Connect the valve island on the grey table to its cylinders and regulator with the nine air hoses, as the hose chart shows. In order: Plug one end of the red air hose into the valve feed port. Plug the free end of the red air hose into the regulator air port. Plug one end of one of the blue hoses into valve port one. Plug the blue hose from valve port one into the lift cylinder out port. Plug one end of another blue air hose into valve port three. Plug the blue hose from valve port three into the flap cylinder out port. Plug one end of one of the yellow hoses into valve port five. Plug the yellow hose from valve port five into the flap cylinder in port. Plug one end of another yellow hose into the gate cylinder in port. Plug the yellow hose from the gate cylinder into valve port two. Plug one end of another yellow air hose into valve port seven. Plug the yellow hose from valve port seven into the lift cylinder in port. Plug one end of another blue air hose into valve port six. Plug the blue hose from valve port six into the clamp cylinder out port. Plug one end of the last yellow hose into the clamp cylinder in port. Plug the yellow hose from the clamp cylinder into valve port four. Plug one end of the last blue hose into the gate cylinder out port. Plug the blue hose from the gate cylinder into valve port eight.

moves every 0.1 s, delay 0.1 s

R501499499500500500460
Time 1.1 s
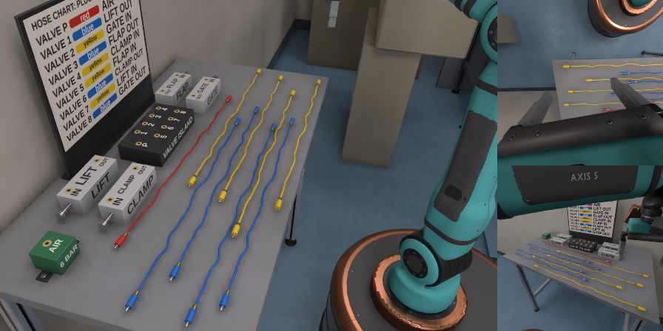C538 R559600548500600500492500400110

R494500494500497501460
R484502487500491501460
R470505475500483502460
R457509465500476502460
R448511458500470503473
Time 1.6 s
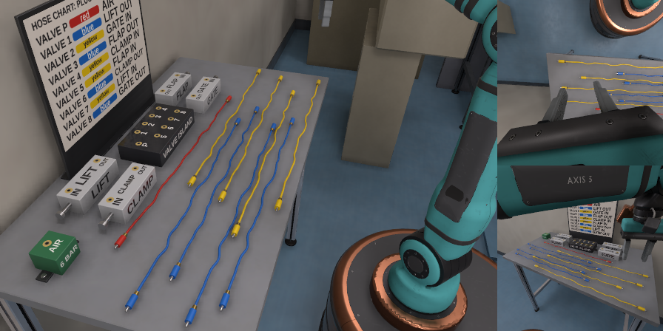C538 R550602541499600500509500400030

R443512454500467504500
R441512453499466504500
R439513452498466504500
R438513452497466504500
R438513452497466503500
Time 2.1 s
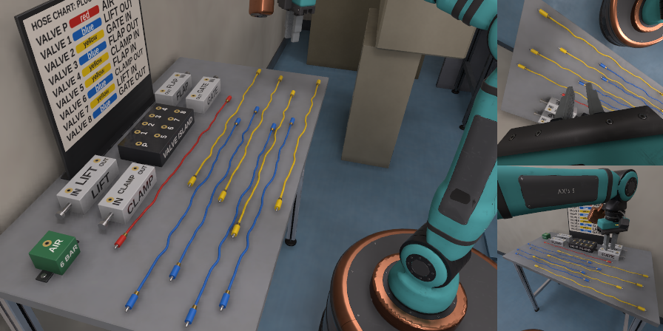C538 R524608522495600497555500417022

R439513452497466503500
R439513452497466503500
R440513454496467503500
R442512455496468503500
R450510461497472502500
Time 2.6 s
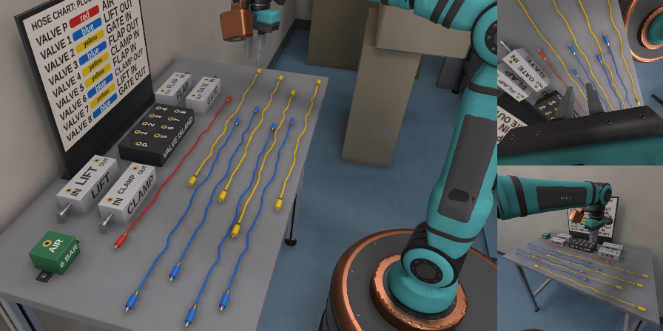C538 R498614502495599490588500453022

R461507469497479502500
R475504480498486501500
hold
hold
hold
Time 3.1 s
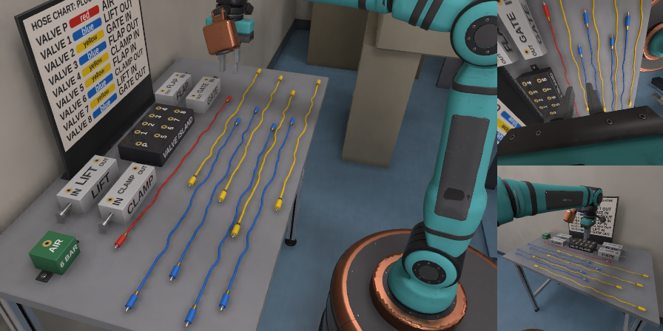C538 R487616494496599487596500473022

hold
hold
hold
R501498498
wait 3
R499500493501506500500
R496501486502512500500
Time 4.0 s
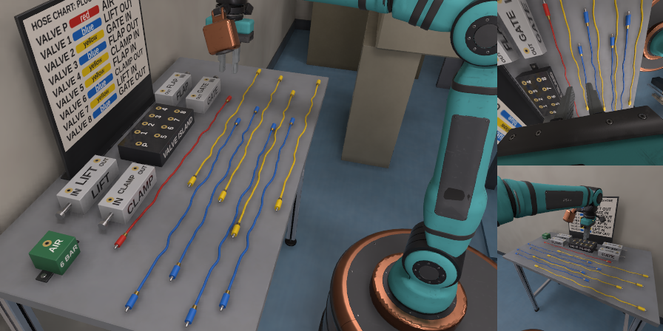C538 R487616494496599487596500471022

R491502477503521499500
R487503471504527498500
R485504467504532498500
R484506465505534497500
R485506463504535497500
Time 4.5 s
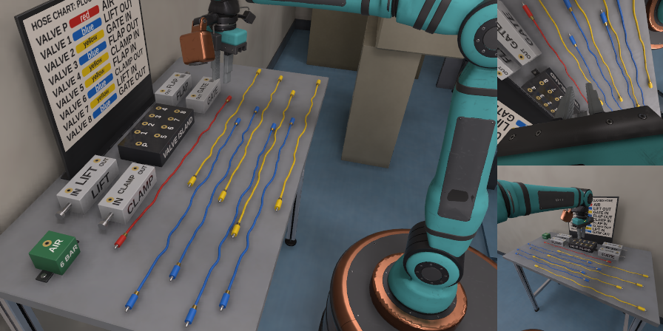C538 R481618482496600495577500436022

R484506463504534497500
R484505463503534496500
R484505464503534496500
R484505464502535495500
R485505464502535495500
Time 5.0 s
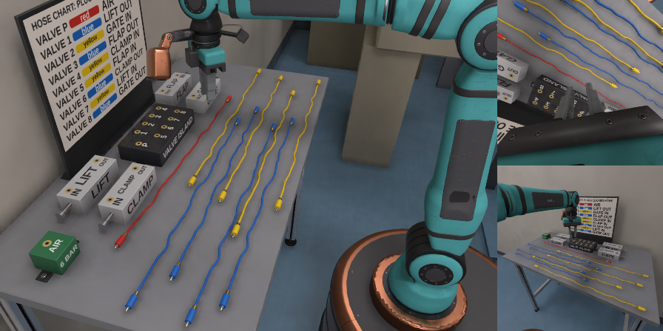C538 R474621467501600501535500406022

R485506464501535495500
R484506464500535495500
R484505464500535495500
R484505465499534495500
R484506465499534495500
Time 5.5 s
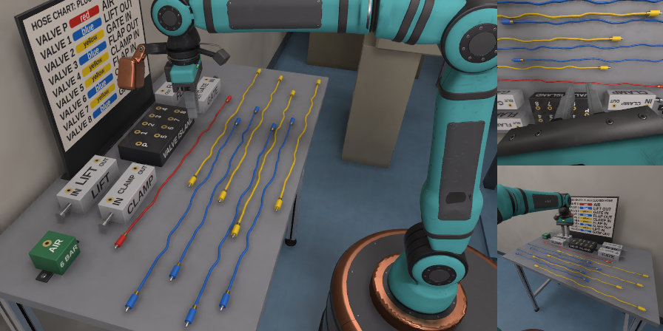C538 R467624451510600499483500401022

R484507465498534495500
R484508465498535495500
R485508465497535495500
R485508465496535496500
R485508465496535496500
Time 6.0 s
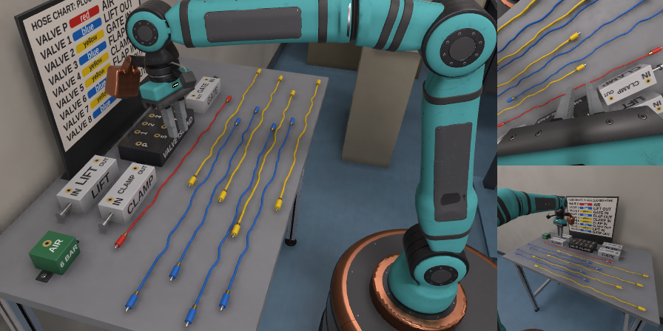C538 R459628437514598489436500423022

R484509465495534497500
R484509465495534497500
R484510465495534498500
R485510465495535498500
R485510466494535498500
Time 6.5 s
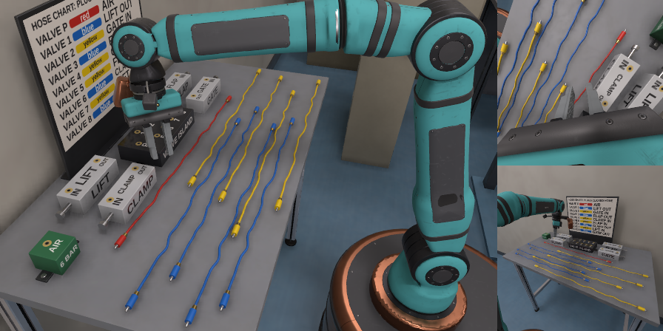C538 R452632421509597476406500465022

R486510466494535499500
R485511466494535500500
R486511466494535501500
R485511467494535501500
R485512467494534501500
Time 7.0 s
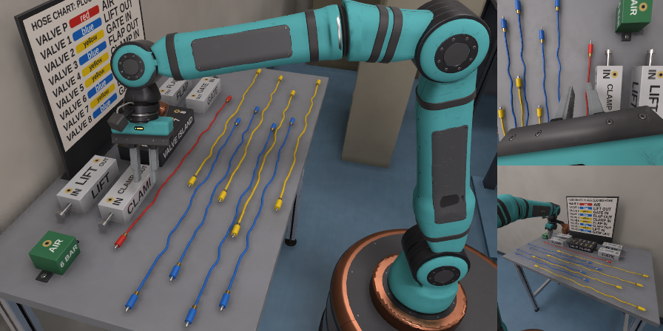C538 R445638407494594467401500517022

R485512468494533502500
R486512471495531502500
R489509476496526503500
R493506483497519502500
R497502490498511502500
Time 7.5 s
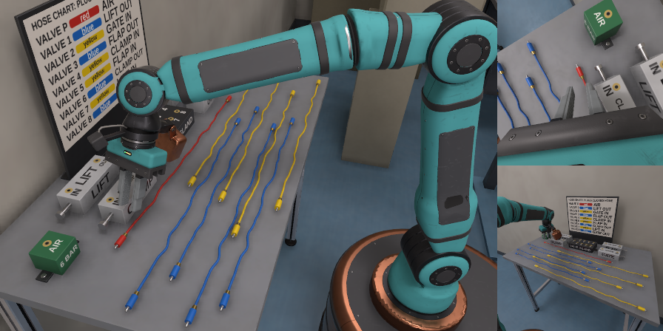C538 R439643395478592467417500556022

R499500496
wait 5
R501499501
hold
hold
R498508497499501501505
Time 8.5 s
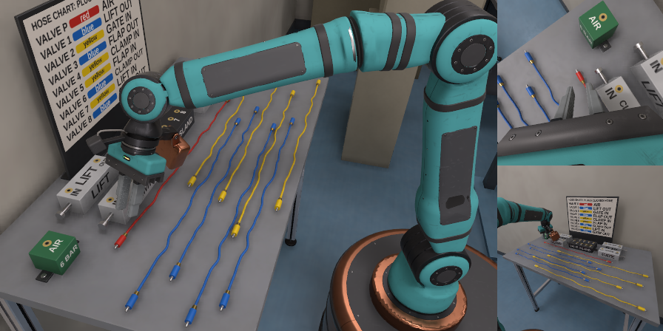C538 R439643394475591467420500560022

R494518492497502502500
R491530487495503504500
R490535485495503504500
R493533489496502503500
R496526494
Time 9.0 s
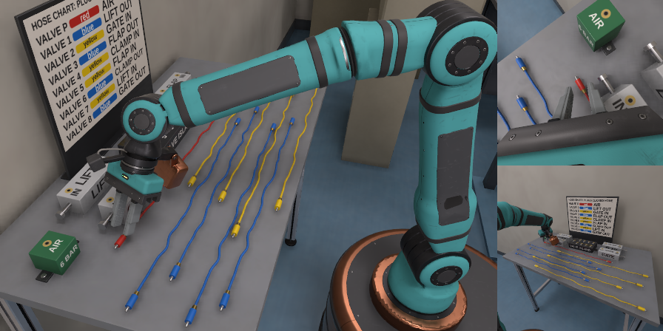C538 R435655390471588463422500562027

R499515498
hold
hold
hold
R502500500500500500472
hold
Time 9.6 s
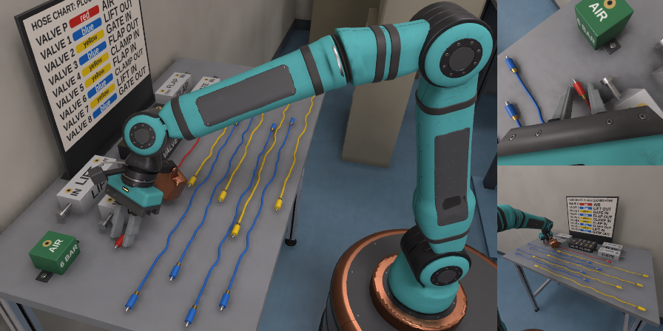C538 R435659389470588462422500562027

hold
hold
hold
hold
R501482502503496498500
R502464504507491495500
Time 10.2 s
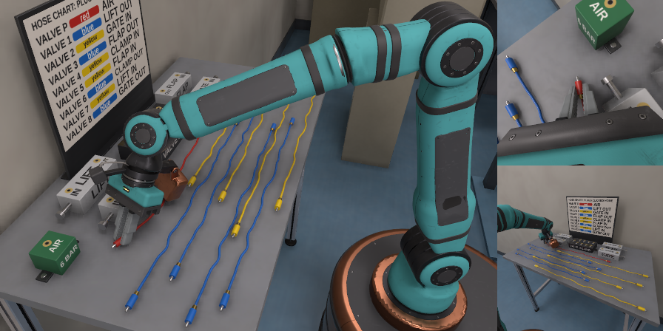C538 R435659389470588462422500562012

R503451507510487494500
R504452509510486493500
R503467508507489495500
hold
R501494502
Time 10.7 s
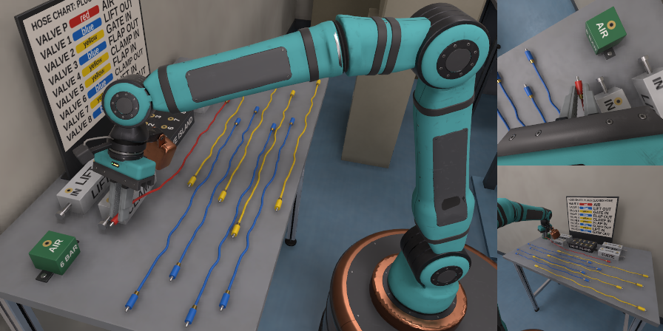C538 R436642392483594469413500548012

hold
hold
hold
R503495508504494498500
R506490516509488496500
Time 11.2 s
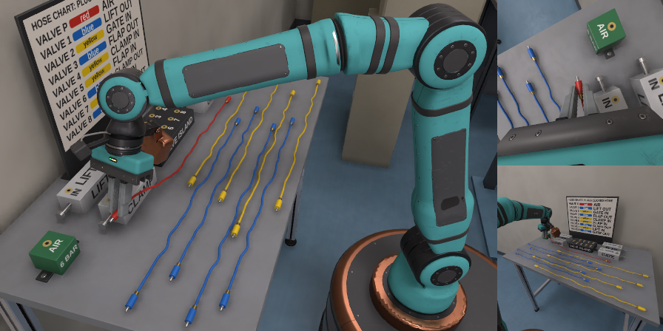C538 R436641392485594470411500546012

R510486525515482494500
R512485530519477494500
R513484534521475494500
R513484536522474495500
R513485536523474497500
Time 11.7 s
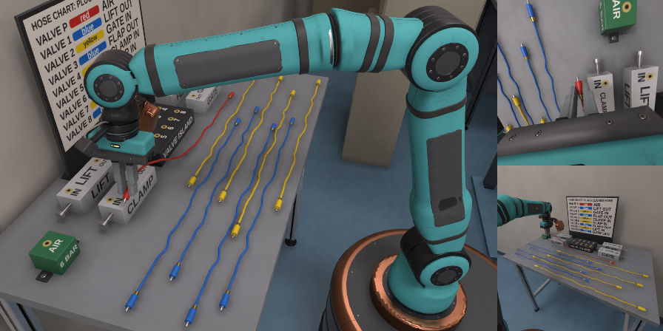C538 R440636405499600493401500515011

R513485536523474499500
R514486537524473501500
R514486537523473503500
R514486537523473505500
R514485537522474507500
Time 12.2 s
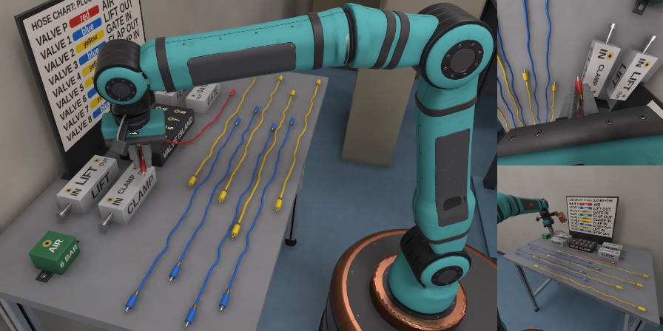C538 R446631420493596525403500476011

R514485537522474508500
R514485537521473510500
R514486536520473512500
R513486536519473514500
R510488536518473515500
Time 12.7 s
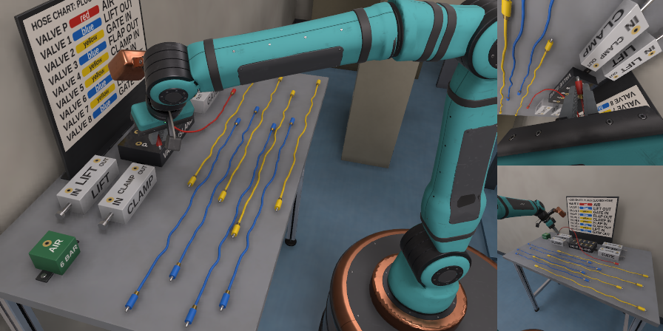C538 R451625436466582545420500440011

R505492537517473516500
R494500538516473518500
R481508537514474519500
R465519535512475518500
R454526532509478517500
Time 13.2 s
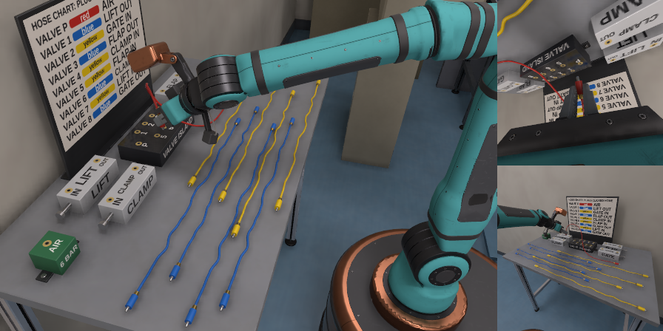C538 R446626452431559542448500414011

R454529526506482514500
R462526519504487510500
R477516511502492506500
hold
R498501501
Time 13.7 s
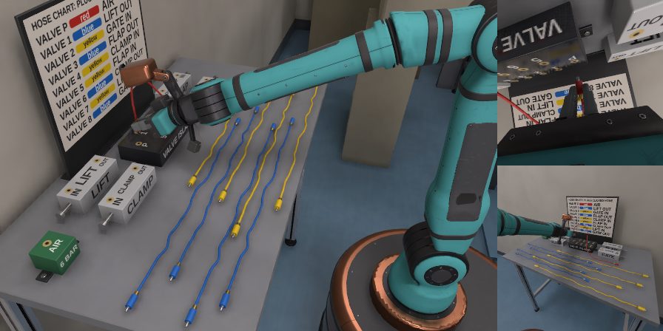C538 R431635460417546532464500407011

hold
hold
hold
hold
hold
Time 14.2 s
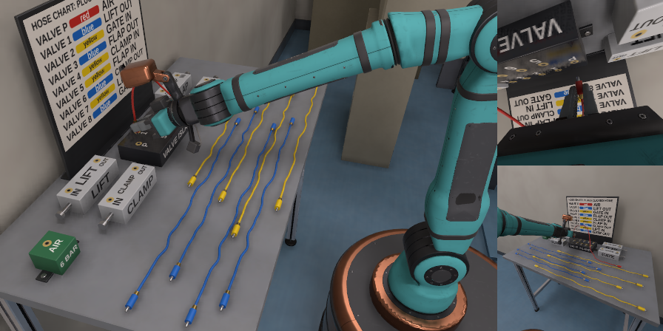C538 R431636460417546531465500406011

hold
hold
R501507500
R500515500
R500519500
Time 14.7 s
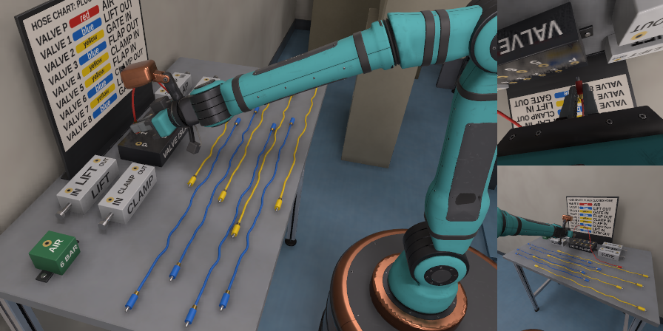C538 R431638460417546531465500406011

R501517500
R502514500
R502512500
R501512500
R501512500
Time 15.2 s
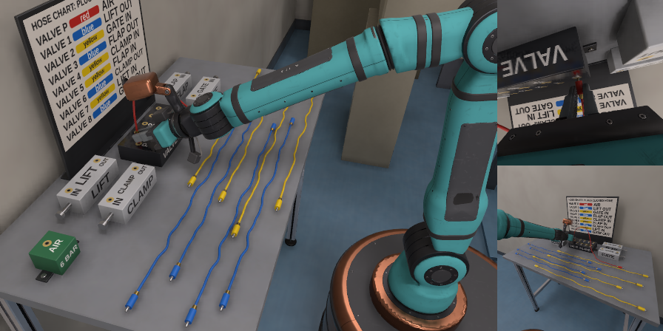C538 R431644460417545531465500406011

R501511500
hold
R501503500
R501501500
R501500500
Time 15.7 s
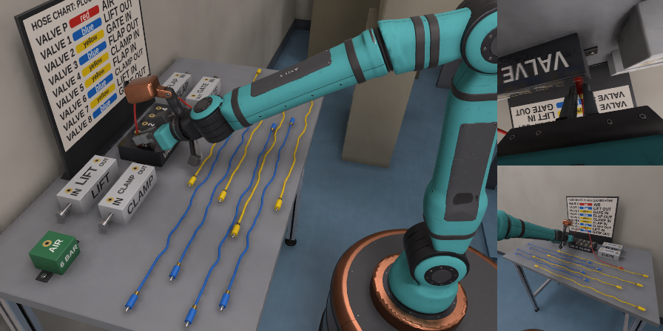C538 R431645460417545532465500406011

hold
hold
hold
R501500500500500500515
R501500500500500500511
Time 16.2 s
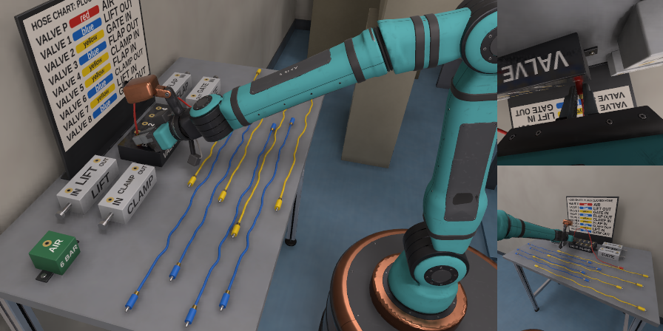C538 R431645460417546531465500406022

hold
hold
R503498499
R512492496500500499500
R524486491499500498500
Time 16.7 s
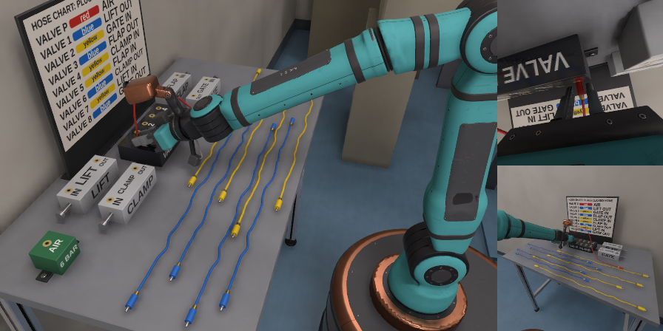C538 R432645460417546531465500406022

R539477486499501496500
R550473482498501495500
R556473481497501493500
R558475483497501492500
R559477484496500490500
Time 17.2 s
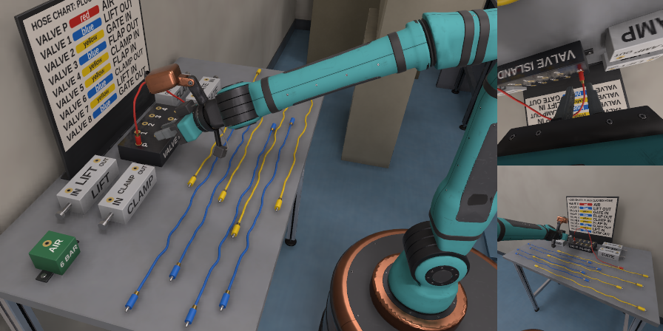C538 R452634453421553531463500407022

R563479485495499486500
R568479486494496483500
R573479491493492480500
R575479498493488478500
R571481511493483476500
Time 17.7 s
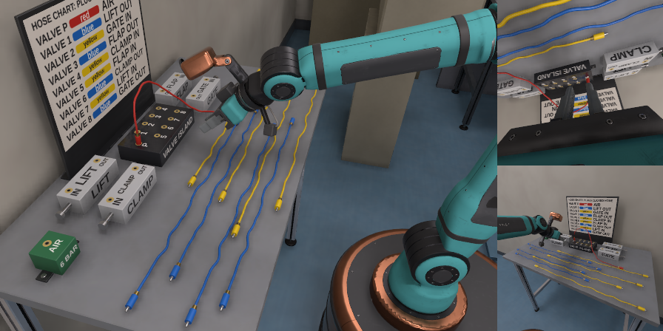C538 R481626449435573522470501405022

R564483524494479474500
R553485539495476474500
R543488550497474474500
R532492560499473475500
R523497566502472476500
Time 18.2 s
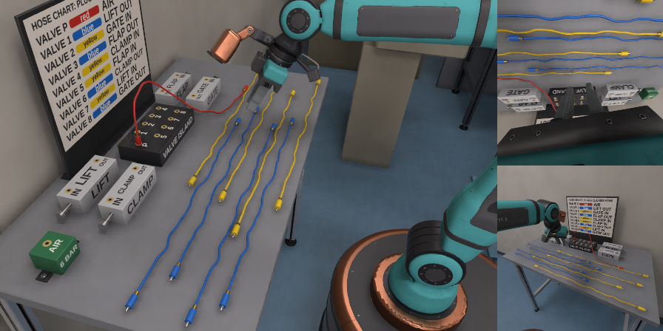C538 R503620464462593499505501400022

R513502568504472477500
R505507567506472478500
R498511565508472479500
R493514564509472479500
R489517562511472480500
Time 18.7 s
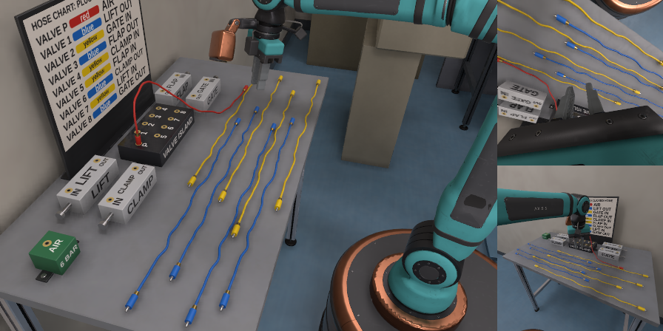C538 R505623491494600497547501411022

R485520561513472481500
R482522561515472482500
R478524562517472483500
R475525562518474485500
R473526559519476487500
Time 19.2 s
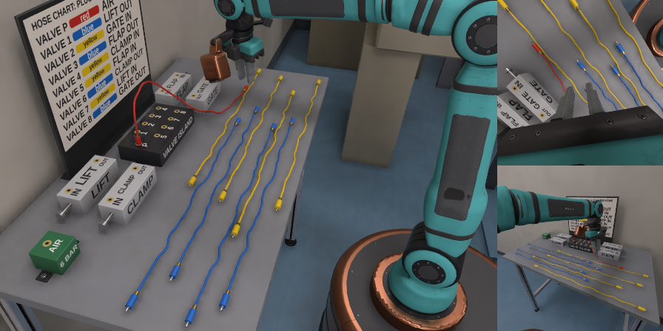C538 R497633517516597520579500438022

R477522549516480490500
R482517537513485493500
R490509522509492496500
R495503511
hold
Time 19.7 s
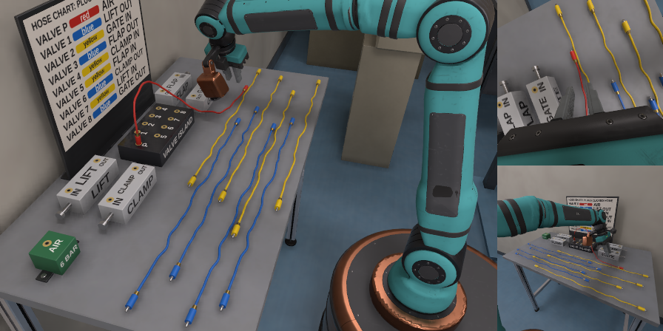C538 R490640532520590539589500455022

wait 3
R501499499
hold
R501499498
hold
R501499498
hold
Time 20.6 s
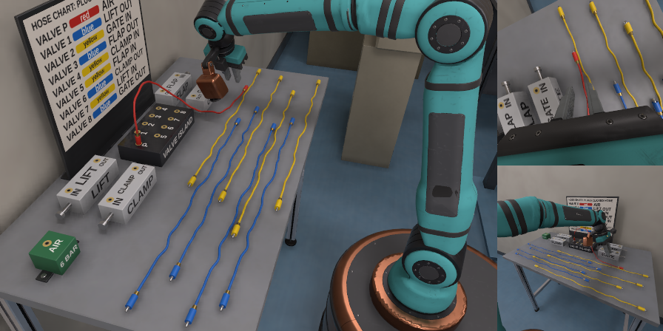C538 R489640532520590540589500455022

hold
R505504510500498500497
R510510523500495500500
R518518540500492500500
R522523548500490500500
R521526544500491500500
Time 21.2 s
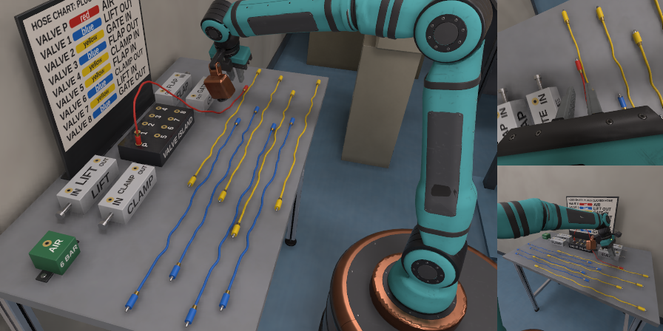C538 R494646543517590541593500462019

R517528533500493500500
R510525518
R504521508
R498514502
R494507502
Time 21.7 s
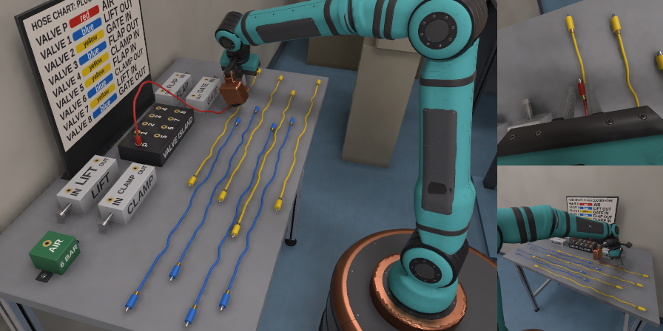C538 R498656552514590541595500468019

R494505501
R496505501
R498504500
R499503500500500500480
hold
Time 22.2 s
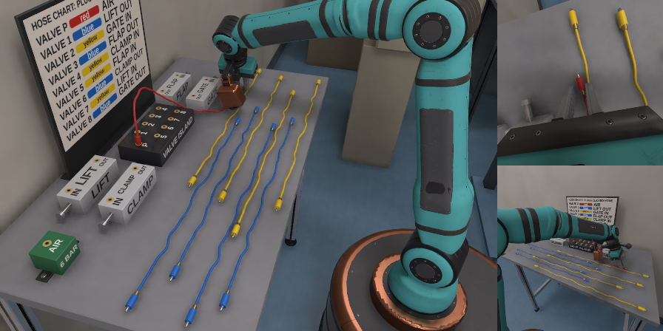C538 R496658553515590541595499468019

hold
hold
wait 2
R500502500501500502515
R500502499501500502512
hold
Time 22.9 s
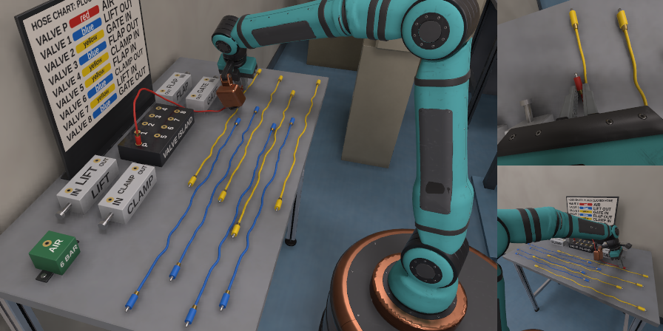C538 R496658553515590542595499468022

R501502499
R501498499
R501489499
R501475496
R501459491
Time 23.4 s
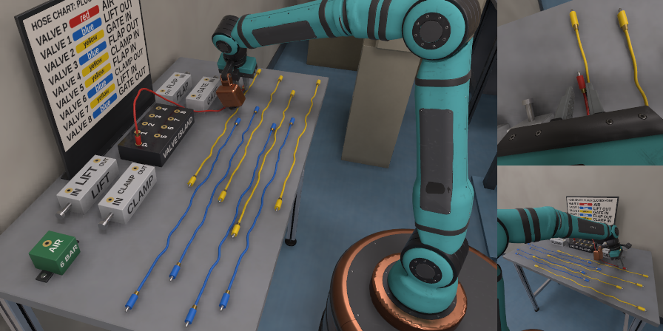C538 R496657553514590542595500468023

R501453482
R500457472
R499469468
R499484471
R499496479
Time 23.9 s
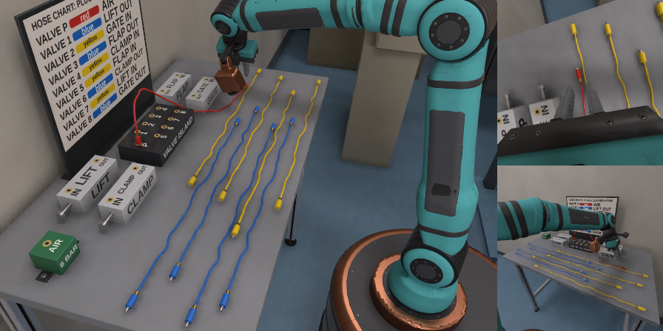C538 R496640544514590542595501468023

hold
R500500495
hold
hold
hold
R503506510500499500497
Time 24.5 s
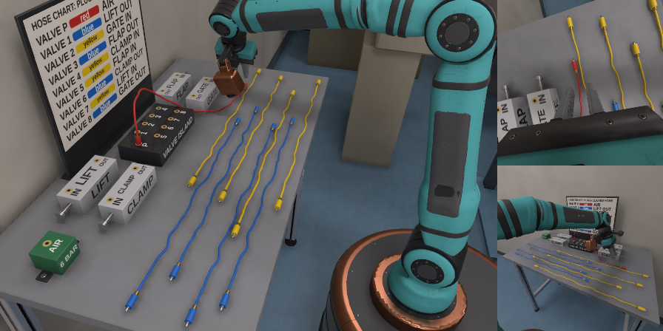C538 R495640540514590542595500468023

R504515522500498500507
R507527537500497500500
R508534543500496500500
R507534534
R504530520500498500500
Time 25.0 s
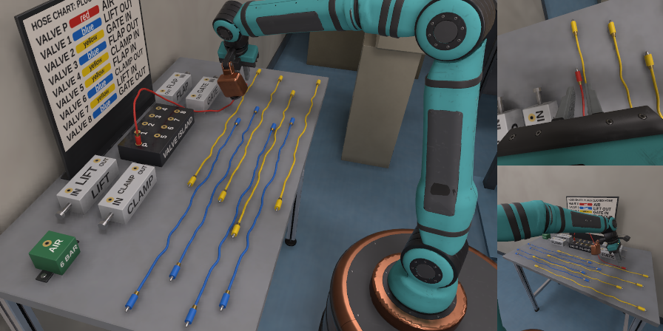C538 R497650552513590542596500471020

R499519508
R495511503
R494507502
R496506501
R498504500
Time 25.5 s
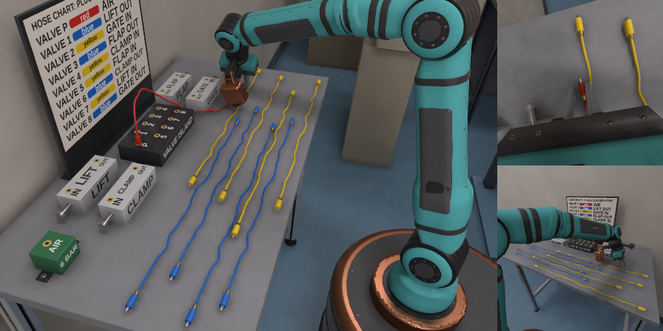C538 R496658556512590542596500472020

hold
R499504500500500500479
hold
hold
hold
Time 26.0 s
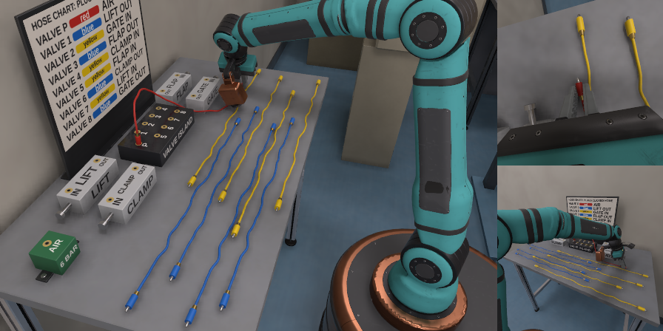C538 R496658556514590542596499472011

hold
hold
R498484495497504503500
R496466489493508504500
R495452482490511505500
R495451479490511504500
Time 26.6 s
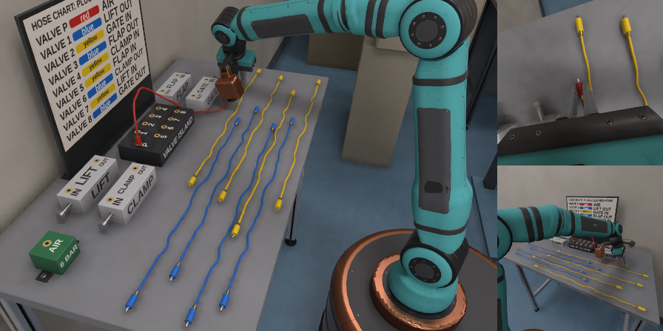C538 R494650554513593535594500465011

R496466484493508503500
R498482491
hold
hold
hold
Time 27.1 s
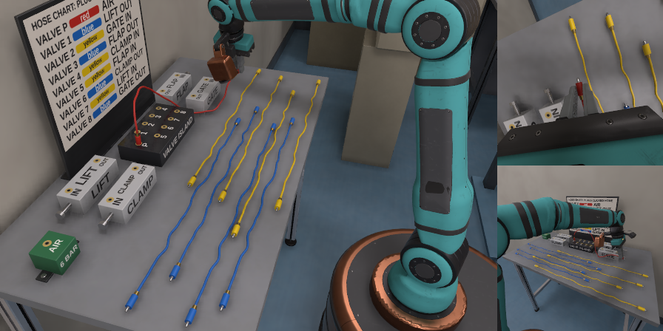C538 R493642550513595529591500459011

R496496482496505502500
R489493464493510503500
R482490444490515506500
R477488433488518507500
R476488426487520509500
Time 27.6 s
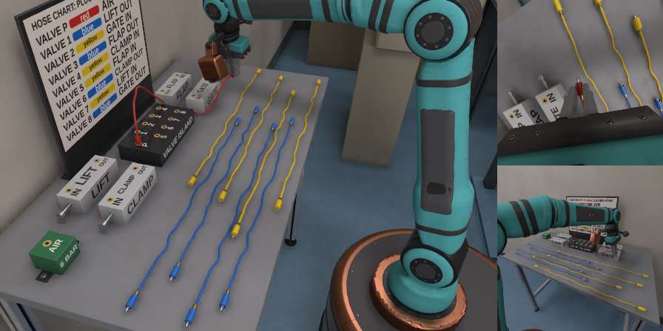C538 R488639534511598518584500445011

R475489424487521510500
R475490423487522511500
R474489423488522512500
R474489423489522513500
R475489423490522513500
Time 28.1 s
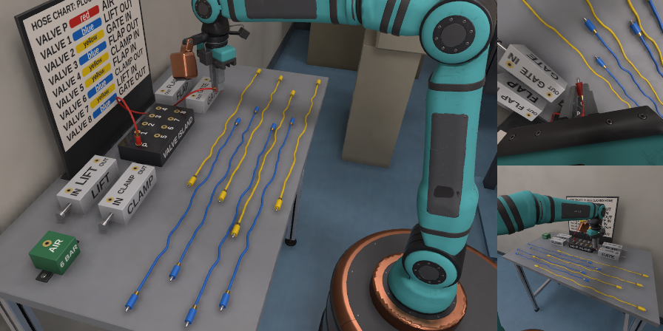C538 R476635502498600499562500421011

R475489423491522514500
R475491423491522515500
R474491423492522516500
R473492423493522516500
R474491423495522516500
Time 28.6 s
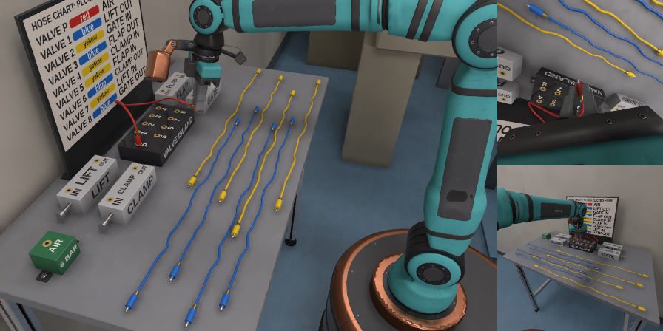C538 R465632470476597492533500406011

R474491423496521516500
R475490423497520517500
R475489423497519517500
R475490423498518517500
R475490422499517517500
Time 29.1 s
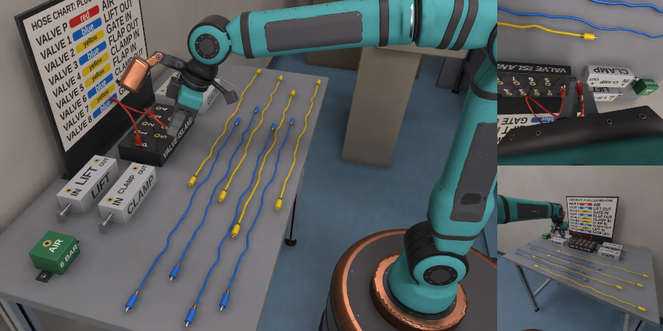C538 R454628438453588499503501400011

R475491422500516517500
R475490422501515517500
R475490422502513517500
R474490423502511517500
R472491424503510517500
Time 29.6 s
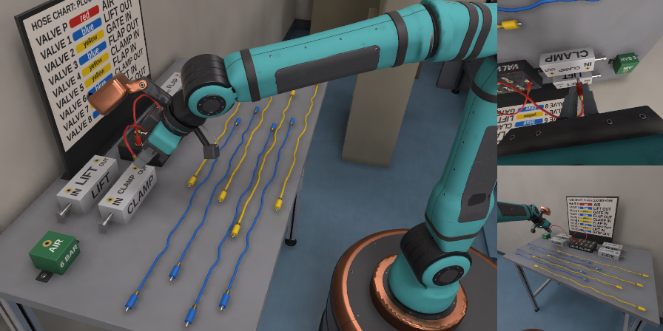C538 R443625405435575514480501402011

R468493426503509517500
R460500433504507518500
R451507443504505519500
R441516462505502518500
R436524481505500517500
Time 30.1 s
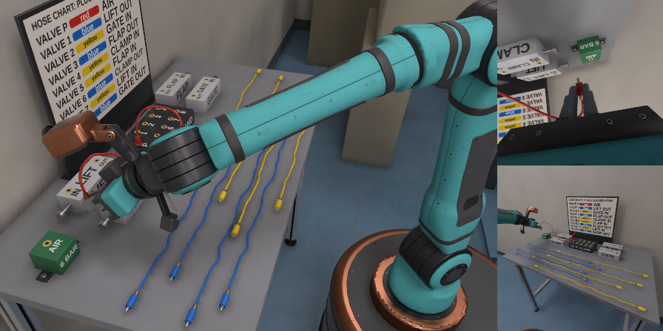C538 R424626378420555525470500405011

R441526497504499514500
R452523505502498511500
R471514507
hold
hold
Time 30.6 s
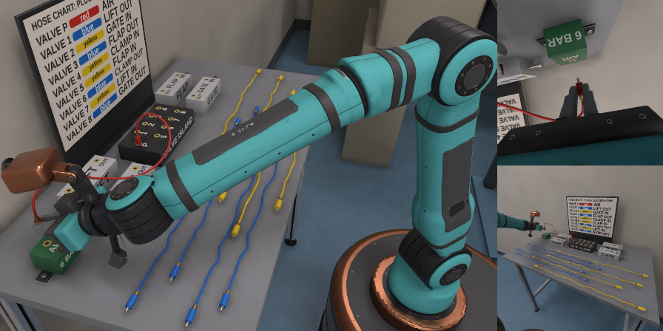C538 R405635377413542526472500404011

hold
hold
hold
hold
R501498502
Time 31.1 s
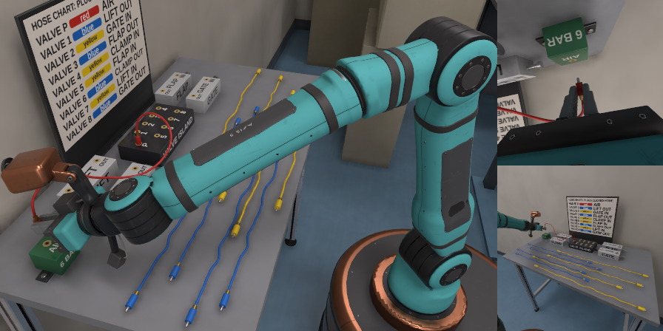C538 R405635378413542526472500404011

R501498503
hold
hold
hold
R500507502
R500515502501500500500
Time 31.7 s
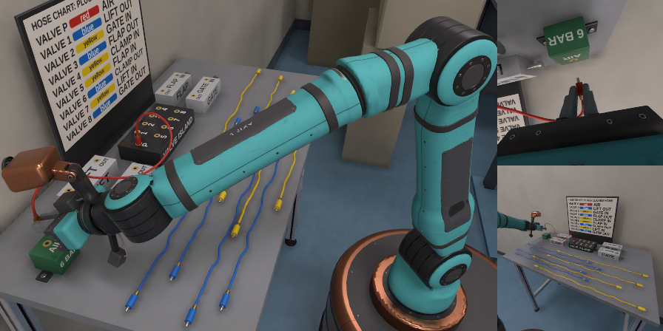C538 R405635378413542526472500404011

R500521501
R501521501
R502518501
R502515501
R502513501
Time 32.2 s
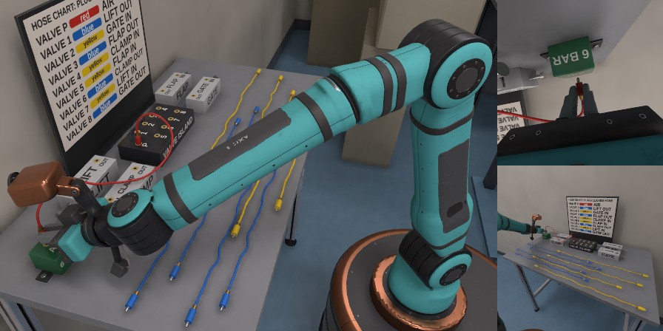C538 R405643378413542526472501404011

R501513501
R501511501
hold
R501504501
R501501501
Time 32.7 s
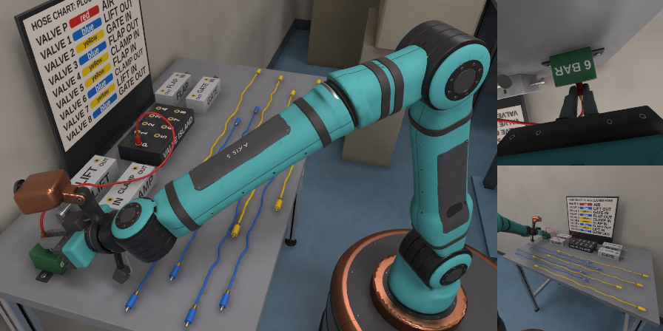C538 R405645378412540526472500404011

hold
hold
hold
R501501501499500499514
R501501501499500499512
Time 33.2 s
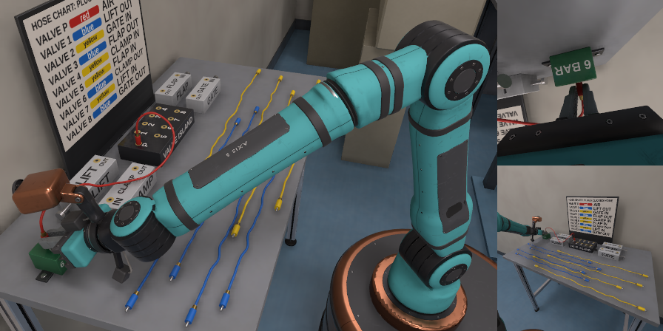C538 R405645378413541526472500404013

hold
R502497501500500500500
R503497501
R512493498500500499500
R524487494499499498500
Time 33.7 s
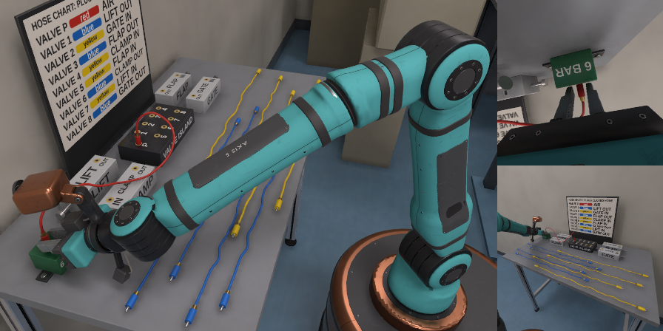C538 R406646378413542526472500404023

R542479489499499497500
R556474486498498495500
R565473486498497491500
R570474487497495488500
R573479489496492484500
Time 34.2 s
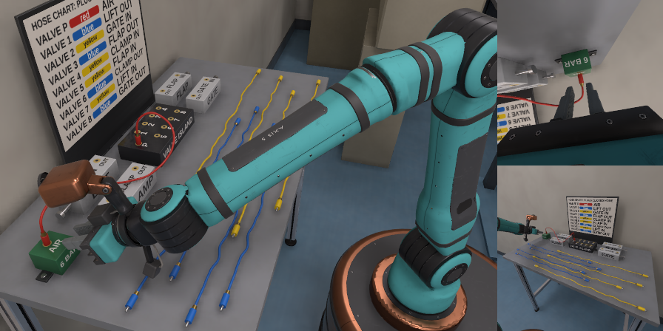C538 R426637373416549523474500403023

R576483491496489481500
R577486495496486478500
R576487501497484476500
R571488513498481475500
R566489525499479475500
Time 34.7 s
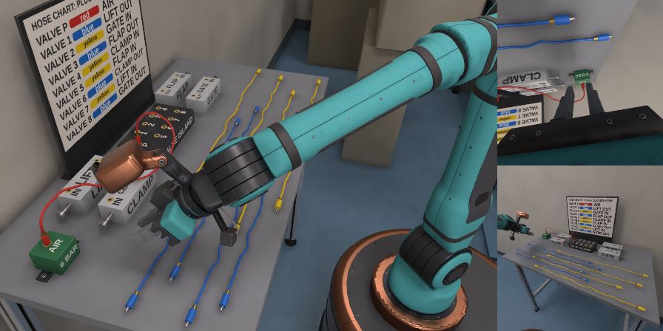C538 R457631371431572507492501400023

R559491540500477475500
R552493552502477475500
R543494562503477477500
R536495568505477478500
R529496572506477480500
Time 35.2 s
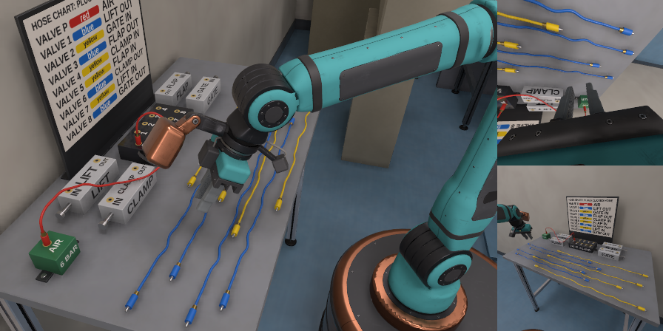C538 R480628390460591491525501403023

R523497575507478481500
R519500577508479482500
R517503578510479482500
R514507578511478483500
R511509578513478484500
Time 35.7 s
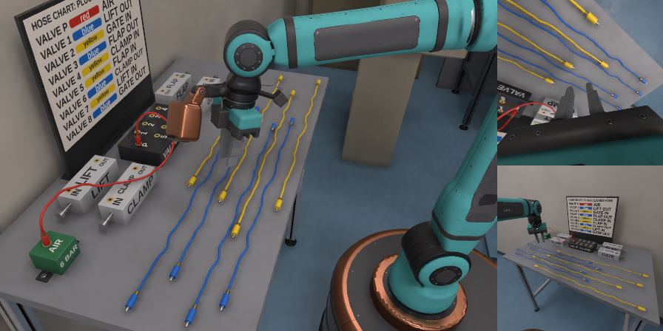C538 R490628422489599493555500417023

R508512578514478484500
R506514579515478485500
R504516579516478486500
R503518578516479488500
R501520577517479489500
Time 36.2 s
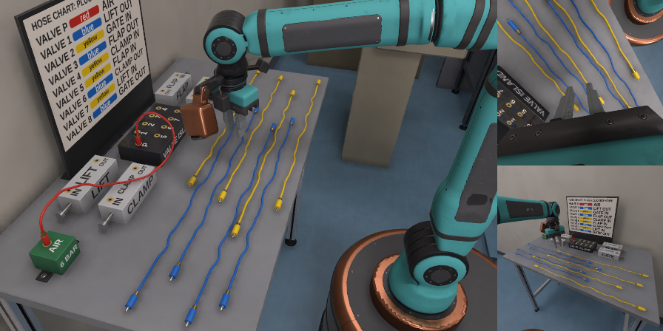C538 R492634454509599512580500440023

R499521576518480490500
R498521574518481491500
R497521570517482492500
R497517557514485494500
R497514543511489496500
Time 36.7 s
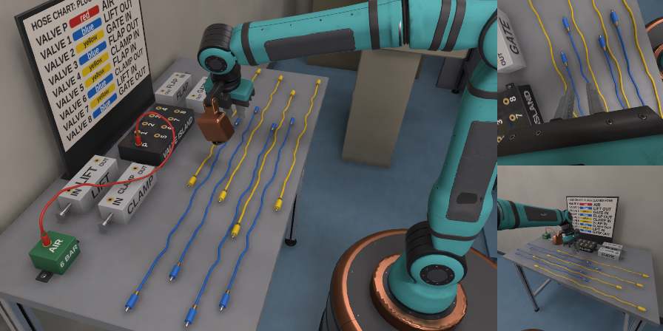C538 R492643485515591538594500465023

R498507525507494498500
hold
R500500504502499500500
hold
hold
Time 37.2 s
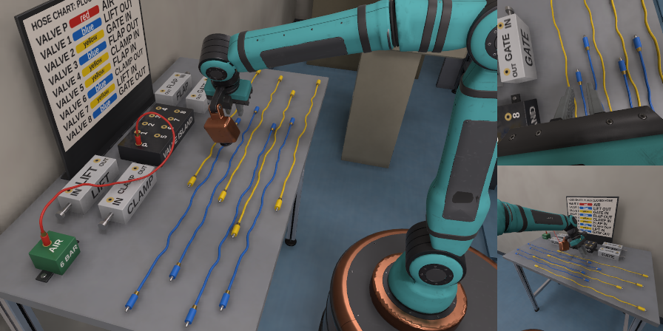C538 R491646494514588546596500472023

hold
hold
hold
R501499499
R501499498
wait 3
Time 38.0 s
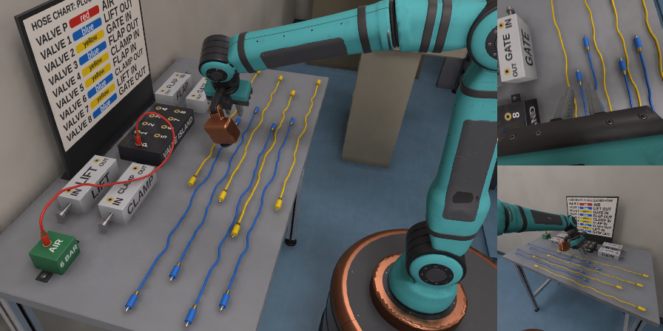C538 R491646494514587547596500472023

R502506506
R504514513500501500500
R505523518
R505528518
R504526512
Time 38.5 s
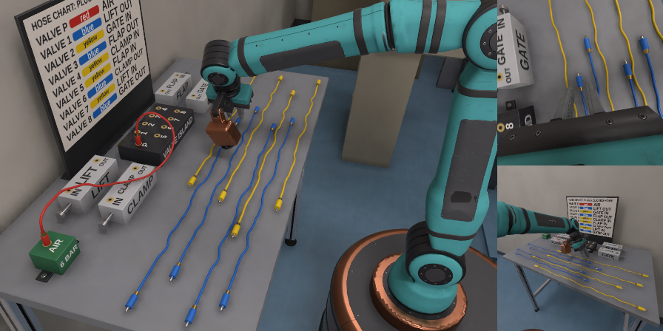C538 R492653499515587546596500471023

R502520505
R501511500
hold
R501501500
hold
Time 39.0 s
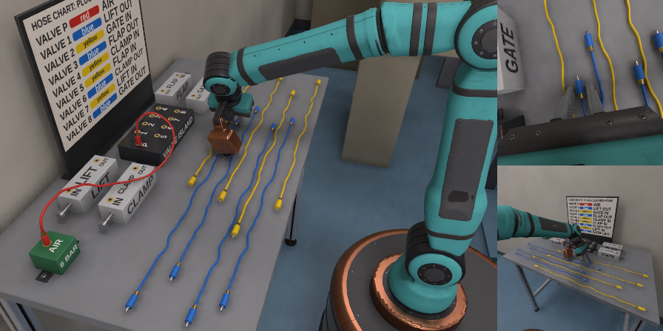C538 R492659500514587546596500471023

R501500500500501500477
hold
hold
R502500499500500500500
hold
hold
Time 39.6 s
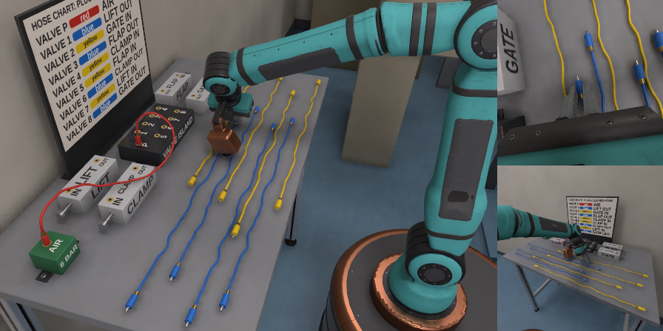C538 R492659500514587546596500470011

hold
R500481498496504501500
R498462497491508503500
R495449495488511505500
R494450494487512506500
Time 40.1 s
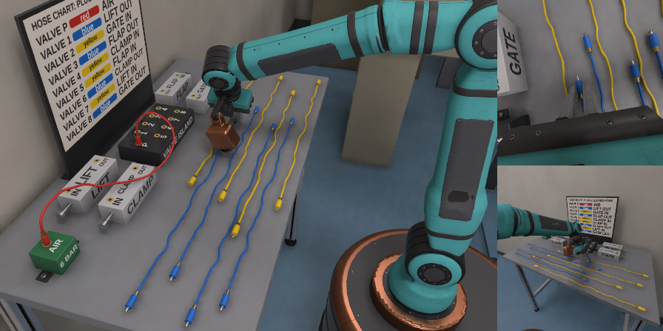C538 R492651500515590540594500465011

R494465495491509504500
hold
hold
hold
hold
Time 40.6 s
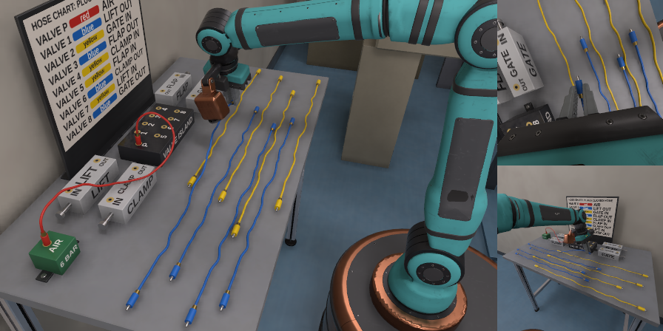C538 R490641498514594530590500456011

hold
R495494495494505503500
R488490490489510507500
R481486485483516511500
R477484481480520513500
R475483479478522516500
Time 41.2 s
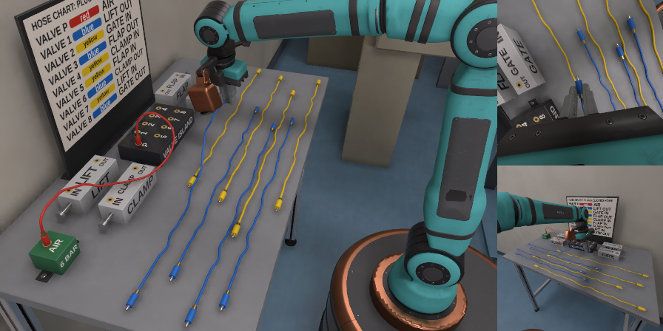C538 R486638495509598515584501445011

R474483478479523518500
R474483477480523520500
R474482477481523521500
R473482478483523523500
R473483478485523524500
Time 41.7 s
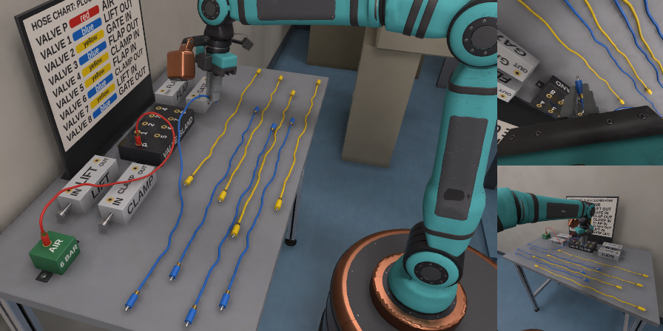C538 R474631486482597486560500420011

R474483478487523525500
R474483478488523526500
R472484479490523527500
R468487480492523528500
R459495481494523528500
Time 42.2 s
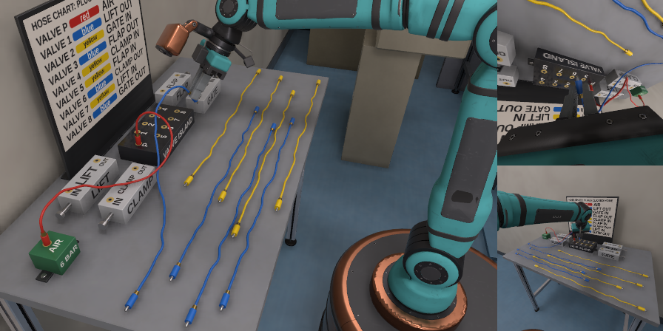C538 R462624477443580482530500405011

R449504484495523528500
R440517489497521526500
R435526494499519523500
R441529499500515517500
R453525501501510511500
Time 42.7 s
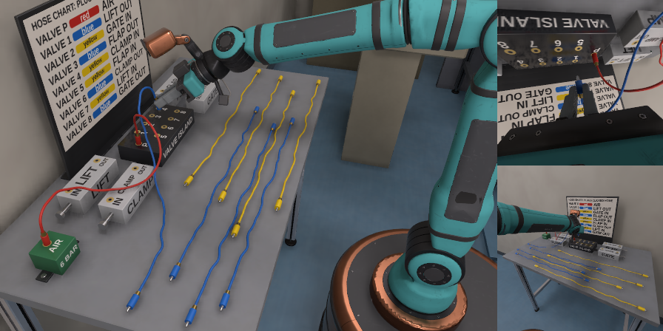C538 R438629472415553500500499400011

R472516501501506506500
hold
hold
hold
hold
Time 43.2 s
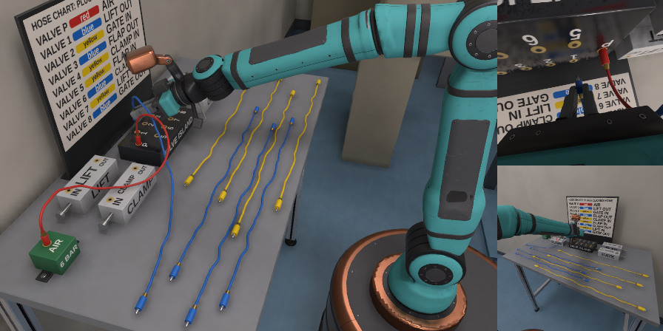C538 R428635472412547507492500400011

hold
hold
R501508500
R501516501
R500519501
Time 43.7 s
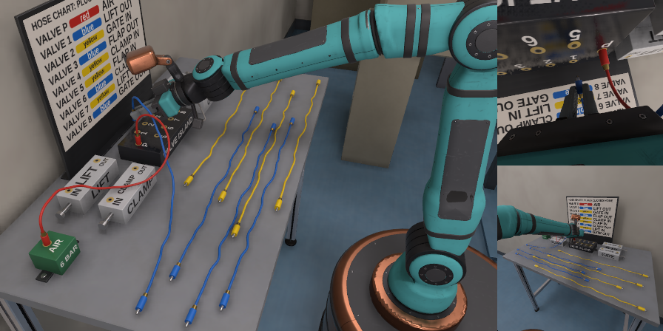C538 R428637472412547507492500400011

R501517501
R501514500
R501513500
R501512499
R501512499
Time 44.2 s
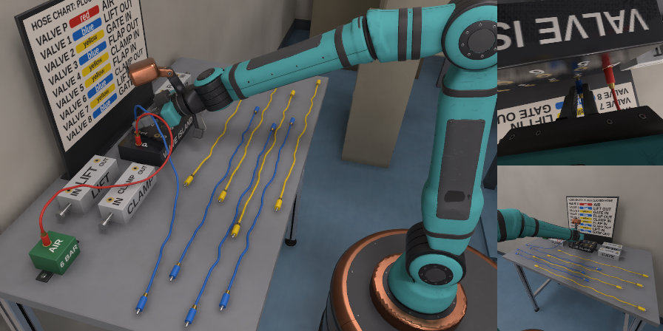C538 R428643473412546507492500400011

R500511500
R500509500500500499500
R500503500
R500501499
R500500499
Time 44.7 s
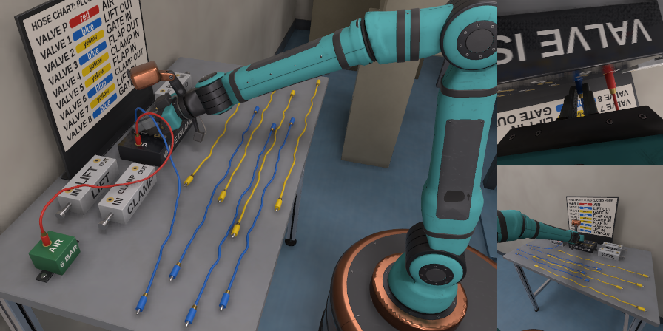C538 R428644473411545507492500400011

hold
hold
hold
R501500500500500500514
R501500500500500500512
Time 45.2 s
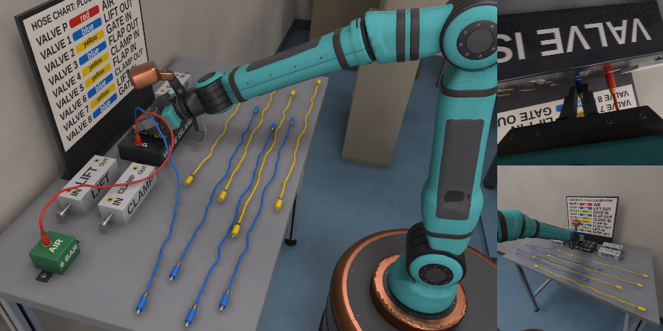C538 R428645473411546507492500400012

hold
hold
R503497499
R513492498500499499500
R526486497500498498500
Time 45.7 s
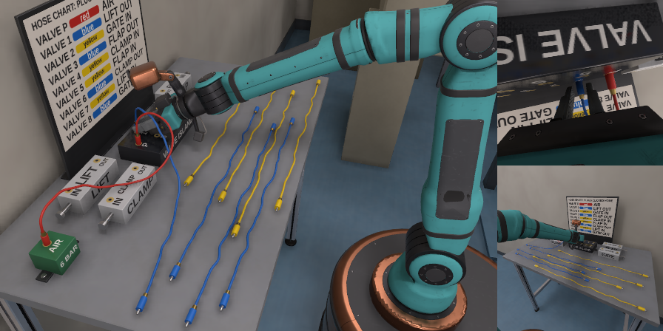C538 R429644473412546507493500400023

R543477496500497496500
R556471494500495494500
R565470490500494491500
R569473485500494487500
R571477478500495483500
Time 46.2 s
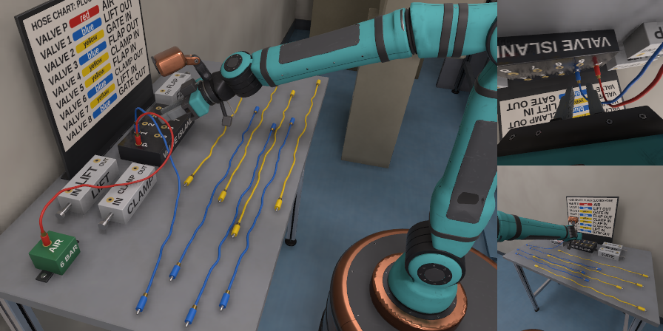C538 R451634469416555500500500400023

R573479474500498480500
R574481469500502478500
R572481465500507477500
R565482458499513475500
R556483452498518475500
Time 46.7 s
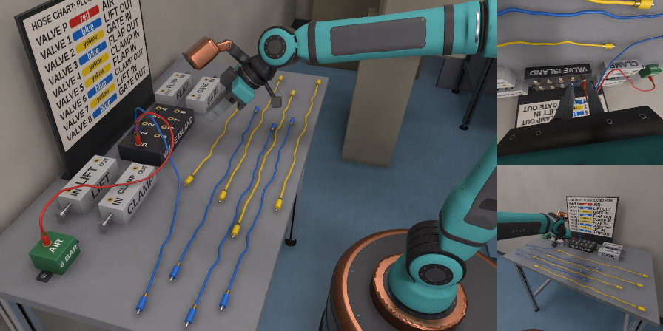C538 R481626455437578503496500400023

R541485446496523475500
R527486440495526476500
R512489435494528477500
R501491432492528479500
R492494430490529481500
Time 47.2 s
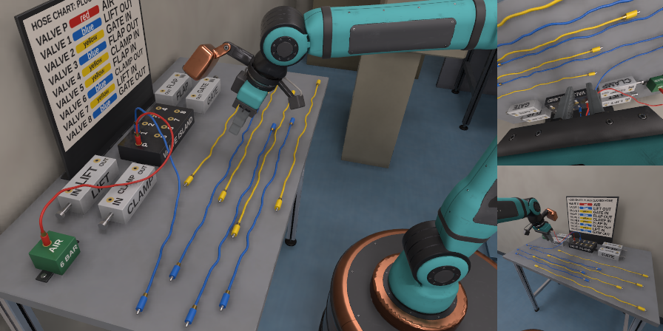C538 R492620430470594513459500409023

R485498430489530482500
R479504431488530483500
R474509434486530484500
R471514437485530486500
R469518439484530488500
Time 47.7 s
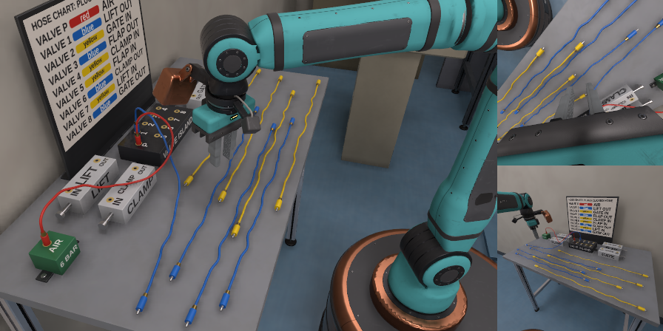C538 R483622403497600503423500436023

R467521441482530489500
R465524442481530491500
R463528444480530492500
R461531443479530494500
R460533444478529496500
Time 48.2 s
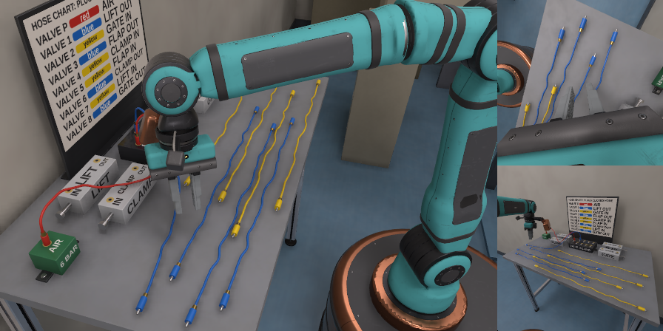C538 R468633379506597477403500476023

R459534446478527498500
R465530455481521499500
R472524466485516500500
R482514478490510501500
R491506488
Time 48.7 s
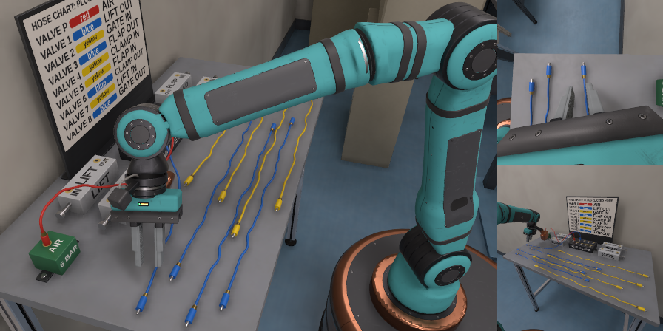C538 R454646362497589454400500506023

hold
R500500499499500500500
hold
hold
R499506494500503500500
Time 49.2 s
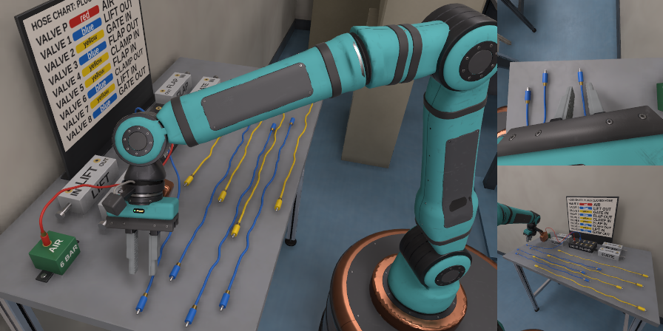C538 R453646360497588452400500508023

R499514488500506500500
R499523483500508500500
R500528483500508501500
R500526488
R501521494500503500500
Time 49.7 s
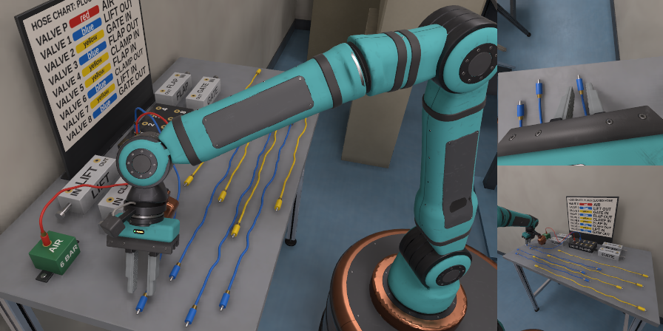C538 R453656354492588453401500517023

R501512499
hold
hold
hold
R501500501500500500476
hold
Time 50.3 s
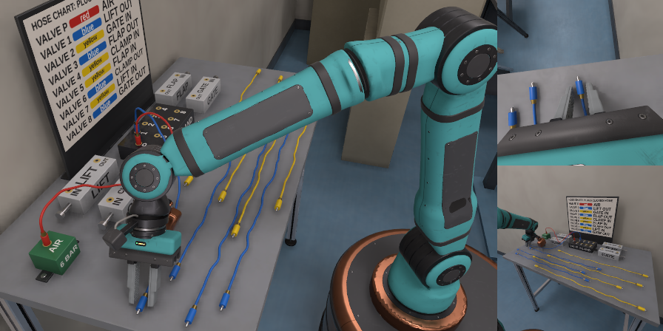C538 R453659354491588452402500518023

hold
hold
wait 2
R503481504504496500500
R504462508509492499500
R507448513513488499500
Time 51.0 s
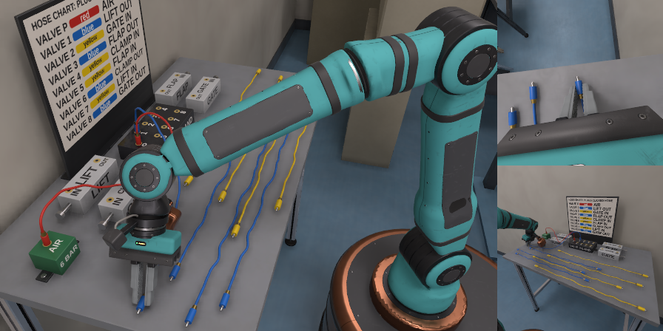C538 R453656354493589454401500516011

R509450515513488499500
R507466512509491499500
R505482507505495499500
hold
hold
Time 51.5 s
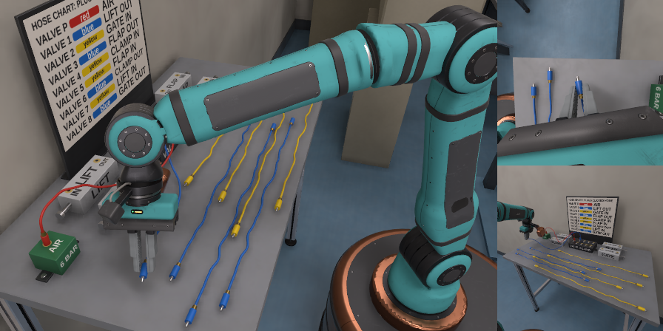C538 R455641359499594467400500503011

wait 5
R501498501
hold
hold
R507493514506495500500
R514487528512489501500
R521482543519483502500
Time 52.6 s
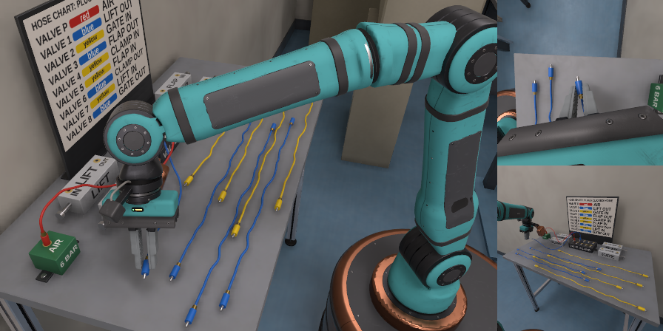C538 R457639362501596472400500497011

R525479553523479503500
R526478559526477505500
R525479562527476506500
R523479563527476508500
R520480563526476510500
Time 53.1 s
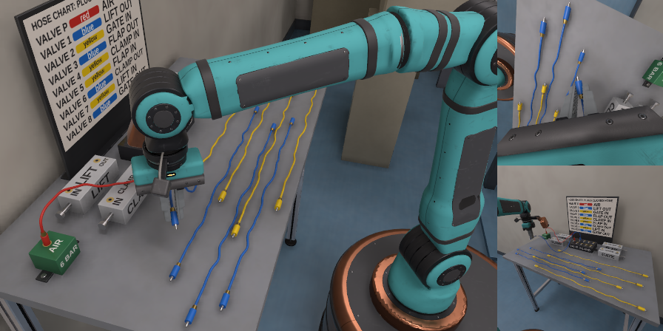C538 R467631386496600507406499465011

R514481562525475512500
R506482561524475514500
R492485558523475516500
R479487555521476518500
R463491552520476519500
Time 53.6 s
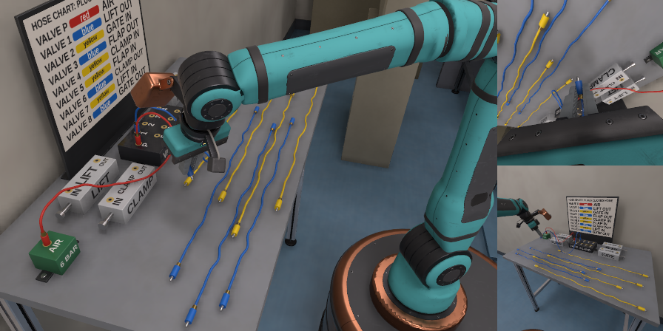C538 R467625411469589534426500433011

R450494549518476520500
R439498544516477521500
R433501539514478521500
R430507535512480520500
R428512533510481519500
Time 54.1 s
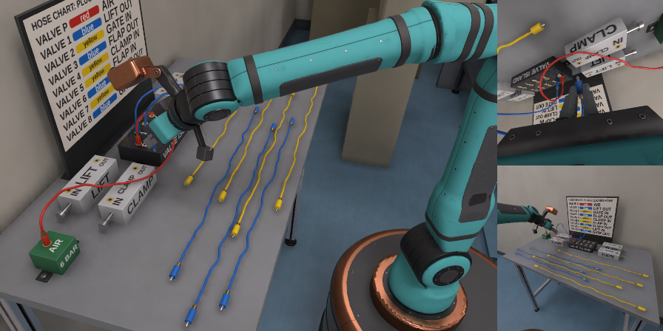C538 R442624430435567537451500413011

R428518530508483517500
R430523527506485515500
R439524522504488512500
R452522516503491509500
R471514509501495506500
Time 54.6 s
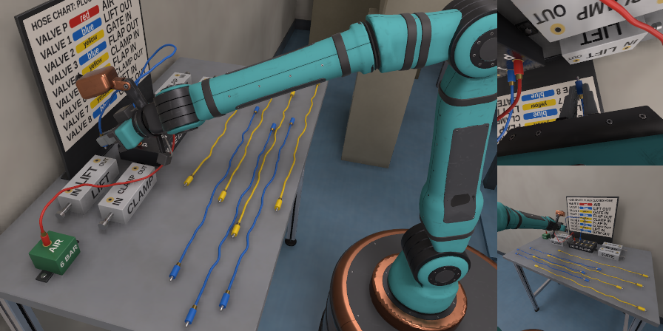C538 R414634441417549527470501405011

hold
hold
R500499500
hold
hold
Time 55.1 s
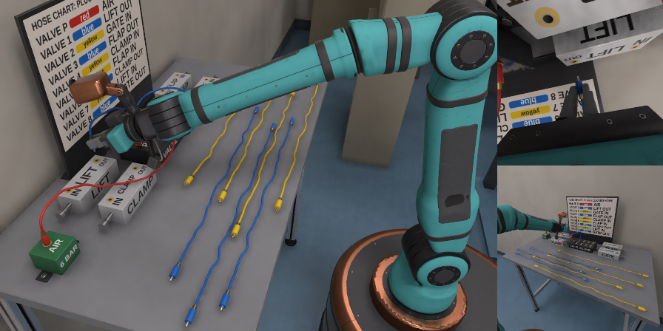C538 R410635442415546525471500404011

hold
hold
R501507501
R501515501
R500519501
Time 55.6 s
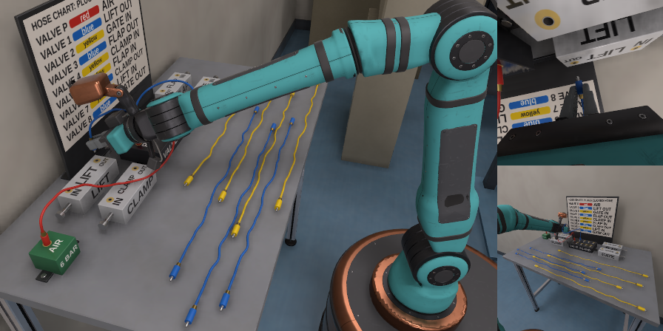C538 R410638442415547525471500404011

R500517500
R501514500
R502512500
R502511500
R501512500
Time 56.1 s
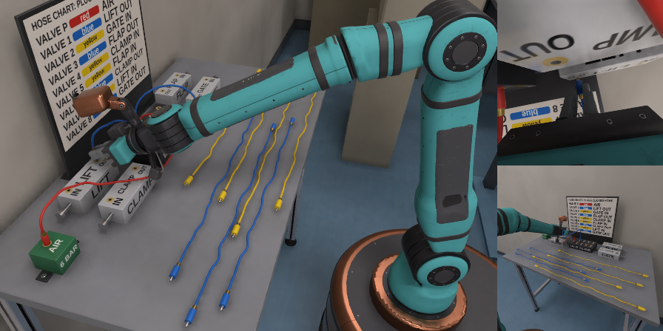C538 R410644442415546525472500404011

R501511500
hold
R501503500
R501501500
R501500500
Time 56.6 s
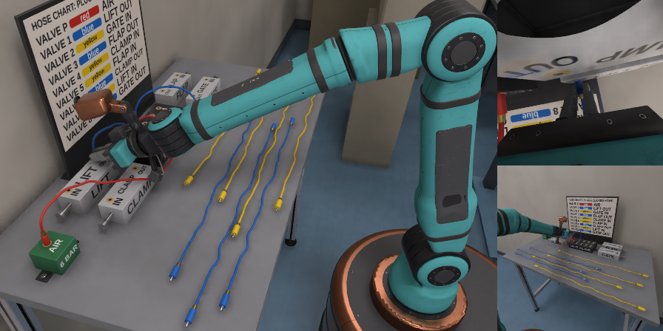C538 R410645442415546525471500404011

hold
hold
hold
R502500500500500500515
R502500500500500500512
hold
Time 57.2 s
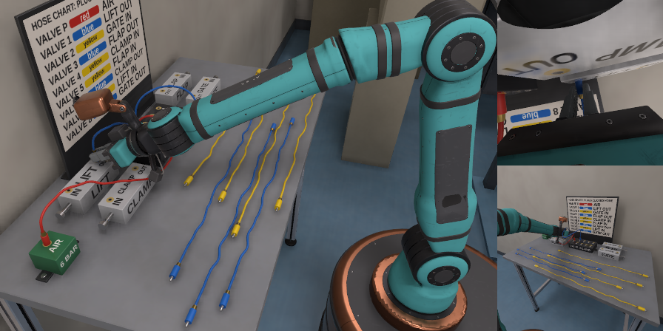C538 R410645442415546525472500404023

R501498500
R502497500
R511492497500500499500
R523486494500500498500
R540477489499501497500
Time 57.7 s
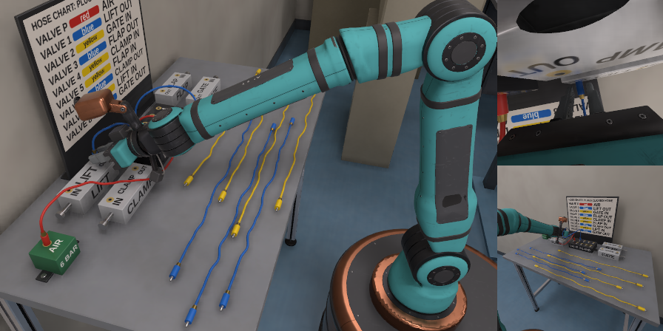C538 R412644442415547525471500404023

R553472486498502495500
R563471485497502492500
R567475485497501489500
R569480485496499486500
R571485486495497483500
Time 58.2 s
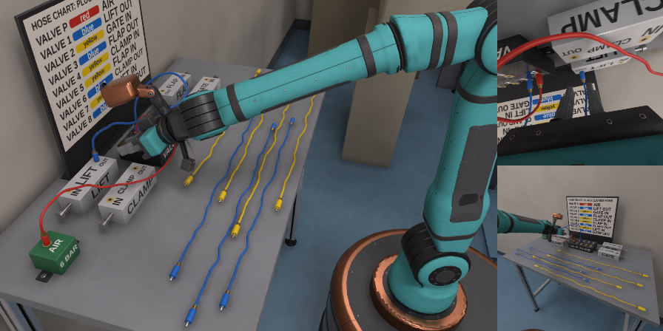C538 R435633436421556526469500405023

R573487489494493480500
R575487493494490478500
R572488503495485475500
R566490515496481474500
R555492527497477474500
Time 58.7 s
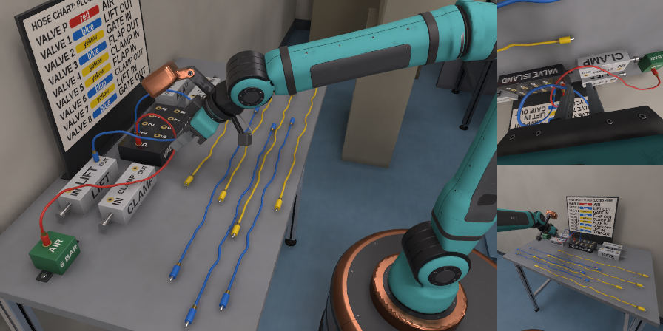C538 R466628434439578512482501402023

R545494536498475475500
R536495545500474476500
R529497551502474477500
R524499555504473478500
R521501557505473479500
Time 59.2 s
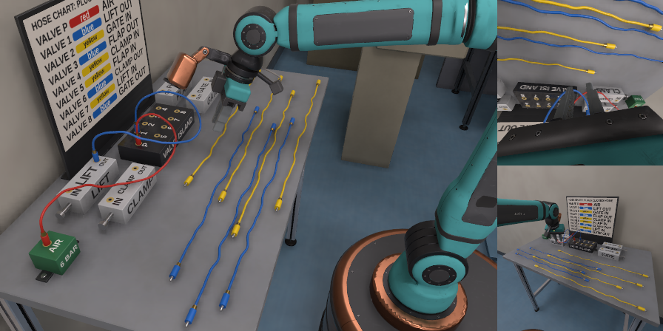C538 R483626450469595495520501402023

R520504558507473480500
R519507558509473481500
R519510557511472482500
R519513555512472482500
R519516555514472483500
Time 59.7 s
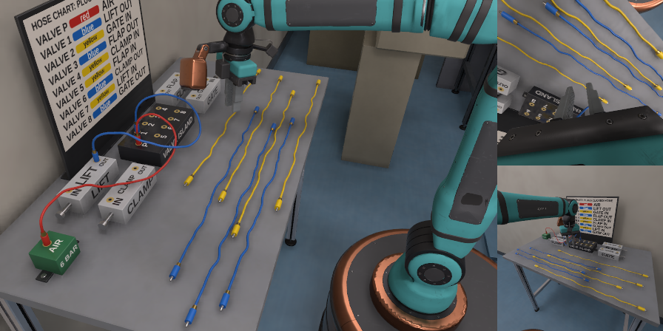C538 R492629474497600499558501419023

R519517554515473485500
R520519555517473486500
R520522554518473487500
R520524554519474488500
R520525552519476490500
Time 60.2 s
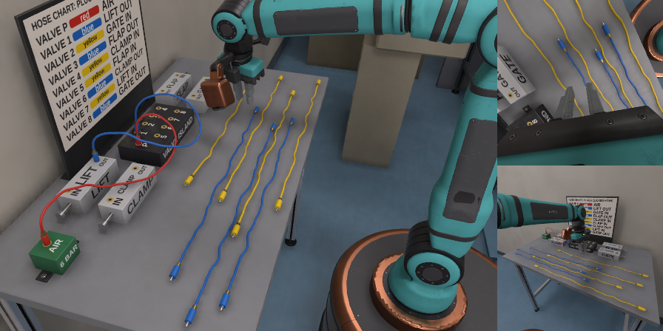C538 R500638496514596524586500449023

R517522544517480492500
R513518534514485495500
R508511521510491497500
hold
R502500504
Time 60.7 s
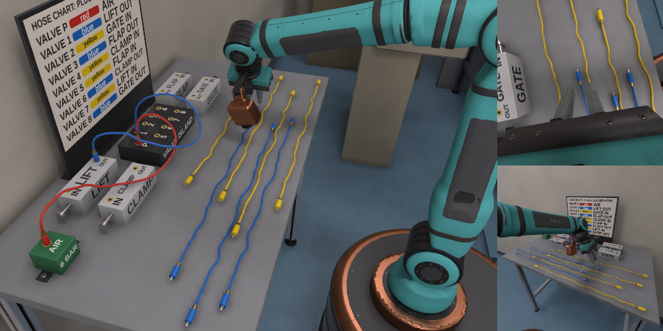C538 R505646512514588545596500471023

hold
hold
R501499500
hold
hold
R501499499
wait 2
R501507503500499500496
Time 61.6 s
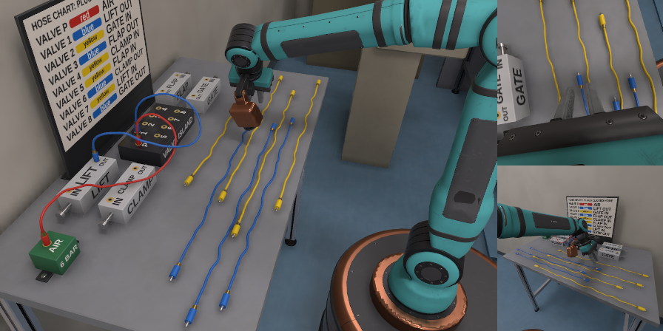C538 R506646512514587547596500471023

R502515508
R502523512
R503527512
R502525508
R502520504
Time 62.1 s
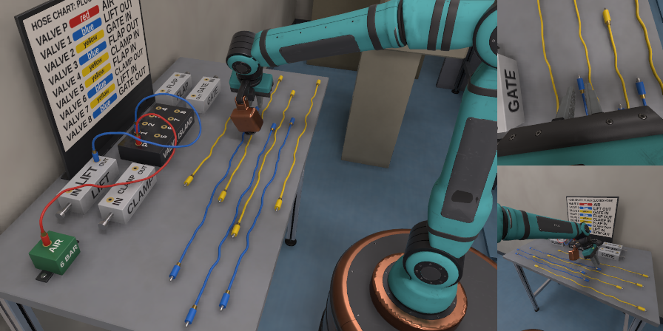C538 R506655516514587547596500472019

R501512501
R501505499
hold
R501500499500499500481
hold
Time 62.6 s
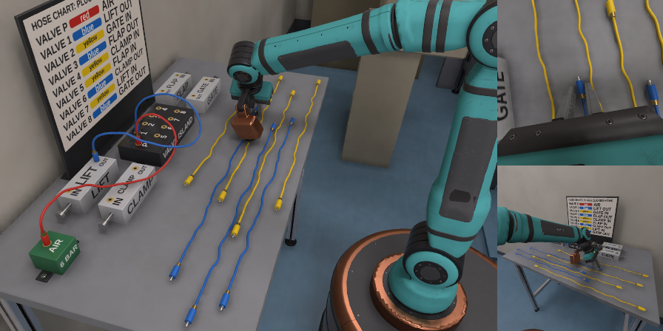C538 R506659517514587547596500472019

hold
hold
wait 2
R499482498496504501500
R498463497492508503500
R495450496489511504500
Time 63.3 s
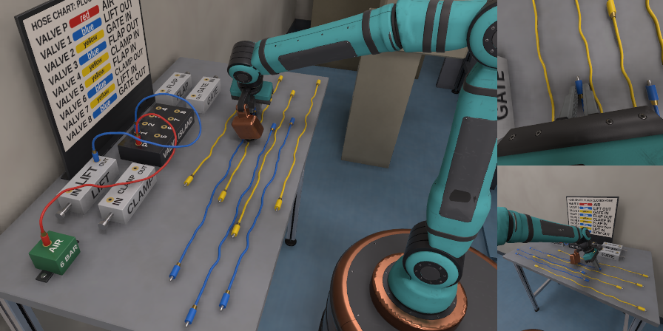C538 R506656517514588545596500471011

R494452495488511505500
R495468496491508503500
R498483497
hold
hold
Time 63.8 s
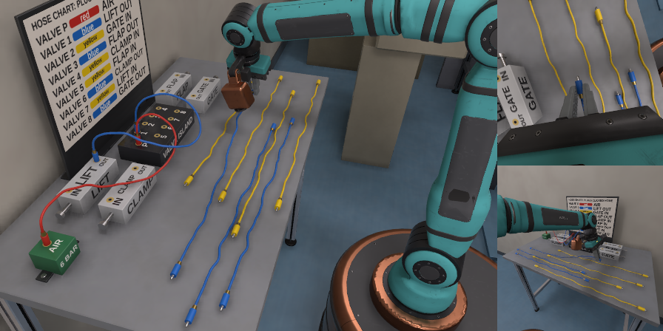C538 R504642515514594531592500460011

hold
hold
hold
R495494495495505503500
R488490491490510505500
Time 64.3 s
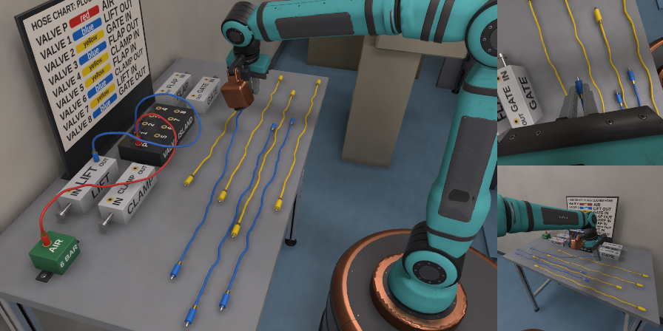C538 R504641515514594531591500459011

R480485487485516509500
R475484484481520511500
R472484483480522514500
R471484482480522516500
R470485481481522518500
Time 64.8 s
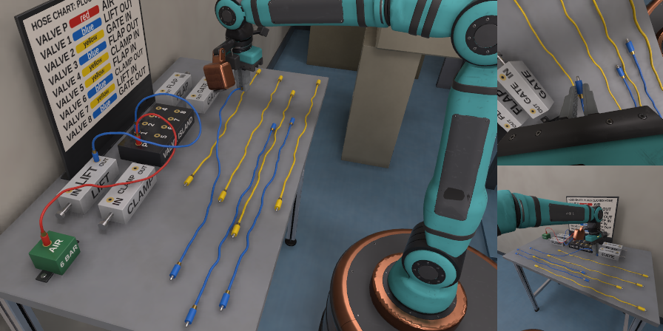C538 R494636510504600505578500437011

R470485480482522519500
R470485480483523520500
R471484481485523521500
R471484481487523522500
R471484481488523523500
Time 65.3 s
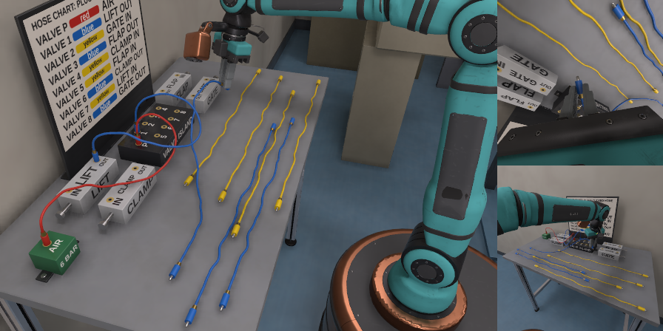C538 R481630502474595484552500415011

R471484481490523525500
R470484482491523525500
R467487482493523526500
R463491484495523526500
R454500487497522526500
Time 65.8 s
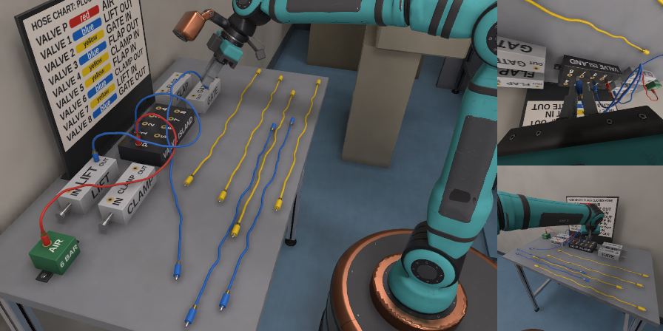C538 R467624494438577487521500402011

R446509491498522526500
R439520496499520523500
R438526501501518520500
R446527504502514515500
R458524504502510510500
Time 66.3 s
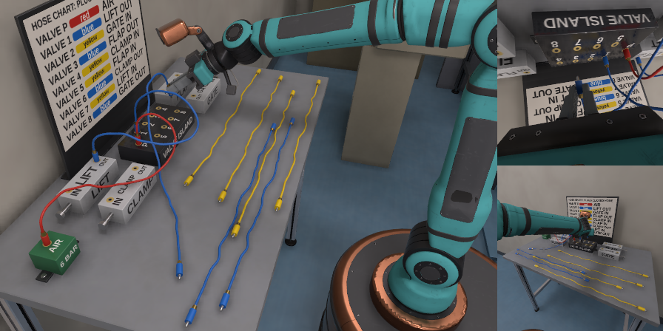C538 R443630492415552507492500400011

R475516503
hold
R497501500500501501500
hold
R501499499
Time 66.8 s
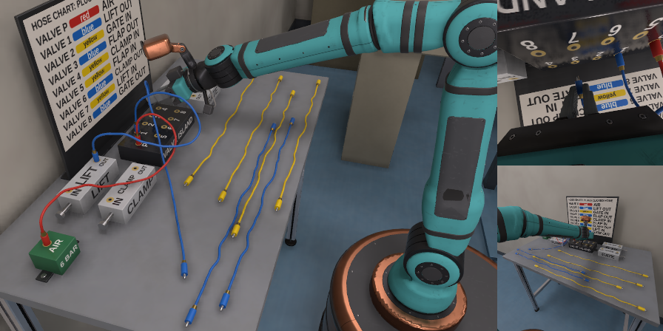C538 R434636493412547513485500401011

hold
hold
R501508499
R501517498
R500522499
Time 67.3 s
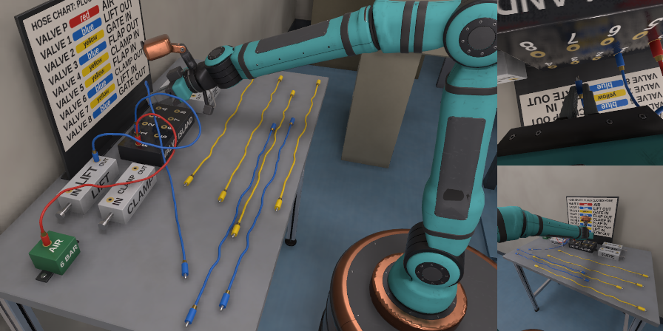C538 R434637493412546513485500401011

R500520499
R501518499
R501515499
R501512499
hold
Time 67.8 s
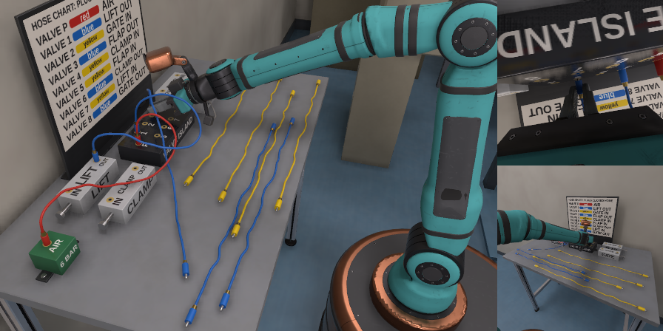C538 R434644493412545513485500401011

R501504499
R501501499
R501500499
hold
hold
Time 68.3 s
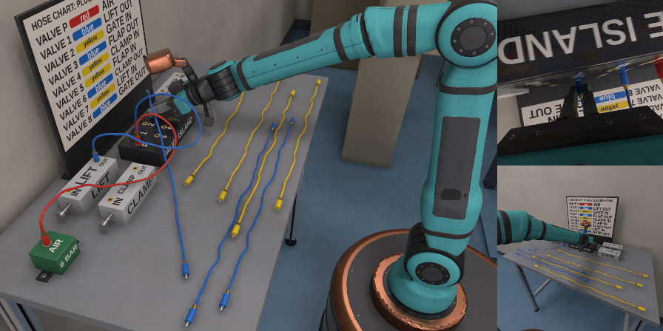C538 R434645493412546513485500401011

hold
R501500499500500500514
R501500499500500500512
hold
hold
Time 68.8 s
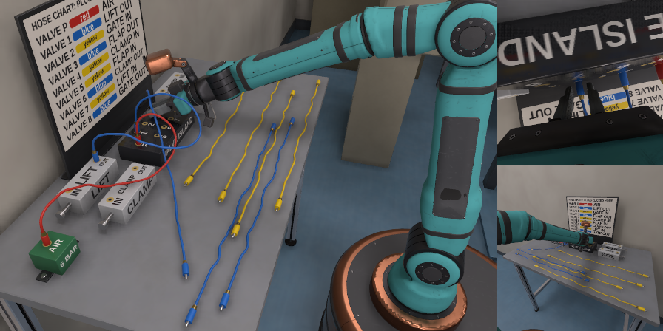C538 R434645493412546513485500401023

R503497499
R512492498500499499500
R524486496500499498500
R541477492500499496500
R554472489499499495500
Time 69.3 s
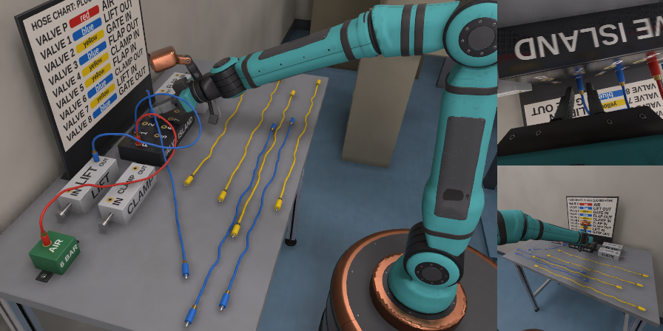C538 R440641492413548512486500401023

R560470486499499492500
R561473484499499490500
R560475480499500487500
R561476475498502484500
R561476468497504481500
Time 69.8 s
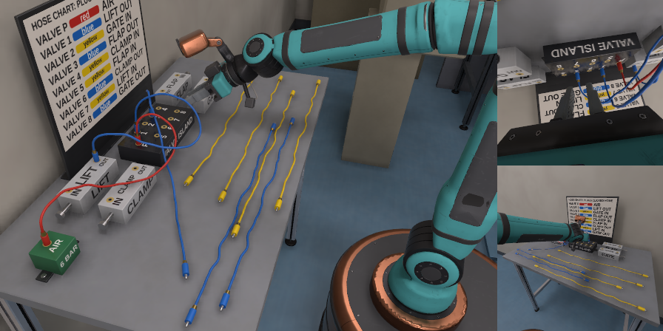C538 R466630484421560510487500401023

R558478461496508478500
R549480453495511476500
R535482445494515475500
R519485438493519474500
R505488433492522475500
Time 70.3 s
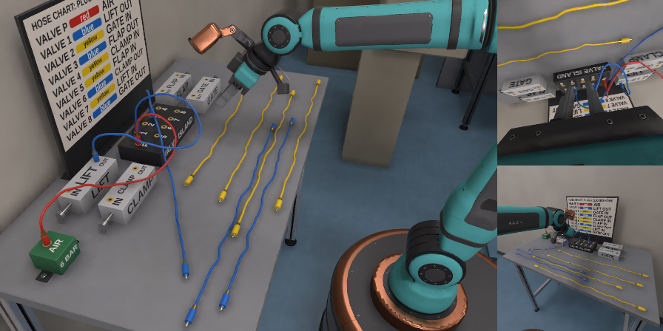C538 R484622463448584515470499405023

R495492430491523476500
R488496428489524477500
R484500428487524479500
R483505430486525480500
R484510432484525482500
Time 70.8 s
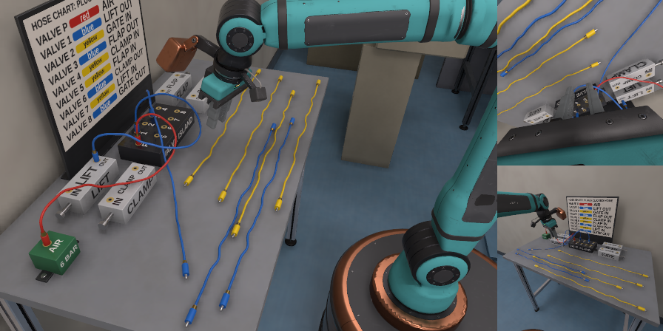C538 R480621434483598513438500422023

R485515434483526483500
R486519435482526484500
R487523436481526486500
R489526436479525487500
R490530437478525489500
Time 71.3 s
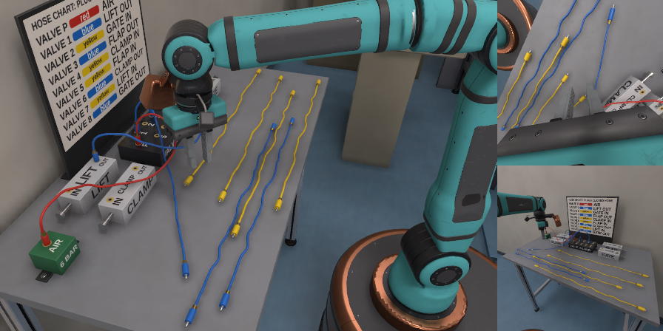C538 R474629408506599490413500451023

R490533437477524490500
R490535438477523492500
R491533443478521494500
R493527455482516496500
R495519468487511498500
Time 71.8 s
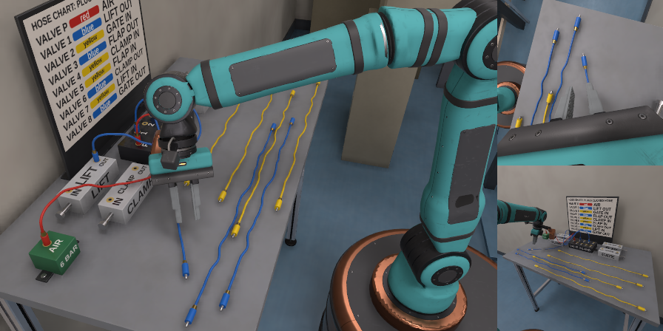C538 R470643383508591458402501482023

hold
R498503492
hold
hold
R501499499499500500500
R501499500
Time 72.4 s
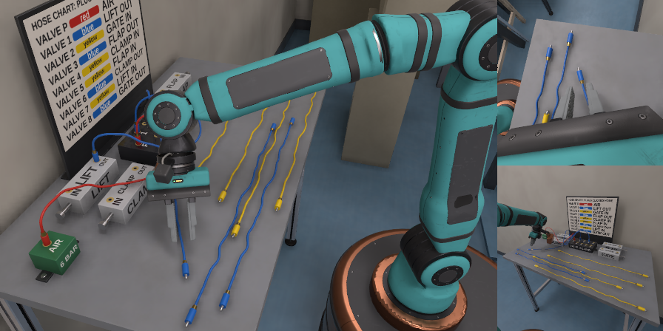C538 R469646379507588452401500487023

hold
hold
R501499500
R501502497
R502508491500498500500
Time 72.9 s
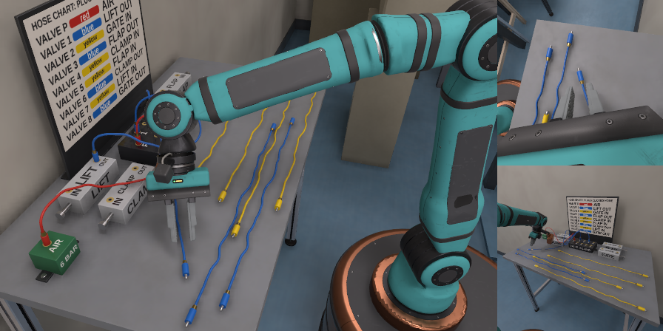C538 R469646379507587452401500487023

R502516485500497500500
R502524482500496500500
R502527483500496501500
R502525489
R502519495
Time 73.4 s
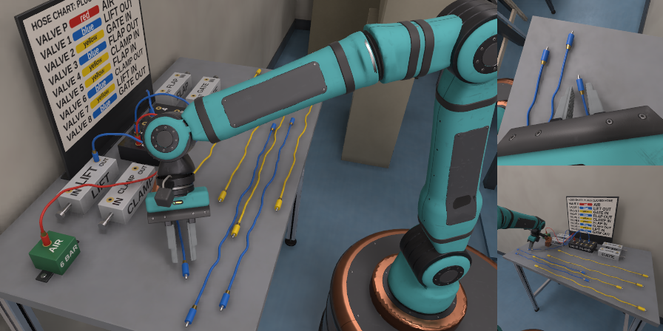C538 R469656372509588452402500481023

R501510499
R501503500500500500500
hold
R501500500500500500477
hold
hold
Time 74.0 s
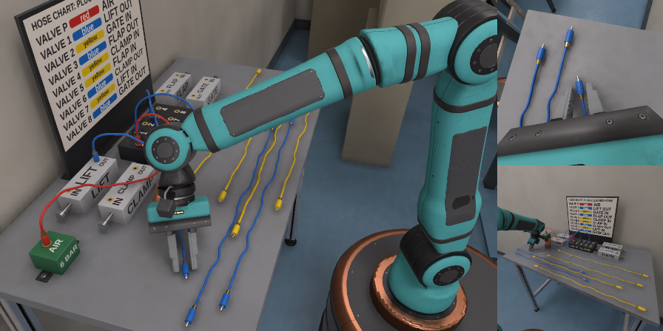C538 R469659372509587452402500481012

R500500500
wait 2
R501481504504497501500
R502463509507494502500
R504450515510492503500
R505453518510492503500
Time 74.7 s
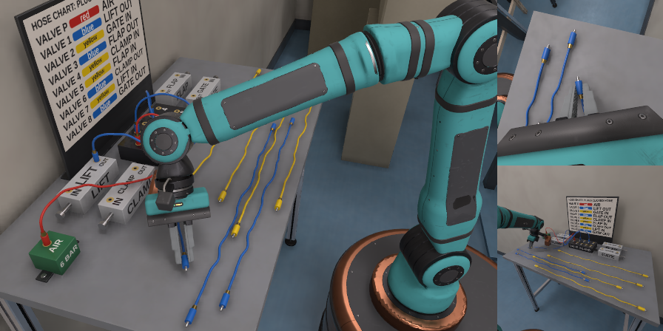C538 R470649374510591459403499476011

R503469515508494502500
R502484508
R501494503
hold
hold
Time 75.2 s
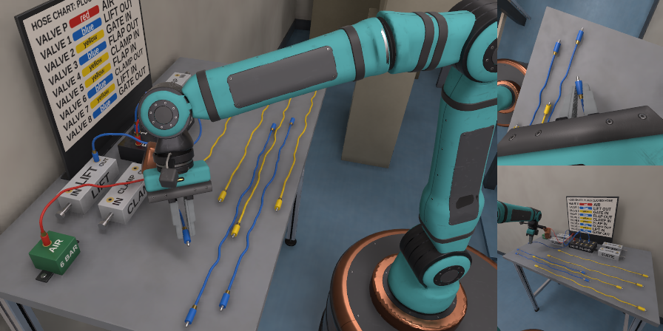C538 R470642378510593466404500471011

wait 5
R503494518504497501500
R505490536508493503500
R508486556512489505500
R509486568514486506500
R511486574516484507500
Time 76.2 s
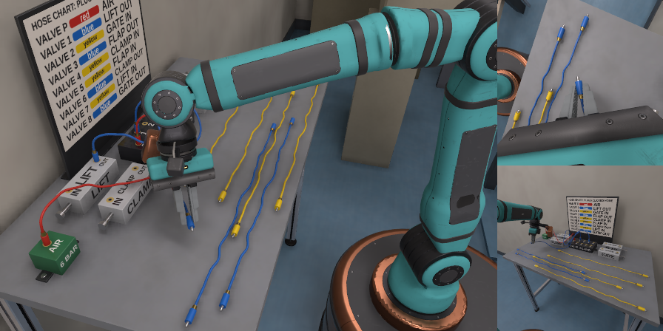C538 R472639390509596475407499463011

R512486577517483508500
R512486578517482509500
R512487578516482510500
R511487578515482511500
R512487578515483512500
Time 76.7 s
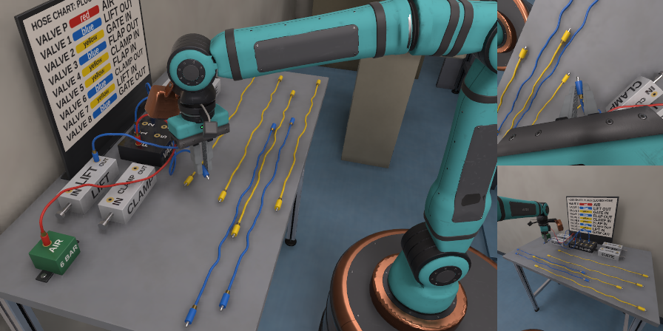C538 R476633423500600499420499440011

R512487578515483512500
R511486578514483513500
R508487578513482514500
R506488578513482515500
R504489579512483516500
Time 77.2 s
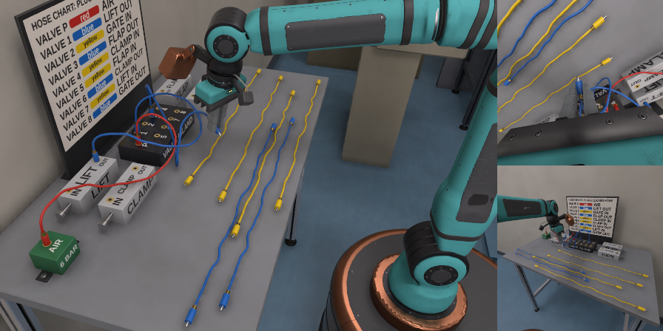C538 R480628456480597515438499421011

R502489579512484518500
R497489579511485519500
R492490578511485520500
R483491577510486520500
R475493574510488521500
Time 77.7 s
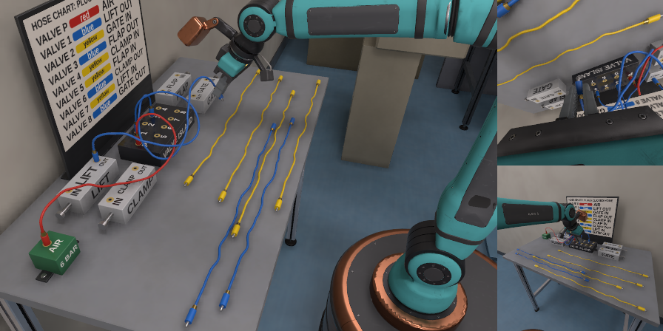C538 R479624489451585521460499409011

R464496568509490522500
R454501561508492522500
R445507553507495521500
R439513546507497520500
R436519539506499518500
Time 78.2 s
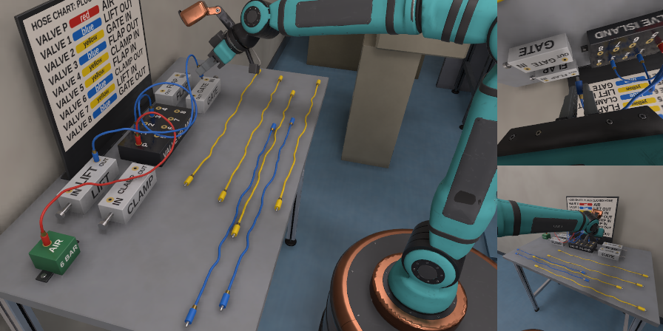C538 R461625516426564521473499404011

R437523534505501515500
R445523526504502512500
R456520518503502509500
R473512510
R487506504
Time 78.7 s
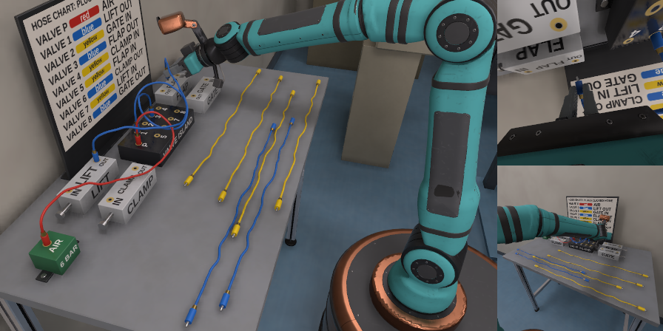C538 R438634528416548525472500404011

hold
hold
hold
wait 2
R500498497
hold
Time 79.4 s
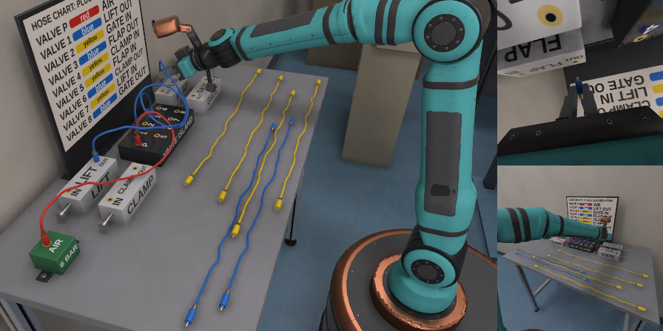C538 R435636529415547525472500404011

hold
hold
hold
R501506499
R502514499
R502518499
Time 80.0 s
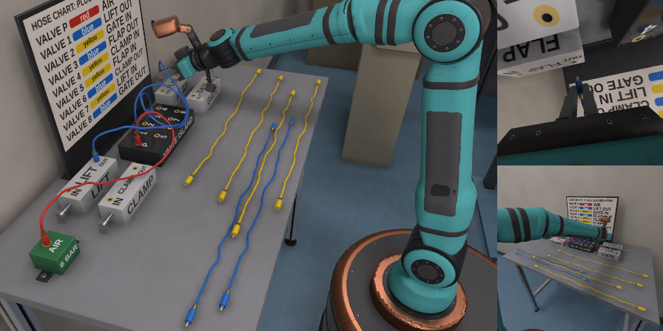C538 R435637528415547525472500404011

R502517499
R501514499
R501513499
R501512499
R501512499
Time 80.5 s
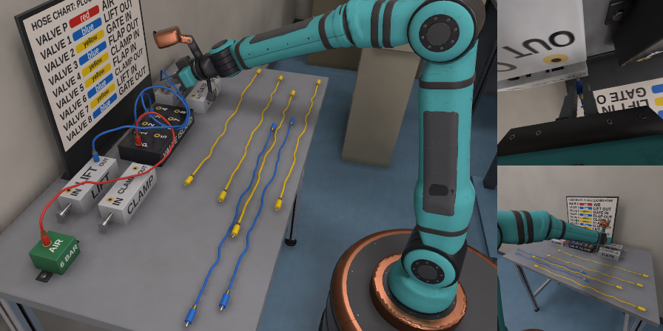C538 R435643528415546525472501404011

hold
R501508499499500499500
R501503499
R501500499
hold
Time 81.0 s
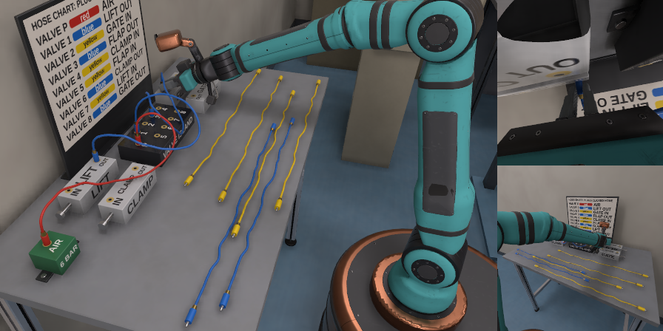C538 R435645528414545525472500404011

hold
R501499498
hold
hold
hold
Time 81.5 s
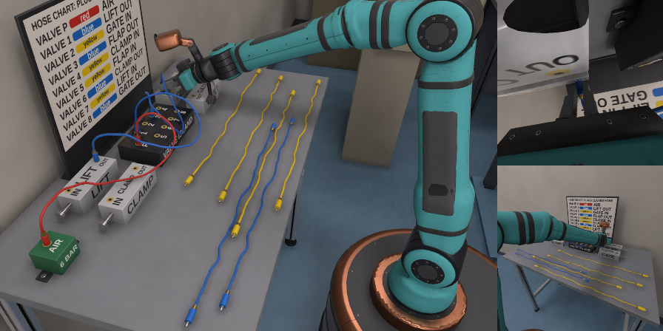C538 R435645528415546525472500404011

R501499499500500500514
R501499499500500500511
hold
hold
R502498499
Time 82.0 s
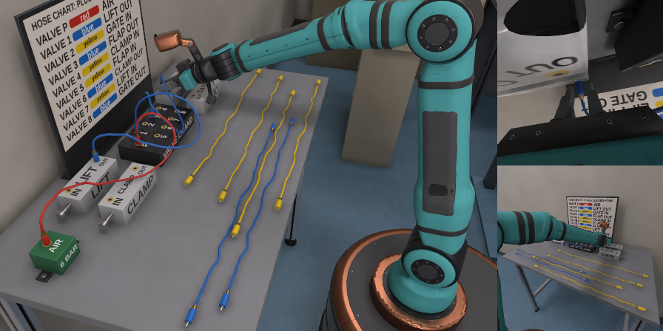C538 R435645528415546525472500404022

R510494496500499499500
R522487492499499498500
R538478488499499497500
R552471484499499495500
R562471480498499492500
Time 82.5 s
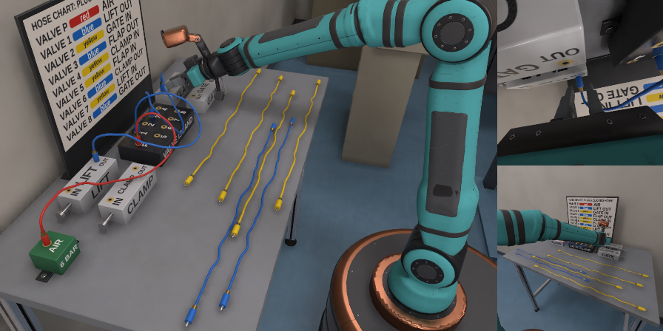C538 R446639525416549524473500404022

R567472477497499489500
R570478474496501485500
R571482472495503482500
R571485469493507479500
R569487467492511477500
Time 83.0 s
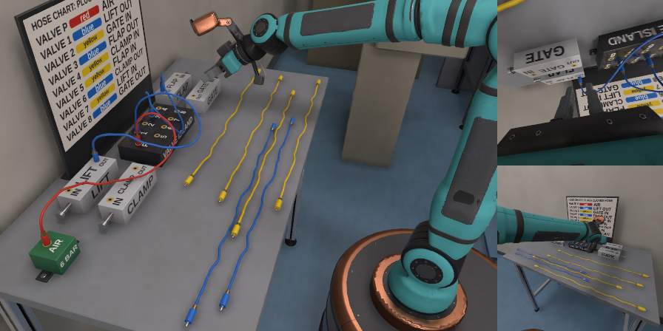C538 R475630514429567521471500404022

R560489462491515476500
R549491457490519476500
R533493454489523477500
R520494452488525478500
R507496451487526480500
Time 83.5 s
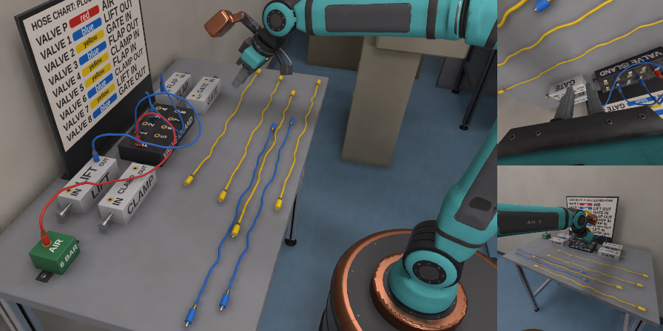C538 R494627496461589524445499416022

R498497450486527482500
R491500450485527484500
R486503451484527486500
R483506453483528487500
R481509456482528489500
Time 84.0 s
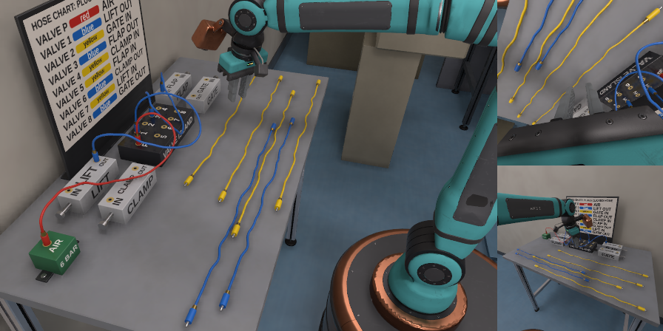C538 R491627476490599513416499445022

R480512458481528490500
R479515459481528492500
R478517460480527494500
R476519460479527495500
R475520461478527497500
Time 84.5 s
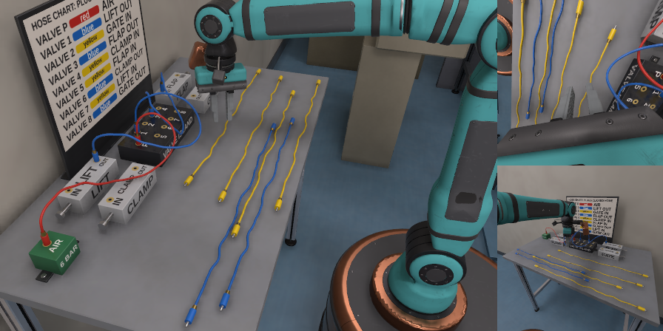C538 R482634459502599487401500484022

R474522462478527499500
R473523463478526501500
R473524465479524502500
R477520470482520503500
R482516477486515503500
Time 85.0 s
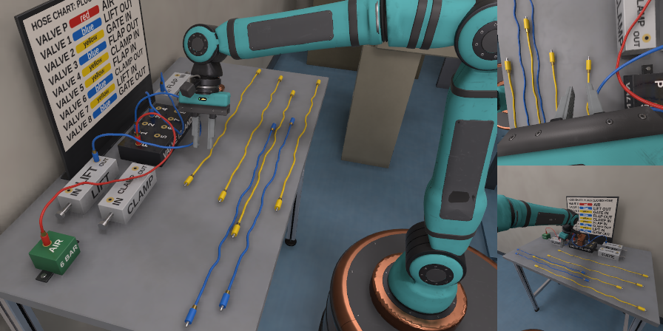C538 R471644444492591459402500521022

R489509486
R495504493496504502500
hold
hold
R500499499
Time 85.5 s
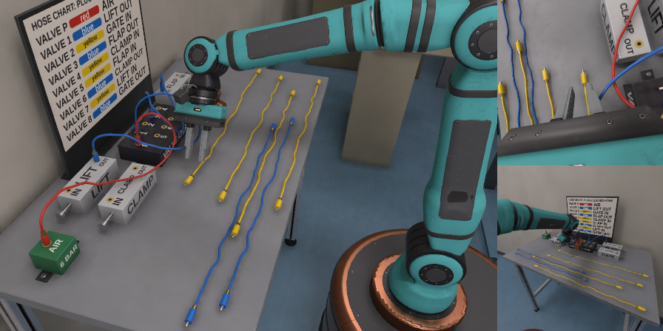C538 R468646441486588454404500528022

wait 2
R497506495500502500500
R493514490500504500500
R491523487500505500500
R492527488500505500500
R496525492
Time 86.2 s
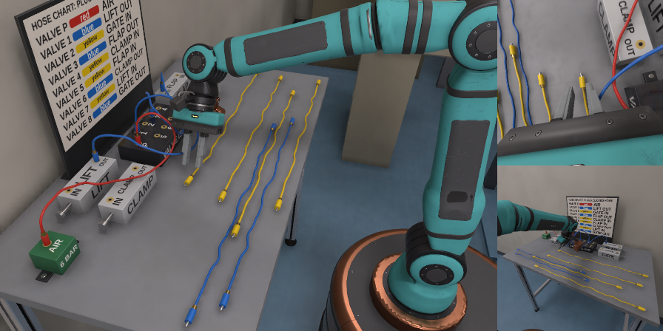C538 R465652438484588454405500532022

R499520496
R500512499
hold
hold
R501500500500500500477
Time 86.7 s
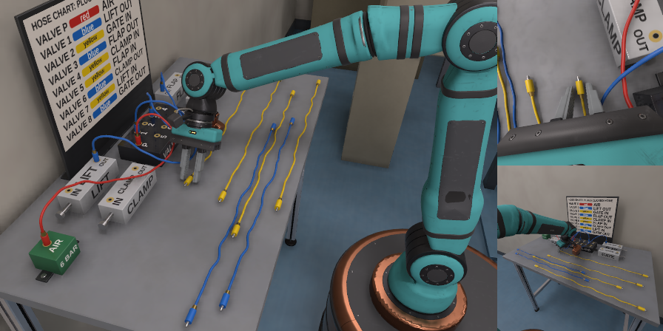C538 R465659436484588454406500534022

hold
hold
hold
hold
hold
R501481500504496499500
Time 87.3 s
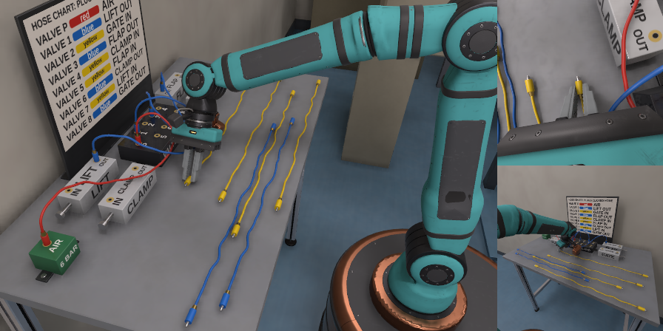C538 R465659437483587454406500534011

R502462501509492497500
R502449502513488497500
R503450502513487497500
R502466501509491497500
R502482501505495498500
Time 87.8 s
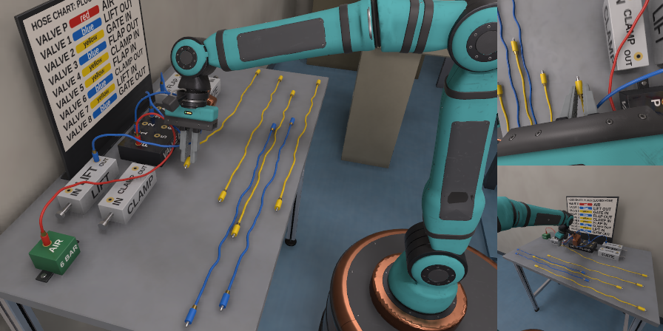C538 R465642437493594467402500520011

R501494500
hold
hold
hold
R502495502506495500500
R504491505512489499500
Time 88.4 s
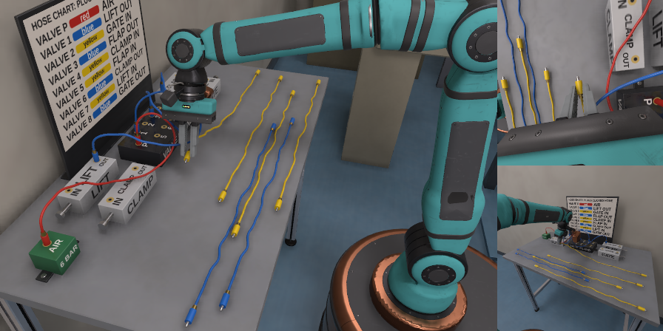C538 R465641438495595469402500517011

R506487507519482499500
R507486509523479499500
R507485510525477500500
R507484511526476502500
R507485511526476504500
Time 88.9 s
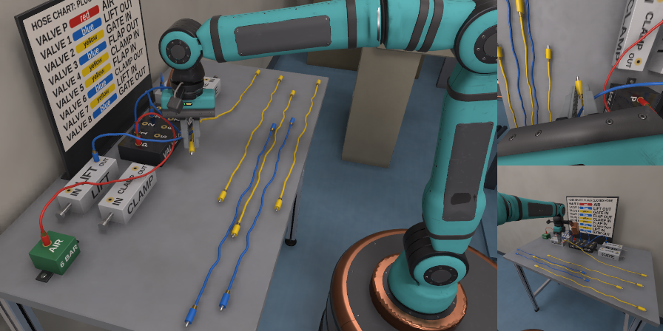C538 R468635442500600500401500487011

R507485511526476506500
R507485512525476508500
R507485512525476510500
R507486512524476512500
R505486512523476514500
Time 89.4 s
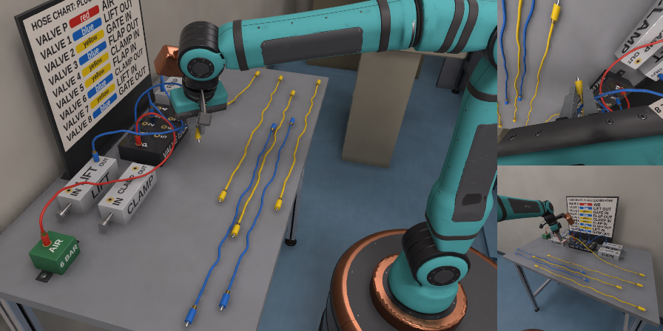C538 R470629447482592534412500453011

R504486513521475516500
R501487514520475517500
R497488516519475518500
R490490518518476519500
R475497523515477520500
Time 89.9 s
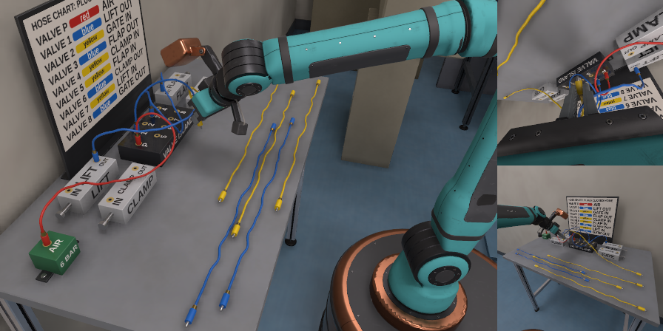C538 R469624453447571546435501424011

R458506528513479519500
R445518531509483516500
R440526530507486513500
R446527526504490510500
R456523520503492508500
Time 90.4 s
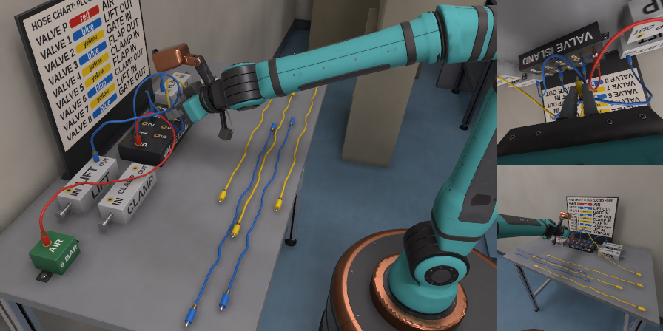C538 R448631465423550539455501411011

R473515513
hold
hold
hold
hold
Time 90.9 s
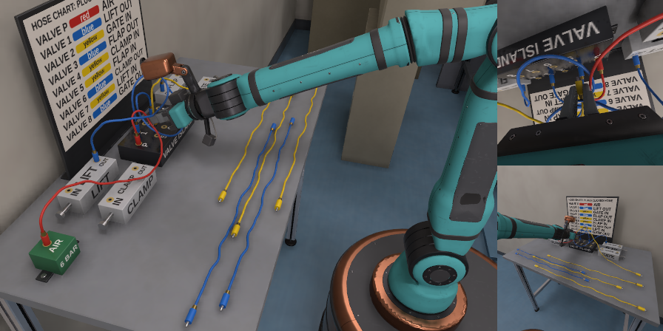C538 R441635468419546537459500409011

hold
hold
R500498501
hold
hold
hold
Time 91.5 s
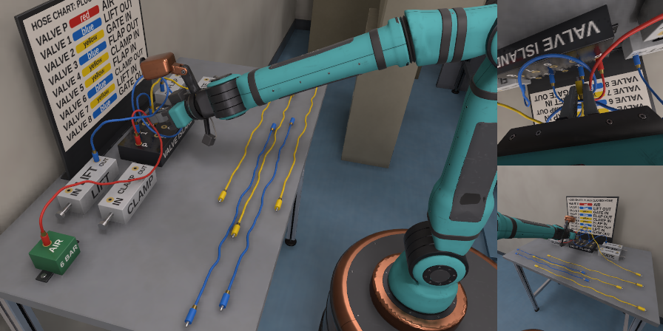C538 R441635469419546537459500409011

hold
R502508500
R502516501
R502520501
R501518500
R501515499
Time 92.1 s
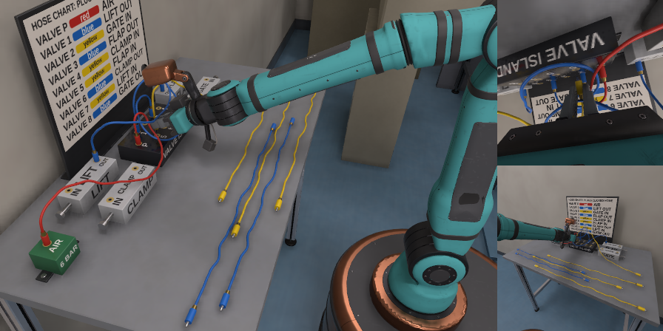C538 R441641469419546537459500409011

R500512499
R501511500
R501512500
R501511500
R500509500
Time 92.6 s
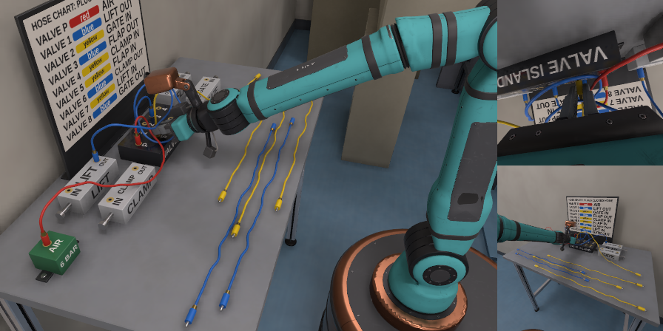C538 R441645469419545537459500409011

R500503500
R500500500
R501499500
hold
hold
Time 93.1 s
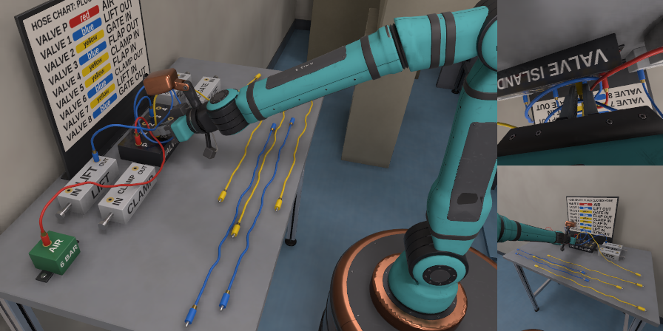C538 R441645469419546537459500409011

hold
R501499500500500500515
R501499500500500500512
hold
hold
hold
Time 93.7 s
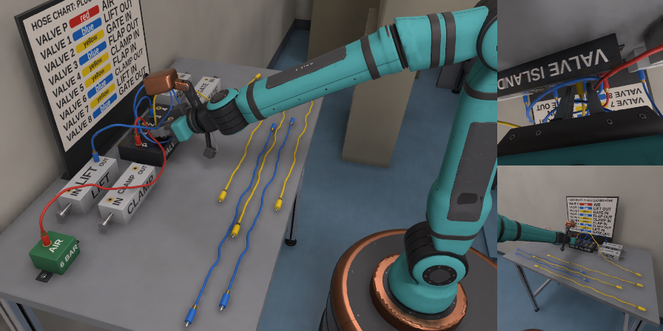C538 R441645469419546537459500409023

hold
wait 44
R502498499
R511493495500501499500
R522487489499502498500
R538477482499503497500
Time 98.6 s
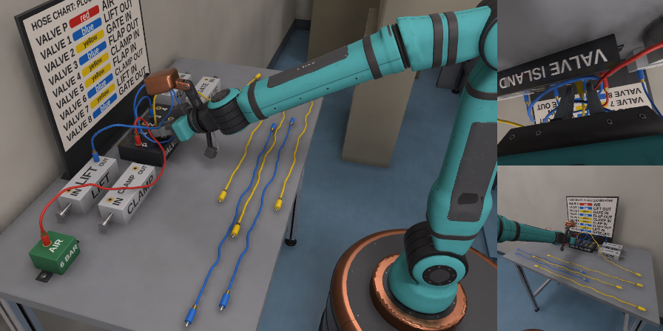C538 R444643468420547537458500409023

R549470479498503497500
R555460481498503496500
R556454487497504495500
R551450501496504492500
R545449516495504490500
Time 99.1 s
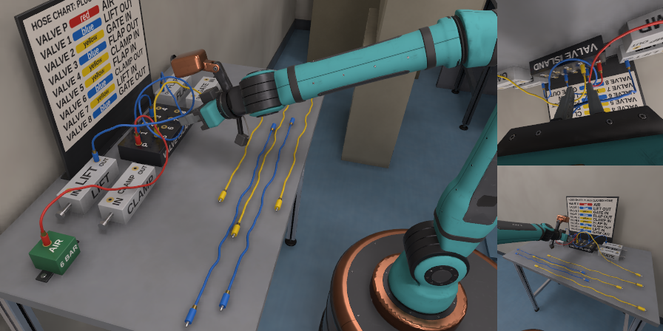C538 R466627462425553540453500412023

R537458534493503487500
R531467547491502484500
R527478556490498481500
R524485561489493480500
R523491564490487478500
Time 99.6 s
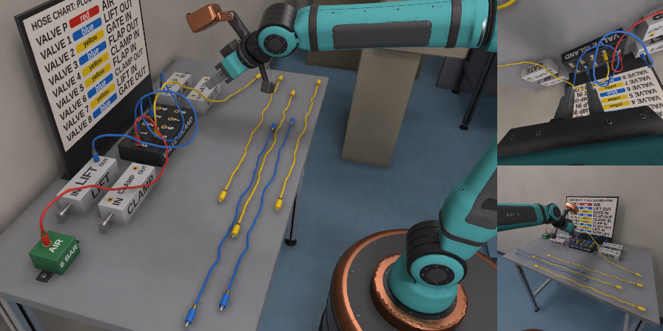C538 R479613481441574532453500412023

R522495567490482477500
R520498566492479477500
R519502564493476478500
R518507559495474478500
R517511555497473479500
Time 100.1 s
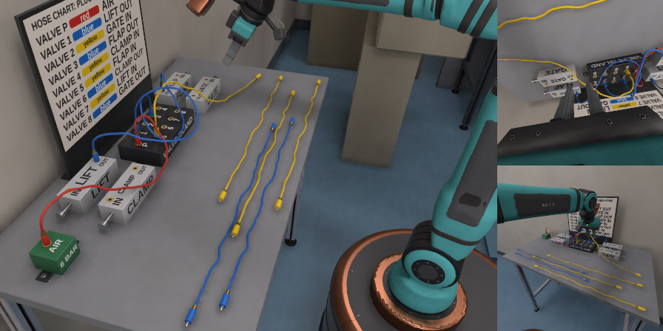C538 R488613508462592506483500401023

R516514552499473479500
R515515549501473480500
R515517548503472480500
R514520546504472481500
R515522546506472481500
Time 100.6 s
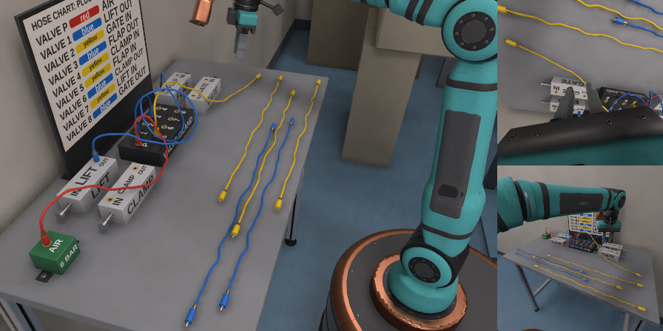C538 R494620529490599498525500403023

R514524544508472481500
R514524544509472482500
R514525544511472483500
R514527545512472483500
R514529545514472484500
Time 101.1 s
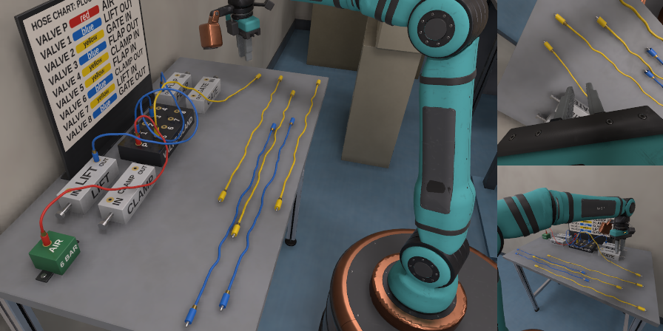C538 R499631547513599511563500422023

R514531545515473485500
R514532544517475487500
R513530539516479489500
R510524531514483491500
R506516521510489494500
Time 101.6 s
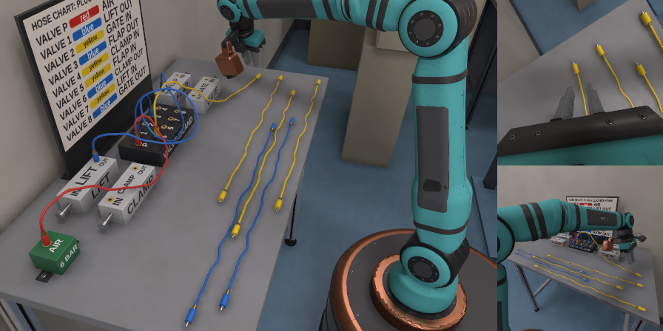C538 R505644565523590537585500448023

R503508511
hold
R501500501
hold
hold
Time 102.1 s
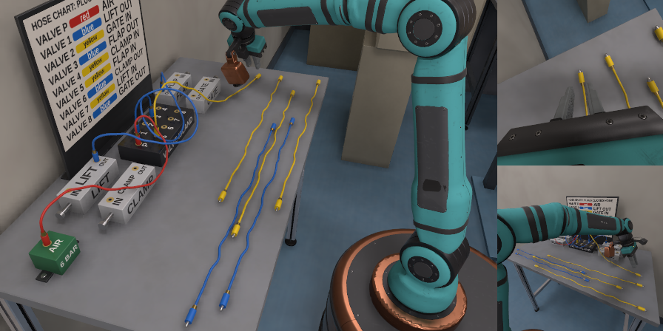C538 R505646568523587543588500452023

hold
hold
R501499499
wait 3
R504505503
R508513508
R510523511500501500500
R510527511
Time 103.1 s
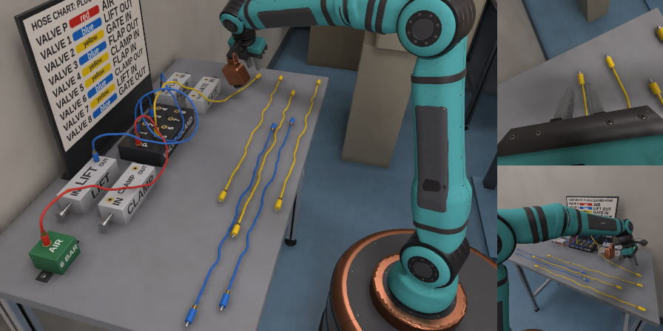C538 R507649570523587543588500452023

R507525507
R504520503
R502511500
hold
hold
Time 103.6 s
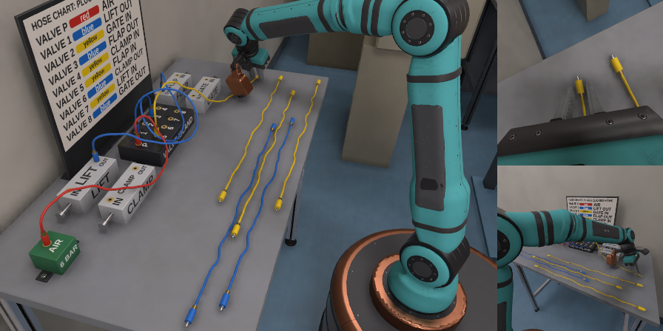C538 R509658572524587542587500452023

hold
R501499499500500500477
hold
hold
hold
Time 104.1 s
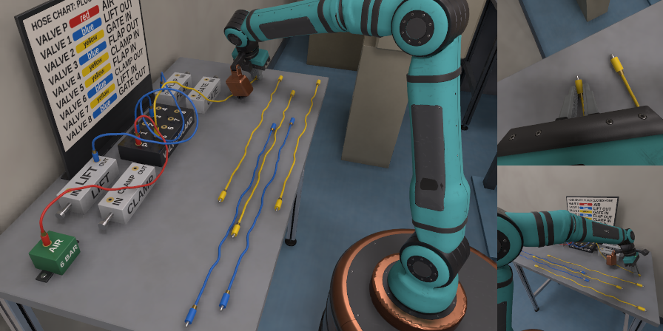C538 R509659572523587542587500452011

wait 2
R499480499496504502500
R497461497492508505500
R494448495489511508500
R493450494489512508500
R495466495492509506500
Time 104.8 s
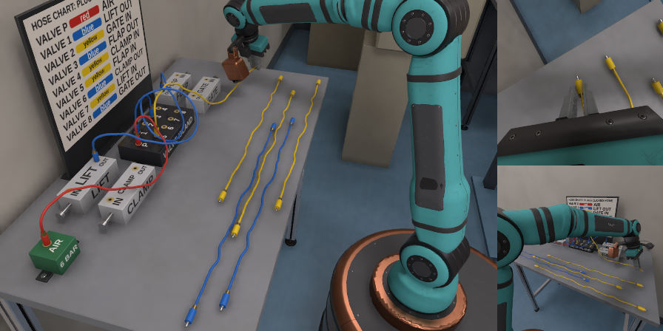C538 R507645571521593530582501442011

R497482498
hold
R500497499
hold
hold
R495494495495505504500
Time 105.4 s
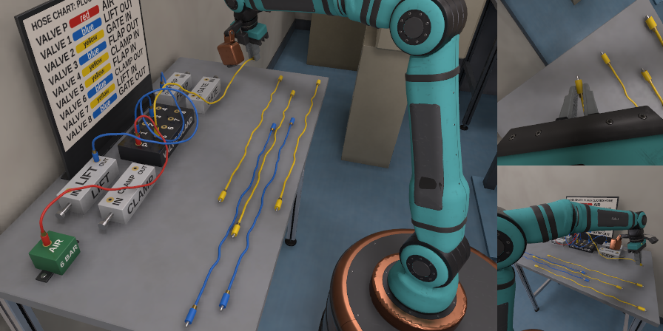C538 R506641571520595526579500439011

R489489491490510508500
R482485487485516513500
R477483484483520517500
R474483482483522520500
R473483481483523522500
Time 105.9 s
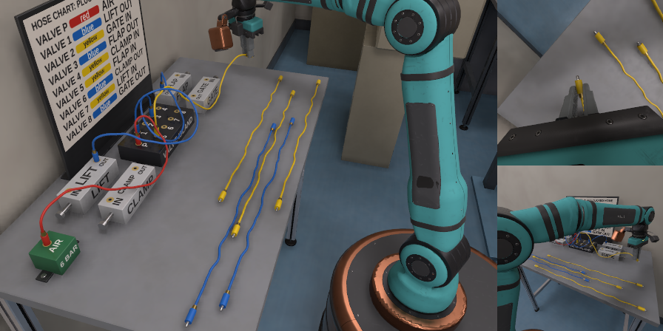C538 R498635566505600504563500422011

R473482480484523524500
R472482480486523525500
R472482481488523526500
R472483481490523527500
R472482481492523528500
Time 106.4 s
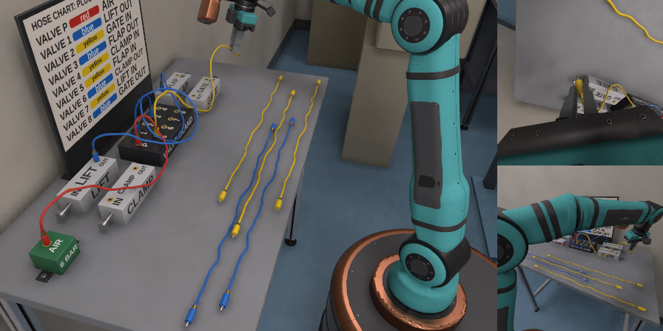C538 R486629558468594489533500406011

R472482481493523528500
R470484482495524528500
R466488484497524528500
R458495488500524529500
R449504493502523528500
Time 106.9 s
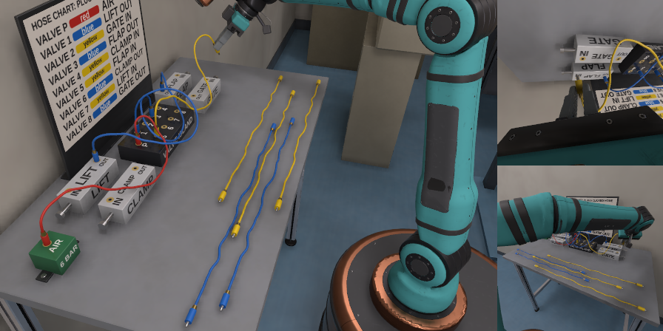C538 R471623551431572501499500400011

R441517501503521526500
R437527508504519522500
R443529511503515516500
R455526511503511511500
R473516506
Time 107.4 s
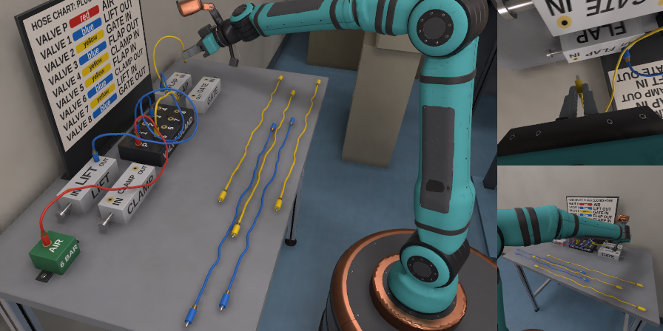C538 R447633554416549522474500403011

hold
hold
R500499499
hold
hold
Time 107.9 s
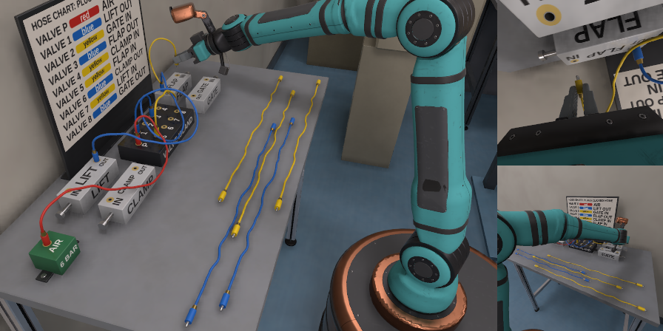C538 R443635555415547525472500404011

hold
R501506499500500501500
R500513499
R500518499
R500516499
R501514499
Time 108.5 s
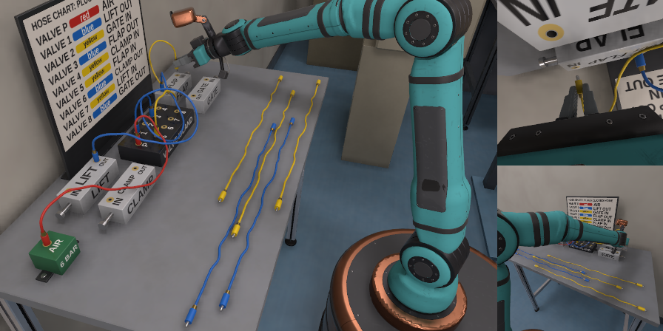C538 R443640555415546525472500404011

R501512499
R501511499
R501512499
hold
hold
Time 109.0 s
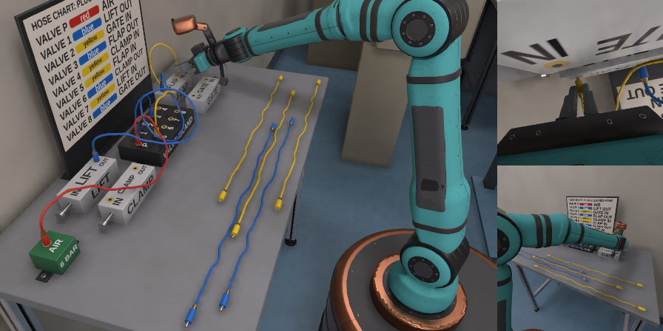C538 R443644555414545525472500404011

R500502499
R500500499
R501499499
hold
R501499499
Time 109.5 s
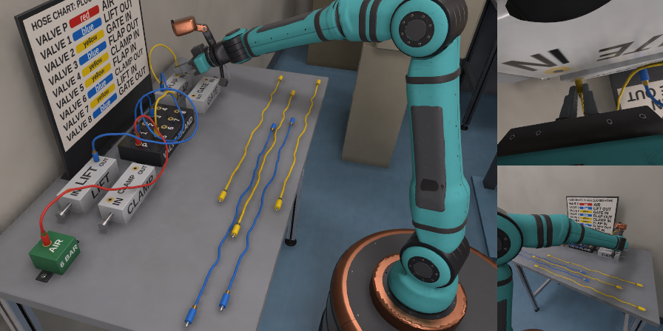C538 R443644555415546525472500404011

hold
hold
R501499499500500499514
R501499499500500499511
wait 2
R507494497
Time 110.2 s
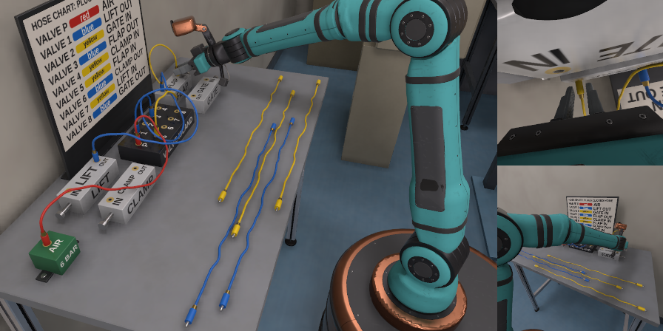C538 R443645555415547525472500404022

R517489494500499499500
R533480490500497498500
R549473486499495495500
R559470486498490491500
R562472490497485485500
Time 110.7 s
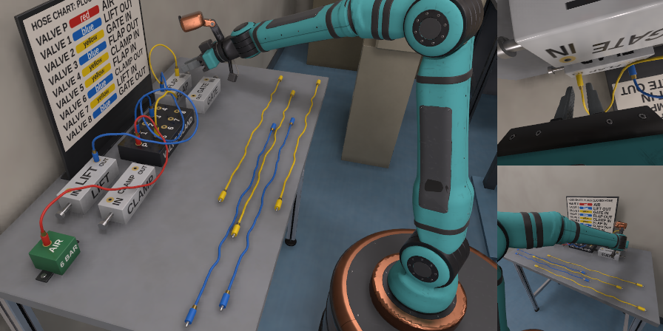C538 R455638551416550521476500403022

R558480497497480480500
R551488503498478476500
R545493507499476474500
R542494509501476473500
R540494509503475473500
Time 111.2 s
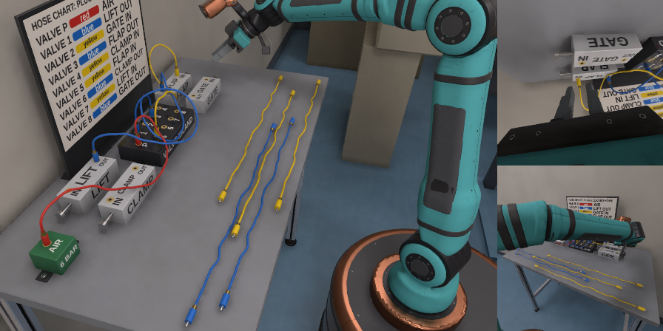C538 R477631551432573497506501400022

R540495509505475474500
R538498509507475475500
R537500509508475475500
R536503509510475476500
R536505508512475477500
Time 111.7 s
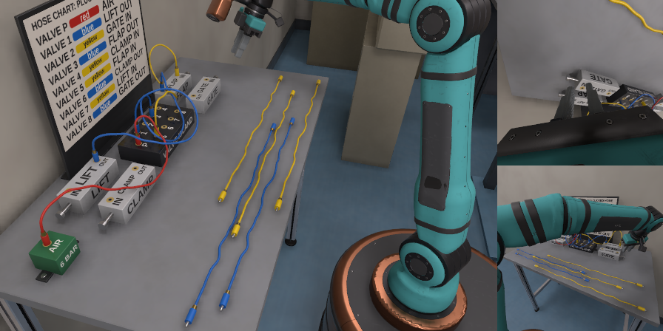C538 R493631555467593486542501409022

R536508507513475478500
R535510507515475479500
R535512507517476480500
R534513507518476481500
R534514507520475483500
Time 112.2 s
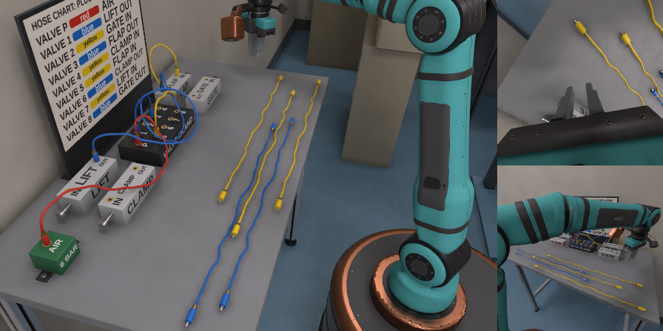C538 R509635559500600501571501430022

R533516507521475484500
R532518507521475486500
R530518507521476488500
R525516506519479491500
R520513504516484494500
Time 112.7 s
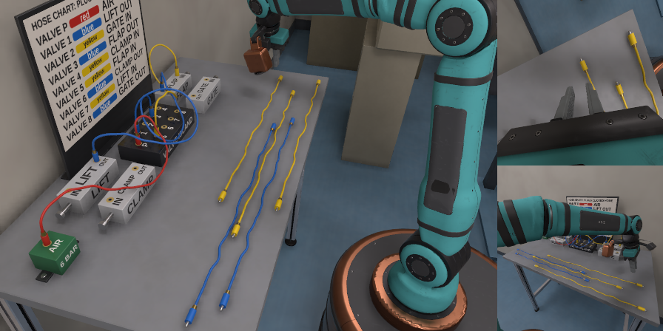C538 R522643562514593534592500460022

R513508502511489496500
hold
hold
R501500499
hold
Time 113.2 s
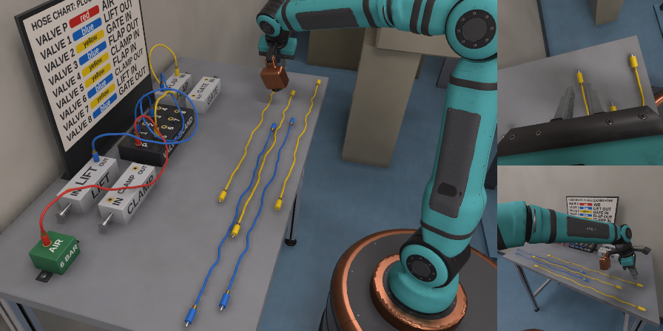C538 R526646563514587547596500472022

hold
R502506505
R504514510
R505523514
R505527514
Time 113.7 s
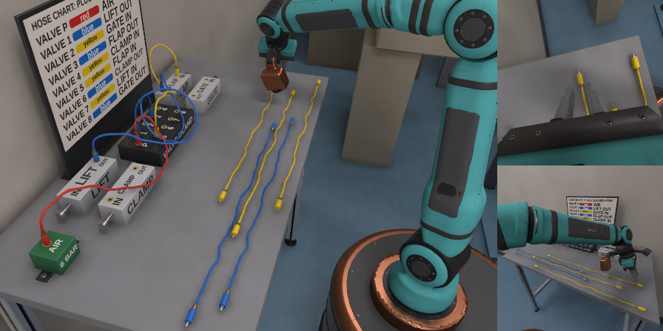C538 R527650566514588546596500472022

R504525509
R502520505
R502511501
R501504499
hold
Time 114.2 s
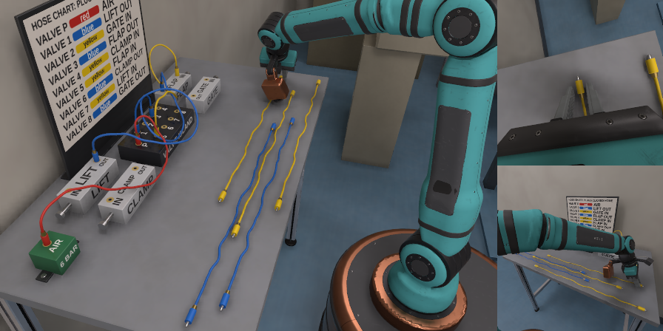C538 R528659569514587547596500472022

hold
hold
R501500499500500500477
hold
hold
hold
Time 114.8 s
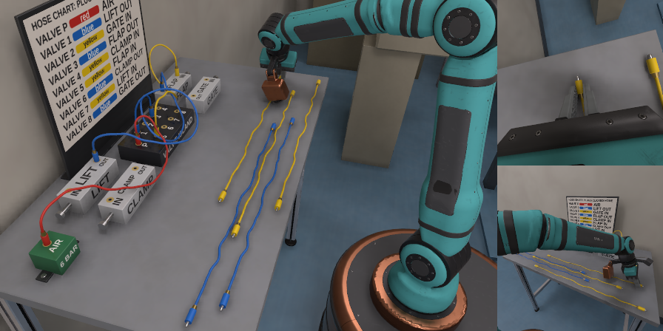C538 R528659569514587547596500472011

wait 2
R499481498496504502500
R498463497492508503500
R496449495489512505500
R495451494488513505500
R496466495491509503500
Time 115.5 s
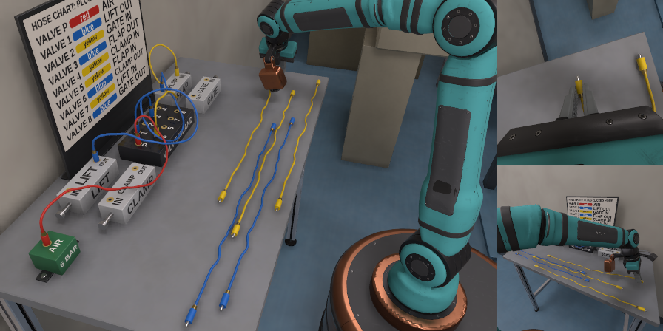C538 R527647568514592537593501463011

hold
hold
hold
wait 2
R496494496495506503500
R491490491490512506500
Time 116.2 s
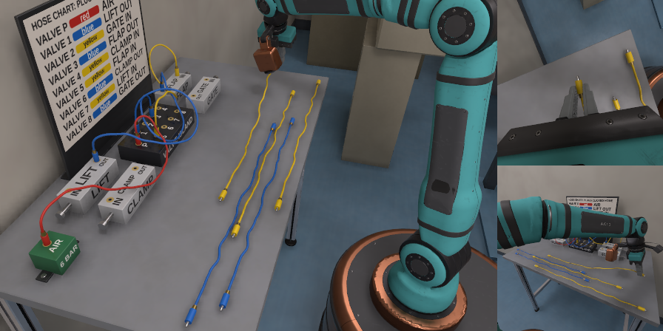C538 R526641567515594531590500457011

R485486487485518510500
R481484484482521512500
R480483482481523515500
R479483481481524516500
R479483480482524518500
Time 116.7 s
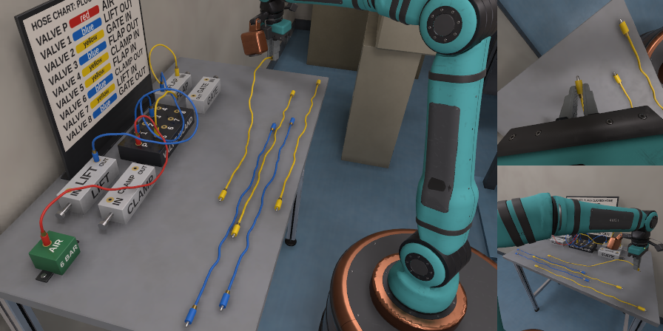C538 R519636562504600505575501433011

R478483480483524520500
R478484481485524521500
R478483481487524522500
R478483480488524523500
R479484480490524524500
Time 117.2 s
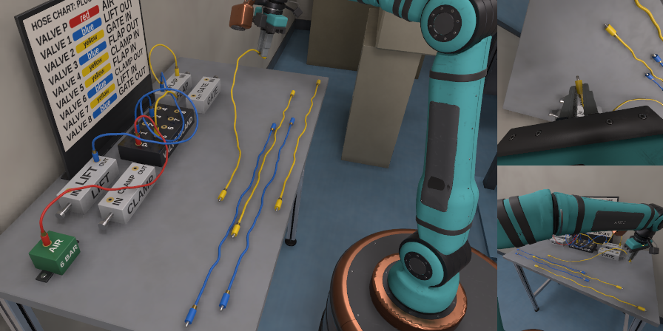C538 R509630554473595486546500411011

R479484480492525525500
R478484481494525525500
R475486482495525525500
R472490484497524526500
R463498488499524526500
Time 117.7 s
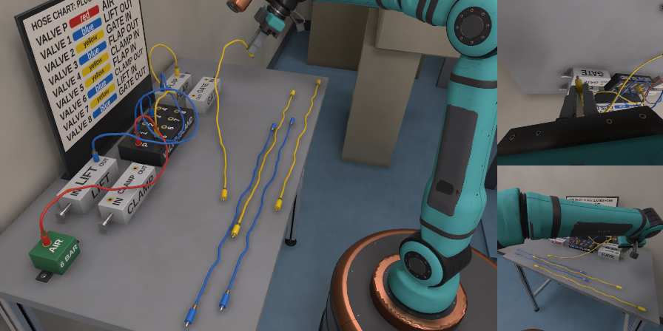C538 R499624546438578493511500401011

R454506493501524526500
R445518501502523523500
R441526507503520520500
R447529510503516515500
R457526510503512510500
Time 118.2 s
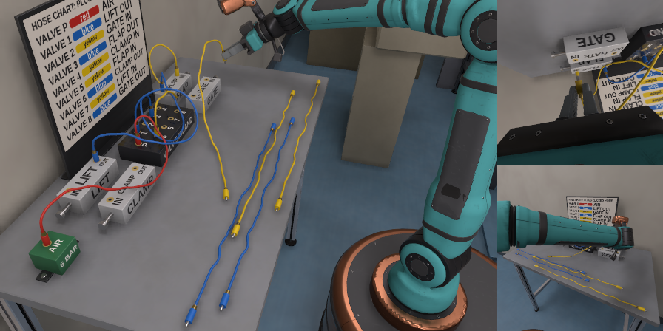C538 R476629545417553517480499402011

R475516506502507506500
R489507503
hold
hold
hold
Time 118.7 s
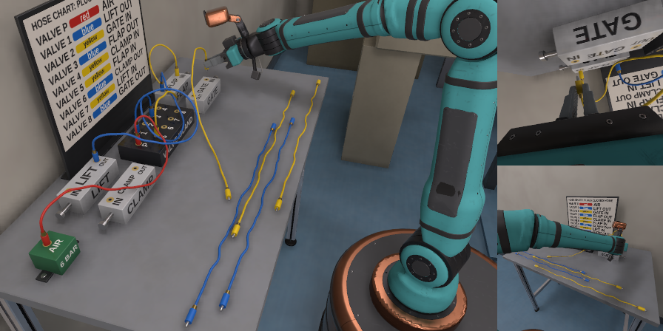C538 R468635548415546525472500404011

hold
R500506498
R499513498
R499518498
R500517499
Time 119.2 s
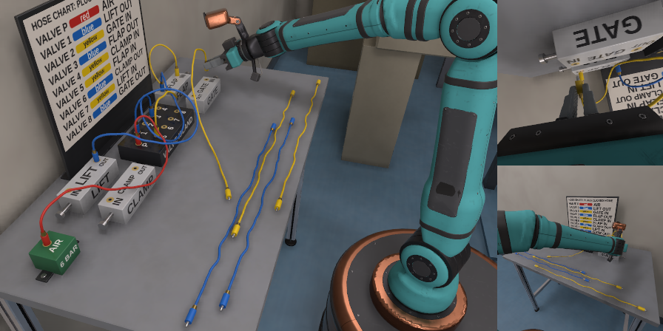C538 R467638548415546525472500404011

R501514499
R501512499
R501511499
R501511499
R501510499500500499500
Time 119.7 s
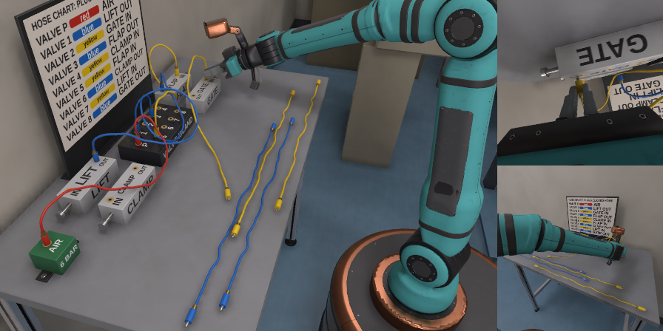C538 R467644548414545525472500404011

hold
R501502499
R500500499
R500499499
hold
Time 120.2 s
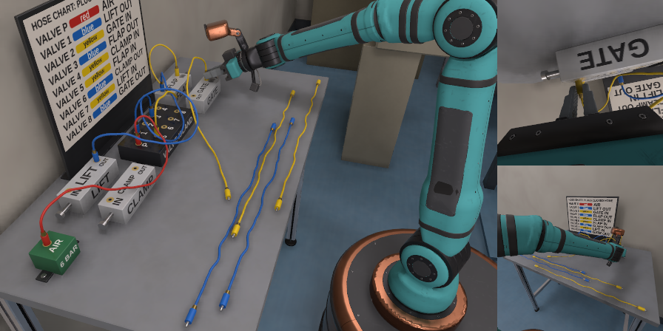C538 R467645548415546525472500404011

hold
hold
R501499499500500500514
R501499499500500500512
hold
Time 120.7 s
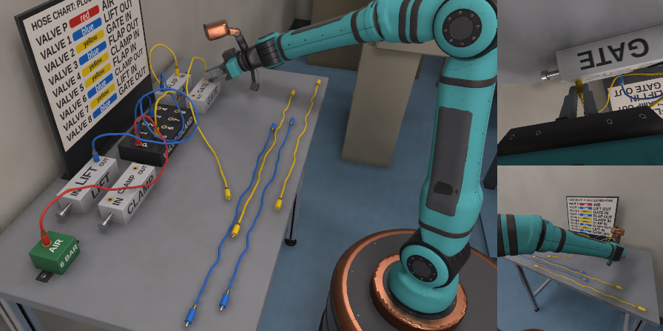C538 R467645548415546525472500404024

hold
R507495497
R517489494500499499500
R531481489500498497500
R545473483499497495500
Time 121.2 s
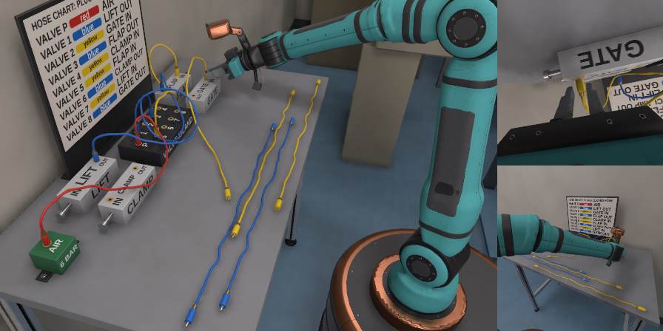C538 R472642546415547524473500404023

R549469472498496491500
R544470457496495486500
R531474444495496481500
R518478436494499478500
R508482433494503476500
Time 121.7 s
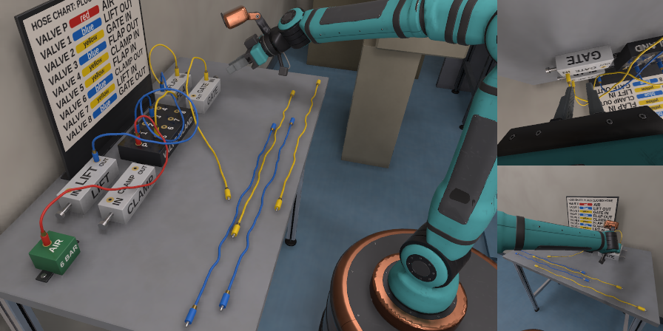C538 R487631528425565517478500402023

R502483433494507476500
R500484433493511476500
R500486432492516476500
R501488432491520476500
R501493434490523477500
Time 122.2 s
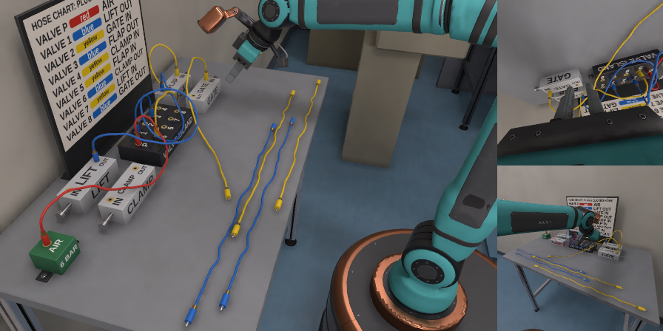C538 R488625499456588518461499408023

R501497436489524479500
R500503439487525480500
R500506441486526481500
R500511442484526483500
R499514442483526484500
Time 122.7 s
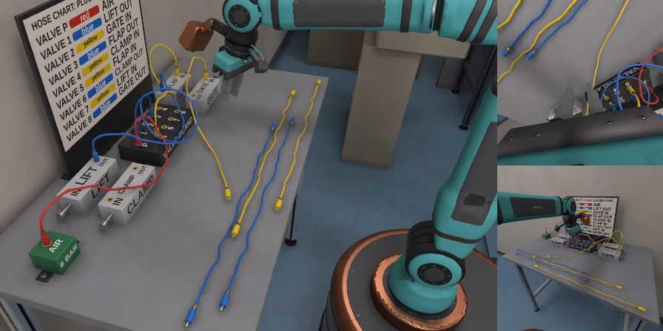C538 R488626474489599511429500429023

R500517443482526486500
R499519444481526487500
R500522444480526489500
R500524443478526490500
R500527444477524492500
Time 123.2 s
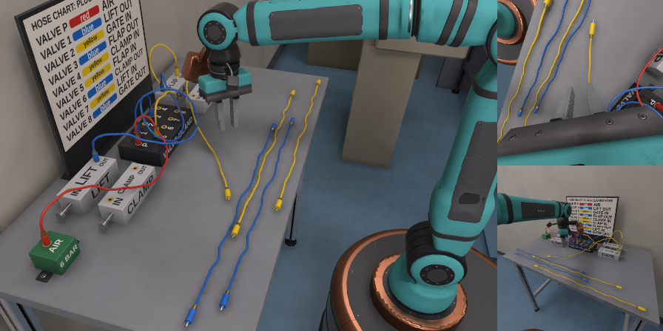C538 R487635450506599485408500462023

R500529446477522493500
R499526454480518495500
R499521464484513497500
R499512477490508499500
hold
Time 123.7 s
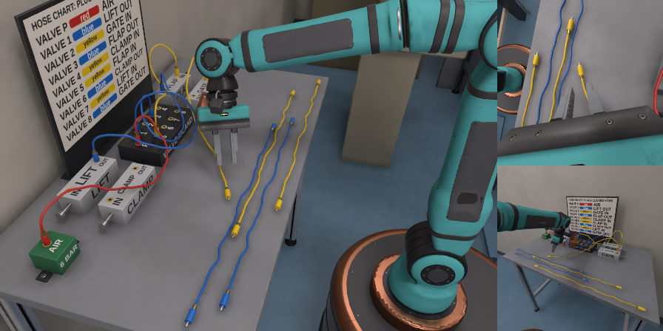C538 R487645432506591458401500486023

hold
R501500499499500500500
hold
hold
hold
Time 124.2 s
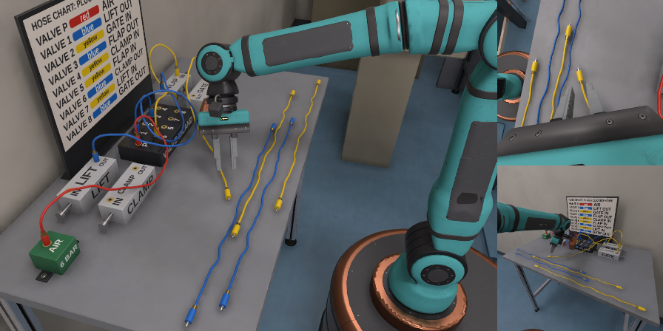C538 R487646431506590457401500487023

R501506493
R502515487500499500500
R503524482
R503529483500498500500
R503527487
R501522494
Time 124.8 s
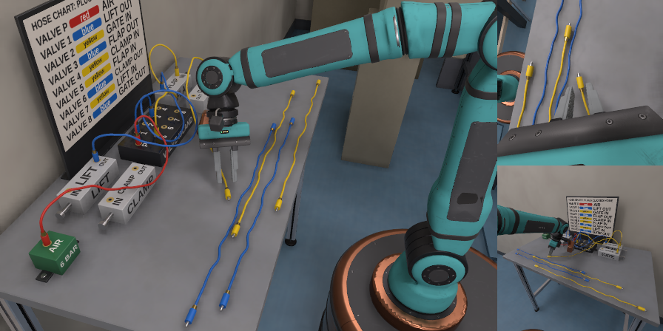C538 R487654426507590457401500485023

R501513498
hold
hold
R501501500500500500477
hold
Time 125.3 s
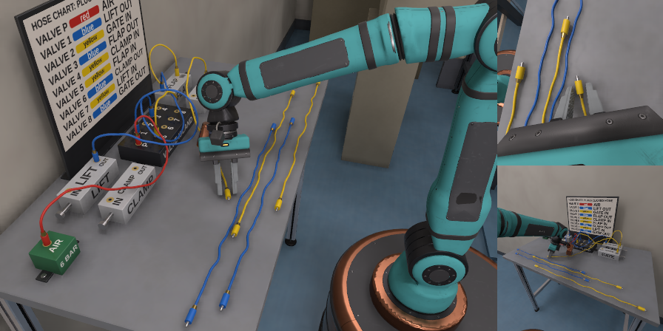C538 R487659425507590457401500485023

hold
hold
hold
hold
R501482501504497501500
R501464503508493502500
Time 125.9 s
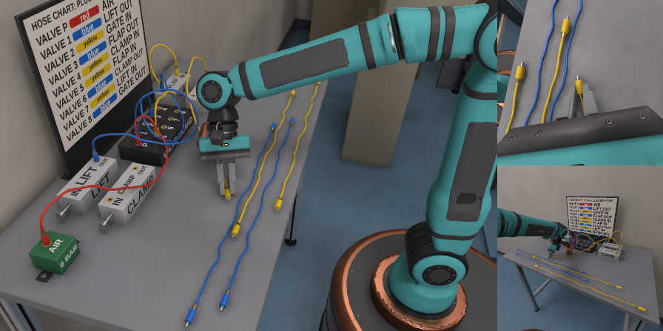C538 R487658425507590457401500484011

R502450506512489503500
R502452507512488503500
R501467506509491502500
hold
R501494501
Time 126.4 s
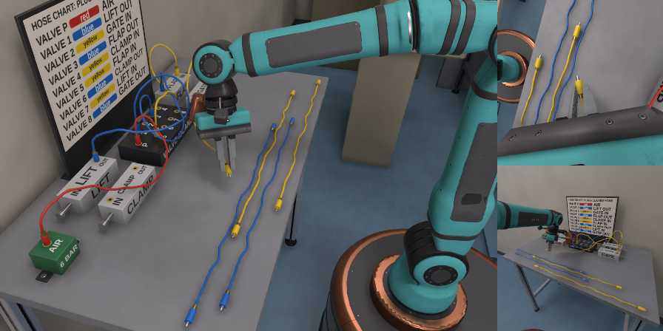C538 R488642428509596472404500471011

hold
hold
R502494507505495502500
R502489514510489504500
R503483522515482507500
R503482527518477509500
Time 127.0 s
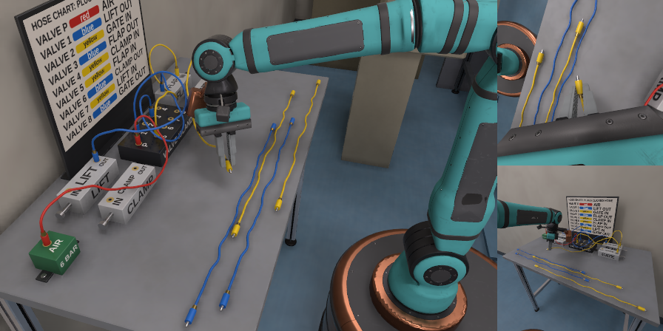C538 R488640430508597479407500463011

R503482530519475510500
R503483531519474512500
R503483531518474514500
R502484531516474515500
R501484531515474517500
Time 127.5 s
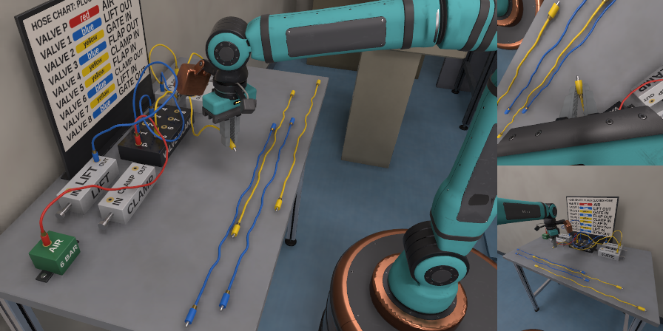C538 R489633443494600506427500431011

R499485531514474518500
R497485532513474520500
R494485532512475521500
R488486533510476522500
R481487534509476524500
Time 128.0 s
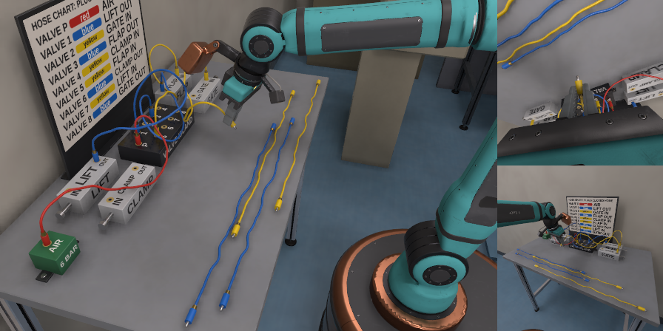C538 R487627457463591517459500409011

R470489535507478526500
R459491536506480527500
R449495535505485526500
R442500532504489525500
R437504529503493523500
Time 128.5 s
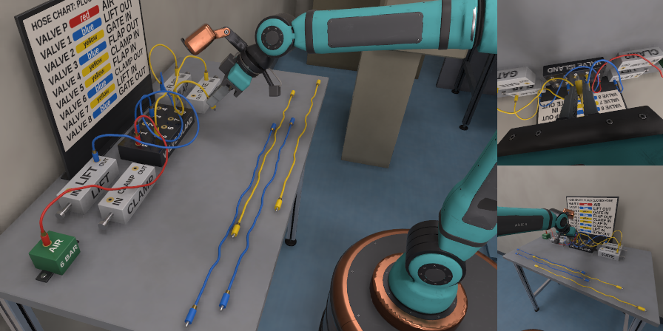C538 R471623471429570508489500401011

R434509526502496520500
R434513522501498517500
R436517517501500515500
R440519513501501513500
R448518509501502510500
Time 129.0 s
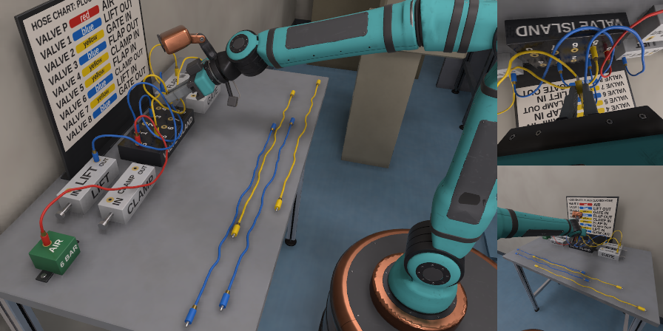C538 R444628480413549505494500400011

R460515506500502507500
R477509503
R490503501500501503500
hold
hold
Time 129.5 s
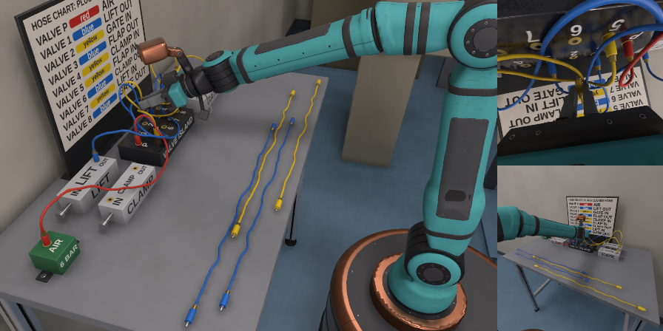C538 R431634483409542507492500400011

R500499499500500500500
hold
hold
hold
R501507499
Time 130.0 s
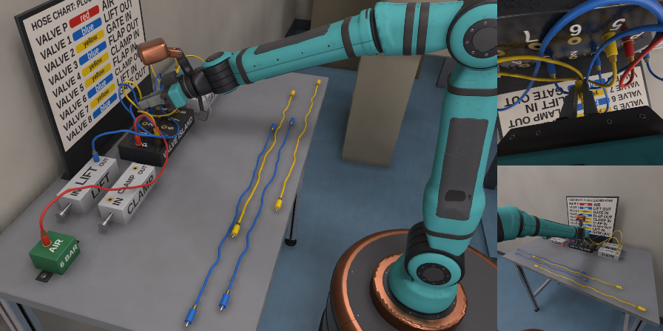C538 R430634483409542507492500400011

R501515500
R501521500
R501522500
R501519499
R500516499
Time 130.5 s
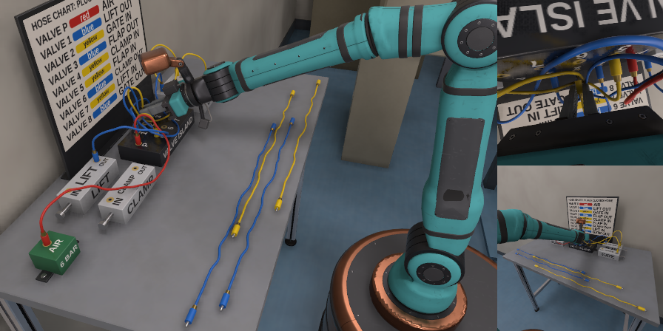C538 R431641483409541507492500400011

R500514499
R501513499
R501512499
R500510500
R500505499
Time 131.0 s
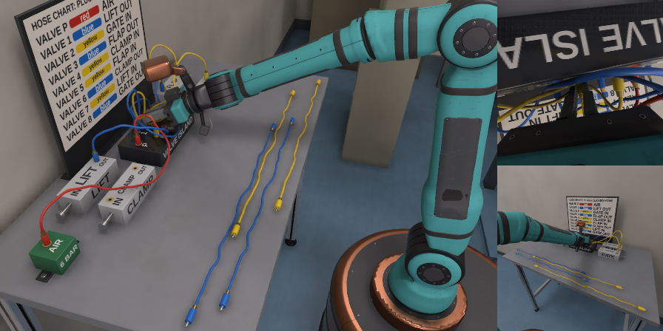C538 R431644483408540507492500400011

R500501499
R500500499
hold
hold
hold
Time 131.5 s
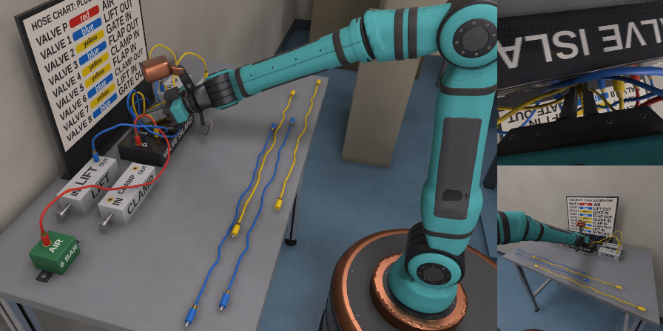C538 R431644483409541507492500400011

R500500499500500500515
R500500499500500500512
hold
hold
R503498500500500499500
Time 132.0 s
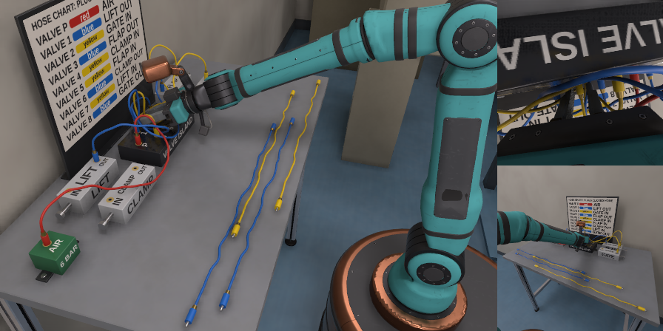C538 R431645483409541507492500400023

R512494499500499498500
R526488498500498497500
R544479496500497496500
R559472495500495494500
R568472492500493491500
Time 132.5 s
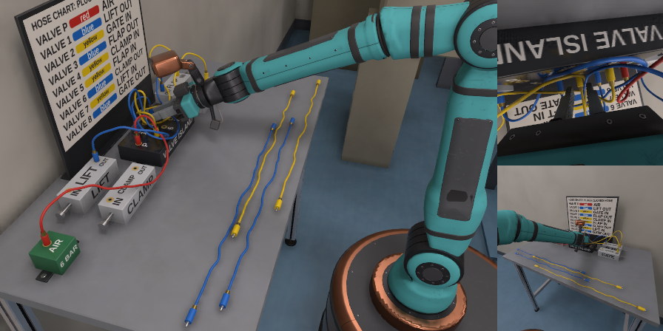C538 R443639482411545504496500400023

R572474492500490487500
R574479490501487483500
R576483492502484479500
R575486497504481476500
R572487506505480474500
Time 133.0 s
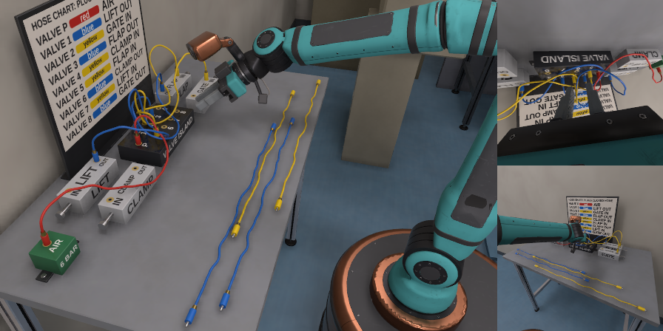C538 R474630478425565488516501401023

R562489520507479473500
R552491532508478472500
R541494544510477473500
R533496553511477473500
R530499557513477475500
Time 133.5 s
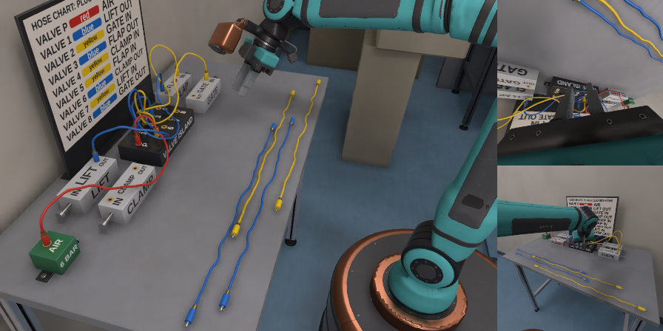C538 R496627492460589480547501412023

R529503558515477476500
R532508555517477477500
R534512551519478478500
R537516547520478479500
R539519545522477481500
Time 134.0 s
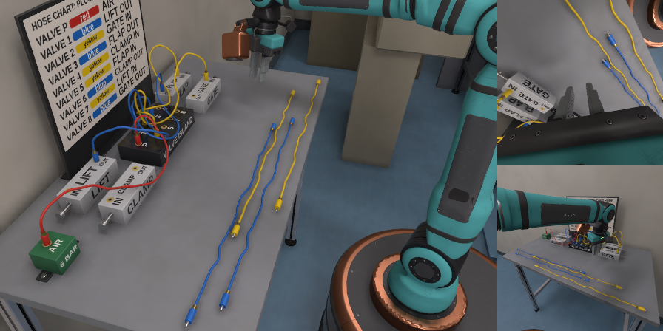C538 R509631515496600497574501432023

R542521543523477483500
R544523541524477484500
R545525538524478486500
R543525534523479488500
R536522527520482491500
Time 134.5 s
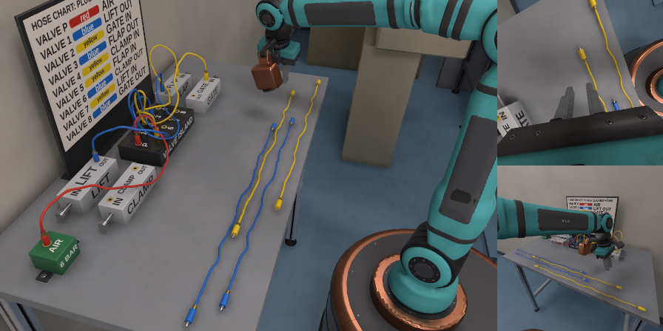C538 R528642533514594532592500460023

R527516519515486494500
R516510511509492497500
R507504505505496499500
hold
R501499499
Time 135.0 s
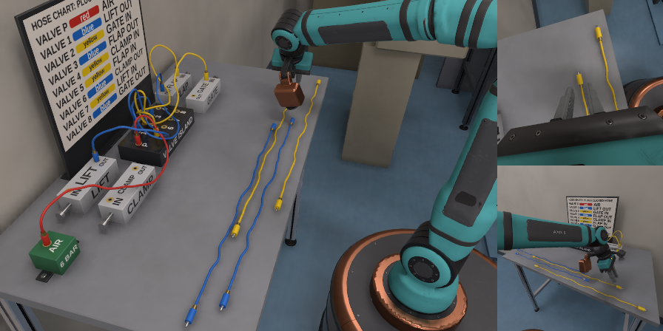C538 R535646538513587547596500472023

hold
hold
R502506504
R503515509
R504524512
R503527512500499500500
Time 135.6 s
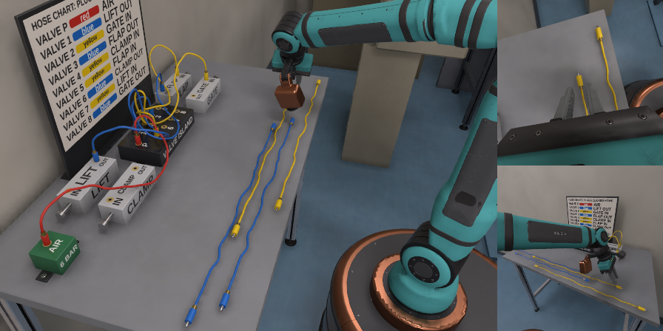C538 R536650540513587547596500472023

R503525507
R502520503
R501512500
hold
hold
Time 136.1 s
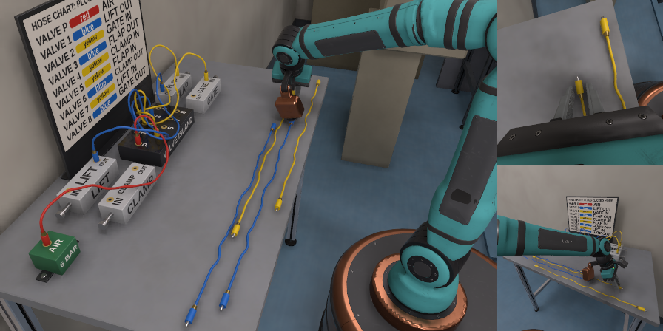C538 R536659543513587547596500472023

R500500499500500500477
hold
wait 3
R501500499
hold
hold
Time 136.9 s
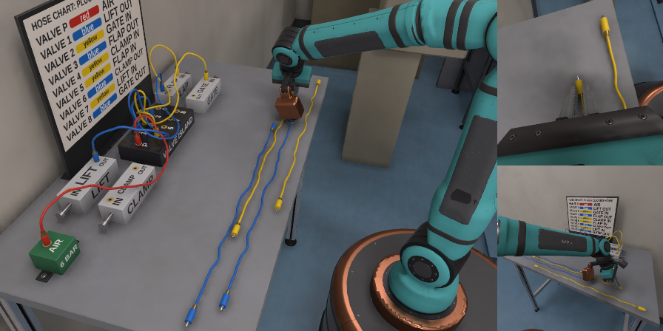C538 R536659543513587547596500472011

R499481496496504502500
R497463493491508503500
R494449490488511504500
R492450488487512505500
R494465490
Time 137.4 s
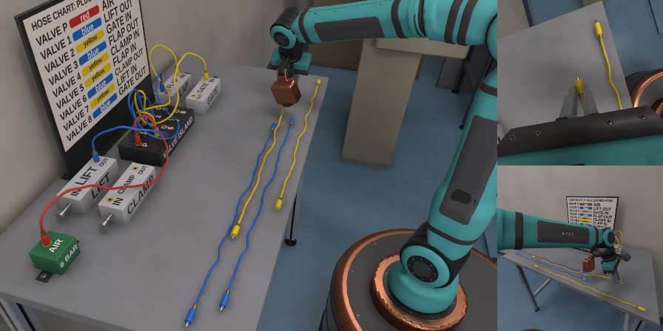C538 R534645540514593535593500462011

R497481494495505502500
hold
hold
hold
R494495489495505503500
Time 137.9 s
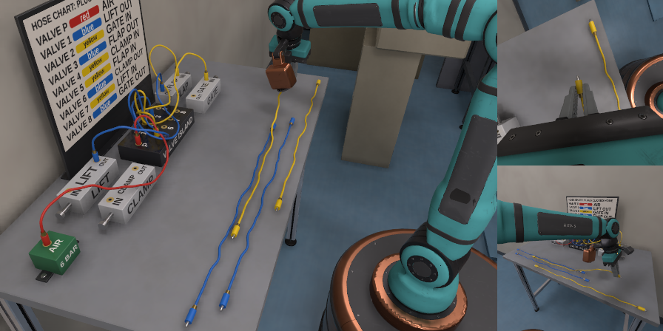C538 R533641539514594530591500458011

R487490479490510506500
R478485467484516509500
R473482460481520512500
R470482455479523515500
R469482453479523517500
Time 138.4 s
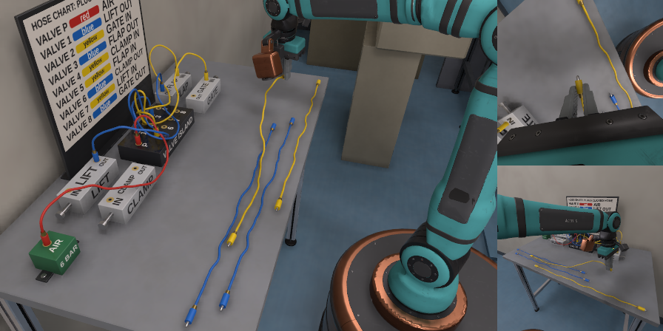C538 R524636526505600508579501438011

R468482453480523519500
R468482453481523520500
R467482454483524522500
R467483454484524523500
R464484455486524524500
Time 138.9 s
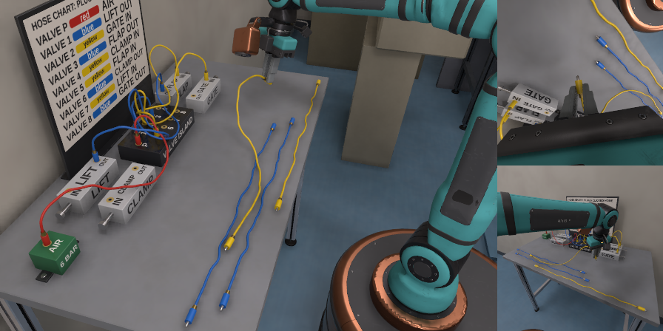C538 R510629506474595485552500415011

R462485457488523525500
R458486460490523526500
R454487463492524527500
R446491469494524527500
R438496476495523527500
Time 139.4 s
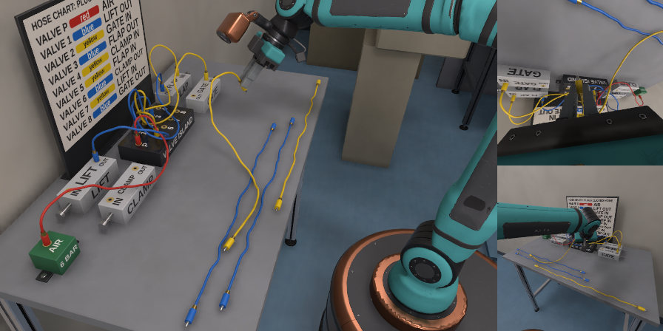C538 R491624490437577488520501402011

R430503486497521525500
R426510494499519522500
R425518500500517519500
R428524503501514516500
R439525505501511513500
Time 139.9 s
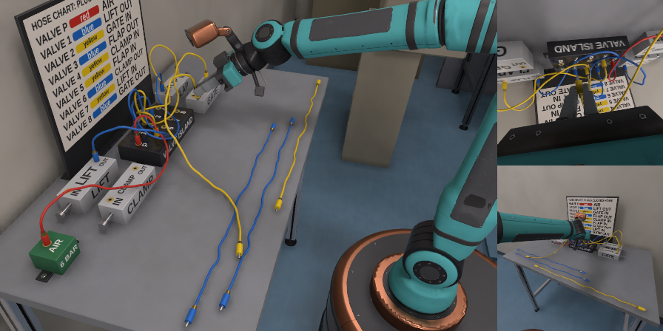C538 R460629487416554506493500400011

R453522505501508509500
R472514504501505505500
R487506502
hold
R500499499
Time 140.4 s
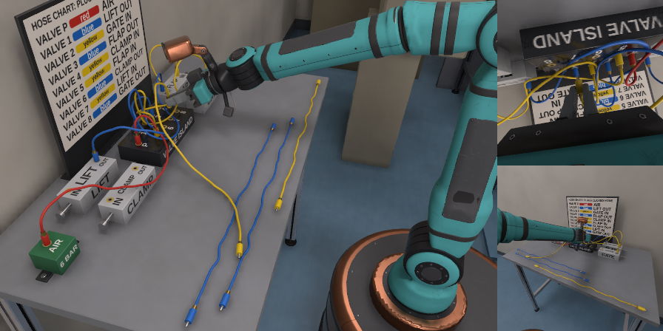C538 R447635489413547513486500401011

hold
hold
hold
hold
hold
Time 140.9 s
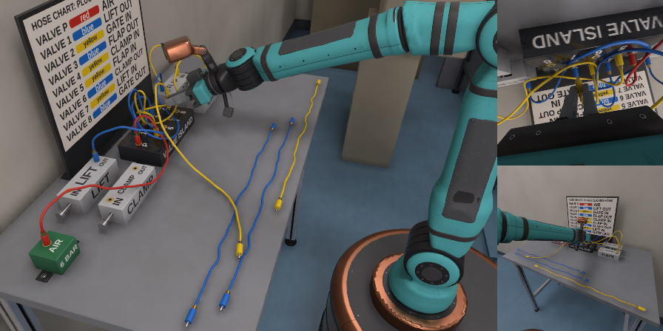C538 R447635489413547513486500401011

hold
hold
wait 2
R497498503
R493500506500500501500
R494509506
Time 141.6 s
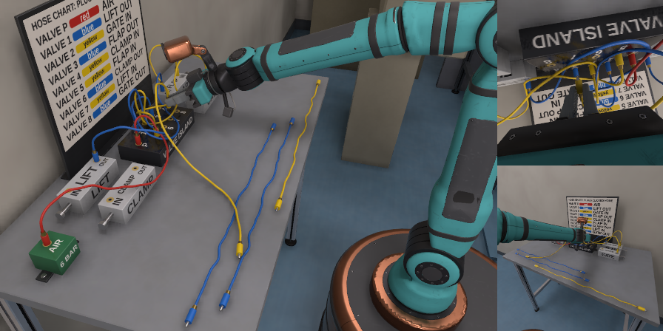C538 R446635489412547513486500401011

R497517503
R500517501
R501513500
hold
R502503499
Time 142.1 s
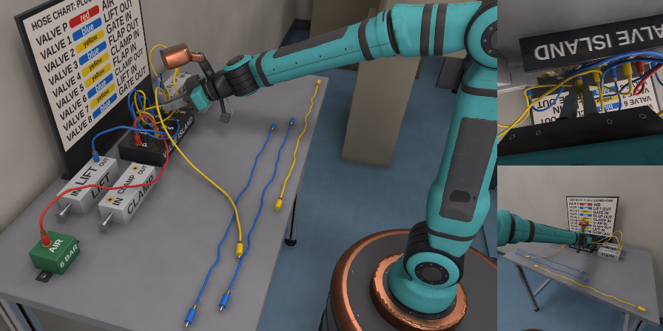C538 R445641491412546513486500401011

R505500498
R509499496
R512499496
R513499495
R513499496
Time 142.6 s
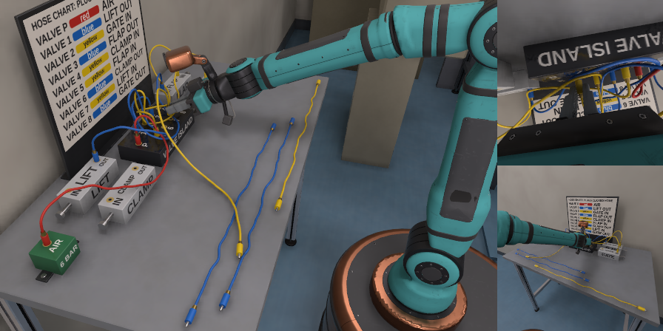C538 R447642490412546513486500401011

R513498496
R513499496
R512499496
R509498497
R503496498
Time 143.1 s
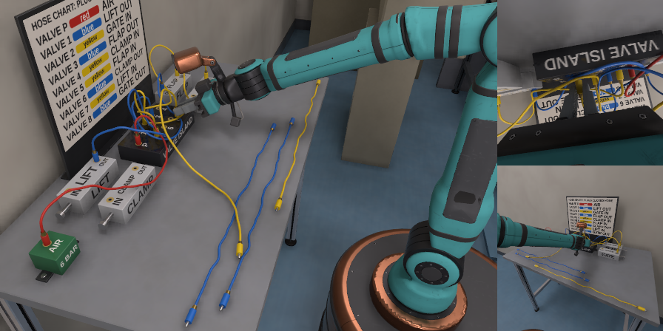C538 R452642488412546513486500401011

R490495500
R480495501
R481496501
R490497500
hold
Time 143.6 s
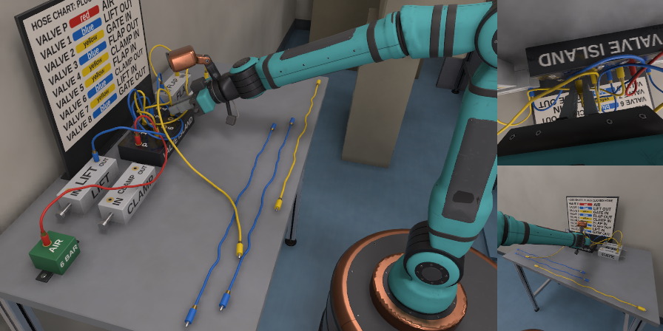C538 R447641489412546513486500401011

R500498499
hold
hold
R501503500
R501506500
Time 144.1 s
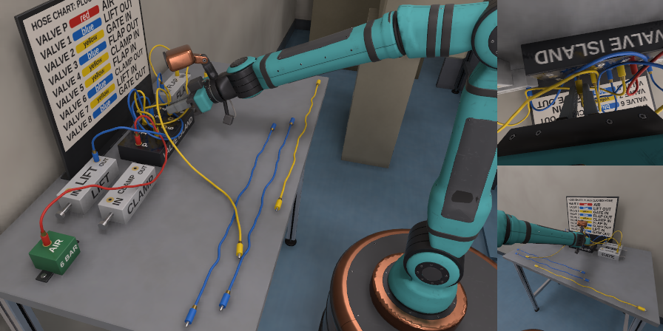C538 R447641489412546513486500401011

R501510500
R501510500
R501510500
R501512500
hold
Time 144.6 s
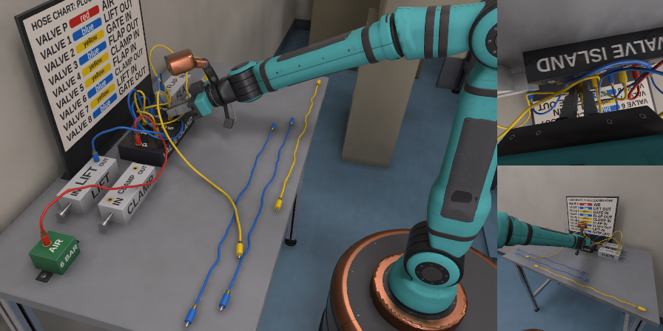C538 R447644489412545513486500401011

hold
R501503499
R501501499
R501500499
hold
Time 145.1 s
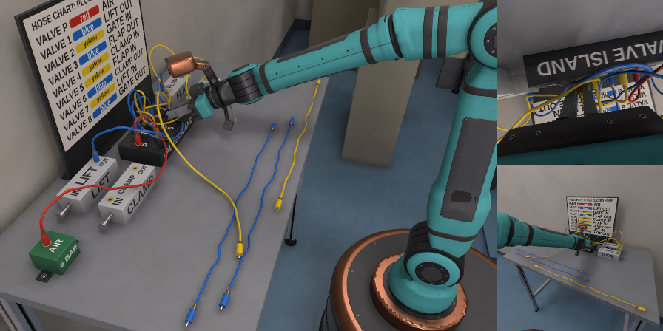C538 R447644489412545513486500401011

hold
hold
R501500500500500499514
R501500500500500499512
hold
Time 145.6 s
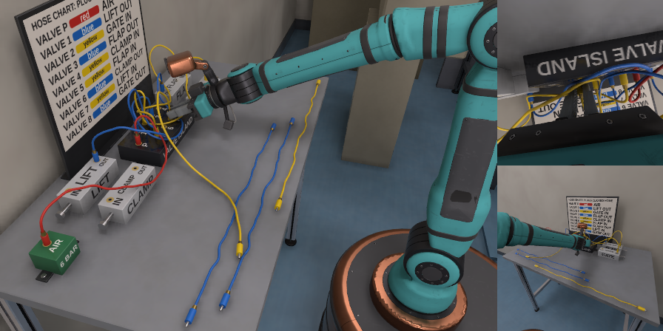C538 R447645489412546513486500401025

hold
R503497499
R513492497500500499500
R526486495500500498500
R544476492500499496500
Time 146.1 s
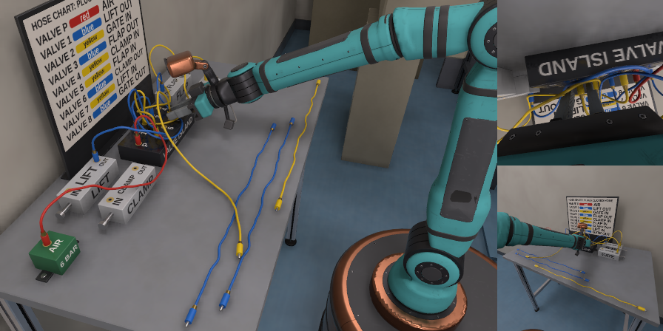C538 R449644489413547513486500401023

R557471490499498495500
R562469487499499492500
R561472483499499489500
R560474479498501486500
R562476475498502483500
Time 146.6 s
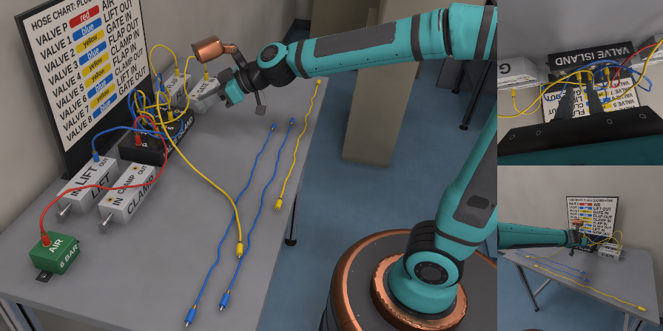C538 R472632483418556510488500401023

R562477471497505481500
R558479465496509478500
R551480459495514476500
R537483453494518475500
R523485448493521476500
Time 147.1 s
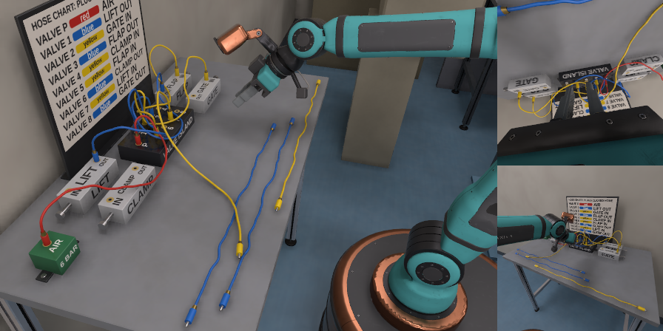C538 R496623469439578514476499403023

R508489444491524476500
R497493441490526477500
R491497440488527479500
R488501440487528480500
R490506441485528482500
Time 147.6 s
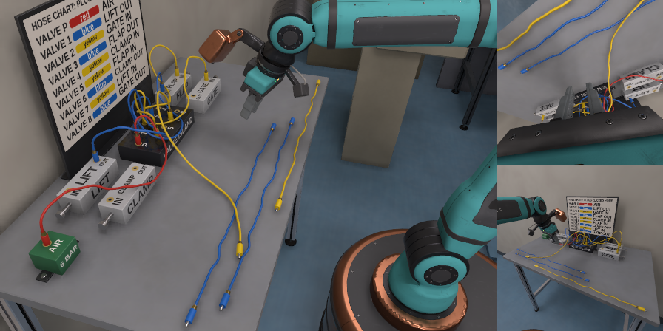C538 R498620445474595518442500418023

R491511443484528483500
R494516445482529485500
R496519447481529487500
R498521448480529489500
R499523449479528490500
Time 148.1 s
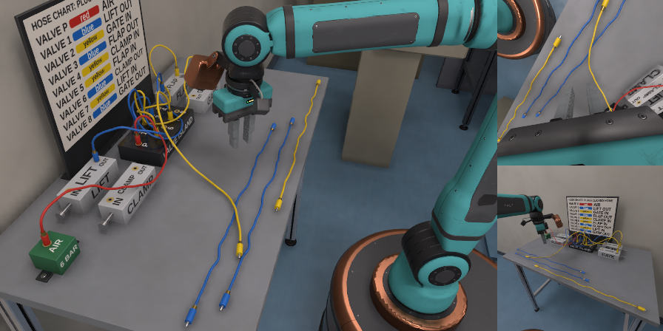C538 R495626422500600500413499450023

R501527449478528492500
R501530449477528493500
R503533449477527495500
R504533451477525497500
R504529458480521499500
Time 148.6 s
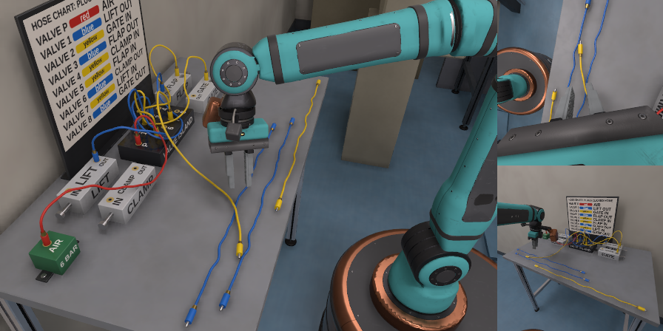C538 R495639401503595468401500490023

R504522468484515500500
R502513480490509501500
hold
hold
hold
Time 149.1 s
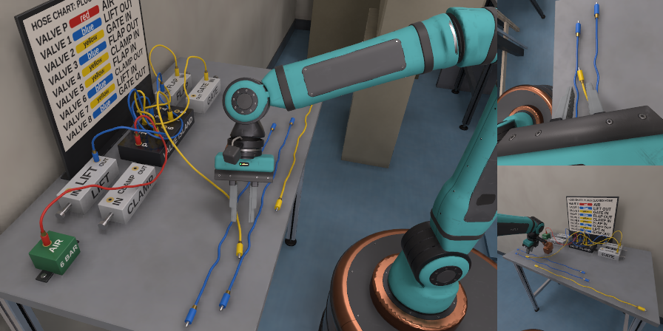C538 R496646391496588452400500507023

hold
R499507492500499500496
R497515484
R496523479500498500500
R497525480
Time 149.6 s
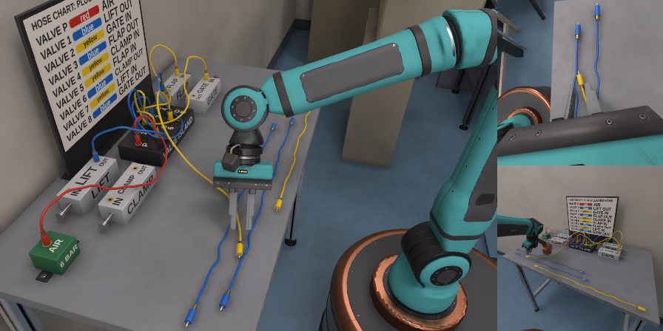C538 R495651387497588452400500506019

R497521487
R496516494
R496511499
R498508500
R499505500
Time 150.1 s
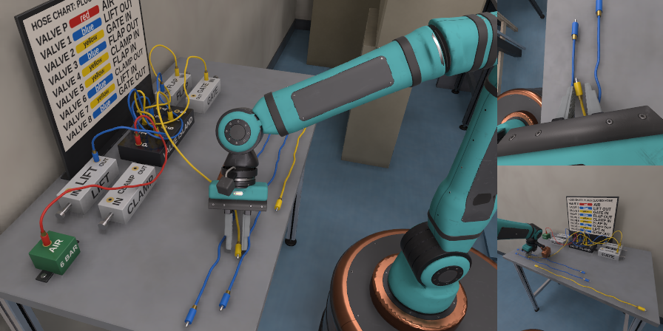C538 R493658383497588452400500506019

hold
hold
R501500500500500500480
hold
hold
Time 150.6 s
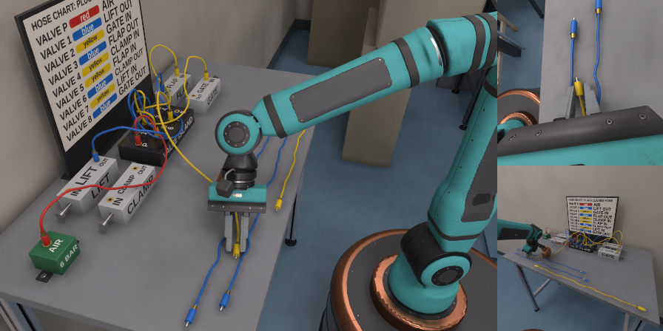C538 R493659383497588452400500506011

hold
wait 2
R498481501504496500500
R494462502509492500500
R490449504513489500500
R489450504514488500500
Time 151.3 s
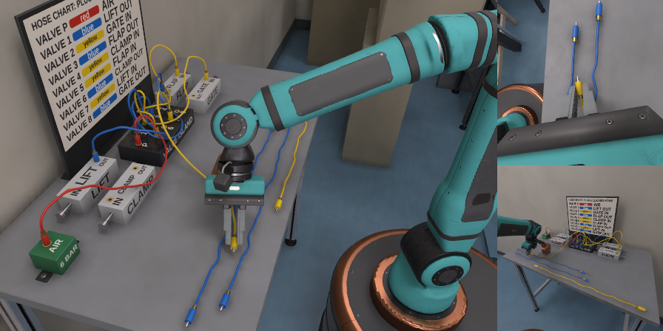C538 R491649384500591459400500498011

R492466504510491500500
R496482502506495500500
hold
hold
hold
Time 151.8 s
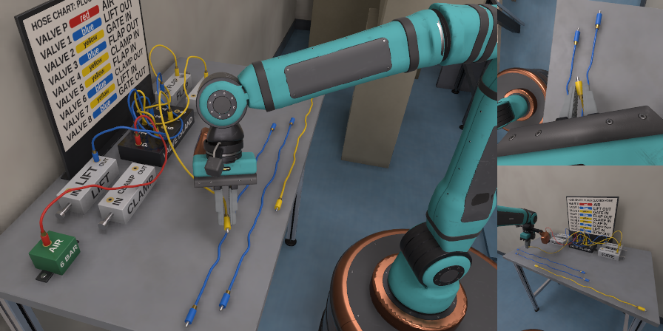C538 R489641385503595468400500490011

hold
hold
R501499501
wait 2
R501499501
R500499501
R492495504505495501500
R481491508512490502500
R469487512519484504500
R461484515523480506500
R456483516525478508500
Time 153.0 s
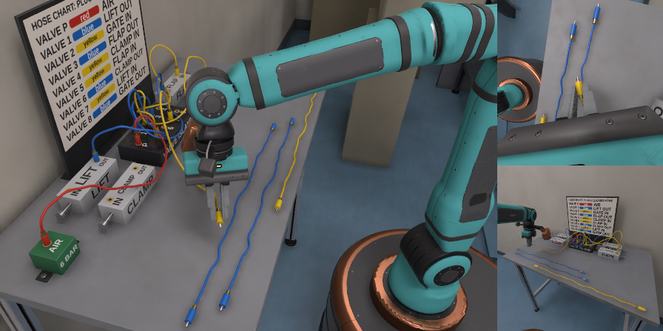C538 R482638388504598483403500478011

R454483517526477510500
R454483518526477512500
R454483518525477514500
R454483518524477516500
R453483519523477518500
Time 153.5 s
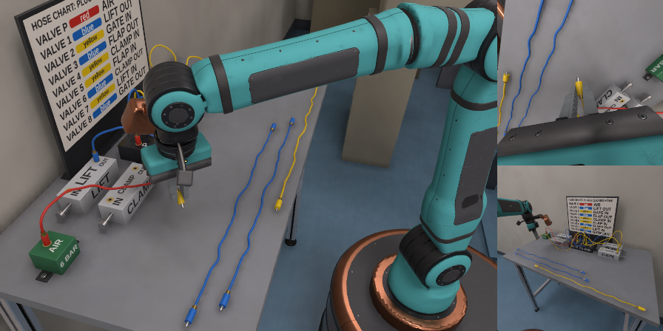C538 R462631395488597519416500446011

R453482519522477519500
R453482519520477520500
R451485519519476522500
R448488519517476523500
R442496520515477524500
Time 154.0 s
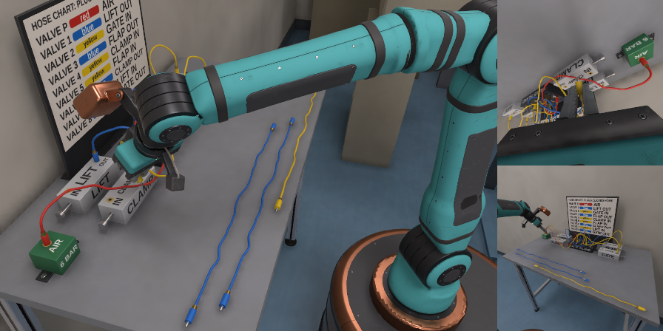C538 R441625403453580537439501421011

R435504521513477525500
R432517522511479523500
R432525521508482520500
R441528518505486515500
R452526514503490511500
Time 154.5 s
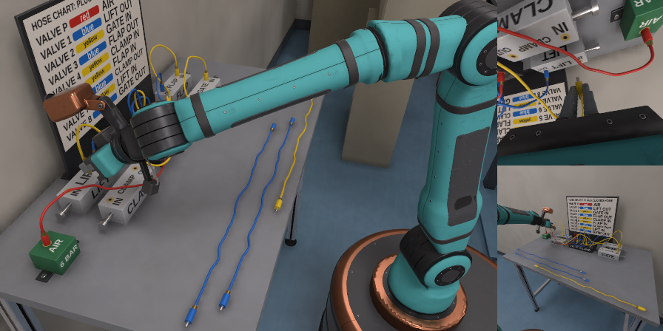C538 R413630412421553530465501406011

R471517509502494507500
R487509505
hold
hold
hold
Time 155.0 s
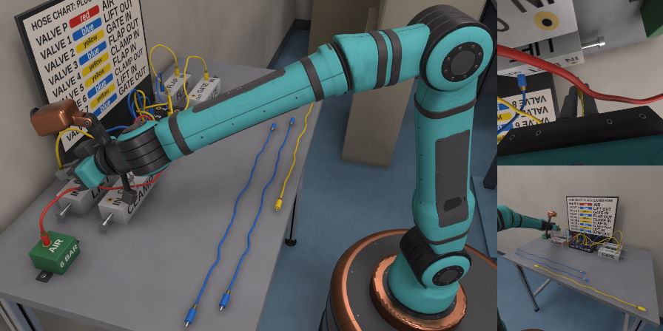C538 R403636415415546526471501404011

hold
hold
hold
hold
hold
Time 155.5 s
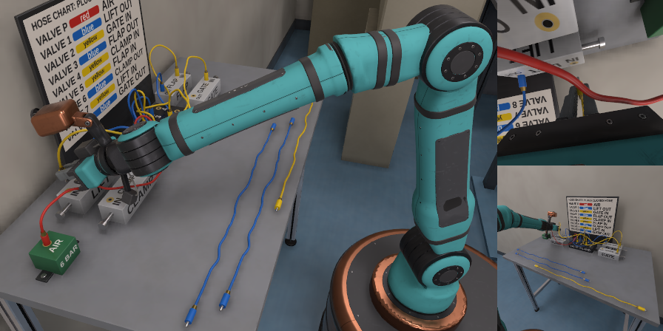C538 R403636415415546526471501404011

hold
hold
R501498501
hold
hold
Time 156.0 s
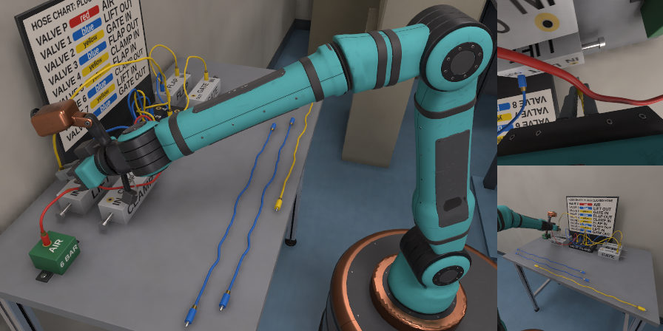C538 R403636415415546526471501404011

hold
hold
hold
hold
hold
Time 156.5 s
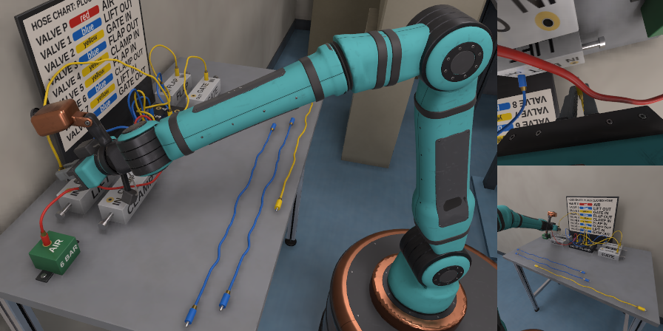C538 R403636415415546526471501404011

hold
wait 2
R500506501
R500514501
R501518501
R501517501
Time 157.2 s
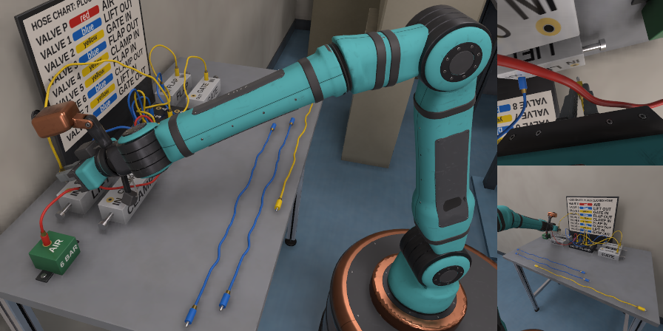C538 R402639415415546526471500404011

R502514501
R501513501
R501512500
R502512500
R502511500
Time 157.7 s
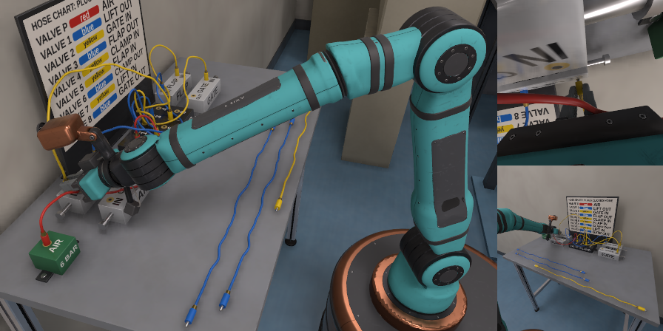C538 R402644416414545526471500404011

R502508500
R502503500
R502501500
R502500500
hold
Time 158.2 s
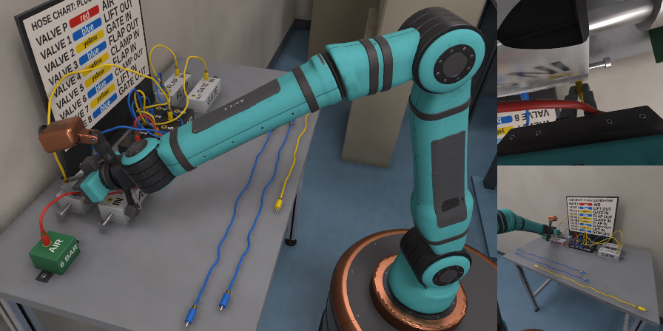C538 R402645416415545526471500404011

hold
hold
R502500500499500500514
R502500500499500500511
hold
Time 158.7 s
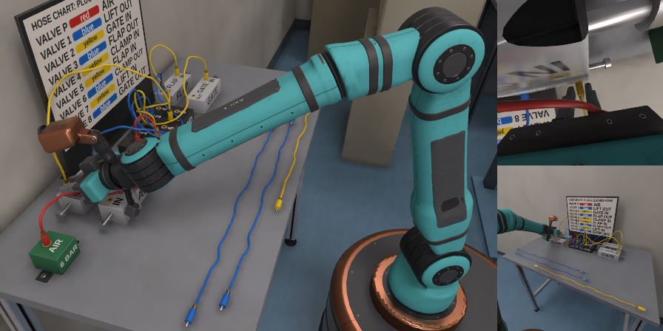C538 R403646415415546525471500404023

hold
R507495499500499499500
R518489496500498498500
R533481491499497497500
R549473488499496496500
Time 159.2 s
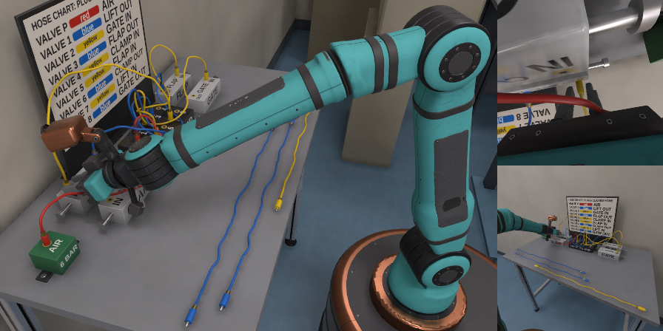C538 R407643414415547524473500404022

R561471485499494494500
R568472484498493493500
R572478484498491491500
R575484485498490490500
R577487485498489488500
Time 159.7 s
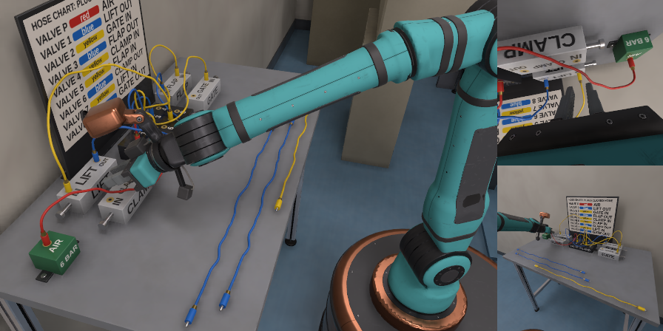C538 R436632407419556514484501401022

R578489486498488488500
R578490490499487486500
R579491496499485484500
R577491507500483481500
R572492519501480478500
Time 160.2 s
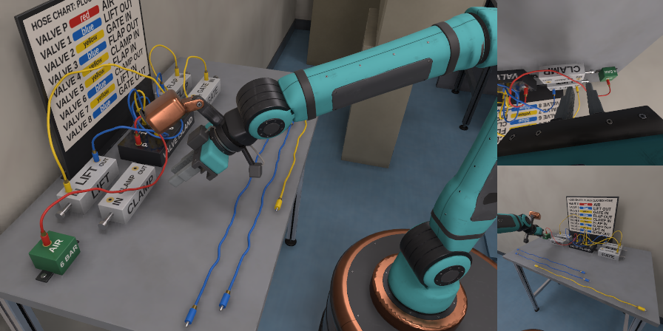C538 R469628405431572499503501400022

R564493531503477476500
R553495543504475475500
R542496553506475475500
R532498561508475475500
R527500565510475476500
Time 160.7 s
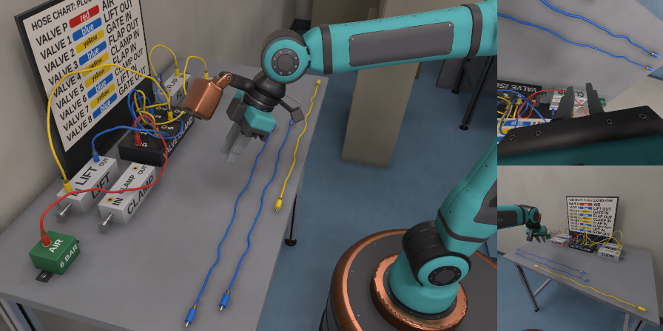C538 R491627423463592486538501408022

R525503567512475476500
R524507567514476477500
R524512567516476478500
R524516566518476480500
R525518565519476481500
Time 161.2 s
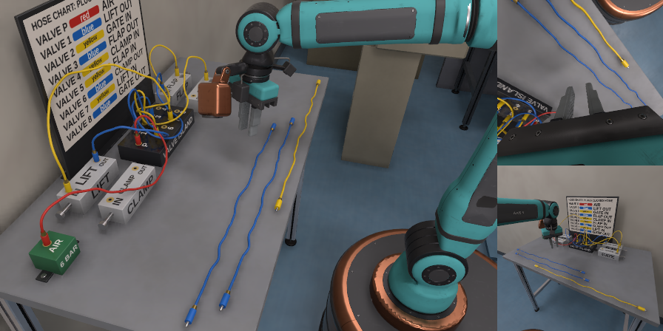C538 R501630450497600498569501428022

R525521563521476482500
R525523562522476484500
R525524560523476486500
R525525558523477488500
R522523550520480490500
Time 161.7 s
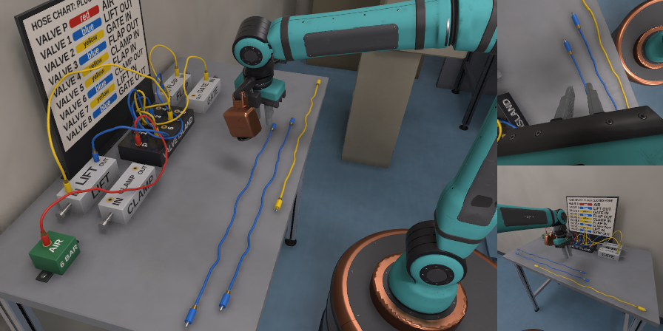C538 R512641476514594530590501457022

R517519539516484493500
R511512526511490496500
R506506514507495498500
hold
hold
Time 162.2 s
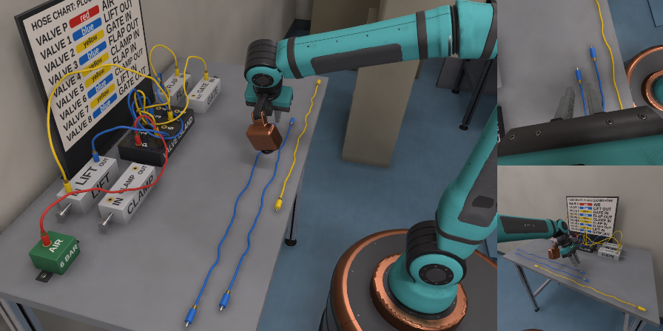C538 R516646487514588546596500471022

hold
hold
R502505506
R504513513
R505522518500501500500
R505528519
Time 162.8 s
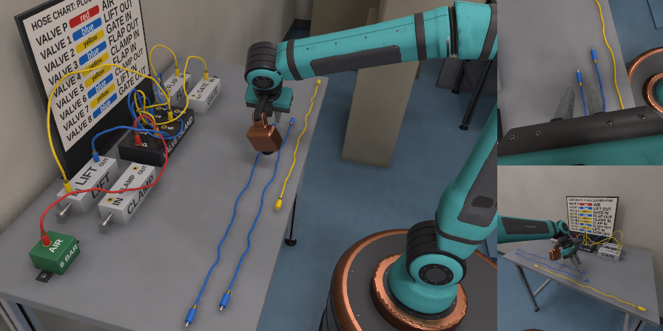C538 R517649489514587547596500471022

R504527513
R503521507
R502512502
hold
hold
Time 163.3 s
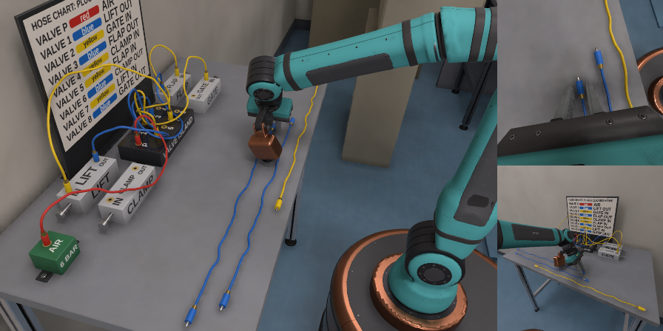C538 R518659494515587546596500470022

R501500499500500500477
hold
hold
hold
hold
hold
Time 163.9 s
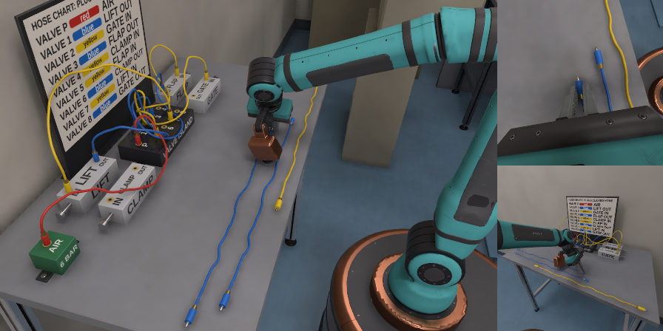C538 R518659494514587547596500470011

R499481499496504502500
R497462498491508503500
R493449497487511505500
R492451496487512505500
R494466497491509504500
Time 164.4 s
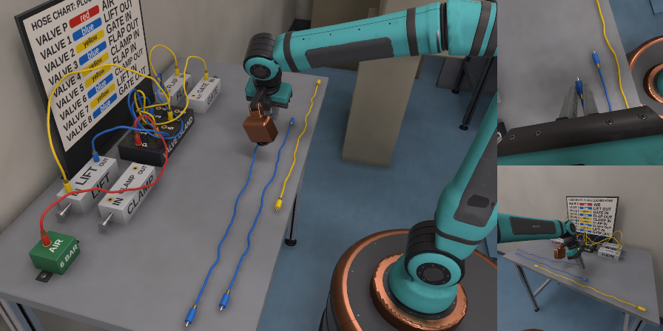C538 R516645493514593534592500460011

R497482498495505502500
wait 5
R501499499
hold
hold
R494494497495505503500
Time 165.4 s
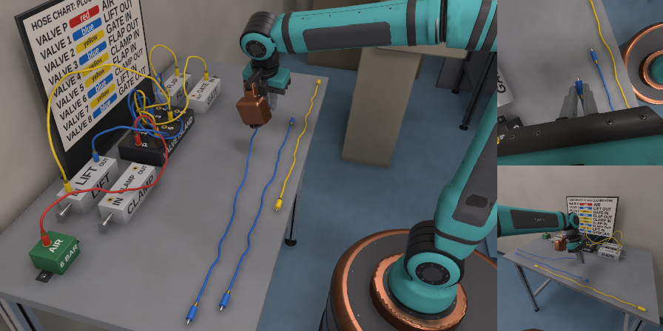C538 R515641492514595529590500456011

R485490494489511506500
R476486491483517510500
R471484490480520514500
R468483489479522517500
R468482488479523519500
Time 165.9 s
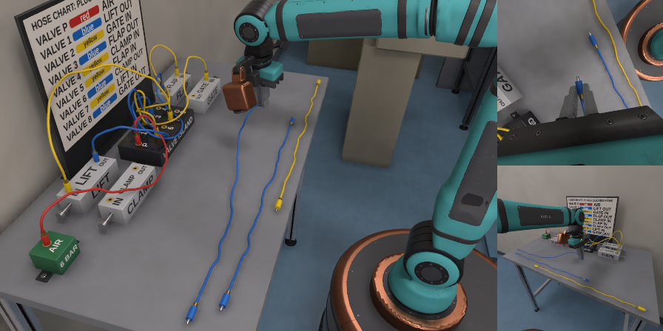C538 R507637490506600508579500439011

R468483487480523520500
R468483487481523521500
R467483487483523523500
R467482487485523524500
R467483487487523525500
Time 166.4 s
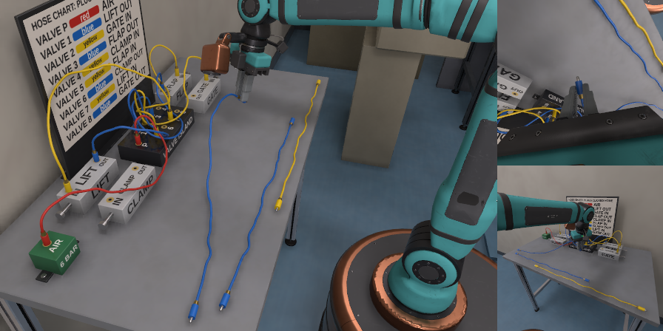C538 R492630484474595483554500416011

R466483487488523526500
R464485488490523527500
R461489489492523528500
R453496490494523529500
R444505492496523528500
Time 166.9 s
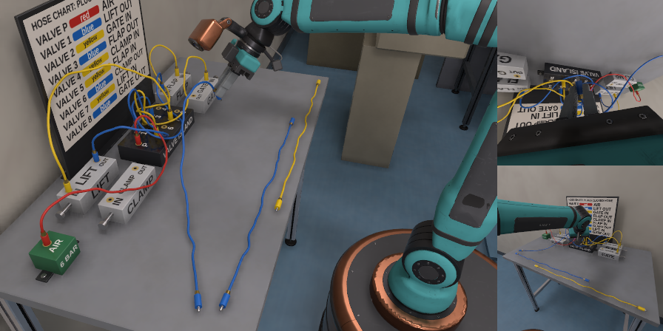C538 R476624480436575485523500403011

R436517495498521525500
R433526498499518522500
R441528500500514517500
R453526502501511512500
R472517501
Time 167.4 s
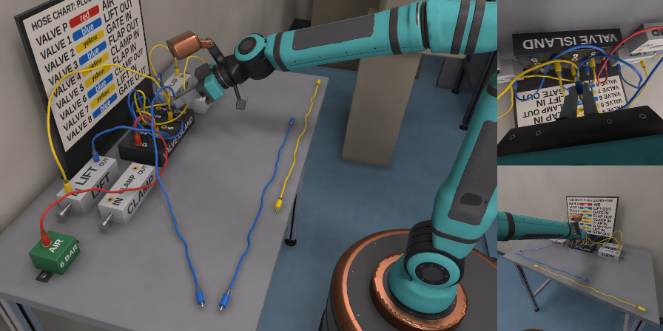C538 R449632478413550503496499400011

hold
hold
hold
hold
hold
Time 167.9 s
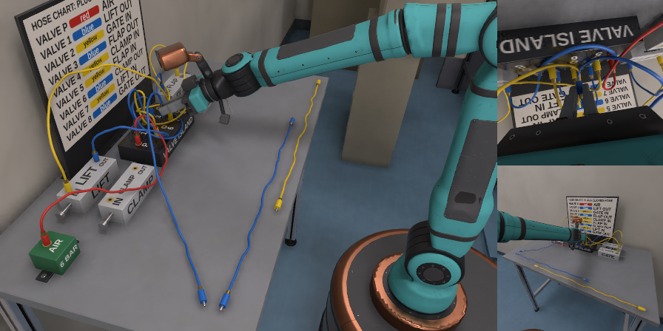C538 R444636479412546507492500400011

R500507500
R500514501
R500519501
R501517500
R501515499
R501513499
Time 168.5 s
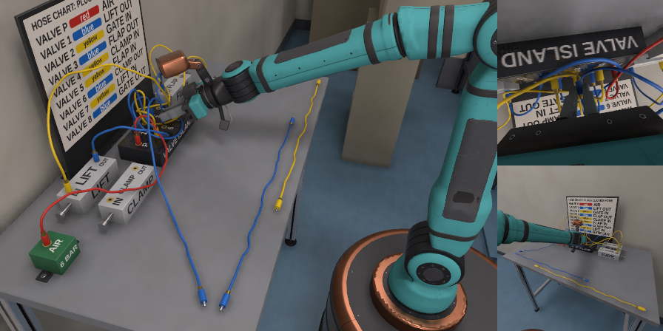C538 R444642479412546507492500400011

R501512500
R500512500
R500511500
hold
R501503499
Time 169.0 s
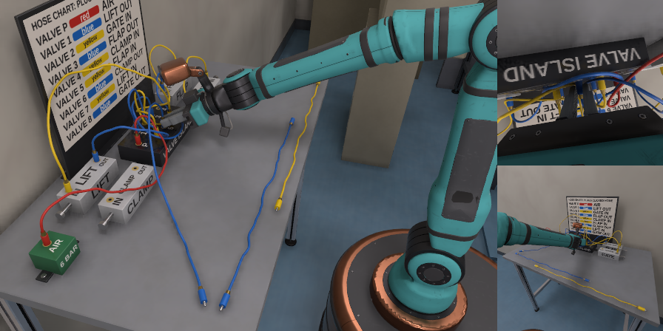C538 R444645479411545507492500400011

R501501499
R501500500
hold
hold
hold
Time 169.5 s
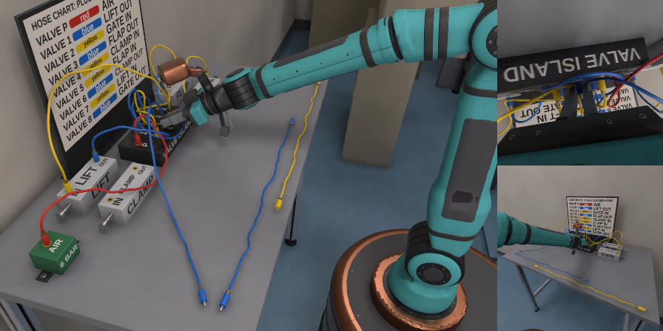C538 R444645479411546507492500400011

R501500500500500500514
R501500499500500500512
hold
R501499499
R503498499
R512493499500500499500
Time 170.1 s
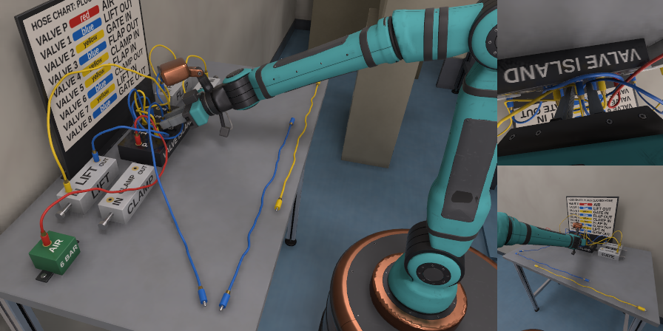C538 R444645479411546507492500400023

R525486498500499498500
R542477495500498496500
R555471493500497495500
R564469488500496492500
R568470484499495489500
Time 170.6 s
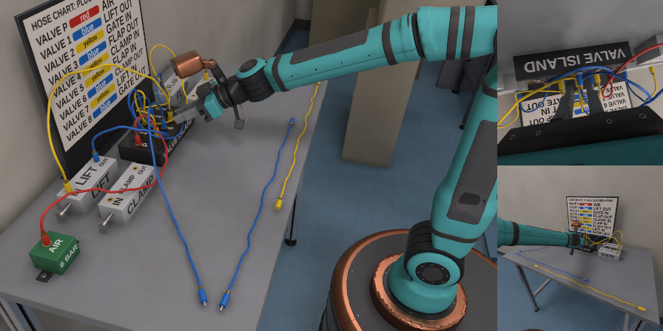C538 R459637477413550504495500400023

R568472478499496485500
R567474473500498482500
R563476465500501479500
R557478457499504476500
R543481449499509475500
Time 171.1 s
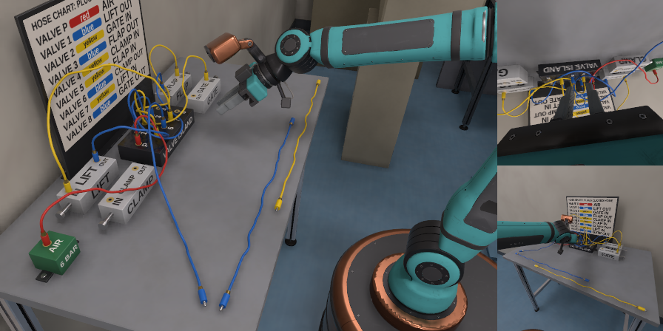C538 R486626466427569501499500400023

R530484444498512476500
R515487440498516477500
R503489438497518478500
R494491435495519478500
R486495432493521479500
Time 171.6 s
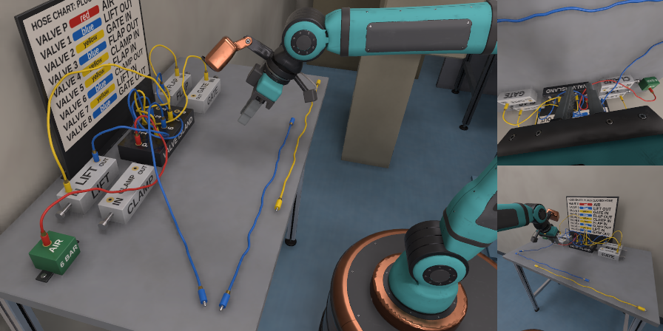C538 R496621441456589510478500402023

R482499428492523479500
R481504428491525479500
R482509428489526480500
R484514431487526481500
R485519432486526482500
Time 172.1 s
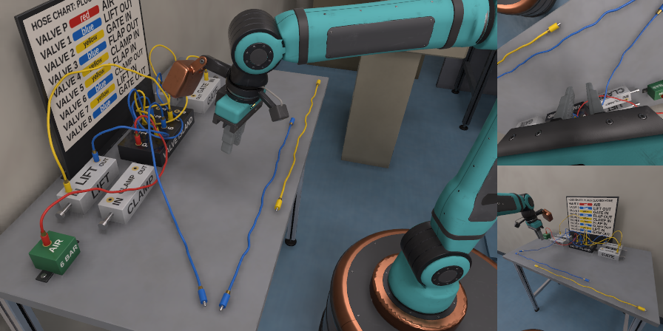C538 R488622413488599508445500417023

R485523433484526483500
R484527433483526484500
R485531432481525485500
R485533433480524487500
R486535435479522488500
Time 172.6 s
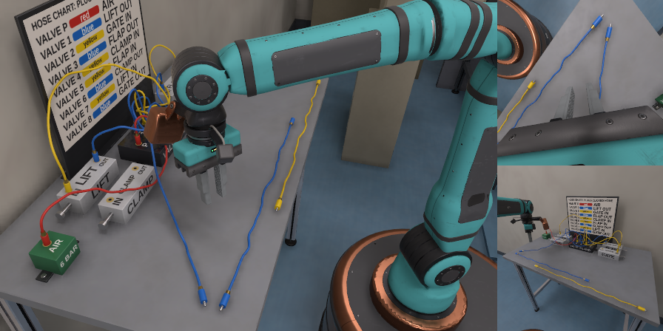C538 R482633385510598486417500444023

R488534441480520490500
R490528453484515493500
R493520467488510496500
R496510481492505498500
hold
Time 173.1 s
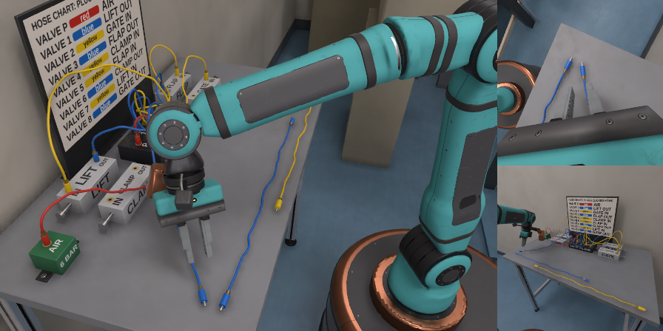C538 R477645364515591461406500465023

R500500497498501500500
hold
hold
R503506495500501500500
R504515490500502500500
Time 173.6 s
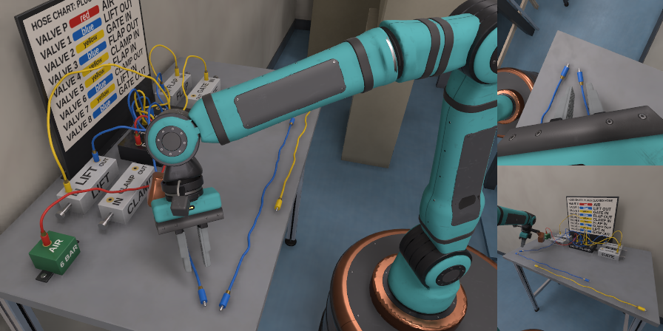C538 R477646363515590459406500467023

R506524486500503500500
R505529485500503500500
R504527489
R503522494
R502512499
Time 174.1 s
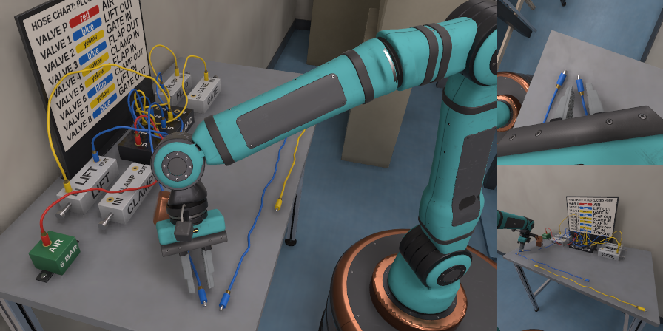C538 R478657357514590458405500470023

hold
R501501501
R501501501500501500500
R501501501500501500476
hold
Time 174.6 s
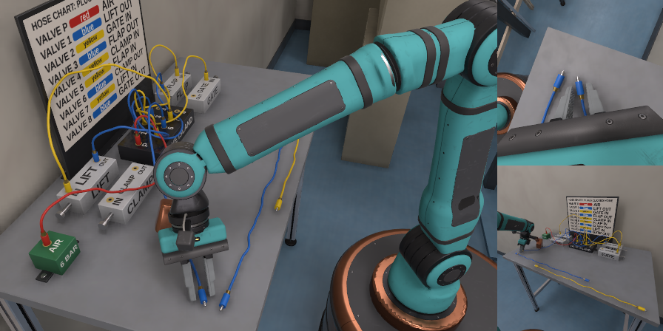C538 R478659357513590458404500470019

hold
hold
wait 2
R500481504505497502500
R498462507509494503500
R497448512513492505500
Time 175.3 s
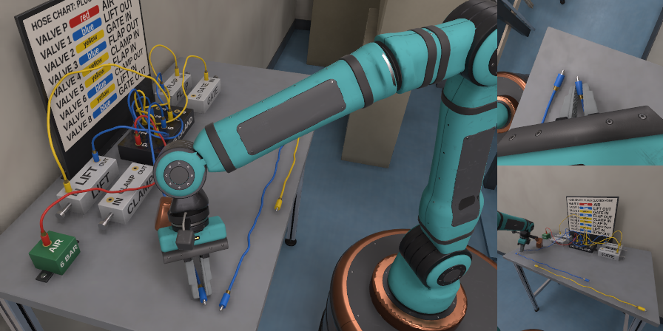C538 R478654358513592462405500468011

R497449515514491505500
R498465512510494504500
R499482507506497502500
R500494503502499501500
hold
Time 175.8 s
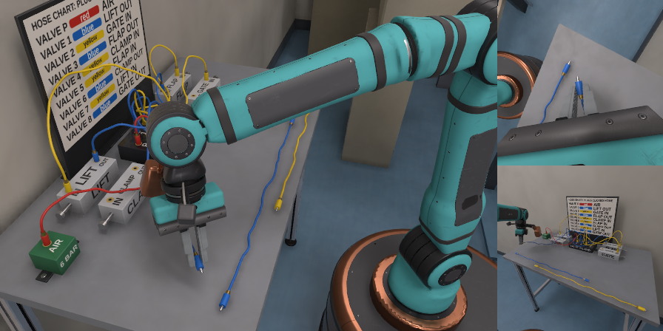C538 R477641362510597476408500461011

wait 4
R501498502
hold
hold
hold
R497494513506496503500
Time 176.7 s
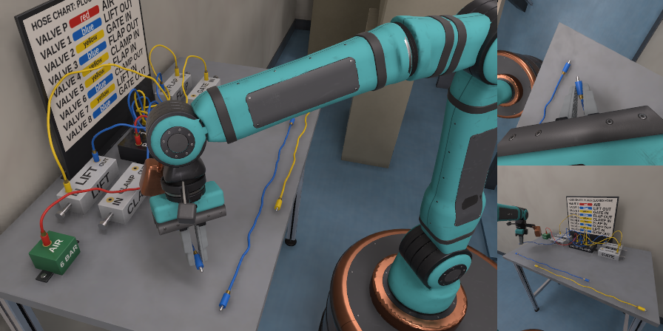C538 R477641362510597476408500460011

R493490526513492506500
R489484540520487511500
R487482549524484514500
R486480554526483517500
R485480557526483518500
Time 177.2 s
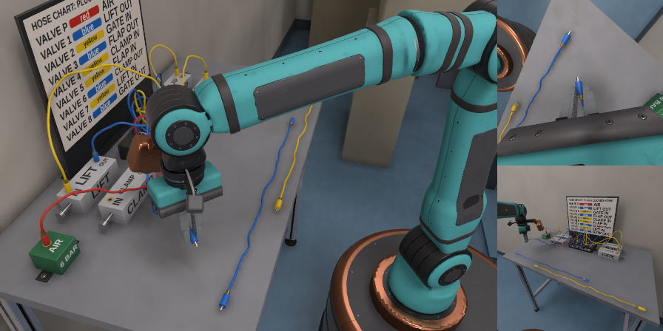C538 R472635378497600503417499444011

R485480557526483520500
R485480557525482521500
R485480557524482523500
R485481557522482524500
R483483557520482525500
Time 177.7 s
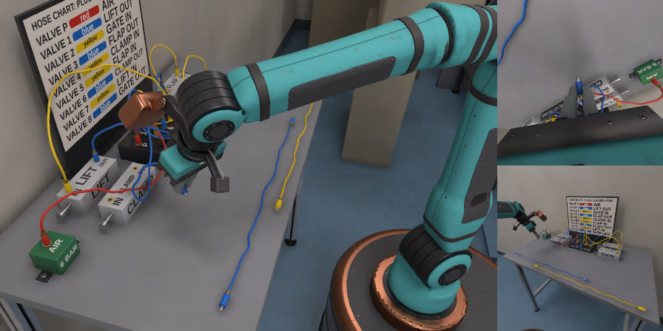C538 R465628402463587532434500425011

R479485557519482526500
R469491557518482527500
R460499555516483527500
R452510547513485524500
R448518539510487521500
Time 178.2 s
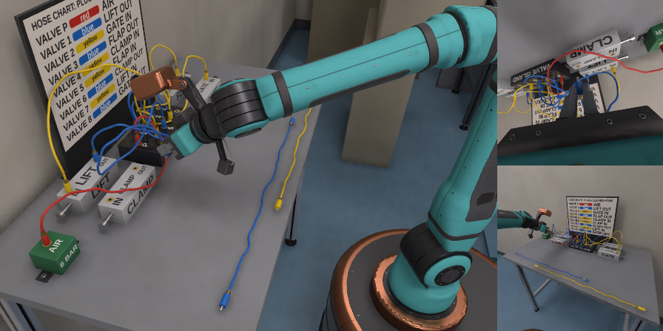C538 R451625426427557537455500411011

R450522530507489516500
R456522522505492512500
R470516514503495507500
R484509506
hold
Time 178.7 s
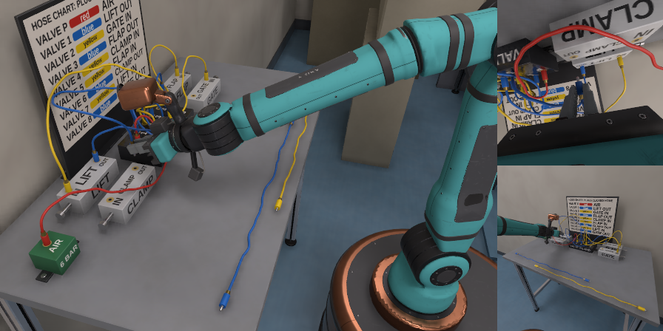C538 R434634435415542532465500406011

R500500501
hold
hold
R501507500
R501516500
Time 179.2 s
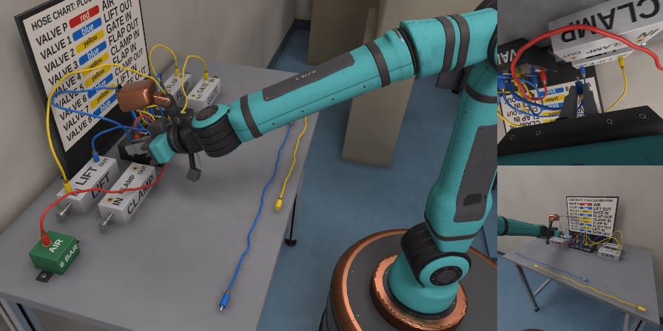C538 R434634435415542532465500406011

R501522500
R501521500
R501518500
R502515500
R501513500
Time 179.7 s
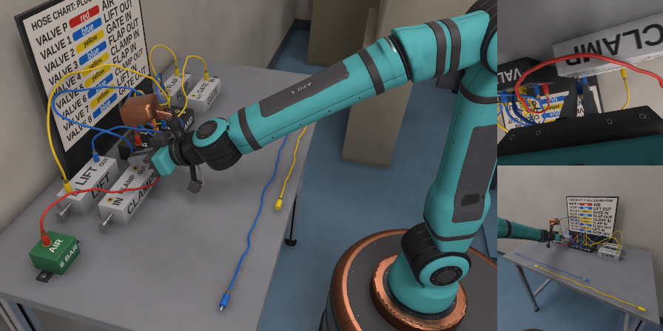C538 R434643435415541532465500406011

R501513501
hold
hold
R501503501
R501501501
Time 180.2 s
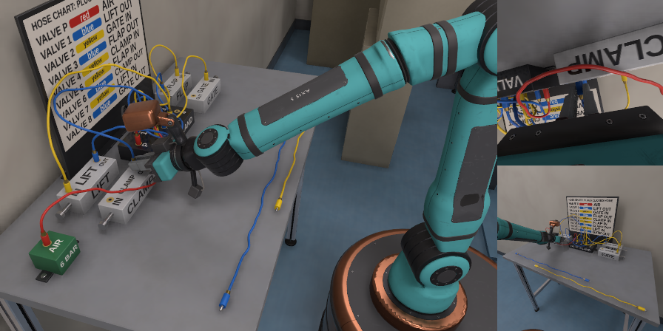C538 R434645435414540532465500406011

R501500501
hold
hold
hold
R501500500500500500514
R501500500500500500511
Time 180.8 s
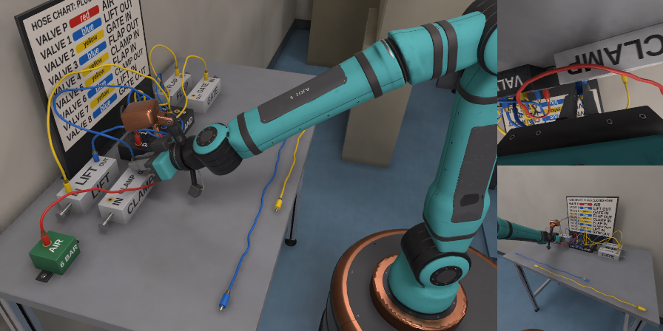C538 R434645435415541532465500406011

hold
hold
R507496498
R518490494499501499500
R535482488499503497500
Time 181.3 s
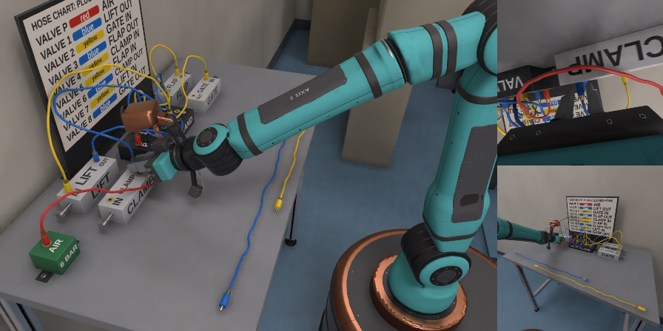C538 R435645435415541532465500406022

R551475482498505495500
R564471479497507492500
R571473478495510489500
R572478481492515485500
R569483484489519481500
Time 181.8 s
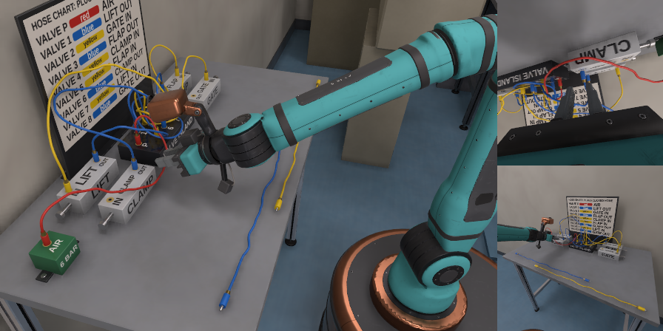C538 R458635427423551538456500410022

R563487489486522479500
R555491493484523478500
R547493497482524478500
R540495500481524479500
R535498502479525481500
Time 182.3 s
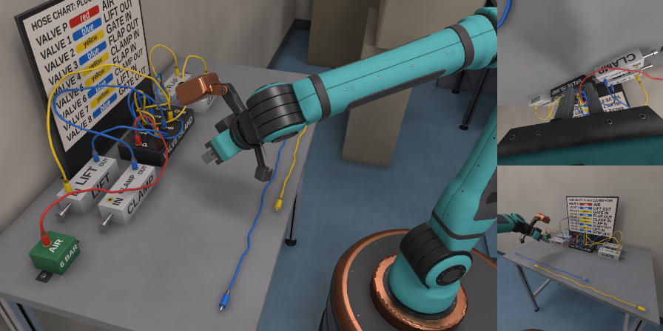C538 R483630424455578544429499429022

R533501503478525483500
R531505503477525485500
R530508502477525486500
R530511501476525488500
R529512500475525490500
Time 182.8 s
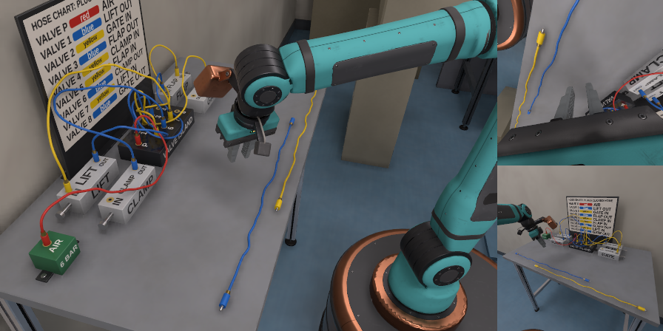C538 R496632424488596524409499459022

R529513500474524492500
R528514500473524494500
R528516500473524496500
R528516499473524498500
R527517499474524500500
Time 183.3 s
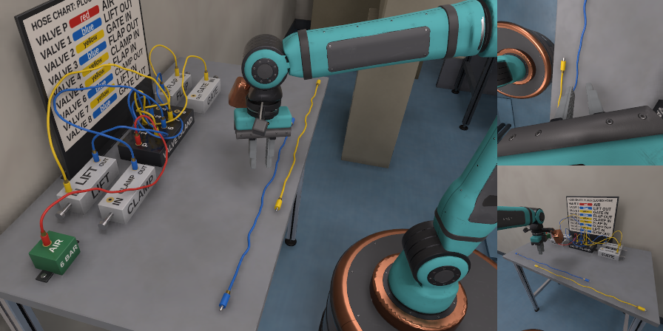C538 R508639424500599486400499495022

R526516499475523502500
R523515499478520503500
R519511499483516503500
R512508499489511502500
hold
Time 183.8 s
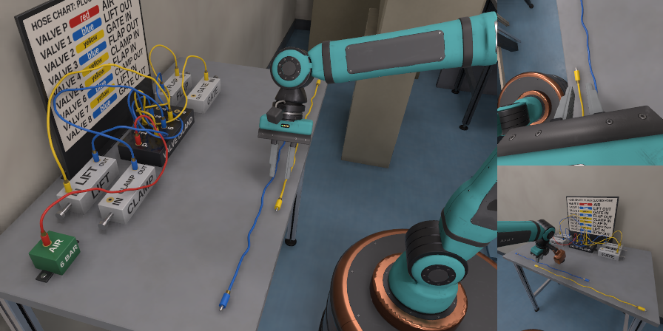C538 R518646423488589456403500525022

R503501500
hold
hold
hold
hold
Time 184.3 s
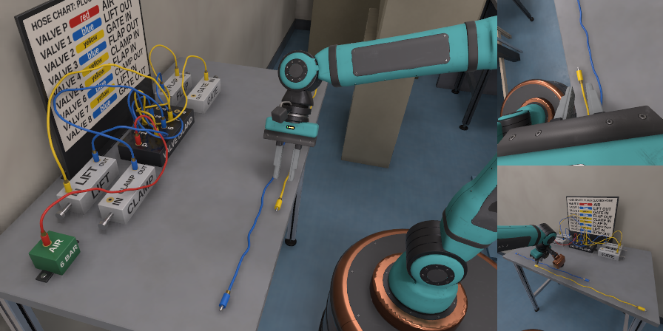C538 R519646423486588454404500528022

R501499499
hold
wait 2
R499506494
R496513487
R495523482500499500500
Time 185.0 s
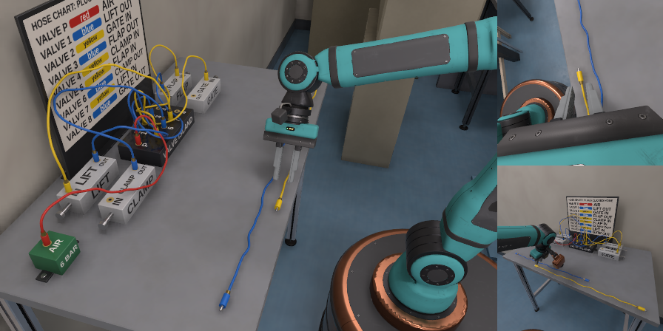C538 R518648421486588454404500528022

R495528482
R497527487
R499521493
R501512498
hold
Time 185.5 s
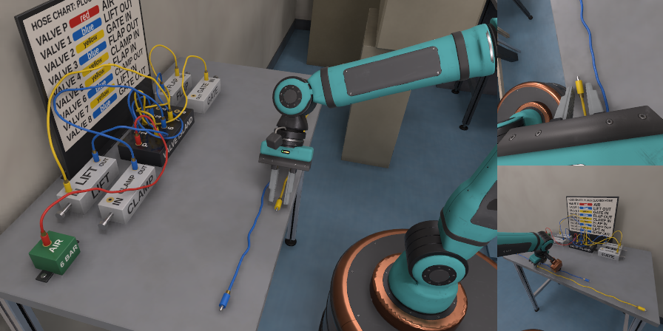C538 R517659417487588454404500527022

hold
hold
R501500500500500500477
hold
hold
hold
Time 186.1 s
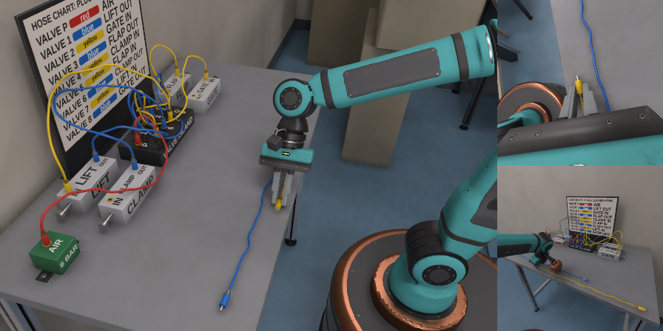C538 R517659417487587453404500528011

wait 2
R498482499504496499500
R495464499508492498500
R492451498512488498500
R491452497513487498500
R493467497509491498500
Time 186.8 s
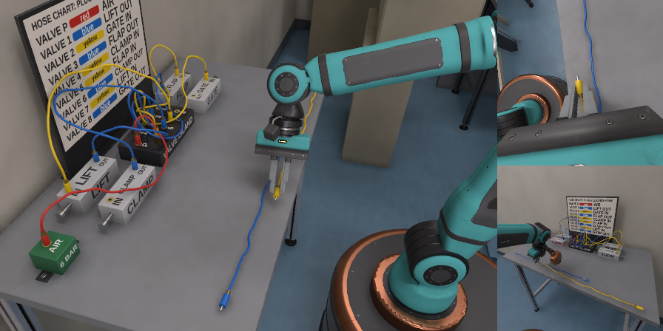C538 R514645416493593463401499516011

R497482498
hold
hold
hold
R492496498506494500500
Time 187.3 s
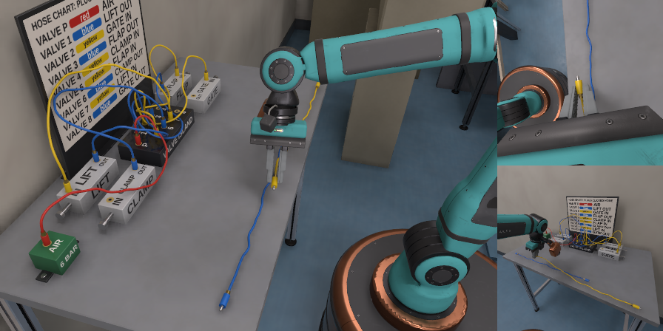C538 R513641416496594466401500513011

R482491496512488500500
R470487492518482500500
R464485491521479501500
R460484490523477502500
R459484490524476504500
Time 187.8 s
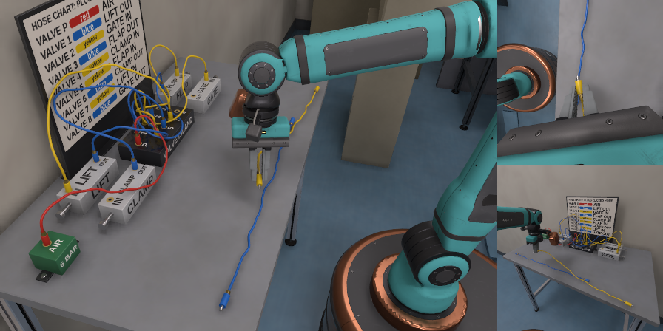C538 R501637413501600491401500487011

R459484490524476506500
R459484490524476508500
R459485490523476510500
R459484490523476512500
R459485490522476513500
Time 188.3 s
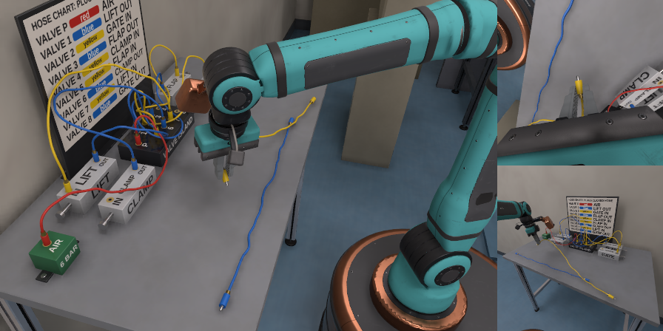C538 R483630409487596524412500453011

R459484490521475515500
R459485490519475516500
R458485490518475518500
R456487492516476519500
R453491494515475521500
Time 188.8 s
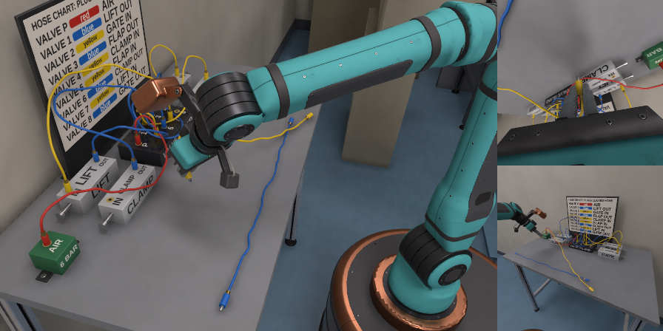C538 R464624404455579540435501424011

R446499499513476522500
R439508503512476522500
R435519508510478520500
R435526511507481518500
R444528513505485514500
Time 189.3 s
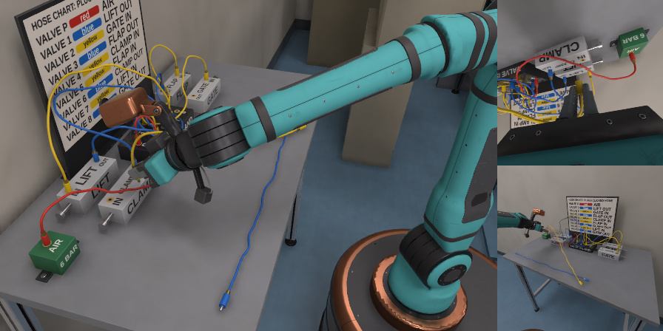C538 R438628405422554532463501407011

R456525512503489510500
R474517509
hold
hold
hold
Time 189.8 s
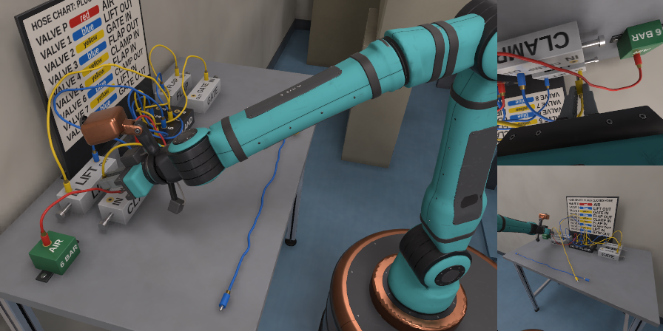C538 R426635408415547525472501404011

hold
hold
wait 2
R500498502
hold
hold
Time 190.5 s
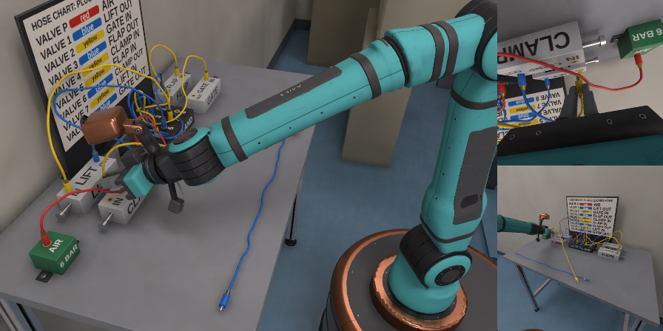C538 R426635409415547525472500404011

hold
R501498501500500501500
hold
hold
R502507500
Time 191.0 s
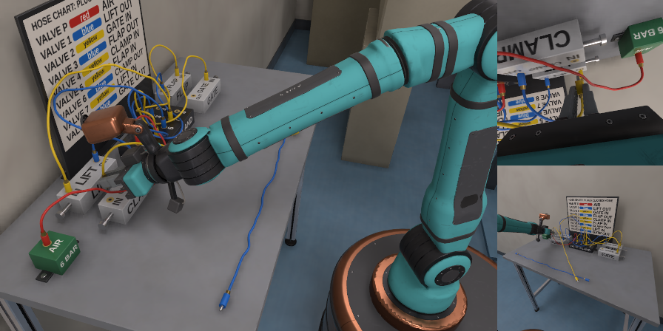C538 R426635409415546525472500404011

R502515499
R501519499
R501518499
R501515500
R501512501
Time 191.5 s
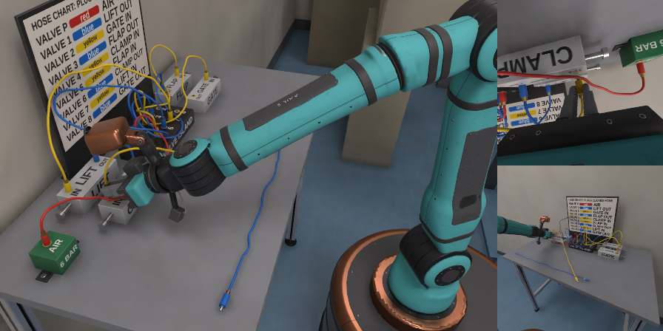C538 R426642408415546526471500404011

R501511501
R501512501
R500511501
hold
R501504500
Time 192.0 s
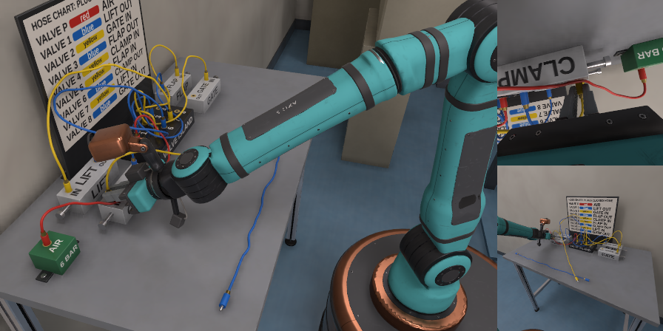C538 R426645409414544525472500404011

R501501500
R501500500
hold
R501500501
hold
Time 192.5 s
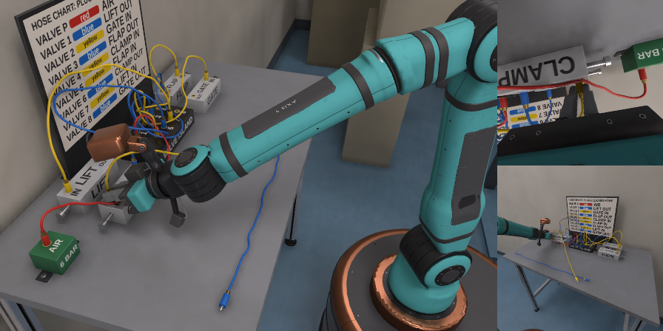C538 R426645409415546525472500404011

hold
R501500500500500499514
R501500500500500499511
hold
R501499501
R507496499
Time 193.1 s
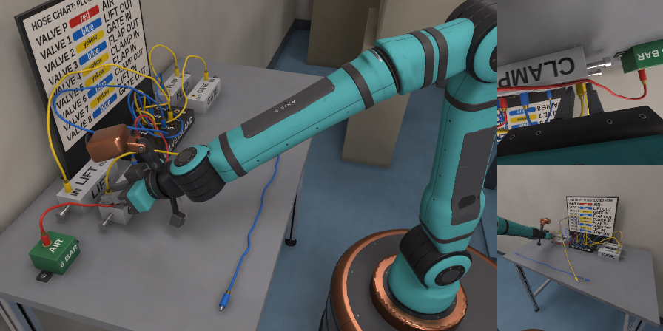C538 R426645408415546525472500404022

R516490496499500499500
R531482492499499498500
R547474488499499496500
R559469486498498494500
R565468485497497491500
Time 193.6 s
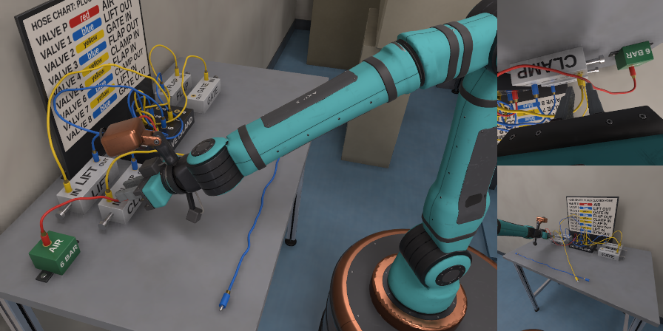C538 R440637405417550524473500404022

R568470487497496488500
R570472489496494485500
R572474495496492481500
R572476504495490478500
R567478518496487475500
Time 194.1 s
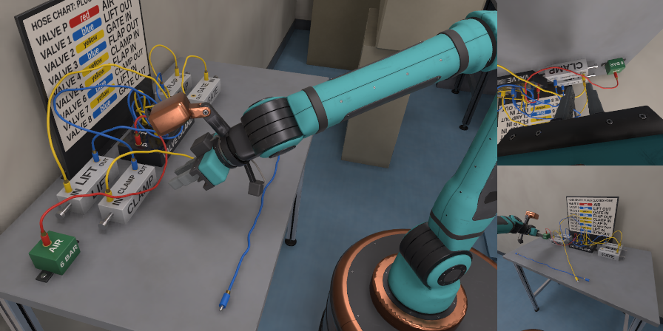C538 R470626402428568514481501402022

R558481532497484473500
R549485545498482472500
R540489556498481472500
R533492565500480472500
R527495570502480473500
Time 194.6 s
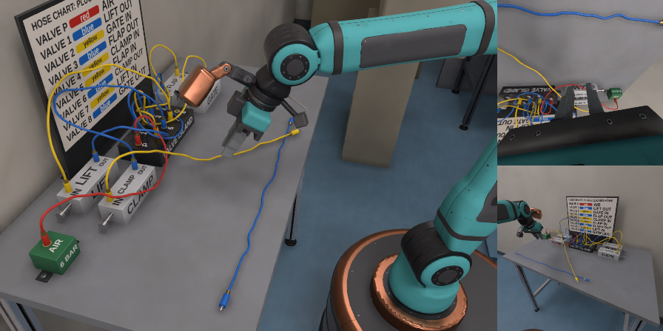C538 R490620421459591498507501400022

R525501572504479473500
R524507572506479473500
R525513572508479474500
R526518572510479474500
R526522570511479475500
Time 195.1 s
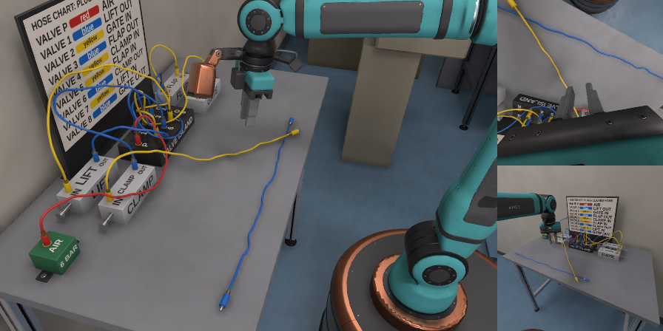C538 R501624450496600499538500408022

R527526569513479475500
R526528566515480477500
R526530563516481478500
R523527555515484481500
R518522543512488486500
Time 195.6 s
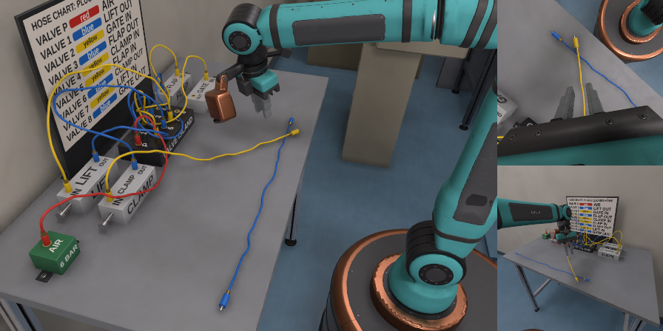C538 R512636477526594521564500423022

R512515529509492491500
R507507516505496495500
hold
hold
hold
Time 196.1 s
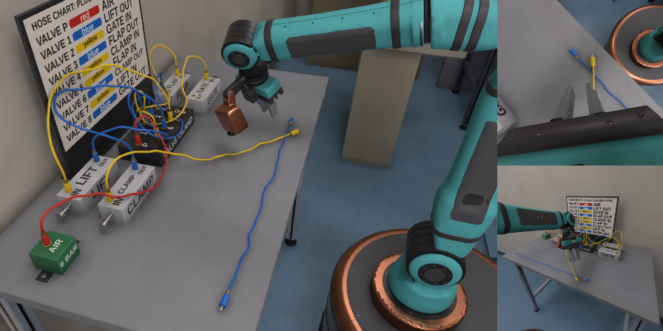C538 R515640485532590530569500427022

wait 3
R500500499
hold
hold
R501499499
hold
hold
R510504501500502500497
R521510502500504500500
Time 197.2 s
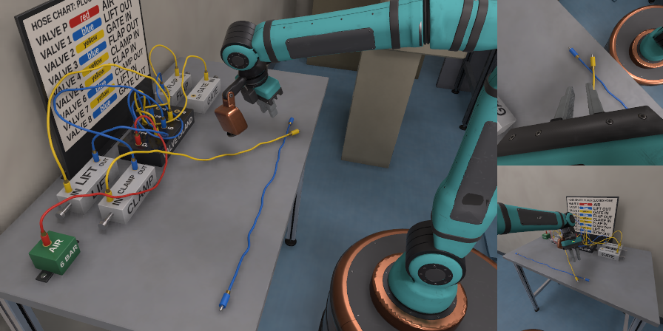C538 R514640485532590530569500427021

R536518504500507500500
R544523504500509500500
R541527504500508500500
R531528503500507500500
R517525502
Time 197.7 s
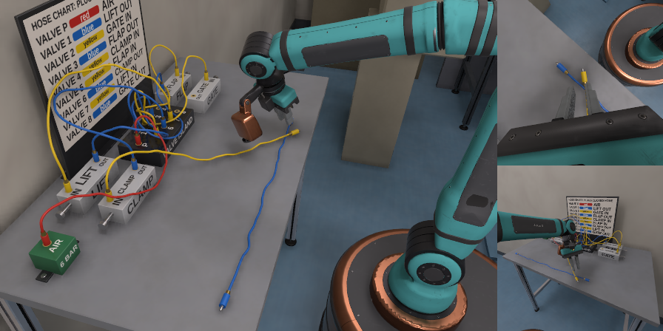C538 R529650486535590527561500421019

R508521500
R504515497
R505509495
R505506495
R504506496
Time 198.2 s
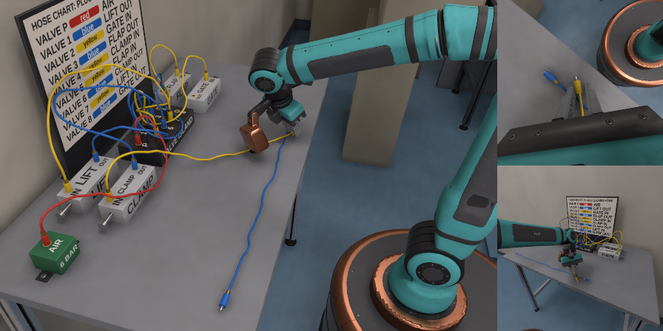C538 R533657486536590526559500419019

R502505498
R501505499500500500480
hold
hold
R502504498
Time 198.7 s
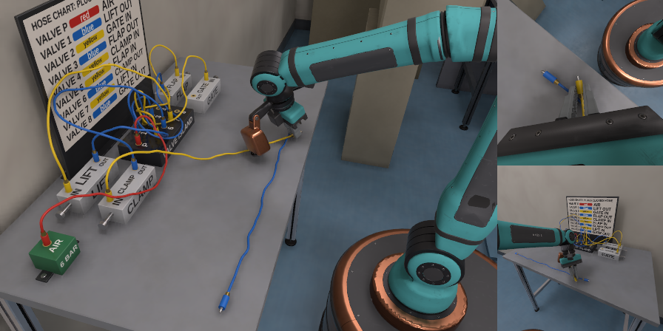C538 R533658486535590527559501419012

hold
hold
R499485499496502503500
R495465499493504507500
R490451501491507512500
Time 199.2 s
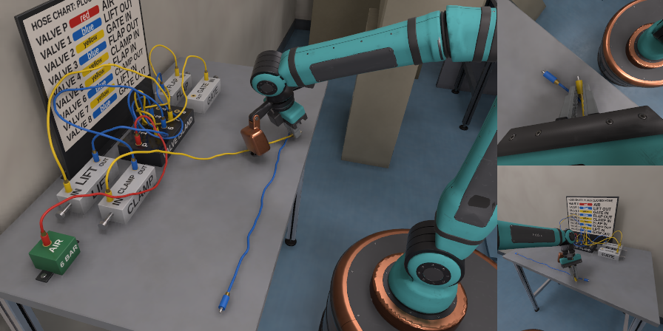C538 R532656485534591525558501418012

R488450502492507513500
R490465501494505509500
hold
hold
R500498500
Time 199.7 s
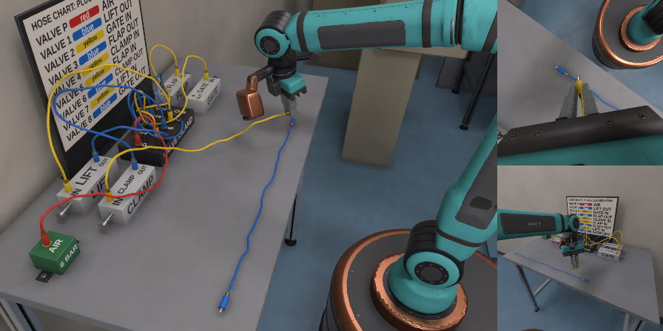C538 R528641486523596514552500414012

hold
hold
hold
R489494502497504507500
R475489505493508514500
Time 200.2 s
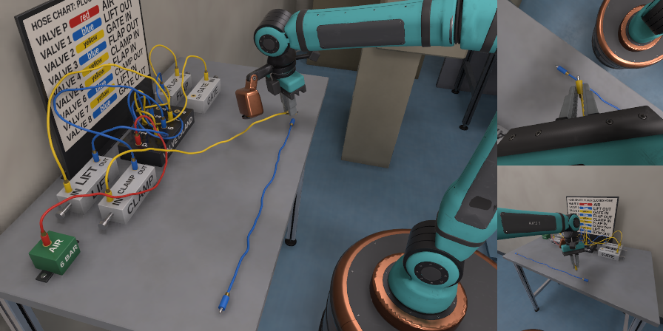C538 R528641486523596514551500414012

R460484508489511521500
R450482510488513526500
R445480511488515529500
R443479511489516531500
R442480512490516532500
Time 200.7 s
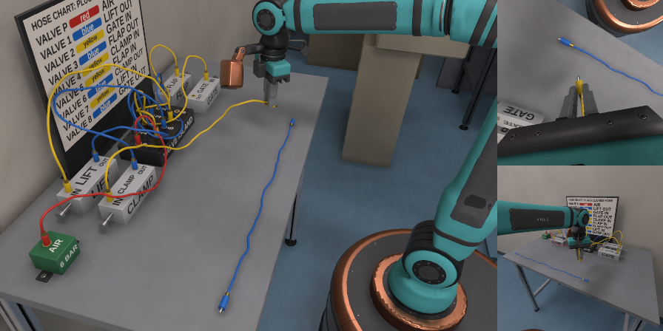C538 R509634490491600497535500406012

R443480511492515532500
R443480511493515532500
R442480510495515533500
R439482511496516534500
R436485512498516534500
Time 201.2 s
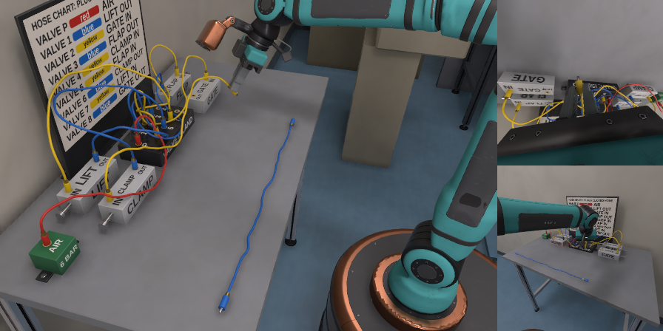C538 R484627495446584493513500401011

R431492513499515532500
R428500513500514530500
R430510512501513525500
R435518511502511521500
R443522509502508516500
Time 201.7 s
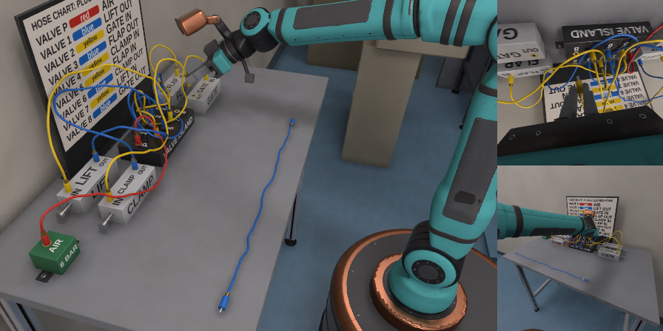C538 R454626500416554506493500400011

R451522507502506512500
R466517504501504508500
R482509501
hold
hold
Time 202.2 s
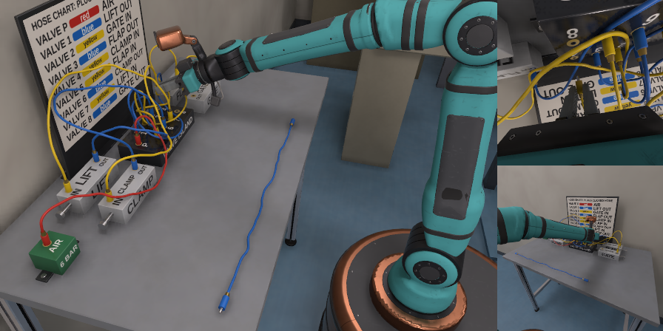C538 R437634503410542513486500401011

hold
hold
hold
hold
R500497498
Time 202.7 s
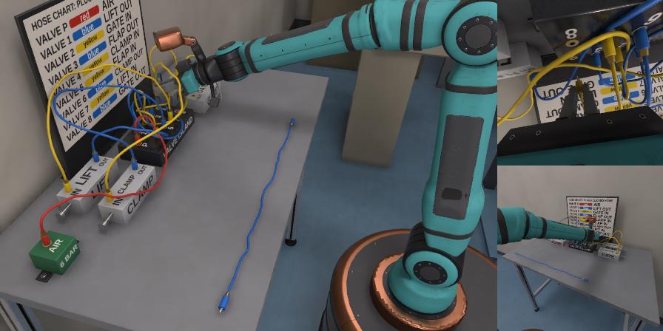C538 R437634503410542513486500401011

hold
hold
hold
hold
hold
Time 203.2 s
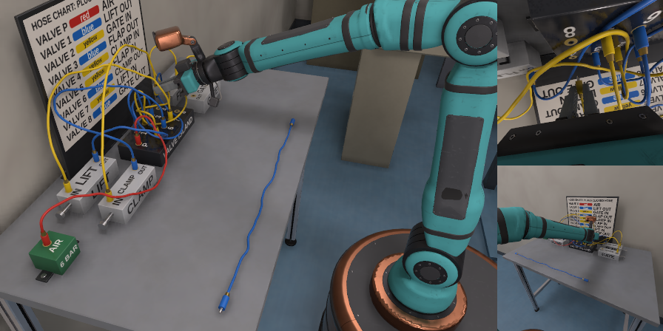C538 R437633503410542513486500401011

hold
hold
hold
hold
hold
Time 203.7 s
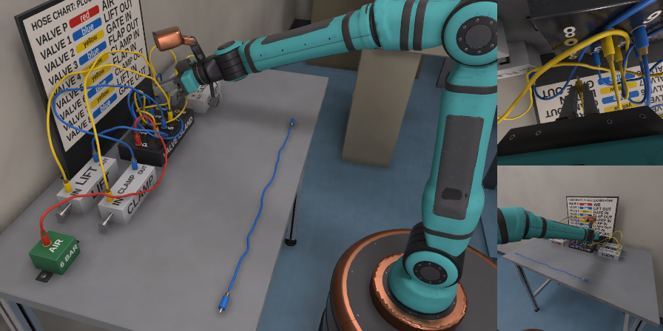C538 R437633503410542513486500401011

hold
hold
R501507499
R501516499
R501522499
R501521500
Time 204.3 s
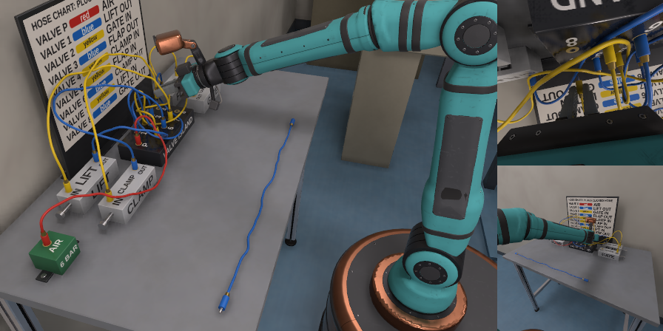C538 R437638503410541513486500401011

R501519500
R501516500
R501513499
R500512499
R500511499
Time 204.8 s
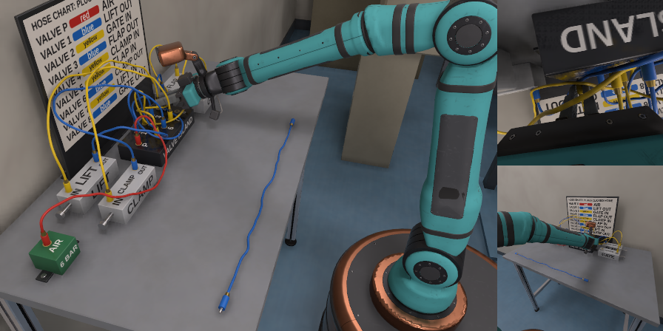C538 R437644503409540513485500401011

hold
R500503499
R500500499
hold
hold
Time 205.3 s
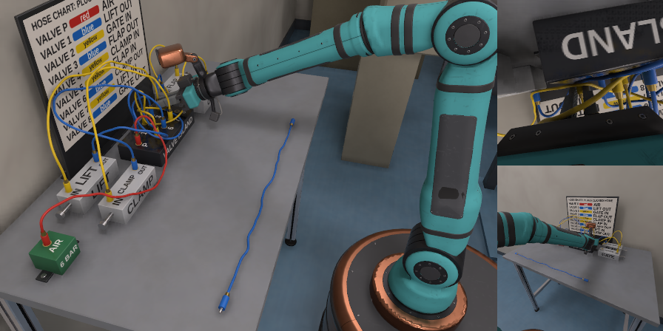C538 R437645503410541513486500401011

hold
R501500499500500500514
R501500499500500500511
hold
hold
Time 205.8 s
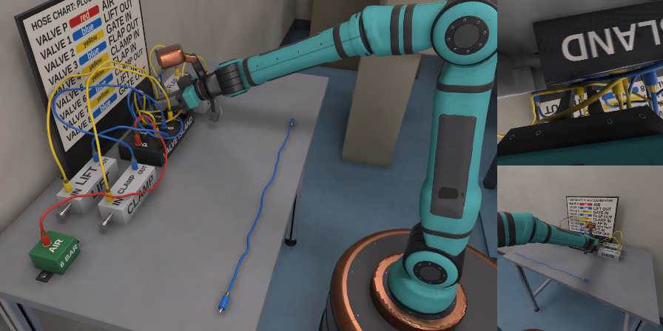C538 R437645503410541513486500401023

R503497499
R513493498500499499500
R526487496500498497500
R545478494500497496500
R559473492500495494500
R569471489499492490500
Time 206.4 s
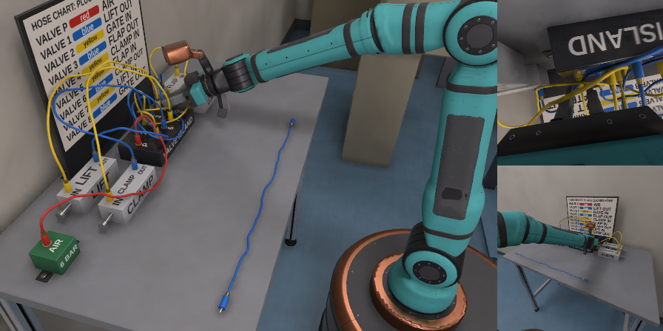C538 R447640502411544511488500401022

R573474485499488486500
R574479484500484481500
R573483485501481477500
R567487490503479474500
R559490496504478473500
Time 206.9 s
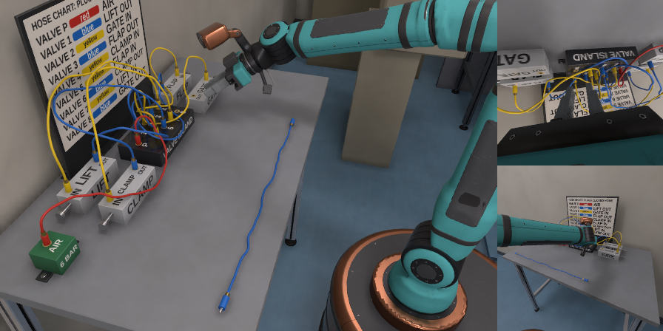C538 R477631496423563493509501400022

R550493500506477472500
R544496503507477472500
R539500503509477473500
R537503503511477474500
R535506502513476475500
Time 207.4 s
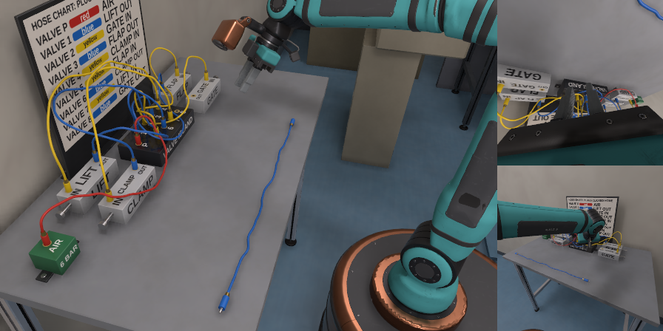C538 R497629496458589482542501409022

R534509502514476476500
R533512501516476477500
R532515500517476478500
R531516498519476480500
R531517498520476481500
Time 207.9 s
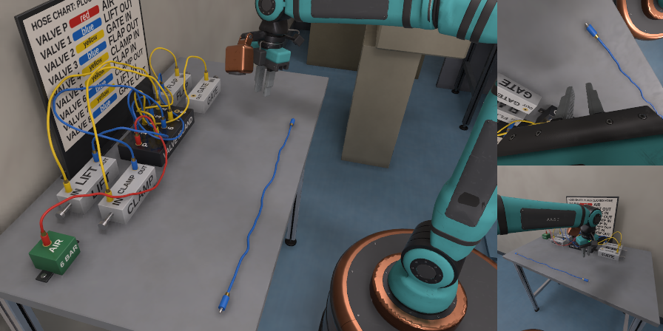C538 R512634497495600496571501429022

R531517498522477483500
R531517498523477485500
R530518498523477487500
R528517498522478489500
R523514498518482492500
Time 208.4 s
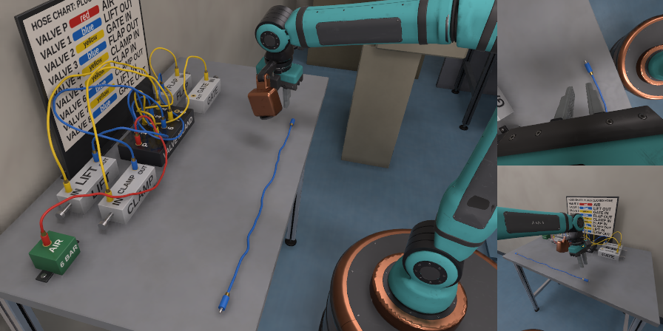C538 R525642496513594530591501458022

R517510498514487495500
R510506499508493497500
hold
hold
hold
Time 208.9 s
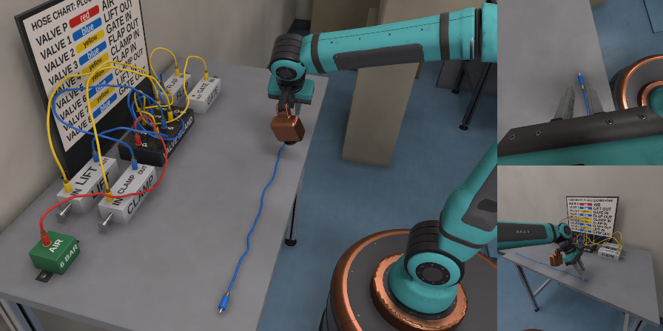C538 R531646496514587547596500472022

hold
hold
hold
R501499500
R502500500
hold
R501499500
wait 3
R503507504500499500500
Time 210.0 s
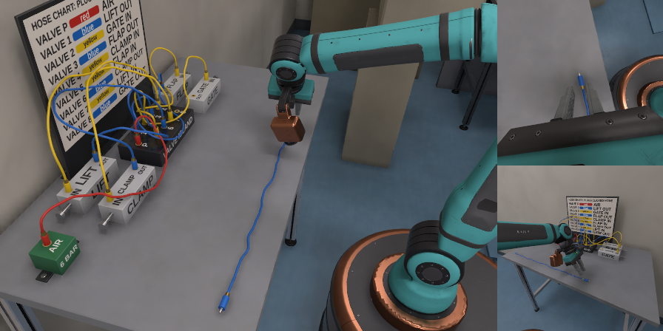C538 R531646496514587547596500472022

R504515508500498500500
R505524510500497500500
R504528509
R503526506
R502520503
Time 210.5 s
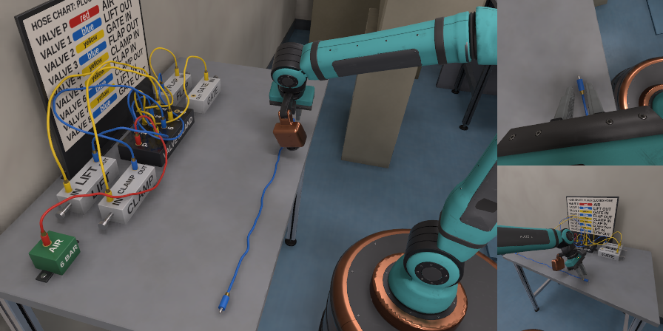C538 R532655499513587547597500474022

R501511501
hold
R501501499
R501501499500500500477
hold
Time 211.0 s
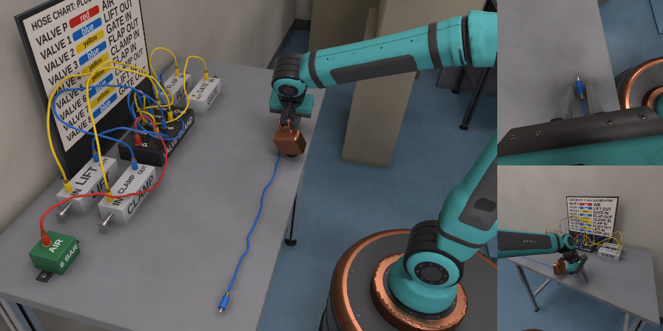C538 R532659500512587547597500474022

hold
hold
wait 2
R499482500496504501500
R498464501492508503500
R495451501488512504500
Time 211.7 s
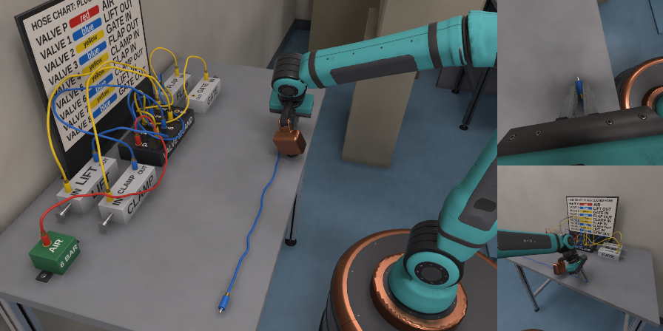C538 R532656500513588545596500472011

R494452501488513505500
R495467501491509503500
R498482501
R500494500
R500498499500501500500
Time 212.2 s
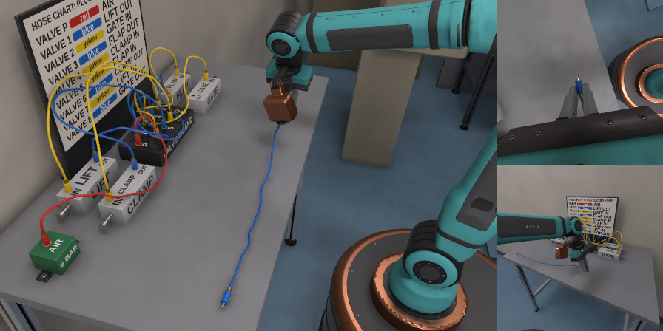C538 R530642501514594531592500460011

R500499499
hold
hold
R495495502495505503500
R488490504490511506500
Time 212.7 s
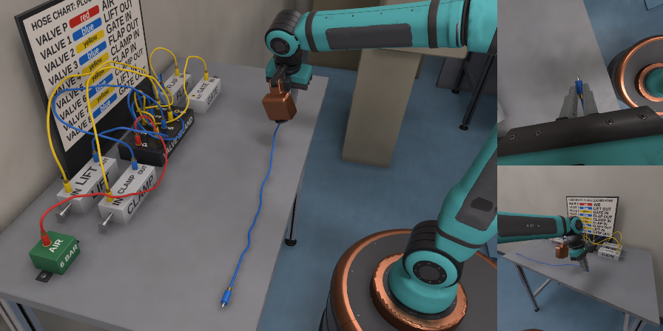C538 R529641500514594531591500459011

R480487506485518509500
R475484508482522511500
R472484508481524514500
R471483509481524516500
R471484508482524518500
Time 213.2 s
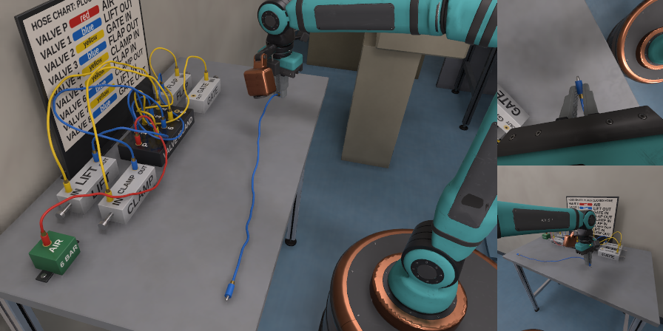C538 R520636503504600505576500435011

R470484508483524519500
R470485509485524521500
R470484509487525522500
R471485509489525523500
R471484508490525523500
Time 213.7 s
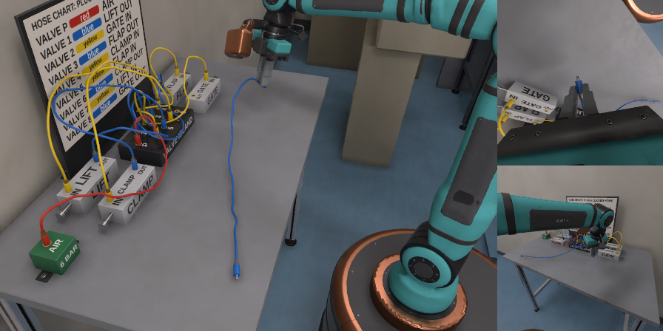C538 R506630508473595485547500412011

R471485508492525524500
R470485508494525525500
R468487508496525525500
R465490509498525526500
R456498512500525526500
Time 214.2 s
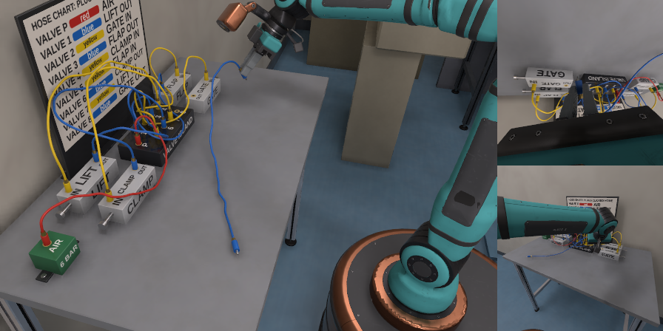C538 R493624512437578492512500401011

R448508514501524525500
R440519517502522523500
R437527518503520520500
R445529516504516515500
R457526512504511510500
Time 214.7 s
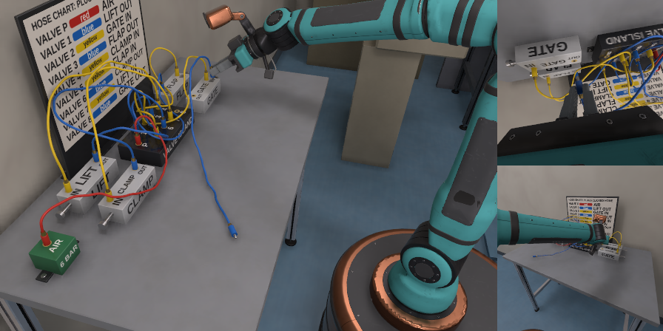C538 R468630519417552517479499402011

R475517506503506506500
R488508502
hold
R500499499500501500500
hold
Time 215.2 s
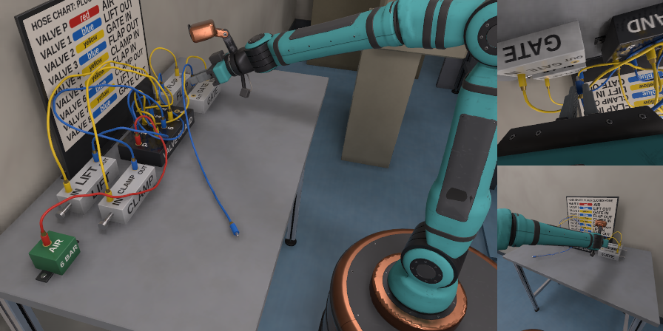C538 R459636522415546525472500404011

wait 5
R501498498
hold
hold
R501498499
hold
hold
R501506499
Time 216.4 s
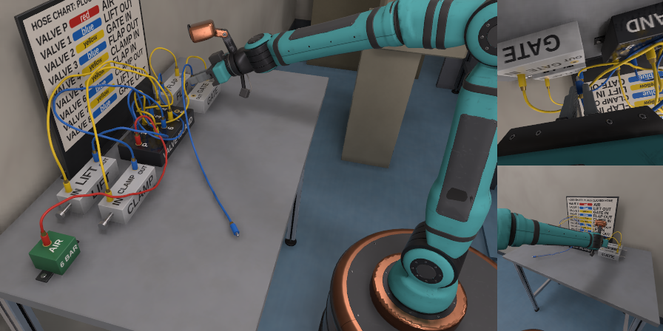C538 R459636521415546525471500404011

R501514499
R501518499
R501517499
R501514499
R501512499
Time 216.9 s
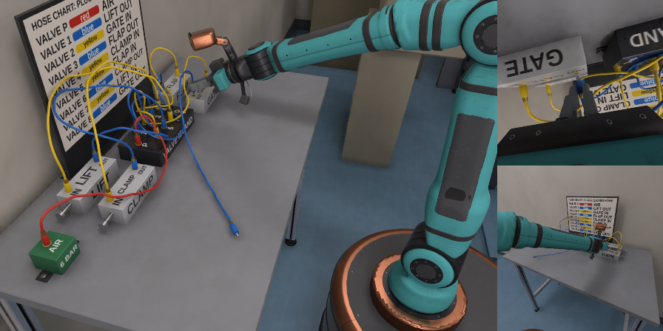C538 R459642521415546525471500404011

R501511499
R500512499
R500511499
hold
R501503499
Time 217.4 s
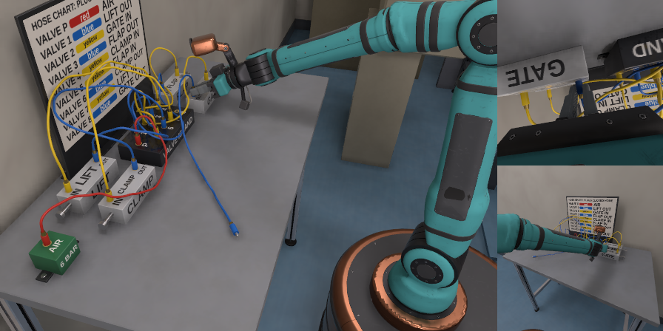C538 R459645521414545526471500404011

R501500499
hold
hold
hold
hold
R501500499500500500514
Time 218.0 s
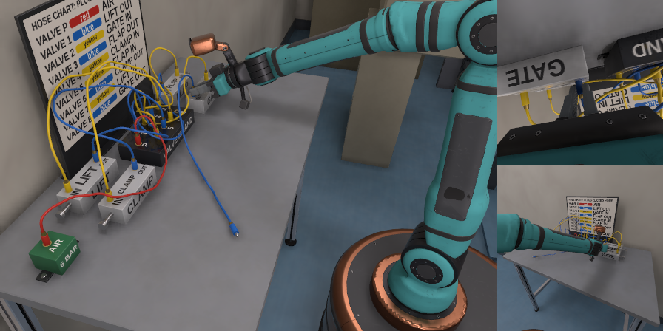C538 R459645521415546525471500404011

R501500499500500500512
hold
hold
R507495497500500499500
R517489494500499498500
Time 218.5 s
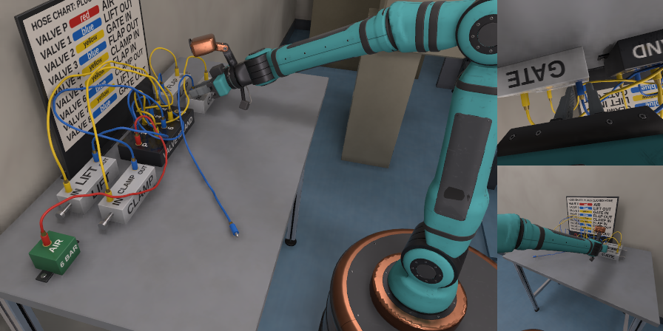C538 R460645521415546525471500404023

R533481490499499497500
R549473485499499496500
R561469480498499494500
R565469475498499491500
R566471472497500487500
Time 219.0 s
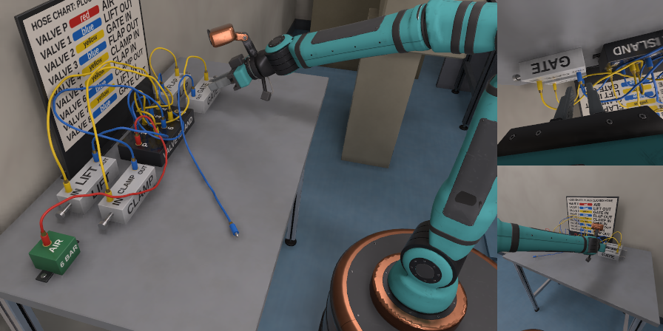C538 R480635515418552523473500404023

R566472470496502484500
R564473464494504480500
R558475454493506477500
R545479444491509475500
R528483437491513475500
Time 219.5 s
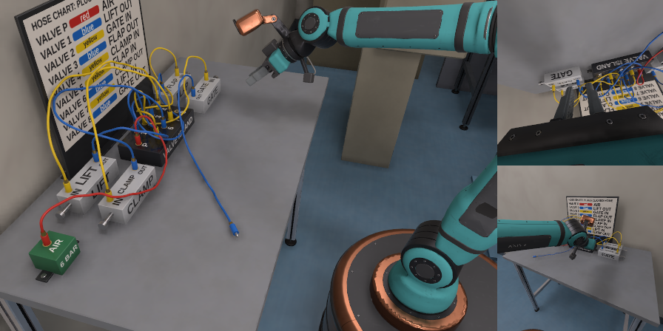C538 R505624497437575521468499405023

R513487433490515475500
R499489431490516476500
R490493429489517478500
R483498427487519479500
R481503425485520479500
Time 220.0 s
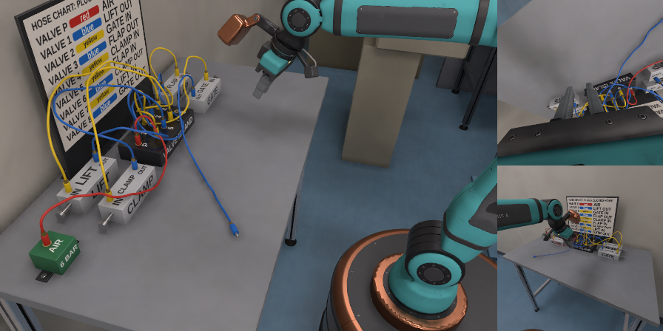C538 R505620468471594519446500416023

R480510423483521479500
R481515422482521480500
R482521423480522481500
R483526424479522483500
R484532426478522484500
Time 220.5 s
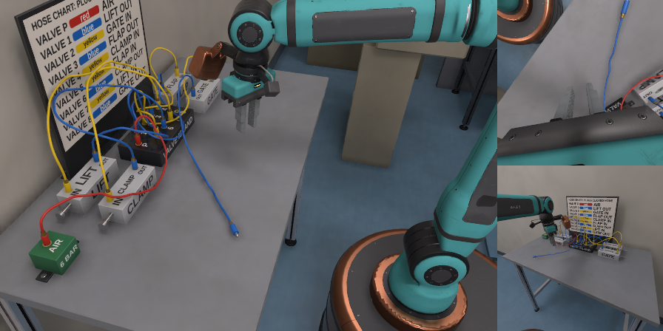C538 R497627437501600498421500438023

R485535428477521486500
R487537431477519487500
R489536436478517489500
R491530448482513492500
R493522462486509495500
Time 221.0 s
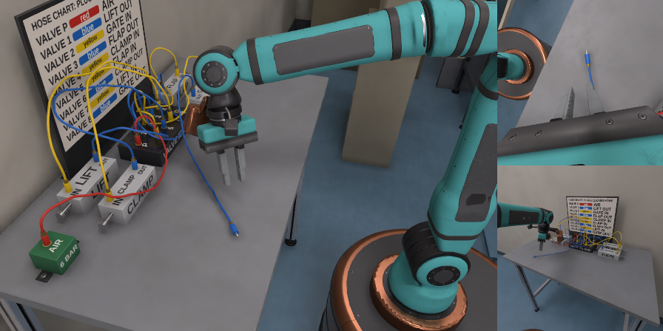C538 R491643409514593467407501462023

R496513478491505497500
hold
hold
R500499498
hold
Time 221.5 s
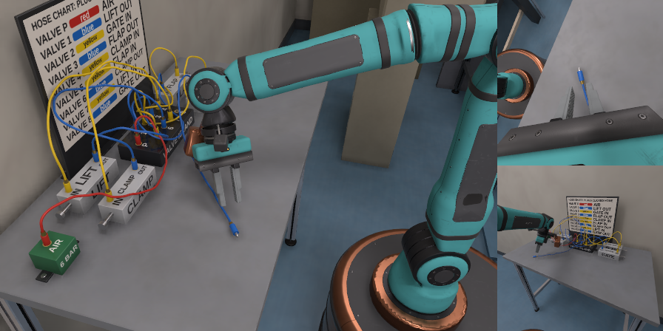C538 R490646404515590459406500466023

hold
hold
hold
R501500501
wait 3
R502506494
R504513488500498500500
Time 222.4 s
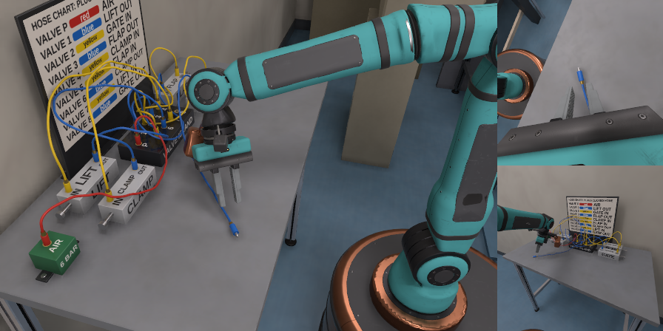C538 R490646404515590459406500466023

R505523483500497500500
R505528483500497500500
R503527488
R502522494
R502513498
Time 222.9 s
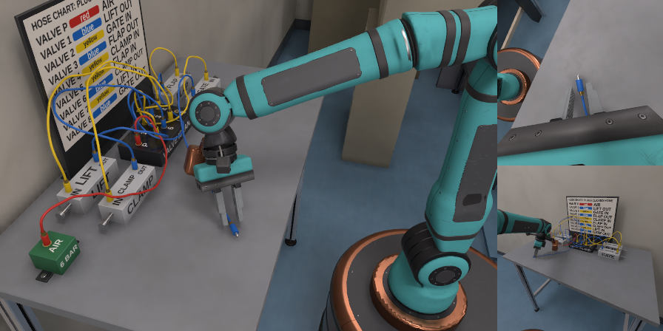C538 R491657398517590459407501463023

R501505500500500501500
hold
hold
hold
R501501500500500500477
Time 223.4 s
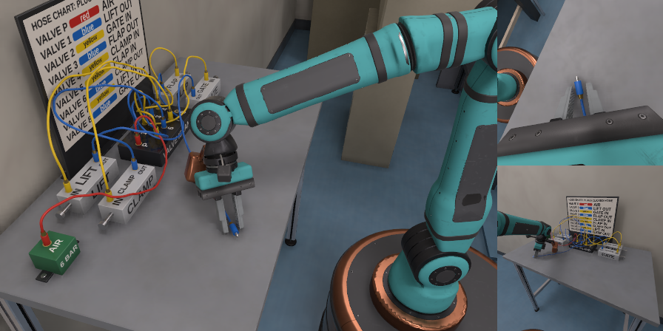C538 R491659397516590459407500463023

hold
hold
hold
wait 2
R501490501502499501500
R501478504505498502500
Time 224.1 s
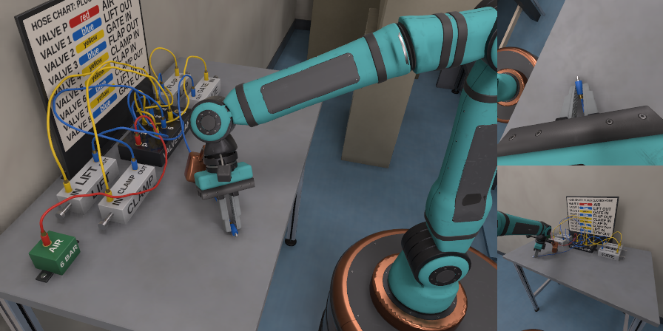C538 R491658398516590460407500463011

R502463510509496504500
R503455515512495506500
R503458516512495505500
R503466514510496505500
R502480509
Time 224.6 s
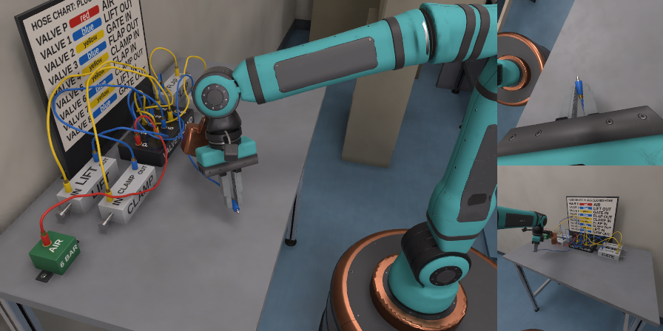C538 R492643403512596474410500457011

R501490504503499501500
hold
hold
hold
hold
R503494516507497504500
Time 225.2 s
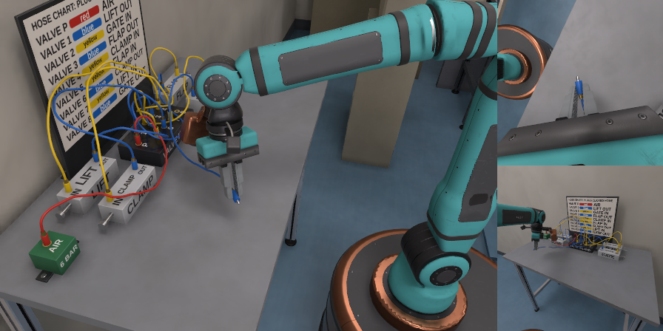C538 R492641404511597477410500456011

R506489534514495508500
R509482552522492513500
R512480562527490516500
R514478568529488518500
R516478570530488519500
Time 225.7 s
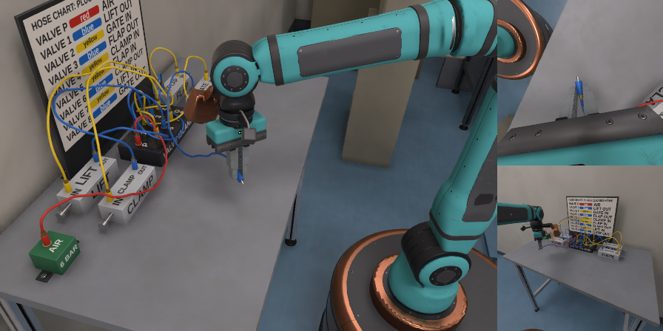C538 R495635421498600502415499448011

R516477571529488520500
R515478571529488522500
R508479572528488523500
R498482572527489523500
R481486570524489522500
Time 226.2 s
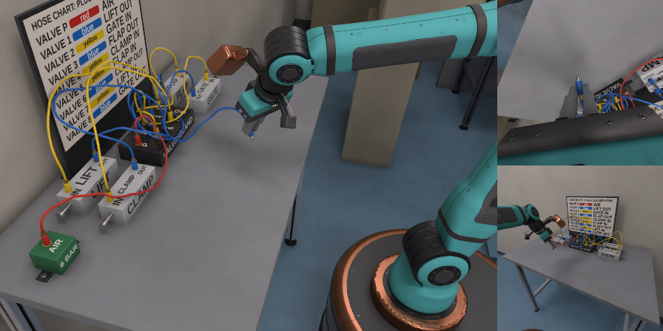C538 R500627452465585538426499433011

R465490566521490521500
R450495559518492518500
R440500553515493516500
R435505548512494513500
R433510546509495512500
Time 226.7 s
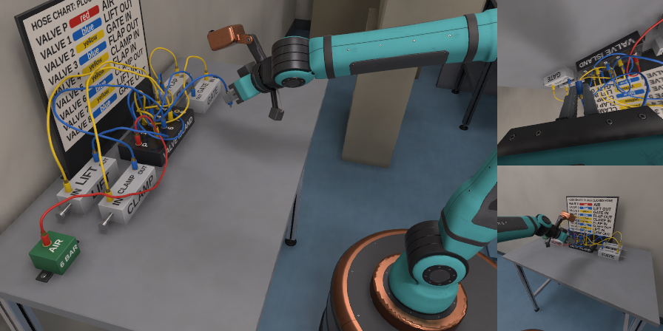C538 R482624478439560552435500424011

R434515545508495511500
R436519543507496510500
R445521537506496509500
R457519529505497507500
R474513517
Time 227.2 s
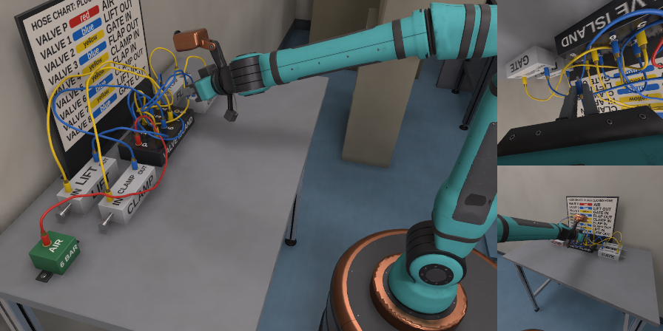C538 R455631496429545554440500420011

R488505508
hold
hold
hold
hold
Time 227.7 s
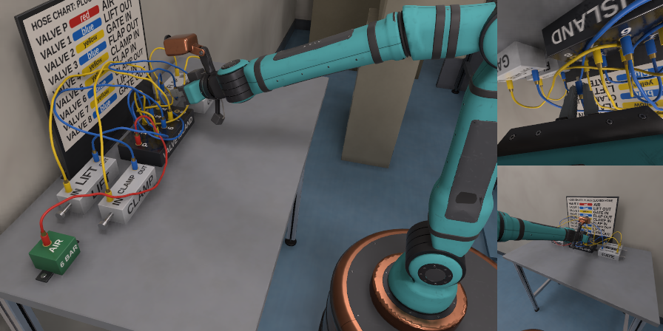C538 R450634499427542554441500420011

R500508500
R500517500
R500522500
R500522500
R501519499
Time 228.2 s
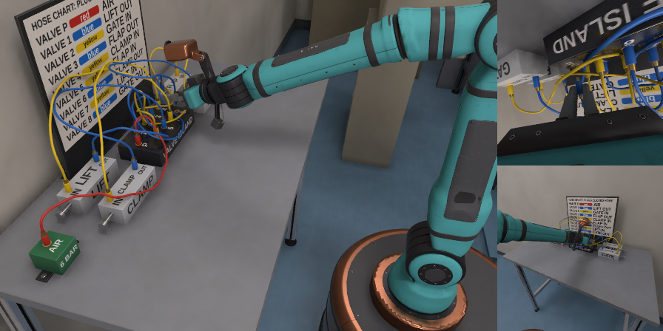C538 R450639499427542554441500420011

R501515499
R501513499
R501513500
R501512500
R501509500
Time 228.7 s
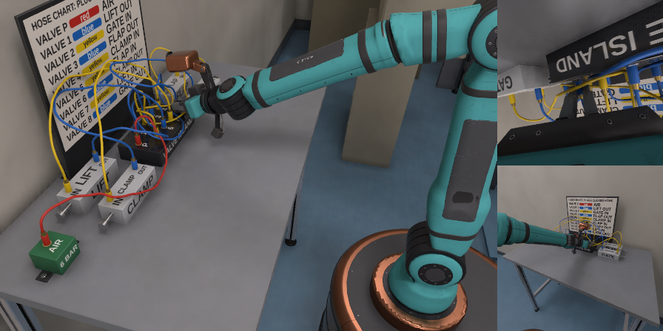C538 R450645499426540554441500420011

R501503500
R501501500
R501500500
hold
hold
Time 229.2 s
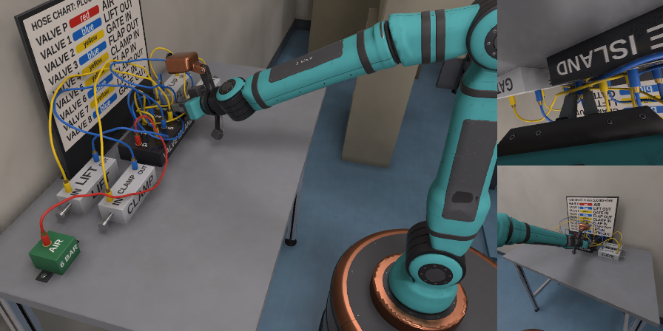C538 R450645499427541554441500420011

hold
R501500500500500500514
R501500500500500500511
hold
hold
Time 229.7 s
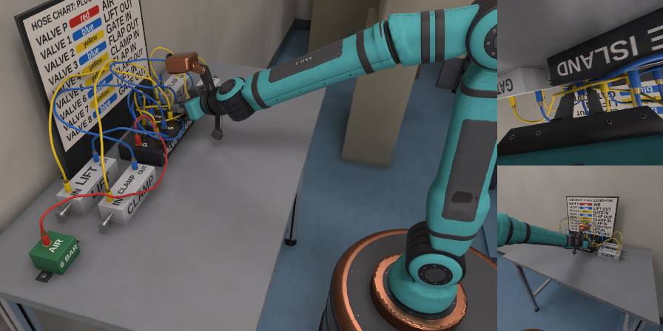C538 R450645499427541554441500420022

R503498498
R510494493
R520488485499500499500
R534479475499500498500
R543473466498500497500
R544471461497500496500
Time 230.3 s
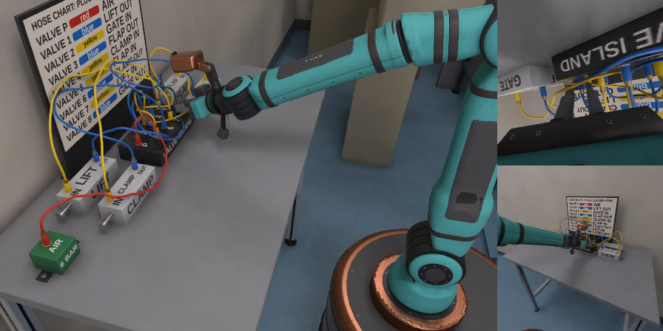C538 R457641494427543554440500420022

R539471460496500494500
R533472459494500492500
R528470454492500490500
R525468449490500488540
R522467445489499486540
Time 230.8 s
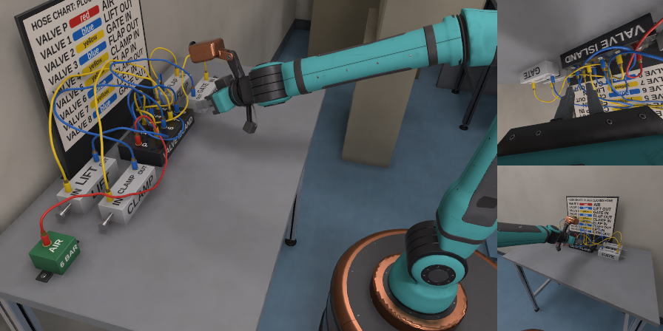C538 R472628476433554551440500420022

R520468445489499485540
R516472454490499487534
R512478465493499490500
R507487480495500494500
hold
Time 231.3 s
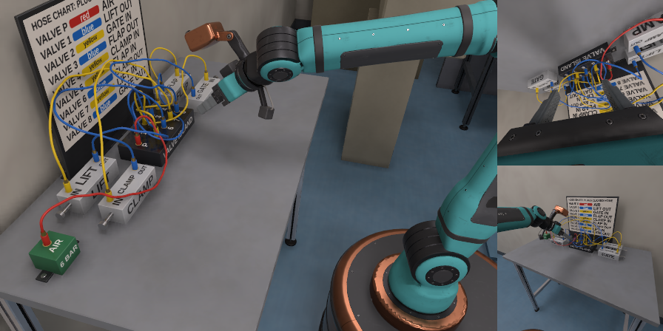C538 R480617456443571542441500419079

R502497498499500499500
hold
hold
hold
hold
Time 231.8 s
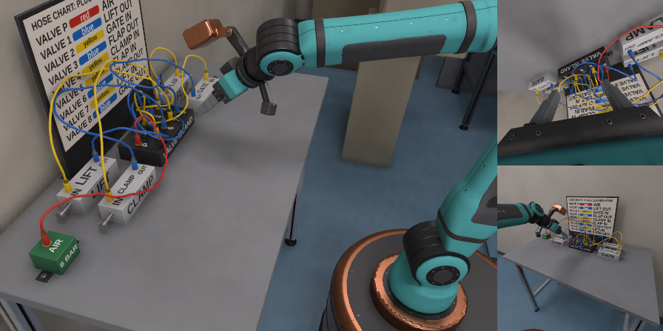C538 R480616455445573541441500419079

hold
hold
hold
hold
hold
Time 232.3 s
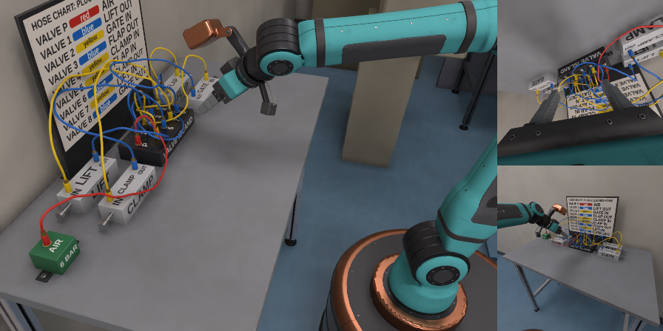C538 R480616455445573541441500419079

hold
hold
hold
hold
hold
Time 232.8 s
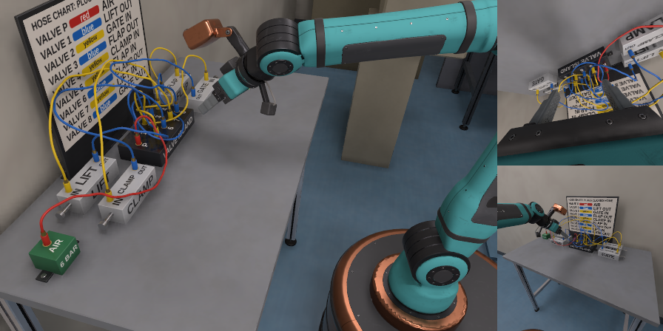C538 R480616455445573541441500419079

done
